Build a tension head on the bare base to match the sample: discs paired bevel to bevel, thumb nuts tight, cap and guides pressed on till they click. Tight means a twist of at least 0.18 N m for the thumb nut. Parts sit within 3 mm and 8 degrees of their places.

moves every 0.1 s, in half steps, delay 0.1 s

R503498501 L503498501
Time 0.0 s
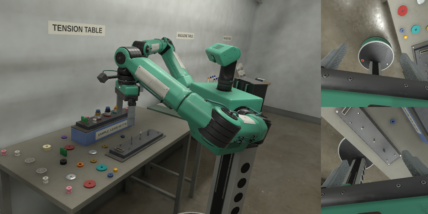C518 R477585589500600500455500589110e511530675 L477582462500600500455500589110e552564421

B500501498
B501503493
R503498498 L503498498 B502507486
B502511478
B503514471
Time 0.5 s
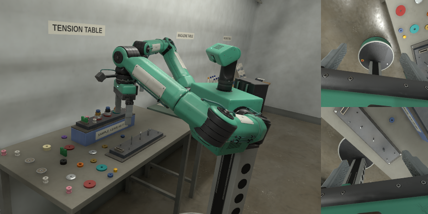C518 R478585591500600500458500591110e513531676 L474582464500600500458500591110e549564421

B504517465
B505520458
B506523451
B507526445
B508529440
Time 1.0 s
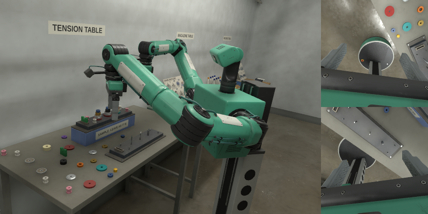C518 R485585597500600500470500595110e532530677 L465582472500600500470500595110e532564419

B508531435
B509533430
B510535426
B510537423
B511538420
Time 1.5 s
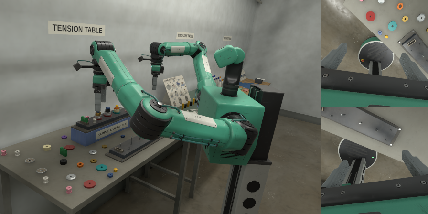C518 R501585607500600500497500600110e565530672 L448582492500600500498500600110e501564423

B511539418
B511540416
B512541414
B512540415
B512540415
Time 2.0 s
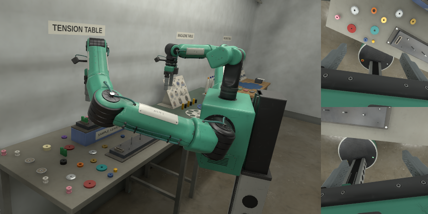C518 R523584613500600500528500596110e603531655 L436582520500600500528500596110e466564437

B511540416
B511539417
B511538419
B511537422
B510536426
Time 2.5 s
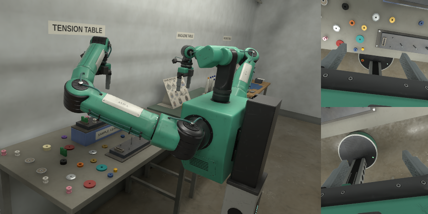C518 R545584612500600500556500583110e635531628 L434582550500600500556500583110e437564462

B509534429
B508531434
B508529439
B507526445
B506524450
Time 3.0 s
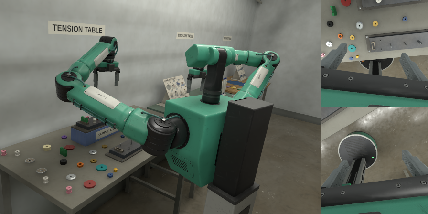C518 R561584606500600500575500566110e653531598 L439582574500600500575500566110e419564489

B505521456
B505518463
B504514470
B503511477
B501507484
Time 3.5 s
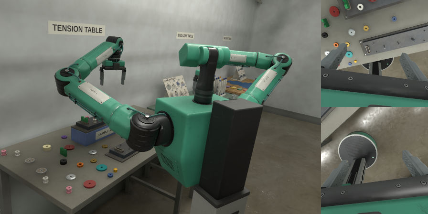C518 R570584601500600500584500555110e660531579 L444582587500600500584500555110e412564507

B501504492
hold
hold
hold
hold
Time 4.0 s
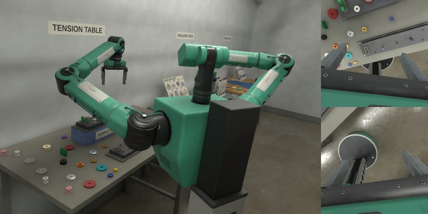C518 R571585601500600500585500553110e661530575 L445582589500600500585500553110e411564510

hold
L494500494500498500495
L488502491500496500490e495490487
L476508486500496500500e490484474
L466512480500496500495e484482463
L453518474500494500500e481480454
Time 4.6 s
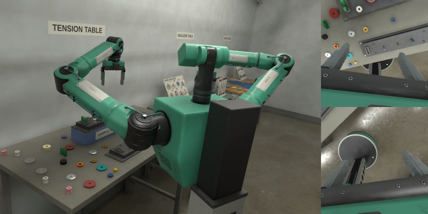C518 R571585601500600500585500553110e661530575 L442583587500600500584500555100e410562507

L443522468502494499495e479476443
L433526462502494499500e480478436
L426528459500494500496e477494439
L423530456500494500500e475514448
L421532457500492500495e474524450
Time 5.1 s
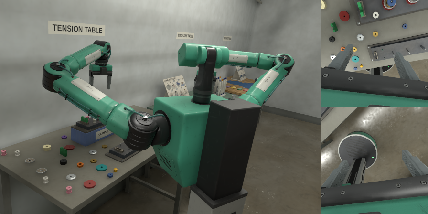C518 R571584601500600500585500553110e661530575 L426590579500600500581500559086e404558492

L421532457500492500500
L423532456500492500495
L423534456500494500500
L423534456501494502495
L421530457501492502500
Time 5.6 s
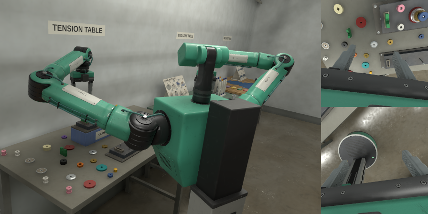C518 R571584601500600500585500553110e661530575 L405599568501600500577499564076e398565477

L421528457498492501495e491516464
L421530457498492501500e492514465
L423532456500492500495e492520465
L422536455500492500500e493522467
L422536455501492502495
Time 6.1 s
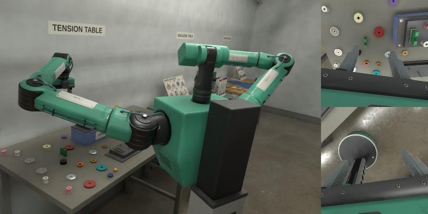C518 R571584601500600500585500553110e661530575 L383608557501600500572500570061e395570466

L424534455501492502500
L425534457500492500495
L425532457500492500500
L424532455501492502495
L423530456499492503500
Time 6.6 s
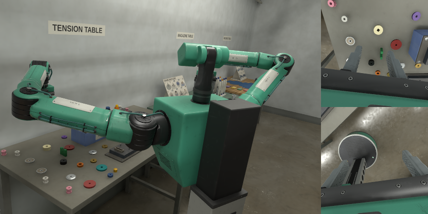C518 R571584601500600500585500553110e661530575 L362618545501600500566499575051e393576459

L425530457498492501500
L426536459500492500500e499508503
L427540461501492502500
L430544461501494502500
L437552462501494502503
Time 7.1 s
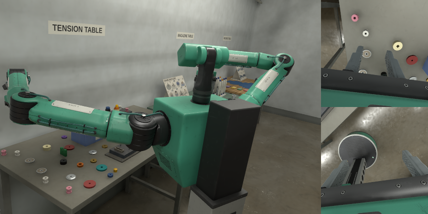C518 R571585601500600500585500553110e661531575 L342628534501600500561500580046e393579457

L444562465499494503500
L450568473498494501496
L464568481500494500500
L480566488501494502500
L492554493501494502500
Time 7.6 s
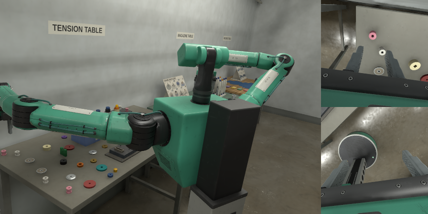C518 R571584601500600500585500553110e661531575 L327645526501600500556500583045e393586461

L499542498501494502500
L502526499501494502500
L502516499
L502504499500498500500
hold
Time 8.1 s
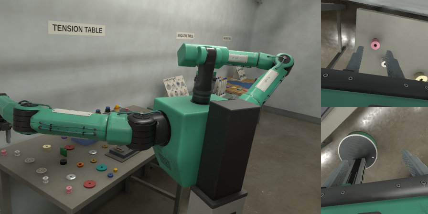C518 R571584600500600500585500553110e661531575 L325656526500600500552500585045e392591461

hold
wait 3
L503496498
hold
L503496498
hold
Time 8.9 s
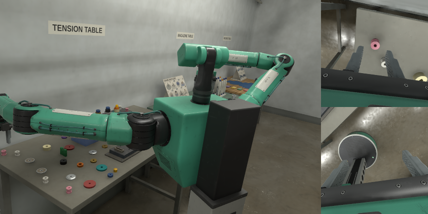C518 R571584600500600500585500553110e661531575 L325656525500600500552500586045e392591461

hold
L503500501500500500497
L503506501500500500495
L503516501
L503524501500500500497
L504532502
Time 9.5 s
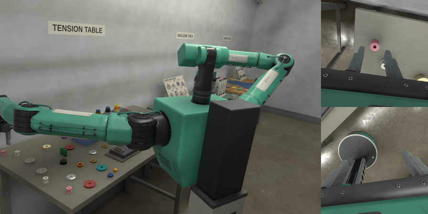C518 R571584601500600500585500553110e661531575 L326659526500600500552500586037e392591462

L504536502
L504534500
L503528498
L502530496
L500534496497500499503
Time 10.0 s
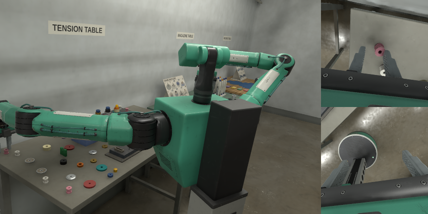C518 R572584600500600500585500553110e661530575 L326664527500600502551499586037e393594463

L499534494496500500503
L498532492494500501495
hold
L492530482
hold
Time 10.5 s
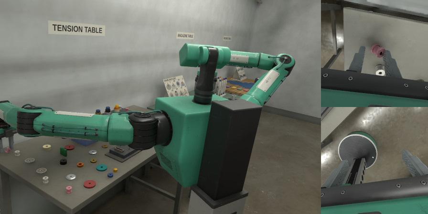C518 R572585601500600500585500553110e660530575 L327665529501600503552497585038e393595464

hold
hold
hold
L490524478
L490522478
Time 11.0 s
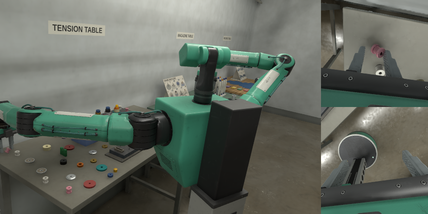C518 R572585601500600500585500553110e660530575 L327665529501600504552496585038e393595464

L490520478
L491518480
L493516483
L495516487
L498514492
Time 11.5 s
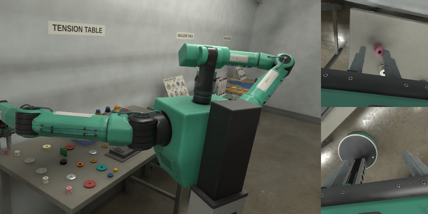C518 R571584600500600500585500553110e660530575 L326664527500600502551498586036e393595463

L500512496
L500508496
L501504497
L501502497
L501498497
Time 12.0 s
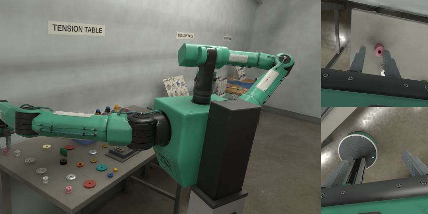C518 R571584601500600500585500553110e660530575 L326664526500600500551500586036e393594463

L501496497
L503494498
L503490498500500500500
L503488498
L503486498
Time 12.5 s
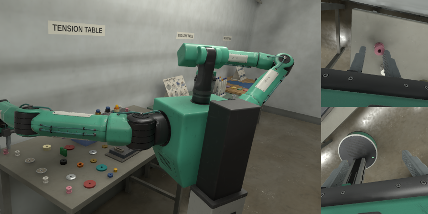C518 R571584601500600500585500553110e661531575 L326663526500600500551500586036e393594463

L503486498500500500524
L502488499e501490506
L502490499
hold
hold
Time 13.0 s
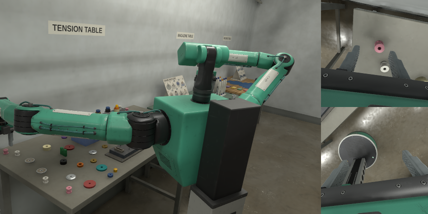C518 R571584600500600500585500553110e661530575 L326660526500600500551500586060e393592463

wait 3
L503498501
L503500501
L502504503
L503506505
L504508507
L504512507
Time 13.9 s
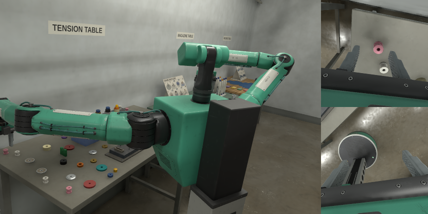C518 R571584601500600500585500553110e661530575 L326662527500600500551500586060e393592464

L504514507
L503514505
L502512503
L501512502
L503512501
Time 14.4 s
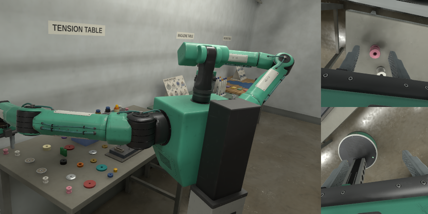C518 R571584601500600500585500553110e661530575 L326666529500600500551500586060e393594466

L502510499
L502504499
L502500499
hold
hold
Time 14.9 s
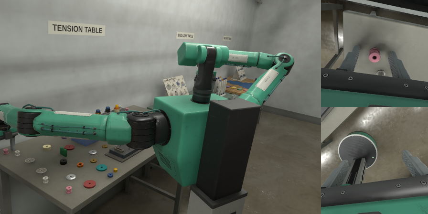C518 R571584601500600500585500553110e661530575 L326668529500600500551500586060e393595467

L503500498
L503500498500500500491
hold
L503498501500500500491
hold
L503496498500500500491
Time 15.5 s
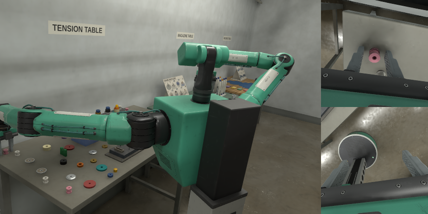C518 R571584600500600500585500553110e661530575 L326669529500600500551500586043e393596467

hold
L502498499501500502491
L502498499
L502498499500500500491
hold
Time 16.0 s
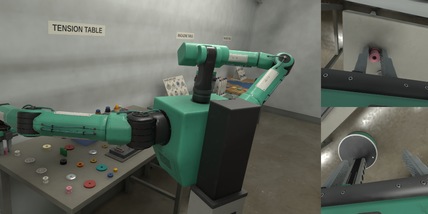C518 R571584601500600500585500553110e661530575 L326669529500600500551500586022e393596466

hold
hold
L503490498500500500491
L503484498
L503472498
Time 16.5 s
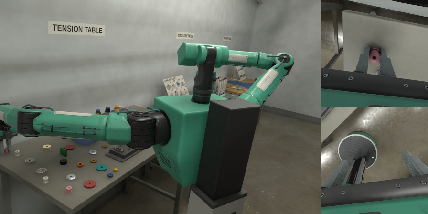C518 R571584601500600500585500553110e661530575 L326668529500600500551500586021e393595466

L503458498
L511444499
L522436499
L547438499
L571446499
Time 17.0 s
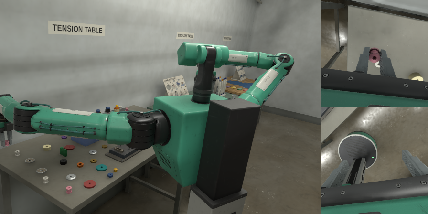C518 R571584601500600500585500553110e661530575 L329655529500600500551500586021e392591462

L584464498
L591478499
L595488501
L597490500e504494463
L598492500e505492468
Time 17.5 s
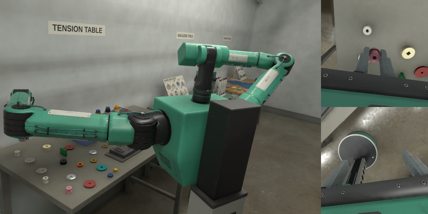C518 R571584601500600500585500553110e661530575 L352648529500600500551500586021e393587447

L600492499
L598490498
L598488498
L597488500
L598488502
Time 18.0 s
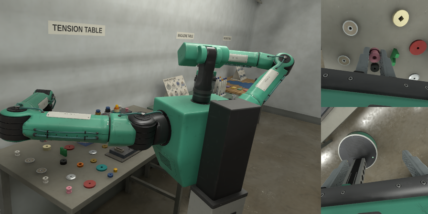C518 R571584601500600500585500553110e661530575 L377646529500600500551500586021e395586438

L597488505
L597490509
L597494514e497490523
L596498519
L594498528
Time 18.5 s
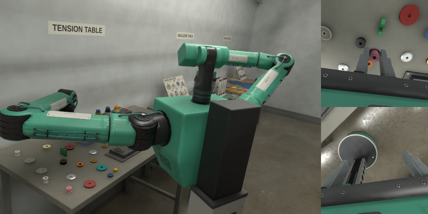C518 R571584601500600500585500553110e660530575 L400644531500600500551500586021e395585438

L590498534
L588498538
L586500539e496488571
L587500540
L584500542
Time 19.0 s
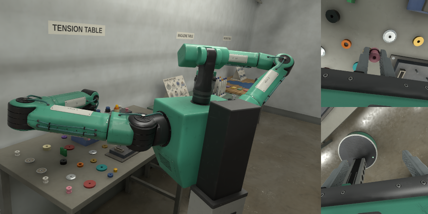C518 R571585601500600500585500553110e660531575 L426644542500600500551500586021e393583453

L581502546
L576502549
L576502549
L575504547e518492589
L570504543
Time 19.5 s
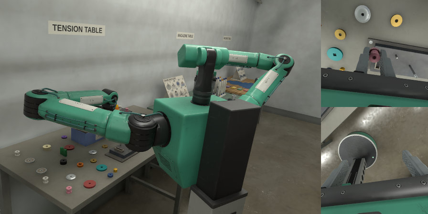C518 R571584601500600500585500553110e660531575 L447645555500600500551500586021e394582476

L560502537
L549502530
L537502525
L525502516
L516502507
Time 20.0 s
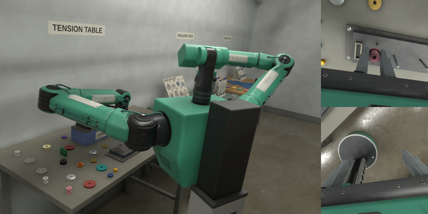C518 R571585601500600500585500553110e661531575 L461646564500600500551500586021e400581494

L508500502
hold
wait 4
L498500497
hold
L498500497
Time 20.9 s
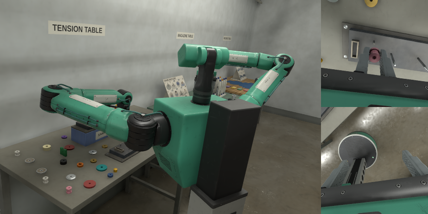C518 R571585601500600500585500553110e661531575 L462647565500600500551500586021e400581496

hold
hold
L501500497
L501502497
L502506499
L502510499
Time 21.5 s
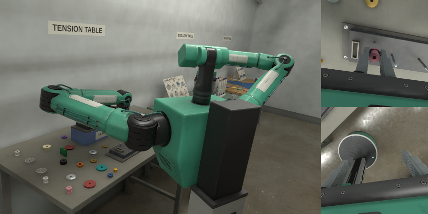C518 R571585601500600500585500553110e661531575 L462647565500600500551500586021e400582496

L499514498
L499516498
L500518496
L502520495
L502520496
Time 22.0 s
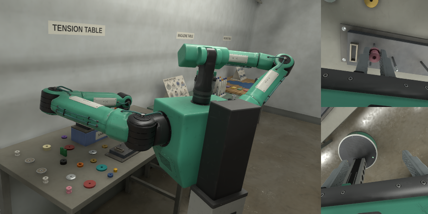C518 R571585601500600500585500553110e661531575 L462651565500600500551500586021e400584496

L501518497
L499514498
L499510498e503498505
L501506497e503496505
L502502499
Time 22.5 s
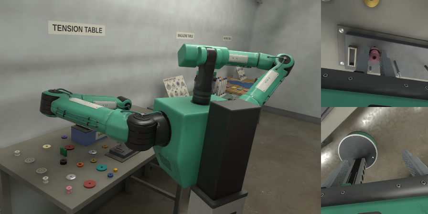C518 R571584601500600500585500553110e661531575 L462656565500600500551500586021e400586497

hold
hold
hold
L501500497
L499502498
L499504498
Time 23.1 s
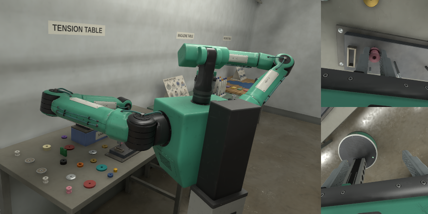C518 R571585601500600500585500553110e661531575 L462657565500600500551500586021e400586497

L501506497
L501508497
L501508497
L501506497
L501504497
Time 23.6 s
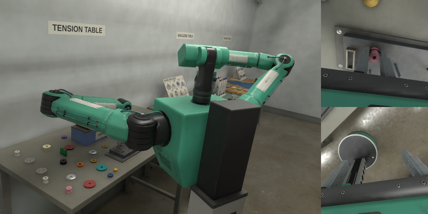C518 R571585601500600500585500553110e661531575 L462659565500600500551500586021e400587497

L501504497
hold
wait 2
L501500497
L501502497
L501504497
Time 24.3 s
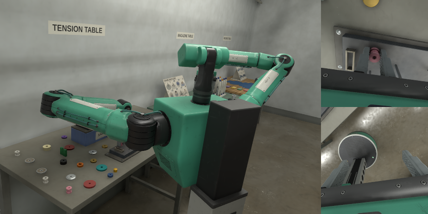C518 R571585601500600500585500553110e661531575 L462660565500600500551500586021e400587497

L501506497
L502508499
L502508499
L502508499
L502510499
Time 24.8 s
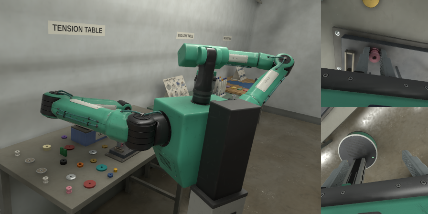C518 R571584601500600500585500553110e661531575 L462661565500600500551500586021e400588498

L502512499
hold
hold
L502514499
hold
L502516499
L501518497
L501520497
hold
L502522499
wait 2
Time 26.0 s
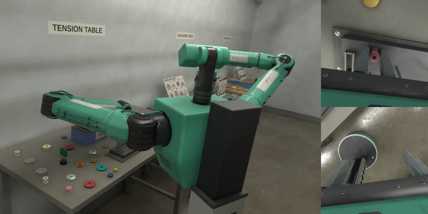C518 R571584600500600500585500553110e660531575 L462661565500600500551500586021e401588498

hold
L502520499
L503518498
L502514499
L502510499
L502506499
L502500499
L502498499
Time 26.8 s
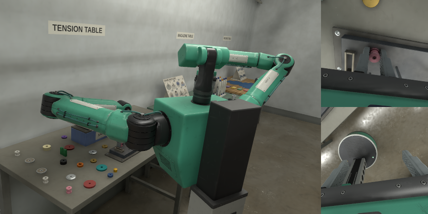C518 R571584601500600500585500553110e660531575 L462661565500600500551500586021e401588498

L502496499
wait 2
L502498499
L502500499500500500517
hold
L502500499
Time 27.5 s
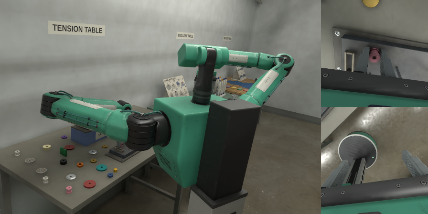C518 R571584601500600500585500553110e661531575 L462661565500600500552500586031e400588498

hold
hold
hold
L499492498
L499484498
L501472497
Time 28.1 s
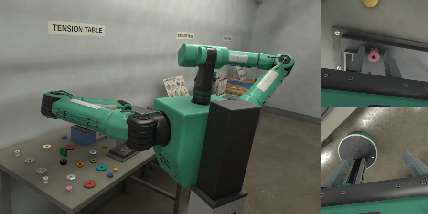C518 R571584601500600500585500553110e661531575 L462661565500600500551500586038e401588498

L501458497
L497442495
L489432488
L466438473e487468457
L444452458e478476432
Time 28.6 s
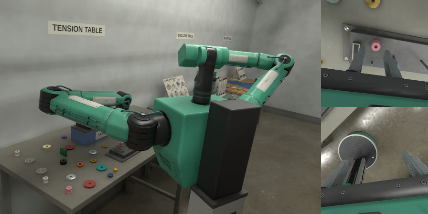C518 R571585601500600500585500553110e661531575 L461647563500600500552500586038e400583495

L428472446e475492415
L422490443e478502409
L417498443
L416496449498500501518
L418496448
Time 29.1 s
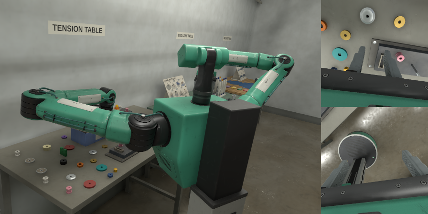C518 R571584601500600500585500553110e661531575 L441642550500600500552500586038e394580472

L419500447
L418500452e499508420
L414502457e502506430
L414500461e504506438
L415500463
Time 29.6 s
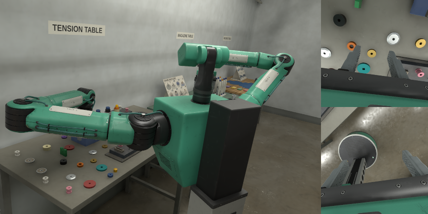C518 R571584601500600500585500553110e661530575 L418642537500600500552500586056e393583449

L412502467
L409502473
L406504480
L404504485
L405504490
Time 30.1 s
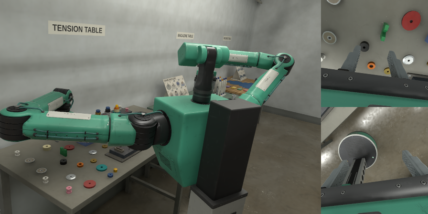C518 R571584600500600500585500553110e661530575 L393643530500600499552500586056e395586438

L404504492
L405504494e498496513
L404504497e496496521
L404504497501500502500e496496525
L406506496
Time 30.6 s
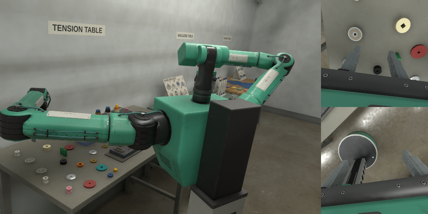C518 R571584601500600500585500553110e661530575 L369645529501600499551500586056e394586439

L406508496
L411512497
L427530497
L447544500
L469550499
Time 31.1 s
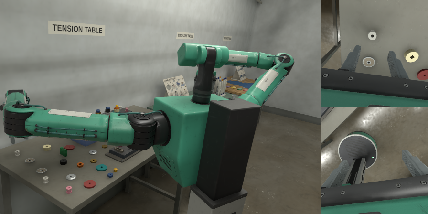C518 R571584601500600500585500553110e661530575 L344651527501600500552500586056e393587448

L487544498
L499530498
L504516500
L504506500
hold
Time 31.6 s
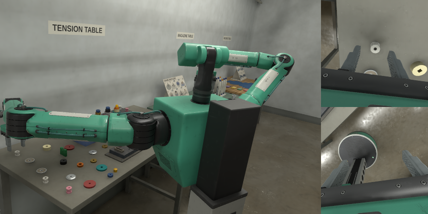C518 R571584600500600500585500553110e661530575 L341660527500600500552500586056e393590451

hold
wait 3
L504496502
hold
hold
hold
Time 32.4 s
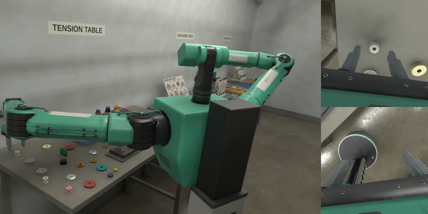C518 R571584601500600500585500553110e661530575 L341660528500600500552500586056e393590451

L503498498
L503502498
L503508498
L503512498
L503516498
L503518498
L502518499
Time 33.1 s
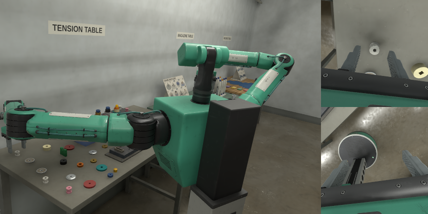C518 R571584601500600500585500553110e661530575 L341663527500600500552500586056e393591451

L502518499
L502516499
L502514499
L502508499
L502504499
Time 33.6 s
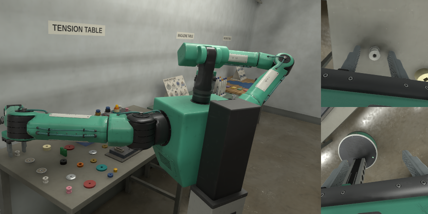C518 R571584601500600500585500553110e661530575 L341668527500600500552500586056e393593452

hold
hold
L503496498500500500491
hold
hold
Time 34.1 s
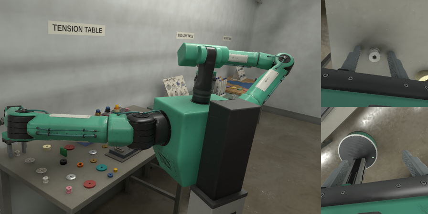C518 R571584601500600500585500553110e661530575 L342669527500600500552500586055e393593452

L502498499500500500491
hold
L502498499500500500491
hold
L502496499500500500491
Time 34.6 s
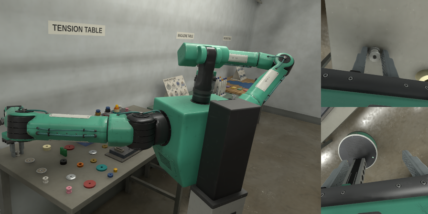C518 R571584601500600500585500553110e661530575 L342669527500600500552500586029e393594452

hold
L502498499500500500491
L502498499
hold
hold
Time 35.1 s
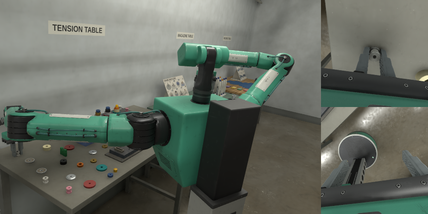C518 R571584601500600500585500553110e661530575 L341669527501600500552500586021e393594452

hold
L502490499
L502484499
L503470498e499484498
L506456499
L513440499
L525434500
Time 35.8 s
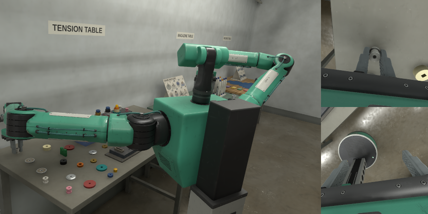C518 R571584601500600500585500553110e661531575 L342663527500600500552500586021e393591451

L549438502
L573450503
L587466504
L592480501
L595488501
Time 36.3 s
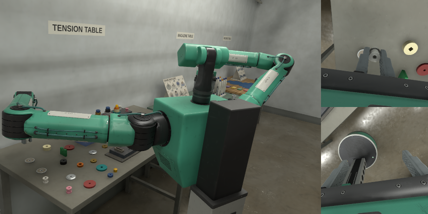C518 R571584600500600500585500553110e661531575 L356650528500600500552500586021e394587443

L598490502
L599490501e503496485
L600490503e503492489
L599490504
L596490503
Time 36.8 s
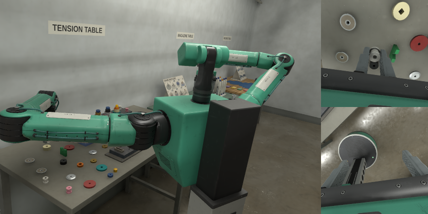C518 R571584600500600500585500553110e660530575 L381647529500600500552500586021e395586437

L597488505
L601492507
L598496511
L596498515
L597498521e492488543
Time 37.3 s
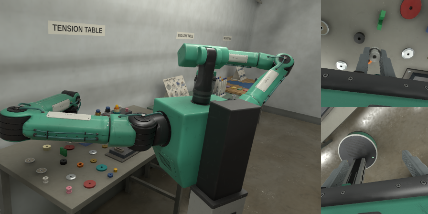C518 R571584601500600500585500553110e660531575 L407645531500600500551500586021e394586439

L596496524
L595496527
L594500528
L592504528
L590504534e501490587
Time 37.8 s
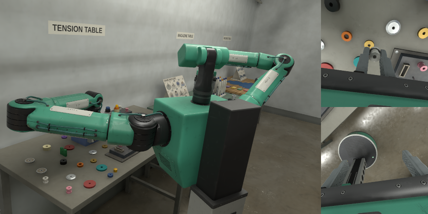C518 R571584601500600500585500553110e660531575 L430645537500600499551500586021e393584454

L590504537e506488593
L590504541e512490599
L590506541
L587504540
L580506535
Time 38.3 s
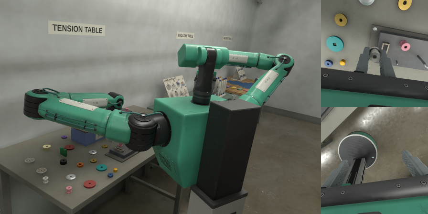C518 R571584601500600500585500553110e660531575 L456647548500600499551501586021e395581479

L570506530
L556504521
L544502517
L529500511
L517498506
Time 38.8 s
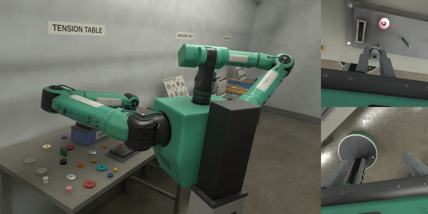C518 R571585601500600500585500553110e660531575 L473648556500600499551500586021e401582498

L507498501
hold
hold
hold
hold
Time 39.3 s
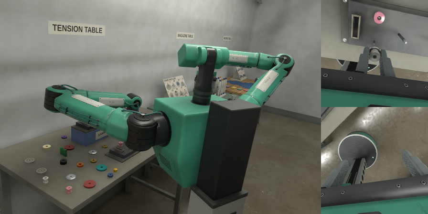C518 R571585601500600500585500553110e661531575 L476648557500600500552500586021e402582501

hold
hold
L498500497
Le500494500
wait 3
L499500498
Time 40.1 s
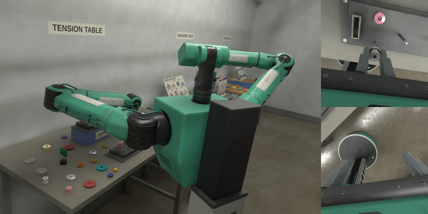C518 R571585601500600500585500553110e661530575 L475649557500600500552500586021e402581501

L499502498
L501506497
L501510497
L501514497
L501518497
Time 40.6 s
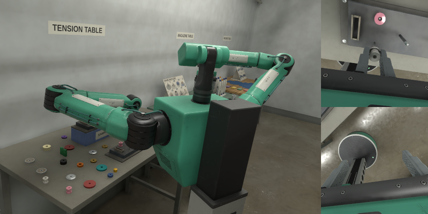C518 R571585601500600500585500553110e661530575 L475650557500600499552500586021e402582501

L501518497
L502518499
L499514498
L498512497
L500508496
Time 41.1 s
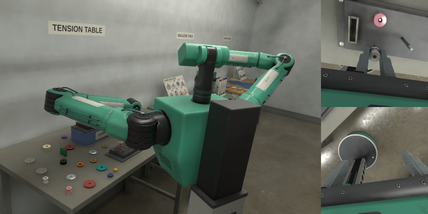C518 R571585601500600500585500553110e661530575 L475655557500600500551500586021e402585502

L501506497
L501504497
L501504497
L501506497
L499506498
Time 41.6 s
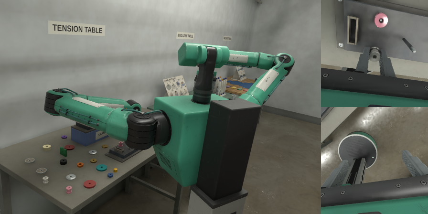C518 R571585601500600500585500553110e661530575 L476657557500600499552500586021e402586502

L499506498
L501504497
L501502497
hold
hold
L501500497
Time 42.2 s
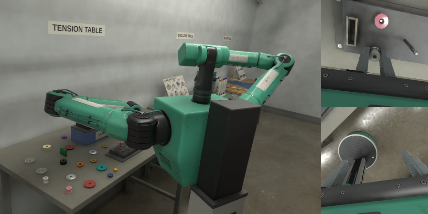C518 R571585601500600500585500553110e661530575 L476659557500600500552500586021e402587502

L501502497
L501502497
L501504497
L501506497
L501508497
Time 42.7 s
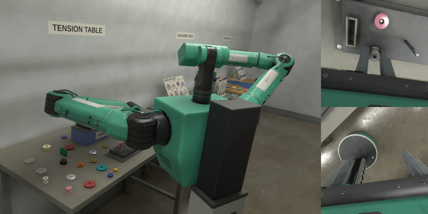C518 R571585601500600500585500553110e661530575 L476660557500600500551500586021e402588502

L501508497
L501506497
L501506497
L501508497
L501510497
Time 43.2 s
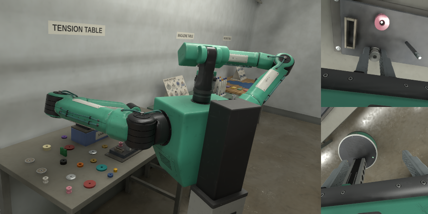C518 R571584601500600500585500553110e661530575 L476661557500600500551500586021e402589502

L501512497
L501514497
L500516496
L500516496500500500500
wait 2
L502514496
L502512496
L502510496
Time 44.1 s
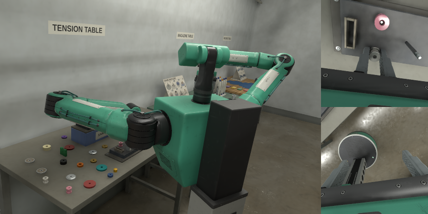C518 R571585601500600500585500553110e660530575 L476661557500600500551500586021e402589502

L502506496
L502500496
L502498496
L502496496
L501494497
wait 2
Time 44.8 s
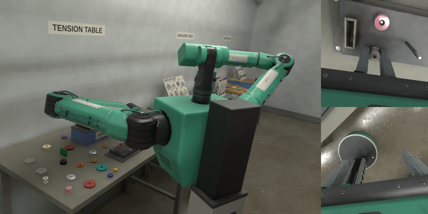C518 R571584601500600500585500553110e661530575 L476661557500600500552500586021e402589502

L501496497
L501498497500500500517
hold
hold
hold
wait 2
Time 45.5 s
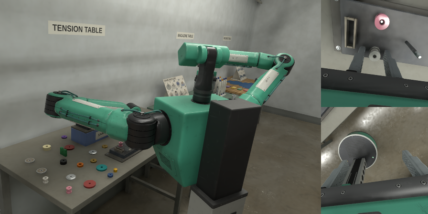C518 R571585601500600500585500553110e661530575 L476661557500600500551500586038e402589502

hold
R501496497 L501496497
R501488497e497490502 L501488497e501484502
R500478496e497478502 L499478498e501474502
R500466496e497466502 L499468498e500466500
R500456496e497458502 L500458496e500462500
R499448498e496452500 L500448496e500454500
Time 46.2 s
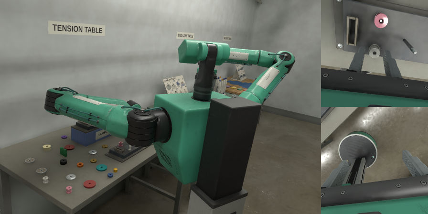C518 R571580601500600500585500553110e661526575 L476657557500600500551500586038e403584502

R499448498e496452500 L501448497e500454500
R501450497e497456502 L499450498e500456500
R501454497e497456502 L499454498e500458500
R501456497e497456502 L499456498e501458502
R500456496e497456502 L501456497e501458502
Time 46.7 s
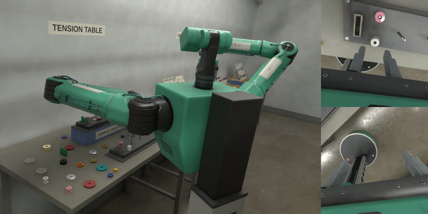C518 R571567601500600500585500553110e661514575 L476644557500600500551500586038e402572502

R500458496e498458504 L501460497e501460502
R501458497e497456502 L501458497e501460502
R499456498e497456502 L499456498e501460502
R499458498e495458503 L499458498e500460500
R500458496e497458502 L499460498e500462500
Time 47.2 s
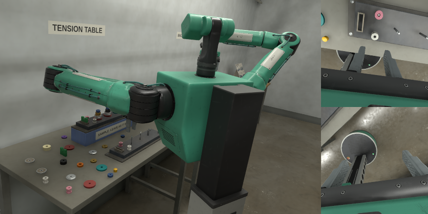C518 R571556601500600500585500553110e660503574 L476632557500600500552500586038e402560502

R500458496e497458502 L501458497e501462502
R501458497e498458504 L501458497e501462502
R501458497e498456504 L501458497e501460502
R501456497e497454502 L499458498e501458502
R500456496e497456502 L499456498e500458500
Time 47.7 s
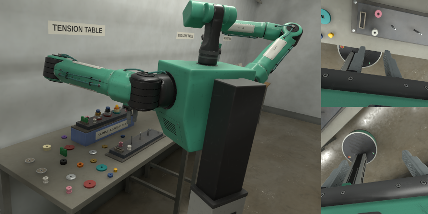C518 R571545601500600500585500553110e661492575 L476622557500600500551500586038e402549502

R500456496e495458503 L501458497e500460500
R500464496e496460505 L501464497e501462502
R501474497e497464506 L501474497e501470502
R499484498e497476506 L499484498e501482502
hold
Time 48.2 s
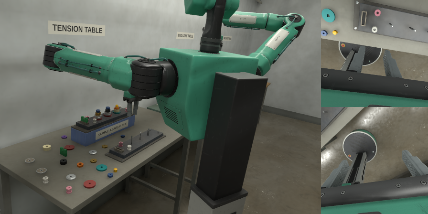C518 R571535601500600500585500553110e661481575 L476612557500600500551500586038e403539502

hold
hold
hold
R502498495
L499500494
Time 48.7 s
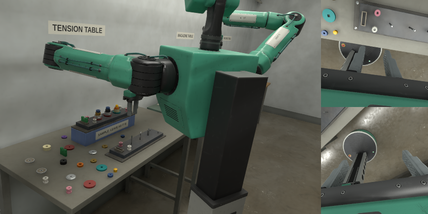C518 R571535601500600500585500553110e661480575 L476611557500600500551500586038e403538502

L493502492
L487504485
L477508476
L470512467500500500518
L461516460
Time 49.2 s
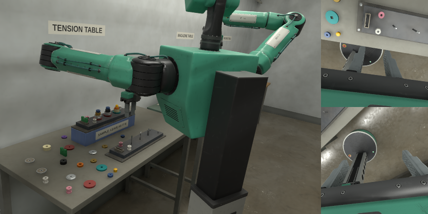C518 R571535601500600500585500553110e661481575 L472613553500600500551500586041e401539498

L452522451
L447526443
L443530440
L441530439e481508410
L436530440e486506407
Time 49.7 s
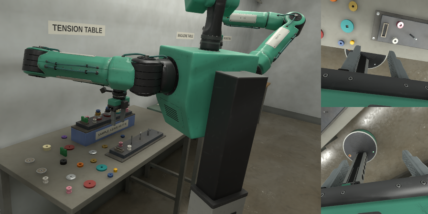C518 R571535601500600500585500553110e661481575 L458620540500600500552500586056e395542479

L436530440e489504403
L435530438e495504402
L437528437
L436528435
L439530436
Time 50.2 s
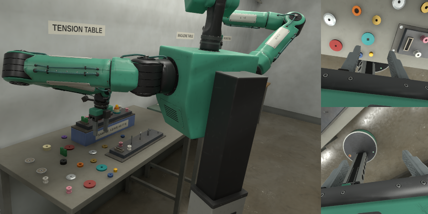C518 R571534601500600500585500553110e661481575 L441629523501600500552500586056e393544452

L440530438
R502498499 L439530440
L438528439
L438528439
L438528439
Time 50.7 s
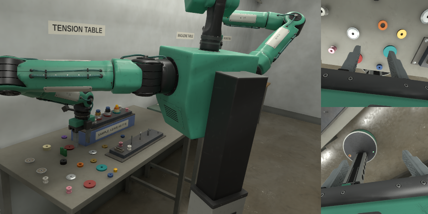C518 R571534601500600500585500553110e661481575 L424637507500600500552500586056e397545428

L439528440
L441528439
L441528437
L441528437
L442528438
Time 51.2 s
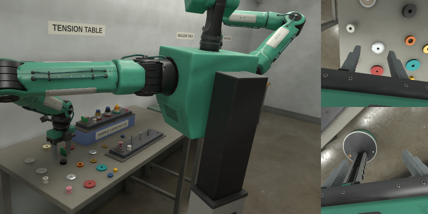C518 R571534601500600500585500553110e660481575 L407645491500600500552500586056e404544411

L452534447
L461542460
L475544473
L488540486
L497532495
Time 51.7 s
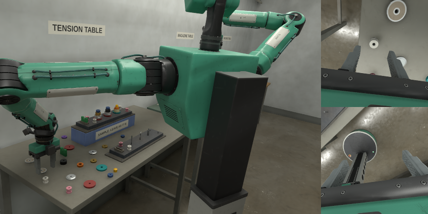C518 R571534601500600500585500553110e660481575 L397656480501600500552500586056e407544407

L502522499
L503510501
L502502499
hold
L502498499
hold
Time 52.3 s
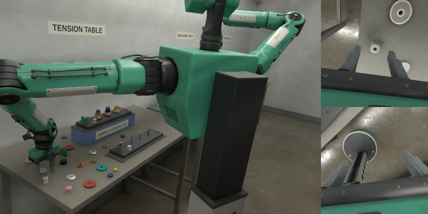C518 R571534601500600500585500553110e660481575 L396660480500600500551500586056e405545410

hold
hold
L503498501
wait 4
L502502499
L502508499
L502512499
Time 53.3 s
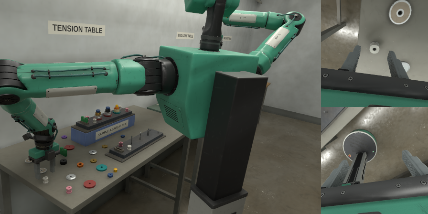C518 R571534601500600500585500553110e660481575 L396661480500600500551500586056e405545410

L502516499
L502518499
L502520499
L502520499
L502516499
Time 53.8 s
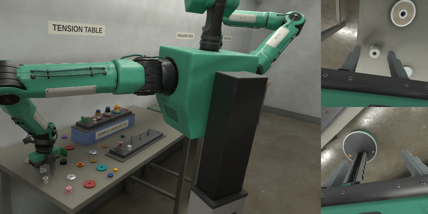C518 R571534601500600500585500553110e660481575 L396666480500600500552500586056e403546413

L501512497
L501508497
L502504499
hold
hold
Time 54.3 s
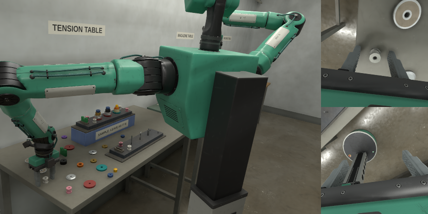C518 R571534601500600500585500553110e660481575 L396669480500600500551500586056e402547415

L502498499500500500491
hold
hold
L502498499500500500491
hold
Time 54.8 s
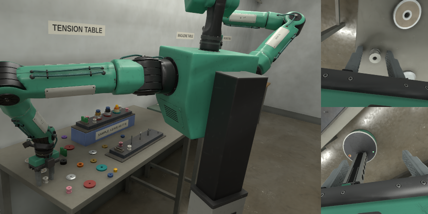C518 R571534601500600500585500553110e660481575 L396669480500600500551500586038e402547415

L502498499501500502491
hold
L503498498500500500491
hold
L502498499500500500491
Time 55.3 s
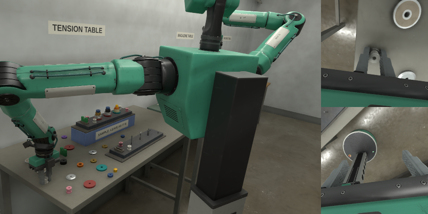C518 R571534601500600500585500553110e660481575 L396669480500600500551500586021e402547415

hold
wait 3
L502492499
L502484499
L502470499
L503458501
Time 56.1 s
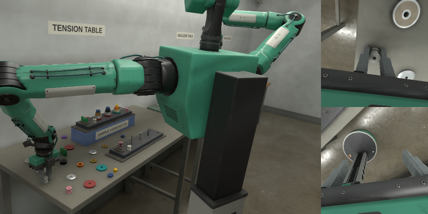C518 R571534601500600500585500553110e660481575 L396668480500600500551500586021e403547414

L506444506
L511434512
L523432528
L537440546
L549458562
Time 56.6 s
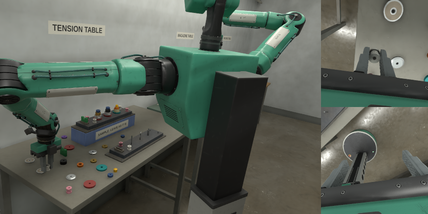C518 R571534600500600500585500553110e660481575 L399653483500600500551500586021e406544408

L555474572
L558482575e467508567
L557482573
L556482571
L559484572
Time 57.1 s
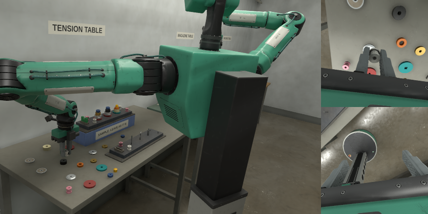C518 R571534601500600500585500553110e660480575 L412646502500600500551500586021e400546421

L556484574e475508585
L554484575
L556486574
L560488574
L558490575
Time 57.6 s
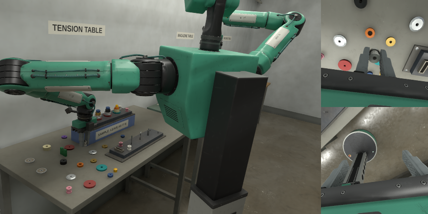C518 R571534601500600500585500553110e661481575 L427642522500600500551500586021e394549444

L557492576e498508602
L555492577
L555490577
L555492577
L555496577
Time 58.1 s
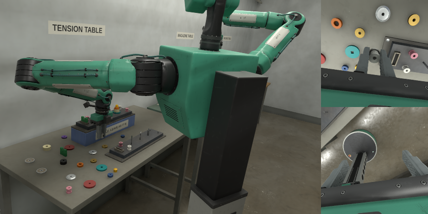C518 R571534601500600500585500553110e661481575 L442640543500600499551500586021e394552471

L555498577
L557500576e531508595
L557498576
L556498574
L556498574
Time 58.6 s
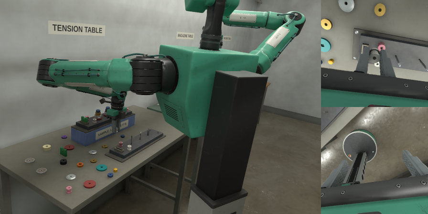C518 R571534601500600500585500553110e661480575 L457640564500600499551501586021e401554496

L555498577
L553498578
L553500578
L553498578
L550496577
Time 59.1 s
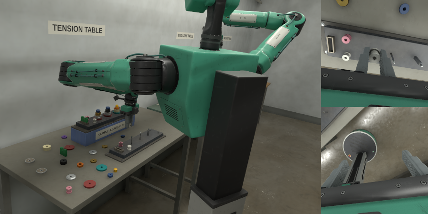C518 R571535601500600500585500553110e661480575 L471640585500600499551501586021e414558517

L551496574
L552500572
L553498573
L551496574
L551496574
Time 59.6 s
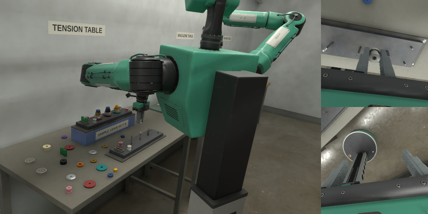C518 R571535601500600500585500553110e661480575 L485640607500600499551501586021e431561535

L550502573
L546508566
L540516555
L527526535
L515532519
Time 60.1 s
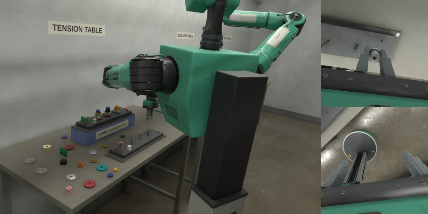C518 R571535601500600500585500553110e661480575 L498642625500600499551501586021e453563547

L505528504
L502516499
L499506498
hold
hold
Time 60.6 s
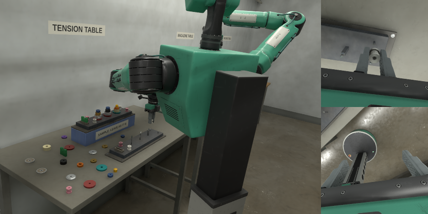C518 R571535601500600500585500553110e661480575 L501648628500600500551500586021e459567549

hold
hold
L498498497
L497498495
L496498493
hold
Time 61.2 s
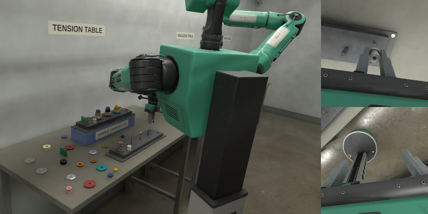C518 R571535601500600500585500553110e661480575 L501648628500600500551500586021e459567549

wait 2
L501500497
L501502497
L499506498
L499510498
L499516498
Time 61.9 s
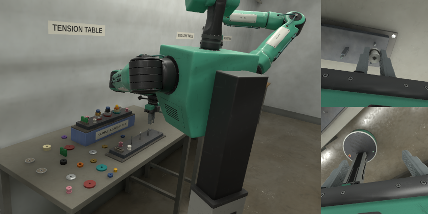C518 R571535601500600500585500553110e661480575 L500649628500600500551500586021e459568549

L498518497
L500518496
L501518497
L499516498
L499512498
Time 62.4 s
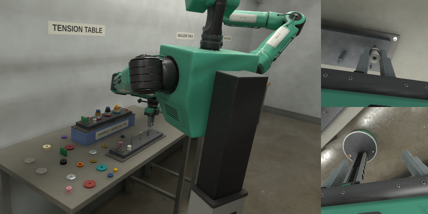C518 R571535601500600500585500553110e661480575 L500655628500600500551500586021e461570548

L499508498
L499504498
L500504496
L500504496
L500504496
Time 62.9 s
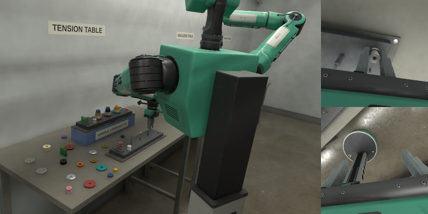C518 R571535601500600500585500553110e661480575 L500657629500600500551500586021e463572548

L501502497
L501504497
L501504497
hold
hold
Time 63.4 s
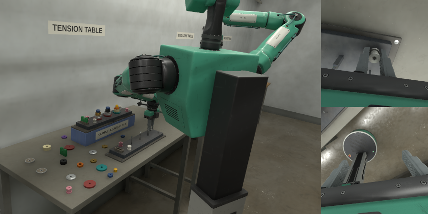C518 R571535601500600500585500553110e661480575 L500659628500600500551500586021e464573548

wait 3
L501496497
hold
hold
L501498497
L500500496
L500504496
L501506497
L501506497
L502506496
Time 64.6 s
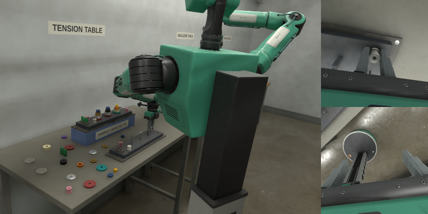C518 R571535601500600500585500553110e661480575 L501660628500600500551500586021e464574548

L501508497
L501508497
L501508497
L503510498
L503512498
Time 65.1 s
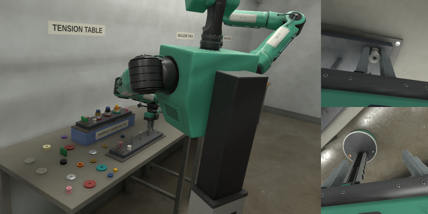C518 R571534601500600500585500553110e661480575 L500662628500600500551500586021e465575548

L503514498
hold
hold
L503512498
L503510498
L502508496
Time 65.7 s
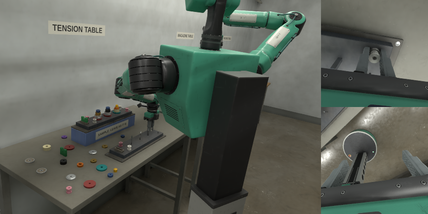C518 R571535601500600500585500553110e661480575 L500662628500600500551500586021e466575548

L501504497
L501500497
L501498497
L501496497
L502494499
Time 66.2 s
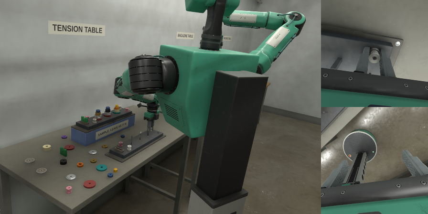C518 R571535601500600500585500553110e661480575 L500662628500600500551500586021e465574548

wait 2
L502496499
L502498499500500500519
hold
L501498497
hold
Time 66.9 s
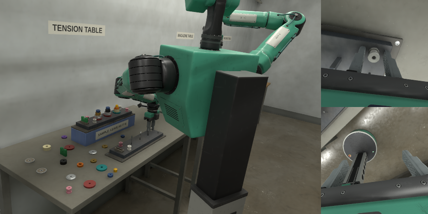C518 R571534601500600500585500553110e661480575 L501662629500600500552500586040e466575548

hold
hold
hold
hold
hold
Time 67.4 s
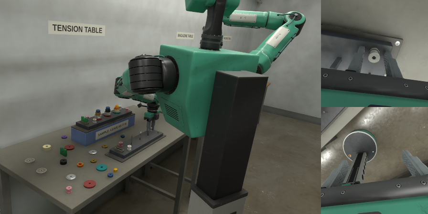C518 R571535601500600500585500553110e661480575 L501662628500600499551501586040e465574548

L501492497
L500484496
L500472496
L501460497
L500444496
L496432489
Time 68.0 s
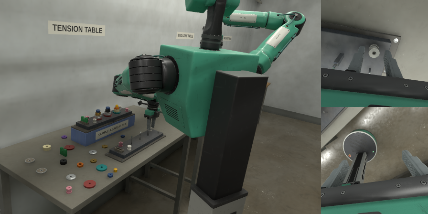C518 R571535601500600500585500553110e661480575 L501658628500600500551500586040e463572549

L485430469
L473436449
L461458430
L454480418
L452494415
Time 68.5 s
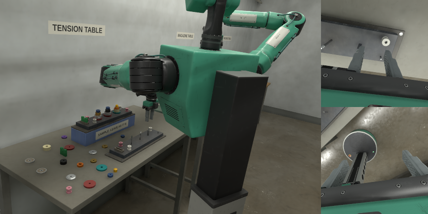C518 R571535601500600500585500553110e661480575 L496641619500600500551500586040e445562544

L454498414
L455500413
L453500412500500500516
L452500410
L452502410
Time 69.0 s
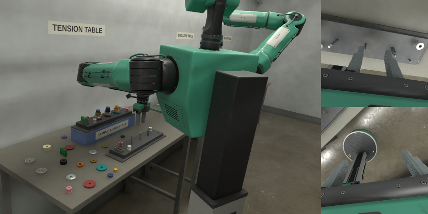C518 R571535601500600500585500553110e661480575 L484640597500600501552500586052e424559529

L453504412
L453502412497500499500e447490435
L454500414e450488432
L454498414e452488428
L454498414
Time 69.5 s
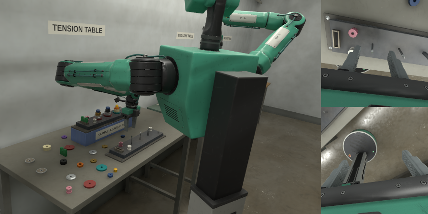C518 R571535601500600500585500553110e661481575 L471641574500600500552500586056e409557511

L451500413
L451500413
L452500415
L456502414
L458502413
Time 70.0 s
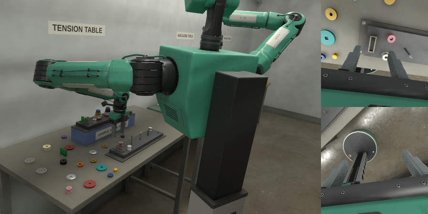C518 R571534601500600500585500553110e661481575 L459641553500600500551500586056e398554488

L462504411
L462506409e485486405
L462506409
L463506411
L466508411
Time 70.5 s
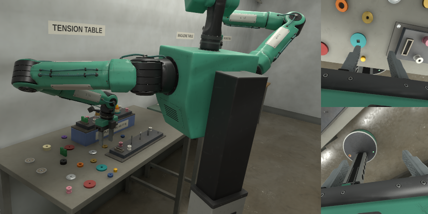C518 R571534601500600500585500553110e661481575 L448642528500600500552500586056e393552461

L469510412
L469512409
L469512409
L469512409
L472514410
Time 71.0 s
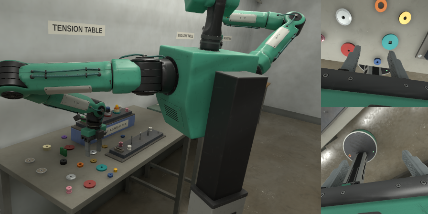C518 R571534601500600500585500553110e661481575 L439645504500600500552500586056e396549432

L472514410
L469514409
L470512411
L469514416
L473524428e539484443
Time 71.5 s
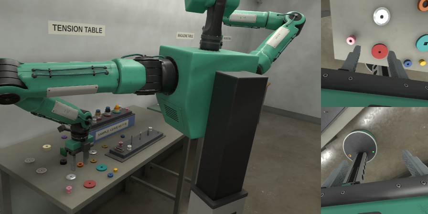C518 R571534601500600500585500553110e660480575 L430649480500600500552500586056e407543406

L480534445
L489540465
L496540481
L501530493
L501516497
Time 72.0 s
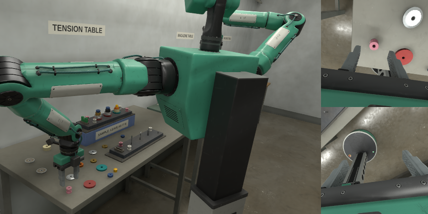C518 R571534601500600500585500553110e660481575 L426658467500600500552500586056e412542399

L501506497
hold
hold
hold
hold
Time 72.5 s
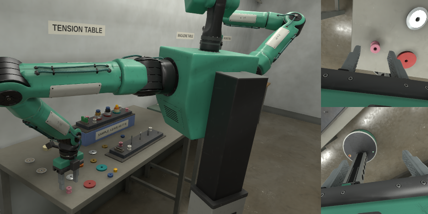C518 R571534600500600500585500553110e660481575 L425661467500600500552500586056e411542401

hold
L503500501
L504500502
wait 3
L502500499
L502502499
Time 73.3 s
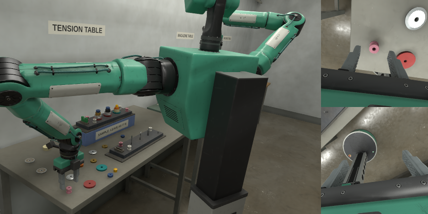C518 R571534601500600500585500553110e660481575 L426661467500600500551500586056e410542401

L501508497
L501512497
L499514498
L500516500
L502520499
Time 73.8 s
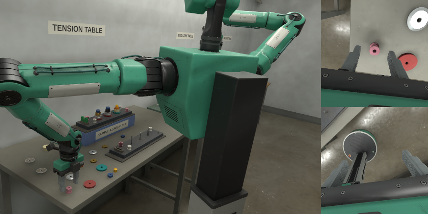C518 R571534601500600500585500553110e660481575 L425663467500600500552500586056e409543403

L502520499
L502516499
L502512499
L502508499
L502504499
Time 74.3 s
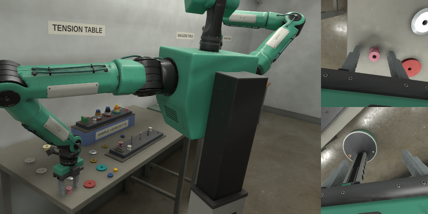C518 R571534601500600500585500553110e660481575 L425668467500600500551500586056e407545407

hold
hold
L502498499500500500491
hold
L502498499500500500491
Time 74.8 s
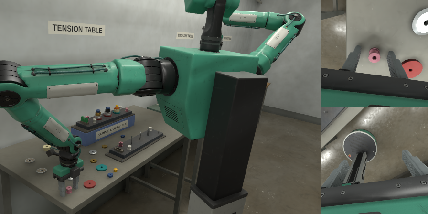C518 R571534601500600500585500553110e660481575 L425669467500600500552500586047e406546408

hold
L502498499500500500491
hold
L502500499501500502491
hold
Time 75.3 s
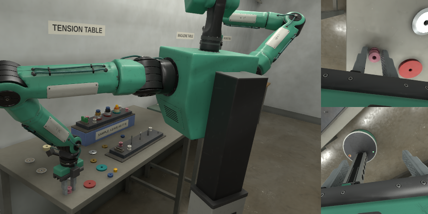C518 R571534601500600500585500553110e660481575 L425669467500600499552500586029e406546408

L501498497500500500491
hold
hold
hold
L502492499
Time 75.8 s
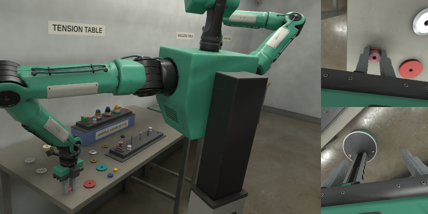C518 R571534601500600500585500553110e660481575 L425669467500600500551500586021e406546407

L502484499
L502470499
L503456501
L506442506
L511436519
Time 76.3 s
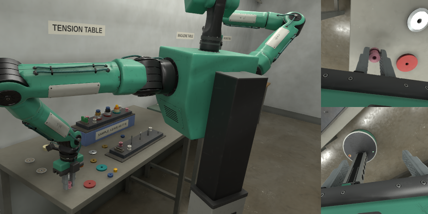C518 R571534601500600500585500553110e660481575 L425663467500600500552500586021e409543403

L523440540
L533450562
L541464576
L546476582
L547480584
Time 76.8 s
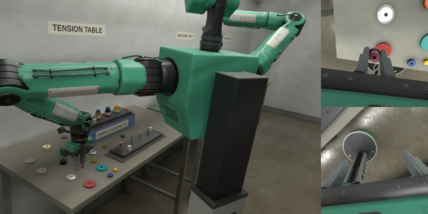C518 R571534601500600500585500553110e660481575 L433649482500600500551500586021e407544406

L550480584
L549482583
L549482583e468526610
L549484583e474524613
L546484586e481524616
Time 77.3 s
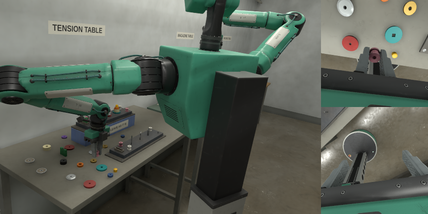C518 R571534601500600500585500553110e660481575 L445644505500600499551501586021e397552432

L546486586e487524615
L545484585
L547486584
L550488584
L551490586
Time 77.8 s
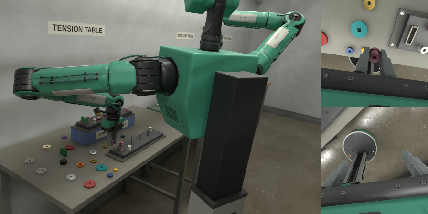C518 R571534601500600500585500553110e661481575 L456641526500600499551501586021e394559463

L548492585
L547494584502500499500e527508600
L545496580
L546498577
L549500578
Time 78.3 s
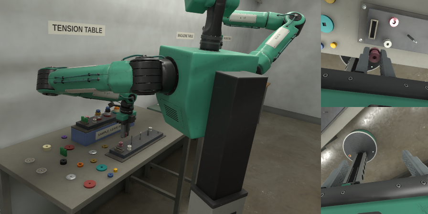C518 R571534601500600500585500553110e661481575 L469639549500600499551500586021e400562491

L551498579
L554498580
L554498580
L552500581
L550500580
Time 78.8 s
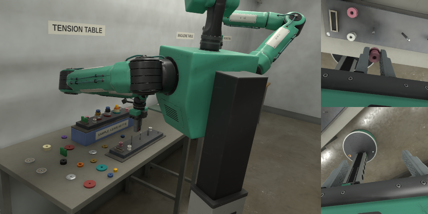C518 R571535601500600500585500553110e661481575 L484640573500600499551500586021e413566513

L550498577
L551498579
L552500581
L554500580
L553500578
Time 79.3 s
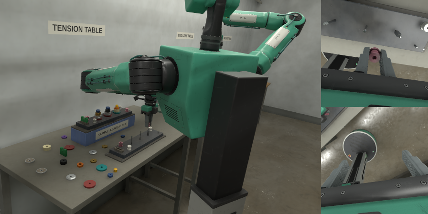C518 R571535601500600500585500553110e661481575 L498640596500600499551501586021e430567532

L550498577
L547498575
L540506567
L532516557
L522526538
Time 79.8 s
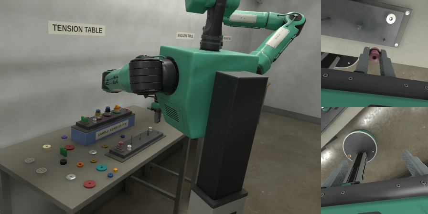C518 R571535601500600500585500553110e661480575 L511641616500600499551501586021e450568545

L512532521
L502528508
L501518502
hold
hold
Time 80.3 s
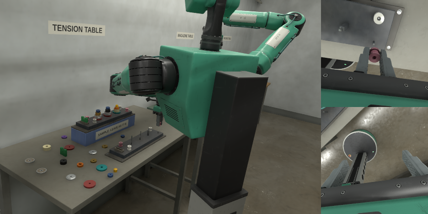C518 R571535601500600500585500553110e660480575 L514648621500600500551500586021e459572548

L498498497
hold
hold
hold
L499498494
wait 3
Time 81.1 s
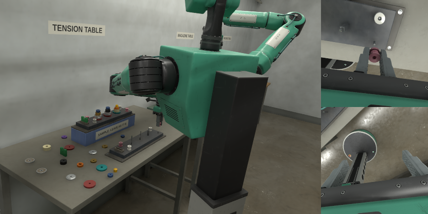C518 R571535601500600500585500553110e661480575 L514648620500600500551500586021e459572547

L498500497
L500502496
L500506496
L501510497
L499514498
L501516497
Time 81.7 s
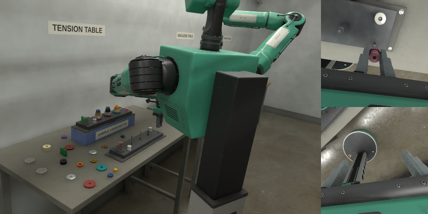C518 R571535601500600500585500553110e661480575 L514651620500600500552500586021e460573547

L501518497
L501518497
L498516497
L498512497
L499508498
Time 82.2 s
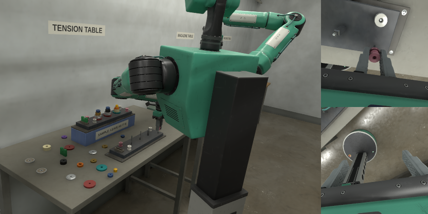C518 R571535601500600500585500553110e661480575 L514656620500600500551500586021e461575547

L499504498
L500504496
L500504496
L500504496
L499504498
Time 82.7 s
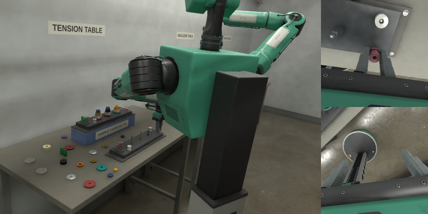C518 R571535601500600500585500553110e661480575 L514658620500600500551500586021e462576547

L499504498
L499504498
hold
hold
hold
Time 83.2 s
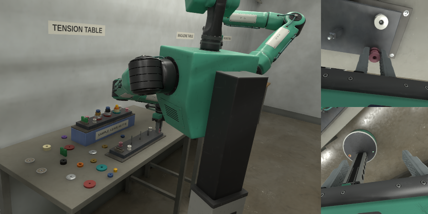C518 R571535601500600500585500553110e661480575 L514659621500600500551500586021e463577547

L500500496
hold
L500504496
L500506496
L500508496
L501508497
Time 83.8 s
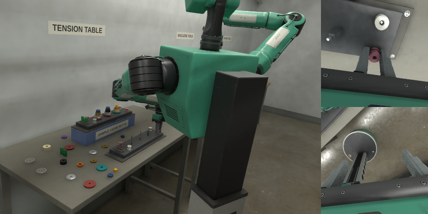C518 R571535601500600500585500553110e661480575 L513660620500600500551500586021e463578547

L501508497
L500506496
L502508495
L502512495
L502514496
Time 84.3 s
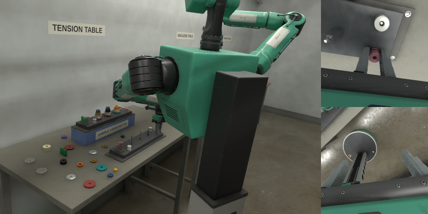C518 R571534601500600500585500553110e661480575 L513662621500600500551500586021e464578547

hold
hold
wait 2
L502512495
L502508495
L502504495
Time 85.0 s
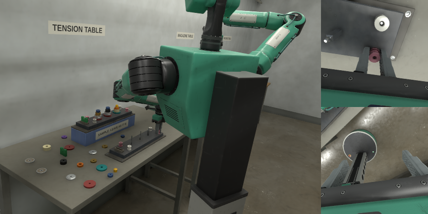C518 R571535601500600500585500553110e660481575 L513662621500600500551500586021e464578547

L502500495
L502496495
L502494496
hold
L502492496
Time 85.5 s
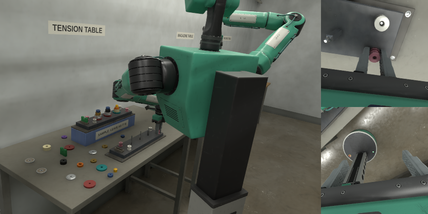C518 R571535601500600500585500553110e661481575 L513662621500600500551500586021e463578547

hold
hold
L502494496
L501496497500500500519
hold
L499498498
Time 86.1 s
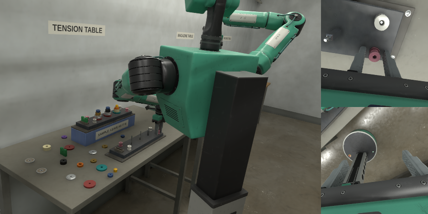C518 R571534601500600500585500553110e661480575 L514661620500600500551500586040e464578547

hold
hold
hold
hold
hold
L500492496
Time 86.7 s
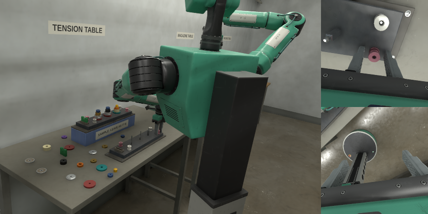C518 R571535601500600500585500553110e661480575 L514662621500600500551500586040e464578547

L498486497
L498472497
L498460497
L495444496
L493434492
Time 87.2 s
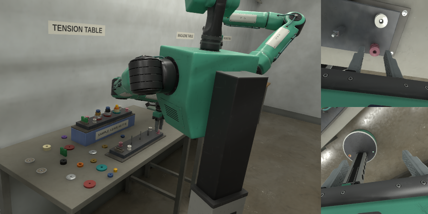C518 R571535601500600500585500553110e661480575 L513655620500600500551500586040e462576547

L483432478
L468438460
L451458442
L440478430
L438492423
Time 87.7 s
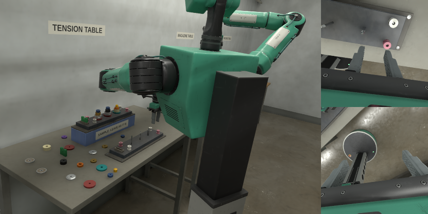C518 R571535601500600500585500553110e661480575 L506641611500600500551500586040e447567544

L441496421
L444500421
L443500424498500501506
L442498425
L440498426
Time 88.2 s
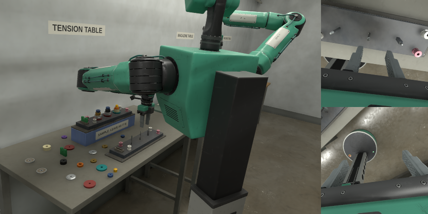C518 R571535601500600500585500553110e661481575 L490640591500600500551500586046e426566529

L437500425499500498500
L436502424
L439500424
L442498425
L443498427
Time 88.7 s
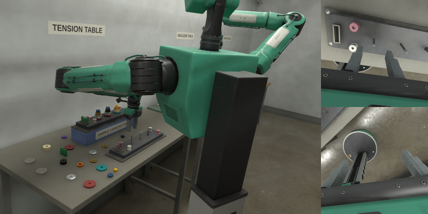C518 R571535601500600500585500553110e661481575 L474640572500600500551500586046e410564510

L441500428
L436502431
L430500434
L426500438
L425500444
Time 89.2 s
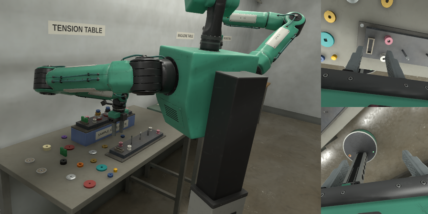C518 R571535601500600500585500553110e661481575 L456640554500600500551500586046e399561488

L421502453
L418504461
L413506469
L412508474
L410508479
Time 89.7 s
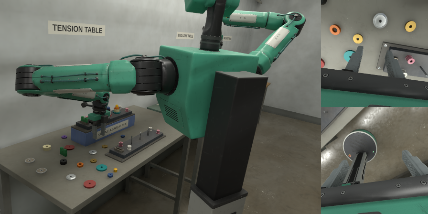C518 R571534601500600500585500553110e661481575 L434641543501600500551500586046e394557466

L410508482e497484463
L411506488
L410506491
L410508491
L413510489
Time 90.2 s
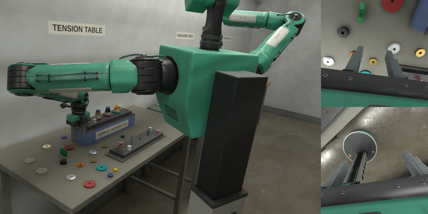C518 R571535601500600500585500553110e661480575 L410644540501600500551500586046e393554456

L428522490
L443534493
L468540495
L485538497
L496528498
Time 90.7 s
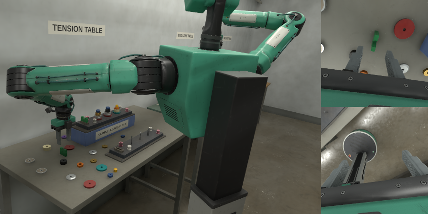C518 R571534601500600500585500553110e661480575 L394652538501600500551500586046e394556454

L502514499
L502506499
hold
L502498499
hold
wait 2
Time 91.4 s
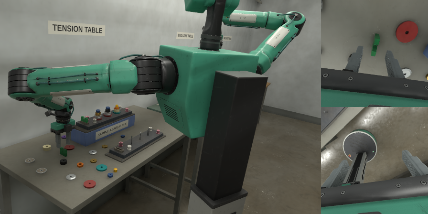C518 R571534601500600500585500553110e661480575 L394656538500600500551500586046e394558455

L503498501
hold
L503498501
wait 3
L502498499500502500500
L502500499
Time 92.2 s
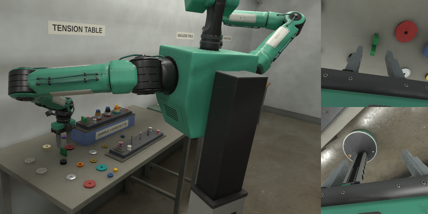C518 R571534601500600500585500553110e661480575 L394656539500600500552500586046e394558456

L499506498500504500500
L499510498
L499514498500504500500
L499516498501504502500
L501518497501504502500
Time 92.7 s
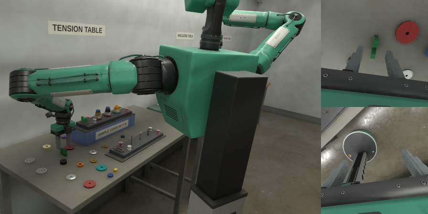C518 R571534601500600500585500553110e661480575 L394658539500600500554500584046e394559456

L501518497500504500500
L499518498
L500516500
L502514499
L502512499
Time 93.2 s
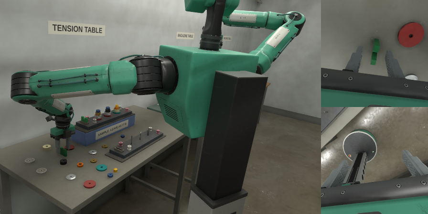C518 R571534601500600500585500553110e661480575 L393663539500600500556500583046e395561458

L501508497
L501504497
Le498496508
hold
hold
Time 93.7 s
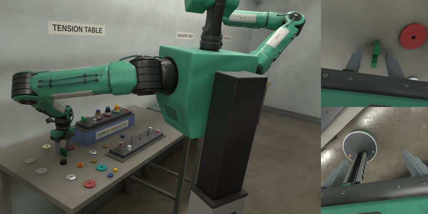C518 R571535601500600500585500553110e661481575 L393666538500600500556500583046e395561459

L503498498
L503500498500500500491
hold
L500498500500500500491
hold
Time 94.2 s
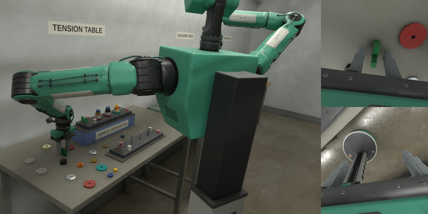C518 R571534601500600500585500553110e661481575 L394666538500600500556500583029e394561459

L502498499500500500491
hold
L501498497500500500491
hold
L502498499501500502495
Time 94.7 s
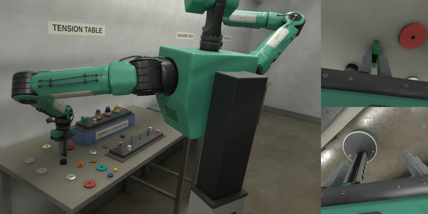C518 R571534601500600500585500553110e661481575 L393666538500600500556500583011e394561459

L502498499
hold
hold
L502498499500500500496
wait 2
L501492497
L501486497
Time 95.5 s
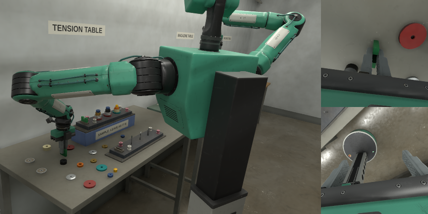C518 R571534601500600500585500553110e661481575 L394665538500600500556500583010e394561459

L501474497
L503462498
L514450501500498500500
L525444504
L548452507
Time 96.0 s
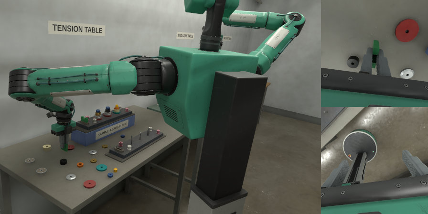C518 R571534601500600500585500553110e661481575 L395656539500600500555500583010e394558456

L569466512
L584478515499498498500
L588486514
L591490515e502504536
L591490515e502504540
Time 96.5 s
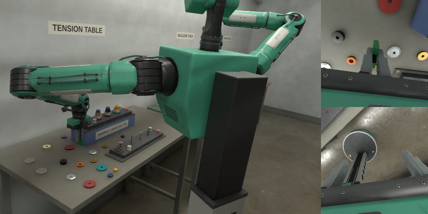C518 R571534601500600500585500553110e661481575 L415649542500600500554500584010e394557459

L590488513500498500500e503506542
L592486512
L593486514
L591488515500498500500
L588486513
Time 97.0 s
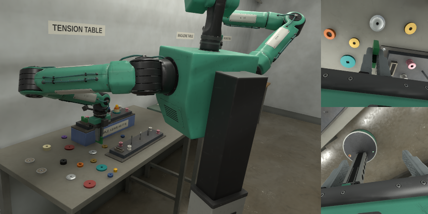C518 R571534601500600500585500553110e661481575 L439647546500600499554501584010e395559470

L587486511
L577492510
L565500509502498499500
L551506508
L537510504
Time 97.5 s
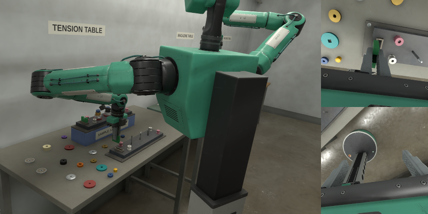C518 R571535601500600500585500553110e661481575 L459645550500600500552500585010e398563483

L521512500
L510510497
L502506496
hold
hold
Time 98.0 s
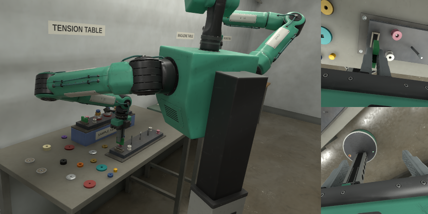C518 R571534601500600500585500553110e661481575 L463648550500600500552500585010e400566487

hold
hold
hold
L499498498
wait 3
L498500497500498500500
L498502497
L499506498
L499512498e502500508
L499516498e504502507
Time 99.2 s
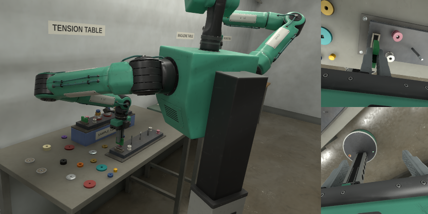C518 R571534601500600500585500553110e661481575 L463648550500600500551500586010e400567487

L499516498
L499516498
L501514497
L501508497
L502506499
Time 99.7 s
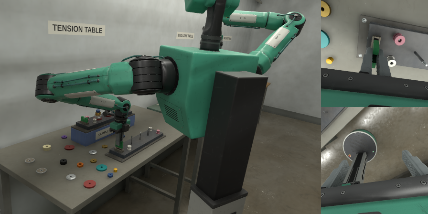C518 R571535601500600500585500553110e661481575 L462653550500600500551500586010e401568487

L502504499
L501504497
L499504498
L499504498
L501504497
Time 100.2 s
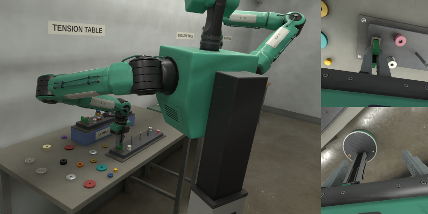C518 R571535601500600500585500553110e661481575 L462655551500600500551500586010e401569488

L501504497
hold
hold
hold
L501500497
L501502497
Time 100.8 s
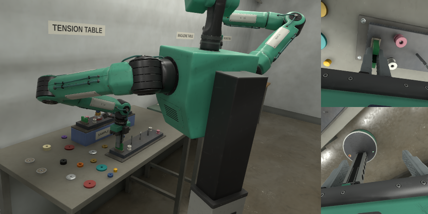C518 R571535601500600500585500553110e661481575 L462656551500600500551500586010e401569488

L501504497
L499506498
L499508498
L501508497
L501508497
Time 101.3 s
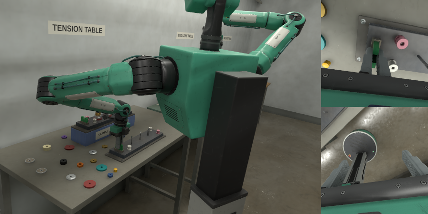C518 R571535601500600500585500553110e661481575 L462657551500600500551500586010e402570488

L500508500
L500510500
L500514500
hold
L500516500
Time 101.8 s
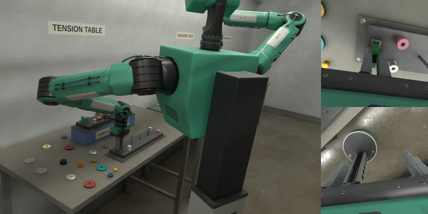C518 R571534600500600500585500553110e661480575 L462658551500600500552500586010e402571488

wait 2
L499514498
L501512497
L501508497
L501504497
L501500497
L501496497
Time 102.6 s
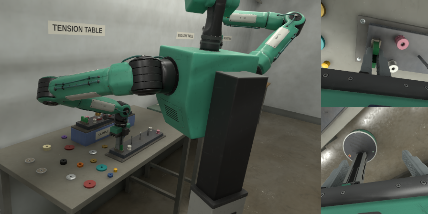C518 R571535601500600500585500553110e660481575 L462658551500600500552500586010e402571488

L502494499
L500494500
hold
L499496498
hold
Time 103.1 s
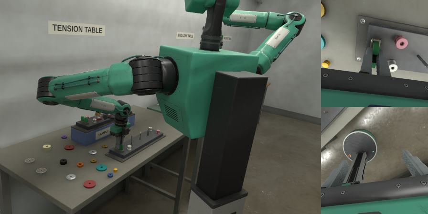C518 R571534601500600500585500553110e661481575 L463657551500600500551500586010e402570488

L501498497
hold
hold
L501500497
hold
L501500497
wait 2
L501496497
L499492498
L499488498
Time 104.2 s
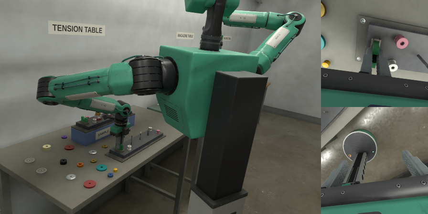C518 R571534601500600500585500553110e661481575 L463657551500600500551500586010e402570488

L499486498
L501486497
L501488497
L499492498
L499496498
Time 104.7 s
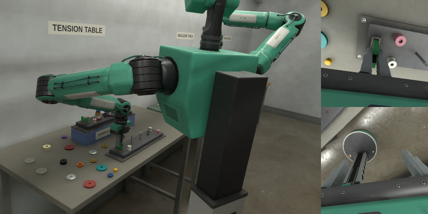C518 R571534601500600500585500553110e661481575 L462654550500600500552500586010e401569487

L501498497
L501500497
L501502497
L501504497
L501506497
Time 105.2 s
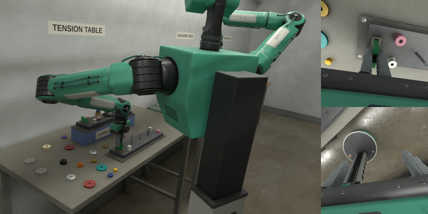C518 R571534601500600500585500553110e661481575 L462654550500600500551500586010e401569487

L501506497
L502506499
L501506497
L501504497
hold
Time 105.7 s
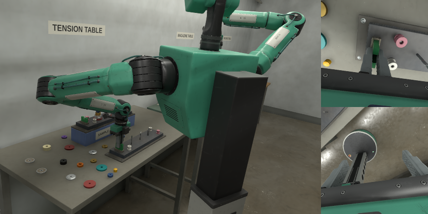C518 R571535601500600500585500553110e661481575 L463656550500600500551500586010e401570488

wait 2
L499500498
hold
L501502497
L501504497
L501506497
L501506497
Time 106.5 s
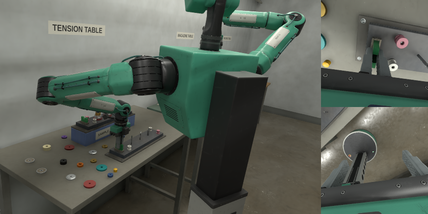C518 R571534601500600500585500553110e661481575 L462657550500600500551500586010e402570488

L501506497
L501506497
L501510497
L501512497
L501514497
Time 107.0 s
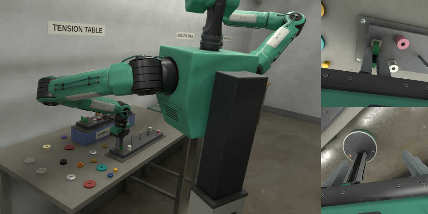C518 R571534601500600500585500553110e661481575 L462658550500600500552500586010e402571488

L499518498
L499522498
L501524497
L499526498
hold
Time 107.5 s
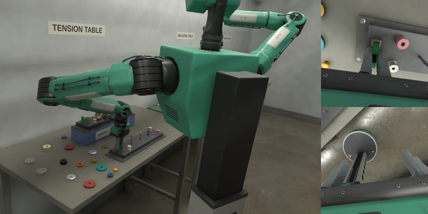C518 R571534600500600500585500553110e660480575 L463658550500600500552500586010e402571488

hold
L499522498
L499518498
L501514497
L501510497
L501506497
L501504497
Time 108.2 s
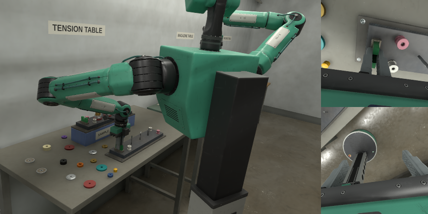C518 R571535601500600500585500553110e660481575 L463658551500600500552500586010e402571488

L501502497
L501500497
L501498497
hold
L501496497
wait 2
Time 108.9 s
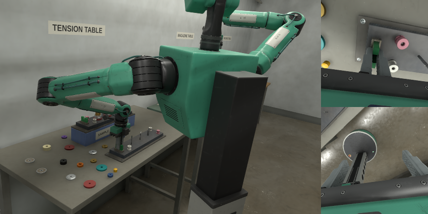C518 R571534601500600500585500553110e661481575 L463658551500600500551500586010e402571488

hold
hold
L501498497
L501496497
hold
hold
L501498497
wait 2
L501500497
L501502497
L501504497
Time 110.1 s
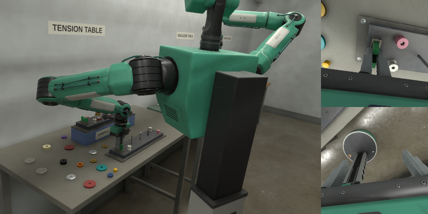C518 R571534601500600500585500553110e661481575 L462657550500600500551500586010e402571487

L501504497
hold
L501502497
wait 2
L501500497
L501500497500498500519
hold
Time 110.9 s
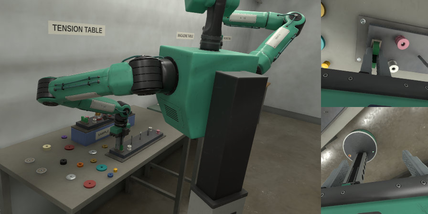C518 R571535601500600500585500553110e661481575 L462658550500600500551500586010e402571487

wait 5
L500498500
hold
hold
L499498498
hold
hold
L501492497
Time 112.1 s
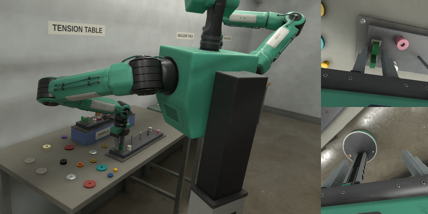C518 R571534601500600500585500553110e661481575 L462658551500600500551500586029e402571488

L500484496
L498472497
L500460496
L498448485e488468491
L493446467
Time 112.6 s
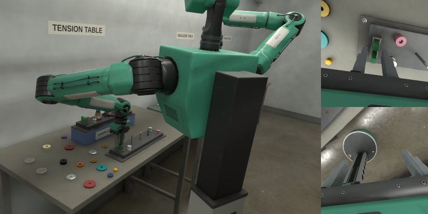C518 R571535601500600500585500553110e661481575 L462653550500600500551500586029e401569487

L484466440
L480490420
L477504410
L474510409
L471512408498502501500
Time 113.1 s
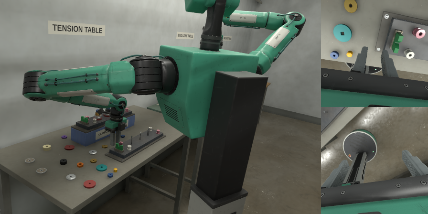C518 R571534601500600500585500553110e661481575 L458646534500600500551500586029e396563471

L471512408498502501540
L473512407500500500540
L474510409500500500540
L476510405499500498526
L476510405
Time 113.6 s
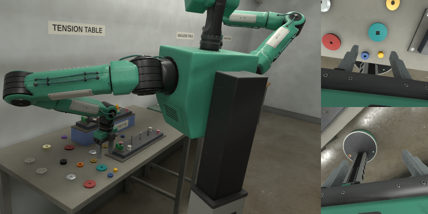C518 R571534601500600500585500553110e661481575 L450649510500600500551500586072e395559445

L475510406
L475510411
L478522425
L485534444
L490540466
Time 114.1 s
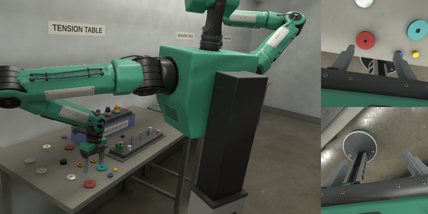C518 R571534600500600500585500553110e661480575 L444653487501600500551500586080e401551419

L495540482
L500530496
L502520499
L502508499
hold
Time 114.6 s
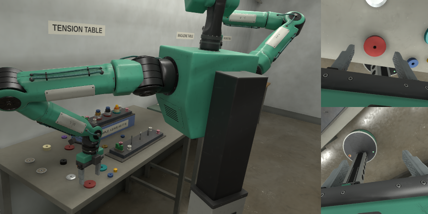C518 R571534601500600500585500553110e660480575 L442662482501600500552500586080e401552419

hold
hold
L502502499
L503504501
L503508501
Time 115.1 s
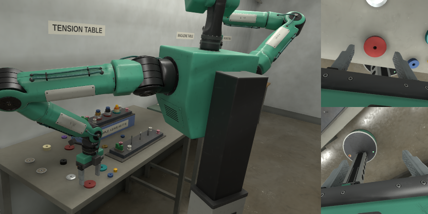C518 R571534601500600500585500553110e660480575 L442663482501600500551500586080e401553420

L501512502
L502518499
L502520499e493508520
L502516499
L501512502
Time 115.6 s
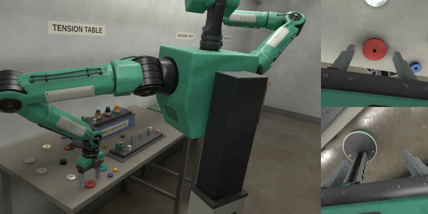C518 R571534601500600500585500553110e660481575 L443667482501600500551500586080e400555423

L502508499
L502504499
hold
hold
L500500500501500502493
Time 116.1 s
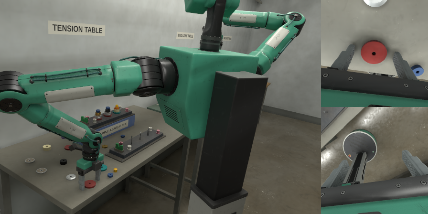C518 R571534601500600500585500553110e660481575 L443669483501600500551500586080e399556425

hold
L501498497500500500493
hold
L502498499500500500493
hold
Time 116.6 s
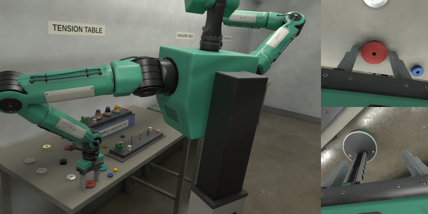C518 R571534601500600500585500553110e660481575 L442669483500600500551500586058e399556424

L502498499500500500493
hold
L502500499500500500493
hold
L502498499500500500493
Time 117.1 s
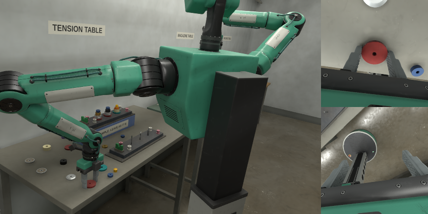C518 R571534601500600500585500553110e660481575 L443669483500600500551500586051e399556425

L502498499500500500504
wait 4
L501494497
L501486497
L500474500
L501462502
L502450508
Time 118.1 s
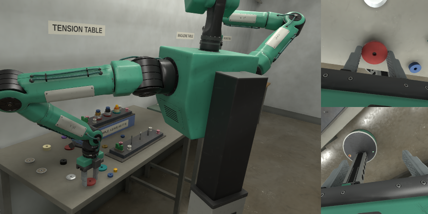C518 R571534601500600500585500553110e660481575 L442665483500600500551500586051e400555423

L507442517
L513442536
L522448554
L524458571
L524468579
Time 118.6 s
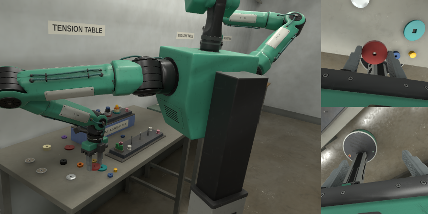C518 R571534600500600500585500553110e660481575 L446651492500600500551500586051e399552423

L525474580
L528474578e482516595
L528476578e486512597
L529478580
L531480584
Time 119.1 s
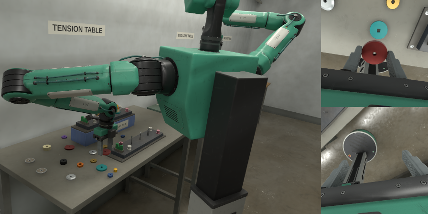C518 R571534601500600500585500553110e660481575 L452645514500600499551500586051e394557447

L530480586
L530482586
L531484584
L531486584
L533490583
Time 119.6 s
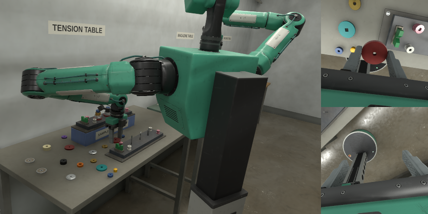C518 R571535601500600500585500553110e661481575 L460640537500600499551501586051e395561473

L537492582
L539494581e530504589
L541494580
L540494579
L535500570
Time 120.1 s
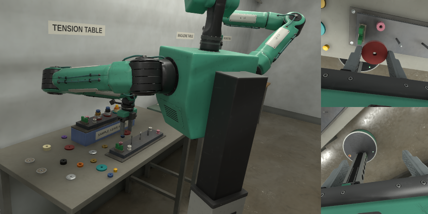C518 R571535601500600500585500553110e661481575 L470639560500600499551501586051e403562497

L527506560
L520516544
L513522527
L506520510
L501512502
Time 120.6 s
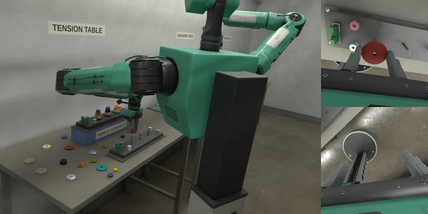C518 R571535601500600500585500553110e661481575 L476642573500600499551500586051e410566510

hold
hold
hold
L500502496
L500504496
L498508497
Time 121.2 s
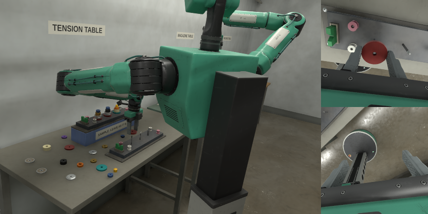C518 R571535601500600500585500553110e661481575 L476644573500600500551500586051e411567510

L498510497
L498512497
L500512496
L501508497
L499504498
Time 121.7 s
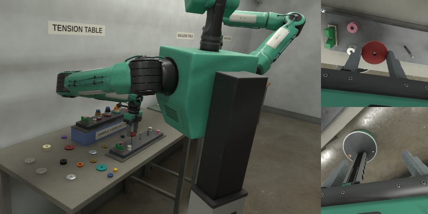C518 R571535601500600500585500553110e661481575 L476647573500600500551500586051e411568510

L499504498
L501504497
L501504497
L499504498
L499504498
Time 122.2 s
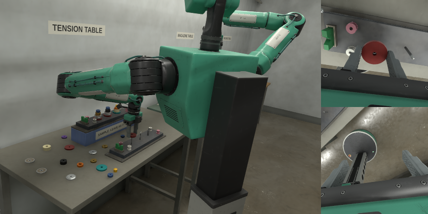C518 R571535601500600500585500553110e661481575 L476649573500600500551500586051e412569510

L498504497
L498504497
L499504498
hold
hold
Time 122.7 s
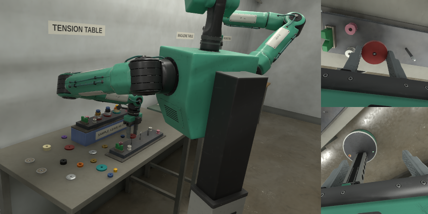C518 R571535601500600500585500553110e661481575 L476650573500600500551500586051e412570510

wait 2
L500502496
L500506496
L499510498
L499514498
L499516498
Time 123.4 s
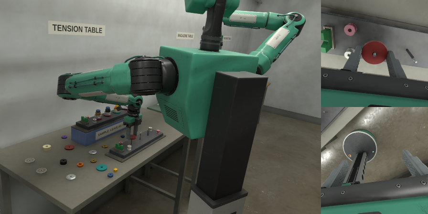C518 R571535601500600500585500553110e661481575 L476652573501600500551500586051e412571510

L499520498
L499520498
L501520497
L500518496
L500518496
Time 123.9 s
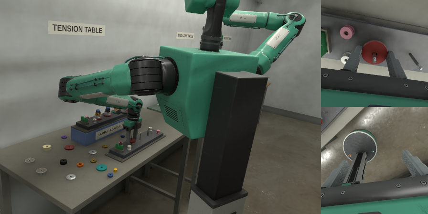C518 R571535601500600500585500553110e661481575 L476657573500600500551500586051e413573510

L499516498
L499514498
L499510498
L498508497
hold
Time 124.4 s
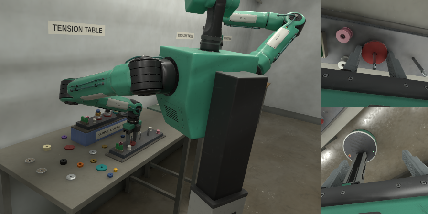C518 R571535601500600500585500553110e661481575 L476661573500600500551500586051e414576510

L499502498
L499500498
hold
hold
L499500498500500500515
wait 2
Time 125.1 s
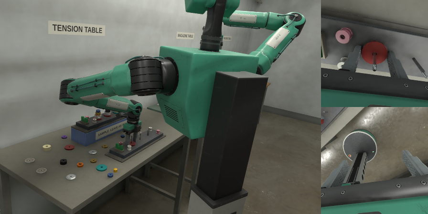C518 R571535601500600500585500553110e661481575 L476662573500600500551500586054e414576510

hold
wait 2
L500492496
L500484496
L498472497
L500460496
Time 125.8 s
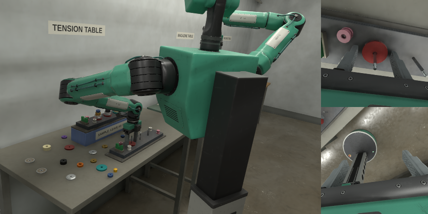C518 R571535601500600500585500553110e661481575 L476660573500600499551500586066e414575510

L501442497
L498432497
L478436489
L455448477
L433476467
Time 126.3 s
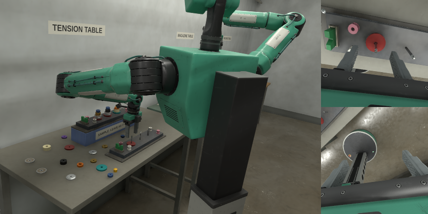C518 R571535601500600500585500553110e661481575 L474646572500600500551500586066e410568508

L421506462500500500504
L414520461e467488434
L412522462
L413520464
L417522462
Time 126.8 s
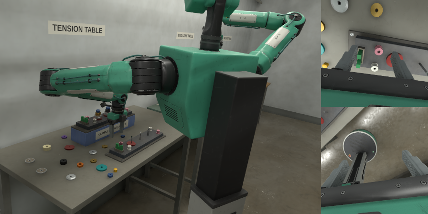C518 R571534601500600500585500553110e661481575 L456646564500600500551500586070e401563492

L417520462
L419524463
L432532469
L450542476
L471544484
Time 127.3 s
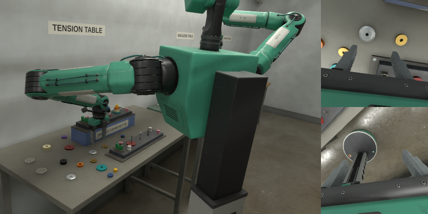C518 R571534601500600500585500553110e661481575 L432653554500600500551500586070e396563476

L486538492
L495528496
L499516498
L500506500
hold
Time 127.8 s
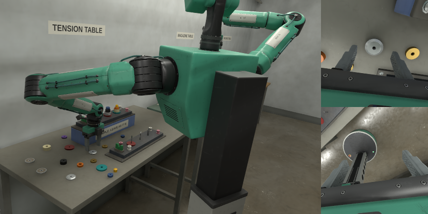C518 R571535601500600500585500553110e661481575 L428663552500600499551500586070e397566474

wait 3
L501500497
L501502497
L501508497
L502512496
L502516495
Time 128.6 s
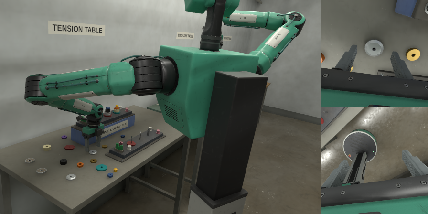C518 R571534601500600500585500553110e661481575 L428664552500600500551500586070e397567475

L500518496e502504508
L499516498
L500512500
L501510497
L501506497
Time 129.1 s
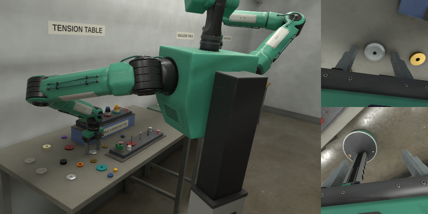C518 R571534601500600500585500553110e661481575 L428668552500600500551500586070e398568476

hold
hold
L501498497500500500493
hold
L500498500500500500493
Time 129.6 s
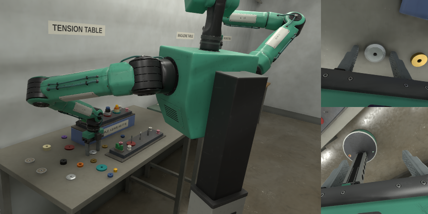C518 R571534601500600500585500553110e661481575 L428669551500600499551500586063e398569476

hold
L502498499500500500493
L501498497
L501498497501500502493
hold
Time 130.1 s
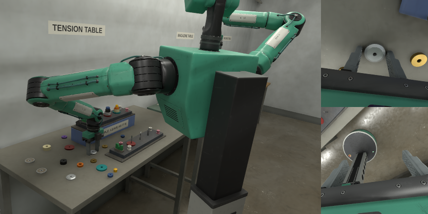C518 R571534601500600500585500553110e661481575 L428669551500600499551500586043e398569476

L501498497500500500493
hold
hold
hold
L501494497502500499493
L501486497502500499504
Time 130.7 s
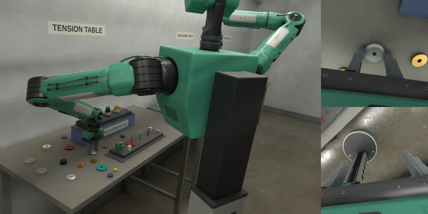C518 R571534601500600500585500553110e661481575 L428669551500600500551500586041e398569476

L501472497
L499462498
L502448499
L507438501
L523432508
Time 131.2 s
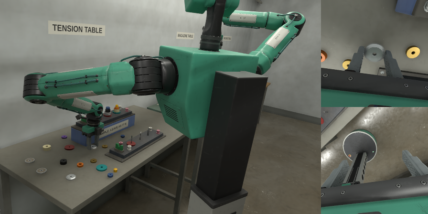C518 R571534601500600500585500553110e661481575 L428660551500600500551500586041e397565473

L541434516
L558448525
L572464530
L581476534e515500567
L582480536
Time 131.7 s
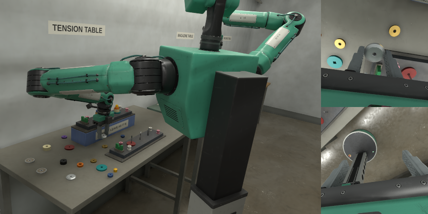C518 R571534601500600500585500553110e661481575 L442646557500600500551500586041e397561479

L582482536
L581482534
L579482534
L579480534
L572484530
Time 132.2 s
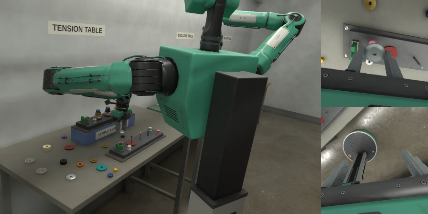C518 R571534601500600500585500553110e661481575 L463642568500600500551500586041e403563498

L563490526
L544506517
L527518508
L513520502
L503514498
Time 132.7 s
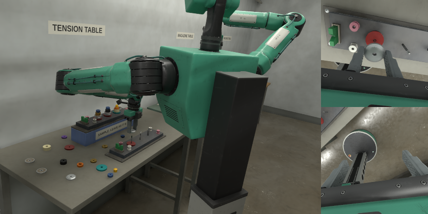C518 R571535601500600500585500553110e661481575 L476643573500600500551500586041e410566510

hold
hold
L499498498
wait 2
L499500498
L501502497
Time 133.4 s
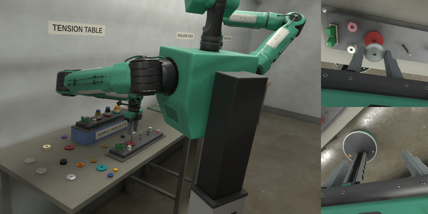C518 R571535601500600500585500553110e661481575 L476644573500600500551500586041e411567510

L500506496
L500510496
L499510498
L501510497
L501506497
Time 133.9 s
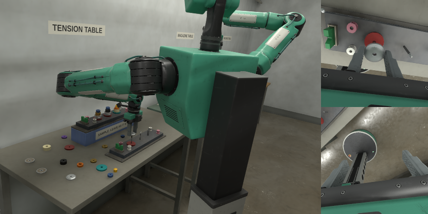C518 R571535601500600500585500553110e661481575 L476647573500600500551500586041e411568510

L501504497
L499502498
L498504497
L498504497
L500504496
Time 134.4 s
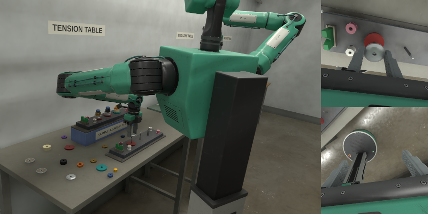C518 R571535601500600500585500553110e661481575 L476648573500600500551500586041e412569510

L501504497
L499504498
L499504498
L501504497
hold
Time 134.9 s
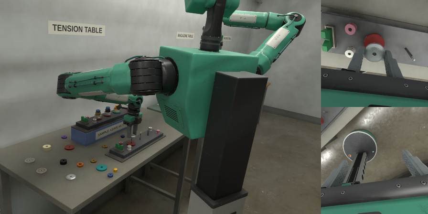C518 R571535601500600500585500553110e661481575 L476650573500600500551500586041e412570510

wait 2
L499500498
L499502498
L499506498
L498510497
L498514497
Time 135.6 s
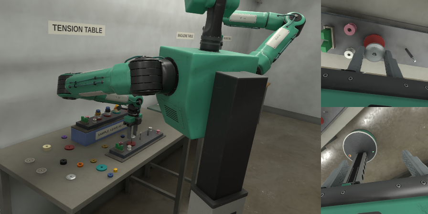C518 R571535601500600500585500553110e661481575 L476651573500600500551500586041e412571510

L498516497
L499518498
L499518498
L498516497
L500516496
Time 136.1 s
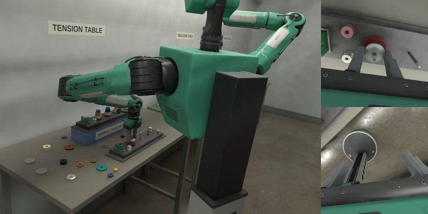C518 R571535601500600500585500553110e661481575 L476656573500600500551500586041e413573510

L501514497
L501510497
L501506497
L500504496
hold
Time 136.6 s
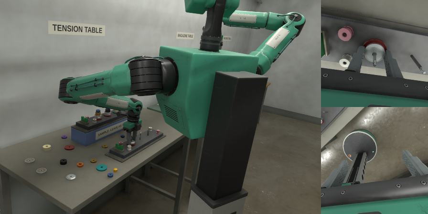C518 R571535601500600500585500553110e661481575 L476659573500600500551500586041e414575510

hold
L499498498500500500515
hold
hold
hold
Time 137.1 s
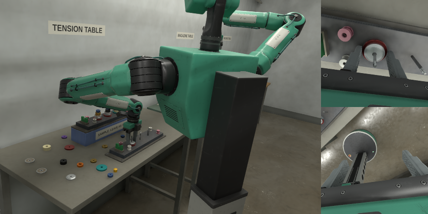C518 R571535601500600500585500553110e661481575 L476660573500600500551500586056e414575510

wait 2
L501492497
L501484497
L499472498
L499460498
L498444497
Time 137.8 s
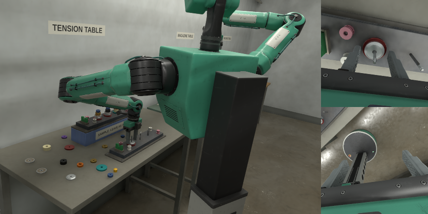C518 R571535601500600500585500553110e661481575 L476657573500600500551500586056e413573510

L492434491
L473442472
L449460455e463464450
L432482444
L424502439
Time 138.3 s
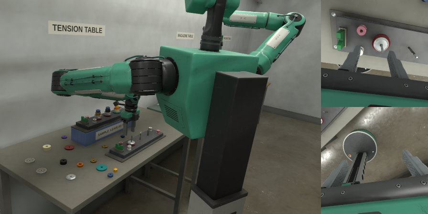C518 R571535601500600500585500553110e661481575 L470643568500600500551500586056e407565504

L423512438
L423508438
L425508437
L425508437
L429508439
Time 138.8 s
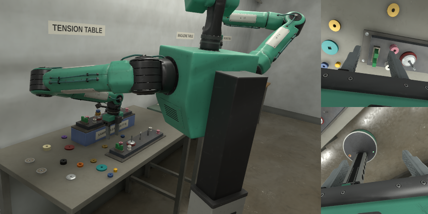C518 R571535601500600500585500553110e661481575 L450644552500600500551500586056e397561480

L427506440498500501514
L427506440
L427508440
L426510438e496478424
L426508438
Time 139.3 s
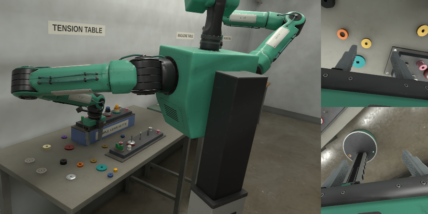C518 R571534601500600500585500553110e661480575 L430647536500600500552500586070e394557458

L428506437
L430508436
L429508439
L427508440
L428508437
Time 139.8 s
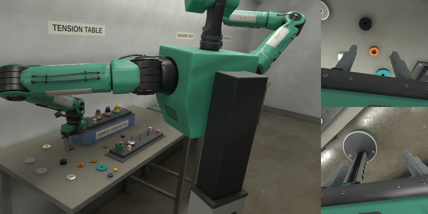C518 R571534601500600500585500553110e661481575 L411649520500600500552500586070e395552438

L431508435
L431510435
L432514440
L441522448
L455532461
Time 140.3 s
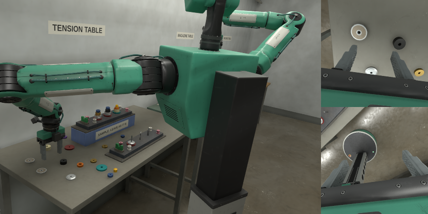C518 R571534600500600500585500553110e661480575 L391653503500600500551500586070e399549424

L471538477
L486536487
L495526496
L499516498
L503508498e495498512
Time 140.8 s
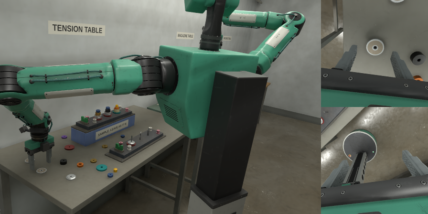C518 R571534601500600500585500553110e661480575 L384662497500600500551500586070e399551424

hold
hold
L502498499
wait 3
L503498501
hold
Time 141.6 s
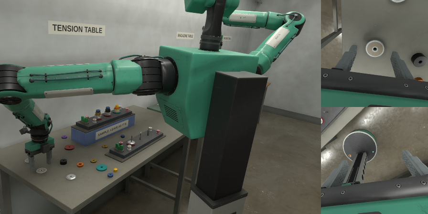C518 R571534601500600500585500553110e661481575 L384663497500600500551500586070e398550426

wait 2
L503498498
L503502498
L503506498
L503510498
L503514498
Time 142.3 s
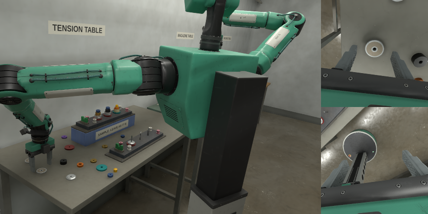C518 R571534601500600500585500553110e661481575 L384664497500600500551500586070e398551426

L502518499
L502516499
L502514499
L502508499
L502504499
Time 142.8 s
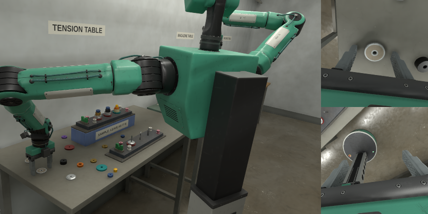C518 R571534601500600500585500553110e661481575 L384669497500600499551500586070e398553428

hold
hold
L502498499500500500493
hold
L502498499500500500493
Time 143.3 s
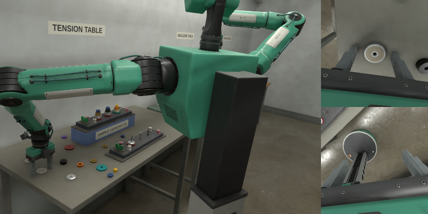C518 R571534601500600500585500553110e661481575 L384669497500600499551500586064e398553429

hold
L502498499501500502493
hold
L502498499500500500493
hold
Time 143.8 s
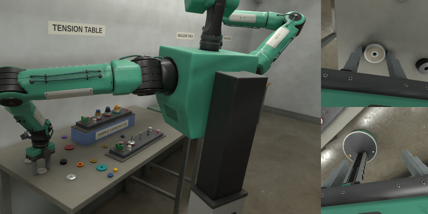C518 R571534601500600500585500553110e661481575 L384669497500600500551500586051e398553428

L502498499500500500493
hold
L502498499
hold
L502498499500500500493
L502498499500500500504
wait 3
L502492499
L502484499
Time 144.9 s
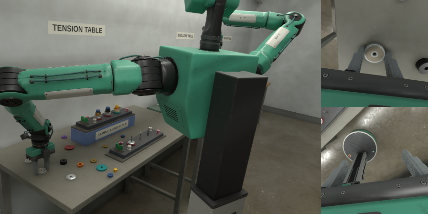C518 R571534601500600500585500553110e661481575 L384669497500600499551500586041e398553429

L502472499
L504460500
L509446504
L515436510
L534438527
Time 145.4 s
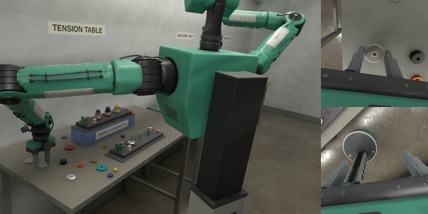C518 R571534601500600500585500553110e661481575 L385659498500600500551500586041e399550424

L550446540
L562464552
L568482556
L572490558
L572490558e485510559
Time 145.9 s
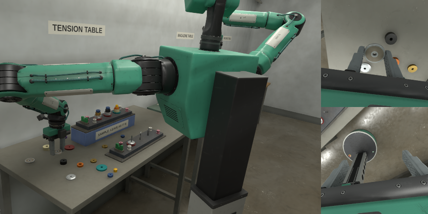C518 R571534601500600500585500553110e660481575 L398650509500600499551501586041e398550428

L572488558e485508563
L571488556
L574488554
L574488554
L575490556
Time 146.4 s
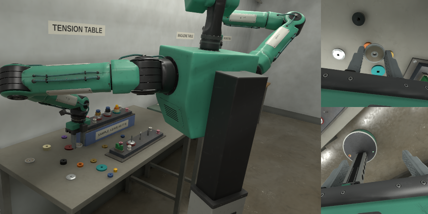C518 R571534601500600500585500553110e661480575 L419647526500600500551501586041e394553443

L574490557e497514580
L574488557e499512583
L572486558502500499500e504512585
L572486558
L574484557
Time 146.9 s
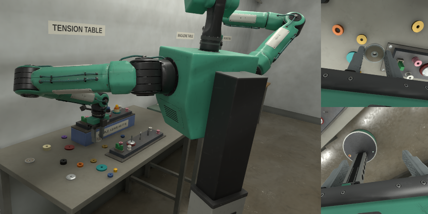C518 R571534601500600500585500553110e661481575 L438644542500600500551500586041e394557464

L574488554
L573490555
L571490556
L570488559
L570488559
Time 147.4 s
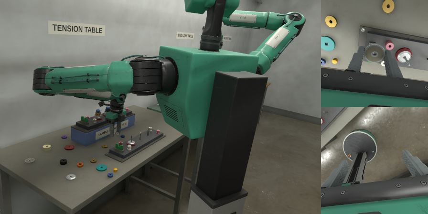C518 R571535601500600500585500553110e661481575 L457642558500600500551500586041e399561487

L568488556
L563492551e538504575
L554496543
L539508528
L527520515
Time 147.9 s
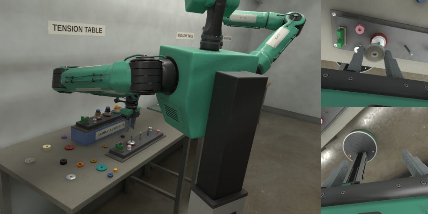C518 R571535601500600500585500553110e661481575 L474640572500600500551500586041e408563507

L512522505
L502516499
hold
hold
hold
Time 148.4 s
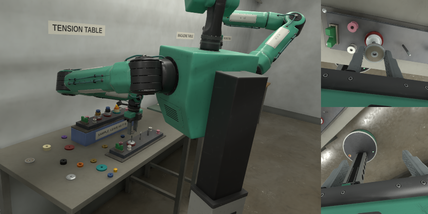C518 R571535601500600500585500553110e661481575 L476644573500600500551500586041e411566511

hold
hold
L498498497
L497498495
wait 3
L501500497
L501502497
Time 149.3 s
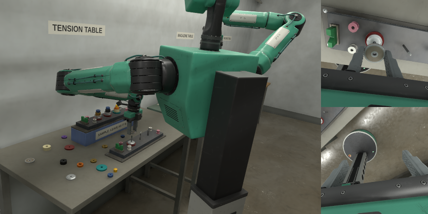C518 R571535601500600500585500553110e661481575 L476644573500600500551500586041e411566510

L502506496
L502508496
L502508496
L501508497
L501506497
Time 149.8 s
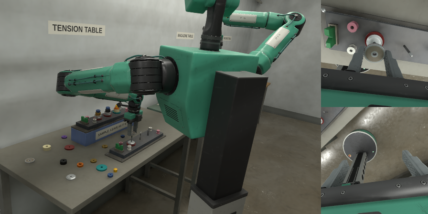C518 R571535601500600500585500553110e661481575 L476646573500600500551500586041e411567510

L501504497
L501504497
L501504497
L501504497
L501504497
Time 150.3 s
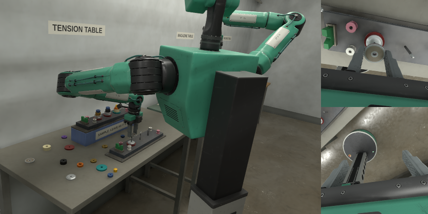C518 R571535601500600500585500553110e661481575 L477648573500600500551500586041e412568510

L499504498
L501504497
L501506497
L501506497
hold
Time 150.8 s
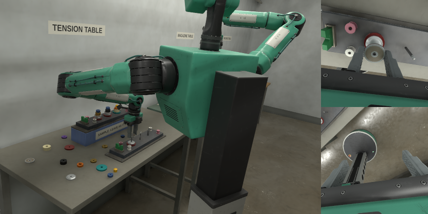C518 R571535601500600500585500553110e661481575 L476650573500600500551500586041e412569511

hold
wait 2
L501500497
L501506497
L501510497
L501514497
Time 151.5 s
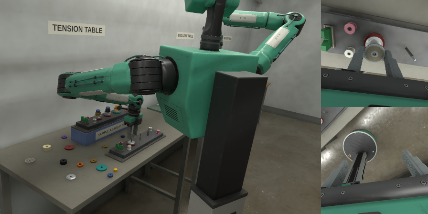C518 R571535601500600500585500553110e661481575 L476651573500600500551500586041e412570511

L501516497
L501518497
L501516497
L500514496
L498512497
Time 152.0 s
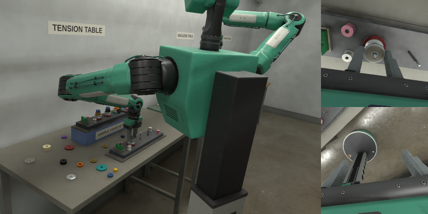C518 R571535601500600500585500553110e661481575 L476655573500600500551500586041e413572511

L499508498
hold
hold
hold
L500498496500500500515
hold
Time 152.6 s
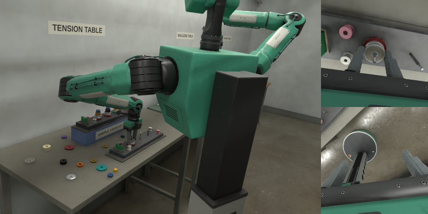C518 R571535601500600500585500553110e661481575 L476657573500600500551500586041e413573510

hold
L499500498
hold
hold
hold
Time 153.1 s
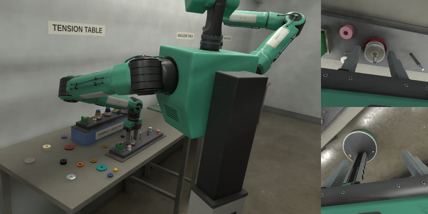C518 R571535601500600500585500553110e661481575 L476658573500600500551500586056e413573510

L501492497
L501484497
L500470500
L499458498
L492446498
L480442497
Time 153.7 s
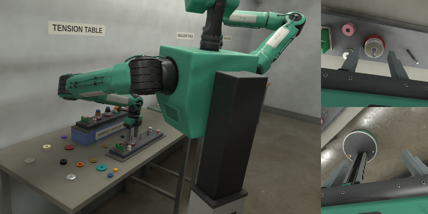C518 R571535601500600500585500553110e661481575 L477653573500600500551500586056e412570510

L451464495
L423494493
L409518494
L408528492500500500504
L410532491
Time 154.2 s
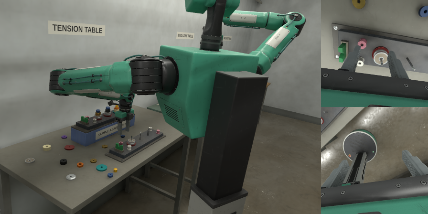C518 R571535601500600500585500553110e661481575 L462646572500600500551500586056e406565502

L414532494
L428538495
L447544496
L469546497
L485540497
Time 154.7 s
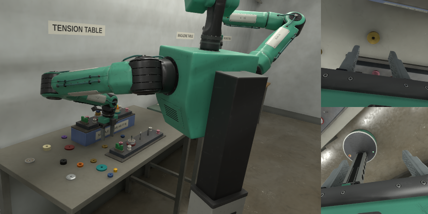C518 R571534601500600500585500553110e661481575 L441656571501600500551500586060e403567493

L495528498
L499516498
hold
L500500500
hold
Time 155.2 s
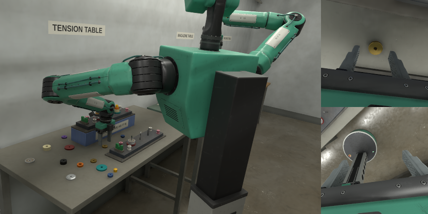C518 R571534601500600500585500553110e661481575 L439663571500600500552500586060e404570494

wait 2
L502500499
L502506499
L502510499
L502512499
L502514499
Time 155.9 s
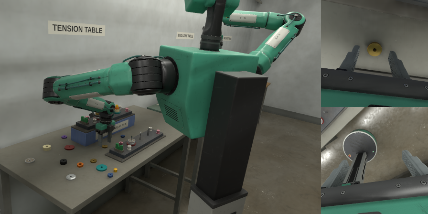C518 R571535601500600500585500553110e661481575 L439665572500600500551500586060e404571494

L502514499
L501512497
L501508497
hold
hold
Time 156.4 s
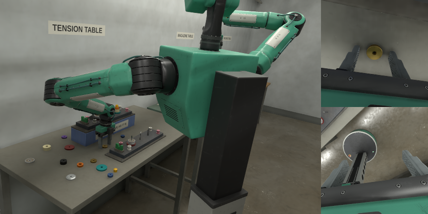C518 R571535601500600500585500553110e661481575 L440669572500600500552500586060e405573495

L499498498500500500493
hold
hold
L502498499500500500493
hold
L499498498500500500493
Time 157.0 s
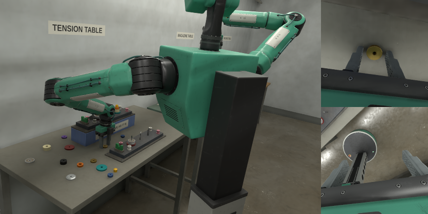C518 R571535601500600500585500553110e661481575 L439669572500600500552500586046e405573495

hold
L501498497500500500493
hold
L501498497501500502493
hold
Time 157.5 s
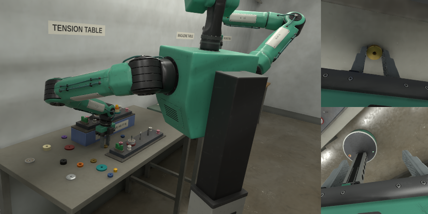C518 R571535601500600500585500553110e661481575 L440669572500600499552500586032e405573495

L499500498500500500493
L499500498502500499504
hold
L501500497500500500500
hold
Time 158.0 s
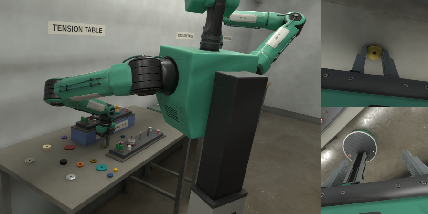C518 R571535601500600500585500553110e661481575 L439669572500600500552500586031e405573495

hold
hold
hold
L501494497e498492505
L501486497
L500470500
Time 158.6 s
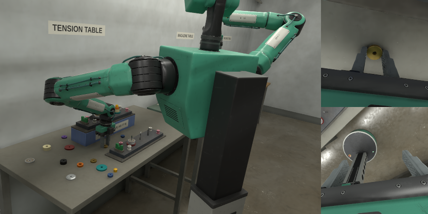C518 R571535601500600500585500553110e661481575 L439668572500600500552500586031e405573495

L500456500
L501440502
L505430502
L522424502
L541424500
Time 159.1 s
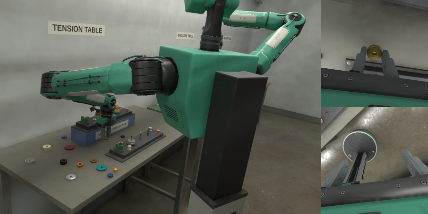C518 R571534601500600500585500553110e661481575 L440654572500600500551500586031e403566494

L565442498
L586464497
L592476501
L591480502
L584484498
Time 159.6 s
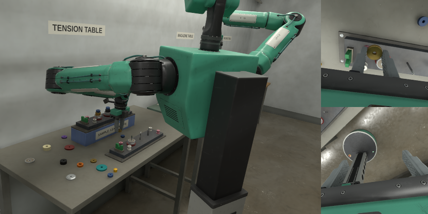C518 R571535601500600500585500553110e661481575 L460642573500600500552500586031e404563501

L574488497
L555500496
L536512498
L519518496
L505514497
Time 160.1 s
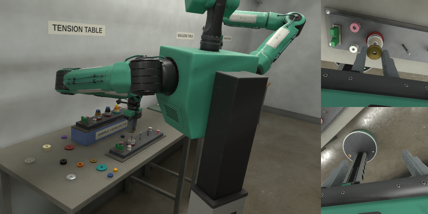C518 R571535601500600500585500553110e661481575 L476642573500600500552500586031e410565510

hold
L498502497
hold
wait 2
L501500497
L502504499
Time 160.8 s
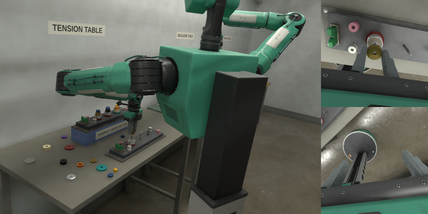C518 R571535601500600500585500553110e661481575 L476644573500600500552500586031e411567510

L502508499
L501510497
L501508497
L501506497
hold
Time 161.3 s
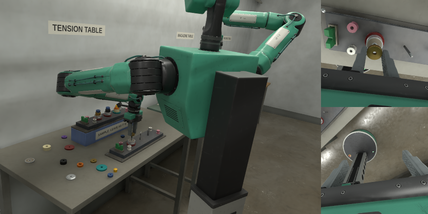C518 R571535601500600500585500553110e661481575 L476647573500600500552500586031e411568510

L499502498
L499504498
L499504498
L501504497
L501504497
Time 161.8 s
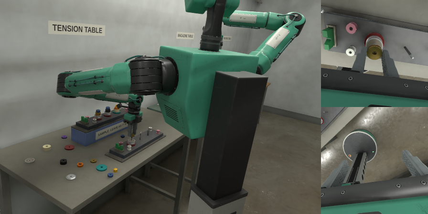C518 R571535601500600500585500553110e661481575 L476648573500600500552500586031e412569510

L499506498
L499504498
L499504498
hold
hold
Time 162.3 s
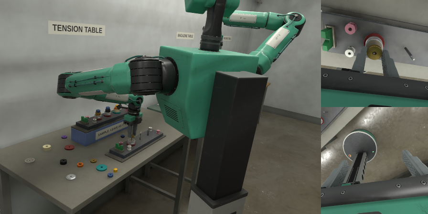C518 R571535601500600500585500553110e661481575 L476649573500600500552500586031e412570511

hold
L501500497
L501502497
L501506497
L499508498
L499512498
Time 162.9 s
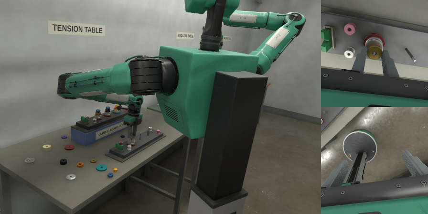C518 R571535601500600500585500553110e661481575 L476651573500600500552500586031e412570511

L501514497
L501512497e504500502
L499510498
L498508497
hold
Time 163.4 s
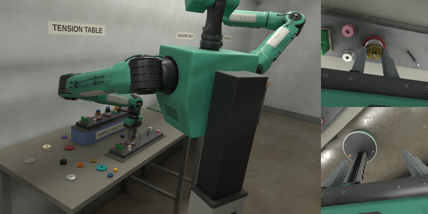C518 R571535601500600500585500553110e661480575 L476654573500600500552500586031e413571511

hold
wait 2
L501500497500500500515
hold
hold
L499500498
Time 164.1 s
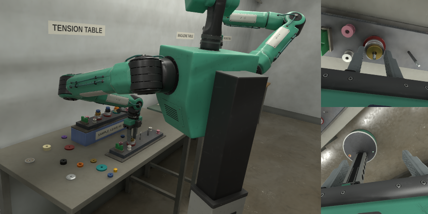C518 R571535601500600500585500553110e661480575 L476655573500600500552500586041e413571511

hold
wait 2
L500492496
L498482497
L498470497
L497458495
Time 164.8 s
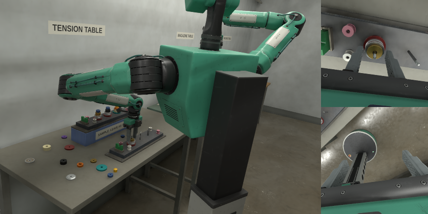C518 R571535601500600500585500553110e661480575 L476653573500600500552500586046e413571511

L490446487
L477444476
L457460456
L440482438
L431496431
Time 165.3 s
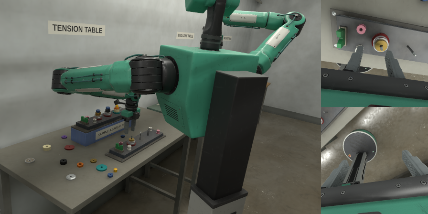C518 R571535601500600500585500553110e661480575 L471642568500600500552500586046e407564504

L431502431500500500514
L431506431
L433510430
L433516430
L436524431
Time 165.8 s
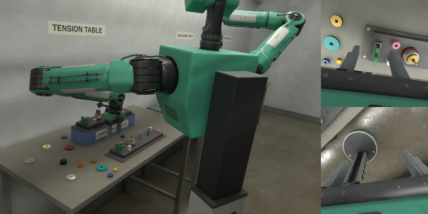C518 R571534601500600500585500553110e661480575 L454642552500600500552500586060e397560480

L438532431e488490422
L442540438
L454546450
L467552461
L479552475
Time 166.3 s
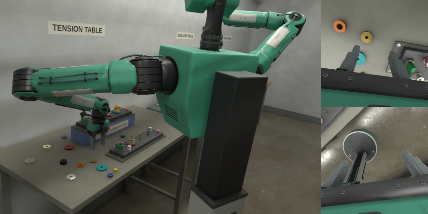C518 R571534601500600500585500553110e661480575 L437652533500600500552500586060e394559460

L490546487
L499532494
L501518497
hold
L502500499
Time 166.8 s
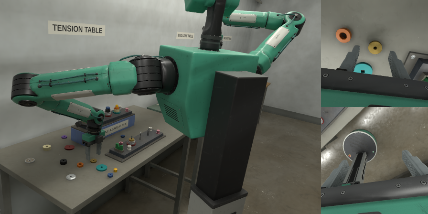C518 R571534601500600500585500553110e661480575 L434663530500600500552500586060e395563458

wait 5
L502498499
hold
hold
L502500499
L502504499
L502508499
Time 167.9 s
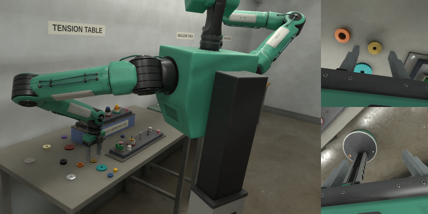C518 R571534601500600500585500553110e661480575 L434663530500600500552500586060e395563459

L502510499
L503514498
L503518498
L502518499
L502514499
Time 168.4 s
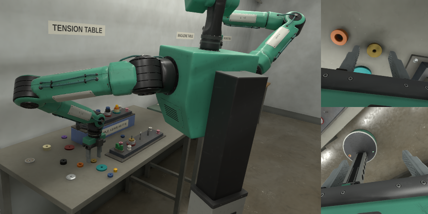C518 R571534601500600500585500553110e661480575 L434667530500600500552500586060e395565460

L501508497
L501504497
hold
hold
L502498499500500500493
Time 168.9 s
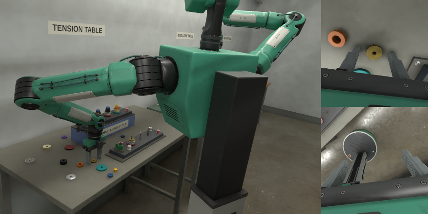C518 R571534601500600500585500553110e661480575 L435669530500600500552500586060e396566460

hold
L500498500500500500493
hold
L501498497500500500493
hold
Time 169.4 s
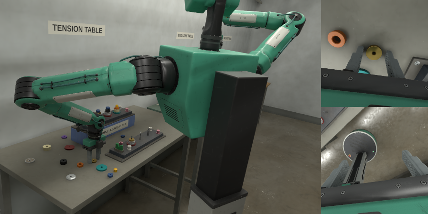C518 R571534601500600500585500553110e661480575 L434669530500600500552500586039e396566461

L501498497500500500493
hold
L500500500500500500493
hold
L502500499500500500493
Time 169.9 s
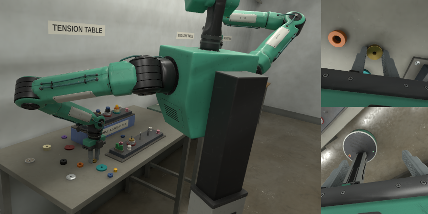C518 R571534601500600500585500553110e661480575 L434669530500600499552500586031e396566461

L502500499500500500504
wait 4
L501494497
L499488498
L500474500
L500460500
L500446500e492472491
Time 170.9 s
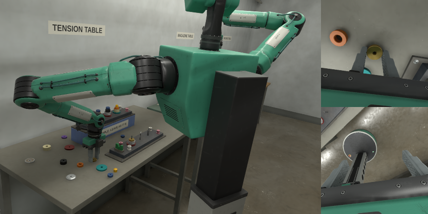C518 R571534601500600500585500553110e661480575 L434667530500600499552500586031e396565460

L502438499e492468491
L508426507
L518420515
L534432531
L547454547
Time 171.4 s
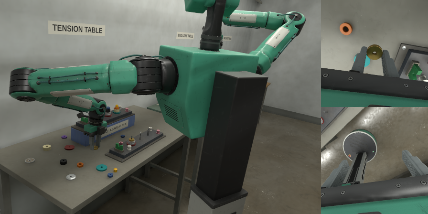C518 R571534601500600500585500553110e661480575 L436649532500600500551500586031e394558458

L558472557
L562484561e511508588
L566488564
L566490564
L567490561502500499500
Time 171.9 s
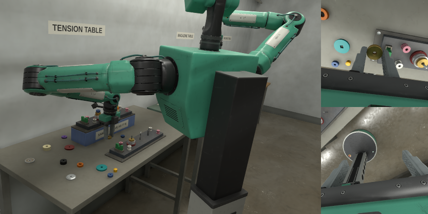C518 R571535601500600500585500553110e661481575 L451642548500600499552501586031e396559478

L567492561
L563492563
L560492562
L555494556
L547500547
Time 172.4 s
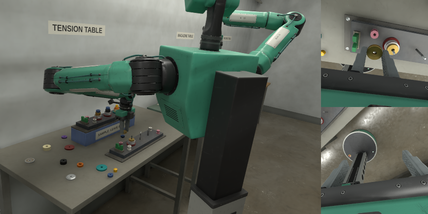C518 R571534601500600500585500553110e661481575 L466640563500600499551500586031e404563500

L535510533
L521518518
L510518506e512506516
L503514498
hold
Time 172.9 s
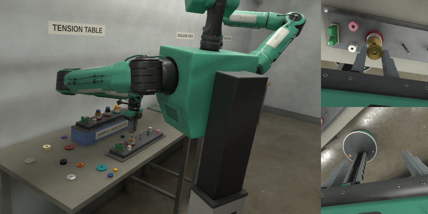C518 R571535601500600500585500553110e661481575 L476643573500600500551500586031e411566511

hold
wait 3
L498498497
hold
hold
hold
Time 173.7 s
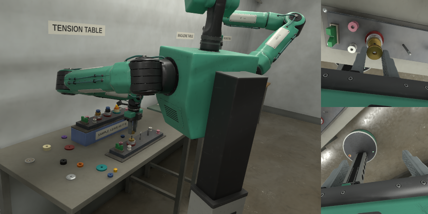C518 R571535601500600500585500553110e661481575 L476644573500600500552500586031e411566511

L501500497
L501502497
L500506496
L500508496
L501510497
L503510498
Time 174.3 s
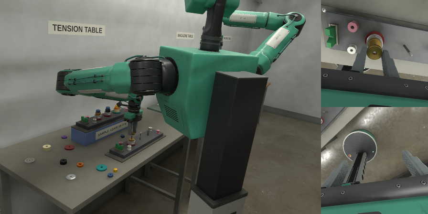C518 R571535601500600500585500553110e661481575 L476646573500600500551500586031e411566511

L502506496
L500502496
L498502497
L499504498
L499504498
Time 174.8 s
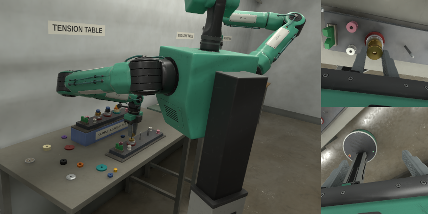C518 R571535601500600500585500553110e661481575 L476648573500600500552500586031e411568511

L501504497
L501504497
L499504498
L499502498
L499502498
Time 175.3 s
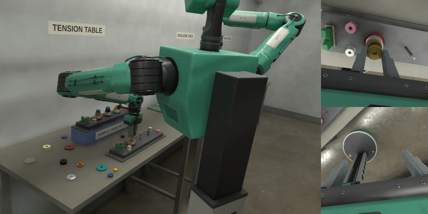C518 R571535601500600500585500553110e661481575 L476649573500600500552500586031e412569511

hold
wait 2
L500500496
L500502496
L499506498
L499510498
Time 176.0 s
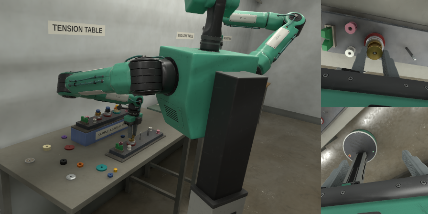C518 R571535601500600500585500553110e661481575 L476650573500600500552500586031e412569511

L499510498
L499510498
hold
L500502496
hold
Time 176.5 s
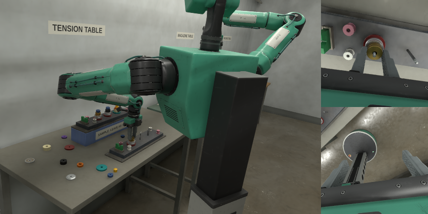C518 R571535601500600500585500553110e661481575 L476653573500600500552500586031e412570511

L499500498
hold
hold
L501498497501500502515
hold
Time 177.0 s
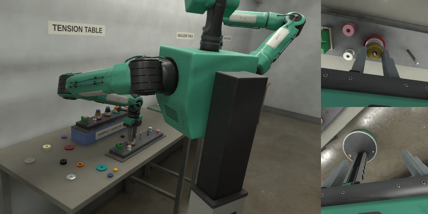C518 R571535601500600500585500553110e661481575 L476653573500600500552500586031e413570511

L501500497500500500500
L498500497
hold
hold
L501498497
hold
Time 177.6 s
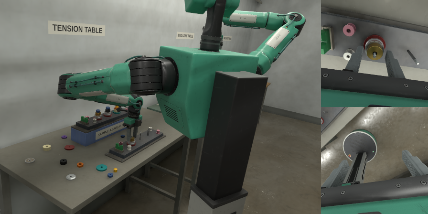C518 R571535601500600500585500553110e661481575 L476653573500600500552500586046e413571511

hold
L499494498
L498490497
L498482497
L500476496500498500500
L500468496500490500500
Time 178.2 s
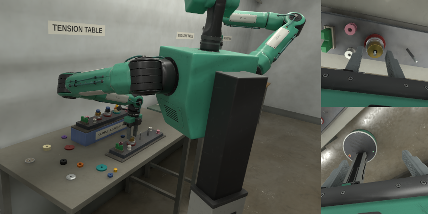C518 R571535601500600500585500553110e661481575 L476651573500600500551500586046e412570511

L499462489500482500500
L493466472500476500500
L488476454500474500500
L484486440500472500500
L485494433500470500500
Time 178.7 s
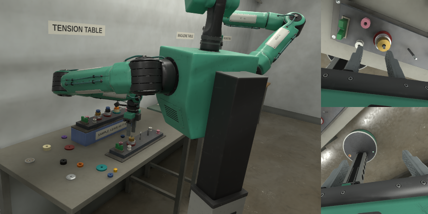C518 R571535601500600500585500553110e661481575 L474643566500600500534500594046e408566506

L483500429500468500500
L483502429500466500500
L485502428500466500500
L485504426500464500500
L482506427500464500500
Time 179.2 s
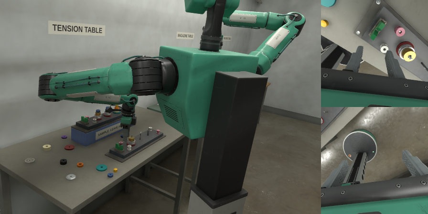C518 R571535601500600500585500553110e661481575 L470643548500600500504500600046e402568491

L480506428500462500504
L481506430500462500500
L484508431500464500500
L487512432500464500500
L488514431500462500500e493498435
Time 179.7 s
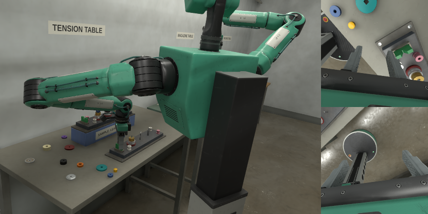C518 R571534601500600500585500553110e661481575 L465645529500600500469500595050e397569471

L490516430499462498500
L491518431499464498500
L489520432498466501500
L489522435498466501500
L490528441500468500500
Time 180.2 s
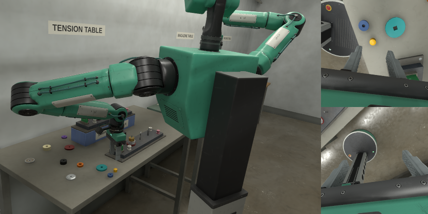C518 R571534601500600500585500553110e661481575 L463650511500600500439500579050e397569453

L492532449500468500500
L496534465500470500500
L498534480500472500500
L499532489501476502500
L501526493500478500500
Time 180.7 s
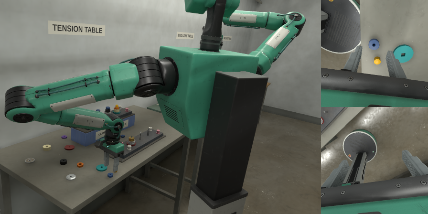C518 R571534601500600500585500553110e661481575 L461660501500600500419500559050e398571442

L502516495500486500500
L501510497500492500500
hold
hold
hold
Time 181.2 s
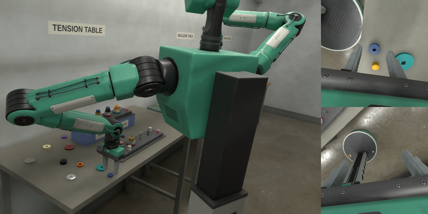C518 R571534601500600500585500553110e660481575 L461663501500600500414500551050e399573441

hold
L501500497
L501504497
L502508499
L502512499
L500516500e500502509
L500516500
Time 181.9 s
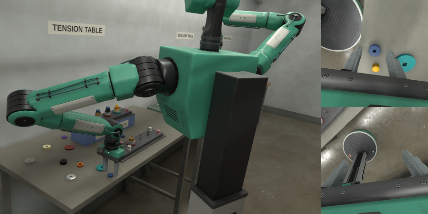C518 R571534601500600500585500553110e660481575 L461665501500600500414500552050e399574442

L500514500
L501512497
L501508497
L502504499
L502502499
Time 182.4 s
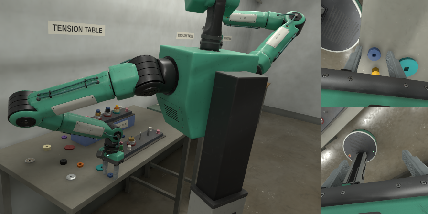C518 R571534601500600500585500553110e661480575 L461669501500600500414500551050e400575443

hold
hold
L502498499500500500495
hold
L502498499500500500495
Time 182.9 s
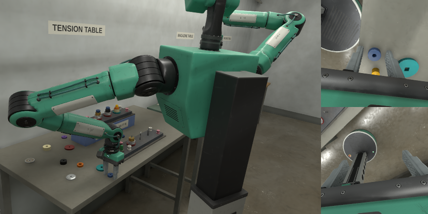C518 R571534601500600500585500553110e661480575 L461669501500600500414501551045e400575443

hold
L499500498501500502495
hold
L501498497500500500495
hold
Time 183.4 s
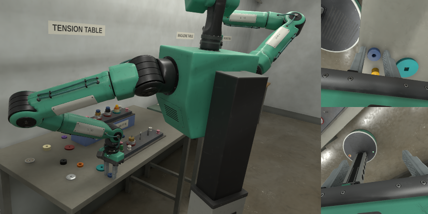C518 R571534601500600500585500553110e661480575 L461669501500600500414500551030e400575443

L502498499500500500495
hold
L502500499500500500495
hold
hold
L501500497500500500505
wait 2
L502496499
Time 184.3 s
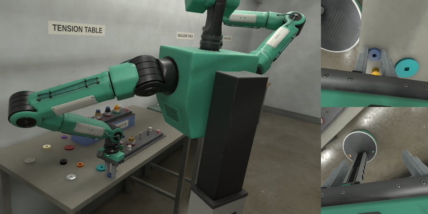C518 R571534601500600500585500553110e661480575 L461669501500600500414500551025e400575443

L502494499
L500490500
L500484500
L500478500500492500500
L500474500500482500500
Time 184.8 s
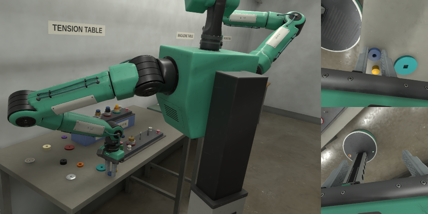C518 R571534601500600500585500553110e661480575 L461667501500600500414500551025e400574443

L502468499500478500500
L503464501500476500500
L502460508500474500500
L503456517500472500500
L502458529501472502500
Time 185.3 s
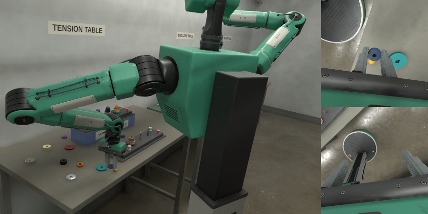C518 R571534601500600500585500553110e661480575 L461657503500600500405500531025e399572441

L503462537500470500500e494500531
L504466544500468500500e495504540
L507470549500468500500e498510545
L509474552500466500500e501516550
L510476554500466500500e502516552
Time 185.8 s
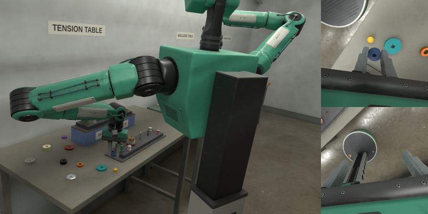C518 R571534601500600500585500553110e660480575 L462648514500600500400500502025e398573449

L507476553500466500500
L506478552501464502500
L509482552501462502500
L513484555500462500500
L514484554500464500500
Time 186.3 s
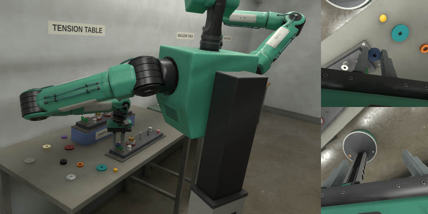C518 R571534601500600500585500553110e661481575 L464643529500600500405500469025e399577462

L514486554502464499500
L515488556503462501500
L516490553501462502500
L516492553500462500500
L516494553500464500500e519512554
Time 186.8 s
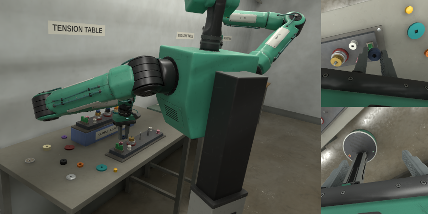C518 R571534601500600500585500553110e661481575 L468640544500600500422500438025e403582476

L515494556502464499500
L515494556502464499500
L515494551500464500500
L517492550501466502500
L516494548501466502500
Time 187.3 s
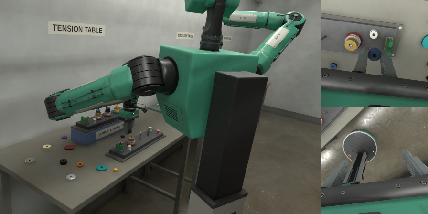C518 R571535601500600500585500553110e661481575 L472639559500600500447500415025e409586489

L514496545500466500500
L513498539502468499500
L511500533502470499500
L508504526500472500500
L505510520501472502500
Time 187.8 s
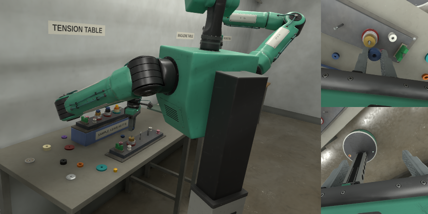C518 R571535601500600500585500553110e661481575 L476638571500600500475500403025e415590499

L501516511501474502500
L502516503500474500500
L502510499502476499500
L498504497502480499500
L498502497500488500500
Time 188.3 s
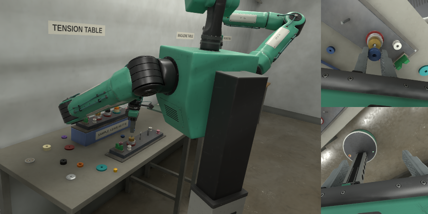C518 R571535601500600500585500553110e661481575 L476642573500600500498500400025e419594500

hold
hold
hold
hold
L498500497
L500506496
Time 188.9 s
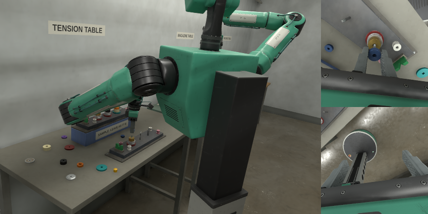C518 R571535601500600500585500553110e661481575 L476642573500600500502500400025e419594500

L500510496
L501512497
L501512497
L501512497
L499510498
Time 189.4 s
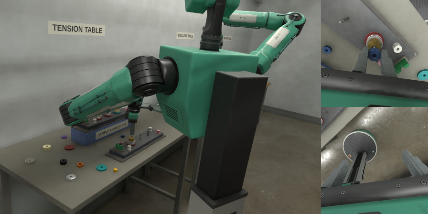C518 R571535601500600500585500553110e661481575 L476646573500600500502500400025e419595499

L499508498
hold
L500504496
L498504497
L498504497
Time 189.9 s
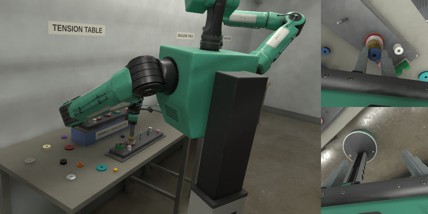C518 R571535601500600500585500553110e661481575 L476648573500600500501500400025e420596499

L499504498
L501504497
L501502497
hold
hold
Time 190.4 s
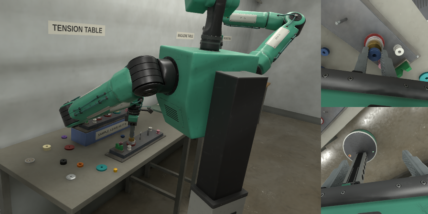C518 R571535601500600500585500553110e661481575 L476649573500600500502500400025e420597499

hold
L499500498
L499502498
hold
L501500497
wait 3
L498502497
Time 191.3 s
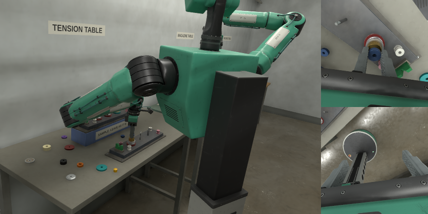C518 R571535601500600500585500553110e661481575 L476649573500600500502500400025e420597499

hold
L499504498
L499504498
hold
L499506498
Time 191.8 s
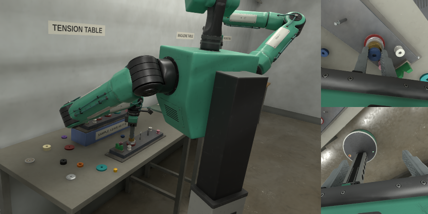C518 R571534601500600500585500553110e661481575 L476650573500600500502500400025e420597499

hold
hold
L498506497500512500500
L498506497500526500500
L499506498500540500500
L499506498500552500500
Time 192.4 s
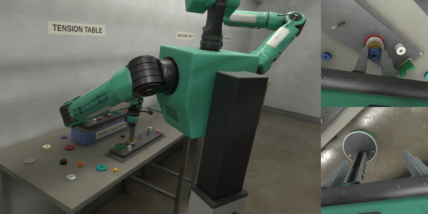C518 R571535601500600500585500553110e661481575 L476650573500600500489500401025e420596499

L498506497500558500500
L498506497500560500500e489476509
L498506497500560500500
L498506497500558500500
L498506497500558500500
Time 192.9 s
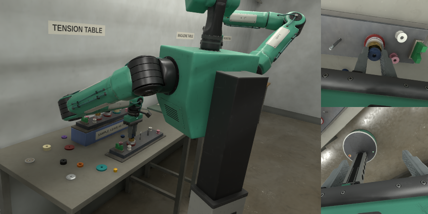C518 R571535601500600500585500553110e661480575 L476650573500600500445500417025e417591501

L498504497500560500500
L499504498500560500500
L499504498502560499500
L499506498502558499500
L499506498500558500500
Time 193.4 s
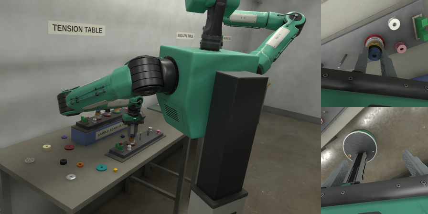C518 R571535601500600500585500553110e661480575 L476650573500600500407500462025e415586503

L499506498500560500500
L499504498500560500500
L499504498500560500500
L499504498500560500500
L499504498502560499500
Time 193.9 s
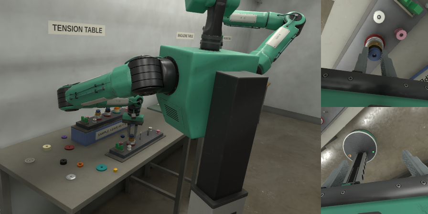C518 R571535601500600500585500553110e661480575 L476650573500600500401500515025e414582505

L501504497502558499500
L499504498500558500500
L499504498500560500500
L499504498500560500500e497480511
L499504498500558500500
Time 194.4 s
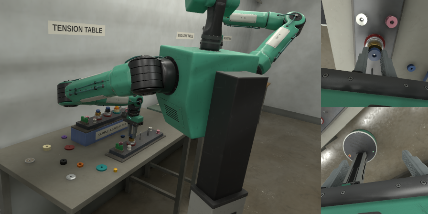C518 R571534601500600500585500553110e661480575 L476650573500600500423500564025e413578507

L499504498500546500500
L499504498500534500500
L499504498502520499500
hold
hold
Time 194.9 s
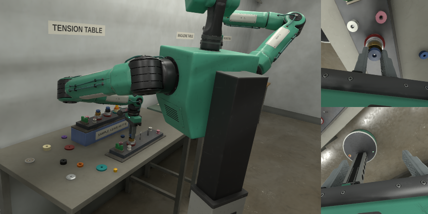C518 R571535601500600500585500553110e661481575 L476650573500600500447500585025e412574508

L499504498500512500500
L501504497500526500500
L501504497500540500500
L501504497500552500500
L501504497500558500500
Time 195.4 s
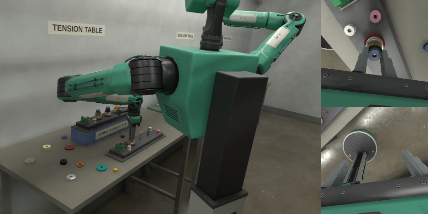C518 R571534601500600500585500553110e661481575 L476650573500600500466500594025e412573509

L501504497500558500500
L501504497500558500500
L501504497500558500500
L501504497500558500500
L501504497500558500500
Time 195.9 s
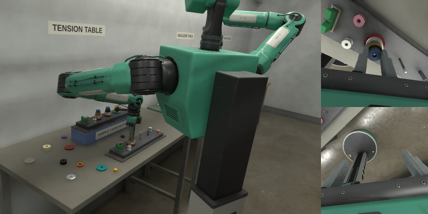C518 R571535601500600500585500553110e661481575 L476650573500600500519500598025e412569511

L501504497500558500500
L501504497500558500500
L501504497500560500500
L501504497500558500500e501484511
L501504497500558500500e501482511
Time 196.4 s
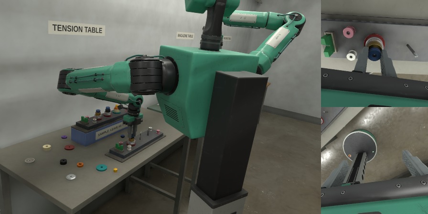C518 R571535601500600500585500553110e661481575 L476650573500600500566500575025e412566512

L500504496500558500500
L500504496500558500500
L500504496500560500500
L500504496500560500500
L500504496500558500500
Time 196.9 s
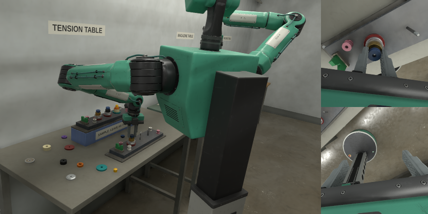C518 R571535601500600500585500553110e661481575 L476650573500600500595500531025e412561514

L500504496500558500500
L500504496500558500500
L500504496500558500500
L500504496500556500500
L500504496500548500500
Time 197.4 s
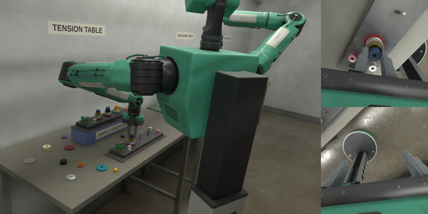C518 R571535601500600500585500553110e661481575 L476650573500600500598500479025e413559516

L499502498500534500500
L499502498500518500500
hold
hold
hold
L499500498500502500525
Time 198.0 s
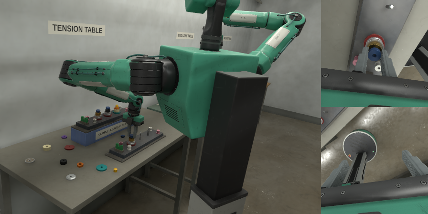C518 R571534601500600500585500553110e661481575 L476650573500600500591500460025e413557517

L499498498
hold
hold
L500498496502496499500
L500498496502478499500
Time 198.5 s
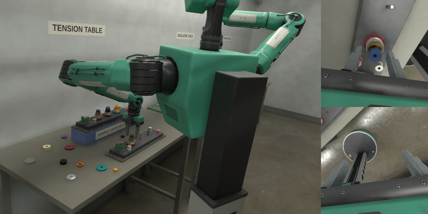C518 R571535601500600500585500553110e661481575 L476650573500600499591500459050e413557517

L499500498500454500500
L499500498500428500500
L501498497500406500500
L500498496500396500500e499518494
L501498497500396500500e501516493
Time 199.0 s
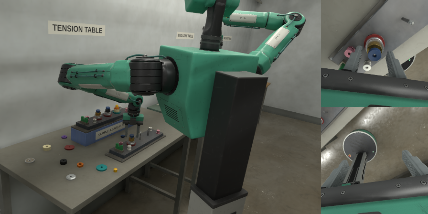C518 R571535601500600500585500553110e661481575 L476650573500600500598500518050e412560515

L499498498500394500500e500522491
L499500498500394500500
L500502496500394500500
L500498496500394500500
L501498497501394502500
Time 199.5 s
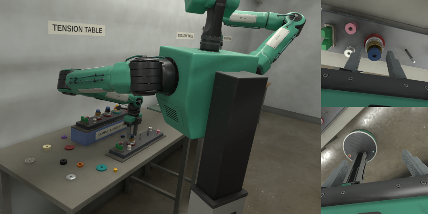C518 R571534601500600500585500553110e661481575 L476650573500600499539500592050e412566512

L501498497501394502500
L499500498500394500500
L498500497502394499500
L499500498502396499500
L501500497500396500500e506522490
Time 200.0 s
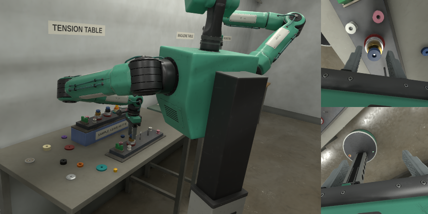C518 R571535601500600500585500553110e661481575 L476650573500600500445500584050e412574509

L501500497500394500500
L501498497501394502500
L501500497500394500500
L501498497500396500500
L498498497500396500500
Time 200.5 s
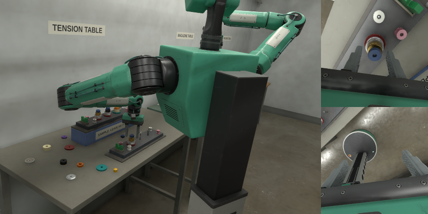C518 R571535601500600500585500553110e661480575 L476650573500600500400500501050e414581505

L500498496500396500500
L499500498501394502500
L501500497501394502500e511528491
L499500498500394500500
L499498498500398500500
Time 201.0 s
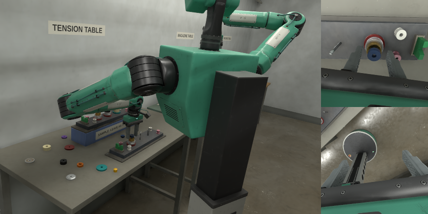C518 R571535601500600500585500553110e661480575 L476651573500600500443500418050e417589501

L501500497500418500500
L501498497500440500500
L501498497500468500500
hold
hold
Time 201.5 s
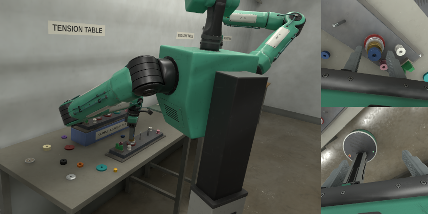C518 R571534601500600500585500553110e661481575 L476650573500600500497500400050e419595499

L498500497500500500495
hold
hold
L501498497500500500495
hold
L499498498500500500495
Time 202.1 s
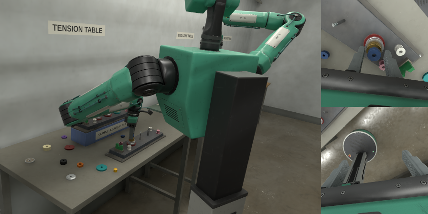C518 R571535601500600500585500553110e661481575 L476651573500600500497500400040e419596499

hold
L499498498500500500495
hold
L501498497502500499495
hold
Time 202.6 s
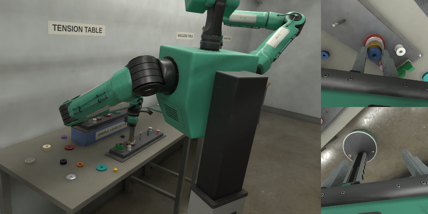C518 R571535601500600500585500553110e661481575 L476651573500600499497499400030e419595499

L500498496500500500495
hold
hold
hold
hold
L501498497500512500505
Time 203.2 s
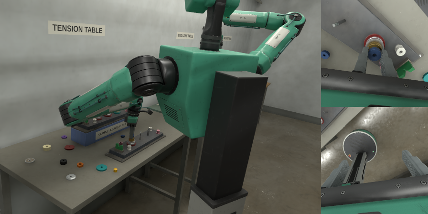C518 R571535601500600500585500553110e661481575 L476651573500600500497500400025e419596499

L501498497500526500500
L501498497500542500500
L501498497500552500500
L500498496500558500500
L500498496500558500500
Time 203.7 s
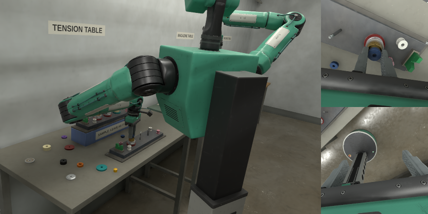C518 R571535601500600500585500553110e661481575 L476651573500600500464500407025e418593500

L500498496500558500500
L500498496502558499500
L501500497500558500500
L501500497500558500500
L502500496500558500500e493478511
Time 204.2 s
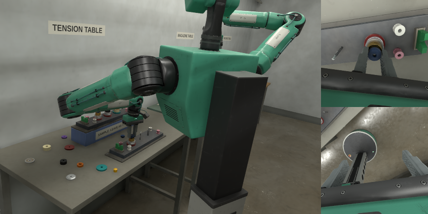C518 R571535601500600500585500553110e661481575 L476651573500600500421500438025e416588502

L502500496500558500500
L502502496500558500500
L502502496500560500500
L501502497500560500500
L501502497500558500500
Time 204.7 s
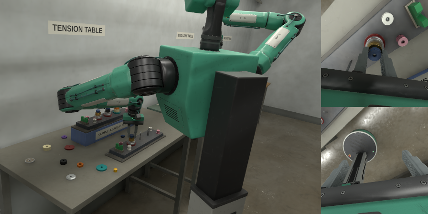C518 R571535601500600500585500553110e661481575 L476651573500600500401500489025e415583505

L501502497500558500500
L501502497500558500500
L501502497500558500500
L501502497500558500500
L499502498500558500500
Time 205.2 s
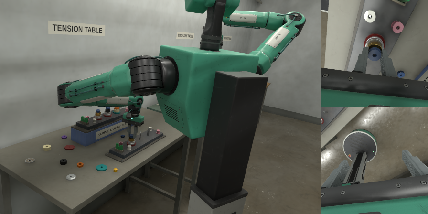C518 R571535601500600500585500553110e661481575 L476651573500600500409500541025e413579506

L498502497500558500500
L498502497500558500500
L498502497500556500500
L498502497500546500500
L498502497500532500500
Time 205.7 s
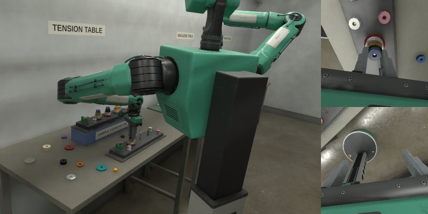C518 R571535601500600500585500553110e661481575 L476651573500600500442500581025e413575508

L498502497500518500500
hold
hold
L498502497500506500504
L499504498500516500500
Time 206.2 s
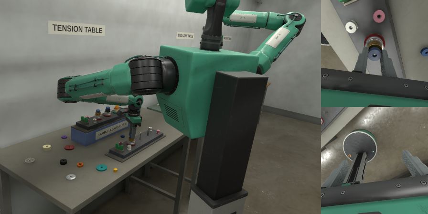C518 R571535601500600500585500553110e661481575 L476651573500600501452500588025e412574509

L499504498498526501500
L499504498500532500500
L501504497500536500500
L500504496500536500500e500488509
L500504496500536500500
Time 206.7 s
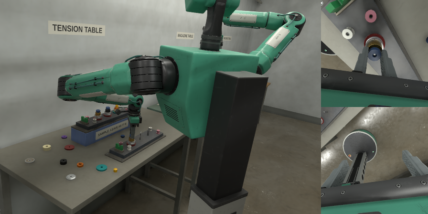C518 R571535601500600500585500553110e661481575 L476651573500600500478500598025e412572510

L501504497500536500500
L500504496500536500500
L500504496500538500500
L500504496500538500500
L502504496500536500500
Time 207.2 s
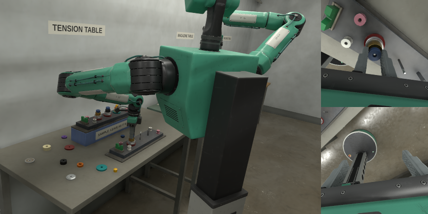C518 R571535601500600500585500553110e661481575 L476651573500600500509500600025e412569511

L502504496500536500500
L502504496500538500500
L502504495500538500500
L502506495500536500500
L502506495499536498500
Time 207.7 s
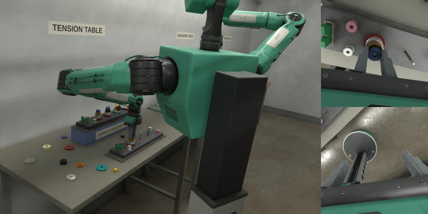C518 R571535601500600500585500553110e661481575 L476651573500600500546500589025e412566512

L502506495497536499500
L502506495498530501500
L500506496500520500500
L500506496500510500500
hold
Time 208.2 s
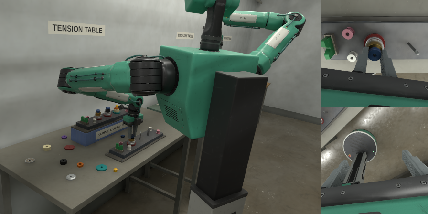C518 R571535601500600500585500553110e661481575 L476651573500600500567500574025e412565513

hold
L500506496500508500500
L500506496500518500500
L500506496500526500500
L500504496500534500500
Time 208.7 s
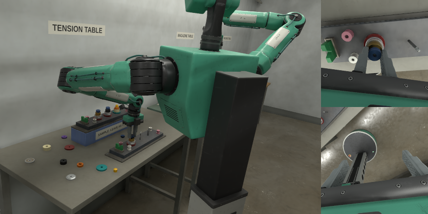C518 R571535601500600500585500553110e661481575 L476651573500600500574500567025e412564513

L500504496500538500500
L500504496499538498500
L500504496500538500500
L500504496500538500500
L500504496500538500500
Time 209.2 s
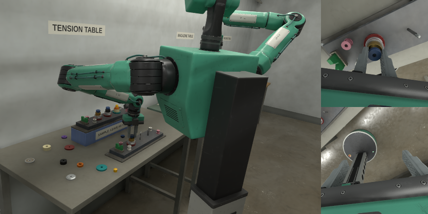C518 R571535601500600500585500553110e661481575 L476651573500600500593500538025e412562514

L498504497498538501500
L498504497498538501500
L498504497500538500500
L498504497500538500500
L498504497500538500500e505488509
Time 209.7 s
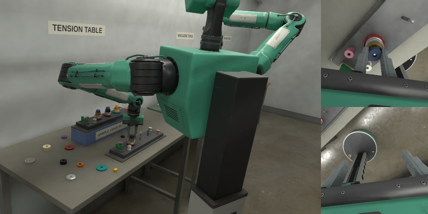C518 R571535601500600500585500553110e661481575 L476651573500600500600500503025e412560515

L498504497500540500500e505488509
L498504497500540500500
L498504497500538500500
L498504497500536500500
L498504497500530500500
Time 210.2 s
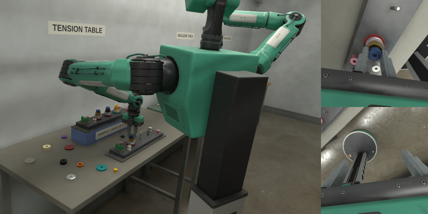C518 R571535601500600500585500553110e661480575 L476651573500600500596500470025e413557516

L498504497500522500500
L498504497500512500500
hold
hold
L498502497
L498500497500498500525
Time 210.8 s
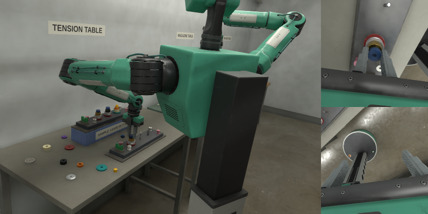C518 R571535601500600500585500553110e661480575 L476651573500600500589500454025e413556517

hold
hold
L499498498500500500500
L499498498500496500500
L501498497500478500500
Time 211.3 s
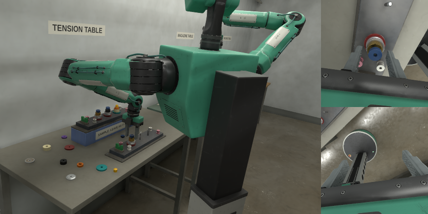C518 R571534601500600500585500553110e661480575 L476651573500600500589500455050e413556517

L501500497500456500500
L501500497500428500500
L498498497500406500500
L498496497500396500500
L500498496500394500500
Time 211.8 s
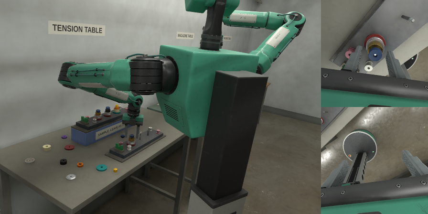C518 R571535601500600500585500553110e661480575 L476651573500600500599500513050e412559515

L501498497501394502500
L501500497500396500500
L501500497500396500500e500520491
L499500498500394500500e500520491
L499498498501394502500
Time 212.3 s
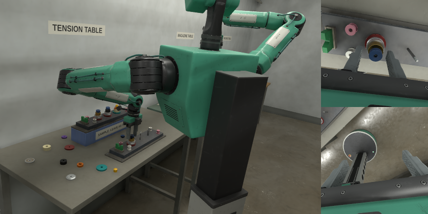C518 R571535601500600500585500553110e661480575 L476651573500600499544501590050e412566512

L500500496500394500500
L500500496502394499500
L501500497503396501500
L501498497500396500500
L500498500500394500500
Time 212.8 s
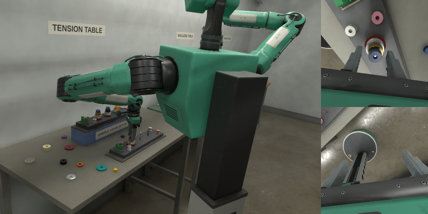C518 R571534601500600500585500553110e661480575 L476651572500600500450500587050e412573509

L499500498500394500500
L501500497500394500500e505524493
L500498496500394500500
L499498498501394502500
L499498498501394502500
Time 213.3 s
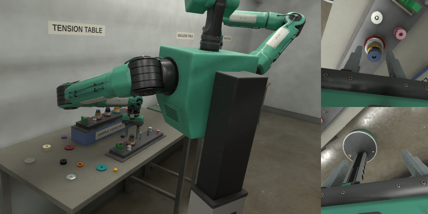C518 R571535601500600500585500553110e661481575 L476651572500600500400500506050e413580505

L499498498500396500500
L499498498500396500500
L498500497500394500500
L501500497500394500500
L499500498500398500500
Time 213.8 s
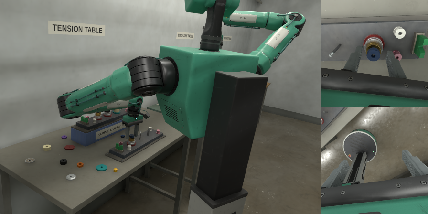C518 R571535601500600500585500553110e661481575 L476651573500600500439500420050e416589502

L499498498500418500500
L501498497501440502500
L503500498501468502500e505504502
L504498500
L502498499500498500500
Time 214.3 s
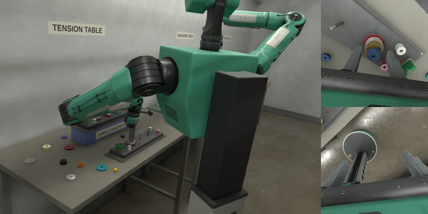C518 R571534601500600500585500553110e661481575 L476651573500600500492500400050e419595499

hold
hold
L499498498500502500493
hold
L499498498500500500493
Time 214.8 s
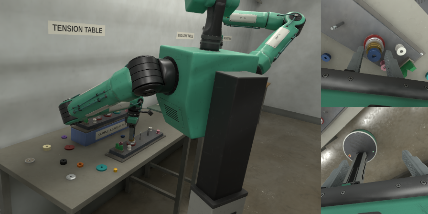C518 R571535601500600500585500553110e661481575 L476651573500600500491500400043e419594500

hold
L501498497500500500493
hold
L501498497500500500493
hold
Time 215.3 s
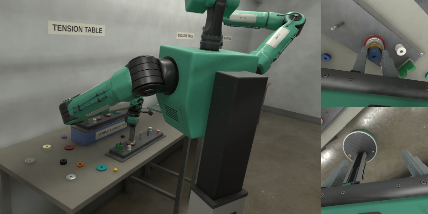C518 R571535601500600500585500553110e661481575 L476651573500600500492500400025e419594500

L498498497502500499493
hold
L498498497500500500500
hold
hold
L498498497500508500500
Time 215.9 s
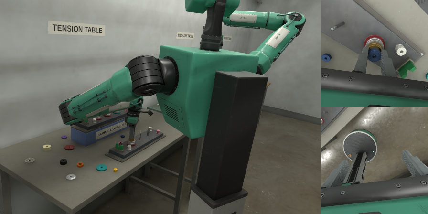C518 R571535601500600500585500553110e661481575 L476651573500600500492500400025e419594500

L498500497500516500500
L498500497500524500500
L496500498500532500500
L496500498500536500500
L496502498500536500500
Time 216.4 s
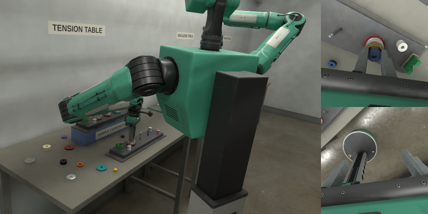C518 R571535601500600500585500553110e661481575 L476651573500600500471500404025e418593500

L496502498500536500500
L496502498500536500500
L496502498500536500500
L496502498500536500500
L496502498500536500500
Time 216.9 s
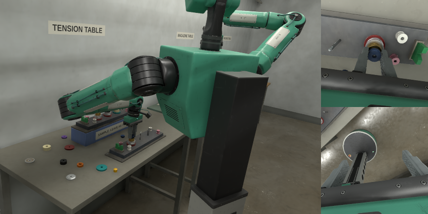C518 R571535601500600500585500553110e661480575 L476651573500600500442500419025e417590501

L497502499501536502500
L497502499501536502500
L497502499500536500500
L497502499500536500500
L497502499500536500500
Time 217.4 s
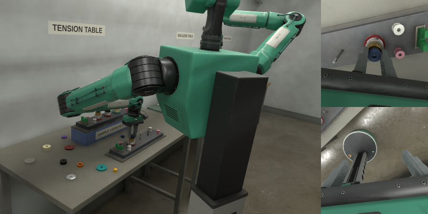C518 R571535601500600500585500553110e661480575 L476651573500600500418500442025e416587503

L497502499500536500500
L497502499500536500500
L498502501500536500500
L498502501500536500500
L498502501503536501500
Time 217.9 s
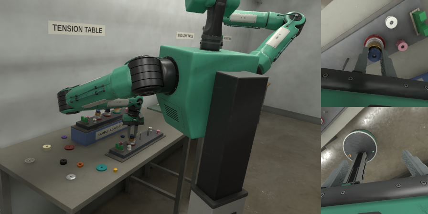C518 R571534601500600500585500553110e661480575 L476651573500600499404500472025e415584504

L498502501503536501500
L498502501500536500500
L498502501500536500500
L500502500502530499500
L500502500502520499500e498490505
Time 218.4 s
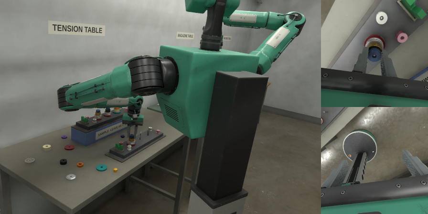C518 R571534601500600500585500553110e661480575 L476651573500600499400500504025e414582505

L500502500502510499500
L500502500500504500500
hold
hold
L500502500502508499500
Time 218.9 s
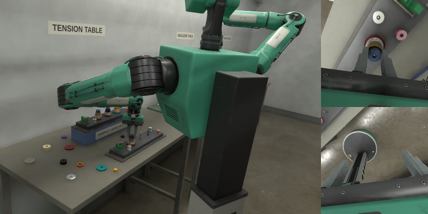C518 R571535601500600500585500553110e661480575 L476651573500600499401500511025e414580506

L500502500502516499500
L500502500502526499500
L500502500500534500500
L500502500500538500500
L500502500502538499500
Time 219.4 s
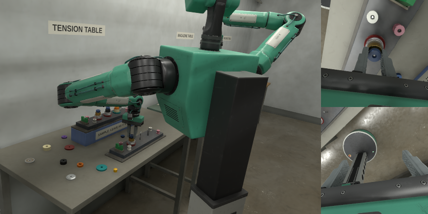C518 R571534601500600500585500553110e661480575 L476651573500600499405500532025e413579506

L500502500502538499500
L501502502500540500500
L501502502500540500500
L501502502502538499500
L500502500502538499500
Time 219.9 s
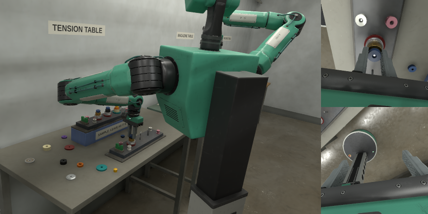C518 R571534601500600500585500553110e661480575 L476651573500600499423500563025e413576508

L500502500502538499500
L502502499500538500500
L502502499500538500500
L502502499502540499500
L502502499502540499500
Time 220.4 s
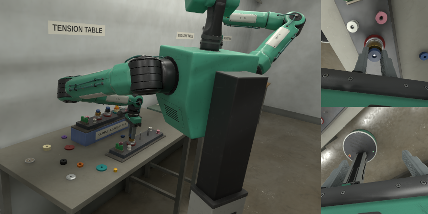C518 R571534601500600500585500553110e661480575 L476651573500600499449501586025e413574509

L502502499500538500500
L502502499500538500500
L502502499500540500500
L503502498502540499500
L503502498502538499500
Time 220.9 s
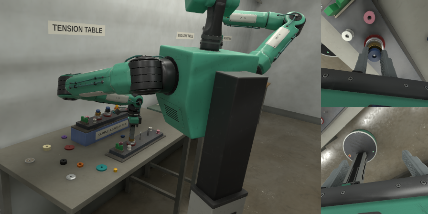C518 R571534601500600500585500553110e661480575 L476651573500600500483500598025e412571510

L503502498500538500500
L503502498500538500500
L503502498500538500500e500488509
L503502498500532500500e500488509
L503502498500522500500
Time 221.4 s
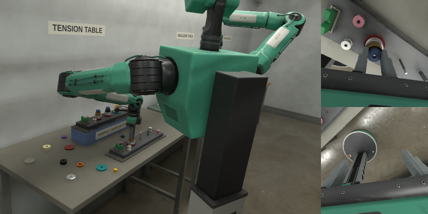C518 R571535601500600500585500553110e661481575 L476651573500600500517500599025e412568511

L503502498500512500500
hold
hold
L503502498500508500500
L503502498500516500500
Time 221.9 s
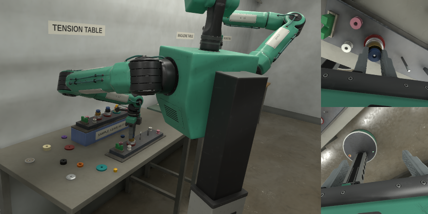C518 R571534601500600500585500553110e661481575 L476651573500600500525500597025e412567512

L502502496499526498500
L502502496499534498500
L502502496500538500500
L504502495500538500500
L504502495500538500500
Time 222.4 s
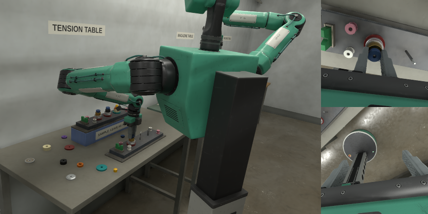C518 R571535601500600500585500553110e661481575 L476651573500600500550500587025e412566513

L504502495500538500500
L504502495500538500500
L503502494499538498500
L503502494499538498500
L503502494500538500500
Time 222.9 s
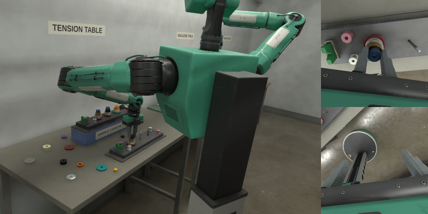C518 R571535601500600500585500553110e661481575 L476651573500600500576500565025e412563514

L503502494500538500500
L503502494499538498500
L502502495499538498500
L502502495500538500500
L502502495500538500500
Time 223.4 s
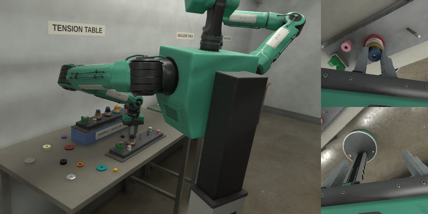C518 R571535601500600500585500553110e661481575 L476651573500600500594500535025e412561515

L500502496498538501500
L500502496498538501500
L500502496500536500500
L500502496500536500500
L500502496500538500500
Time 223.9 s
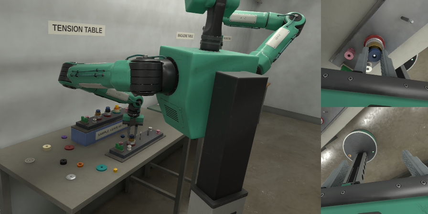C518 R571535601500600500585500553110e661481575 L476651573500600500600500501025e413559516

L500502496500538500500
L499502494500538500500e504488507
L499502494500538500500
L499502494498536501500
L499500494498530501500
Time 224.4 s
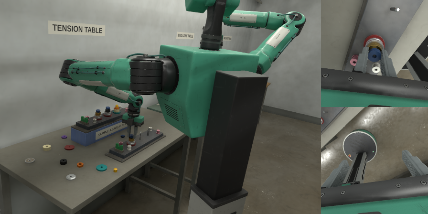C518 R571535601500600500585500553110e661480575 L476651573500600500594500467025e413557517

L499500494500522500500
L499500494500512500500
hold
hold
L499498494
L499496494500500500525
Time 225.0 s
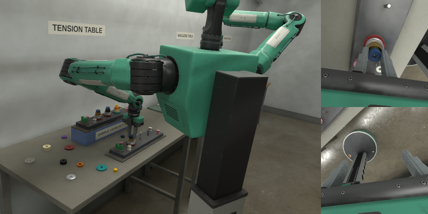C518 R571535601500600500585500553110e661480575 L476651573500600500589500455025e413556517

hold
hold
hold
L499500498500496500500
L500500500500478500500
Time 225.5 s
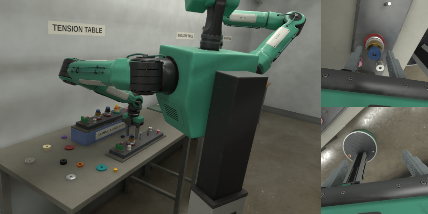C518 R571534601500600500585500553110e661480575 L476651573500600500589500455050e413555517

L499498498500456500500
L501498497500428500500
L500500496500406500500
L501500497500396500500
L501500497500394500500
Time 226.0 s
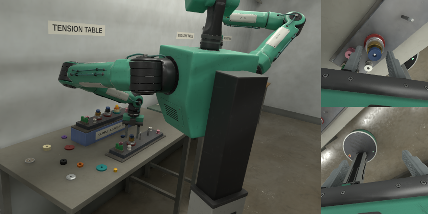C518 R571535601500600500585500553110e661480575 L476651573500600500600500503050e413559516

L499498498500394500500
L501500497500394500500e498520492
L501498497500396500500e498518492
L501498497502396499500e499522489
L499498498500394500500
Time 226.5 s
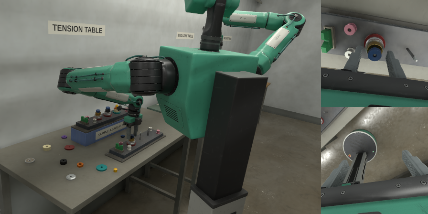C518 R571535601500600500585500553110e661481575 L476651573500600500544500590050e412565513

L498498497500394500500
L498498497500394500500
L501498497501394502500
L501500497501394502500
L501498497500394500500
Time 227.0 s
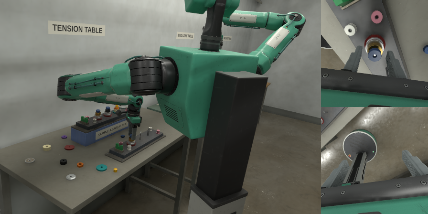C518 R571534601500600500585500553110e661481575 L476651573500600500450500587050e412572510

L501498497500394500500
L501500497502394499500
L499500498501394502500
L499500498501396502500e508524491
L501500497500396500500e507524489
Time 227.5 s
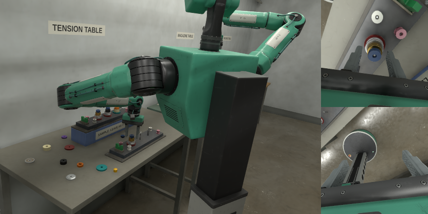C518 R571534601500600500585500553110e661481575 L476651573500600500400500506050e413580506

L499498498500394500500
L499500498500394500500
L499500498500396500500
L501500497500394500500
L501498497501398502500
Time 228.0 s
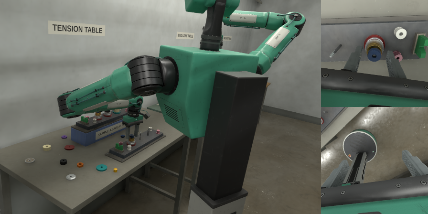C518 R571535601500600500585500553110e661481575 L476651573500600500439500421050e416588502

L501498497501418502500
L501498497500440500500
L501498497500468500500
L500498500500488500500
hold
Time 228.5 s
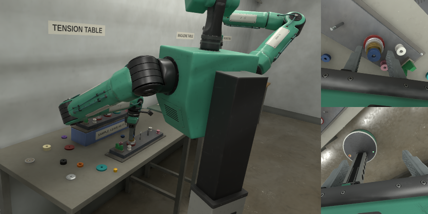C518 R571535601500600500585500553110e661481575 L476651573500600500492500400050e419594500

hold
L499498498500502500494
hold
hold
L500498496500500500494
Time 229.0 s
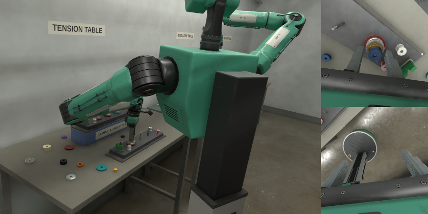C518 R571535601500600500585500553110e661481575 L476651573500600500492500400044e419594500

hold
L499500498503500501494
L499500498
L501498497500500500494
hold
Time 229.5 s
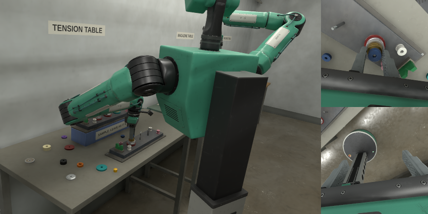C518 R571535601500600500585500553110e661481575 L476651573500600500492500400026e419594500

L499498498500500500494
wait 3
L499498498500500500504
hold
hold
L499500498
L499502498500502500500
L499502498500514500500
L499502498500530500500
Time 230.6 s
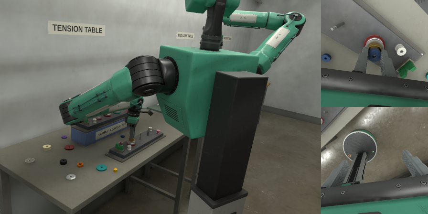C518 R571534601500600500585500553110e661480575 L476651573500600500491500400025e419594500

L499502498500548500500e490480510
L499502498500562500500
L499502498500568500500
L499502498500568500500
L499502498500570500500
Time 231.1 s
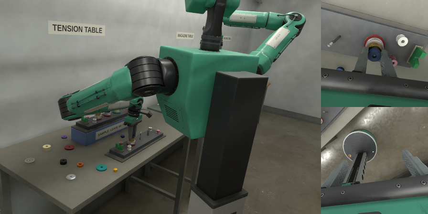C518 R571535601500600500585500553110e661481575 L476651573500600500449500414025e417590502

L499502498500570500500
L499502498500570500500
L499502498500568500500
L499502498500570500500
L499502498500570500500
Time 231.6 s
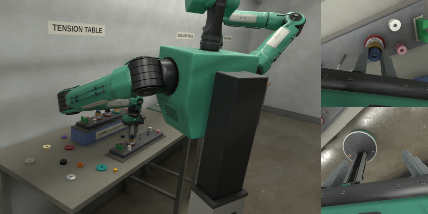C518 R571535601500600500585500553110e661481575 L476651573500600500408500461025e415584504

L499502498500570500500
L499502498500570500500
L501502497500570500500e495476512
L501502497500570500500
L501502497500570500500
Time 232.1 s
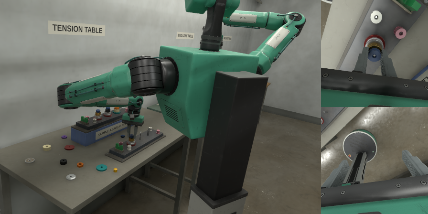C518 R571535601500600500585500553110e661481575 L476651573500600500402500518025e413579506

L501502497500568500500
L501502497500568500500
L501502497500568500500
L501502497500556500500
L502502496500540500500
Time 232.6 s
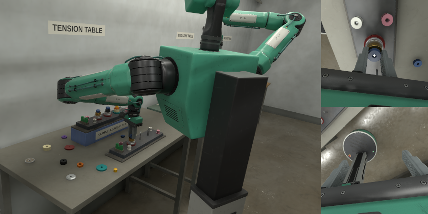C518 R571535601500600500585500553110e661481575 L476651573500600500431500572025e412574509

L502502496500522500500
hold
hold
L502502496500510500500
L502502496499520498500
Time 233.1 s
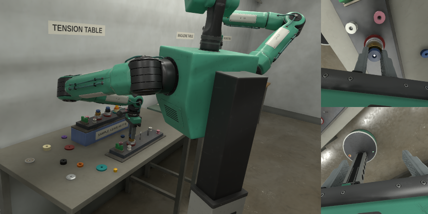C518 R571535601500600500585500553110e661481575 L476651573500600500451500587025e412573509

L503502498499530498500
L503502498500536500500
L503502498500540500500
L503502498500542500500
L502502496500542500500
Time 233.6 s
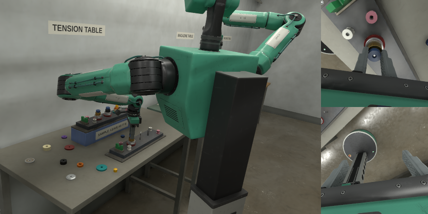C518 R571534601500600500585500553110e661481575 L476651573500600500476500597025e412571510

L501502497500540500500
L501502497500532500500
L501502497500524500500
hold
hold
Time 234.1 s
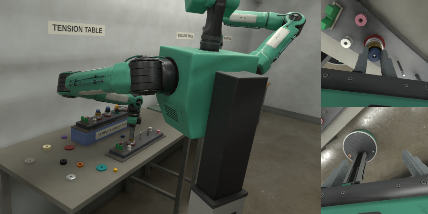C518 R571535601500600500585500553110e661481575 L476651573500600500507500600025e412569511

hold
L501502497500512500500
L501502497500524500500
L502502496500538500500e502486508
L502502496500548500500
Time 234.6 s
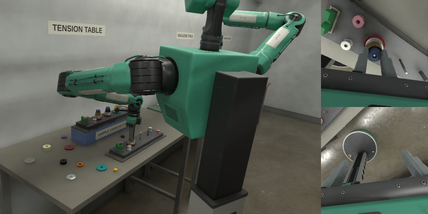C518 R571534601500600500585500553110e661481575 L476651573500600500517500599025e412568511

L502502496500552500500
L502502496500552500500
L502502496500552500500
L502502495500554500500
L502502495500554500500
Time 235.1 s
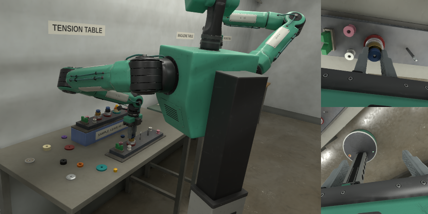C518 R571535601500600500585500553110e661480575 L476651573500600500559500581025e412564513

L502502495498552501500
L502502495498552501500
L502502496500554500500
L501502497500554500500
L500502496500552500500
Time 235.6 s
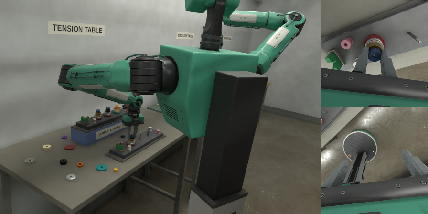C518 R571535601500600500585500553110e661480575 L476651573500600500590500543025e412561515

L500502496500552500500
L500502496498554501500
L500502496498554501500
L500502496500552500500
L500502496500552500500
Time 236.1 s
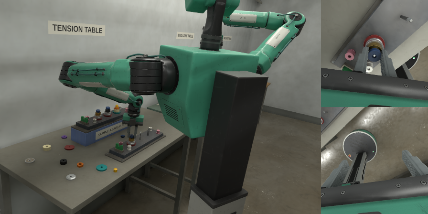C518 R571535601500600500585500553110e661480575 L476651573500600500600500496025e413558516

L500502496500552500500
L500502496500542500500
L500502496500530500500
L500502496500516500500
hold
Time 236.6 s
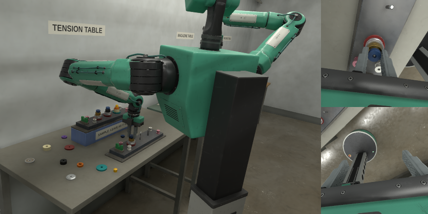C518 R571535601500600500585500553110e661480575 L476651573500600500590500457025e413556517

hold
hold
L500500496500500500525
hold
hold
hold
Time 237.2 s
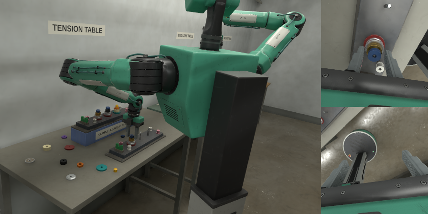C518 R571535601500600500585500553110e661480575 L476651573500600500589500455050e413556517

L501498497500498500500
L501498497500480500500
L499498498500454500500
L498498497500426500500e498510497
L500500496500406500500
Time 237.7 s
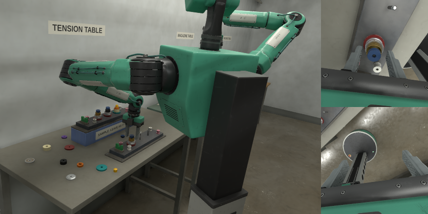C518 R571535601500600500585500553110e661480575 L476651573500600500595500470050e413557517

L501498497500396500500
L499498498500394500500
L499500498500394500500
L499500498500396500500
L501498497500396500500
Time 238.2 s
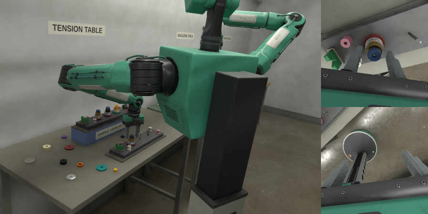C518 R571534601500600500585500553110e661481575 L476651573500600499581500559050e412562515

L500498496500394500500
L500498496500394500500
L499498498501396502500
L501500497501394502500
L501500497502394499500e503522489
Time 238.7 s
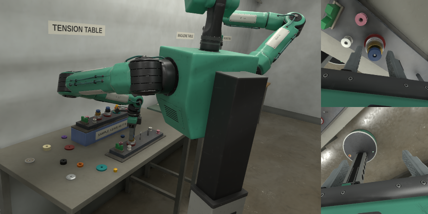C518 R571535601500600500585500553110e661481575 L476651573500600499497501600050e412569511

L498500497502394499500
L499498498500394500500
L501500497500396500500
L501498497501394502500
L499498498501394502500
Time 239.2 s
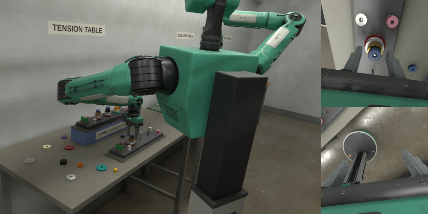C518 R571535601500600500585500553110e661481575 L476651573500600500420501560050e413576508

L499498498500396500500
L500500496500396500500
L500500496500394500500e507526489
L501498497500394500500
L499498498501394502500
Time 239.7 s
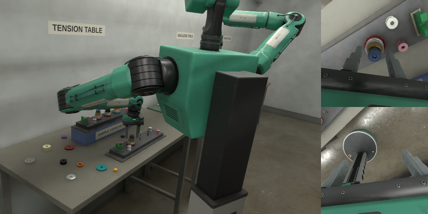C518 R571535601500600500585500553110e661481575 L476651573500600500405500468050e415584504

L499498498501396502500
L501498497500398500500
L501500497500416500500
L501500497500440500500
L499498498500468500500
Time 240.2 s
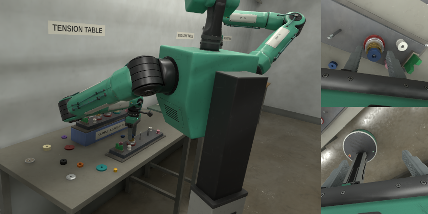C518 R571535601500600500585500553110e661481575 L476651573500600500477500403050e418593500

hold
hold
L501498497500500500494
hold
L498498497500500500494
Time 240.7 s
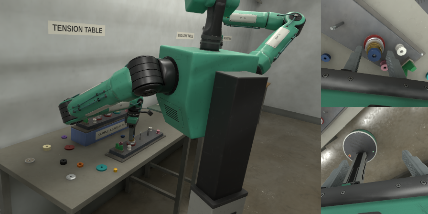C518 R571535601500600500585500553110e661481575 L476651573500600500492500400045e419594500

hold
L499498498502500499494
hold
L501500497500500500494
hold
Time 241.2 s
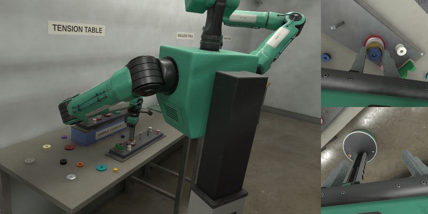C518 R571535601500600500585500553110e661481575 L476651573500600500492500400032e418594499

L501498497500500500494
hold
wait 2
L500500496500500500494
L501502497500502500500
L501502497500514500500
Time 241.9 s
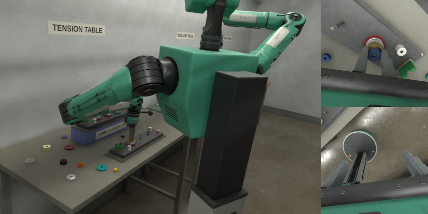C518 R571535601500600500585500553110e661481575 L476651573500600500492500400025e419594500

L501502497500530500500
L501502497500548500500
L500502496500562500500
L500502496500570500500e488474511
L500502496500570500500e489472513
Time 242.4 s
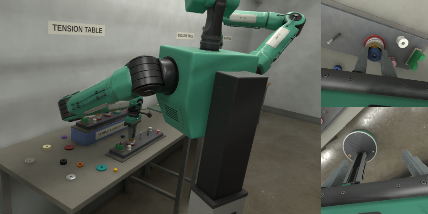C518 R571535601500600500585500553110e661481575 L476651573500600500454500411025e417591501

L500500496500570500500
L498500497500570500500
L500500496500570500500
L500500496500570500500
L500500496500570500500
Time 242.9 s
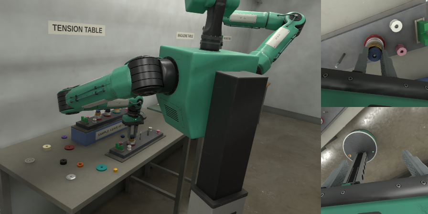C518 R571535601500600500585500553110e661481575 L476651573500600500410500457025e415585504

L500500496500568500500
L500500496500568500500
L500500496500566500500
L500500496500554500500
L500500496500540500500
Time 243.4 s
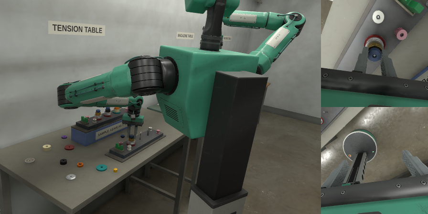C518 R571535601500600500585500553110e661481575 L476651573500600500402500517025e414580506

L500500496500522500500
hold
hold
L501500497500506500500
L501500497500516500500
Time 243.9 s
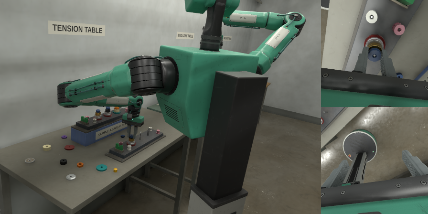C518 R571535601500600500585500553110e661481575 L476651573500600500405500532025e413578507

L501502497500526500500
L501502497500532500500
L501502497500534500500
L502502499500536500500
L502502499500538500500
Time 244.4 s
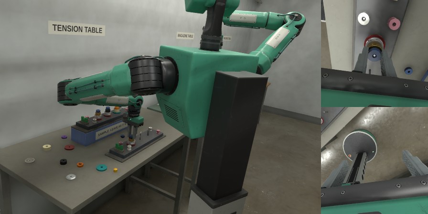C518 R571535601500600500585500553110e661481575 L476651573500600500417500556025e413576507

L502502499500536500500e500486509
L502502499500536500500
L502502499500538500500
L502502499500538500500
L502502499500538500500
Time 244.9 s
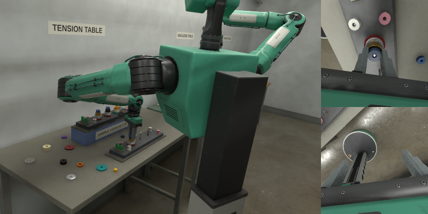C518 R571535601500600500585500553110e661480575 L476651573500600500441500580025e413573509

L502502499500538500500
L502502499500538500500
L503502498500536500500
L502502496500536500500
L502502496499538498500
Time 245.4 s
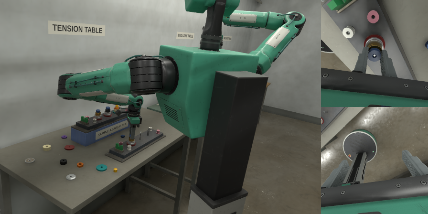C518 R571534601500600500585500553110e661480575 L476651573499600500471500596025e413571510

L502502496499538498500
L502502496500536500500
L502504496500538500500
L502504496499538498500
L502504496499538498500
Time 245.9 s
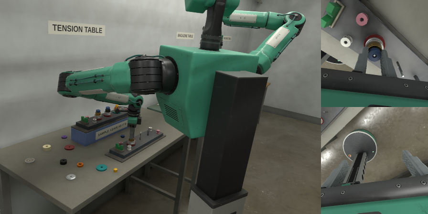C518 R571534601500600500585500553110e661480575 L476651573500600500506500600025e412568511

L502502496500536500500
L504502495500536500500
L504502495500530500500
L502504496499522498500
hold
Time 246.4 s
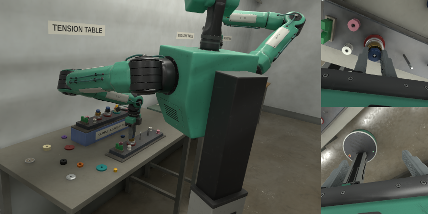C518 R571535601500600500585500553110e661480575 L476651573500600500535500594025e412566512

L502504496500504500500
hold
hold
L502502496500506500500
L502502496500516500500
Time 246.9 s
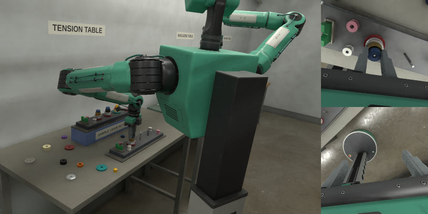C518 R571535601500600500585500553110e661480575 L476651573500600500539500592025e412566513

L502504496500526500500
L502504496500532500500
L502504496500536500500
L502504496500538500500
L502504496499538498500
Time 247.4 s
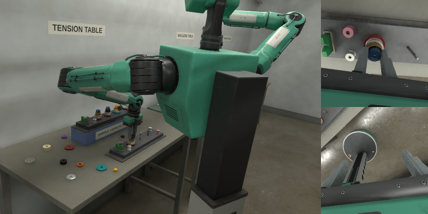C518 R571535601500600500585500553110e661480575 L476651573500600500562500578025e412564513

L502504495499538498500
L502504495500538500500e503488510
L502502495500536500500
L502502495500536500500
L502502495500538500500
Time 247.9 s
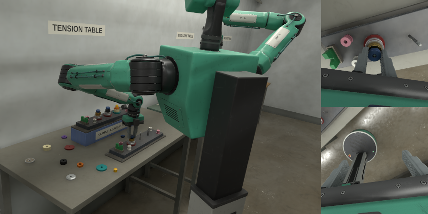C518 R571535601500600500585500553110e661481575 L476651573500600500585500553025e412561515

L502502495500538500500
L502504495500538500500
L500502496500538500500
L499502494500538500500
L499504494500536500500
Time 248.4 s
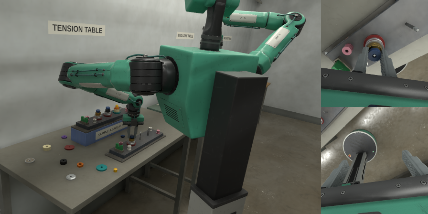C518 R571535601500600500585500553110e661481575 L476651573500600500598500521025e413559516

L499504494500536500500
L499504494500538500500
L499504494500538500500
L499504494500538500500
L499504494500538500500
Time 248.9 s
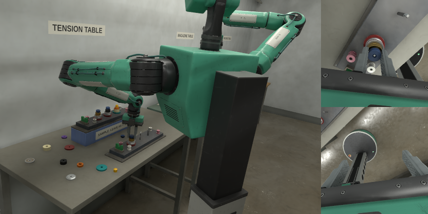C518 R571535601500600500585500553110e661480575 L476651573500600500599500487025e413557517

L499504494500536500500
L499504494500536500500
L499504494500530500500
L497502495500522500500
L497502495500512500500
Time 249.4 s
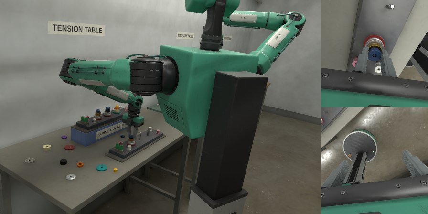C518 R571535601500600500585500553110e661480575 L476651573500600500591500458025e413556517

hold
hold
hold
L499500494500500500525
hold
hold
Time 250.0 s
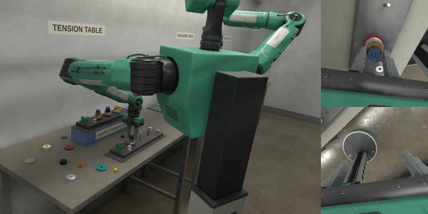C518 R571535601500600500585500553110e661480575 L476651573500600500589500454032e413555517

hold
L500496500500496500500
L500496500501478502500
L499498498501454502500
L500500496500428500500
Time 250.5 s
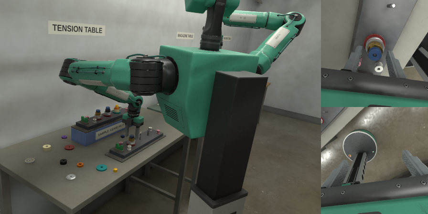C518 R571535601500600500585500553110e661481575 L476651573500600500594500465050e413556517

L500500496500406500500e498516492
L498500497500396500500e498518492
L499498498500396500500e497520490
L501498497500394500500
L501498497502394499500
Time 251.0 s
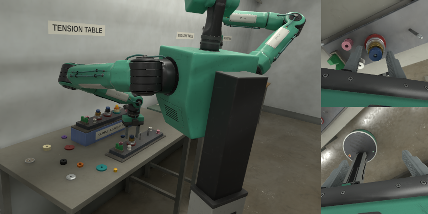C518 R571535601500600500585500553110e661481575 L476652573500600499591500541050e412560515

L501500497502396499500
L501500497500396500500
L499498498500394500500
L499498498500394500500
L501498497500394500500
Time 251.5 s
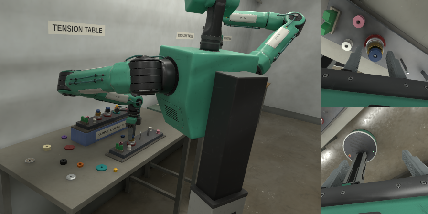C518 R571535601500600500585500553110e661481575 L476651573500600500506500600050e412567512

L499498498501394502500e502522492
L501500497501394502500e502522492
L501500497500396500500e503526489
L501500497502396499500e504528486
L499498498500394500500
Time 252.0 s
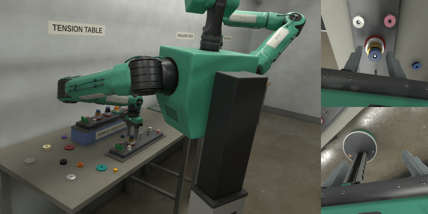C518 R571535601500600500585500553110e661481575 L476652573500600500421500561050e413574509

L500500496500394500500
L499500498501394502500
L499498498501396502500
L499498498500394500500
L500498496500394500500
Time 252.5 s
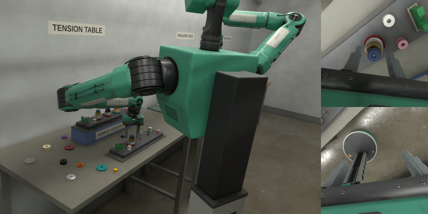C518 R571535601500600500585500553110e661481575 L476652573500600500405500468050e414582505

L500498496500396500500
L501500497500396500500e510528490
L499500498500398500500
L499500498501416502500
L501498497501440502500
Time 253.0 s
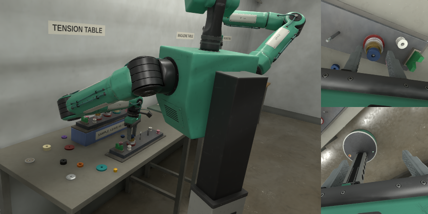C518 R571535601500600500585500553110e661481575 L476652573500600500471500404050e417590501

L502498499500468500500
hold
L502500499500498500500
hold
L501498497500500500494
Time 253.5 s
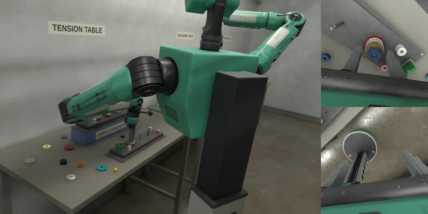C518 R571535601500600500585500553110e661481575 L476652573500600500492500400050e418593500

hold
L499498498500500500494
L499498498500500500494
L499498498500500500494
L500498496500500500494
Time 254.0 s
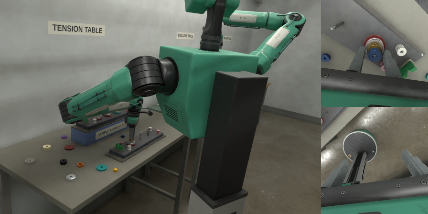C518 R571535601500600500585500553110e661481575 L476652573500600500492500400035e418593500

L500500496500500500494
L499500498502500499494
L499500498500500500494
L500500496500500500494
hold
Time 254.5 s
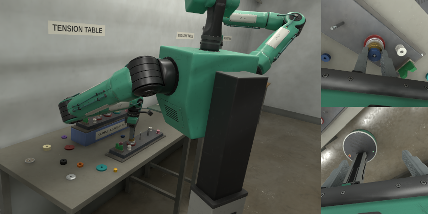C518 R571535601500600500585500553110e661481575 L476651573500600500492500400025e418593500

hold
hold
hold
L499500498500508500504
L498500497500518500500
L498500497500528500500
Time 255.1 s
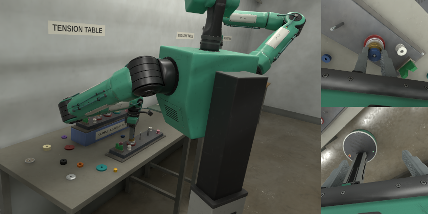C518 R571535601500600500585500553110e661481575 L476651573500600500488500401025e418593500

L496502498500536500500
L496502498500540500500
L496502498500540500500
L497502499500540500500
L499502498500540500500
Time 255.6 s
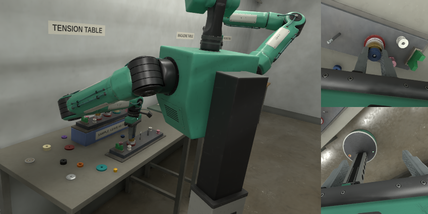C518 R571535601500600500585500553110e661481575 L476651573500600500458500409025e417590501

L497502499500540500500
L497504499500540500500
L497504499500538500500
L497504499500538500500
L497504499500540500500e495482507
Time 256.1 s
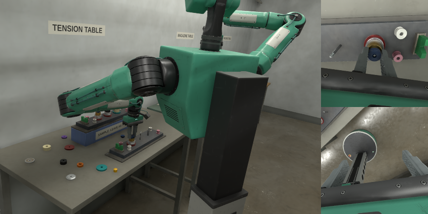C518 R571534601500600500585500553110e661481575 L476652573500600500429500429025e416587503

L499504498500540500500
L499504498500540500500
L499504498500540500500
L499504498500540500500
L499504498500540500500
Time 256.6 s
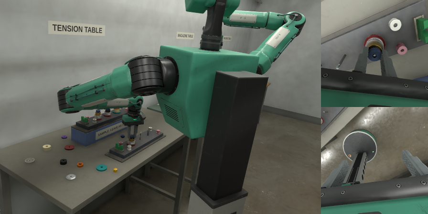C518 R571535601500600500585500553110e661480575 L476652573500600500409500458025e415584504

L499504498500540500500
L499504498500540500500
L499504498500540500500
L499504498500540500500
L499504498500540500500
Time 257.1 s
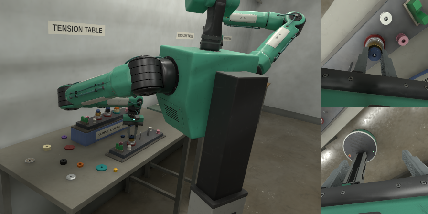C518 R571535601500600500585500553110e661480575 L476652573500600500400500492025e414581506

L499504498500540500500
L501502497500540500500
L501502497500540500500
L501502497500540500500
L498502497500540500500
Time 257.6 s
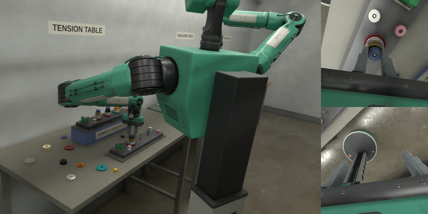C518 R571535601500600500585500553110e661481575 L476652573500600500404500527025e414578507

L498502497500542500500
L498502497500540500500
L498502497500540500500
L498502497500540500500
L498504497500540500500
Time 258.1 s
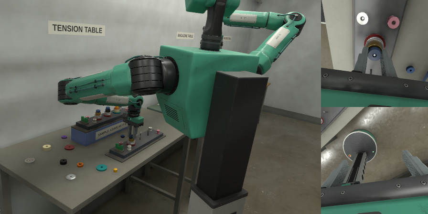C518 R571535601500600500585500553110e661481575 L476652573500600500419500559025e413576508

L499504498500540500500e499486510
L499504498500540500500
L499504498500540500500
L499504498500532500500
L501504497500524500504
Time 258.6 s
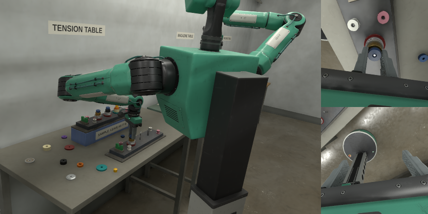C518 R571534601500600500585500553110e661481575 L476652573500600500444500583026e413572510

L501504497500514500500
hold
hold
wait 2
L501500497
L501498497
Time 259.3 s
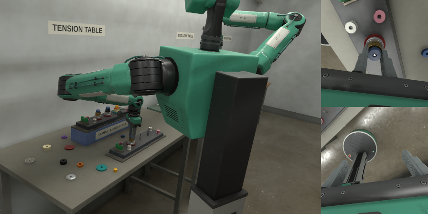C518 R571535601500600500585500553110e661481575 L476652573500600500451500587025e413572510

L499496498
hold
L499494498500508500500
L499494498500516500500
L499494498500526500500
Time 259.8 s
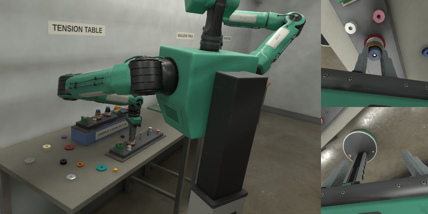C518 R571534601500600500585500553110e661481575 L476651573500600500455500589025e412571510

L499496498502534499500
L499496498502538499500
L499496498500538500500
L499496498500538500500
L501496497500536500500
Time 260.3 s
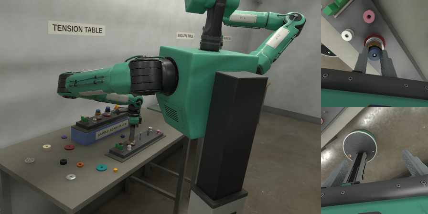C518 R571534601500600500585500553110e661481575 L476651573500600500484500599025e412569511

L499496498500530500500
L499496498500524500500
hold
hold
hold
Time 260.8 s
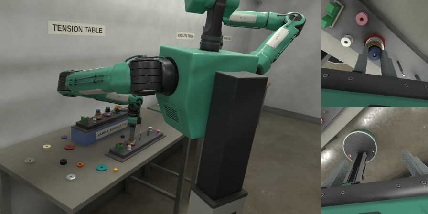C518 R571535601500600500585500553110e661481575 L476651573500600499503501600025e412568512

hold
L499498498502502499519
hold
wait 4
L500492496501502502500
L500484496501506502500
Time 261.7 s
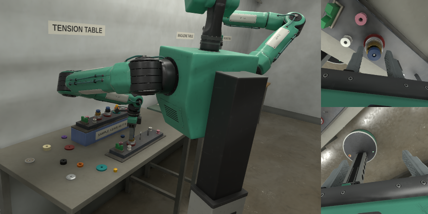C518 R571535601500600500585500553110e661481575 L476651573501600500504500600044e412568511

L498472497500508500500
L493462495500508500500
L479456487500508500500
L463458475500508500500
L441476457500508500500
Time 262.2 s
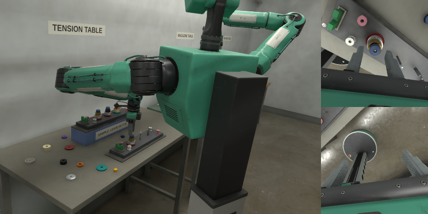C518 R571535601500600500585500553110e661481575 L475645573500600500510500599044e410563510

L427492447500510500500e458476430
L422502443499510498500e462478425
L420502444500510500500
L419502442498510501500
L420502444500512500540
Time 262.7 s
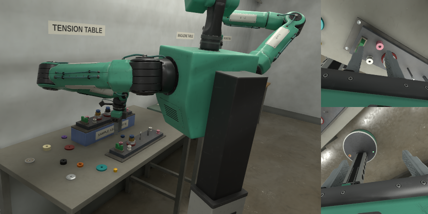C518 R571534601500600500585500553110e661480575 L456641559500600500520500598044e399557491

L418502448500512500540
L414506450500512500540
L412508458500512500520
L409510464498510501500
L408510479498510501500
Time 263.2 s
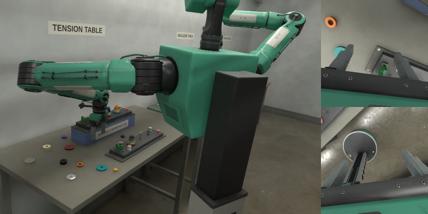C518 R571534601500600500585500553110e661481575 L433642546501600500531500595084e394554468

L409512494500510500500e497490479
L412518511501510502500
L414524526501512502500
L418528535500512500500
L424530541500510500500
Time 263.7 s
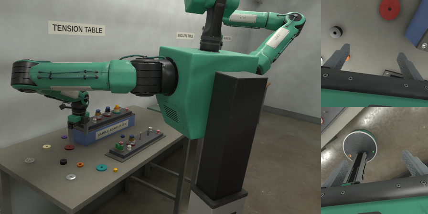C518 R571534601500600500585500553110e661481575 L408647546500600500540500592098e393553463

L436536536501508502500
L451542528501508502500
L472546516501508502500
L488542507501508502500
L497530502501508502500
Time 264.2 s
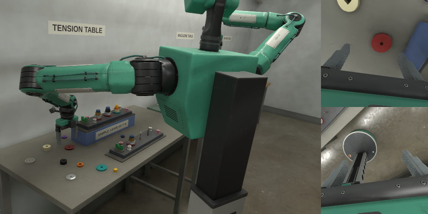C518 R571534601500600500585500553110e661481575 L393658555501600500548500588098e395558473

L499516498500506500500
L501506497500504500500
hold
hold
L502498499
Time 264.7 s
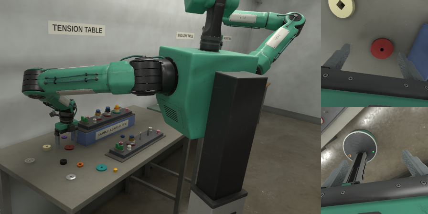C518 R571534601500600500585500553110e661481575 L392663555500600500552500586098e396561474

hold
hold
L502498499
L503498501
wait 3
L501500497
L501502497
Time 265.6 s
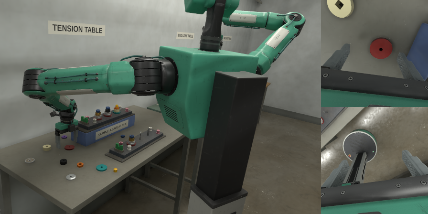C518 R571534601500600500585500553110e661481575 L392663555500600500552500586098e396561475

L501506497
L502510499
L503516501
L503518501
L500516500
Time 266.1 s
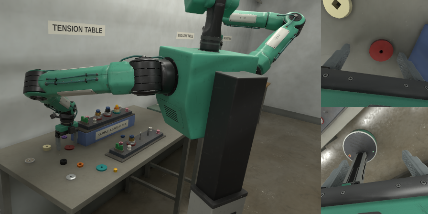C518 R571534601500600500585500553110e661481575 L393666555500600500552500586098e396562475

L501514497
L502510496
hold
L502500499
L502498499500500500493
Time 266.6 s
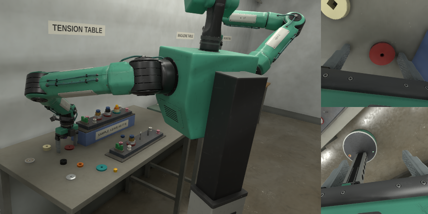C518 R571534601500600500585500553110e661481575 L392669555500600500552500586098e397564476

hold
L500498500501500502493
hold
L501498497500500500493
hold
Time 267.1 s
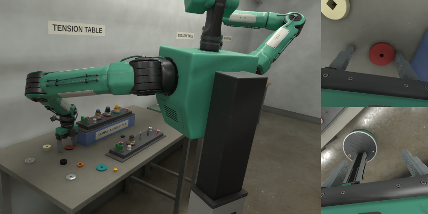C518 R571534601500600500585500553110e661481575 L392669555500600500552500586077e397564477

L501498497500500500493
hold
L502498499500500500493
hold
L502498499500500500493
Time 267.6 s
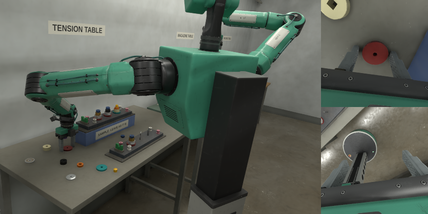C518 R571534601500600500585500553110e661481575 L392669555500600500552500586063e397564477

hold
L501498497500500500493
hold
L502498499500500500493
hold
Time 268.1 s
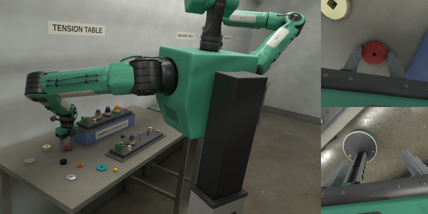C518 R571534601500600500585500553110e661481575 L392669555500600499552500586051e397564477

L500498500500500500493
L499498498500500500504
hold
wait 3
L502492499
L502482499
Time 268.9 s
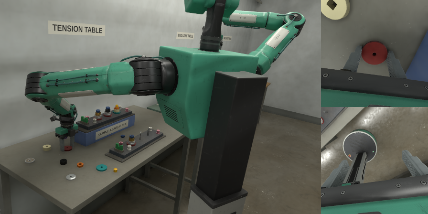C518 R571534601500600500585500553110e661481575 L392669555500600499552500586051e397564477

L502468499e496480498
L503456498
L509442495
L516432488
L533430481
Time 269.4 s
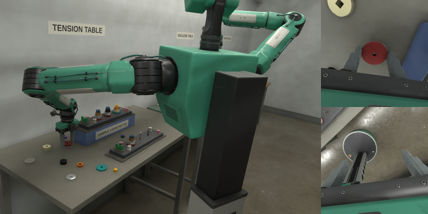C518 R571535601500600500585500553110e661481575 L393660555500600499552500585051e395559474

L555438471
L573450463
L584462457
L589472462
L592476471e499490494
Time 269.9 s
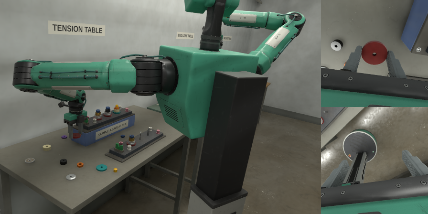C518 R571534601500600500585500553110e661481575 L408645548500600500552500586051e393552464

L594478488e500492516
L594480504e502498536
L593484519500500500500e504506553
L589486532e508508567
L584490547e514512582
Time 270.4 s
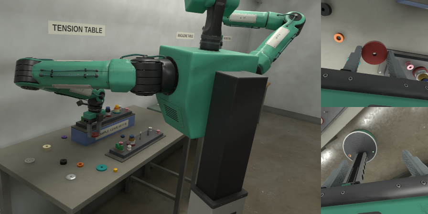C518 R571535601500600500585500553110e661481575 L433640546500600500552500586051e394551469

L580494556e521512589
L574496562
L572498563
L574498562
L575496563
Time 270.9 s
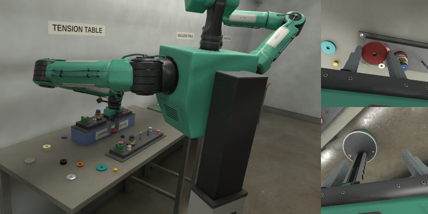C518 R571535601500600500585500553110e661480575 L453639561500600499552501586051e399555492

L574496562
L574498562
L574498562e552508581
L571500561e555506577
L565500555
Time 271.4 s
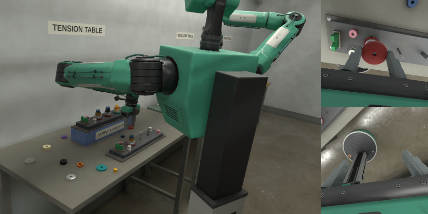C518 R571535601500600500585500553110e661480575 L473639579500600499552501586051e412558515

L558504550
L541514536
L526524522
L512522509
L501516502
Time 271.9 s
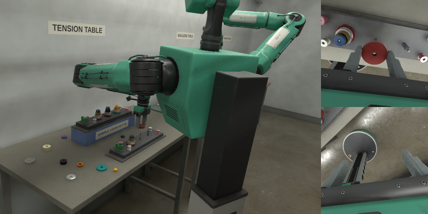C518 R571535601500600500585500553110e661481575 L486641591500600499552501586051e424561528

L499508498
hold
hold
hold
hold
L498498497
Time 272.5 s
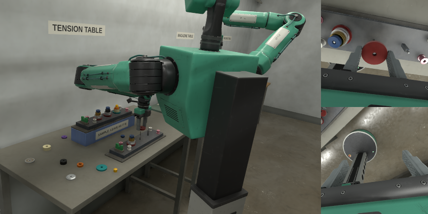C518 R571535601500600500585500553110e661481575 L487644592500600500552500586051e424563528

L497498495
hold
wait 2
L498500497
L498502497
L498506497
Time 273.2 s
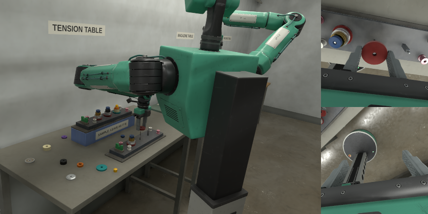C518 R571535601500600500585500553110e661481575 L487644591500600500552500586051e424563528

L498508497
L498508497
L499508498
L501506497
L500504496
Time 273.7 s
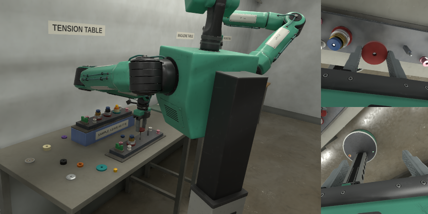C518 R571535601500600500585500553110e661481575 L487647591500600500552500586051e424564528

L500502496
L499502498
L499502498
L501504497
L501504497
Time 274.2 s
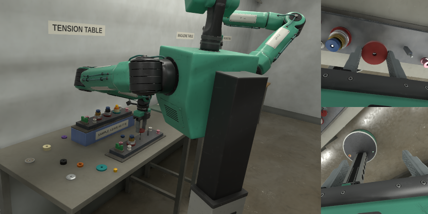C518 R571535601500600500585500553110e661481575 L487648591500600500552500586051e425565528

L501504497
L498504497
L498504497
hold
L501500497
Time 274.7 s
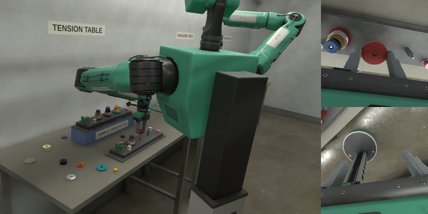C518 R571535601500600500585500553110e661481575 L487650591500600500552500586051e425566528

hold
hold
L498500497
L498502497
L501506497
L501508497
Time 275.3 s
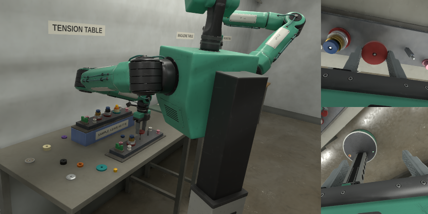C518 R571535601500600500585500553110e661481575 L487650591500600500552500586051e425566528

L500512496
L498516497
L498518497
L498518497
L500518496
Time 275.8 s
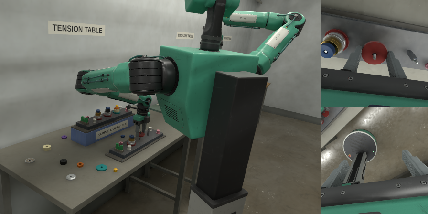C518 R571535601500600500585500553110e661481575 L487655591500600500552500586051e426568528

L500518496
L500518496
L500518496
L500516496
L500512496
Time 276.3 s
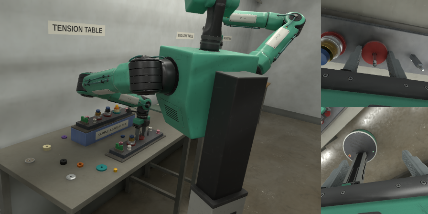C518 R571535601500600500585500553110e661481575 L487660591500600500552500586051e427571528

L500508496
L500504496
L500502496
hold
hold
hold
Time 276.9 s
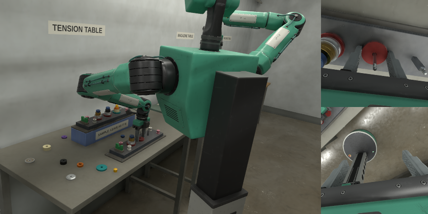C518 R571535601500600500585500553110e661481575 L487662591500600500552500586051e428572528

L500500496500500500515
L500500496500500500513
hold
hold
hold
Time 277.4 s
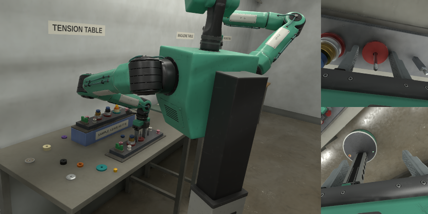C518 R571535601500600500585500553110e661481575 L487662591500600500552500586064e428572528

hold
L499492498
L499484498
L499472498
L498460497
L498446497
L497436495
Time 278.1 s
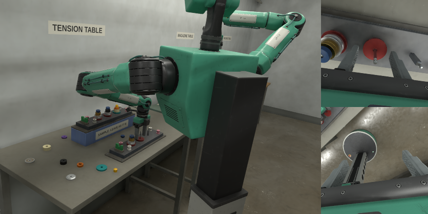C518 R571535601500600500585500553110e661481575 L487658591500600500552500586064e426569528

L489434481
L478438464
L463464443
L452490428
L446504420
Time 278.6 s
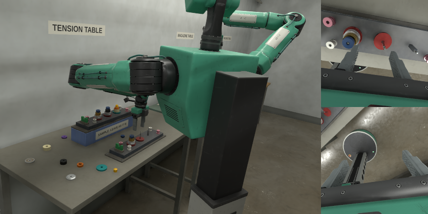C518 R571535601500600500585500553110e661481575 L482642584500600500552500586064e418561522

L444508421
L447510422
L448510424
L446508425e460488426
L446508425
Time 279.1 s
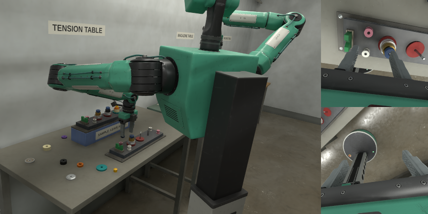C518 R571535601500600500585500553110e661481575 L468644564500600500552500586064e405560502

L448506424
L450506420500500500506
L449506421500500500500
L448508419
L448510419
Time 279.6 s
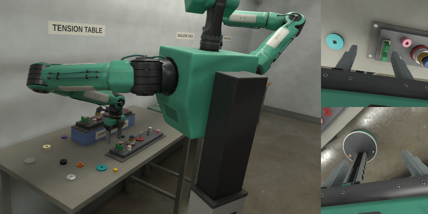C518 R571534601500600500585500553110e661481575 L454646543500600500552500586070e396557479

L450512420e488484410
L449510421
L448506424
L448506424
L448506424
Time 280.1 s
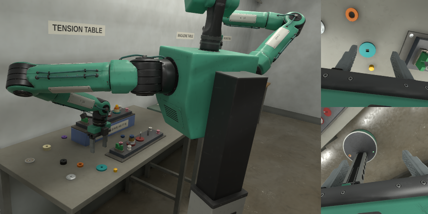C518 R571534601500600500585500553110e661481575 L441649525500600500552500586070e393553453

L447508422
L450508423
L452510424
L455514429
L461524439
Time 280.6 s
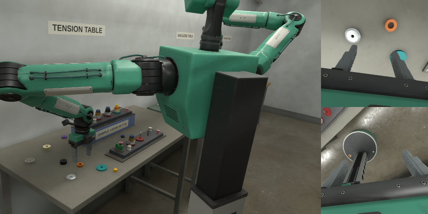C518 R571534601500600500585500553110e661481575 L426651502500600500552500586070e398549427

L469532453
L482538471
L491538484
L500528496
L501516497e494500517
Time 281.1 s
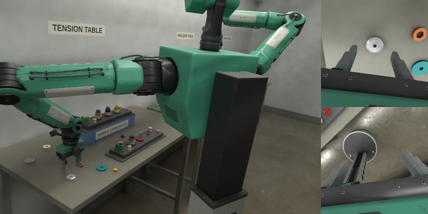C518 R571534601500600500585500553110e660481575 L419660492500600500552500585070e400549420

Le495498512
hold
hold
hold
hold
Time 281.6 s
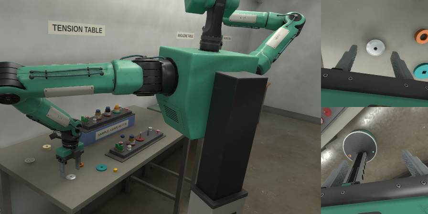C518 R571534601500600500585500553110e660481575 L419663491500600500552500586070e400549422

hold
L503500501
L504500502
hold
hold
hold
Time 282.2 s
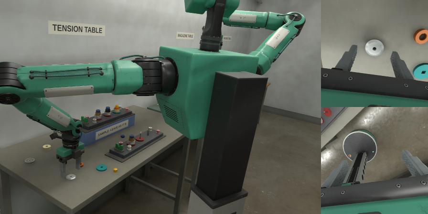C518 R571534601500600500585500553110e660481575 L419663492500600500552500586070e399549423

L502500499
L502502499
L502506499
L502512499
L502516499
L502518499
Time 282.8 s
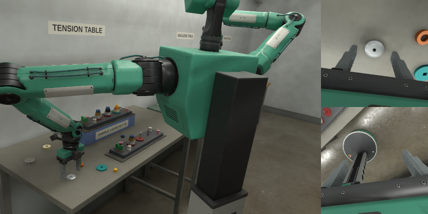C518 R571534601500600500585500553110e660481575 L419665492500600500552500586070e399550424

L503516498
L502514496
L501510497
L500504500
hold
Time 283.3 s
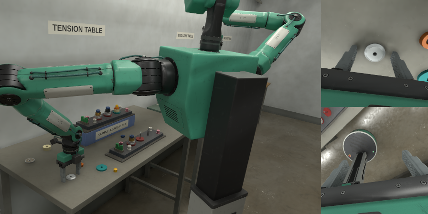C518 R571534601500600500585500553110e660481575 L419669492500600500552500586070e398551426

hold
L502500499500500500493
hold
L502498499500500500493
hold
L502498499500500500493
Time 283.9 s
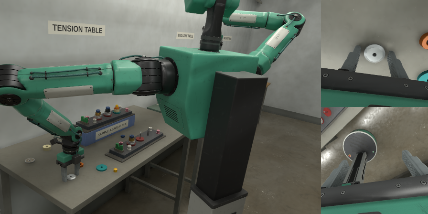C518 R571534601500600500585500553110e660481575 L419669492500600500552500586056e398551427

hold
L502498499500500500493
hold
L502498499500500500493
hold
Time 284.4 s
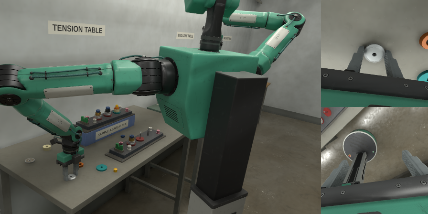C518 R571534601500600500585500553110e660481575 L419669492500600500552500586042e398551427

L502498499500500500493
L502498499500500500504
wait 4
L502492499
L502484499
L501472497
L501458497
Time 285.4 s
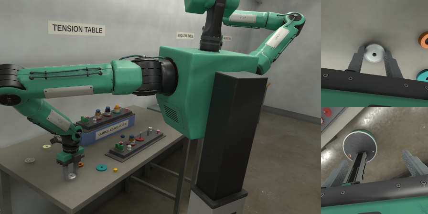C518 R571534601500600500585500553110e660481575 L419668492500600500552500586041e398551426

L505442502
L509432508
L519428521
L531432535
L544446553
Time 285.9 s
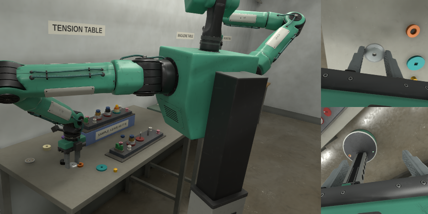C518 R571534600500600500585500553110e660481575 L421653494500600500552500586041e401547419

L553462566
L555474572e472508594
L557482576
L555486577
L557488576
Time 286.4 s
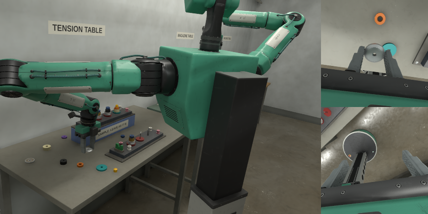C518 R571535601500600500585500553110e660481575 L434643512500600499552500586041e395548437

L555488577
L556486579
L558488578
L557490576e511508609
L555492577e516506606
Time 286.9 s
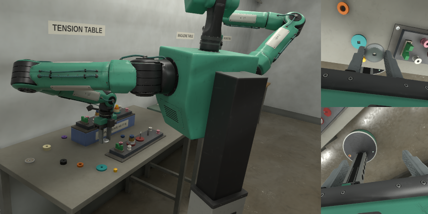C518 R571534601500600500585500553110e661481575 L448640533500600499552501586041e393553466

L553492578
L555494577
L553496578
L553500578
L553502578
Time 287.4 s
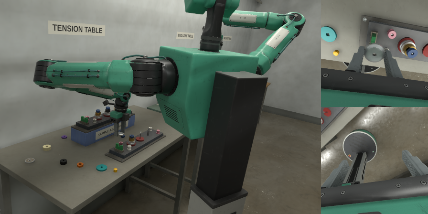C518 R571534601500600500585500553110e661481575 L463639554500600499552501586041e400555493

L553500578
L553498578
L552496576e550502577
L550496573
L545498567
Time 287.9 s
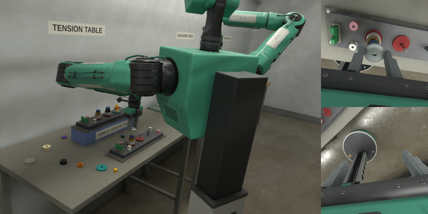C518 R571535601500600500585500553110e661481575 L477639576500600499552501586041e412558515

L540504558
L529514543
L518520529
L510520513
L502514503
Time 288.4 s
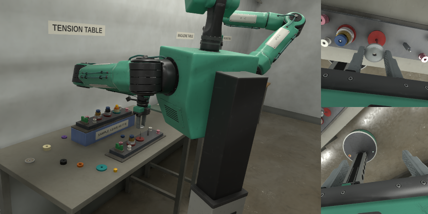C518 R571535601500600500585500553110e661481575 L487642590500600499552501586041e423561528

L499506498
hold
hold
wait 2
L499498494
hold
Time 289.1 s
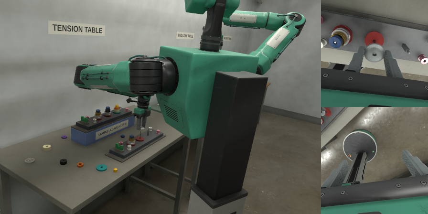C518 R571535601500600500585500553110e661481575 L487644591500600500552500586041e424562528

hold
hold
L499500498
L499502498
L499506498
L498510501
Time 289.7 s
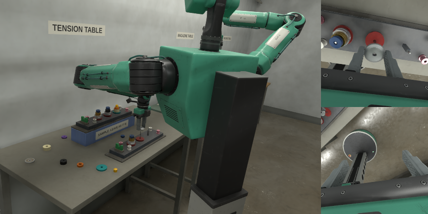C518 R571535601500600500585500553110e661481575 L487645591500600500552500586041e424562528

L498510501
L499510498
L499506498
L499504498
L501502497
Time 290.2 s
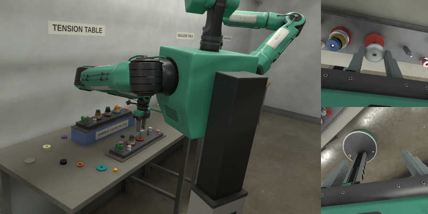C518 R571535601500600500585500553110e661481575 L487647592500600499552500586041e424564528

L501504497
L501504497
L498504497
L498504497
L499504498
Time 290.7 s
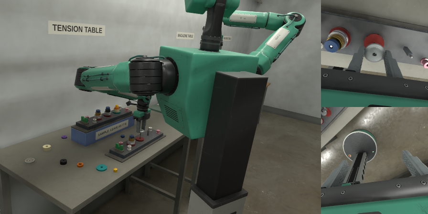C518 R571535601500600500585500553110e661481575 L487649591500600499552500586041e425565528

L500504500
L499504498
hold
hold
hold
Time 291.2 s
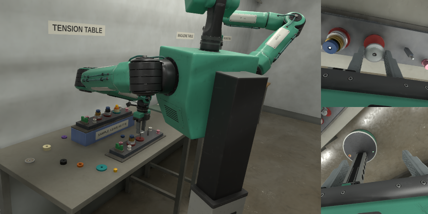C518 R571535601500600500585500553110e661481575 L487650591500600499552500586041e425566528

L499500498
L499502498
L499506498
L499510498
L499514498
L499518498
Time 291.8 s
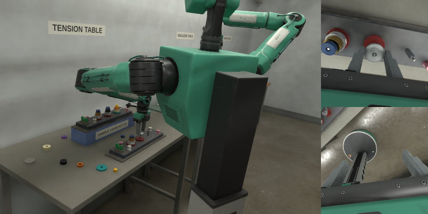C518 R571535601500600500585500553110e661481575 L487652591500600499552500586041e425566528

L499518498
L498518497
L498516497
L498516497
L499514498
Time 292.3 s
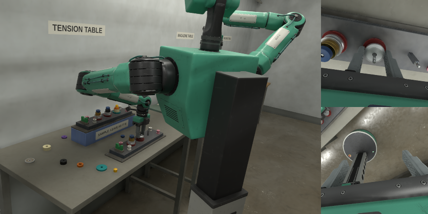C518 R571535601500600500585500553110e661481575 L487657591500600500552500586041e426569528

L499512498
L500508496
L500504496
hold
hold
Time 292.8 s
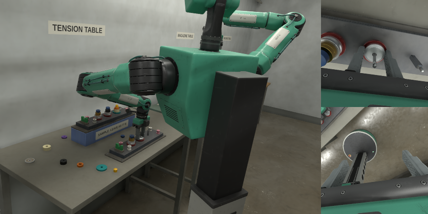C518 R571535601500600500585500553110e661481575 L487660591500600500552500586041e427571528

L501500497500500500515
hold
hold
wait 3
L499492498
L499484498
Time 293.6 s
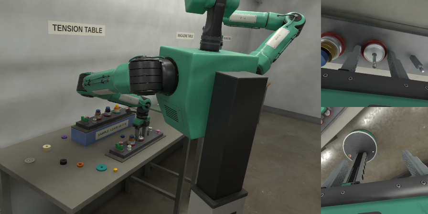C518 R571535601500600500585500553110e661481575 L487660591500600500552500586056e427571528

L499470498
L497458499
L496442498
L494432494
L476434477
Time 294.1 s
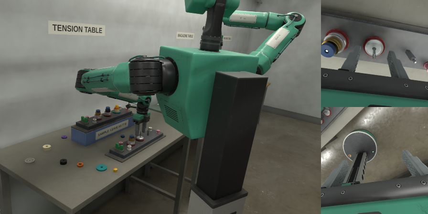C518 R571535601500600500585500553110e661481575 L487651591500600500552500586056e425566528

L455444457
L439466440
L432488433
L428500430
L428500433
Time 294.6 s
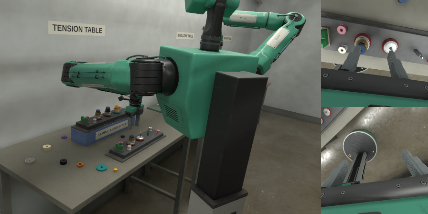C518 R571535601500600500585500553110e661481575 L475640580500600500552500586056e412558516

L428500433
L428500430e457484421
L431500431e462482420
L430500434e468484419
L428500433
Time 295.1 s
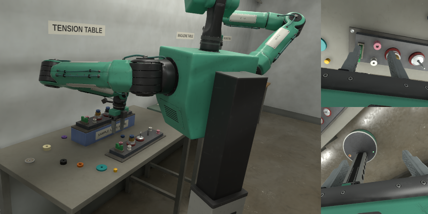C518 R571535601500600500585500553110e661481575 L455640563500600500552500586056e400555494

L428500433500500500514
L426504434
L425504437
L425504441
L424504447
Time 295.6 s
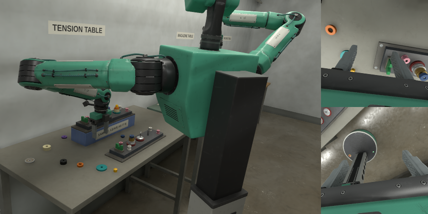C518 R571535601500600500585500553110e661480575 L436641545501600500552500586070e394552469

L418504448
L414506450
L415508456e502488446
L416512460e502488455
L416514465
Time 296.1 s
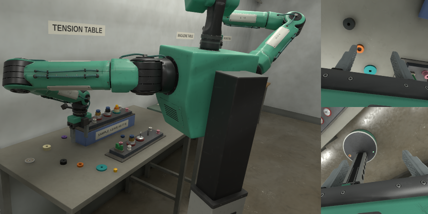C518 R571534601500600500585500553110e661480575 L414643532501600500552500586070e393549450

L417518467
L415516468
L413512471
L411510472
L409510473
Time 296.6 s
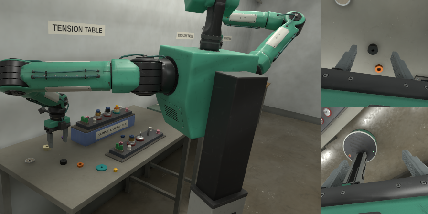C518 R571534601500600500585500553110e661480575 L390647523501600500552500586070e394549441

L409514473
L412518474e499502510
L425530478
L444538481
L465544487
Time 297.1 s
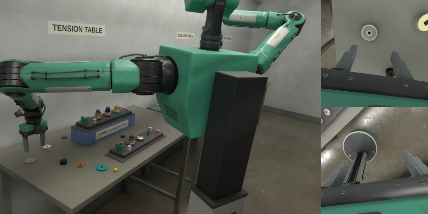C518 R571534601500600500585500553110e661480575 L367653517501600500552499586070e394550442

L484540495
L497530499
L502516499
L504506500
hold
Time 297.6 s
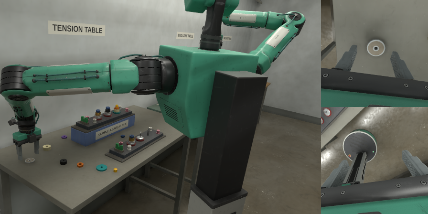C518 R571534601500600500585500553110e661480575 L361662515501600500552500586070e394554446

hold
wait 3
L503496501
hold
hold
L503498501
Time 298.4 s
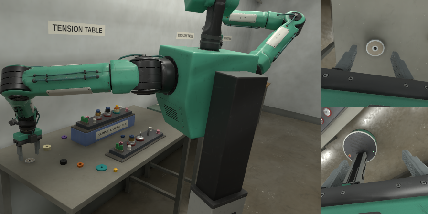C518 R571534601500600500585500553110e661480575 L362663516500600500552500586070e394554446

hold
L502498499
hold
L502502499
L502508499
L503512501
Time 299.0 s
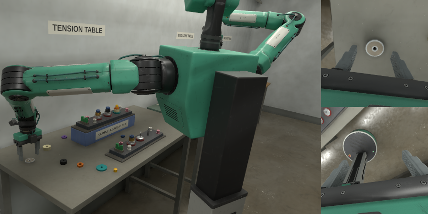C518 R571534601500600500585500553110e661480575 L362663516500600500552500586070e394555446

L503516501
L503518501
L502516499
L502512499
L503506498
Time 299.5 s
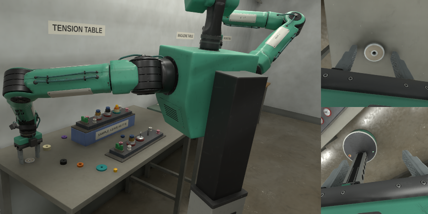C518 R571534601500600500585500553110e661480575 L362668516500600500552500586070e394557449

L503504498
hold
hold
L502496499500500500493
hold
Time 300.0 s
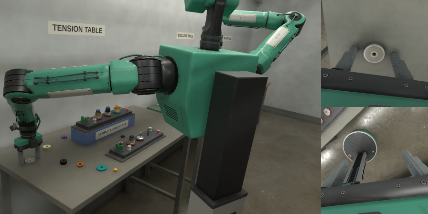C518 R571534601500600500585500553110e661480575 L362669516500600500552500586070e394558449

hold
L502498499500500500493
hold
L502498499501500502493
hold
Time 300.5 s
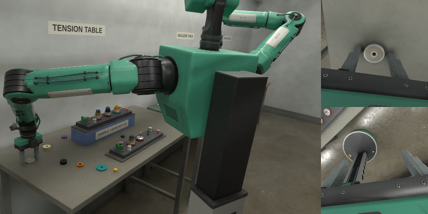C518 R571534601500600500585500553110e661480575 L362669516501600500552500586049e394558449

L502498499500500500493
L502498499
L502498499500500500493
hold
hold
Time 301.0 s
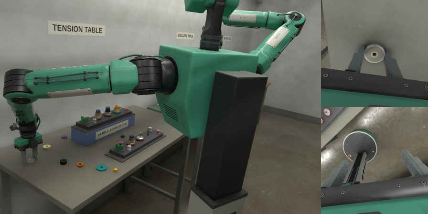C518 R571534601500600500585500553110e661480575 L362669516500600500552500586041e394558449

hold
L502498499500500500493
L502498499500500500504
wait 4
L502492499
L503484498
L503472498
L503458501
L504442502
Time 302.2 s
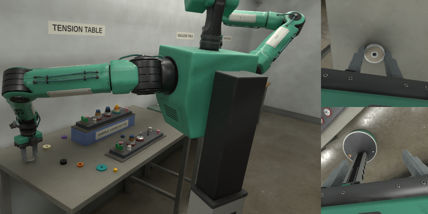C518 R571534601500600500585500553110e661480575 L362665516500600500552500586041e394556447

L510432501
L528426505e499466478
L547428510
L567444517
L583464520
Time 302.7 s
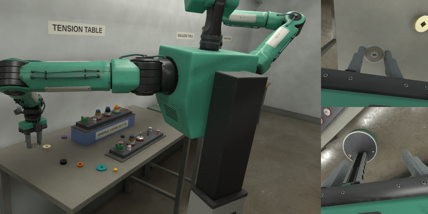C518 R571534601500600500585500553110e661480575 L369648518500600500552500586041e394549440

L589478523
L592486524
L592486524
L593486523
L593486523e495498528
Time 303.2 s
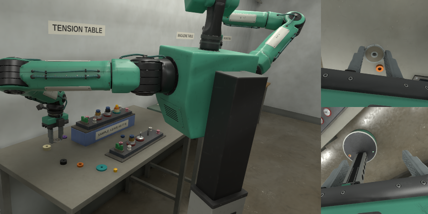C518 R571534601500600500585500553110e661480575 L393643525500600500552500586041e394547440

L590486525e495498535
L587484531e494500542
L586486534
L586488539
L586490543
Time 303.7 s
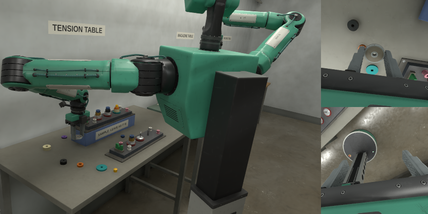C518 R571534601500600500585500553110e661481575 L416639533500600500552500586041e393548449

L584494547
L580496549
L578496552e508508587
L576498553e513506592
L572498558
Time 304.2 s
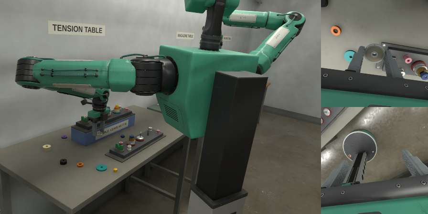C518 R571534601500600500585500553110e661480575 L436639545500600500552500586041e393551469

L571500561
L571498561
L574498562
L574498562
L572498563e542508591
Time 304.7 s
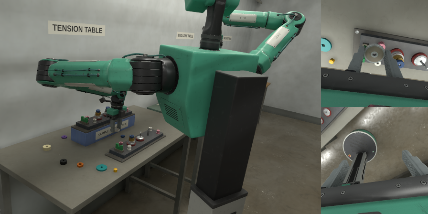C518 R571535601500600500585500553110e661480575 L457639564500600500552500586041e400554493

L573498564
L570500564
L569502562
L567502558
L560502553
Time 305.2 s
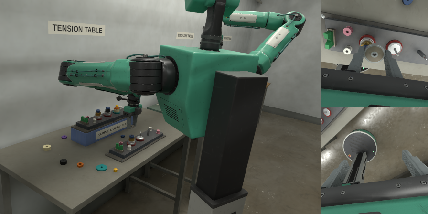C518 R571535601500600500585500553110e661480575 L476639581500600500552500586041e412557515

L551504545
L539512533
L525520520
L512520509
L504512502
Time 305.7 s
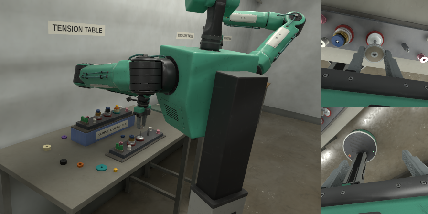C518 R571535601500600500585500553110e661480575 L487643591500600500552500586041e423561528

L499504498
hold
hold
hold
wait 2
L497500495
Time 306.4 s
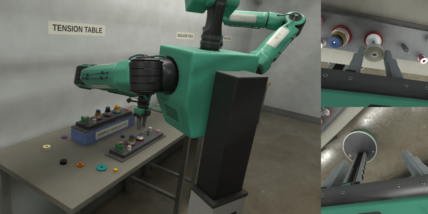C518 R571535601500600500585500553110e661480575 L487644592500600500552500586041e424562528

hold
hold
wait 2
L500500496
L500504496
L500508496
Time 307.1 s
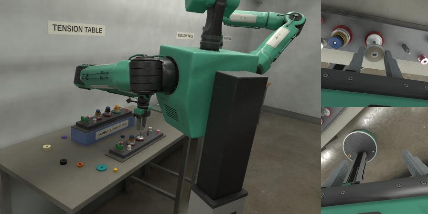C518 R571535601500600500585500553110e661480575 L487645591500600500552500586041e424562528

L498510497
L498510497
hold
L501502497
L499502498
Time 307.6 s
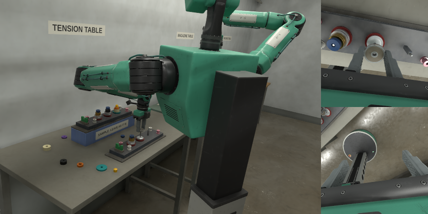C518 R571535601500600500585500553110e661480575 L487647591500600500552500586041e424564528

L499504498
L499504498
L500504496
L500502496
L500502496
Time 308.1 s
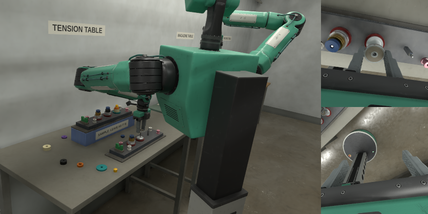C518 R571535601500600500585500553110e661480575 L487649591500600500552500586041e425564528

L500504496
L500506496
hold
L498500497
hold
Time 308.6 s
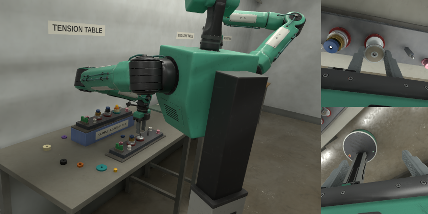C518 R571535601500600500585500553110e661480575 L487650591500600500552500586041e425565528

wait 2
L498502497
L500506496
L500510496
L498514497
L498516497
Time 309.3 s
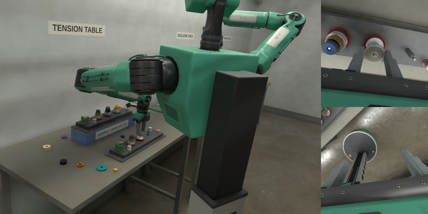C518 R571535601500600500585500553110e661480575 L487652591500600500552500586041e425566528

L497518495
L499516494
L499514494
L499512494
L500510496
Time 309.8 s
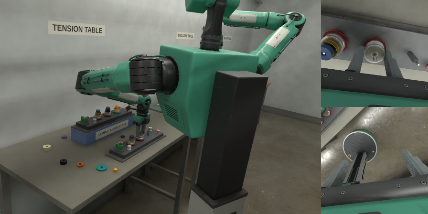C518 R571535601500600500585500553110e661480575 L487656591500600500552499586041e426568528

L500506496
hold
hold
L498498497498500501516
hold
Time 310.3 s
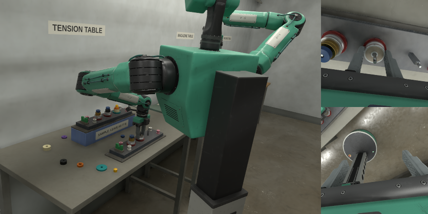C518 R571535601500600500585500553110e661480575 L487657591500600500552500586042e426569528

hold
hold
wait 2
L501494497
L501486497
L500474496
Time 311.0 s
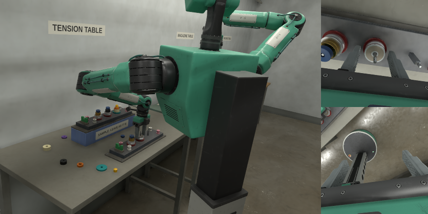C518 R571535601500600500585500553110e661480575 L487657591500600499552501586057e427569528

L498462497
L498446497
L493436492
L474442471
L452454451
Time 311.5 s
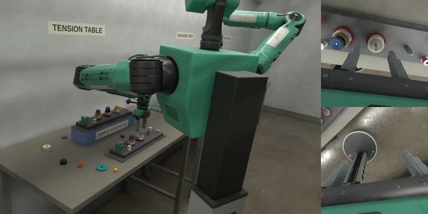C518 R571535601500600500585500553110e661480575 L486644590500600500552500585057e424563527

L438474439
L433490434
L433502434e451488434
L433502439500500500500e454486432
L432502437e456488426
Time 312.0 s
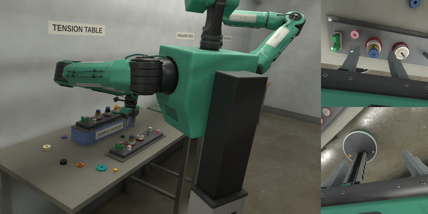C518 R571534601500600500585500553110e661480575 L469640574500600500552500585057e409557511

L431502435e458490422
L433502434e463490422
L436502435500500500504
L436500435
L433500434
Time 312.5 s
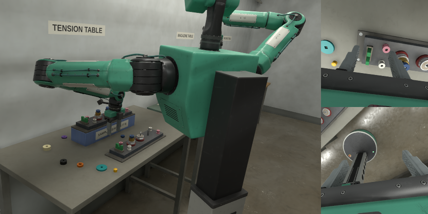C518 R571534601500600500585500553110e661480575 L453641559500600500552500586061e399554490

L431502435
L431504438
L431506438
L429508439e493486426
L427514440
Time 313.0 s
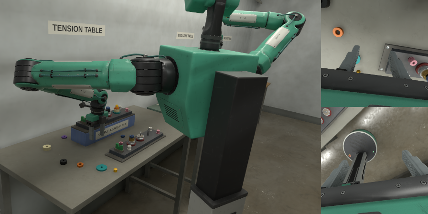C518 R571534601500600500585500553110e661480575 L434642542500600500552500586061e393552466

L425518441
L425522444
L426528450
L428532453
L433532459
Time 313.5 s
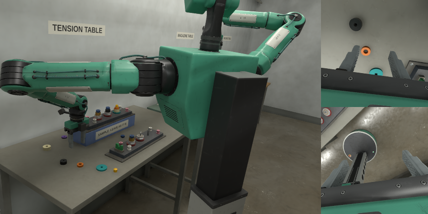C518 R571534601500600500585500553110e661481575 L412648526500600500552500586061e393550447

L446538466e503502485
L462544473
L477542483
L490538490
L498528497
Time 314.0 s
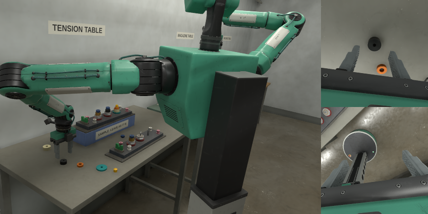C518 R571534601500600500585500553110e661481575 L401659519500600500552500586061e394552442

L499516498
L502506499
hold
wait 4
L503498501
hold
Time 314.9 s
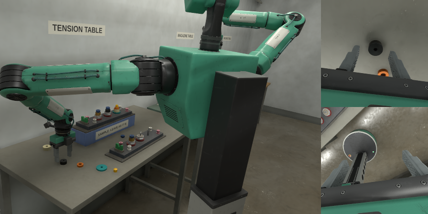C518 R571534601500600500585500553110e661481575 L401663519500600500552500586061e394553444

L503498501
hold
hold
hold
L500502500
L498506501
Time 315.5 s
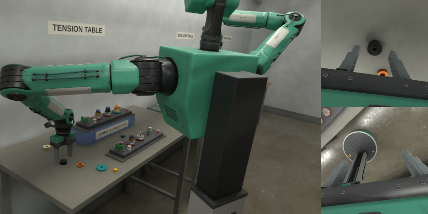C518 R571534601500600500585500553110e661481575 L401663519500600500552500586061e394553444

L497510499
L500514500
L502516499
L502514499
L502510499
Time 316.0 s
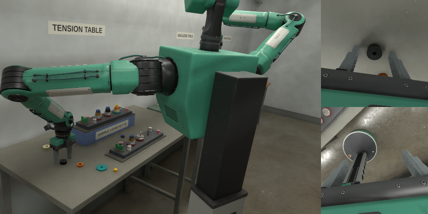C518 R571534601500600500585500553110e661481575 L400667520500600500552500586061e394555446

L502506499
L502504499
hold
hold
L502498499500500500493
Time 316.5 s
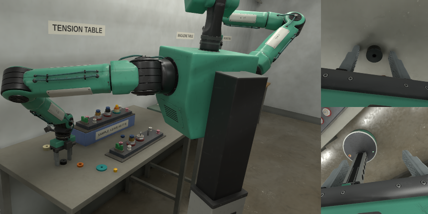C518 R571534601500600500585500553110e661481575 L400669520500600500552500586061e394556447

hold
L502498499500500500493
hold
L502498499500500500493
hold
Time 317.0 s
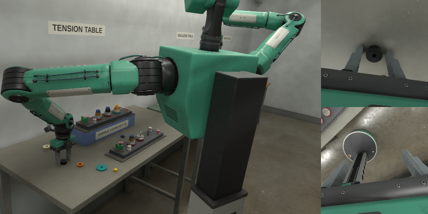C518 R571534601500600500585500553110e661481575 L400669520500600500552500586041e394556447

L500498500500500500493
hold
L502498499500500500493
hold
L502498499500500500493
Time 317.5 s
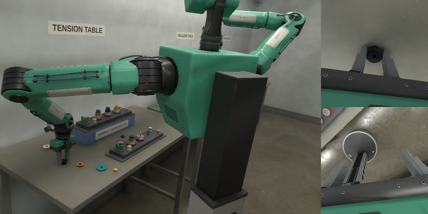C518 R571534601500600500585500553110e661481575 L400669520500600500552500586031e394556447

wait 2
L501492497
L501482497
L502468499
L503458501
L505442502
L511428507e499472487
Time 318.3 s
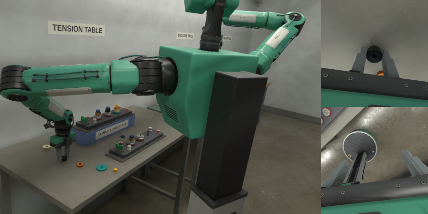C518 R571534601500600500585500553110e661481575 L400663520500600500552500586031e394554444

L528424517
L544428526
L563442534
L575458540
L583472545
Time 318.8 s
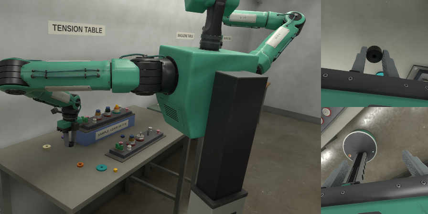C518 R571534600500600500585500553110e661480575 L409645525500600500552500586031e394548444

L583480550e495502572
L581484553e497502580
L579484559e501506587
L577488560e505508589
L575492559
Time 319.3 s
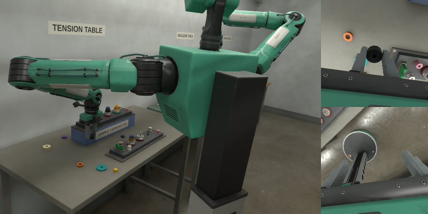C518 R571534601500600500585500553110e661480575 L430640540500600499552500586031e393549462

L575496559
L575496559
L573496560
L573496564
L571496565
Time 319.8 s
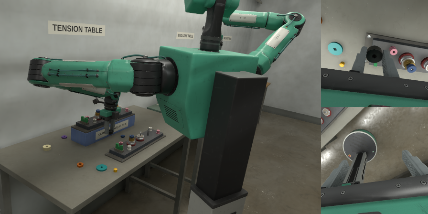C518 R571534601500600500585500553110e661481575 L450639556500600499552500586031e397553486

L570496564e539506590
L570498564
L572498567
L571498565
L570498564
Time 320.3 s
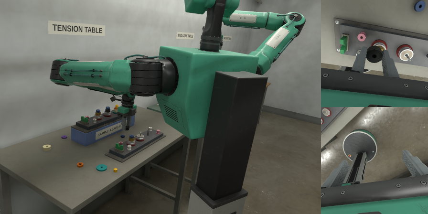C518 R571535601500600500585500553110e661481575 L469639575500600499552501586031e408556510

L562500557
L555504549
L542512538
L530518524
L515518510
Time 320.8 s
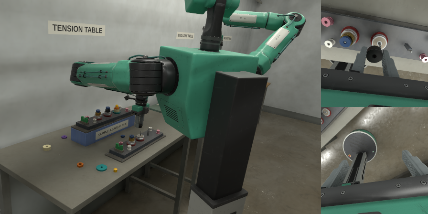C518 R571535601500600500585500553110e661481575 L485640590500600499552501586031e422559526

L505512502
L499506498
hold
hold
hold
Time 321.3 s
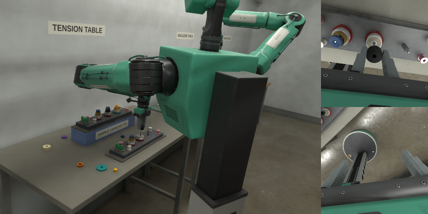C518 R571535601500600500585500553110e661481575 L487644591500600500552500586031e424562528

hold
hold
L497496495
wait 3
L499500498
L499502498
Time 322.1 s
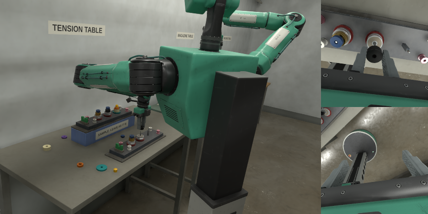C518 R571535601500600500585500553110e661481575 L487644591500600500552500586031e424562528

L499506498
L497508499
L497510499
L499510498
L500506496
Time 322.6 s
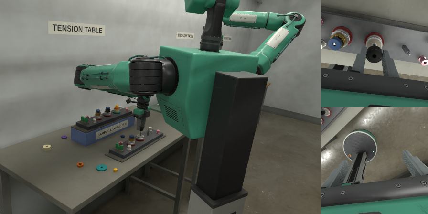C518 R571535601500600500585500553110e661481575 L486646592500600500552500586031e424563528

L500502496
L499502498
L497504499
L499504498
L498504497
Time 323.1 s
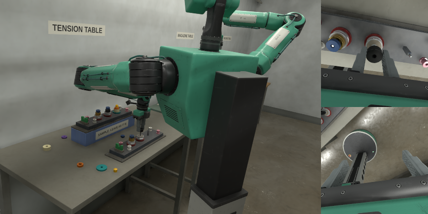C518 R571535601500600500585500553110e661481575 L486648592500600500552500586031e424564528

L498504497
L498506497
hold
L499502498
hold
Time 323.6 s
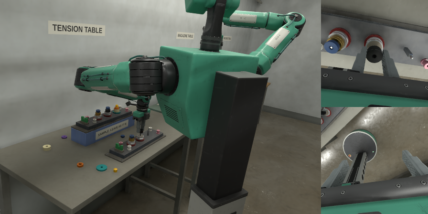C518 R571535601500600500585500553110e661481575 L486649592501600500552500586031e425565528

L498500497
hold
hold
L498500497
L498502497
L498506497
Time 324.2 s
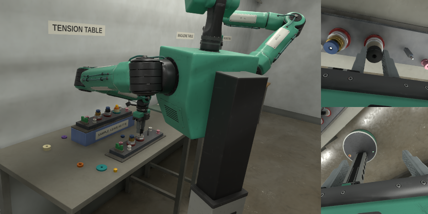C518 R571535601500600500585500553110e661481575 L486650591501600500552500586031e425565528

L498508497
L498512497
L498516497
L499514498
L499510498
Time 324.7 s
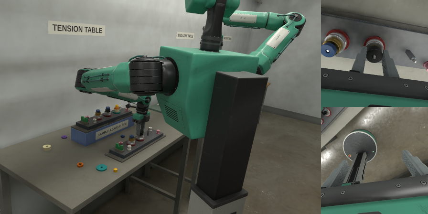C518 R571535601500600500585500553110e661481575 L486653591501600500552500585031e425567528

L499506498
L499504498
hold
hold
L499500498501500502515
hold
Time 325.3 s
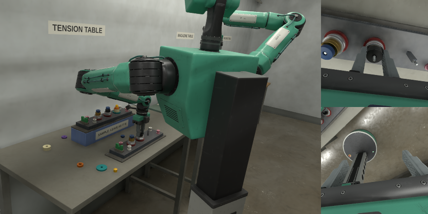C518 R571535601500600500585500553110e661481575 L486655592500600500552500586031e426568528

L499500498500500500500
hold
hold
hold
L500492496
L498484497
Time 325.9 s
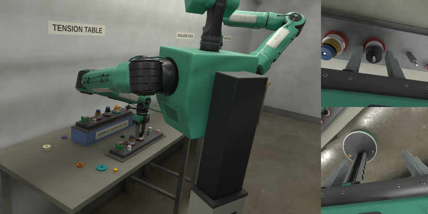C518 R571535601500600500585500553110e661481575 L486655592500600500552500586046e426568528

L499470498
L497460499
L483456507
L463462521
L442488535
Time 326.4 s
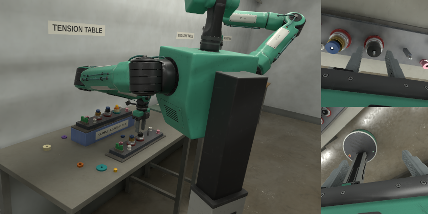C518 R571535601500600500585500553110e661481575 L485647592500600500552500586046e424563528

L428514543500500500506
L421528547
L424534545
L436540536
L450544526
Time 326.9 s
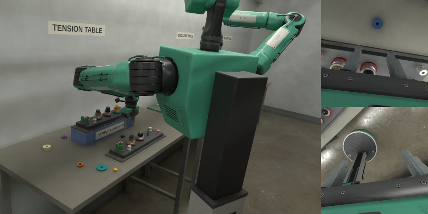C518 R571535601500600500585500553110e661481575 L467650604500600499552500586052e424565527

L469546515
L485542506
L493530499
L496518498
hold
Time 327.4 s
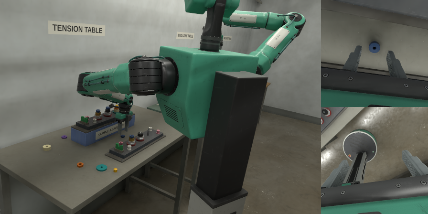C518 R571535601500600500585500553110e661481575 L459662609500600499552501585052e427571528

L501500497
hold
hold
L501500497
L500502496
L500506496
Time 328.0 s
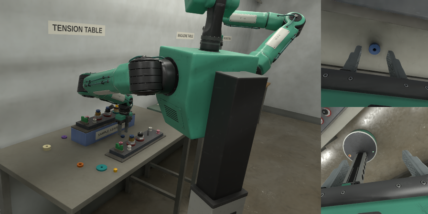C518 R571535601500600500585500553110e661481575 L459663609500600500552500585052e428571528

L499510498
L499514498
L501516497
L501514497
L501512497
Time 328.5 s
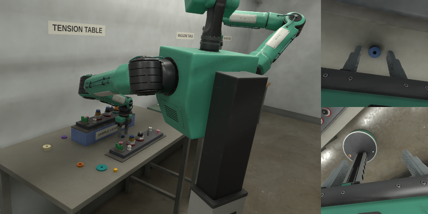C518 R571535601500600500585500553110e661481575 L459667608500600500552500585052e429573529

L498508497
L498504497
hold
hold
L501498497500500500494
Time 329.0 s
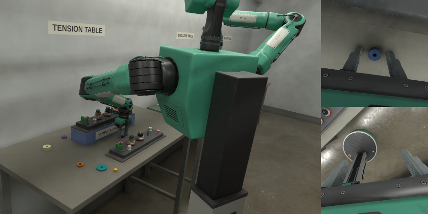C518 R571535601500600500585500553110e661481575 L459669608500600500552500585052e430575529

hold
hold
L499498498500500500494
hold
L501498497502500499494
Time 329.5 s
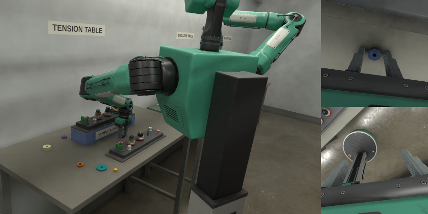C518 R571535601500600500585500553110e661481575 L459669609500600499552501585040e430575529

hold
L498498497500500500494
hold
L501498497500500500494
hold
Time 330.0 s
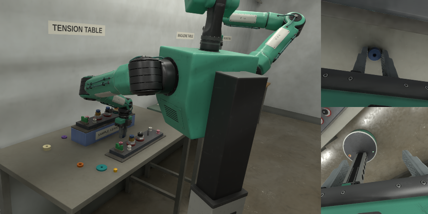C518 R571535601500600500585500553110e661481575 L459669609500600500552500585025e430575529

L501498497500500500494
hold
hold
L498498497
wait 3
L501492497500498500500
L501488497500494500500
L501480497500490500500
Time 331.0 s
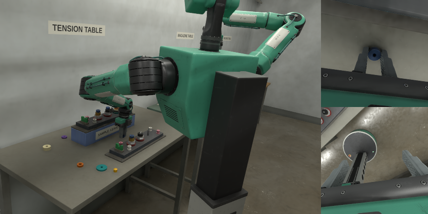C518 R571535601500600500585500553110e661481575 L459668608500600499551500586025e430575529

L504472495500482500500
L510464494502472499500
L516462491502466499500
L518462487500462500500
L517462486498460501500
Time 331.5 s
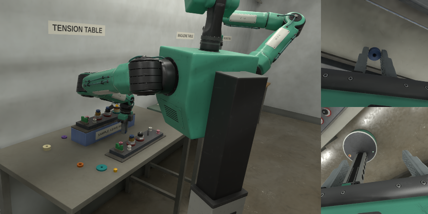C518 R571535601500600500585500553110e661481575 L461661608500600500533500594025e427571528

L518464487500460500500
L520464486500462500500
L519464485500462500500e494480501
L515464487500460500500
L515466487500460500500
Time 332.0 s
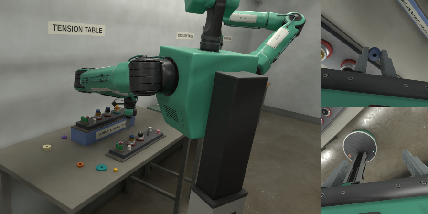C518 R571534601500600500585500553110e661481575 L467651604500600500493500600025e424566527

L516468484499460498500
L517466486500462500500
L516468484500462500500
L519474485500462500500
L521478484500460500500
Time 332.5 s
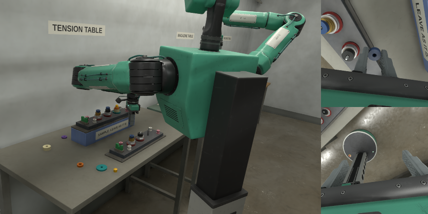C518 R571535601500600500585500553110e661481575 L471642601500600500458500591025e422563526

L522480483500460500500
L522484483500462500500
L521488481500462500500
L520490482500460500500
L518494483500460500500
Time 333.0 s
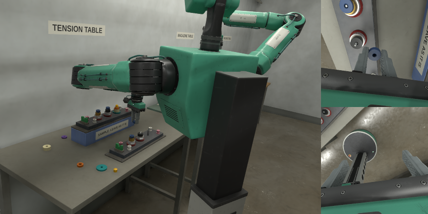C518 R571535601500600500585500553110e661481575 L477638597500600500428500569025e422562526

L519496485500462500500
L518498487500462500500
L516498488500462500500
L514498488502460499500
L512500489502460499500
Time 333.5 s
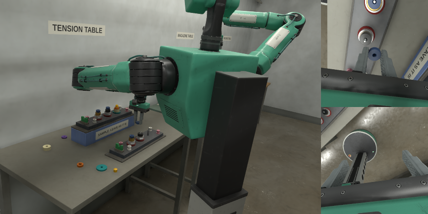C518 R571535601500600500585500553110e661481575 L482638594500600500408500539025e422564526

L508502491500462500500
L508502491500462500500
L509502492500460500500
L509502492500460500500
L508502493500462500500
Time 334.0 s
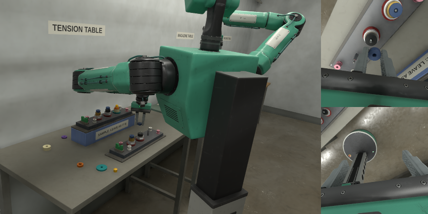C518 R571535601500600500585500553110e661481575 L485639593500600500400500503025e422567525

L505504493500462500500
L505506493500462500500
L505506493500462500500
L504504495500460500500
L502504496500460500500
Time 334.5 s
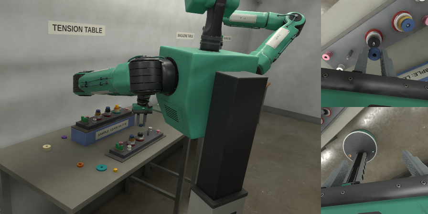C518 R571535601500600500585500553110e661481575 L486640591500600500406500467025e423570525

L502504495500462500500
L502506495500462500500
L500506496501460502500
L501504497501460502500
L501502497502462499500e503506498
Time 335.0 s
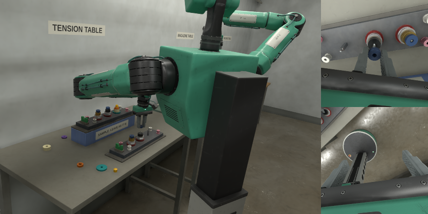C518 R571535601500600500585500553110e661481575 L487642591500600500424500435025e424573524

L501504497502462499500e502506499
L498504497500460500500
L498502497500462500500
L499498498500470500500
L500502496500478500500
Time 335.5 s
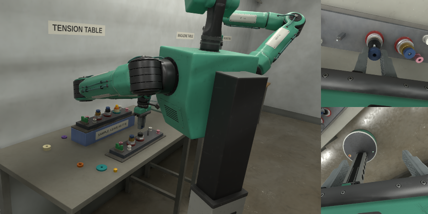C518 R571535601500600500585500553110e661481575 L487643591500600500451500413025e424575523

L501502497500488500500
hold
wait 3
L498500497
L499504498
L501510497
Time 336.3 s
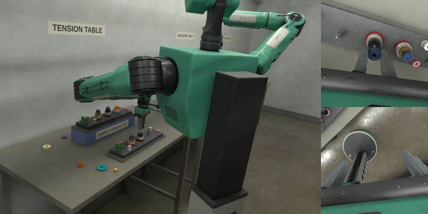C518 R571535601500600500585500553110e661481575 L487644591500600500458500409025e425576523

L501510497
L501510497
L498506497
L498504497
L498502497
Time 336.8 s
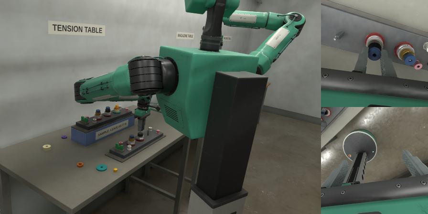C518 R571535601500600500585500553110e661481575 L487647591500600500458500409025e425578523

L501504497
L501504497
L499504498
L498504497
L498504497
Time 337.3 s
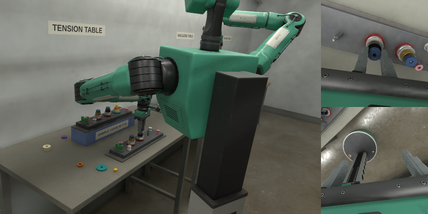C518 R571535601500600500585500553110e661481575 L487648591500600500458500409025e426578523

L498504497
hold
L499504498
L499504498
hold
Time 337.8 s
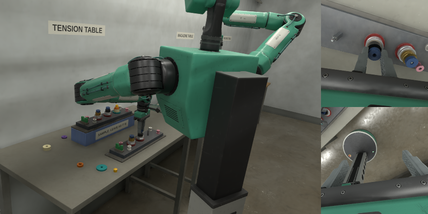C518 R571535601500600500585500553110e661481575 L487649591500600500458500409025e426579523

hold
L498500497500514500500
L498500497500530500500
L498500497500546500500
L498500497500560500500
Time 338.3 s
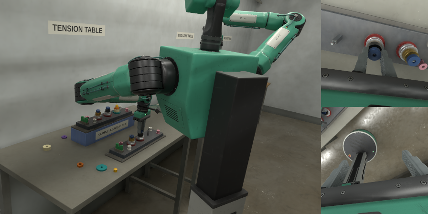C518 R571535601500600500585500553110e661481575 L487650591500600500452500413025e426579523

L499500498500566500500
L501500497500568500500
L500500496500568500500
L500500496500566500500
L500500496500566500500
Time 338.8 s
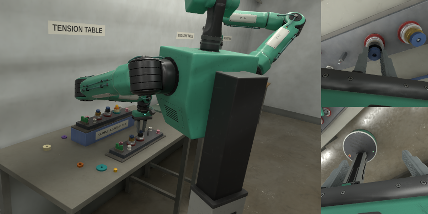C518 R571535601500600500585500553110e661481575 L487650591500600500409500458025e425575524

L500500496500568500500
L501500497500568500500
L501500497500566500500e502482508
L501500497500566500500e502482508
L501500497500568500500e501486506
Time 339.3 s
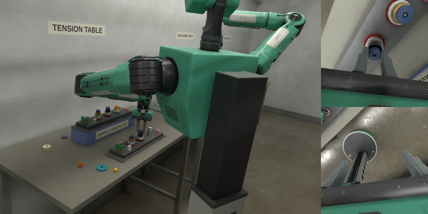C518 R571534601500600500585500553110e661481575 L487650591500600500402500518025e425571526

L500500496500568500500e501488506
L500500496499566498500
L500500496499566498500
L500500496500568500500
L500500496500568500500
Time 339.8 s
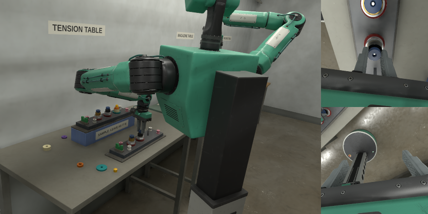C518 R571535601500600500585500553110e661480575 L487650591500600500431500572025e425567527

L500500496500566500500
L500500496500566500500
L500500496500568500500
L500500496500568500500
L500500496500568500500
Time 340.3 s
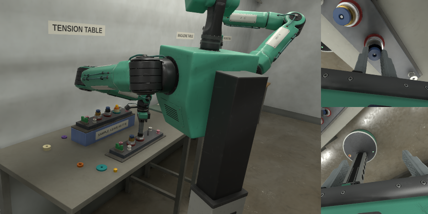C518 R571535601500600500585500553110e661480575 L487650591500600500486500599025e425564528

L500500496500566500500
L500500496500566500500
L500500496500566500500
L500500496500566500500
L502500495500568500500
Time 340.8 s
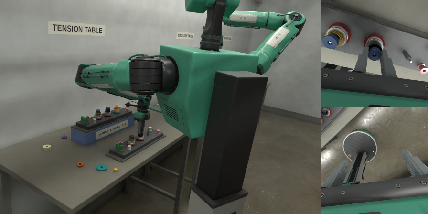C518 R571535601500600500585500553110e661480575 L487650591500600500547500588025e425561530

L502500495500568500500
L500500496500568500500
L500500496500566500500
L500500496498566501500
L500500496498566501500
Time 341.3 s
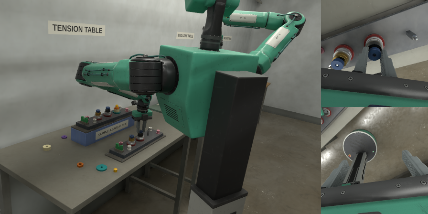C518 R571535601500600500585500553110e661480575 L487650591500600500590500544025e426559530

L500500496500568500500
L500500496500568500500
L500500496500566500500
L500500496500564500500
L500500496500554500500e504490507
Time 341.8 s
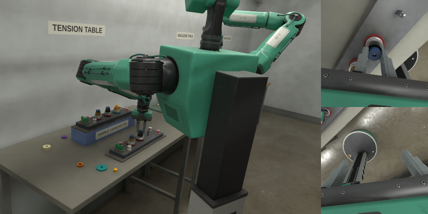C518 R571535601500600500585500553110e661480575 L487650591500600500599500484025e426557531

L499500494500540500500
L499500494500520500500
hold
hold
L499500494500500500525
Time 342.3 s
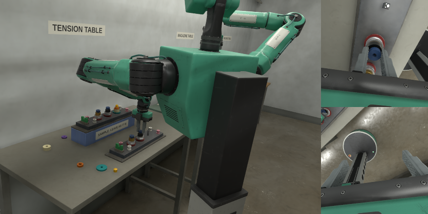C518 R571535601500600500585500553110e661481575 L487650591500600500589500455025e426555532

hold
hold
hold
L500498500500496500500
L500498500500478500500
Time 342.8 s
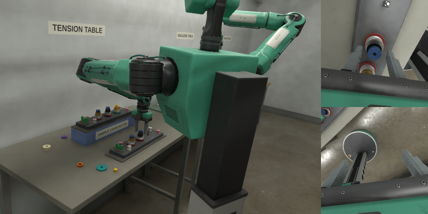C518 R571534601500600500585500553110e661481575 L487650591500600500589500455050e426555532

L501498497500456500500
L500498496500428500500
L498496497500408500500
L499496498500398500500
L499498498500398500500
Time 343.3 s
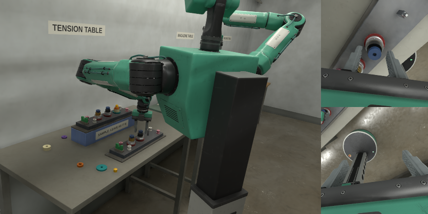C518 R571535601500600500585500553110e661481575 L487650591500600500600500503050e426557531

L501500497500398500500
L499498498500398500500
L498498497500396500500
L500498496500396500500
L501500497501398502500
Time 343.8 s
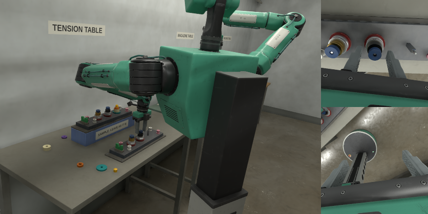C518 R571535601500600500585500553110e661481575 L487650591500600499555500583050e425561530

L499498498501396502500
L499498498502396499500e500512496
L498500497502398499500
L501498497500398500500
L501498497500396500500
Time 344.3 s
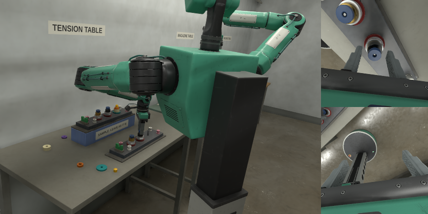C518 R571534601500600500585500553110e661481575 L487650591500600500464500593050e425565528

L501498497500396500500
L501498497500398500500
L498498497500398500500
L498498497501396502500
L498498497501396502500
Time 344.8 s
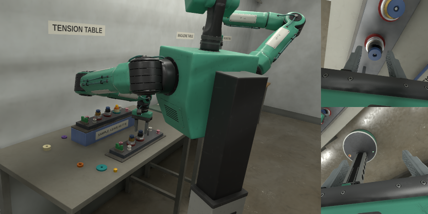C518 R571535601500600500585500553110e661481575 L487650591501600500403501524050e425570526

L501500497500398500500
L501500497500398500500
L501500497500396500500e506518494
L499498498500396500500
L499498498500396500500
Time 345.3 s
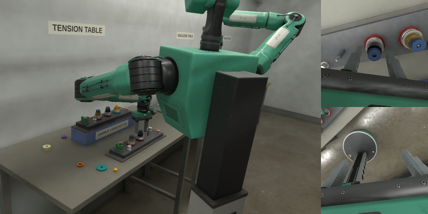C518 R571534601500600500585500553110e661481575 L487650591500600500425500434050e425576524

L501500497500398500500
L498498497501398502500
L498498497501396502500
L501498497500400500500
L501500497500420500500
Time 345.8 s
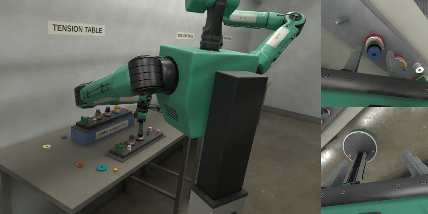C518 R571535601500600500585500553110e661480575 L487650591500600500511500401050e427583521

L501500497500442500500
L499498498500468500500
hold
hold
L498498497500500500494
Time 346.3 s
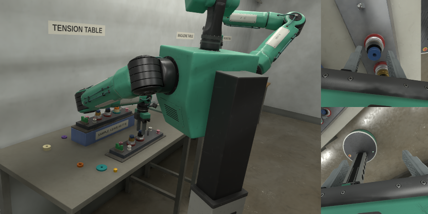C518 R571535601500600500585500553110e661480575 L487650591500600500554500416050e428587519

hold
L499498498502500499494
hold
L501498497500500500494
hold
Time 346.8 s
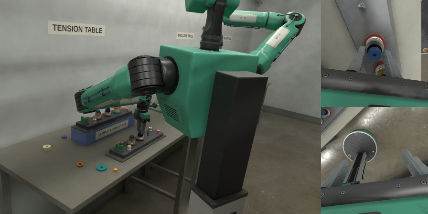C518 R571535601500600500585500553110e661480575 L487650591500600500554500416039e428587519

L500498496500500500494
L498500497
L498500497500500500494
hold
hold
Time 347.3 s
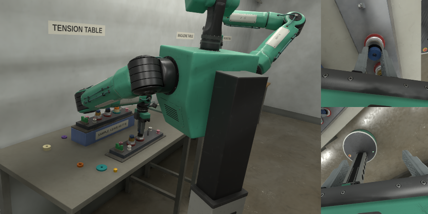C518 R571535601500600500585500553110e661480575 L487650591500600500554500416025e428587519

hold
L500498496500514500494
L500498496500530500500
L500498496500548500500e494480510
L501498497500560500500
L501498497500566500500
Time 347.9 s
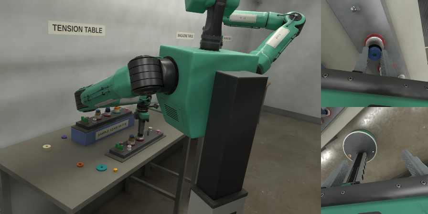C518 R571535601500600500585500553110e661480575 L487650591500600500536500407025e427585520

L501498497500568500500
L501498497500568500500
L501498497500568500500
L501498497500566500500
L501498497500566500500
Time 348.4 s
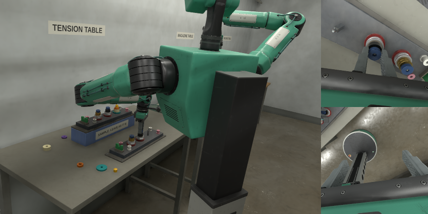C518 R571535601500600500585500553110e661481575 L487650591500600500474500403025e426580522

L500498496500568500500
L500498496500566500500
L500498496500566500500
L500498496500568500500
L500498496500568500500
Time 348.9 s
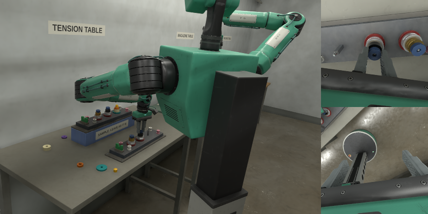C518 R571535601500600500585500553110e661481575 L487650591500600500423500436025e426576524

L500498496500566500500
L500498496500566500500
L500496496500566500500e499480510
L500496496500568500500e500480509
L500496496500568500500e501484506
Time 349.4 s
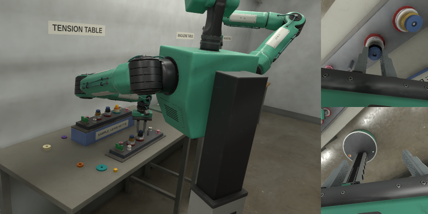C518 R571535601500600500585500553110e661481575 L487650591500600500400500493025e425572526

L500496496500566500500e501486506
L500496496500566500500e499488507
L500496496500566500500e501488506
L500496496500566500500e501488506
L500496496500568500500e501486506
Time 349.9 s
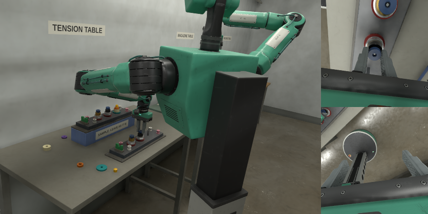C518 R571535601500600500585500553110e661481575 L487650591500600500415500553025e425568527

L498496497500568500500
L497496495500568500500
L497496495500566500500
L497496495500566500500
L498496497500566500500
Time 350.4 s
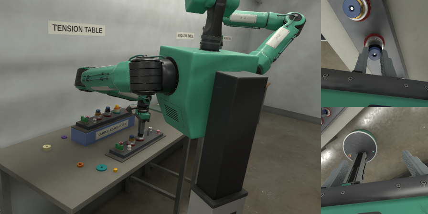C518 R571535601500600500585500553110e661481575 L487650591500600500462500593025e425565528

L498496497500568500500
L498496497500568500500
L498496497500566500500
L498496497500566500500
L498496497500566500500
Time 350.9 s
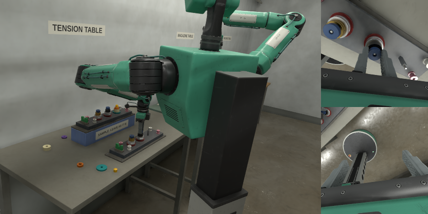C518 R571535601500600500585500553110e661481575 L487650591501600500524500597025e425562529

L498496497500568500500
L498496497500568500500
L498496497501566502500
L498496497501566502500
L498496497500566500500
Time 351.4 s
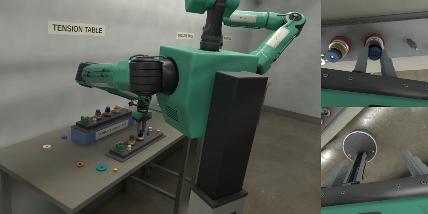C518 R571535601500600500585500553110e661481575 L487650591500600500576500565025e426560530

L498496497500568500500
L498496497500568500500
L499496498500568500500
L499496498500566500500e507486508
L499496498500566500500
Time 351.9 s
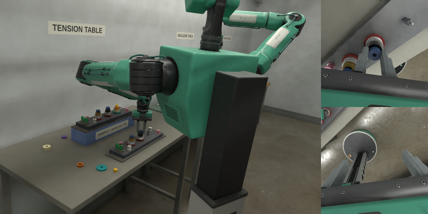C518 R571535601500600500585500553110e661481575 L487650591500600500600500508025e426558531

L499496498500564500500
L498496497500554500500
L498496497500540500500
L500496496500520500500
hold
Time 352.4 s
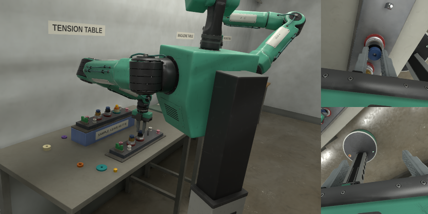C518 R571535601500600500585500553110e661480575 L487650591500600500592500460025e427555532

hold
L500496496500500500525
hold
hold
hold
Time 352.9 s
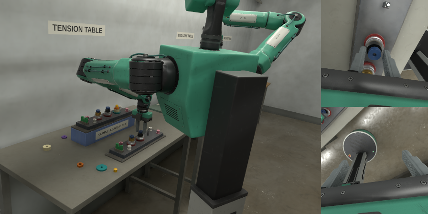C518 R571535601500600500585500553110e661480575 L487650591500600500589500455046e427555532

L499498498500496500500
L499498498500478500500
L499498498500454500500
L498500497500426500500
L500500496500404500500
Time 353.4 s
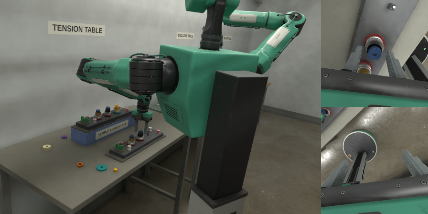C518 R571535601500600500585500553110e661480575 L487650591500600499596500471050e426556532

L501500497500394500500
L499498498501394502500
L499498498501394502500
L501498497500392500500e498510497
L501498497502392499500
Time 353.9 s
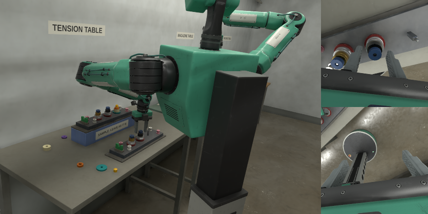C518 R571535601500600500585500553110e661480575 L487650591500600500580501560050e426559530

L499498498502392499500
L498498497500392500500
L498498497500392500500
L499498498500394500500
L499498498500394500500
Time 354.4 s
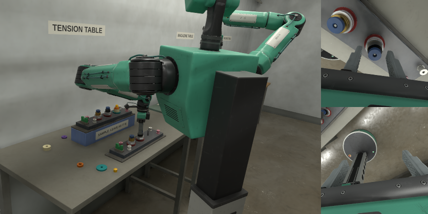C518 R571534601500600500585500553110e661481575 L487650591500600500492500600050e425563529

L499498498500392500500
L501500497500392500500
L501500497501392502500
L500498496501392502500e502516496
L501498497500392500500e502516495
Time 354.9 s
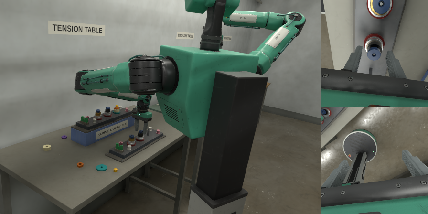C518 R571535601500600500585500553110e661481575 L487650591500600500412500547050e425569527

L499498498500392500500e501520493
L498500497500392500500e502522492
L500498496500394500500
L499498498501394502500
L501500497501394502500
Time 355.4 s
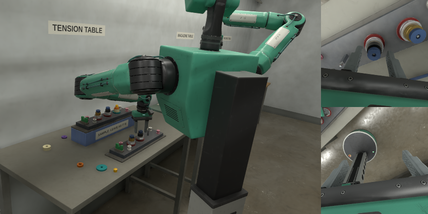C518 R571534601500600500585500553110e661480575 L487650591500600500413500451050e425574524

L499498498500392500500
L498498497500392500500
L498498497500392500500
L501498497500396500500
L499498498500414500500
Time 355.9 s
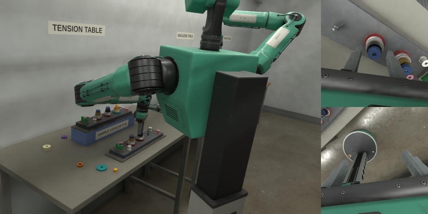C518 R571535601500600500585500553110e661481575 L487650591500600500494500400050e426581521

L501498497500440500500
L501500497501468502500
hold
L501498497500498500500
hold
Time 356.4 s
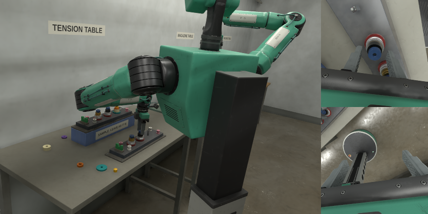C518 R571535601500600500585500553110e661481575 L487650591500600500541500409050e428586520

L499498498500500500494
hold
L498498497500500500494
L500498496
L501498497502500499494
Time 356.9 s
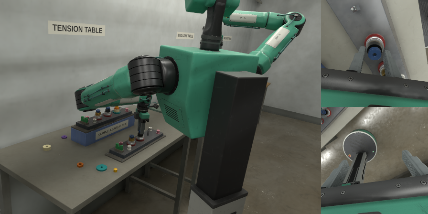C518 R571535601500600500585500553110e661481575 L487650591500600500541500409038e428585520

hold
L498498497500500500494
hold
L499498498500500500494
hold
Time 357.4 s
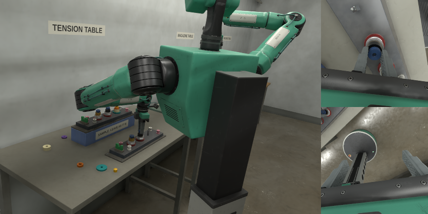C518 R571535601500600500585500553110e661481575 L487650591500600500541500409025e428586520

hold
hold
L499498498500500500504
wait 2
L500498496500514500500
L500498496500532500500
L500498496500548500500e496480509
L500498496500562500500
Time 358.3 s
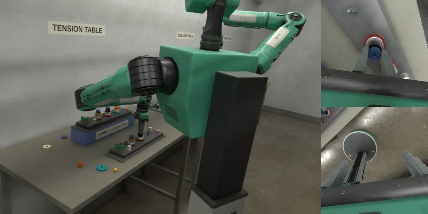C518 R571535601500600500585500553110e661481575 L487650591500600500531500405025e427585520

L500498496500568500500
L501498497500568500500
L501498497500568500500
L501498497500568500500
L501498497500568500500
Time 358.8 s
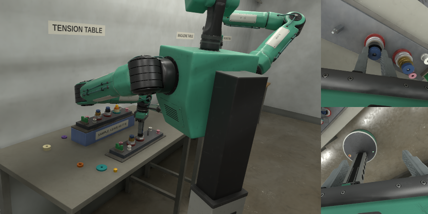C518 R571535601500600500585500553110e661480575 L487650591500600500471500404025e426579522

L500498496500568500500
L500498496500568500500
L500498496500568500500
L500498496500568500500
L500498496500568500500
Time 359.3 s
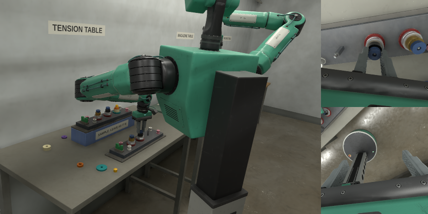C518 R571535601500600500585500553110e661480575 L487650591500600500420500440025e425575524

L500498496500568500500
L500498496500568500500
L500498496500568500500
L500498496500568500500
L500498496500568500500e500482509
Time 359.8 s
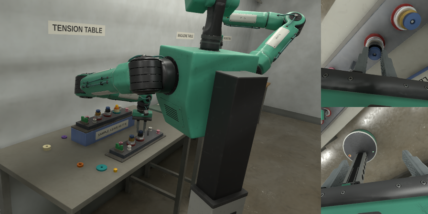C518 R571535601500600500585500553110e661480575 L487650591500600500400500500025e425572526

L500498496500568500500e500482509
L500498496500568500500e502484508
L500498496500568500500
L500498496500568500500
L500498496500568500500
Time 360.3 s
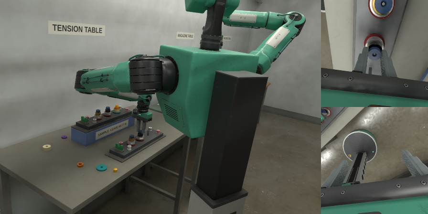C518 R571534601500600500585500553110e661480575 L487650591500600500419500559025e425567527

L500498496500568500500
L500498496500568500500
L498498497500568500500
L498498497500568500500
L498498497500568500500
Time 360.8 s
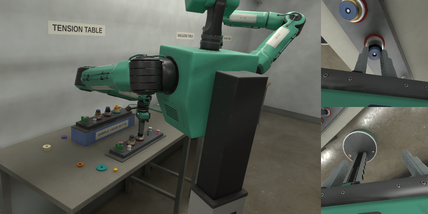C518 R571535601500600500585500553110e661480575 L487650591500600500470500595025e425564528

L500498496500568500500
L500498496500568500500
L500496496500568500500
L500496496500568500500
L500496496500568500500
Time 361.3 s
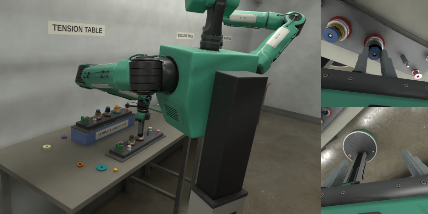C518 R571535601500600500585500553110e661480575 L487650591500600500533500595025e425562530

L501496497500568500500
L501496497500568500500
L499496498500568500500
L499496498500568500500
L499496498500568500500
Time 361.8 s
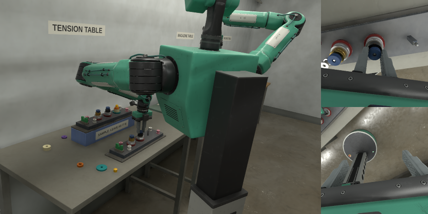C518 R571535601500600500585500553110e661480575 L487650591500600500582500557025e426559531

L499496498500568500500
L499496498502568499500
L499496498502568499500
L499496498500568500500e504486507
L499496498500566500500
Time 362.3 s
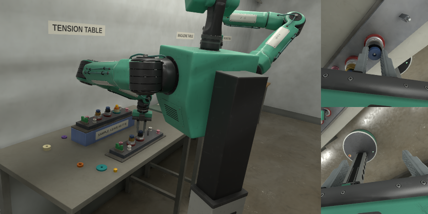C518 R571535601500600500585500553110e661480575 L487650591500600500600500497025e426557531

L501496497500554500500
L501496497500540500500
L500496496500522500500
hold
hold
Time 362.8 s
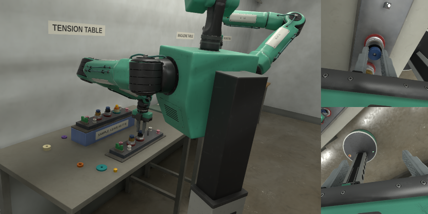C518 R571535601500600500585500553110e661481575 L487650591500600500589500455025e427555532

hold
hold
L501496497500500500525
hold
hold
L498500497
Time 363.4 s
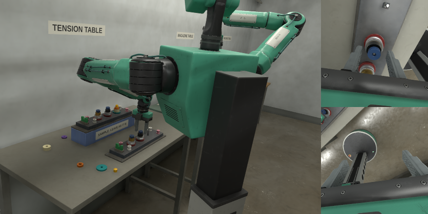C518 R571534601500600500585500553110e661481575 L487650591500600500589500455050e427555533

L498500497500496500500
L498498497502478499500
L499498498502454499500
L501498497500426500500
L501498497500404500500
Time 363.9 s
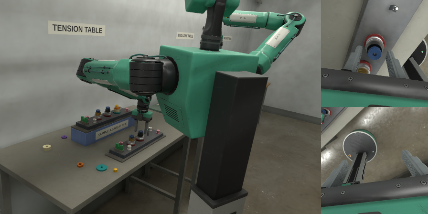C518 R571535601500600500585500553110e661480575 L487650591500600500597500477050e426556532

L501498497500394500500
L498498497500392500500
L498498497500392500500e498510497
L499498498500392500500
L499498498500392500500
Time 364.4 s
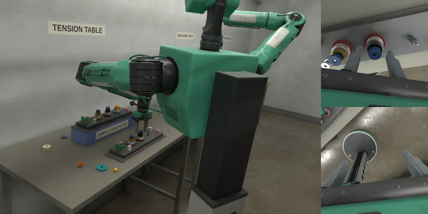C518 R571535601500600500585500553110e661481575 L487650591500600499573500568050e426559531

L499498498502394499500
L501500497502394499500
L500500496500392500500
L498498497500392500500
L501498497500392500500
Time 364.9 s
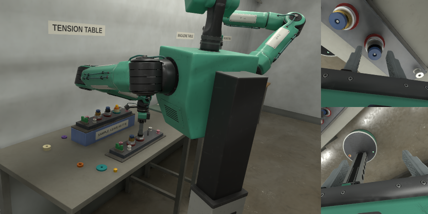C518 R571535601500600500585500553110e661481575 L487650591500600500482500598050e425563529

L501498497500392500500
L499498498501392502500
L501498497501392502500e502514496
L501498497500392500500e502514496
L500498496500392500500
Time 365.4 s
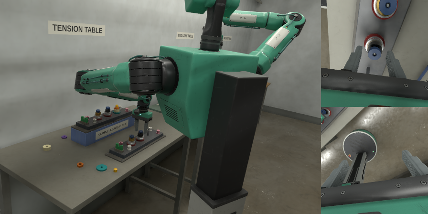C518 R571534601500600500585500553110e661481575 L487650591500600500407500538050e425568527

L498500497500392500500
L498498497500394500500
L499498498500392500500
L499498498501392502500
L499498498501394502500
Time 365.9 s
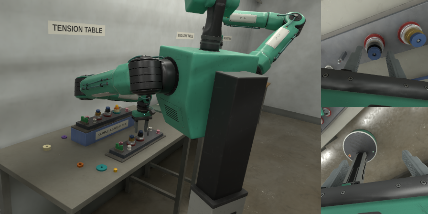C518 R571535601500600500585500553110e661481575 L487650591500600500418500442050e425574525

L500498496500392500500
L500500496500392500500
L500500496500392500500
L501500497500396500500e508522493
L499498498500416500500
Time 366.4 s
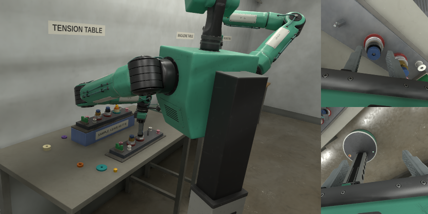C518 R571535601500600500585500553110e661481575 L487650591500600500504500400050e426581521

L499498498501438502500
L501498497500466500500
hold
hold
L498498497501500502494
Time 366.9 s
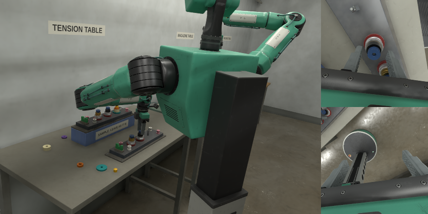C518 R571535601500600500585500553110e661481575 L487650591500600500541500409050e427584520

hold
L499498498500500500494
hold
L501498497502502499494
hold
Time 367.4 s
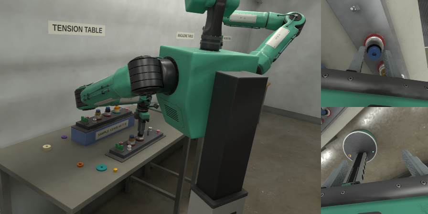C518 R571535601500600500585500553110e661481575 L487650591500600500541500409032e427584521

L500498496500500500494
hold
L500498496500500500494
hold
L500498496
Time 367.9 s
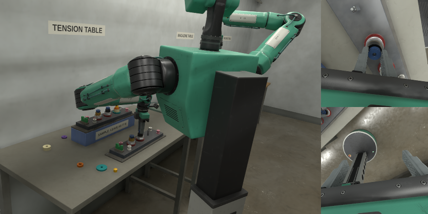C518 R571535601500600500585500553110e661481575 L487650591500600500541500409025e427584520

hold
L500498496500500500494
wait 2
L500498496500514500500
L500498496500530500500
L500500496500548500500
L500500496500562500500
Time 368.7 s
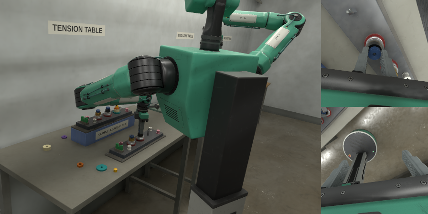C518 R571535601500600500585500553110e661481575 L487650591500600500527500404025e427584521

L500500496500568500500
L500500496500570500500
L500500496498568501500
L500498496500568500500
L500498496500570500500
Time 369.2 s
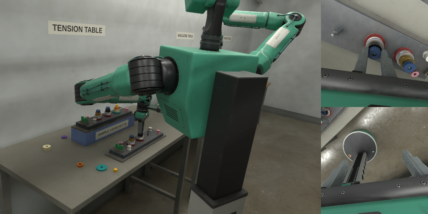C518 R571535601500600500585500553110e661481575 L487650591500600500466500406025e426579522

L500498496500570500500
L500498496500568500500
L500498496500568500500
L500498496500568500500e500478512
L500498496500568500500
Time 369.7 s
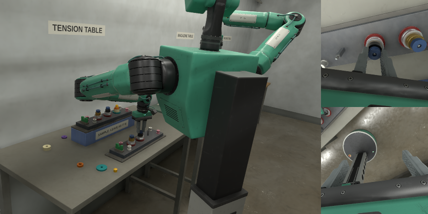C518 R571535601500600500585500553110e661481575 L487650591500600500416500445025e425575524

L500498496500568500500
L500498496500568500500
L500498496500568500500
L500498496500568500500
L500498496500568500500
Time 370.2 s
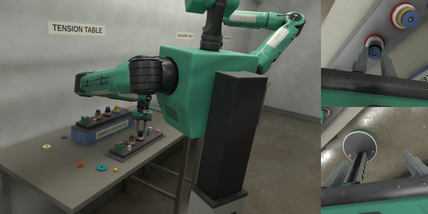C518 R571535601500600500585500553110e661481575 L487650591500600500400500505025e425571526

L500498496500568500500
L500498496500568500500
L500498496500570500500
L500498496500570500500
L500498496500568500500
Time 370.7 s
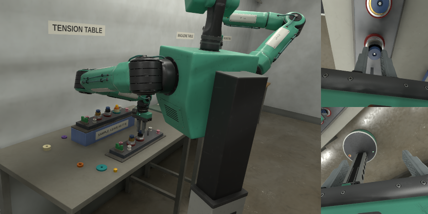C518 R571535601500600500585500553110e661481575 L487650591500600500423500564025e425567527

L500498496500568500500
L500498496500568500500
L500498496500568500500
L500498496500568500500
L500498496500568500500
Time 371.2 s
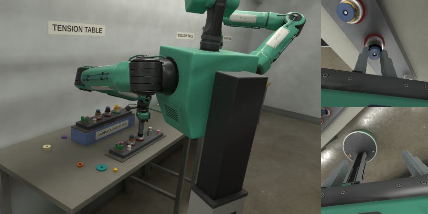C518 R571535601500600500585500553110e661481575 L487650591501600500476500597025e425564528

L500498496500568500500e506484510
L500498496498568501500
L500498496498568501500
L500498496500568500500
L500498496500568500500
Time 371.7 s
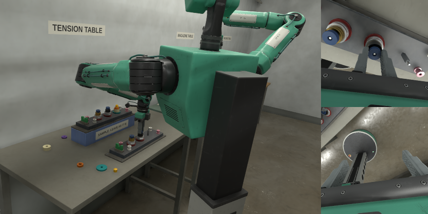C518 R571535601500600500585500553110e661481575 L487650591500600500538500592025e426561530

L500498496500568500500
L500498496500568500500
L500496496500568500500
L500496496500568500500
L501496497500570500500
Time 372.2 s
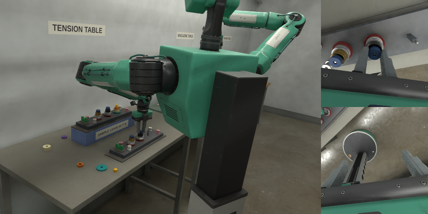C518 R571535601500600500585500553110e661481575 L487650591500600500586500552025e426559531

L501496497500568500500
L500496496500568500500
L500496496500568500500
L500496496500568500500
L500496496500566500500
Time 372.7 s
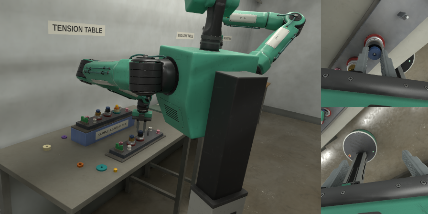C518 R571535601500600500585500553110e661481575 L487650591500600500600500491025e426557532

L500496496500554500500
L500498496500540500500
L500498496500522500500
hold
hold
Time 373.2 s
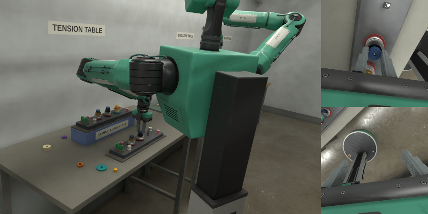C518 R571535601500600500585500553110e661481575 L487650591500600500589500455025e427555532

L500498496500498500525
hold
hold
hold
L499498498500496500500
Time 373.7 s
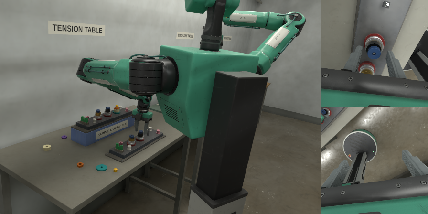C518 R571535601500600500585500553110e661481575 L487650591500600500589500455050e427555532

L500498500500478500500
L499498498500456500500e504500502
L499498498500428500500
L499498498502408499500
L500498496502398499500
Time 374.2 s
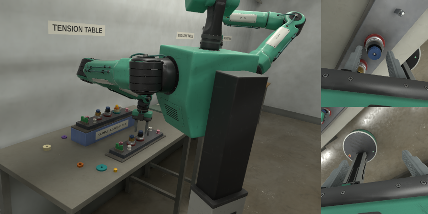C518 R571535601500600500585500553110e661480575 L487650591500600500600500494050e427555532

L500498496500396500500
L500498496500398500500
L499498498500396500500
L499498498500396500500
L501500497500396500500e499512498
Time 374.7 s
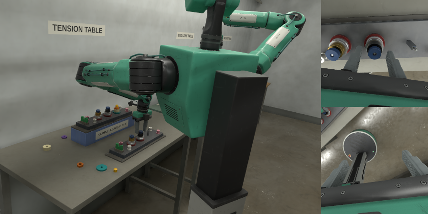C518 R571535601500600500585500553110e661480575 L487650591500600500562500578050e426559530

L501498497502396499500
L501496497502396499500
L498498497500396500500
L498500497500396500500
L499498498500396500500
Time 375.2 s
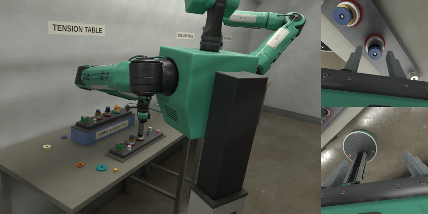C518 R571534601500600500585500553110e661481575 L487650591500600500480500598050e425563529

L501498497500396500500
L501498497500396500500
L500498496500398500500
L499498498501396502500
L499498498501396502500e504516495
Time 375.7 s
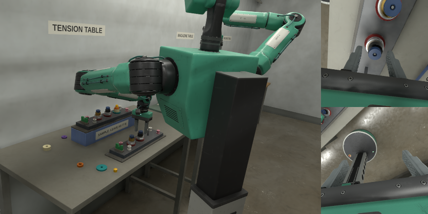C518 R571535601500600500585500553110e661481575 L487650591500600500405500531050e425568527

L498500497500396500500e503516494
L498498497500396500500
L500500496500396500500
L499498498500398500500
L499498498500398500500
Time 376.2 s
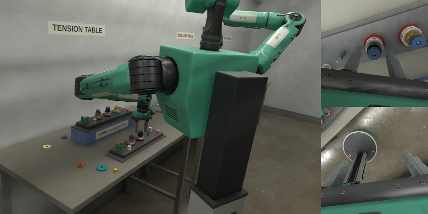C518 R571535601500600500585500553110e661481575 L487650591500600500421500439050e425574525

L500498496501396502500
L500500496501396502500
L501500497500400500500
L499500498500418500500e504518495
L499498498500440500500e503510498
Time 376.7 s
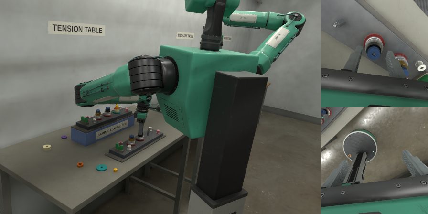C518 R571535601500600500585500553110e661481575 L487650591500600500502500400050e426581522

L499498498500468500500
hold
L501498497
L501498497502500499494
hold
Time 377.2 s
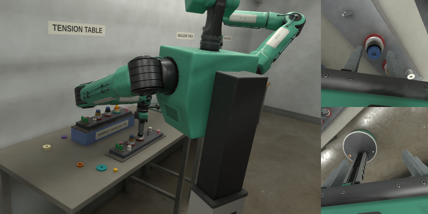C518 R571535601500600500585500553110e661481575 L487650591500600500522500402050e427582521

L498498497500500500494
hold
L499498498500500500494
hold
L501498497500500500494
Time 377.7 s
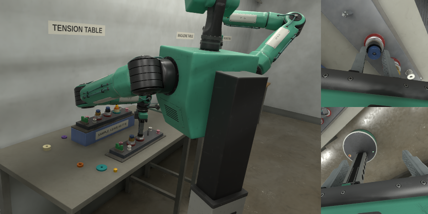C518 R571535601500600500585500553110e661481575 L487650591500600500522500403033e427582521

hold
L501498497500500500494
hold
hold
hold
L500498496500514500494
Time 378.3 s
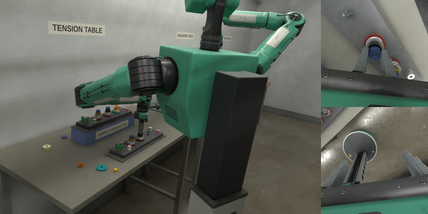C518 R571535601500600500585500553110e661481575 L487650591500600500522500403025e427582521

L500498496500530500500
L500498496500546500500
L500498496500560500500
L500498496500566500500
L500498496500568500500
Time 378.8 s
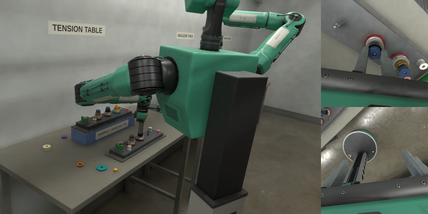C518 R571535601500600500585500553110e661481575 L487650591500600500485500401025e426580522

L500498496500568500500
L500498496500566500500
L500498496500566500500
L500498496500566500500
L500498496500566500500
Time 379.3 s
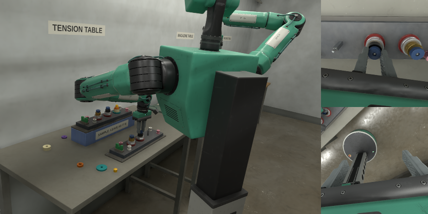C518 R571535601500600500585500553110e661481575 L487650591500600500430500428025e425576524

L500498496500566500500e499480510
L500496496500568500500
L500496496500568500500
L500496496500566500500
L500496496500566500500
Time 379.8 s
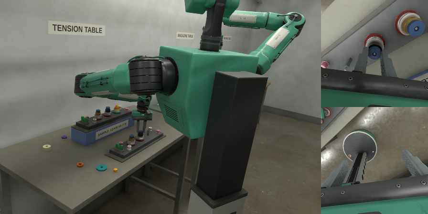C518 R571535601500600500585500553110e661481575 L487650591500600500402500482025e425572525

L500496496500566500500
L500498496500566500500
L500498496500566500500
L500498496500566500500
L500496496500566500500
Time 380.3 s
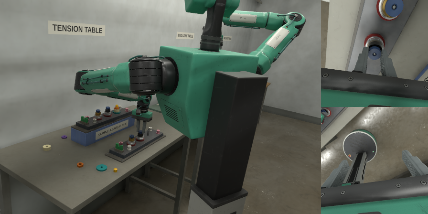C518 R571535601500600500585500553110e661481575 L487650591500600500407500537025e425568527

L500496496500566500500
L500496496500566500500
L500496496501566502500
L500496496501566502500
L500498496500568500500e505482509
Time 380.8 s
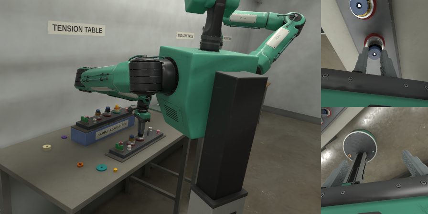C518 R571535601500600500585500553110e661481575 L487650591500600500450500587025e425565528

L500498496500566500500e505484509
L500498496500566500500
L500498496500566500500
L500498496500568500500
L498498497500568500500
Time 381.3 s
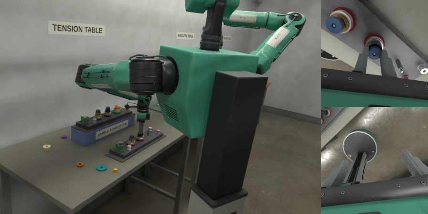C518 R571535601500600500585500553110e661481575 L487650591500600500510500599025e425562529

L498496497500564500500
L498496497500552500500
L498496497500536500500
L498496497500520500500
hold
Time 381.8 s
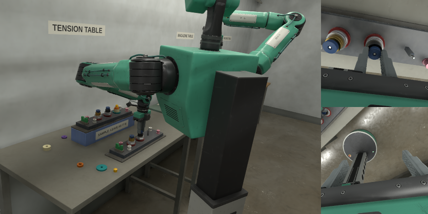C518 R571535601500600500585500553110e661480575 L487650591500600499554500584025e426560530

hold
L498494497500508500500
L500492496500518500500
L500492496500524500500
L500490496500526500500
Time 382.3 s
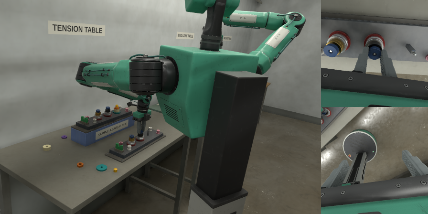C518 R571535601500600500585500553110e661480575 L487650591500600499562500578025e426560530

L500490496502536499500
L500490496502548499500
L500490496500554500500
L498490497500554500500
L499492498500554500500
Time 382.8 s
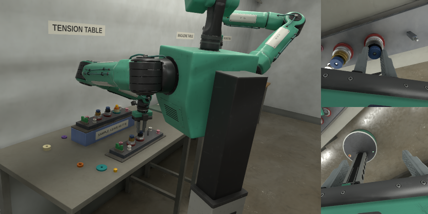C518 R571535601500600500585500553110e661480575 L487650591500600500588500548025e426558531

L499494498501554502500
L499494498501556502500
L499496498500554500504
L501496497500544500500
L501496497500532500500
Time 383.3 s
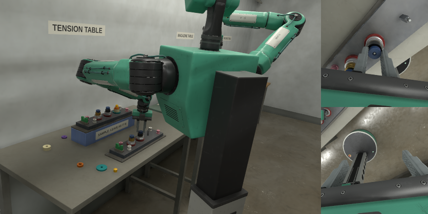C518 R571535601500600500585500553110e661480575 L487650591500600500600500502026e426557532

L500498496500518500500
hold
hold
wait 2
L501498497500500500519
hold
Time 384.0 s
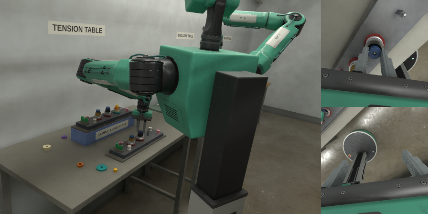C518 R571535601500600500585500553110e661481575 L487650591500600500600500491025e426556532

hold
hold
hold
hold
L498492497502492499500
L498484497502486499500
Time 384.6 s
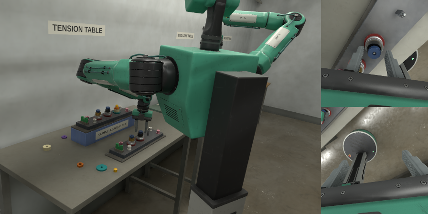C518 R571535601500600500585500553110e661480575 L487650591500600500600500491044e426556532

L499474498500482500500
L499464494500480500500e497476502
L492458482500478500500
L482460464500478500500
L469474442500476500500
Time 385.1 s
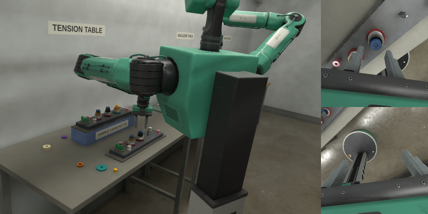C518 R571535601500600500585500553110e661481575 L487642590500600500600500508044e424551531

L460490426500474500500
L457498419500474500500
L456498417500474500500
L458500418500472500500
L458502418499470498536
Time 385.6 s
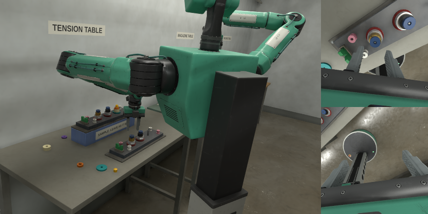C518 R571535601500600500585500553110e661481575 L475639569500600501594500533044e411548516

L460502417497470499500
L457500416498472501500
L457502416500472500500
L456506417500470500500e467496417
L457512419500470500500
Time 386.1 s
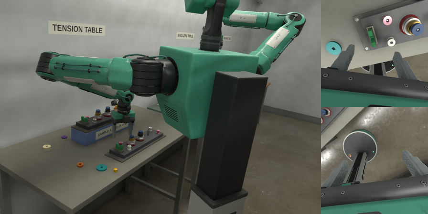C518 R571535601500600500585500553110e661481575 L464640547500600500582500558080e400548495

L459516420500472500500
L461524419498472501500
L462530420498472501500
L463536427500474500500
L465542435500474500500
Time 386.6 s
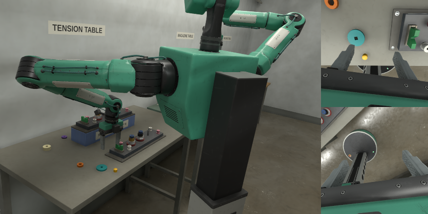C518 R571534601500600500585500553110e661481575 L453646527500600500564500577080e394550471

L471548449500476500500
L480552465500476500500e501516474
L488548479500478500500
L496540489500480500500
L499526494500482500500
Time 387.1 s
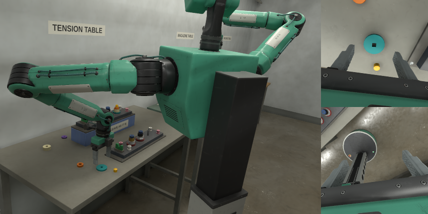C518 R571534601500600500585500553110e661481575 L447659516500600500545500589080e393555458

L501514497501484502500
L501506497500490500500
L502502499500496500500
hold
L502498499
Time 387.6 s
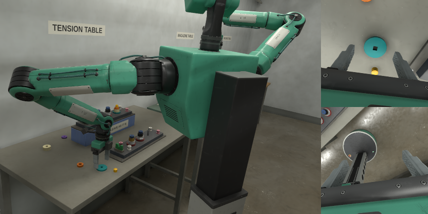C518 R571534601500600500585500553110e661481575 L447663516500600500536500593080e394558458

hold
hold
hold
L502498499
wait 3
L502502499
L502504499
L500508500
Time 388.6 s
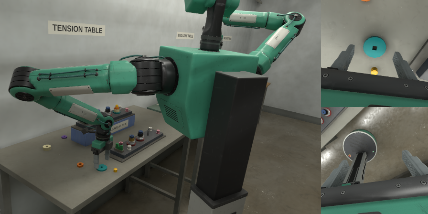C518 R571534601500600500585500553110e661481575 L448663516500600500536500593080e394558459

L500512500
L502518499
L502520499
L502518499
L502514499
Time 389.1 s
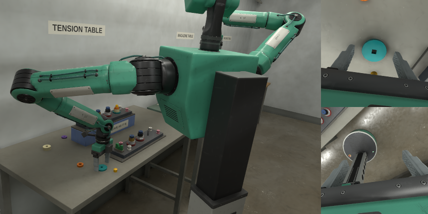C518 R571534601500600500585500553110e661481575 L448667517500600500536500593080e394560460

L501510497
L501506497
hold
hold
L501498497500500500493
hold
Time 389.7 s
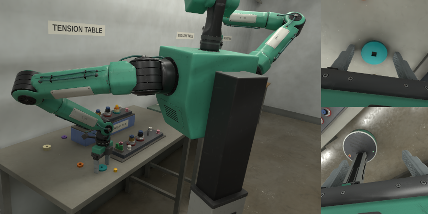C518 R571534601500600500585500553110e661481575 L448669516500600500536500593080e395562461

L501498497500500500493
hold
L502500499500500500493
hold
L500498500500500500493
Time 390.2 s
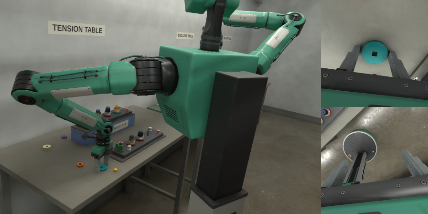C518 R571534601500600500585500553110e661481575 L448669516500600500536500593060e395562461

hold
L501498497500500500493
hold
hold
hold
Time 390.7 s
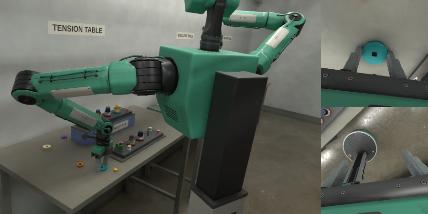C518 R571534601500600500585500553110e661481575 L448669516500600500536500593051e395562461

L502492499501502502493
L502484499501502502504
L502470499500502500500
L502458499
L503444501500502500500e494468490
L503432505500502500500e495464491
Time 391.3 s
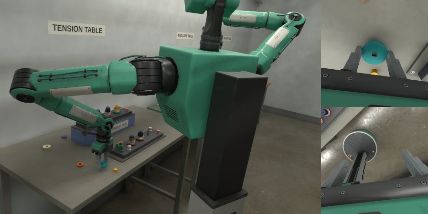C518 R571534601500600500585500553110e661481575 L448664516500600500538500593051e394559459

L506420515500502500500e495462498
L513416527500504500500
L522428547
L533448566
L538470580500502500500
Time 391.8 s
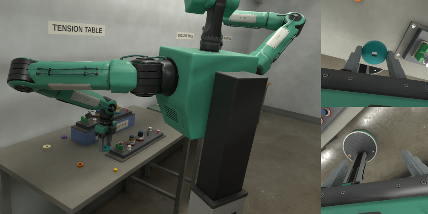C518 R571534601500600500585500553110e661481575 L450645521500600500540500592051e393550461

L543484584500504500500
L544490586500504500500
L545492585500504500500e528504602
L546492582e531502595
L545494580502504499500e534502589
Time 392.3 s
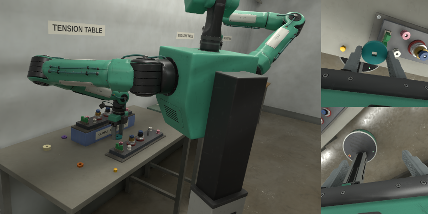C518 R571534601500600500585500553110e661481575 L461639545500600499542501591051e397551487

L545496580
L545494580503504501500
L550494580
L551496579500502500500
L549498578500504500500
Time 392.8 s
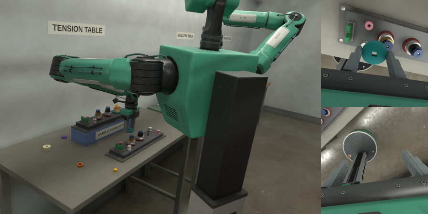C518 R571535601500600500585500553110e661480575 L472638565500600500545500589051e408552510

L547500579
L547500579502502499500
L548498581502504499500
L545498580
L544498578503502501500
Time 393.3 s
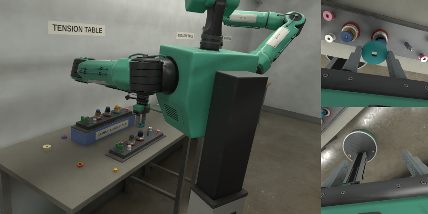C518 R571535601500600500585500553110e661480575 L487638590500600499548501588051e423555529

L542504570502502499500
L535512558502502499500
L525524541503502501500
L514530524503502501500
L505526509
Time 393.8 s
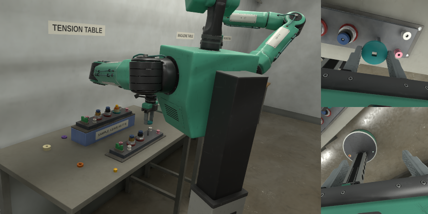C518 R571535601500600500585500553110e661480575 L497641608500600499549501587051e439559541

L500516500500502500500
L499506498
hold
hold
hold
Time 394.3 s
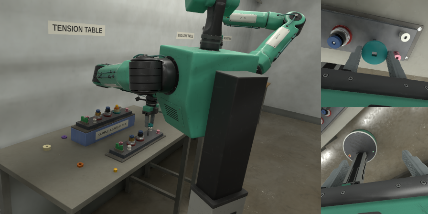C518 R571535601500600500585500553110e661480575 L498646610500600499551501586051e441562542

hold
L498498497
L497498495
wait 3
L499500498
L501502497
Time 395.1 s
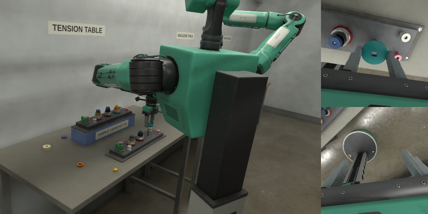C518 R571535601500600500585500553110e661480575 L498646609500600499551501586051e441562541

L501504497
L501508497
L500510496
L500510496
L499506498
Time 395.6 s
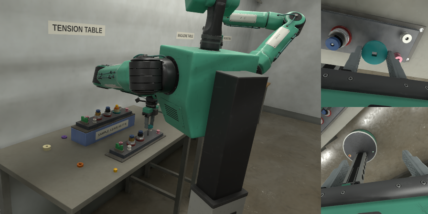C518 R571535601500600500585500553110e661480575 L498648609500600499551501586051e442563541

L499504498
L499502498
L498502497
L500504496
L501504497
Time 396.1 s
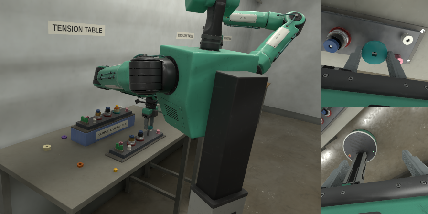C518 R571535601500600500585500553110e661480575 L498650609500600499551501586051e442564541

L501504497
L499504498
L499506498
L501504497
L501504497
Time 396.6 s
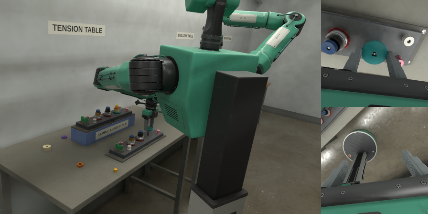C518 R571535601500600500585500553110e661480575 L498652609500600499551501586051e442565541

L501506497
L498506497
L498506497
L498504497
L501504497
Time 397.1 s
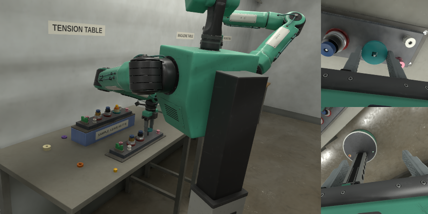C518 R571535601500600500585500553110e661480575 L498653609500600499551501586051e443566541

hold
hold
L498498497
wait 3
L499502498
L501506497
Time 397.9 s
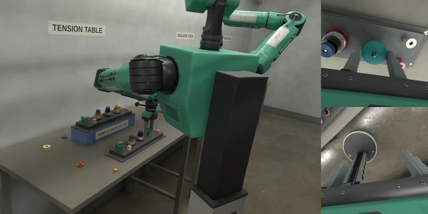C518 R571535601500600500585500553110e661480575 L498654609500600499551501586051e443567541

L501508497
L499512498
L499516498
L498516497
L500514496
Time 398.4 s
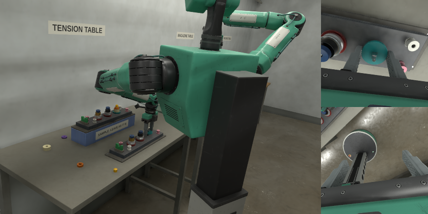C518 R571535601500600500585500553110e661480575 L498658610500600499551501586051e444568541

L500514496
L501512497
L499506498
L499502498
hold
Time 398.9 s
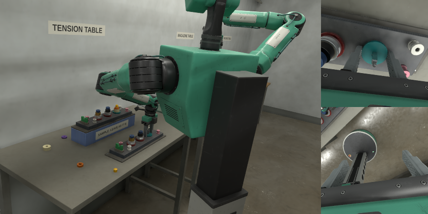C518 R571535601500600500585500553110e661480575 L498661609500600499551501586051e445571541

hold
hold
L500498496502500499514
L501498497502500499513
hold
hold
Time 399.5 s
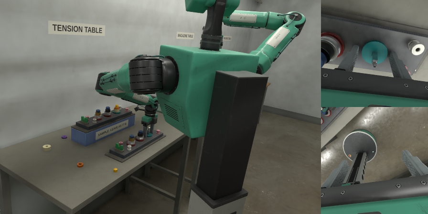C518 R571535601500600500585500553110e661480575 L498662609500600500551500586064e445571541

L498498497
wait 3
L499492498
L499484498
L501472497
L500460496
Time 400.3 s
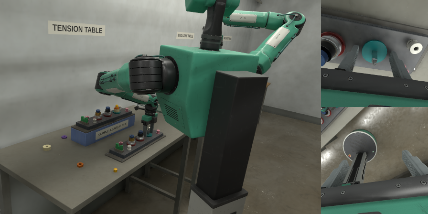C518 R571535601500600500585500553110e661480575 L498660609500600500551500586064e445570541

L500442496
L496430493
L485424481e469450494
L470430467
L452454447
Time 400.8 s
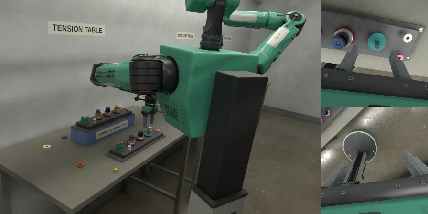C518 R571535601500600500585500553110e661480575 L496643607500600500551500586064e439561540

L441480432
L436496428
L435500426
L435500426
L434500427498496501500
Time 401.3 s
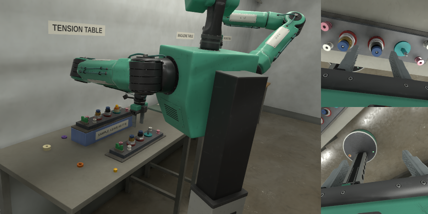C518 R571535601500600500585500553110e661480575 L482639592500600501551499586064e421555527

L434498427498492501500
L434496425500490500500
L434498425500488500500
L435500426498486501500
L435500426497484499500e460490421
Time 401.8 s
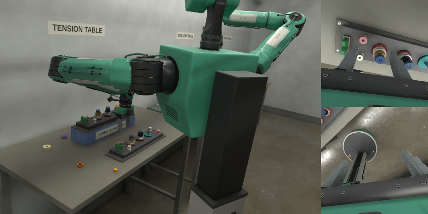C518 R571535601500600500585500553110e661480575 L462639570500600500543500590064e406552507

L435498426500484500505e462486416
L435498426500484500500e466488411
L433498425500484500500e471490408
L433500425500482500500
L434502425498482501500
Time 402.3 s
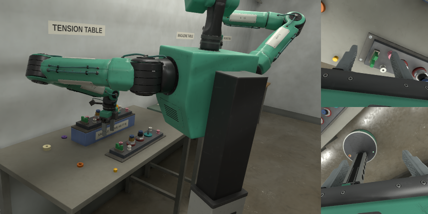C518 R571535601500600500585500553110e661481575 L445639551500600501529499596069e396549483

L432502428498482501500
L427504436500482500500
L422504448500480500500
L419504458500480500500e500490436
L414508473500480500500e501490458
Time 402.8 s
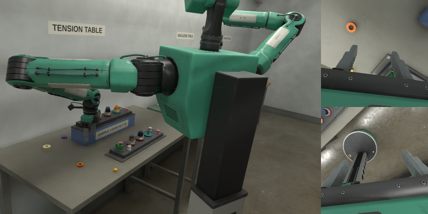C518 R571534601500600500585500553110e661481575 L425640534500600500512500599069e393548457

L410512487498480501500
L409514501498480501500
L410512516500482500500
L414516526500482500500
L417516533501482502500
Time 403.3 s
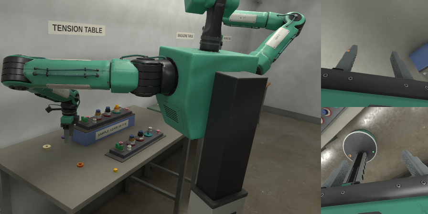C518 R571534601500600500585500553110e661481575 L401644534501600500494500600069e393547450

L417518540501482502500
L415518541501482502500
L415518541501482502500
L419520539501484502500e505516562
L433530531501484502500
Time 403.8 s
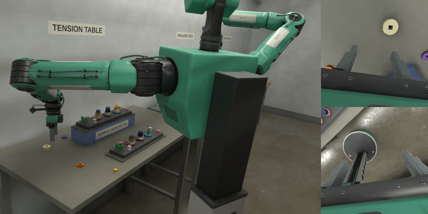C518 R571534601500600500585500553110e661481575 L378649545501600500477500597069e393551462

L448540522501484502500
L467544511501486502500
L484540504501486502500
L497530499500488500500
L501518497500490500500
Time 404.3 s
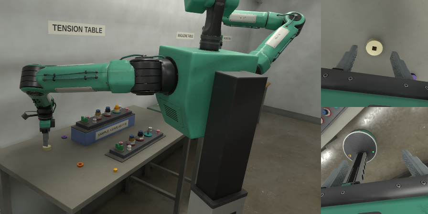C518 R571534601500600500585500553110e661481575 L367660549501600500464500593069e395558473

hold
hold
L502498499
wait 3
L504498500
L505498502
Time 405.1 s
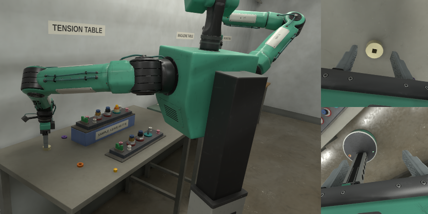C518 R571534601500600500585500553110e661481575 L367662549501600500461500592069e395559474

hold
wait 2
L501500497
L501504497
L503508498
L504510500
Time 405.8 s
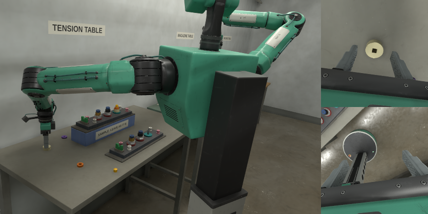C518 R571534601500600500585500553110e661481575 L367663549501600500461500592069e396560474

L502514499
L502518499
L502518496
L503514498
L502508499
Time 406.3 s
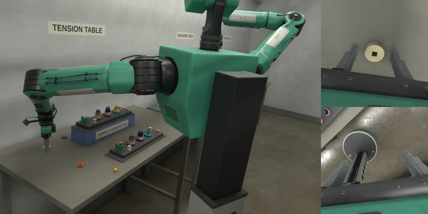C518 R571534601500600500585500553110e661481575 L368667549501600500461500592069e396562476

hold
L502500499
L503498498500498500493
hold
L501498497501500502493
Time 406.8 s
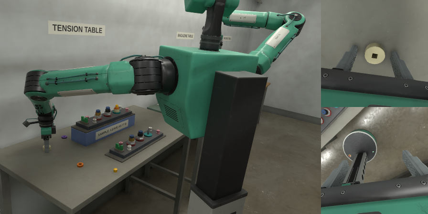C518 R571534601500600500585500553110e661481575 L368669550501600500460500592063e397563476

hold
L502498499500500500493
hold
L502498499500500500493
hold
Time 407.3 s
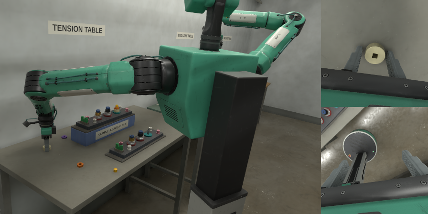C518 R571534601500600500585500553110e661481575 L368669549500600500460500592049e397563476

L501498497500500500493
hold
L502498499500500500493
hold
hold
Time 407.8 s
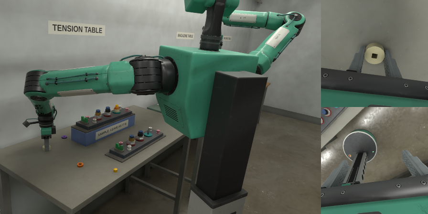C518 R571534601500600500585500553110e661481575 L368669549500600500460500592038e397563476

hold
L502492499
L502484499
L501470497
L502456499
L503440498500504500500
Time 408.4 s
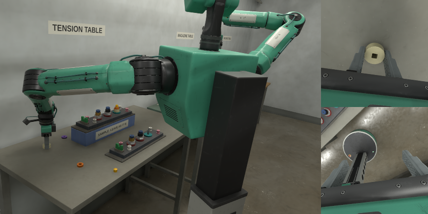C518 R571534601500600500585500553110e661481575 L368665549500600500460500592038e396561475

L507432496500510500500
L520424491500512500500e490456474
L535422485500514500500
L554434474500516500500
L572450464499518498500
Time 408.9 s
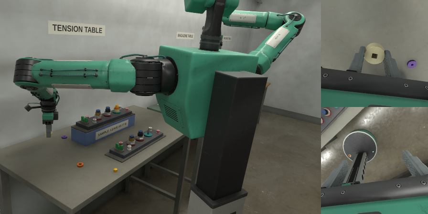C518 R571534601500600500585500553110e661481575 L373646547500600501470499595038e393551467

L582468458499518498500
L586482456499520498500
L587490455499520498500
L588490457500522500500
L589490463500522500500
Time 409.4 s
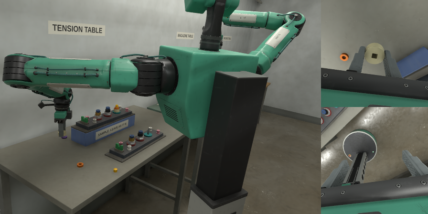C518 R571534601500600500585500553110e661481575 L395640537500600500487500599038e393546453

L593492470499522498500e500494488
L596492483499522498500e499494507
L600492494500522500500e499498526
L598494507500522500500
L591496520499524498500
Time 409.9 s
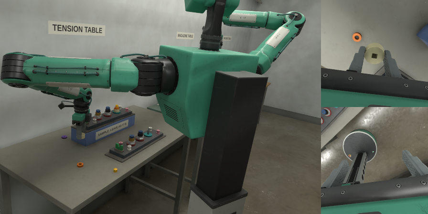C518 R571534601500600500585500553110e661480575 L418638532500600500506500600038e393545450

L587496536499524498500
L581498546500522500500
L575498556500520500500
L571498565500520500500
L567498570502520499500e520502604
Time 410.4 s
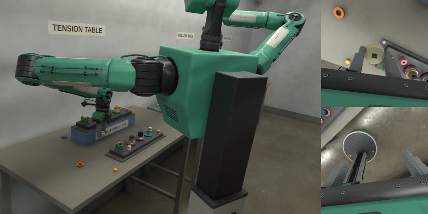C518 R571534601500600500585500553110e661481575 L442638544500600499528501596038e393548470

L562498569502520499500e526502598
L559496568500518500500
L561496567500518500500
L562500569502516499500
L561498571502514499500
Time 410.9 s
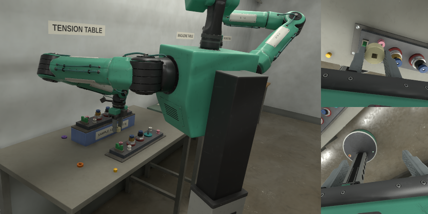C518 R571535601500600500585500553110e661480575 L459637563500600499545501589038e400549496

L563498570502510499500
L564498569503506501500
L563498568501504502500e555506581
L563498568e558506578
L562498569e560510570
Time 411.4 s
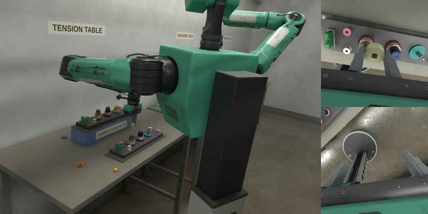C518 R571535601500600500585500553110e661480575 L476638582500600499551501586038e413552518

L560498570e561510564
L562500569
L560504565502500499500
L555506561
L545512555
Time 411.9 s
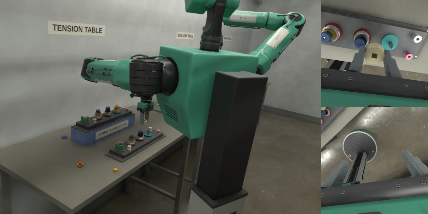C518 R571535601500600500585500553110e661481575 L492638601500600499551501586038e430555535

L532520540
L517526522
L507524508
L500516500
L498508497
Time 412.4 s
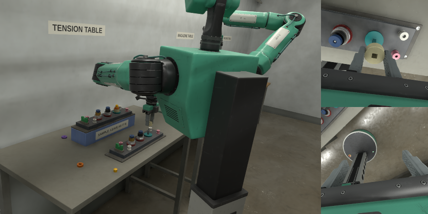C518 R571535601500600500585500553110e661481575 L498644610500600500551500586038e441560542

hold
hold
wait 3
L497498495
hold
hold
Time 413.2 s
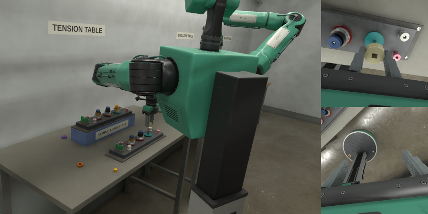C518 R571535601500600500585500553110e661481575 L498645609500600500551500586038e441561542

hold
L500500496
hold
L502504495
L502508496
L501510497
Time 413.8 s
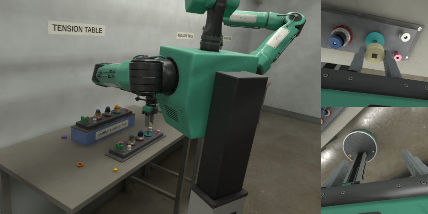C518 R571535601500600500585500553110e661481575 L498646609500600500551500586038e441561542

L499510498
L499508498
hold
L501502497
L501504497
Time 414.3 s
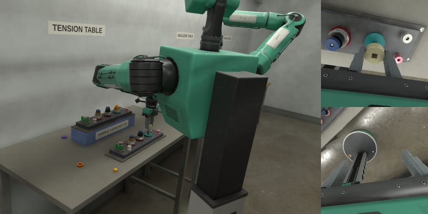C518 R571535601500600500585500553110e661481575 L498648609500600500551500586038e441562542

L501506497
L501504497
L501504497
L499504498
L498504497
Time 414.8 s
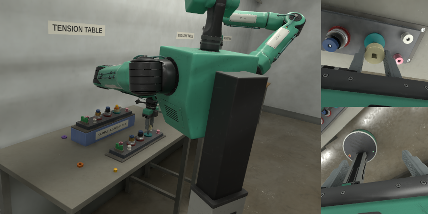C518 R571535601500600500585500553110e661481575 L498650609500600500551500586038e442563542

L500504496
L500504496
L501506497
L499506498
L499504498
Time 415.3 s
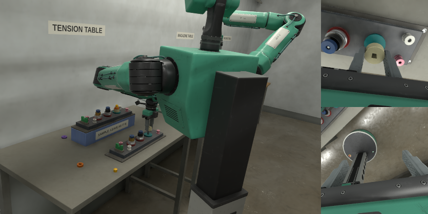C518 R571535601500600500585500553110e661481575 L498652609500600500551500586038e442564542

L498504497
L500504496
L501502497
hold
hold
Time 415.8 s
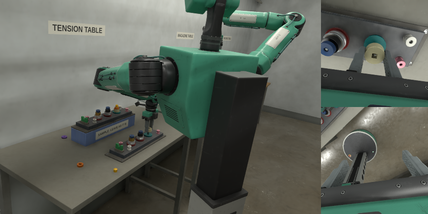C518 R571535601500600500585500553110e661481575 L498654609500600500551500586038e443565542

hold
L500500496
L500502496
L498506497
L498510497
L498514497
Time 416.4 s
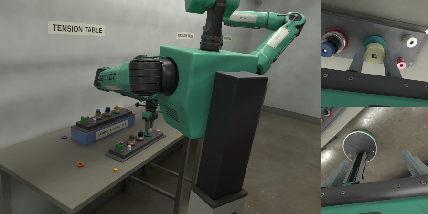C518 R571535601500600500585500553110e661481575 L498655609500600500551500586038e443566542

L499514498
L498514497
L498510497
L498506497
L498504497
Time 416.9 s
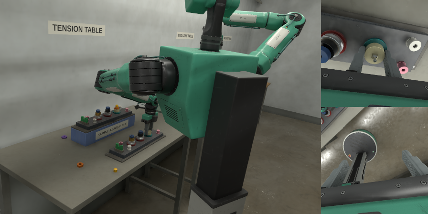C518 R571535601500600500585500553110e661481575 L498659609500600500551500586038e444568542

hold
hold
hold
L498498497500500500516
hold
hold
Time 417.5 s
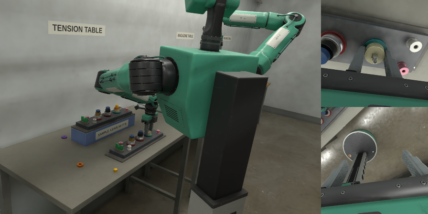C518 R571535601500600500585500553110e661481575 L498659609500600500551500586050e444569541

hold
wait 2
L501492497
L501484497
L499470498
L498460497
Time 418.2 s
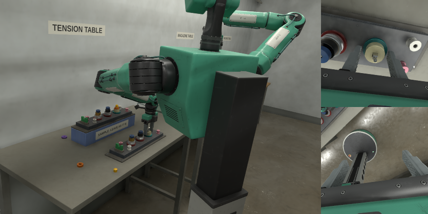C518 R571535601500600500585500553110e661481575 L498658609500600500551500586054e444568541

L500446496
L498436492
L484432477
L469440458
L455464440
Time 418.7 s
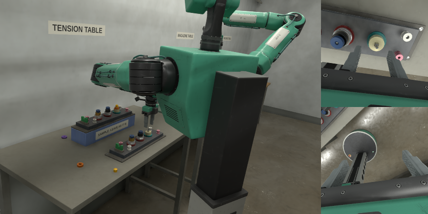C518 R571535601500600500585500553110e661481575 L497644607500600500551500586054e438559540

L445486430
L442500425
L443500424
L443500424
L442498425
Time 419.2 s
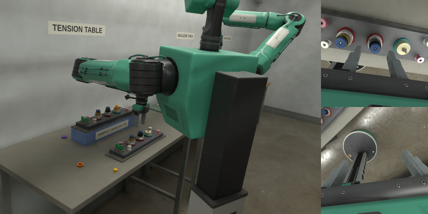C518 R571535601500600500585500553110e661481575 L483639590500600500551500586054e421555527

L440496426e447484435
L440498426e451482434
L443500427
L444500426500500500504
L443500424
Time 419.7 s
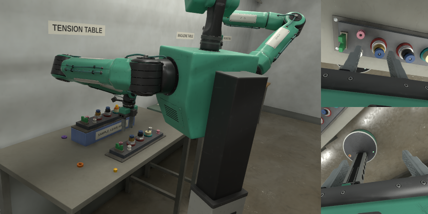C518 R571534601500600500585500553110e661481575 L467639570500600500551500586054e406551508

L442500425
L442502425
L441504423498500501500
L441506423
L442508425e480488412
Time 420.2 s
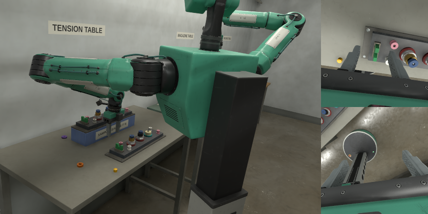C518 R571535601500600500585500553110e661481575 L452640550500600500551500586058e396549484

L441512428
L442516430
L440522430
L439526433
L440532438
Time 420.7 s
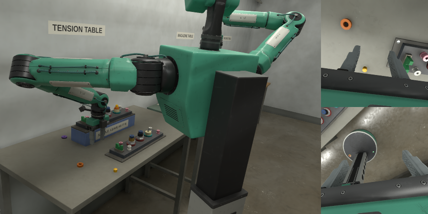C518 R571535601500600500585500553110e661480575 L436644531500600500551500586058e393548460

L444538442
L456546454
L470550467e502508487
L484546479
L492538491
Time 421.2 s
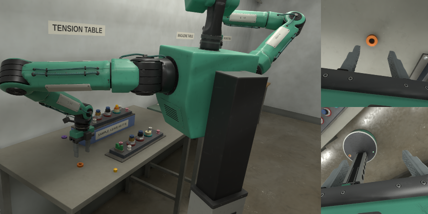C518 R571534600500600500585500553110e661480575 L422655518500600500551500586058e394549446

L498528497
L501516497
L501506497
L502500499
hold
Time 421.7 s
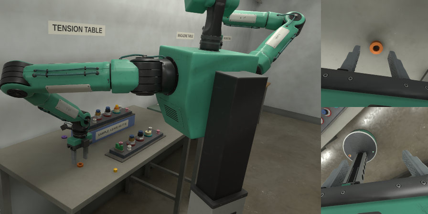C518 R571534601500600500585500553110e661481575 L421662517500600500551500586058e394552447

hold
hold
hold
L502498499
L503498501
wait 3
L502500499
L502504499
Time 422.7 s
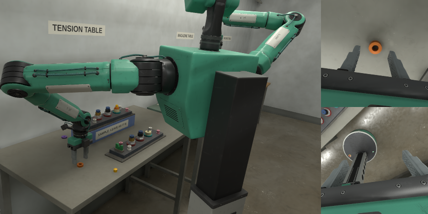C518 R571534601500600500585500553110e661481575 L421662517500600500551500586058e394552448

L502508499
L502512499
L503516501
L501520502
L501518502
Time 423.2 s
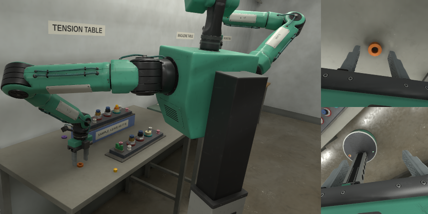C518 R571534601500600500585500553110e661481575 L422665517500600500551500586058e394553449

L503512501
L502508499
L501504497
L501502497
L501500497500500500493
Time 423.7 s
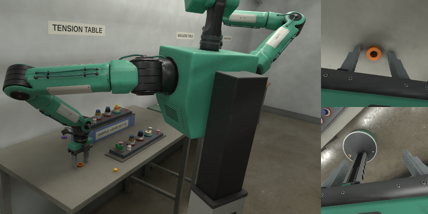C518 R571534601500600500585500553110e661481575 L422669518500600500551500586058e394555451

hold
L502498499500500500493
hold
L502498499500500500493
hold
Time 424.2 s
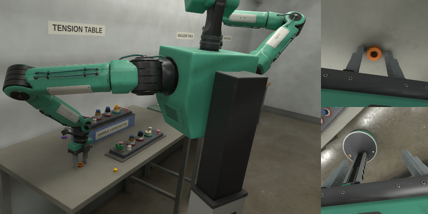C518 R571534601500600500585500553110e661481575 L422669518500600500551500586045e394555451

L500498500500500500493
hold
L502498499500500500493
hold
hold
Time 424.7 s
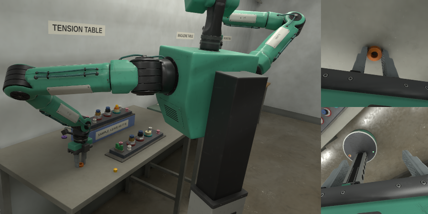C518 R571534601500600500585500553110e661481575 L421669518500600499551500586029e394555451

hold
L501492497501500502493
L501484497501500502504
L501470497
L502458499
L503442501
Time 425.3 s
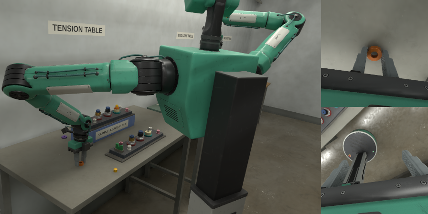C518 R571534601500600500585500553110e661481575 L422666517500600500551500586029e394554449

L507428505e499470482
L518420515e497468495
L532420528
L549434539
L563450547499500498500
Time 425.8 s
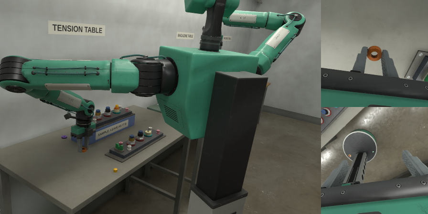C518 R571535600500600500585500553110e661481575 L425647521500600500551500586029e393547446

L572468554
L575482559
L573490564e507506606
L569492569e513504608
L567492570e518506605
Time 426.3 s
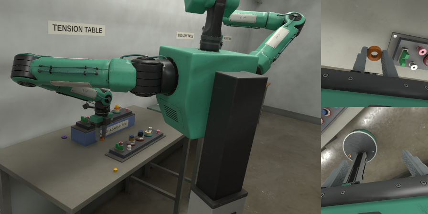C518 R571534601500600500585500553110e661480575 L443640536500600499551501586029e393547468

L567496570e523512602
L565494574e528510599
L561494576
L559494577
L558494575
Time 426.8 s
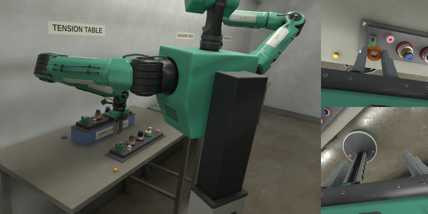C518 R571534601500600500585500553110e661481575 L460638556500600499551501586029e400549495

L558496575
L558498578
L557498576
L557498573e556506574
L557500573
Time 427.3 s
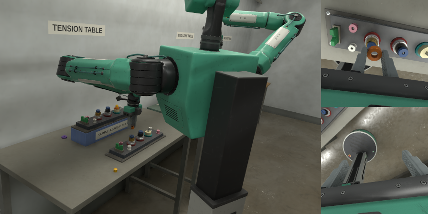C518 R571535601500600500585500553110e661481575 L476638578500600499551501586029e412553517

L558500578
L555500577
L551502574
L546506568
L541510560
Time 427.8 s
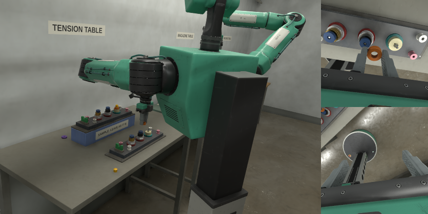C518 R571535601500600500585500553110e661481575 L491639599500600499551501586029e429555535

L531518542
L518526524
L506524510
L501516502
hold
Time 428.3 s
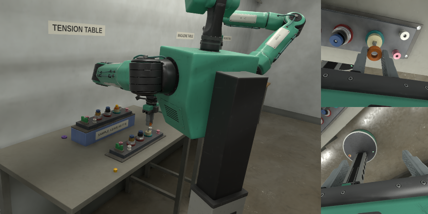C518 R571535601500600500585500553110e661481575 L498644609500600499551500586029e441560542

L500502496
hold
hold
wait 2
L498496497
L497496495
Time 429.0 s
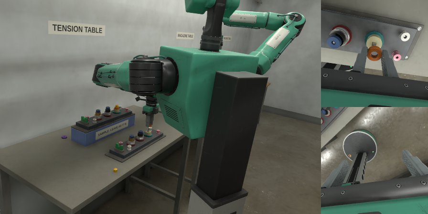C518 R571535601500600500585500553110e661481575 L498646609500600500551500586029e441561542

hold
hold
hold
L499500498
L499502498
L499506498
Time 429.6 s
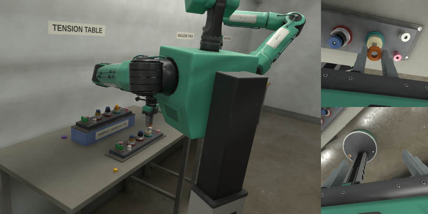C518 R571535601500600500585500553110e661481575 L498646609500600500551500586029e441561542

L498508497
L498508497
L499508498
L499506498
L499504498
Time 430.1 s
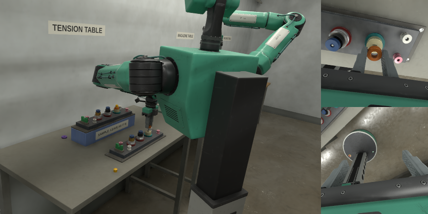C518 R571535601500600500585500553110e661481575 L498648609500600500551500586029e441562542

L498502497
L500504496
L500504496
L501504497
L499504498
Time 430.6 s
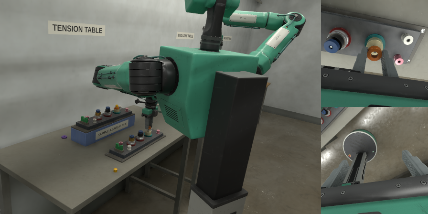C518 R571535601500600500585500553110e661481575 L498650609500600500551500586029e441563541

L498506497
L498506497
L500504496
L501504497
L501504497
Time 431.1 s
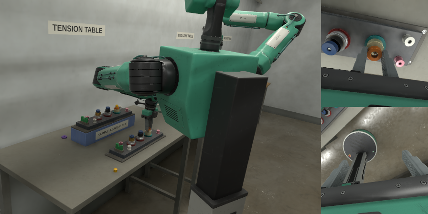C518 R571535601500600500585500553110e661481575 L498652609500600500551500586029e442564541

L499504498
L499504498
L498506497
L498506497
L498506497
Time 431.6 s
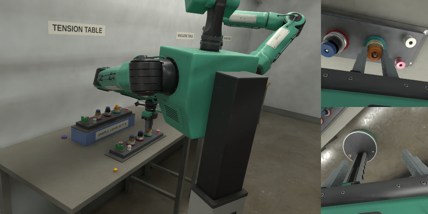C518 R571535601500600500585500553110e661481575 L498654609500600500551500586029e442565541

L500504496
L500502496
hold
hold
hold
L500498496500500500515
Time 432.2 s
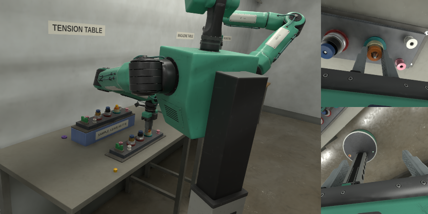C518 R571535601500600500585500553110e661481575 L498655609500600500551500586029e443566541

L500498496500500500514
hold
L499498498
hold
hold
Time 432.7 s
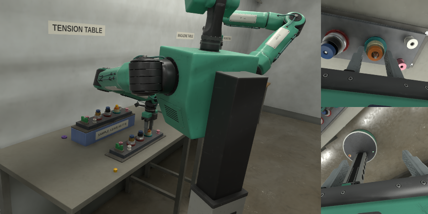C518 R571535601500600500585500553110e661481575 L498655609500600500551500586043e443566541

hold
L501492497
L499484498
L499472498
L498460497
L496446489
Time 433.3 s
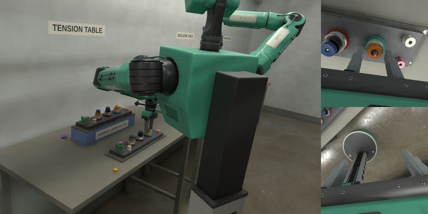C518 R571535601500600500585500553110e661481575 L498652609500600500551500586043e442565541

L492438477
L482450455
L475470431
L467488417
L464496412
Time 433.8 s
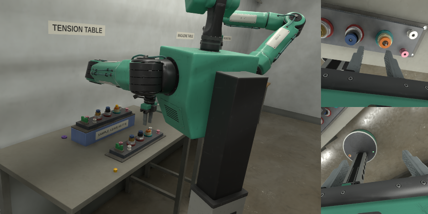C518 R571535601500600500585500553110e661481575 L494640601500600500551500586043e432557537

L465500410
L469500409
L470498411e454488450
L466498411
L466502411
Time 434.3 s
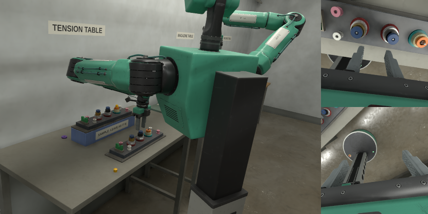C518 R571534601500600500585500553110e661481575 L486639577500600500551500586043e417554522

L466504411
L466500411
L466498411
L466502411
L466506411
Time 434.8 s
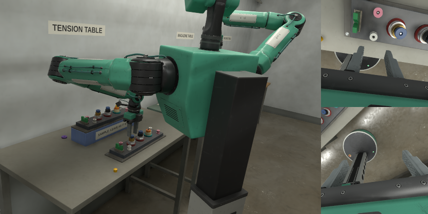C518 R571535601500600500585500553110e661481575 L477640554500600500551500586043e405552505

L468508410e470496427
L469512412e472496426
L473518412e477504423
L478524412e482510423
L482534416
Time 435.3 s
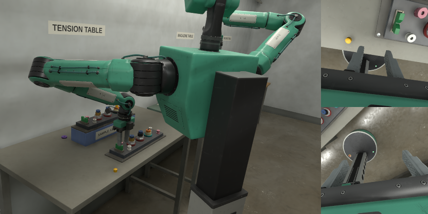C518 R571535601500600500585500553110e661481575 L469642533500600500551500586043e396552484

L486546423
L490552441
L494554460
L496550477
L499542489
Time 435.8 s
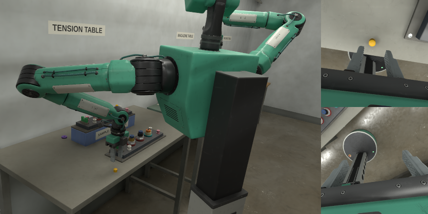C518 R571534601500600500585500553110e661480575 L465655514500600500551500586043e395559469

L498528497
L501516497
hold
hold
L502500499
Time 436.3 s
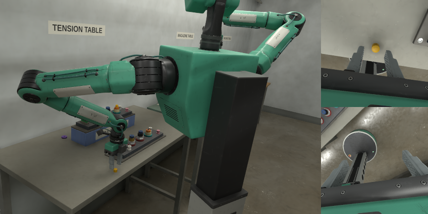C518 R571534601500600500585500553110e661480575 L464662512500600500551500586043e395563469

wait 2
L501498497
hold
L502500499
L500506500
L501510502e502502512
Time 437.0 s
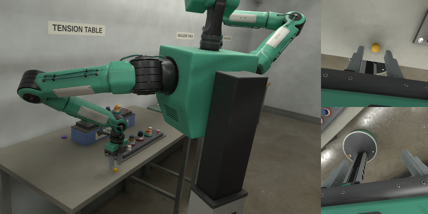C518 R571534601500600500585500553110e661480575 L464662512500600500551500586043e396563469

L503512501
L501516502
L499518498
L499516498
L501512497
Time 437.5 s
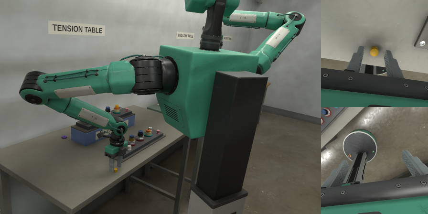C518 R571535601500600500585500553110e661480575 L464667513500600500551500586043e396565471

L502508499
L502504499
hold
hold
L501498497500500500491
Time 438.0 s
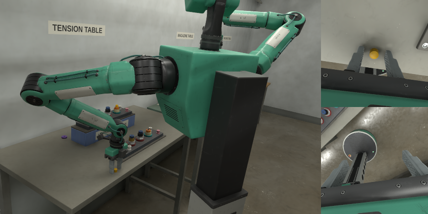C518 R571534601500600500585500553110e661480575 L465669513500600500551500586043e397566472

hold
hold
L499500498500500500491
hold
L501500497500500500491
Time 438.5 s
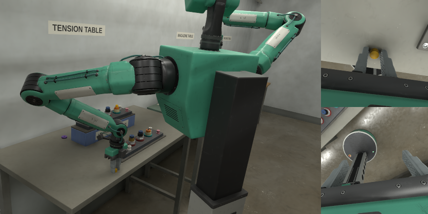C518 R571534601500600500585500553110e661480575 L464669513500600500551500586025e397566472

L502498499
L502498499500500500492
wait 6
L502500499
hold
hold
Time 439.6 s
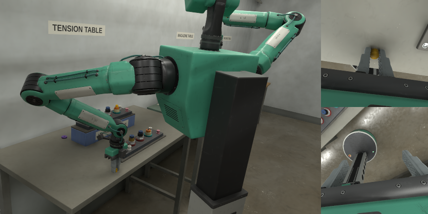C518 R571534601500600500585500553110e661480575 L465669513500600500551500586017e397566472

hold
L501494497
L502486499
L502474499
L503462498
L503446501
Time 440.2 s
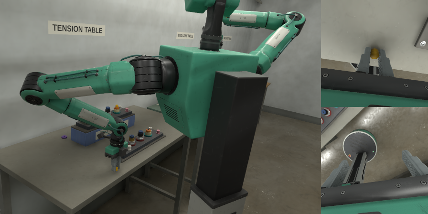C518 R571534601500600500585500553110e661480575 L465667513500600500551500586017e396565471

L500434504e491462496
L502424512e492456502
L505418525e493456513
L509426545e500462537
L515444563e506470559
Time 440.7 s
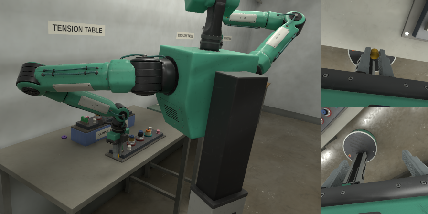C518 R571534601500600500585500553110e661481575 L465648516500600500551500586017e394555471

L520464580
L525482589
L527490588
L528490585
L527490584503500501500
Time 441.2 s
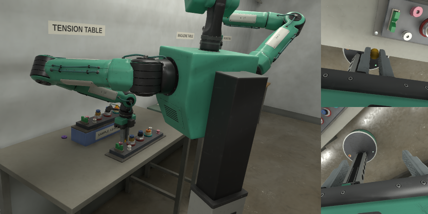C518 R571535601500600500585500553110e661481575 L470640535500600499551501586017e398551490

L529492584
L532496585
L536500588e543502577
L537502585
L536500583
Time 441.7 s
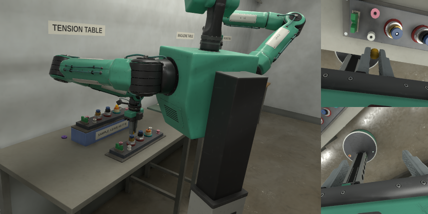C518 R571534601500600500585500553110e661481575 L478638559500600499551500586017e408552511

L533500583
L533500583
L534498584
L536498583
L536498583
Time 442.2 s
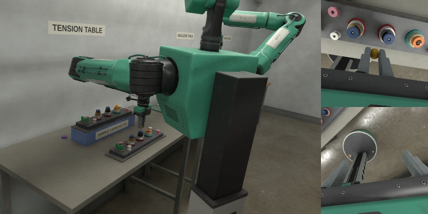C518 R571535601500600500585500553110e661481575 L488639584500600499551500586017e421554527

L534498580
L530502573
L525508561
L517518543
L509526525
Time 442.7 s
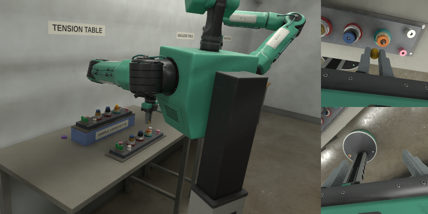C518 R571535601500600500585500553110e661481575 L497640605500600499551501586017e437557540

L501524511
L498516501
hold
hold
L501498497
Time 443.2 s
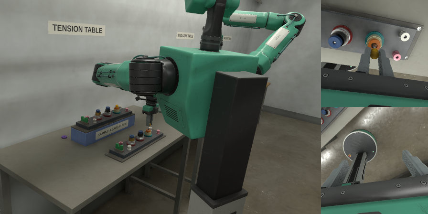C518 R571535601500600500585500553110e661481575 L498645609500600500551500586017e441560542

hold
hold
L498500497
L498502497
L499506498
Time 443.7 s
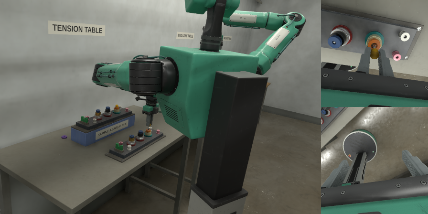C518 R571535601500600500585500553110e661481575 L498645609500600500551500586017e441561542

L499510498
L499512498
L499510498
L499506498
L501504497
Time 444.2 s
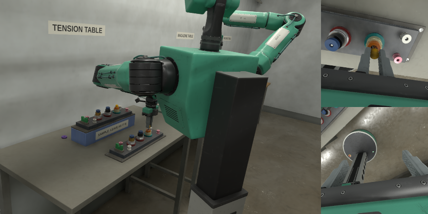C518 R571535601500600500585500553110e661481575 L498648610500600500551500586017e441562542

L500504496
L498504497
L498504497
L499504498
L499502498
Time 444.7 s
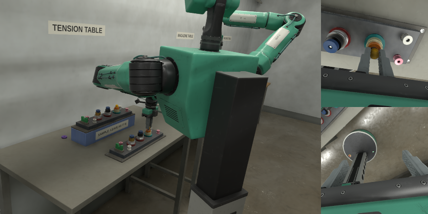C518 R571535601500600500585500553110e661481575 L498650609500600500551500586017e442563542

L498502497
hold
hold
L501498497
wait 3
L498500497
L499504498
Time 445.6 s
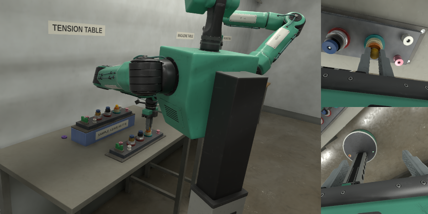C518 R571535601500600500585500553110e661481575 L498651610500600500551500586017e442564542

L501508497
L501508497
L501508497
L498512497
L498514497
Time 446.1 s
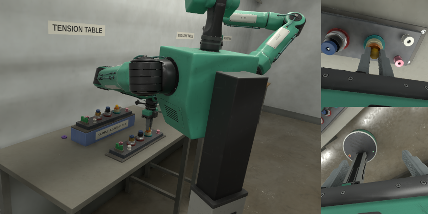C518 R571534601500600500585500553110e661481575 L498652610500600500551500586017e442564542

L500514496
L500516496
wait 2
L500514496
L500512496
L500508496
L500506496
L501502497
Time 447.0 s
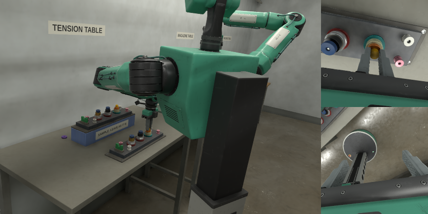C518 R571535601500600500585500553110e660481575 L498652610500600500551500586017e442565542

L501498497
L501496497
L501494497
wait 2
L500496496
L500498496500500500519
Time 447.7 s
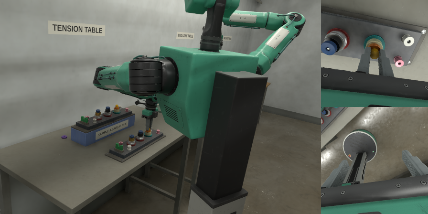C518 R571535601500600500585500553110e661481575 L498652610500600500551500586017e442564542

hold
hold
hold
hold
hold
hold
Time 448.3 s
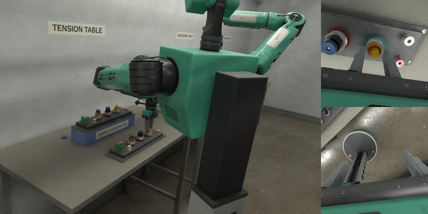C518 R571535601500600500585500553110e661481575 L498652609500600500551500586036e442564542

hold
hold
hold
L498498497
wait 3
L501492497
L499484498
L499472498
L500462496
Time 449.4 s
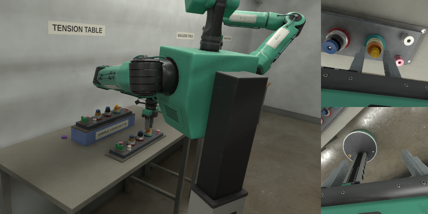C518 R571535601500600500585500553110e661481575 L498650609500600500551500586036e442563542

L501446493
L500434488
L504426475
L507422459500500500540
L511426443500500500540e472452486
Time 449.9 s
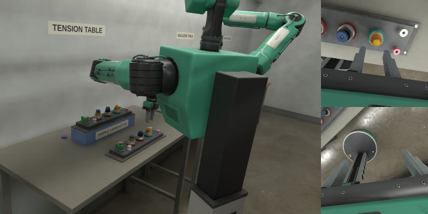C518 R571535601500600500585500553110e661481575 L498638608500600500551500586036e437555541

L514434432499500498540
L515440425499500498538
L514444423
L514448430
L511454443
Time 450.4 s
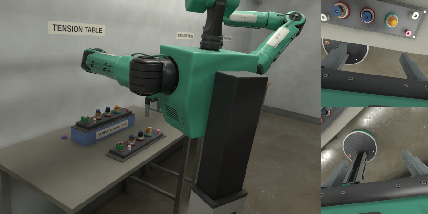C518 R571535601500600500585500553110e661480575 L502618590500600501551499586110e429544535

L508464454
L506472462
L505482472
L502488483
L500492491
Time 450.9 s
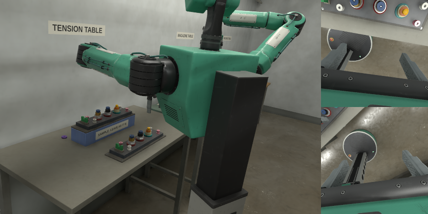C518 R571535601500600500585500553110e661480575 L504610579500600500551500586110e425539532

L500496496
hold
hold
L494502494500500500491
L490504490
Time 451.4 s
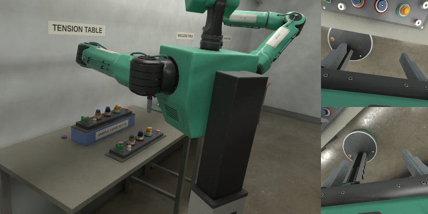C518 R571535601500600500585500553110e661480575 L504609578500600500551500586110e425538532

L479510484
L469518478500500500491
L458526471
L451530466500500500491
L442538459
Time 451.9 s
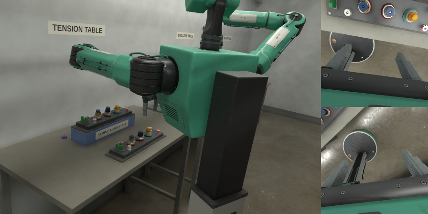C518 R571535601500600500585500553110e661480575 L497614573500600500551500586084e419540527

L436544456500500500491e455512445
L431546452e453514437
L430544450501500502491e455518433
L429544451e459518431
L430544453500500500491
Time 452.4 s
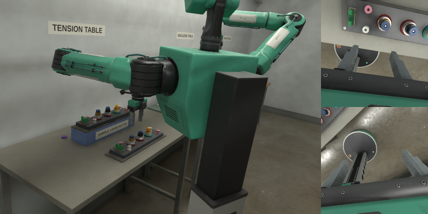C518 R571534601500600500585500553110e661481575 L481625563500600500551500586065e407545511

L432548453
L440550458500500500491
L454558467
L470560480500500500491
L484554488
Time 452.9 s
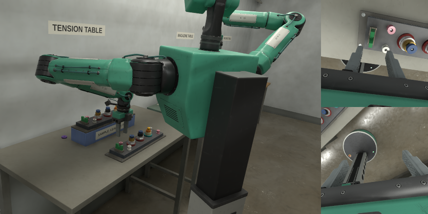C518 R571534601500600500585500553110e661481575 L464640551500600500551500586039e399551494

L497544495
L501528497
L502516496
L501506497
hold
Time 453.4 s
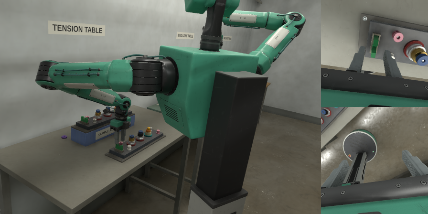C518 R571535601500600500585500553110e661481575 L463649550500600500551500586038e400556493

hold
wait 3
L500498500e502494508
hold
hold
hold
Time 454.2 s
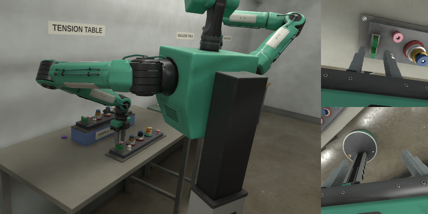C518 R571535601500600500585500553110e661481575 L463649551500600500551500586038e400556494

hold
L501500497
L501504497
L501508497
L500512496
L500516496
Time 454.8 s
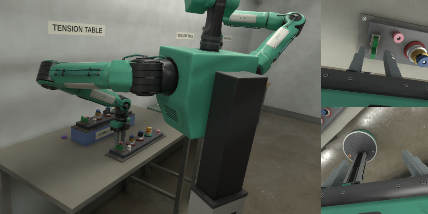C518 R571534601500600500585500553110e661481575 L463651550500600500551500586038e400556494

L501518497
L501518497500502500500
L501518497
L501516497
L500514500
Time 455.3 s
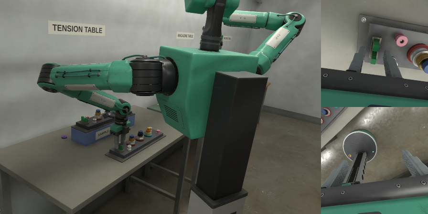C518 R571535601500600500585500553110e661481575 L463655550500600500552500585038e401559494

L500508500
L501504497
hold
hold
L500498500501500502462
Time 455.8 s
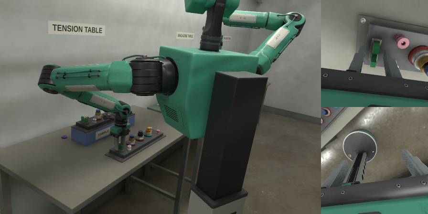C518 R571535601500600500585500553110e661481575 L463658550500600500552500585038e401560495

hold
L501498497500500500500
hold
hold
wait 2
L501498497
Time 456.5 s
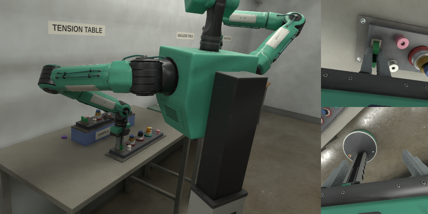C518 R571535601500600500585500553110e661481575 L463658550500600500552500586009e401560495

L501496497
L501492497
L501490497
L501488497
L501488497
L499488498
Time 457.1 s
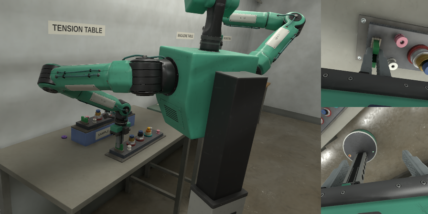C518 R571535601500600500585500553110e661481575 L463656550500600500552500586009e401560495

L499488498
L501488497
L502490499
L502492499
hold
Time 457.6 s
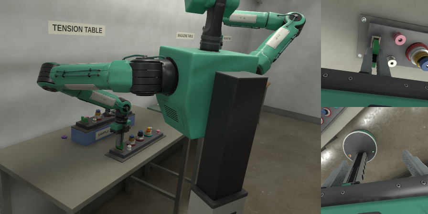C518 R571534601500600500585500553110e661481575 L463653550500600500552500586009e401558494

hold
L498498497
hold
L501498497
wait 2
L501502497
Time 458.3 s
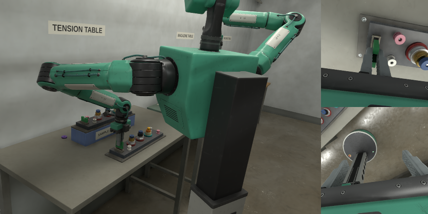C518 R571535601500600500585500553110e661481575 L463653550500600500552500586009e401558494

L499504498
L499506498
L499506498
L501508497
L502508499
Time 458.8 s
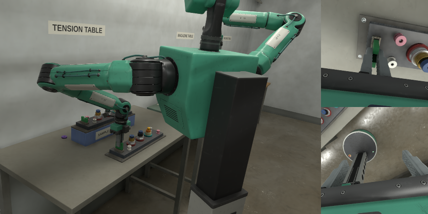C518 R571535601500600500585500553110e661481575 L463655550500600500552500585009e401559494

L499506498
L499504498
hold
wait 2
L501500497
L501502497
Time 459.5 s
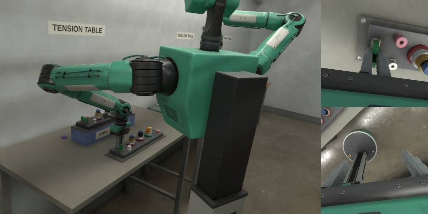C518 R571535601500600500585500553110e661481575 L462656551500600500552500586009e401560494

L501504497
L501506497
L501506497
L501506497
L501508497
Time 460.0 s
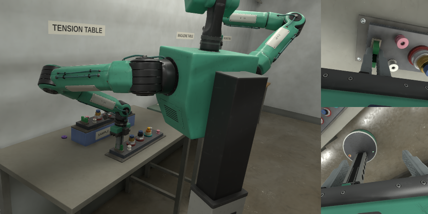C518 R571535601500600500585500553110e661481575 L463658550500600500552500586009e401561495

L501510497
L501514497
L501516497
L501518497
L501520497
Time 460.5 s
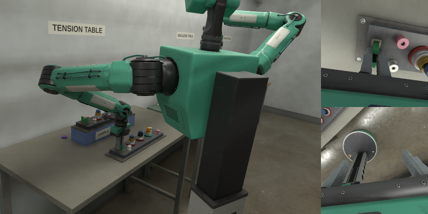C518 R571535600500600500585500553110e661481575 L463658550500600500552500585009e401561495

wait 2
L501518497
L501516497
L501512497
L501508497
L501504497
L501500497
L501496497
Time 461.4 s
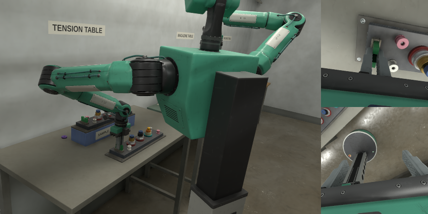C518 R571535601500600500585500553110e660481575 L463658550500600500552500585009e401561495

L501494497
hold
hold
hold
L501500497
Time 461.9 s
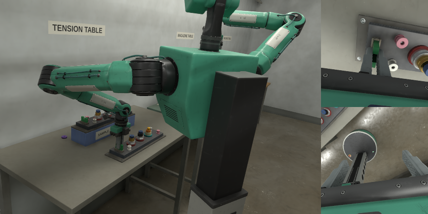C518 R571534601500600500585500553110e661481575 L463657550500600500552500586009e401561494

L501502497
L501504497
hold
hold
L501500497500500500523
hold
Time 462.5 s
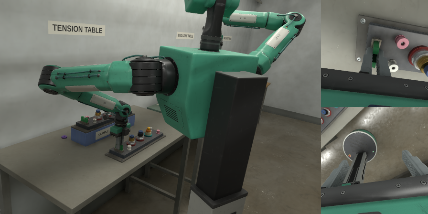C518 R571534601500600500585500553110e661481575 L463658550500600500552500586009e401561494

hold
hold
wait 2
L499494498
L499486498e499488503
L500474500e497480502
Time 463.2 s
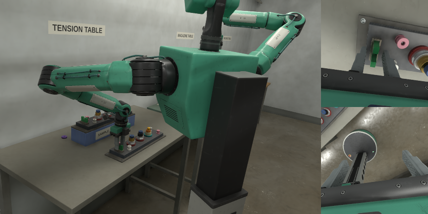C518 R571534601500600500585500553110e661481575 L463657550500600500552500586032e401561494

L502464499
L501450497
L501440493
L501428486
L503422477
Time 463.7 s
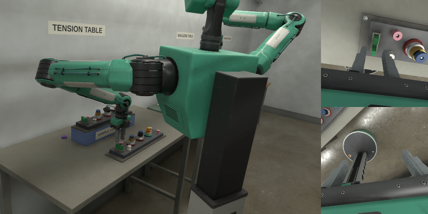C518 R571535601500600500585500553110e661481575 L463645550500600500552500586032e400554493

L505422465500498500500
L511428455500498500540e487462468
L513432446500500500540e489462467
L515436441500500500540e489464465
L515446446499500498540
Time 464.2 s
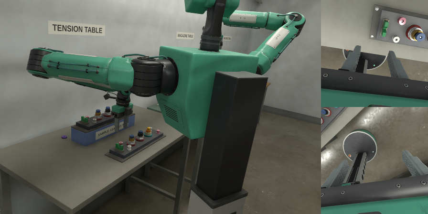C518 R571535601500600500585500553110e661481575 L465625539500600501551500586066e396544485

L513454454497500499536
L511464462
L506472469
L504482479500498500500
L504488486
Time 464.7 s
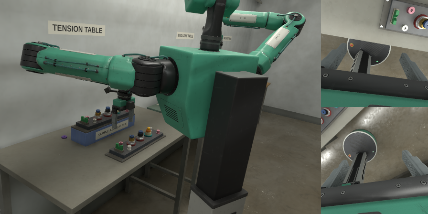C518 R571535601500600500585500553110e661481575 L468615529500600500551500586110e394538477

L502494492500500500500
hold
hold
hold
hold
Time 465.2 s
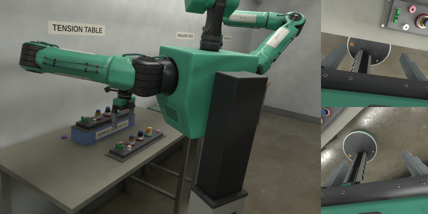C518 R571534601500600500585500553110e661481575 L468614528500600500551500586110e394538476

hold
hold
hold
hold
hold
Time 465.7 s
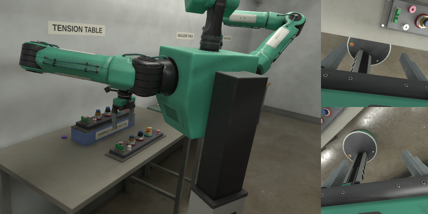C518 R571534601500600500585500553110e661481575 L468614528500600500551500586110e394538476

done
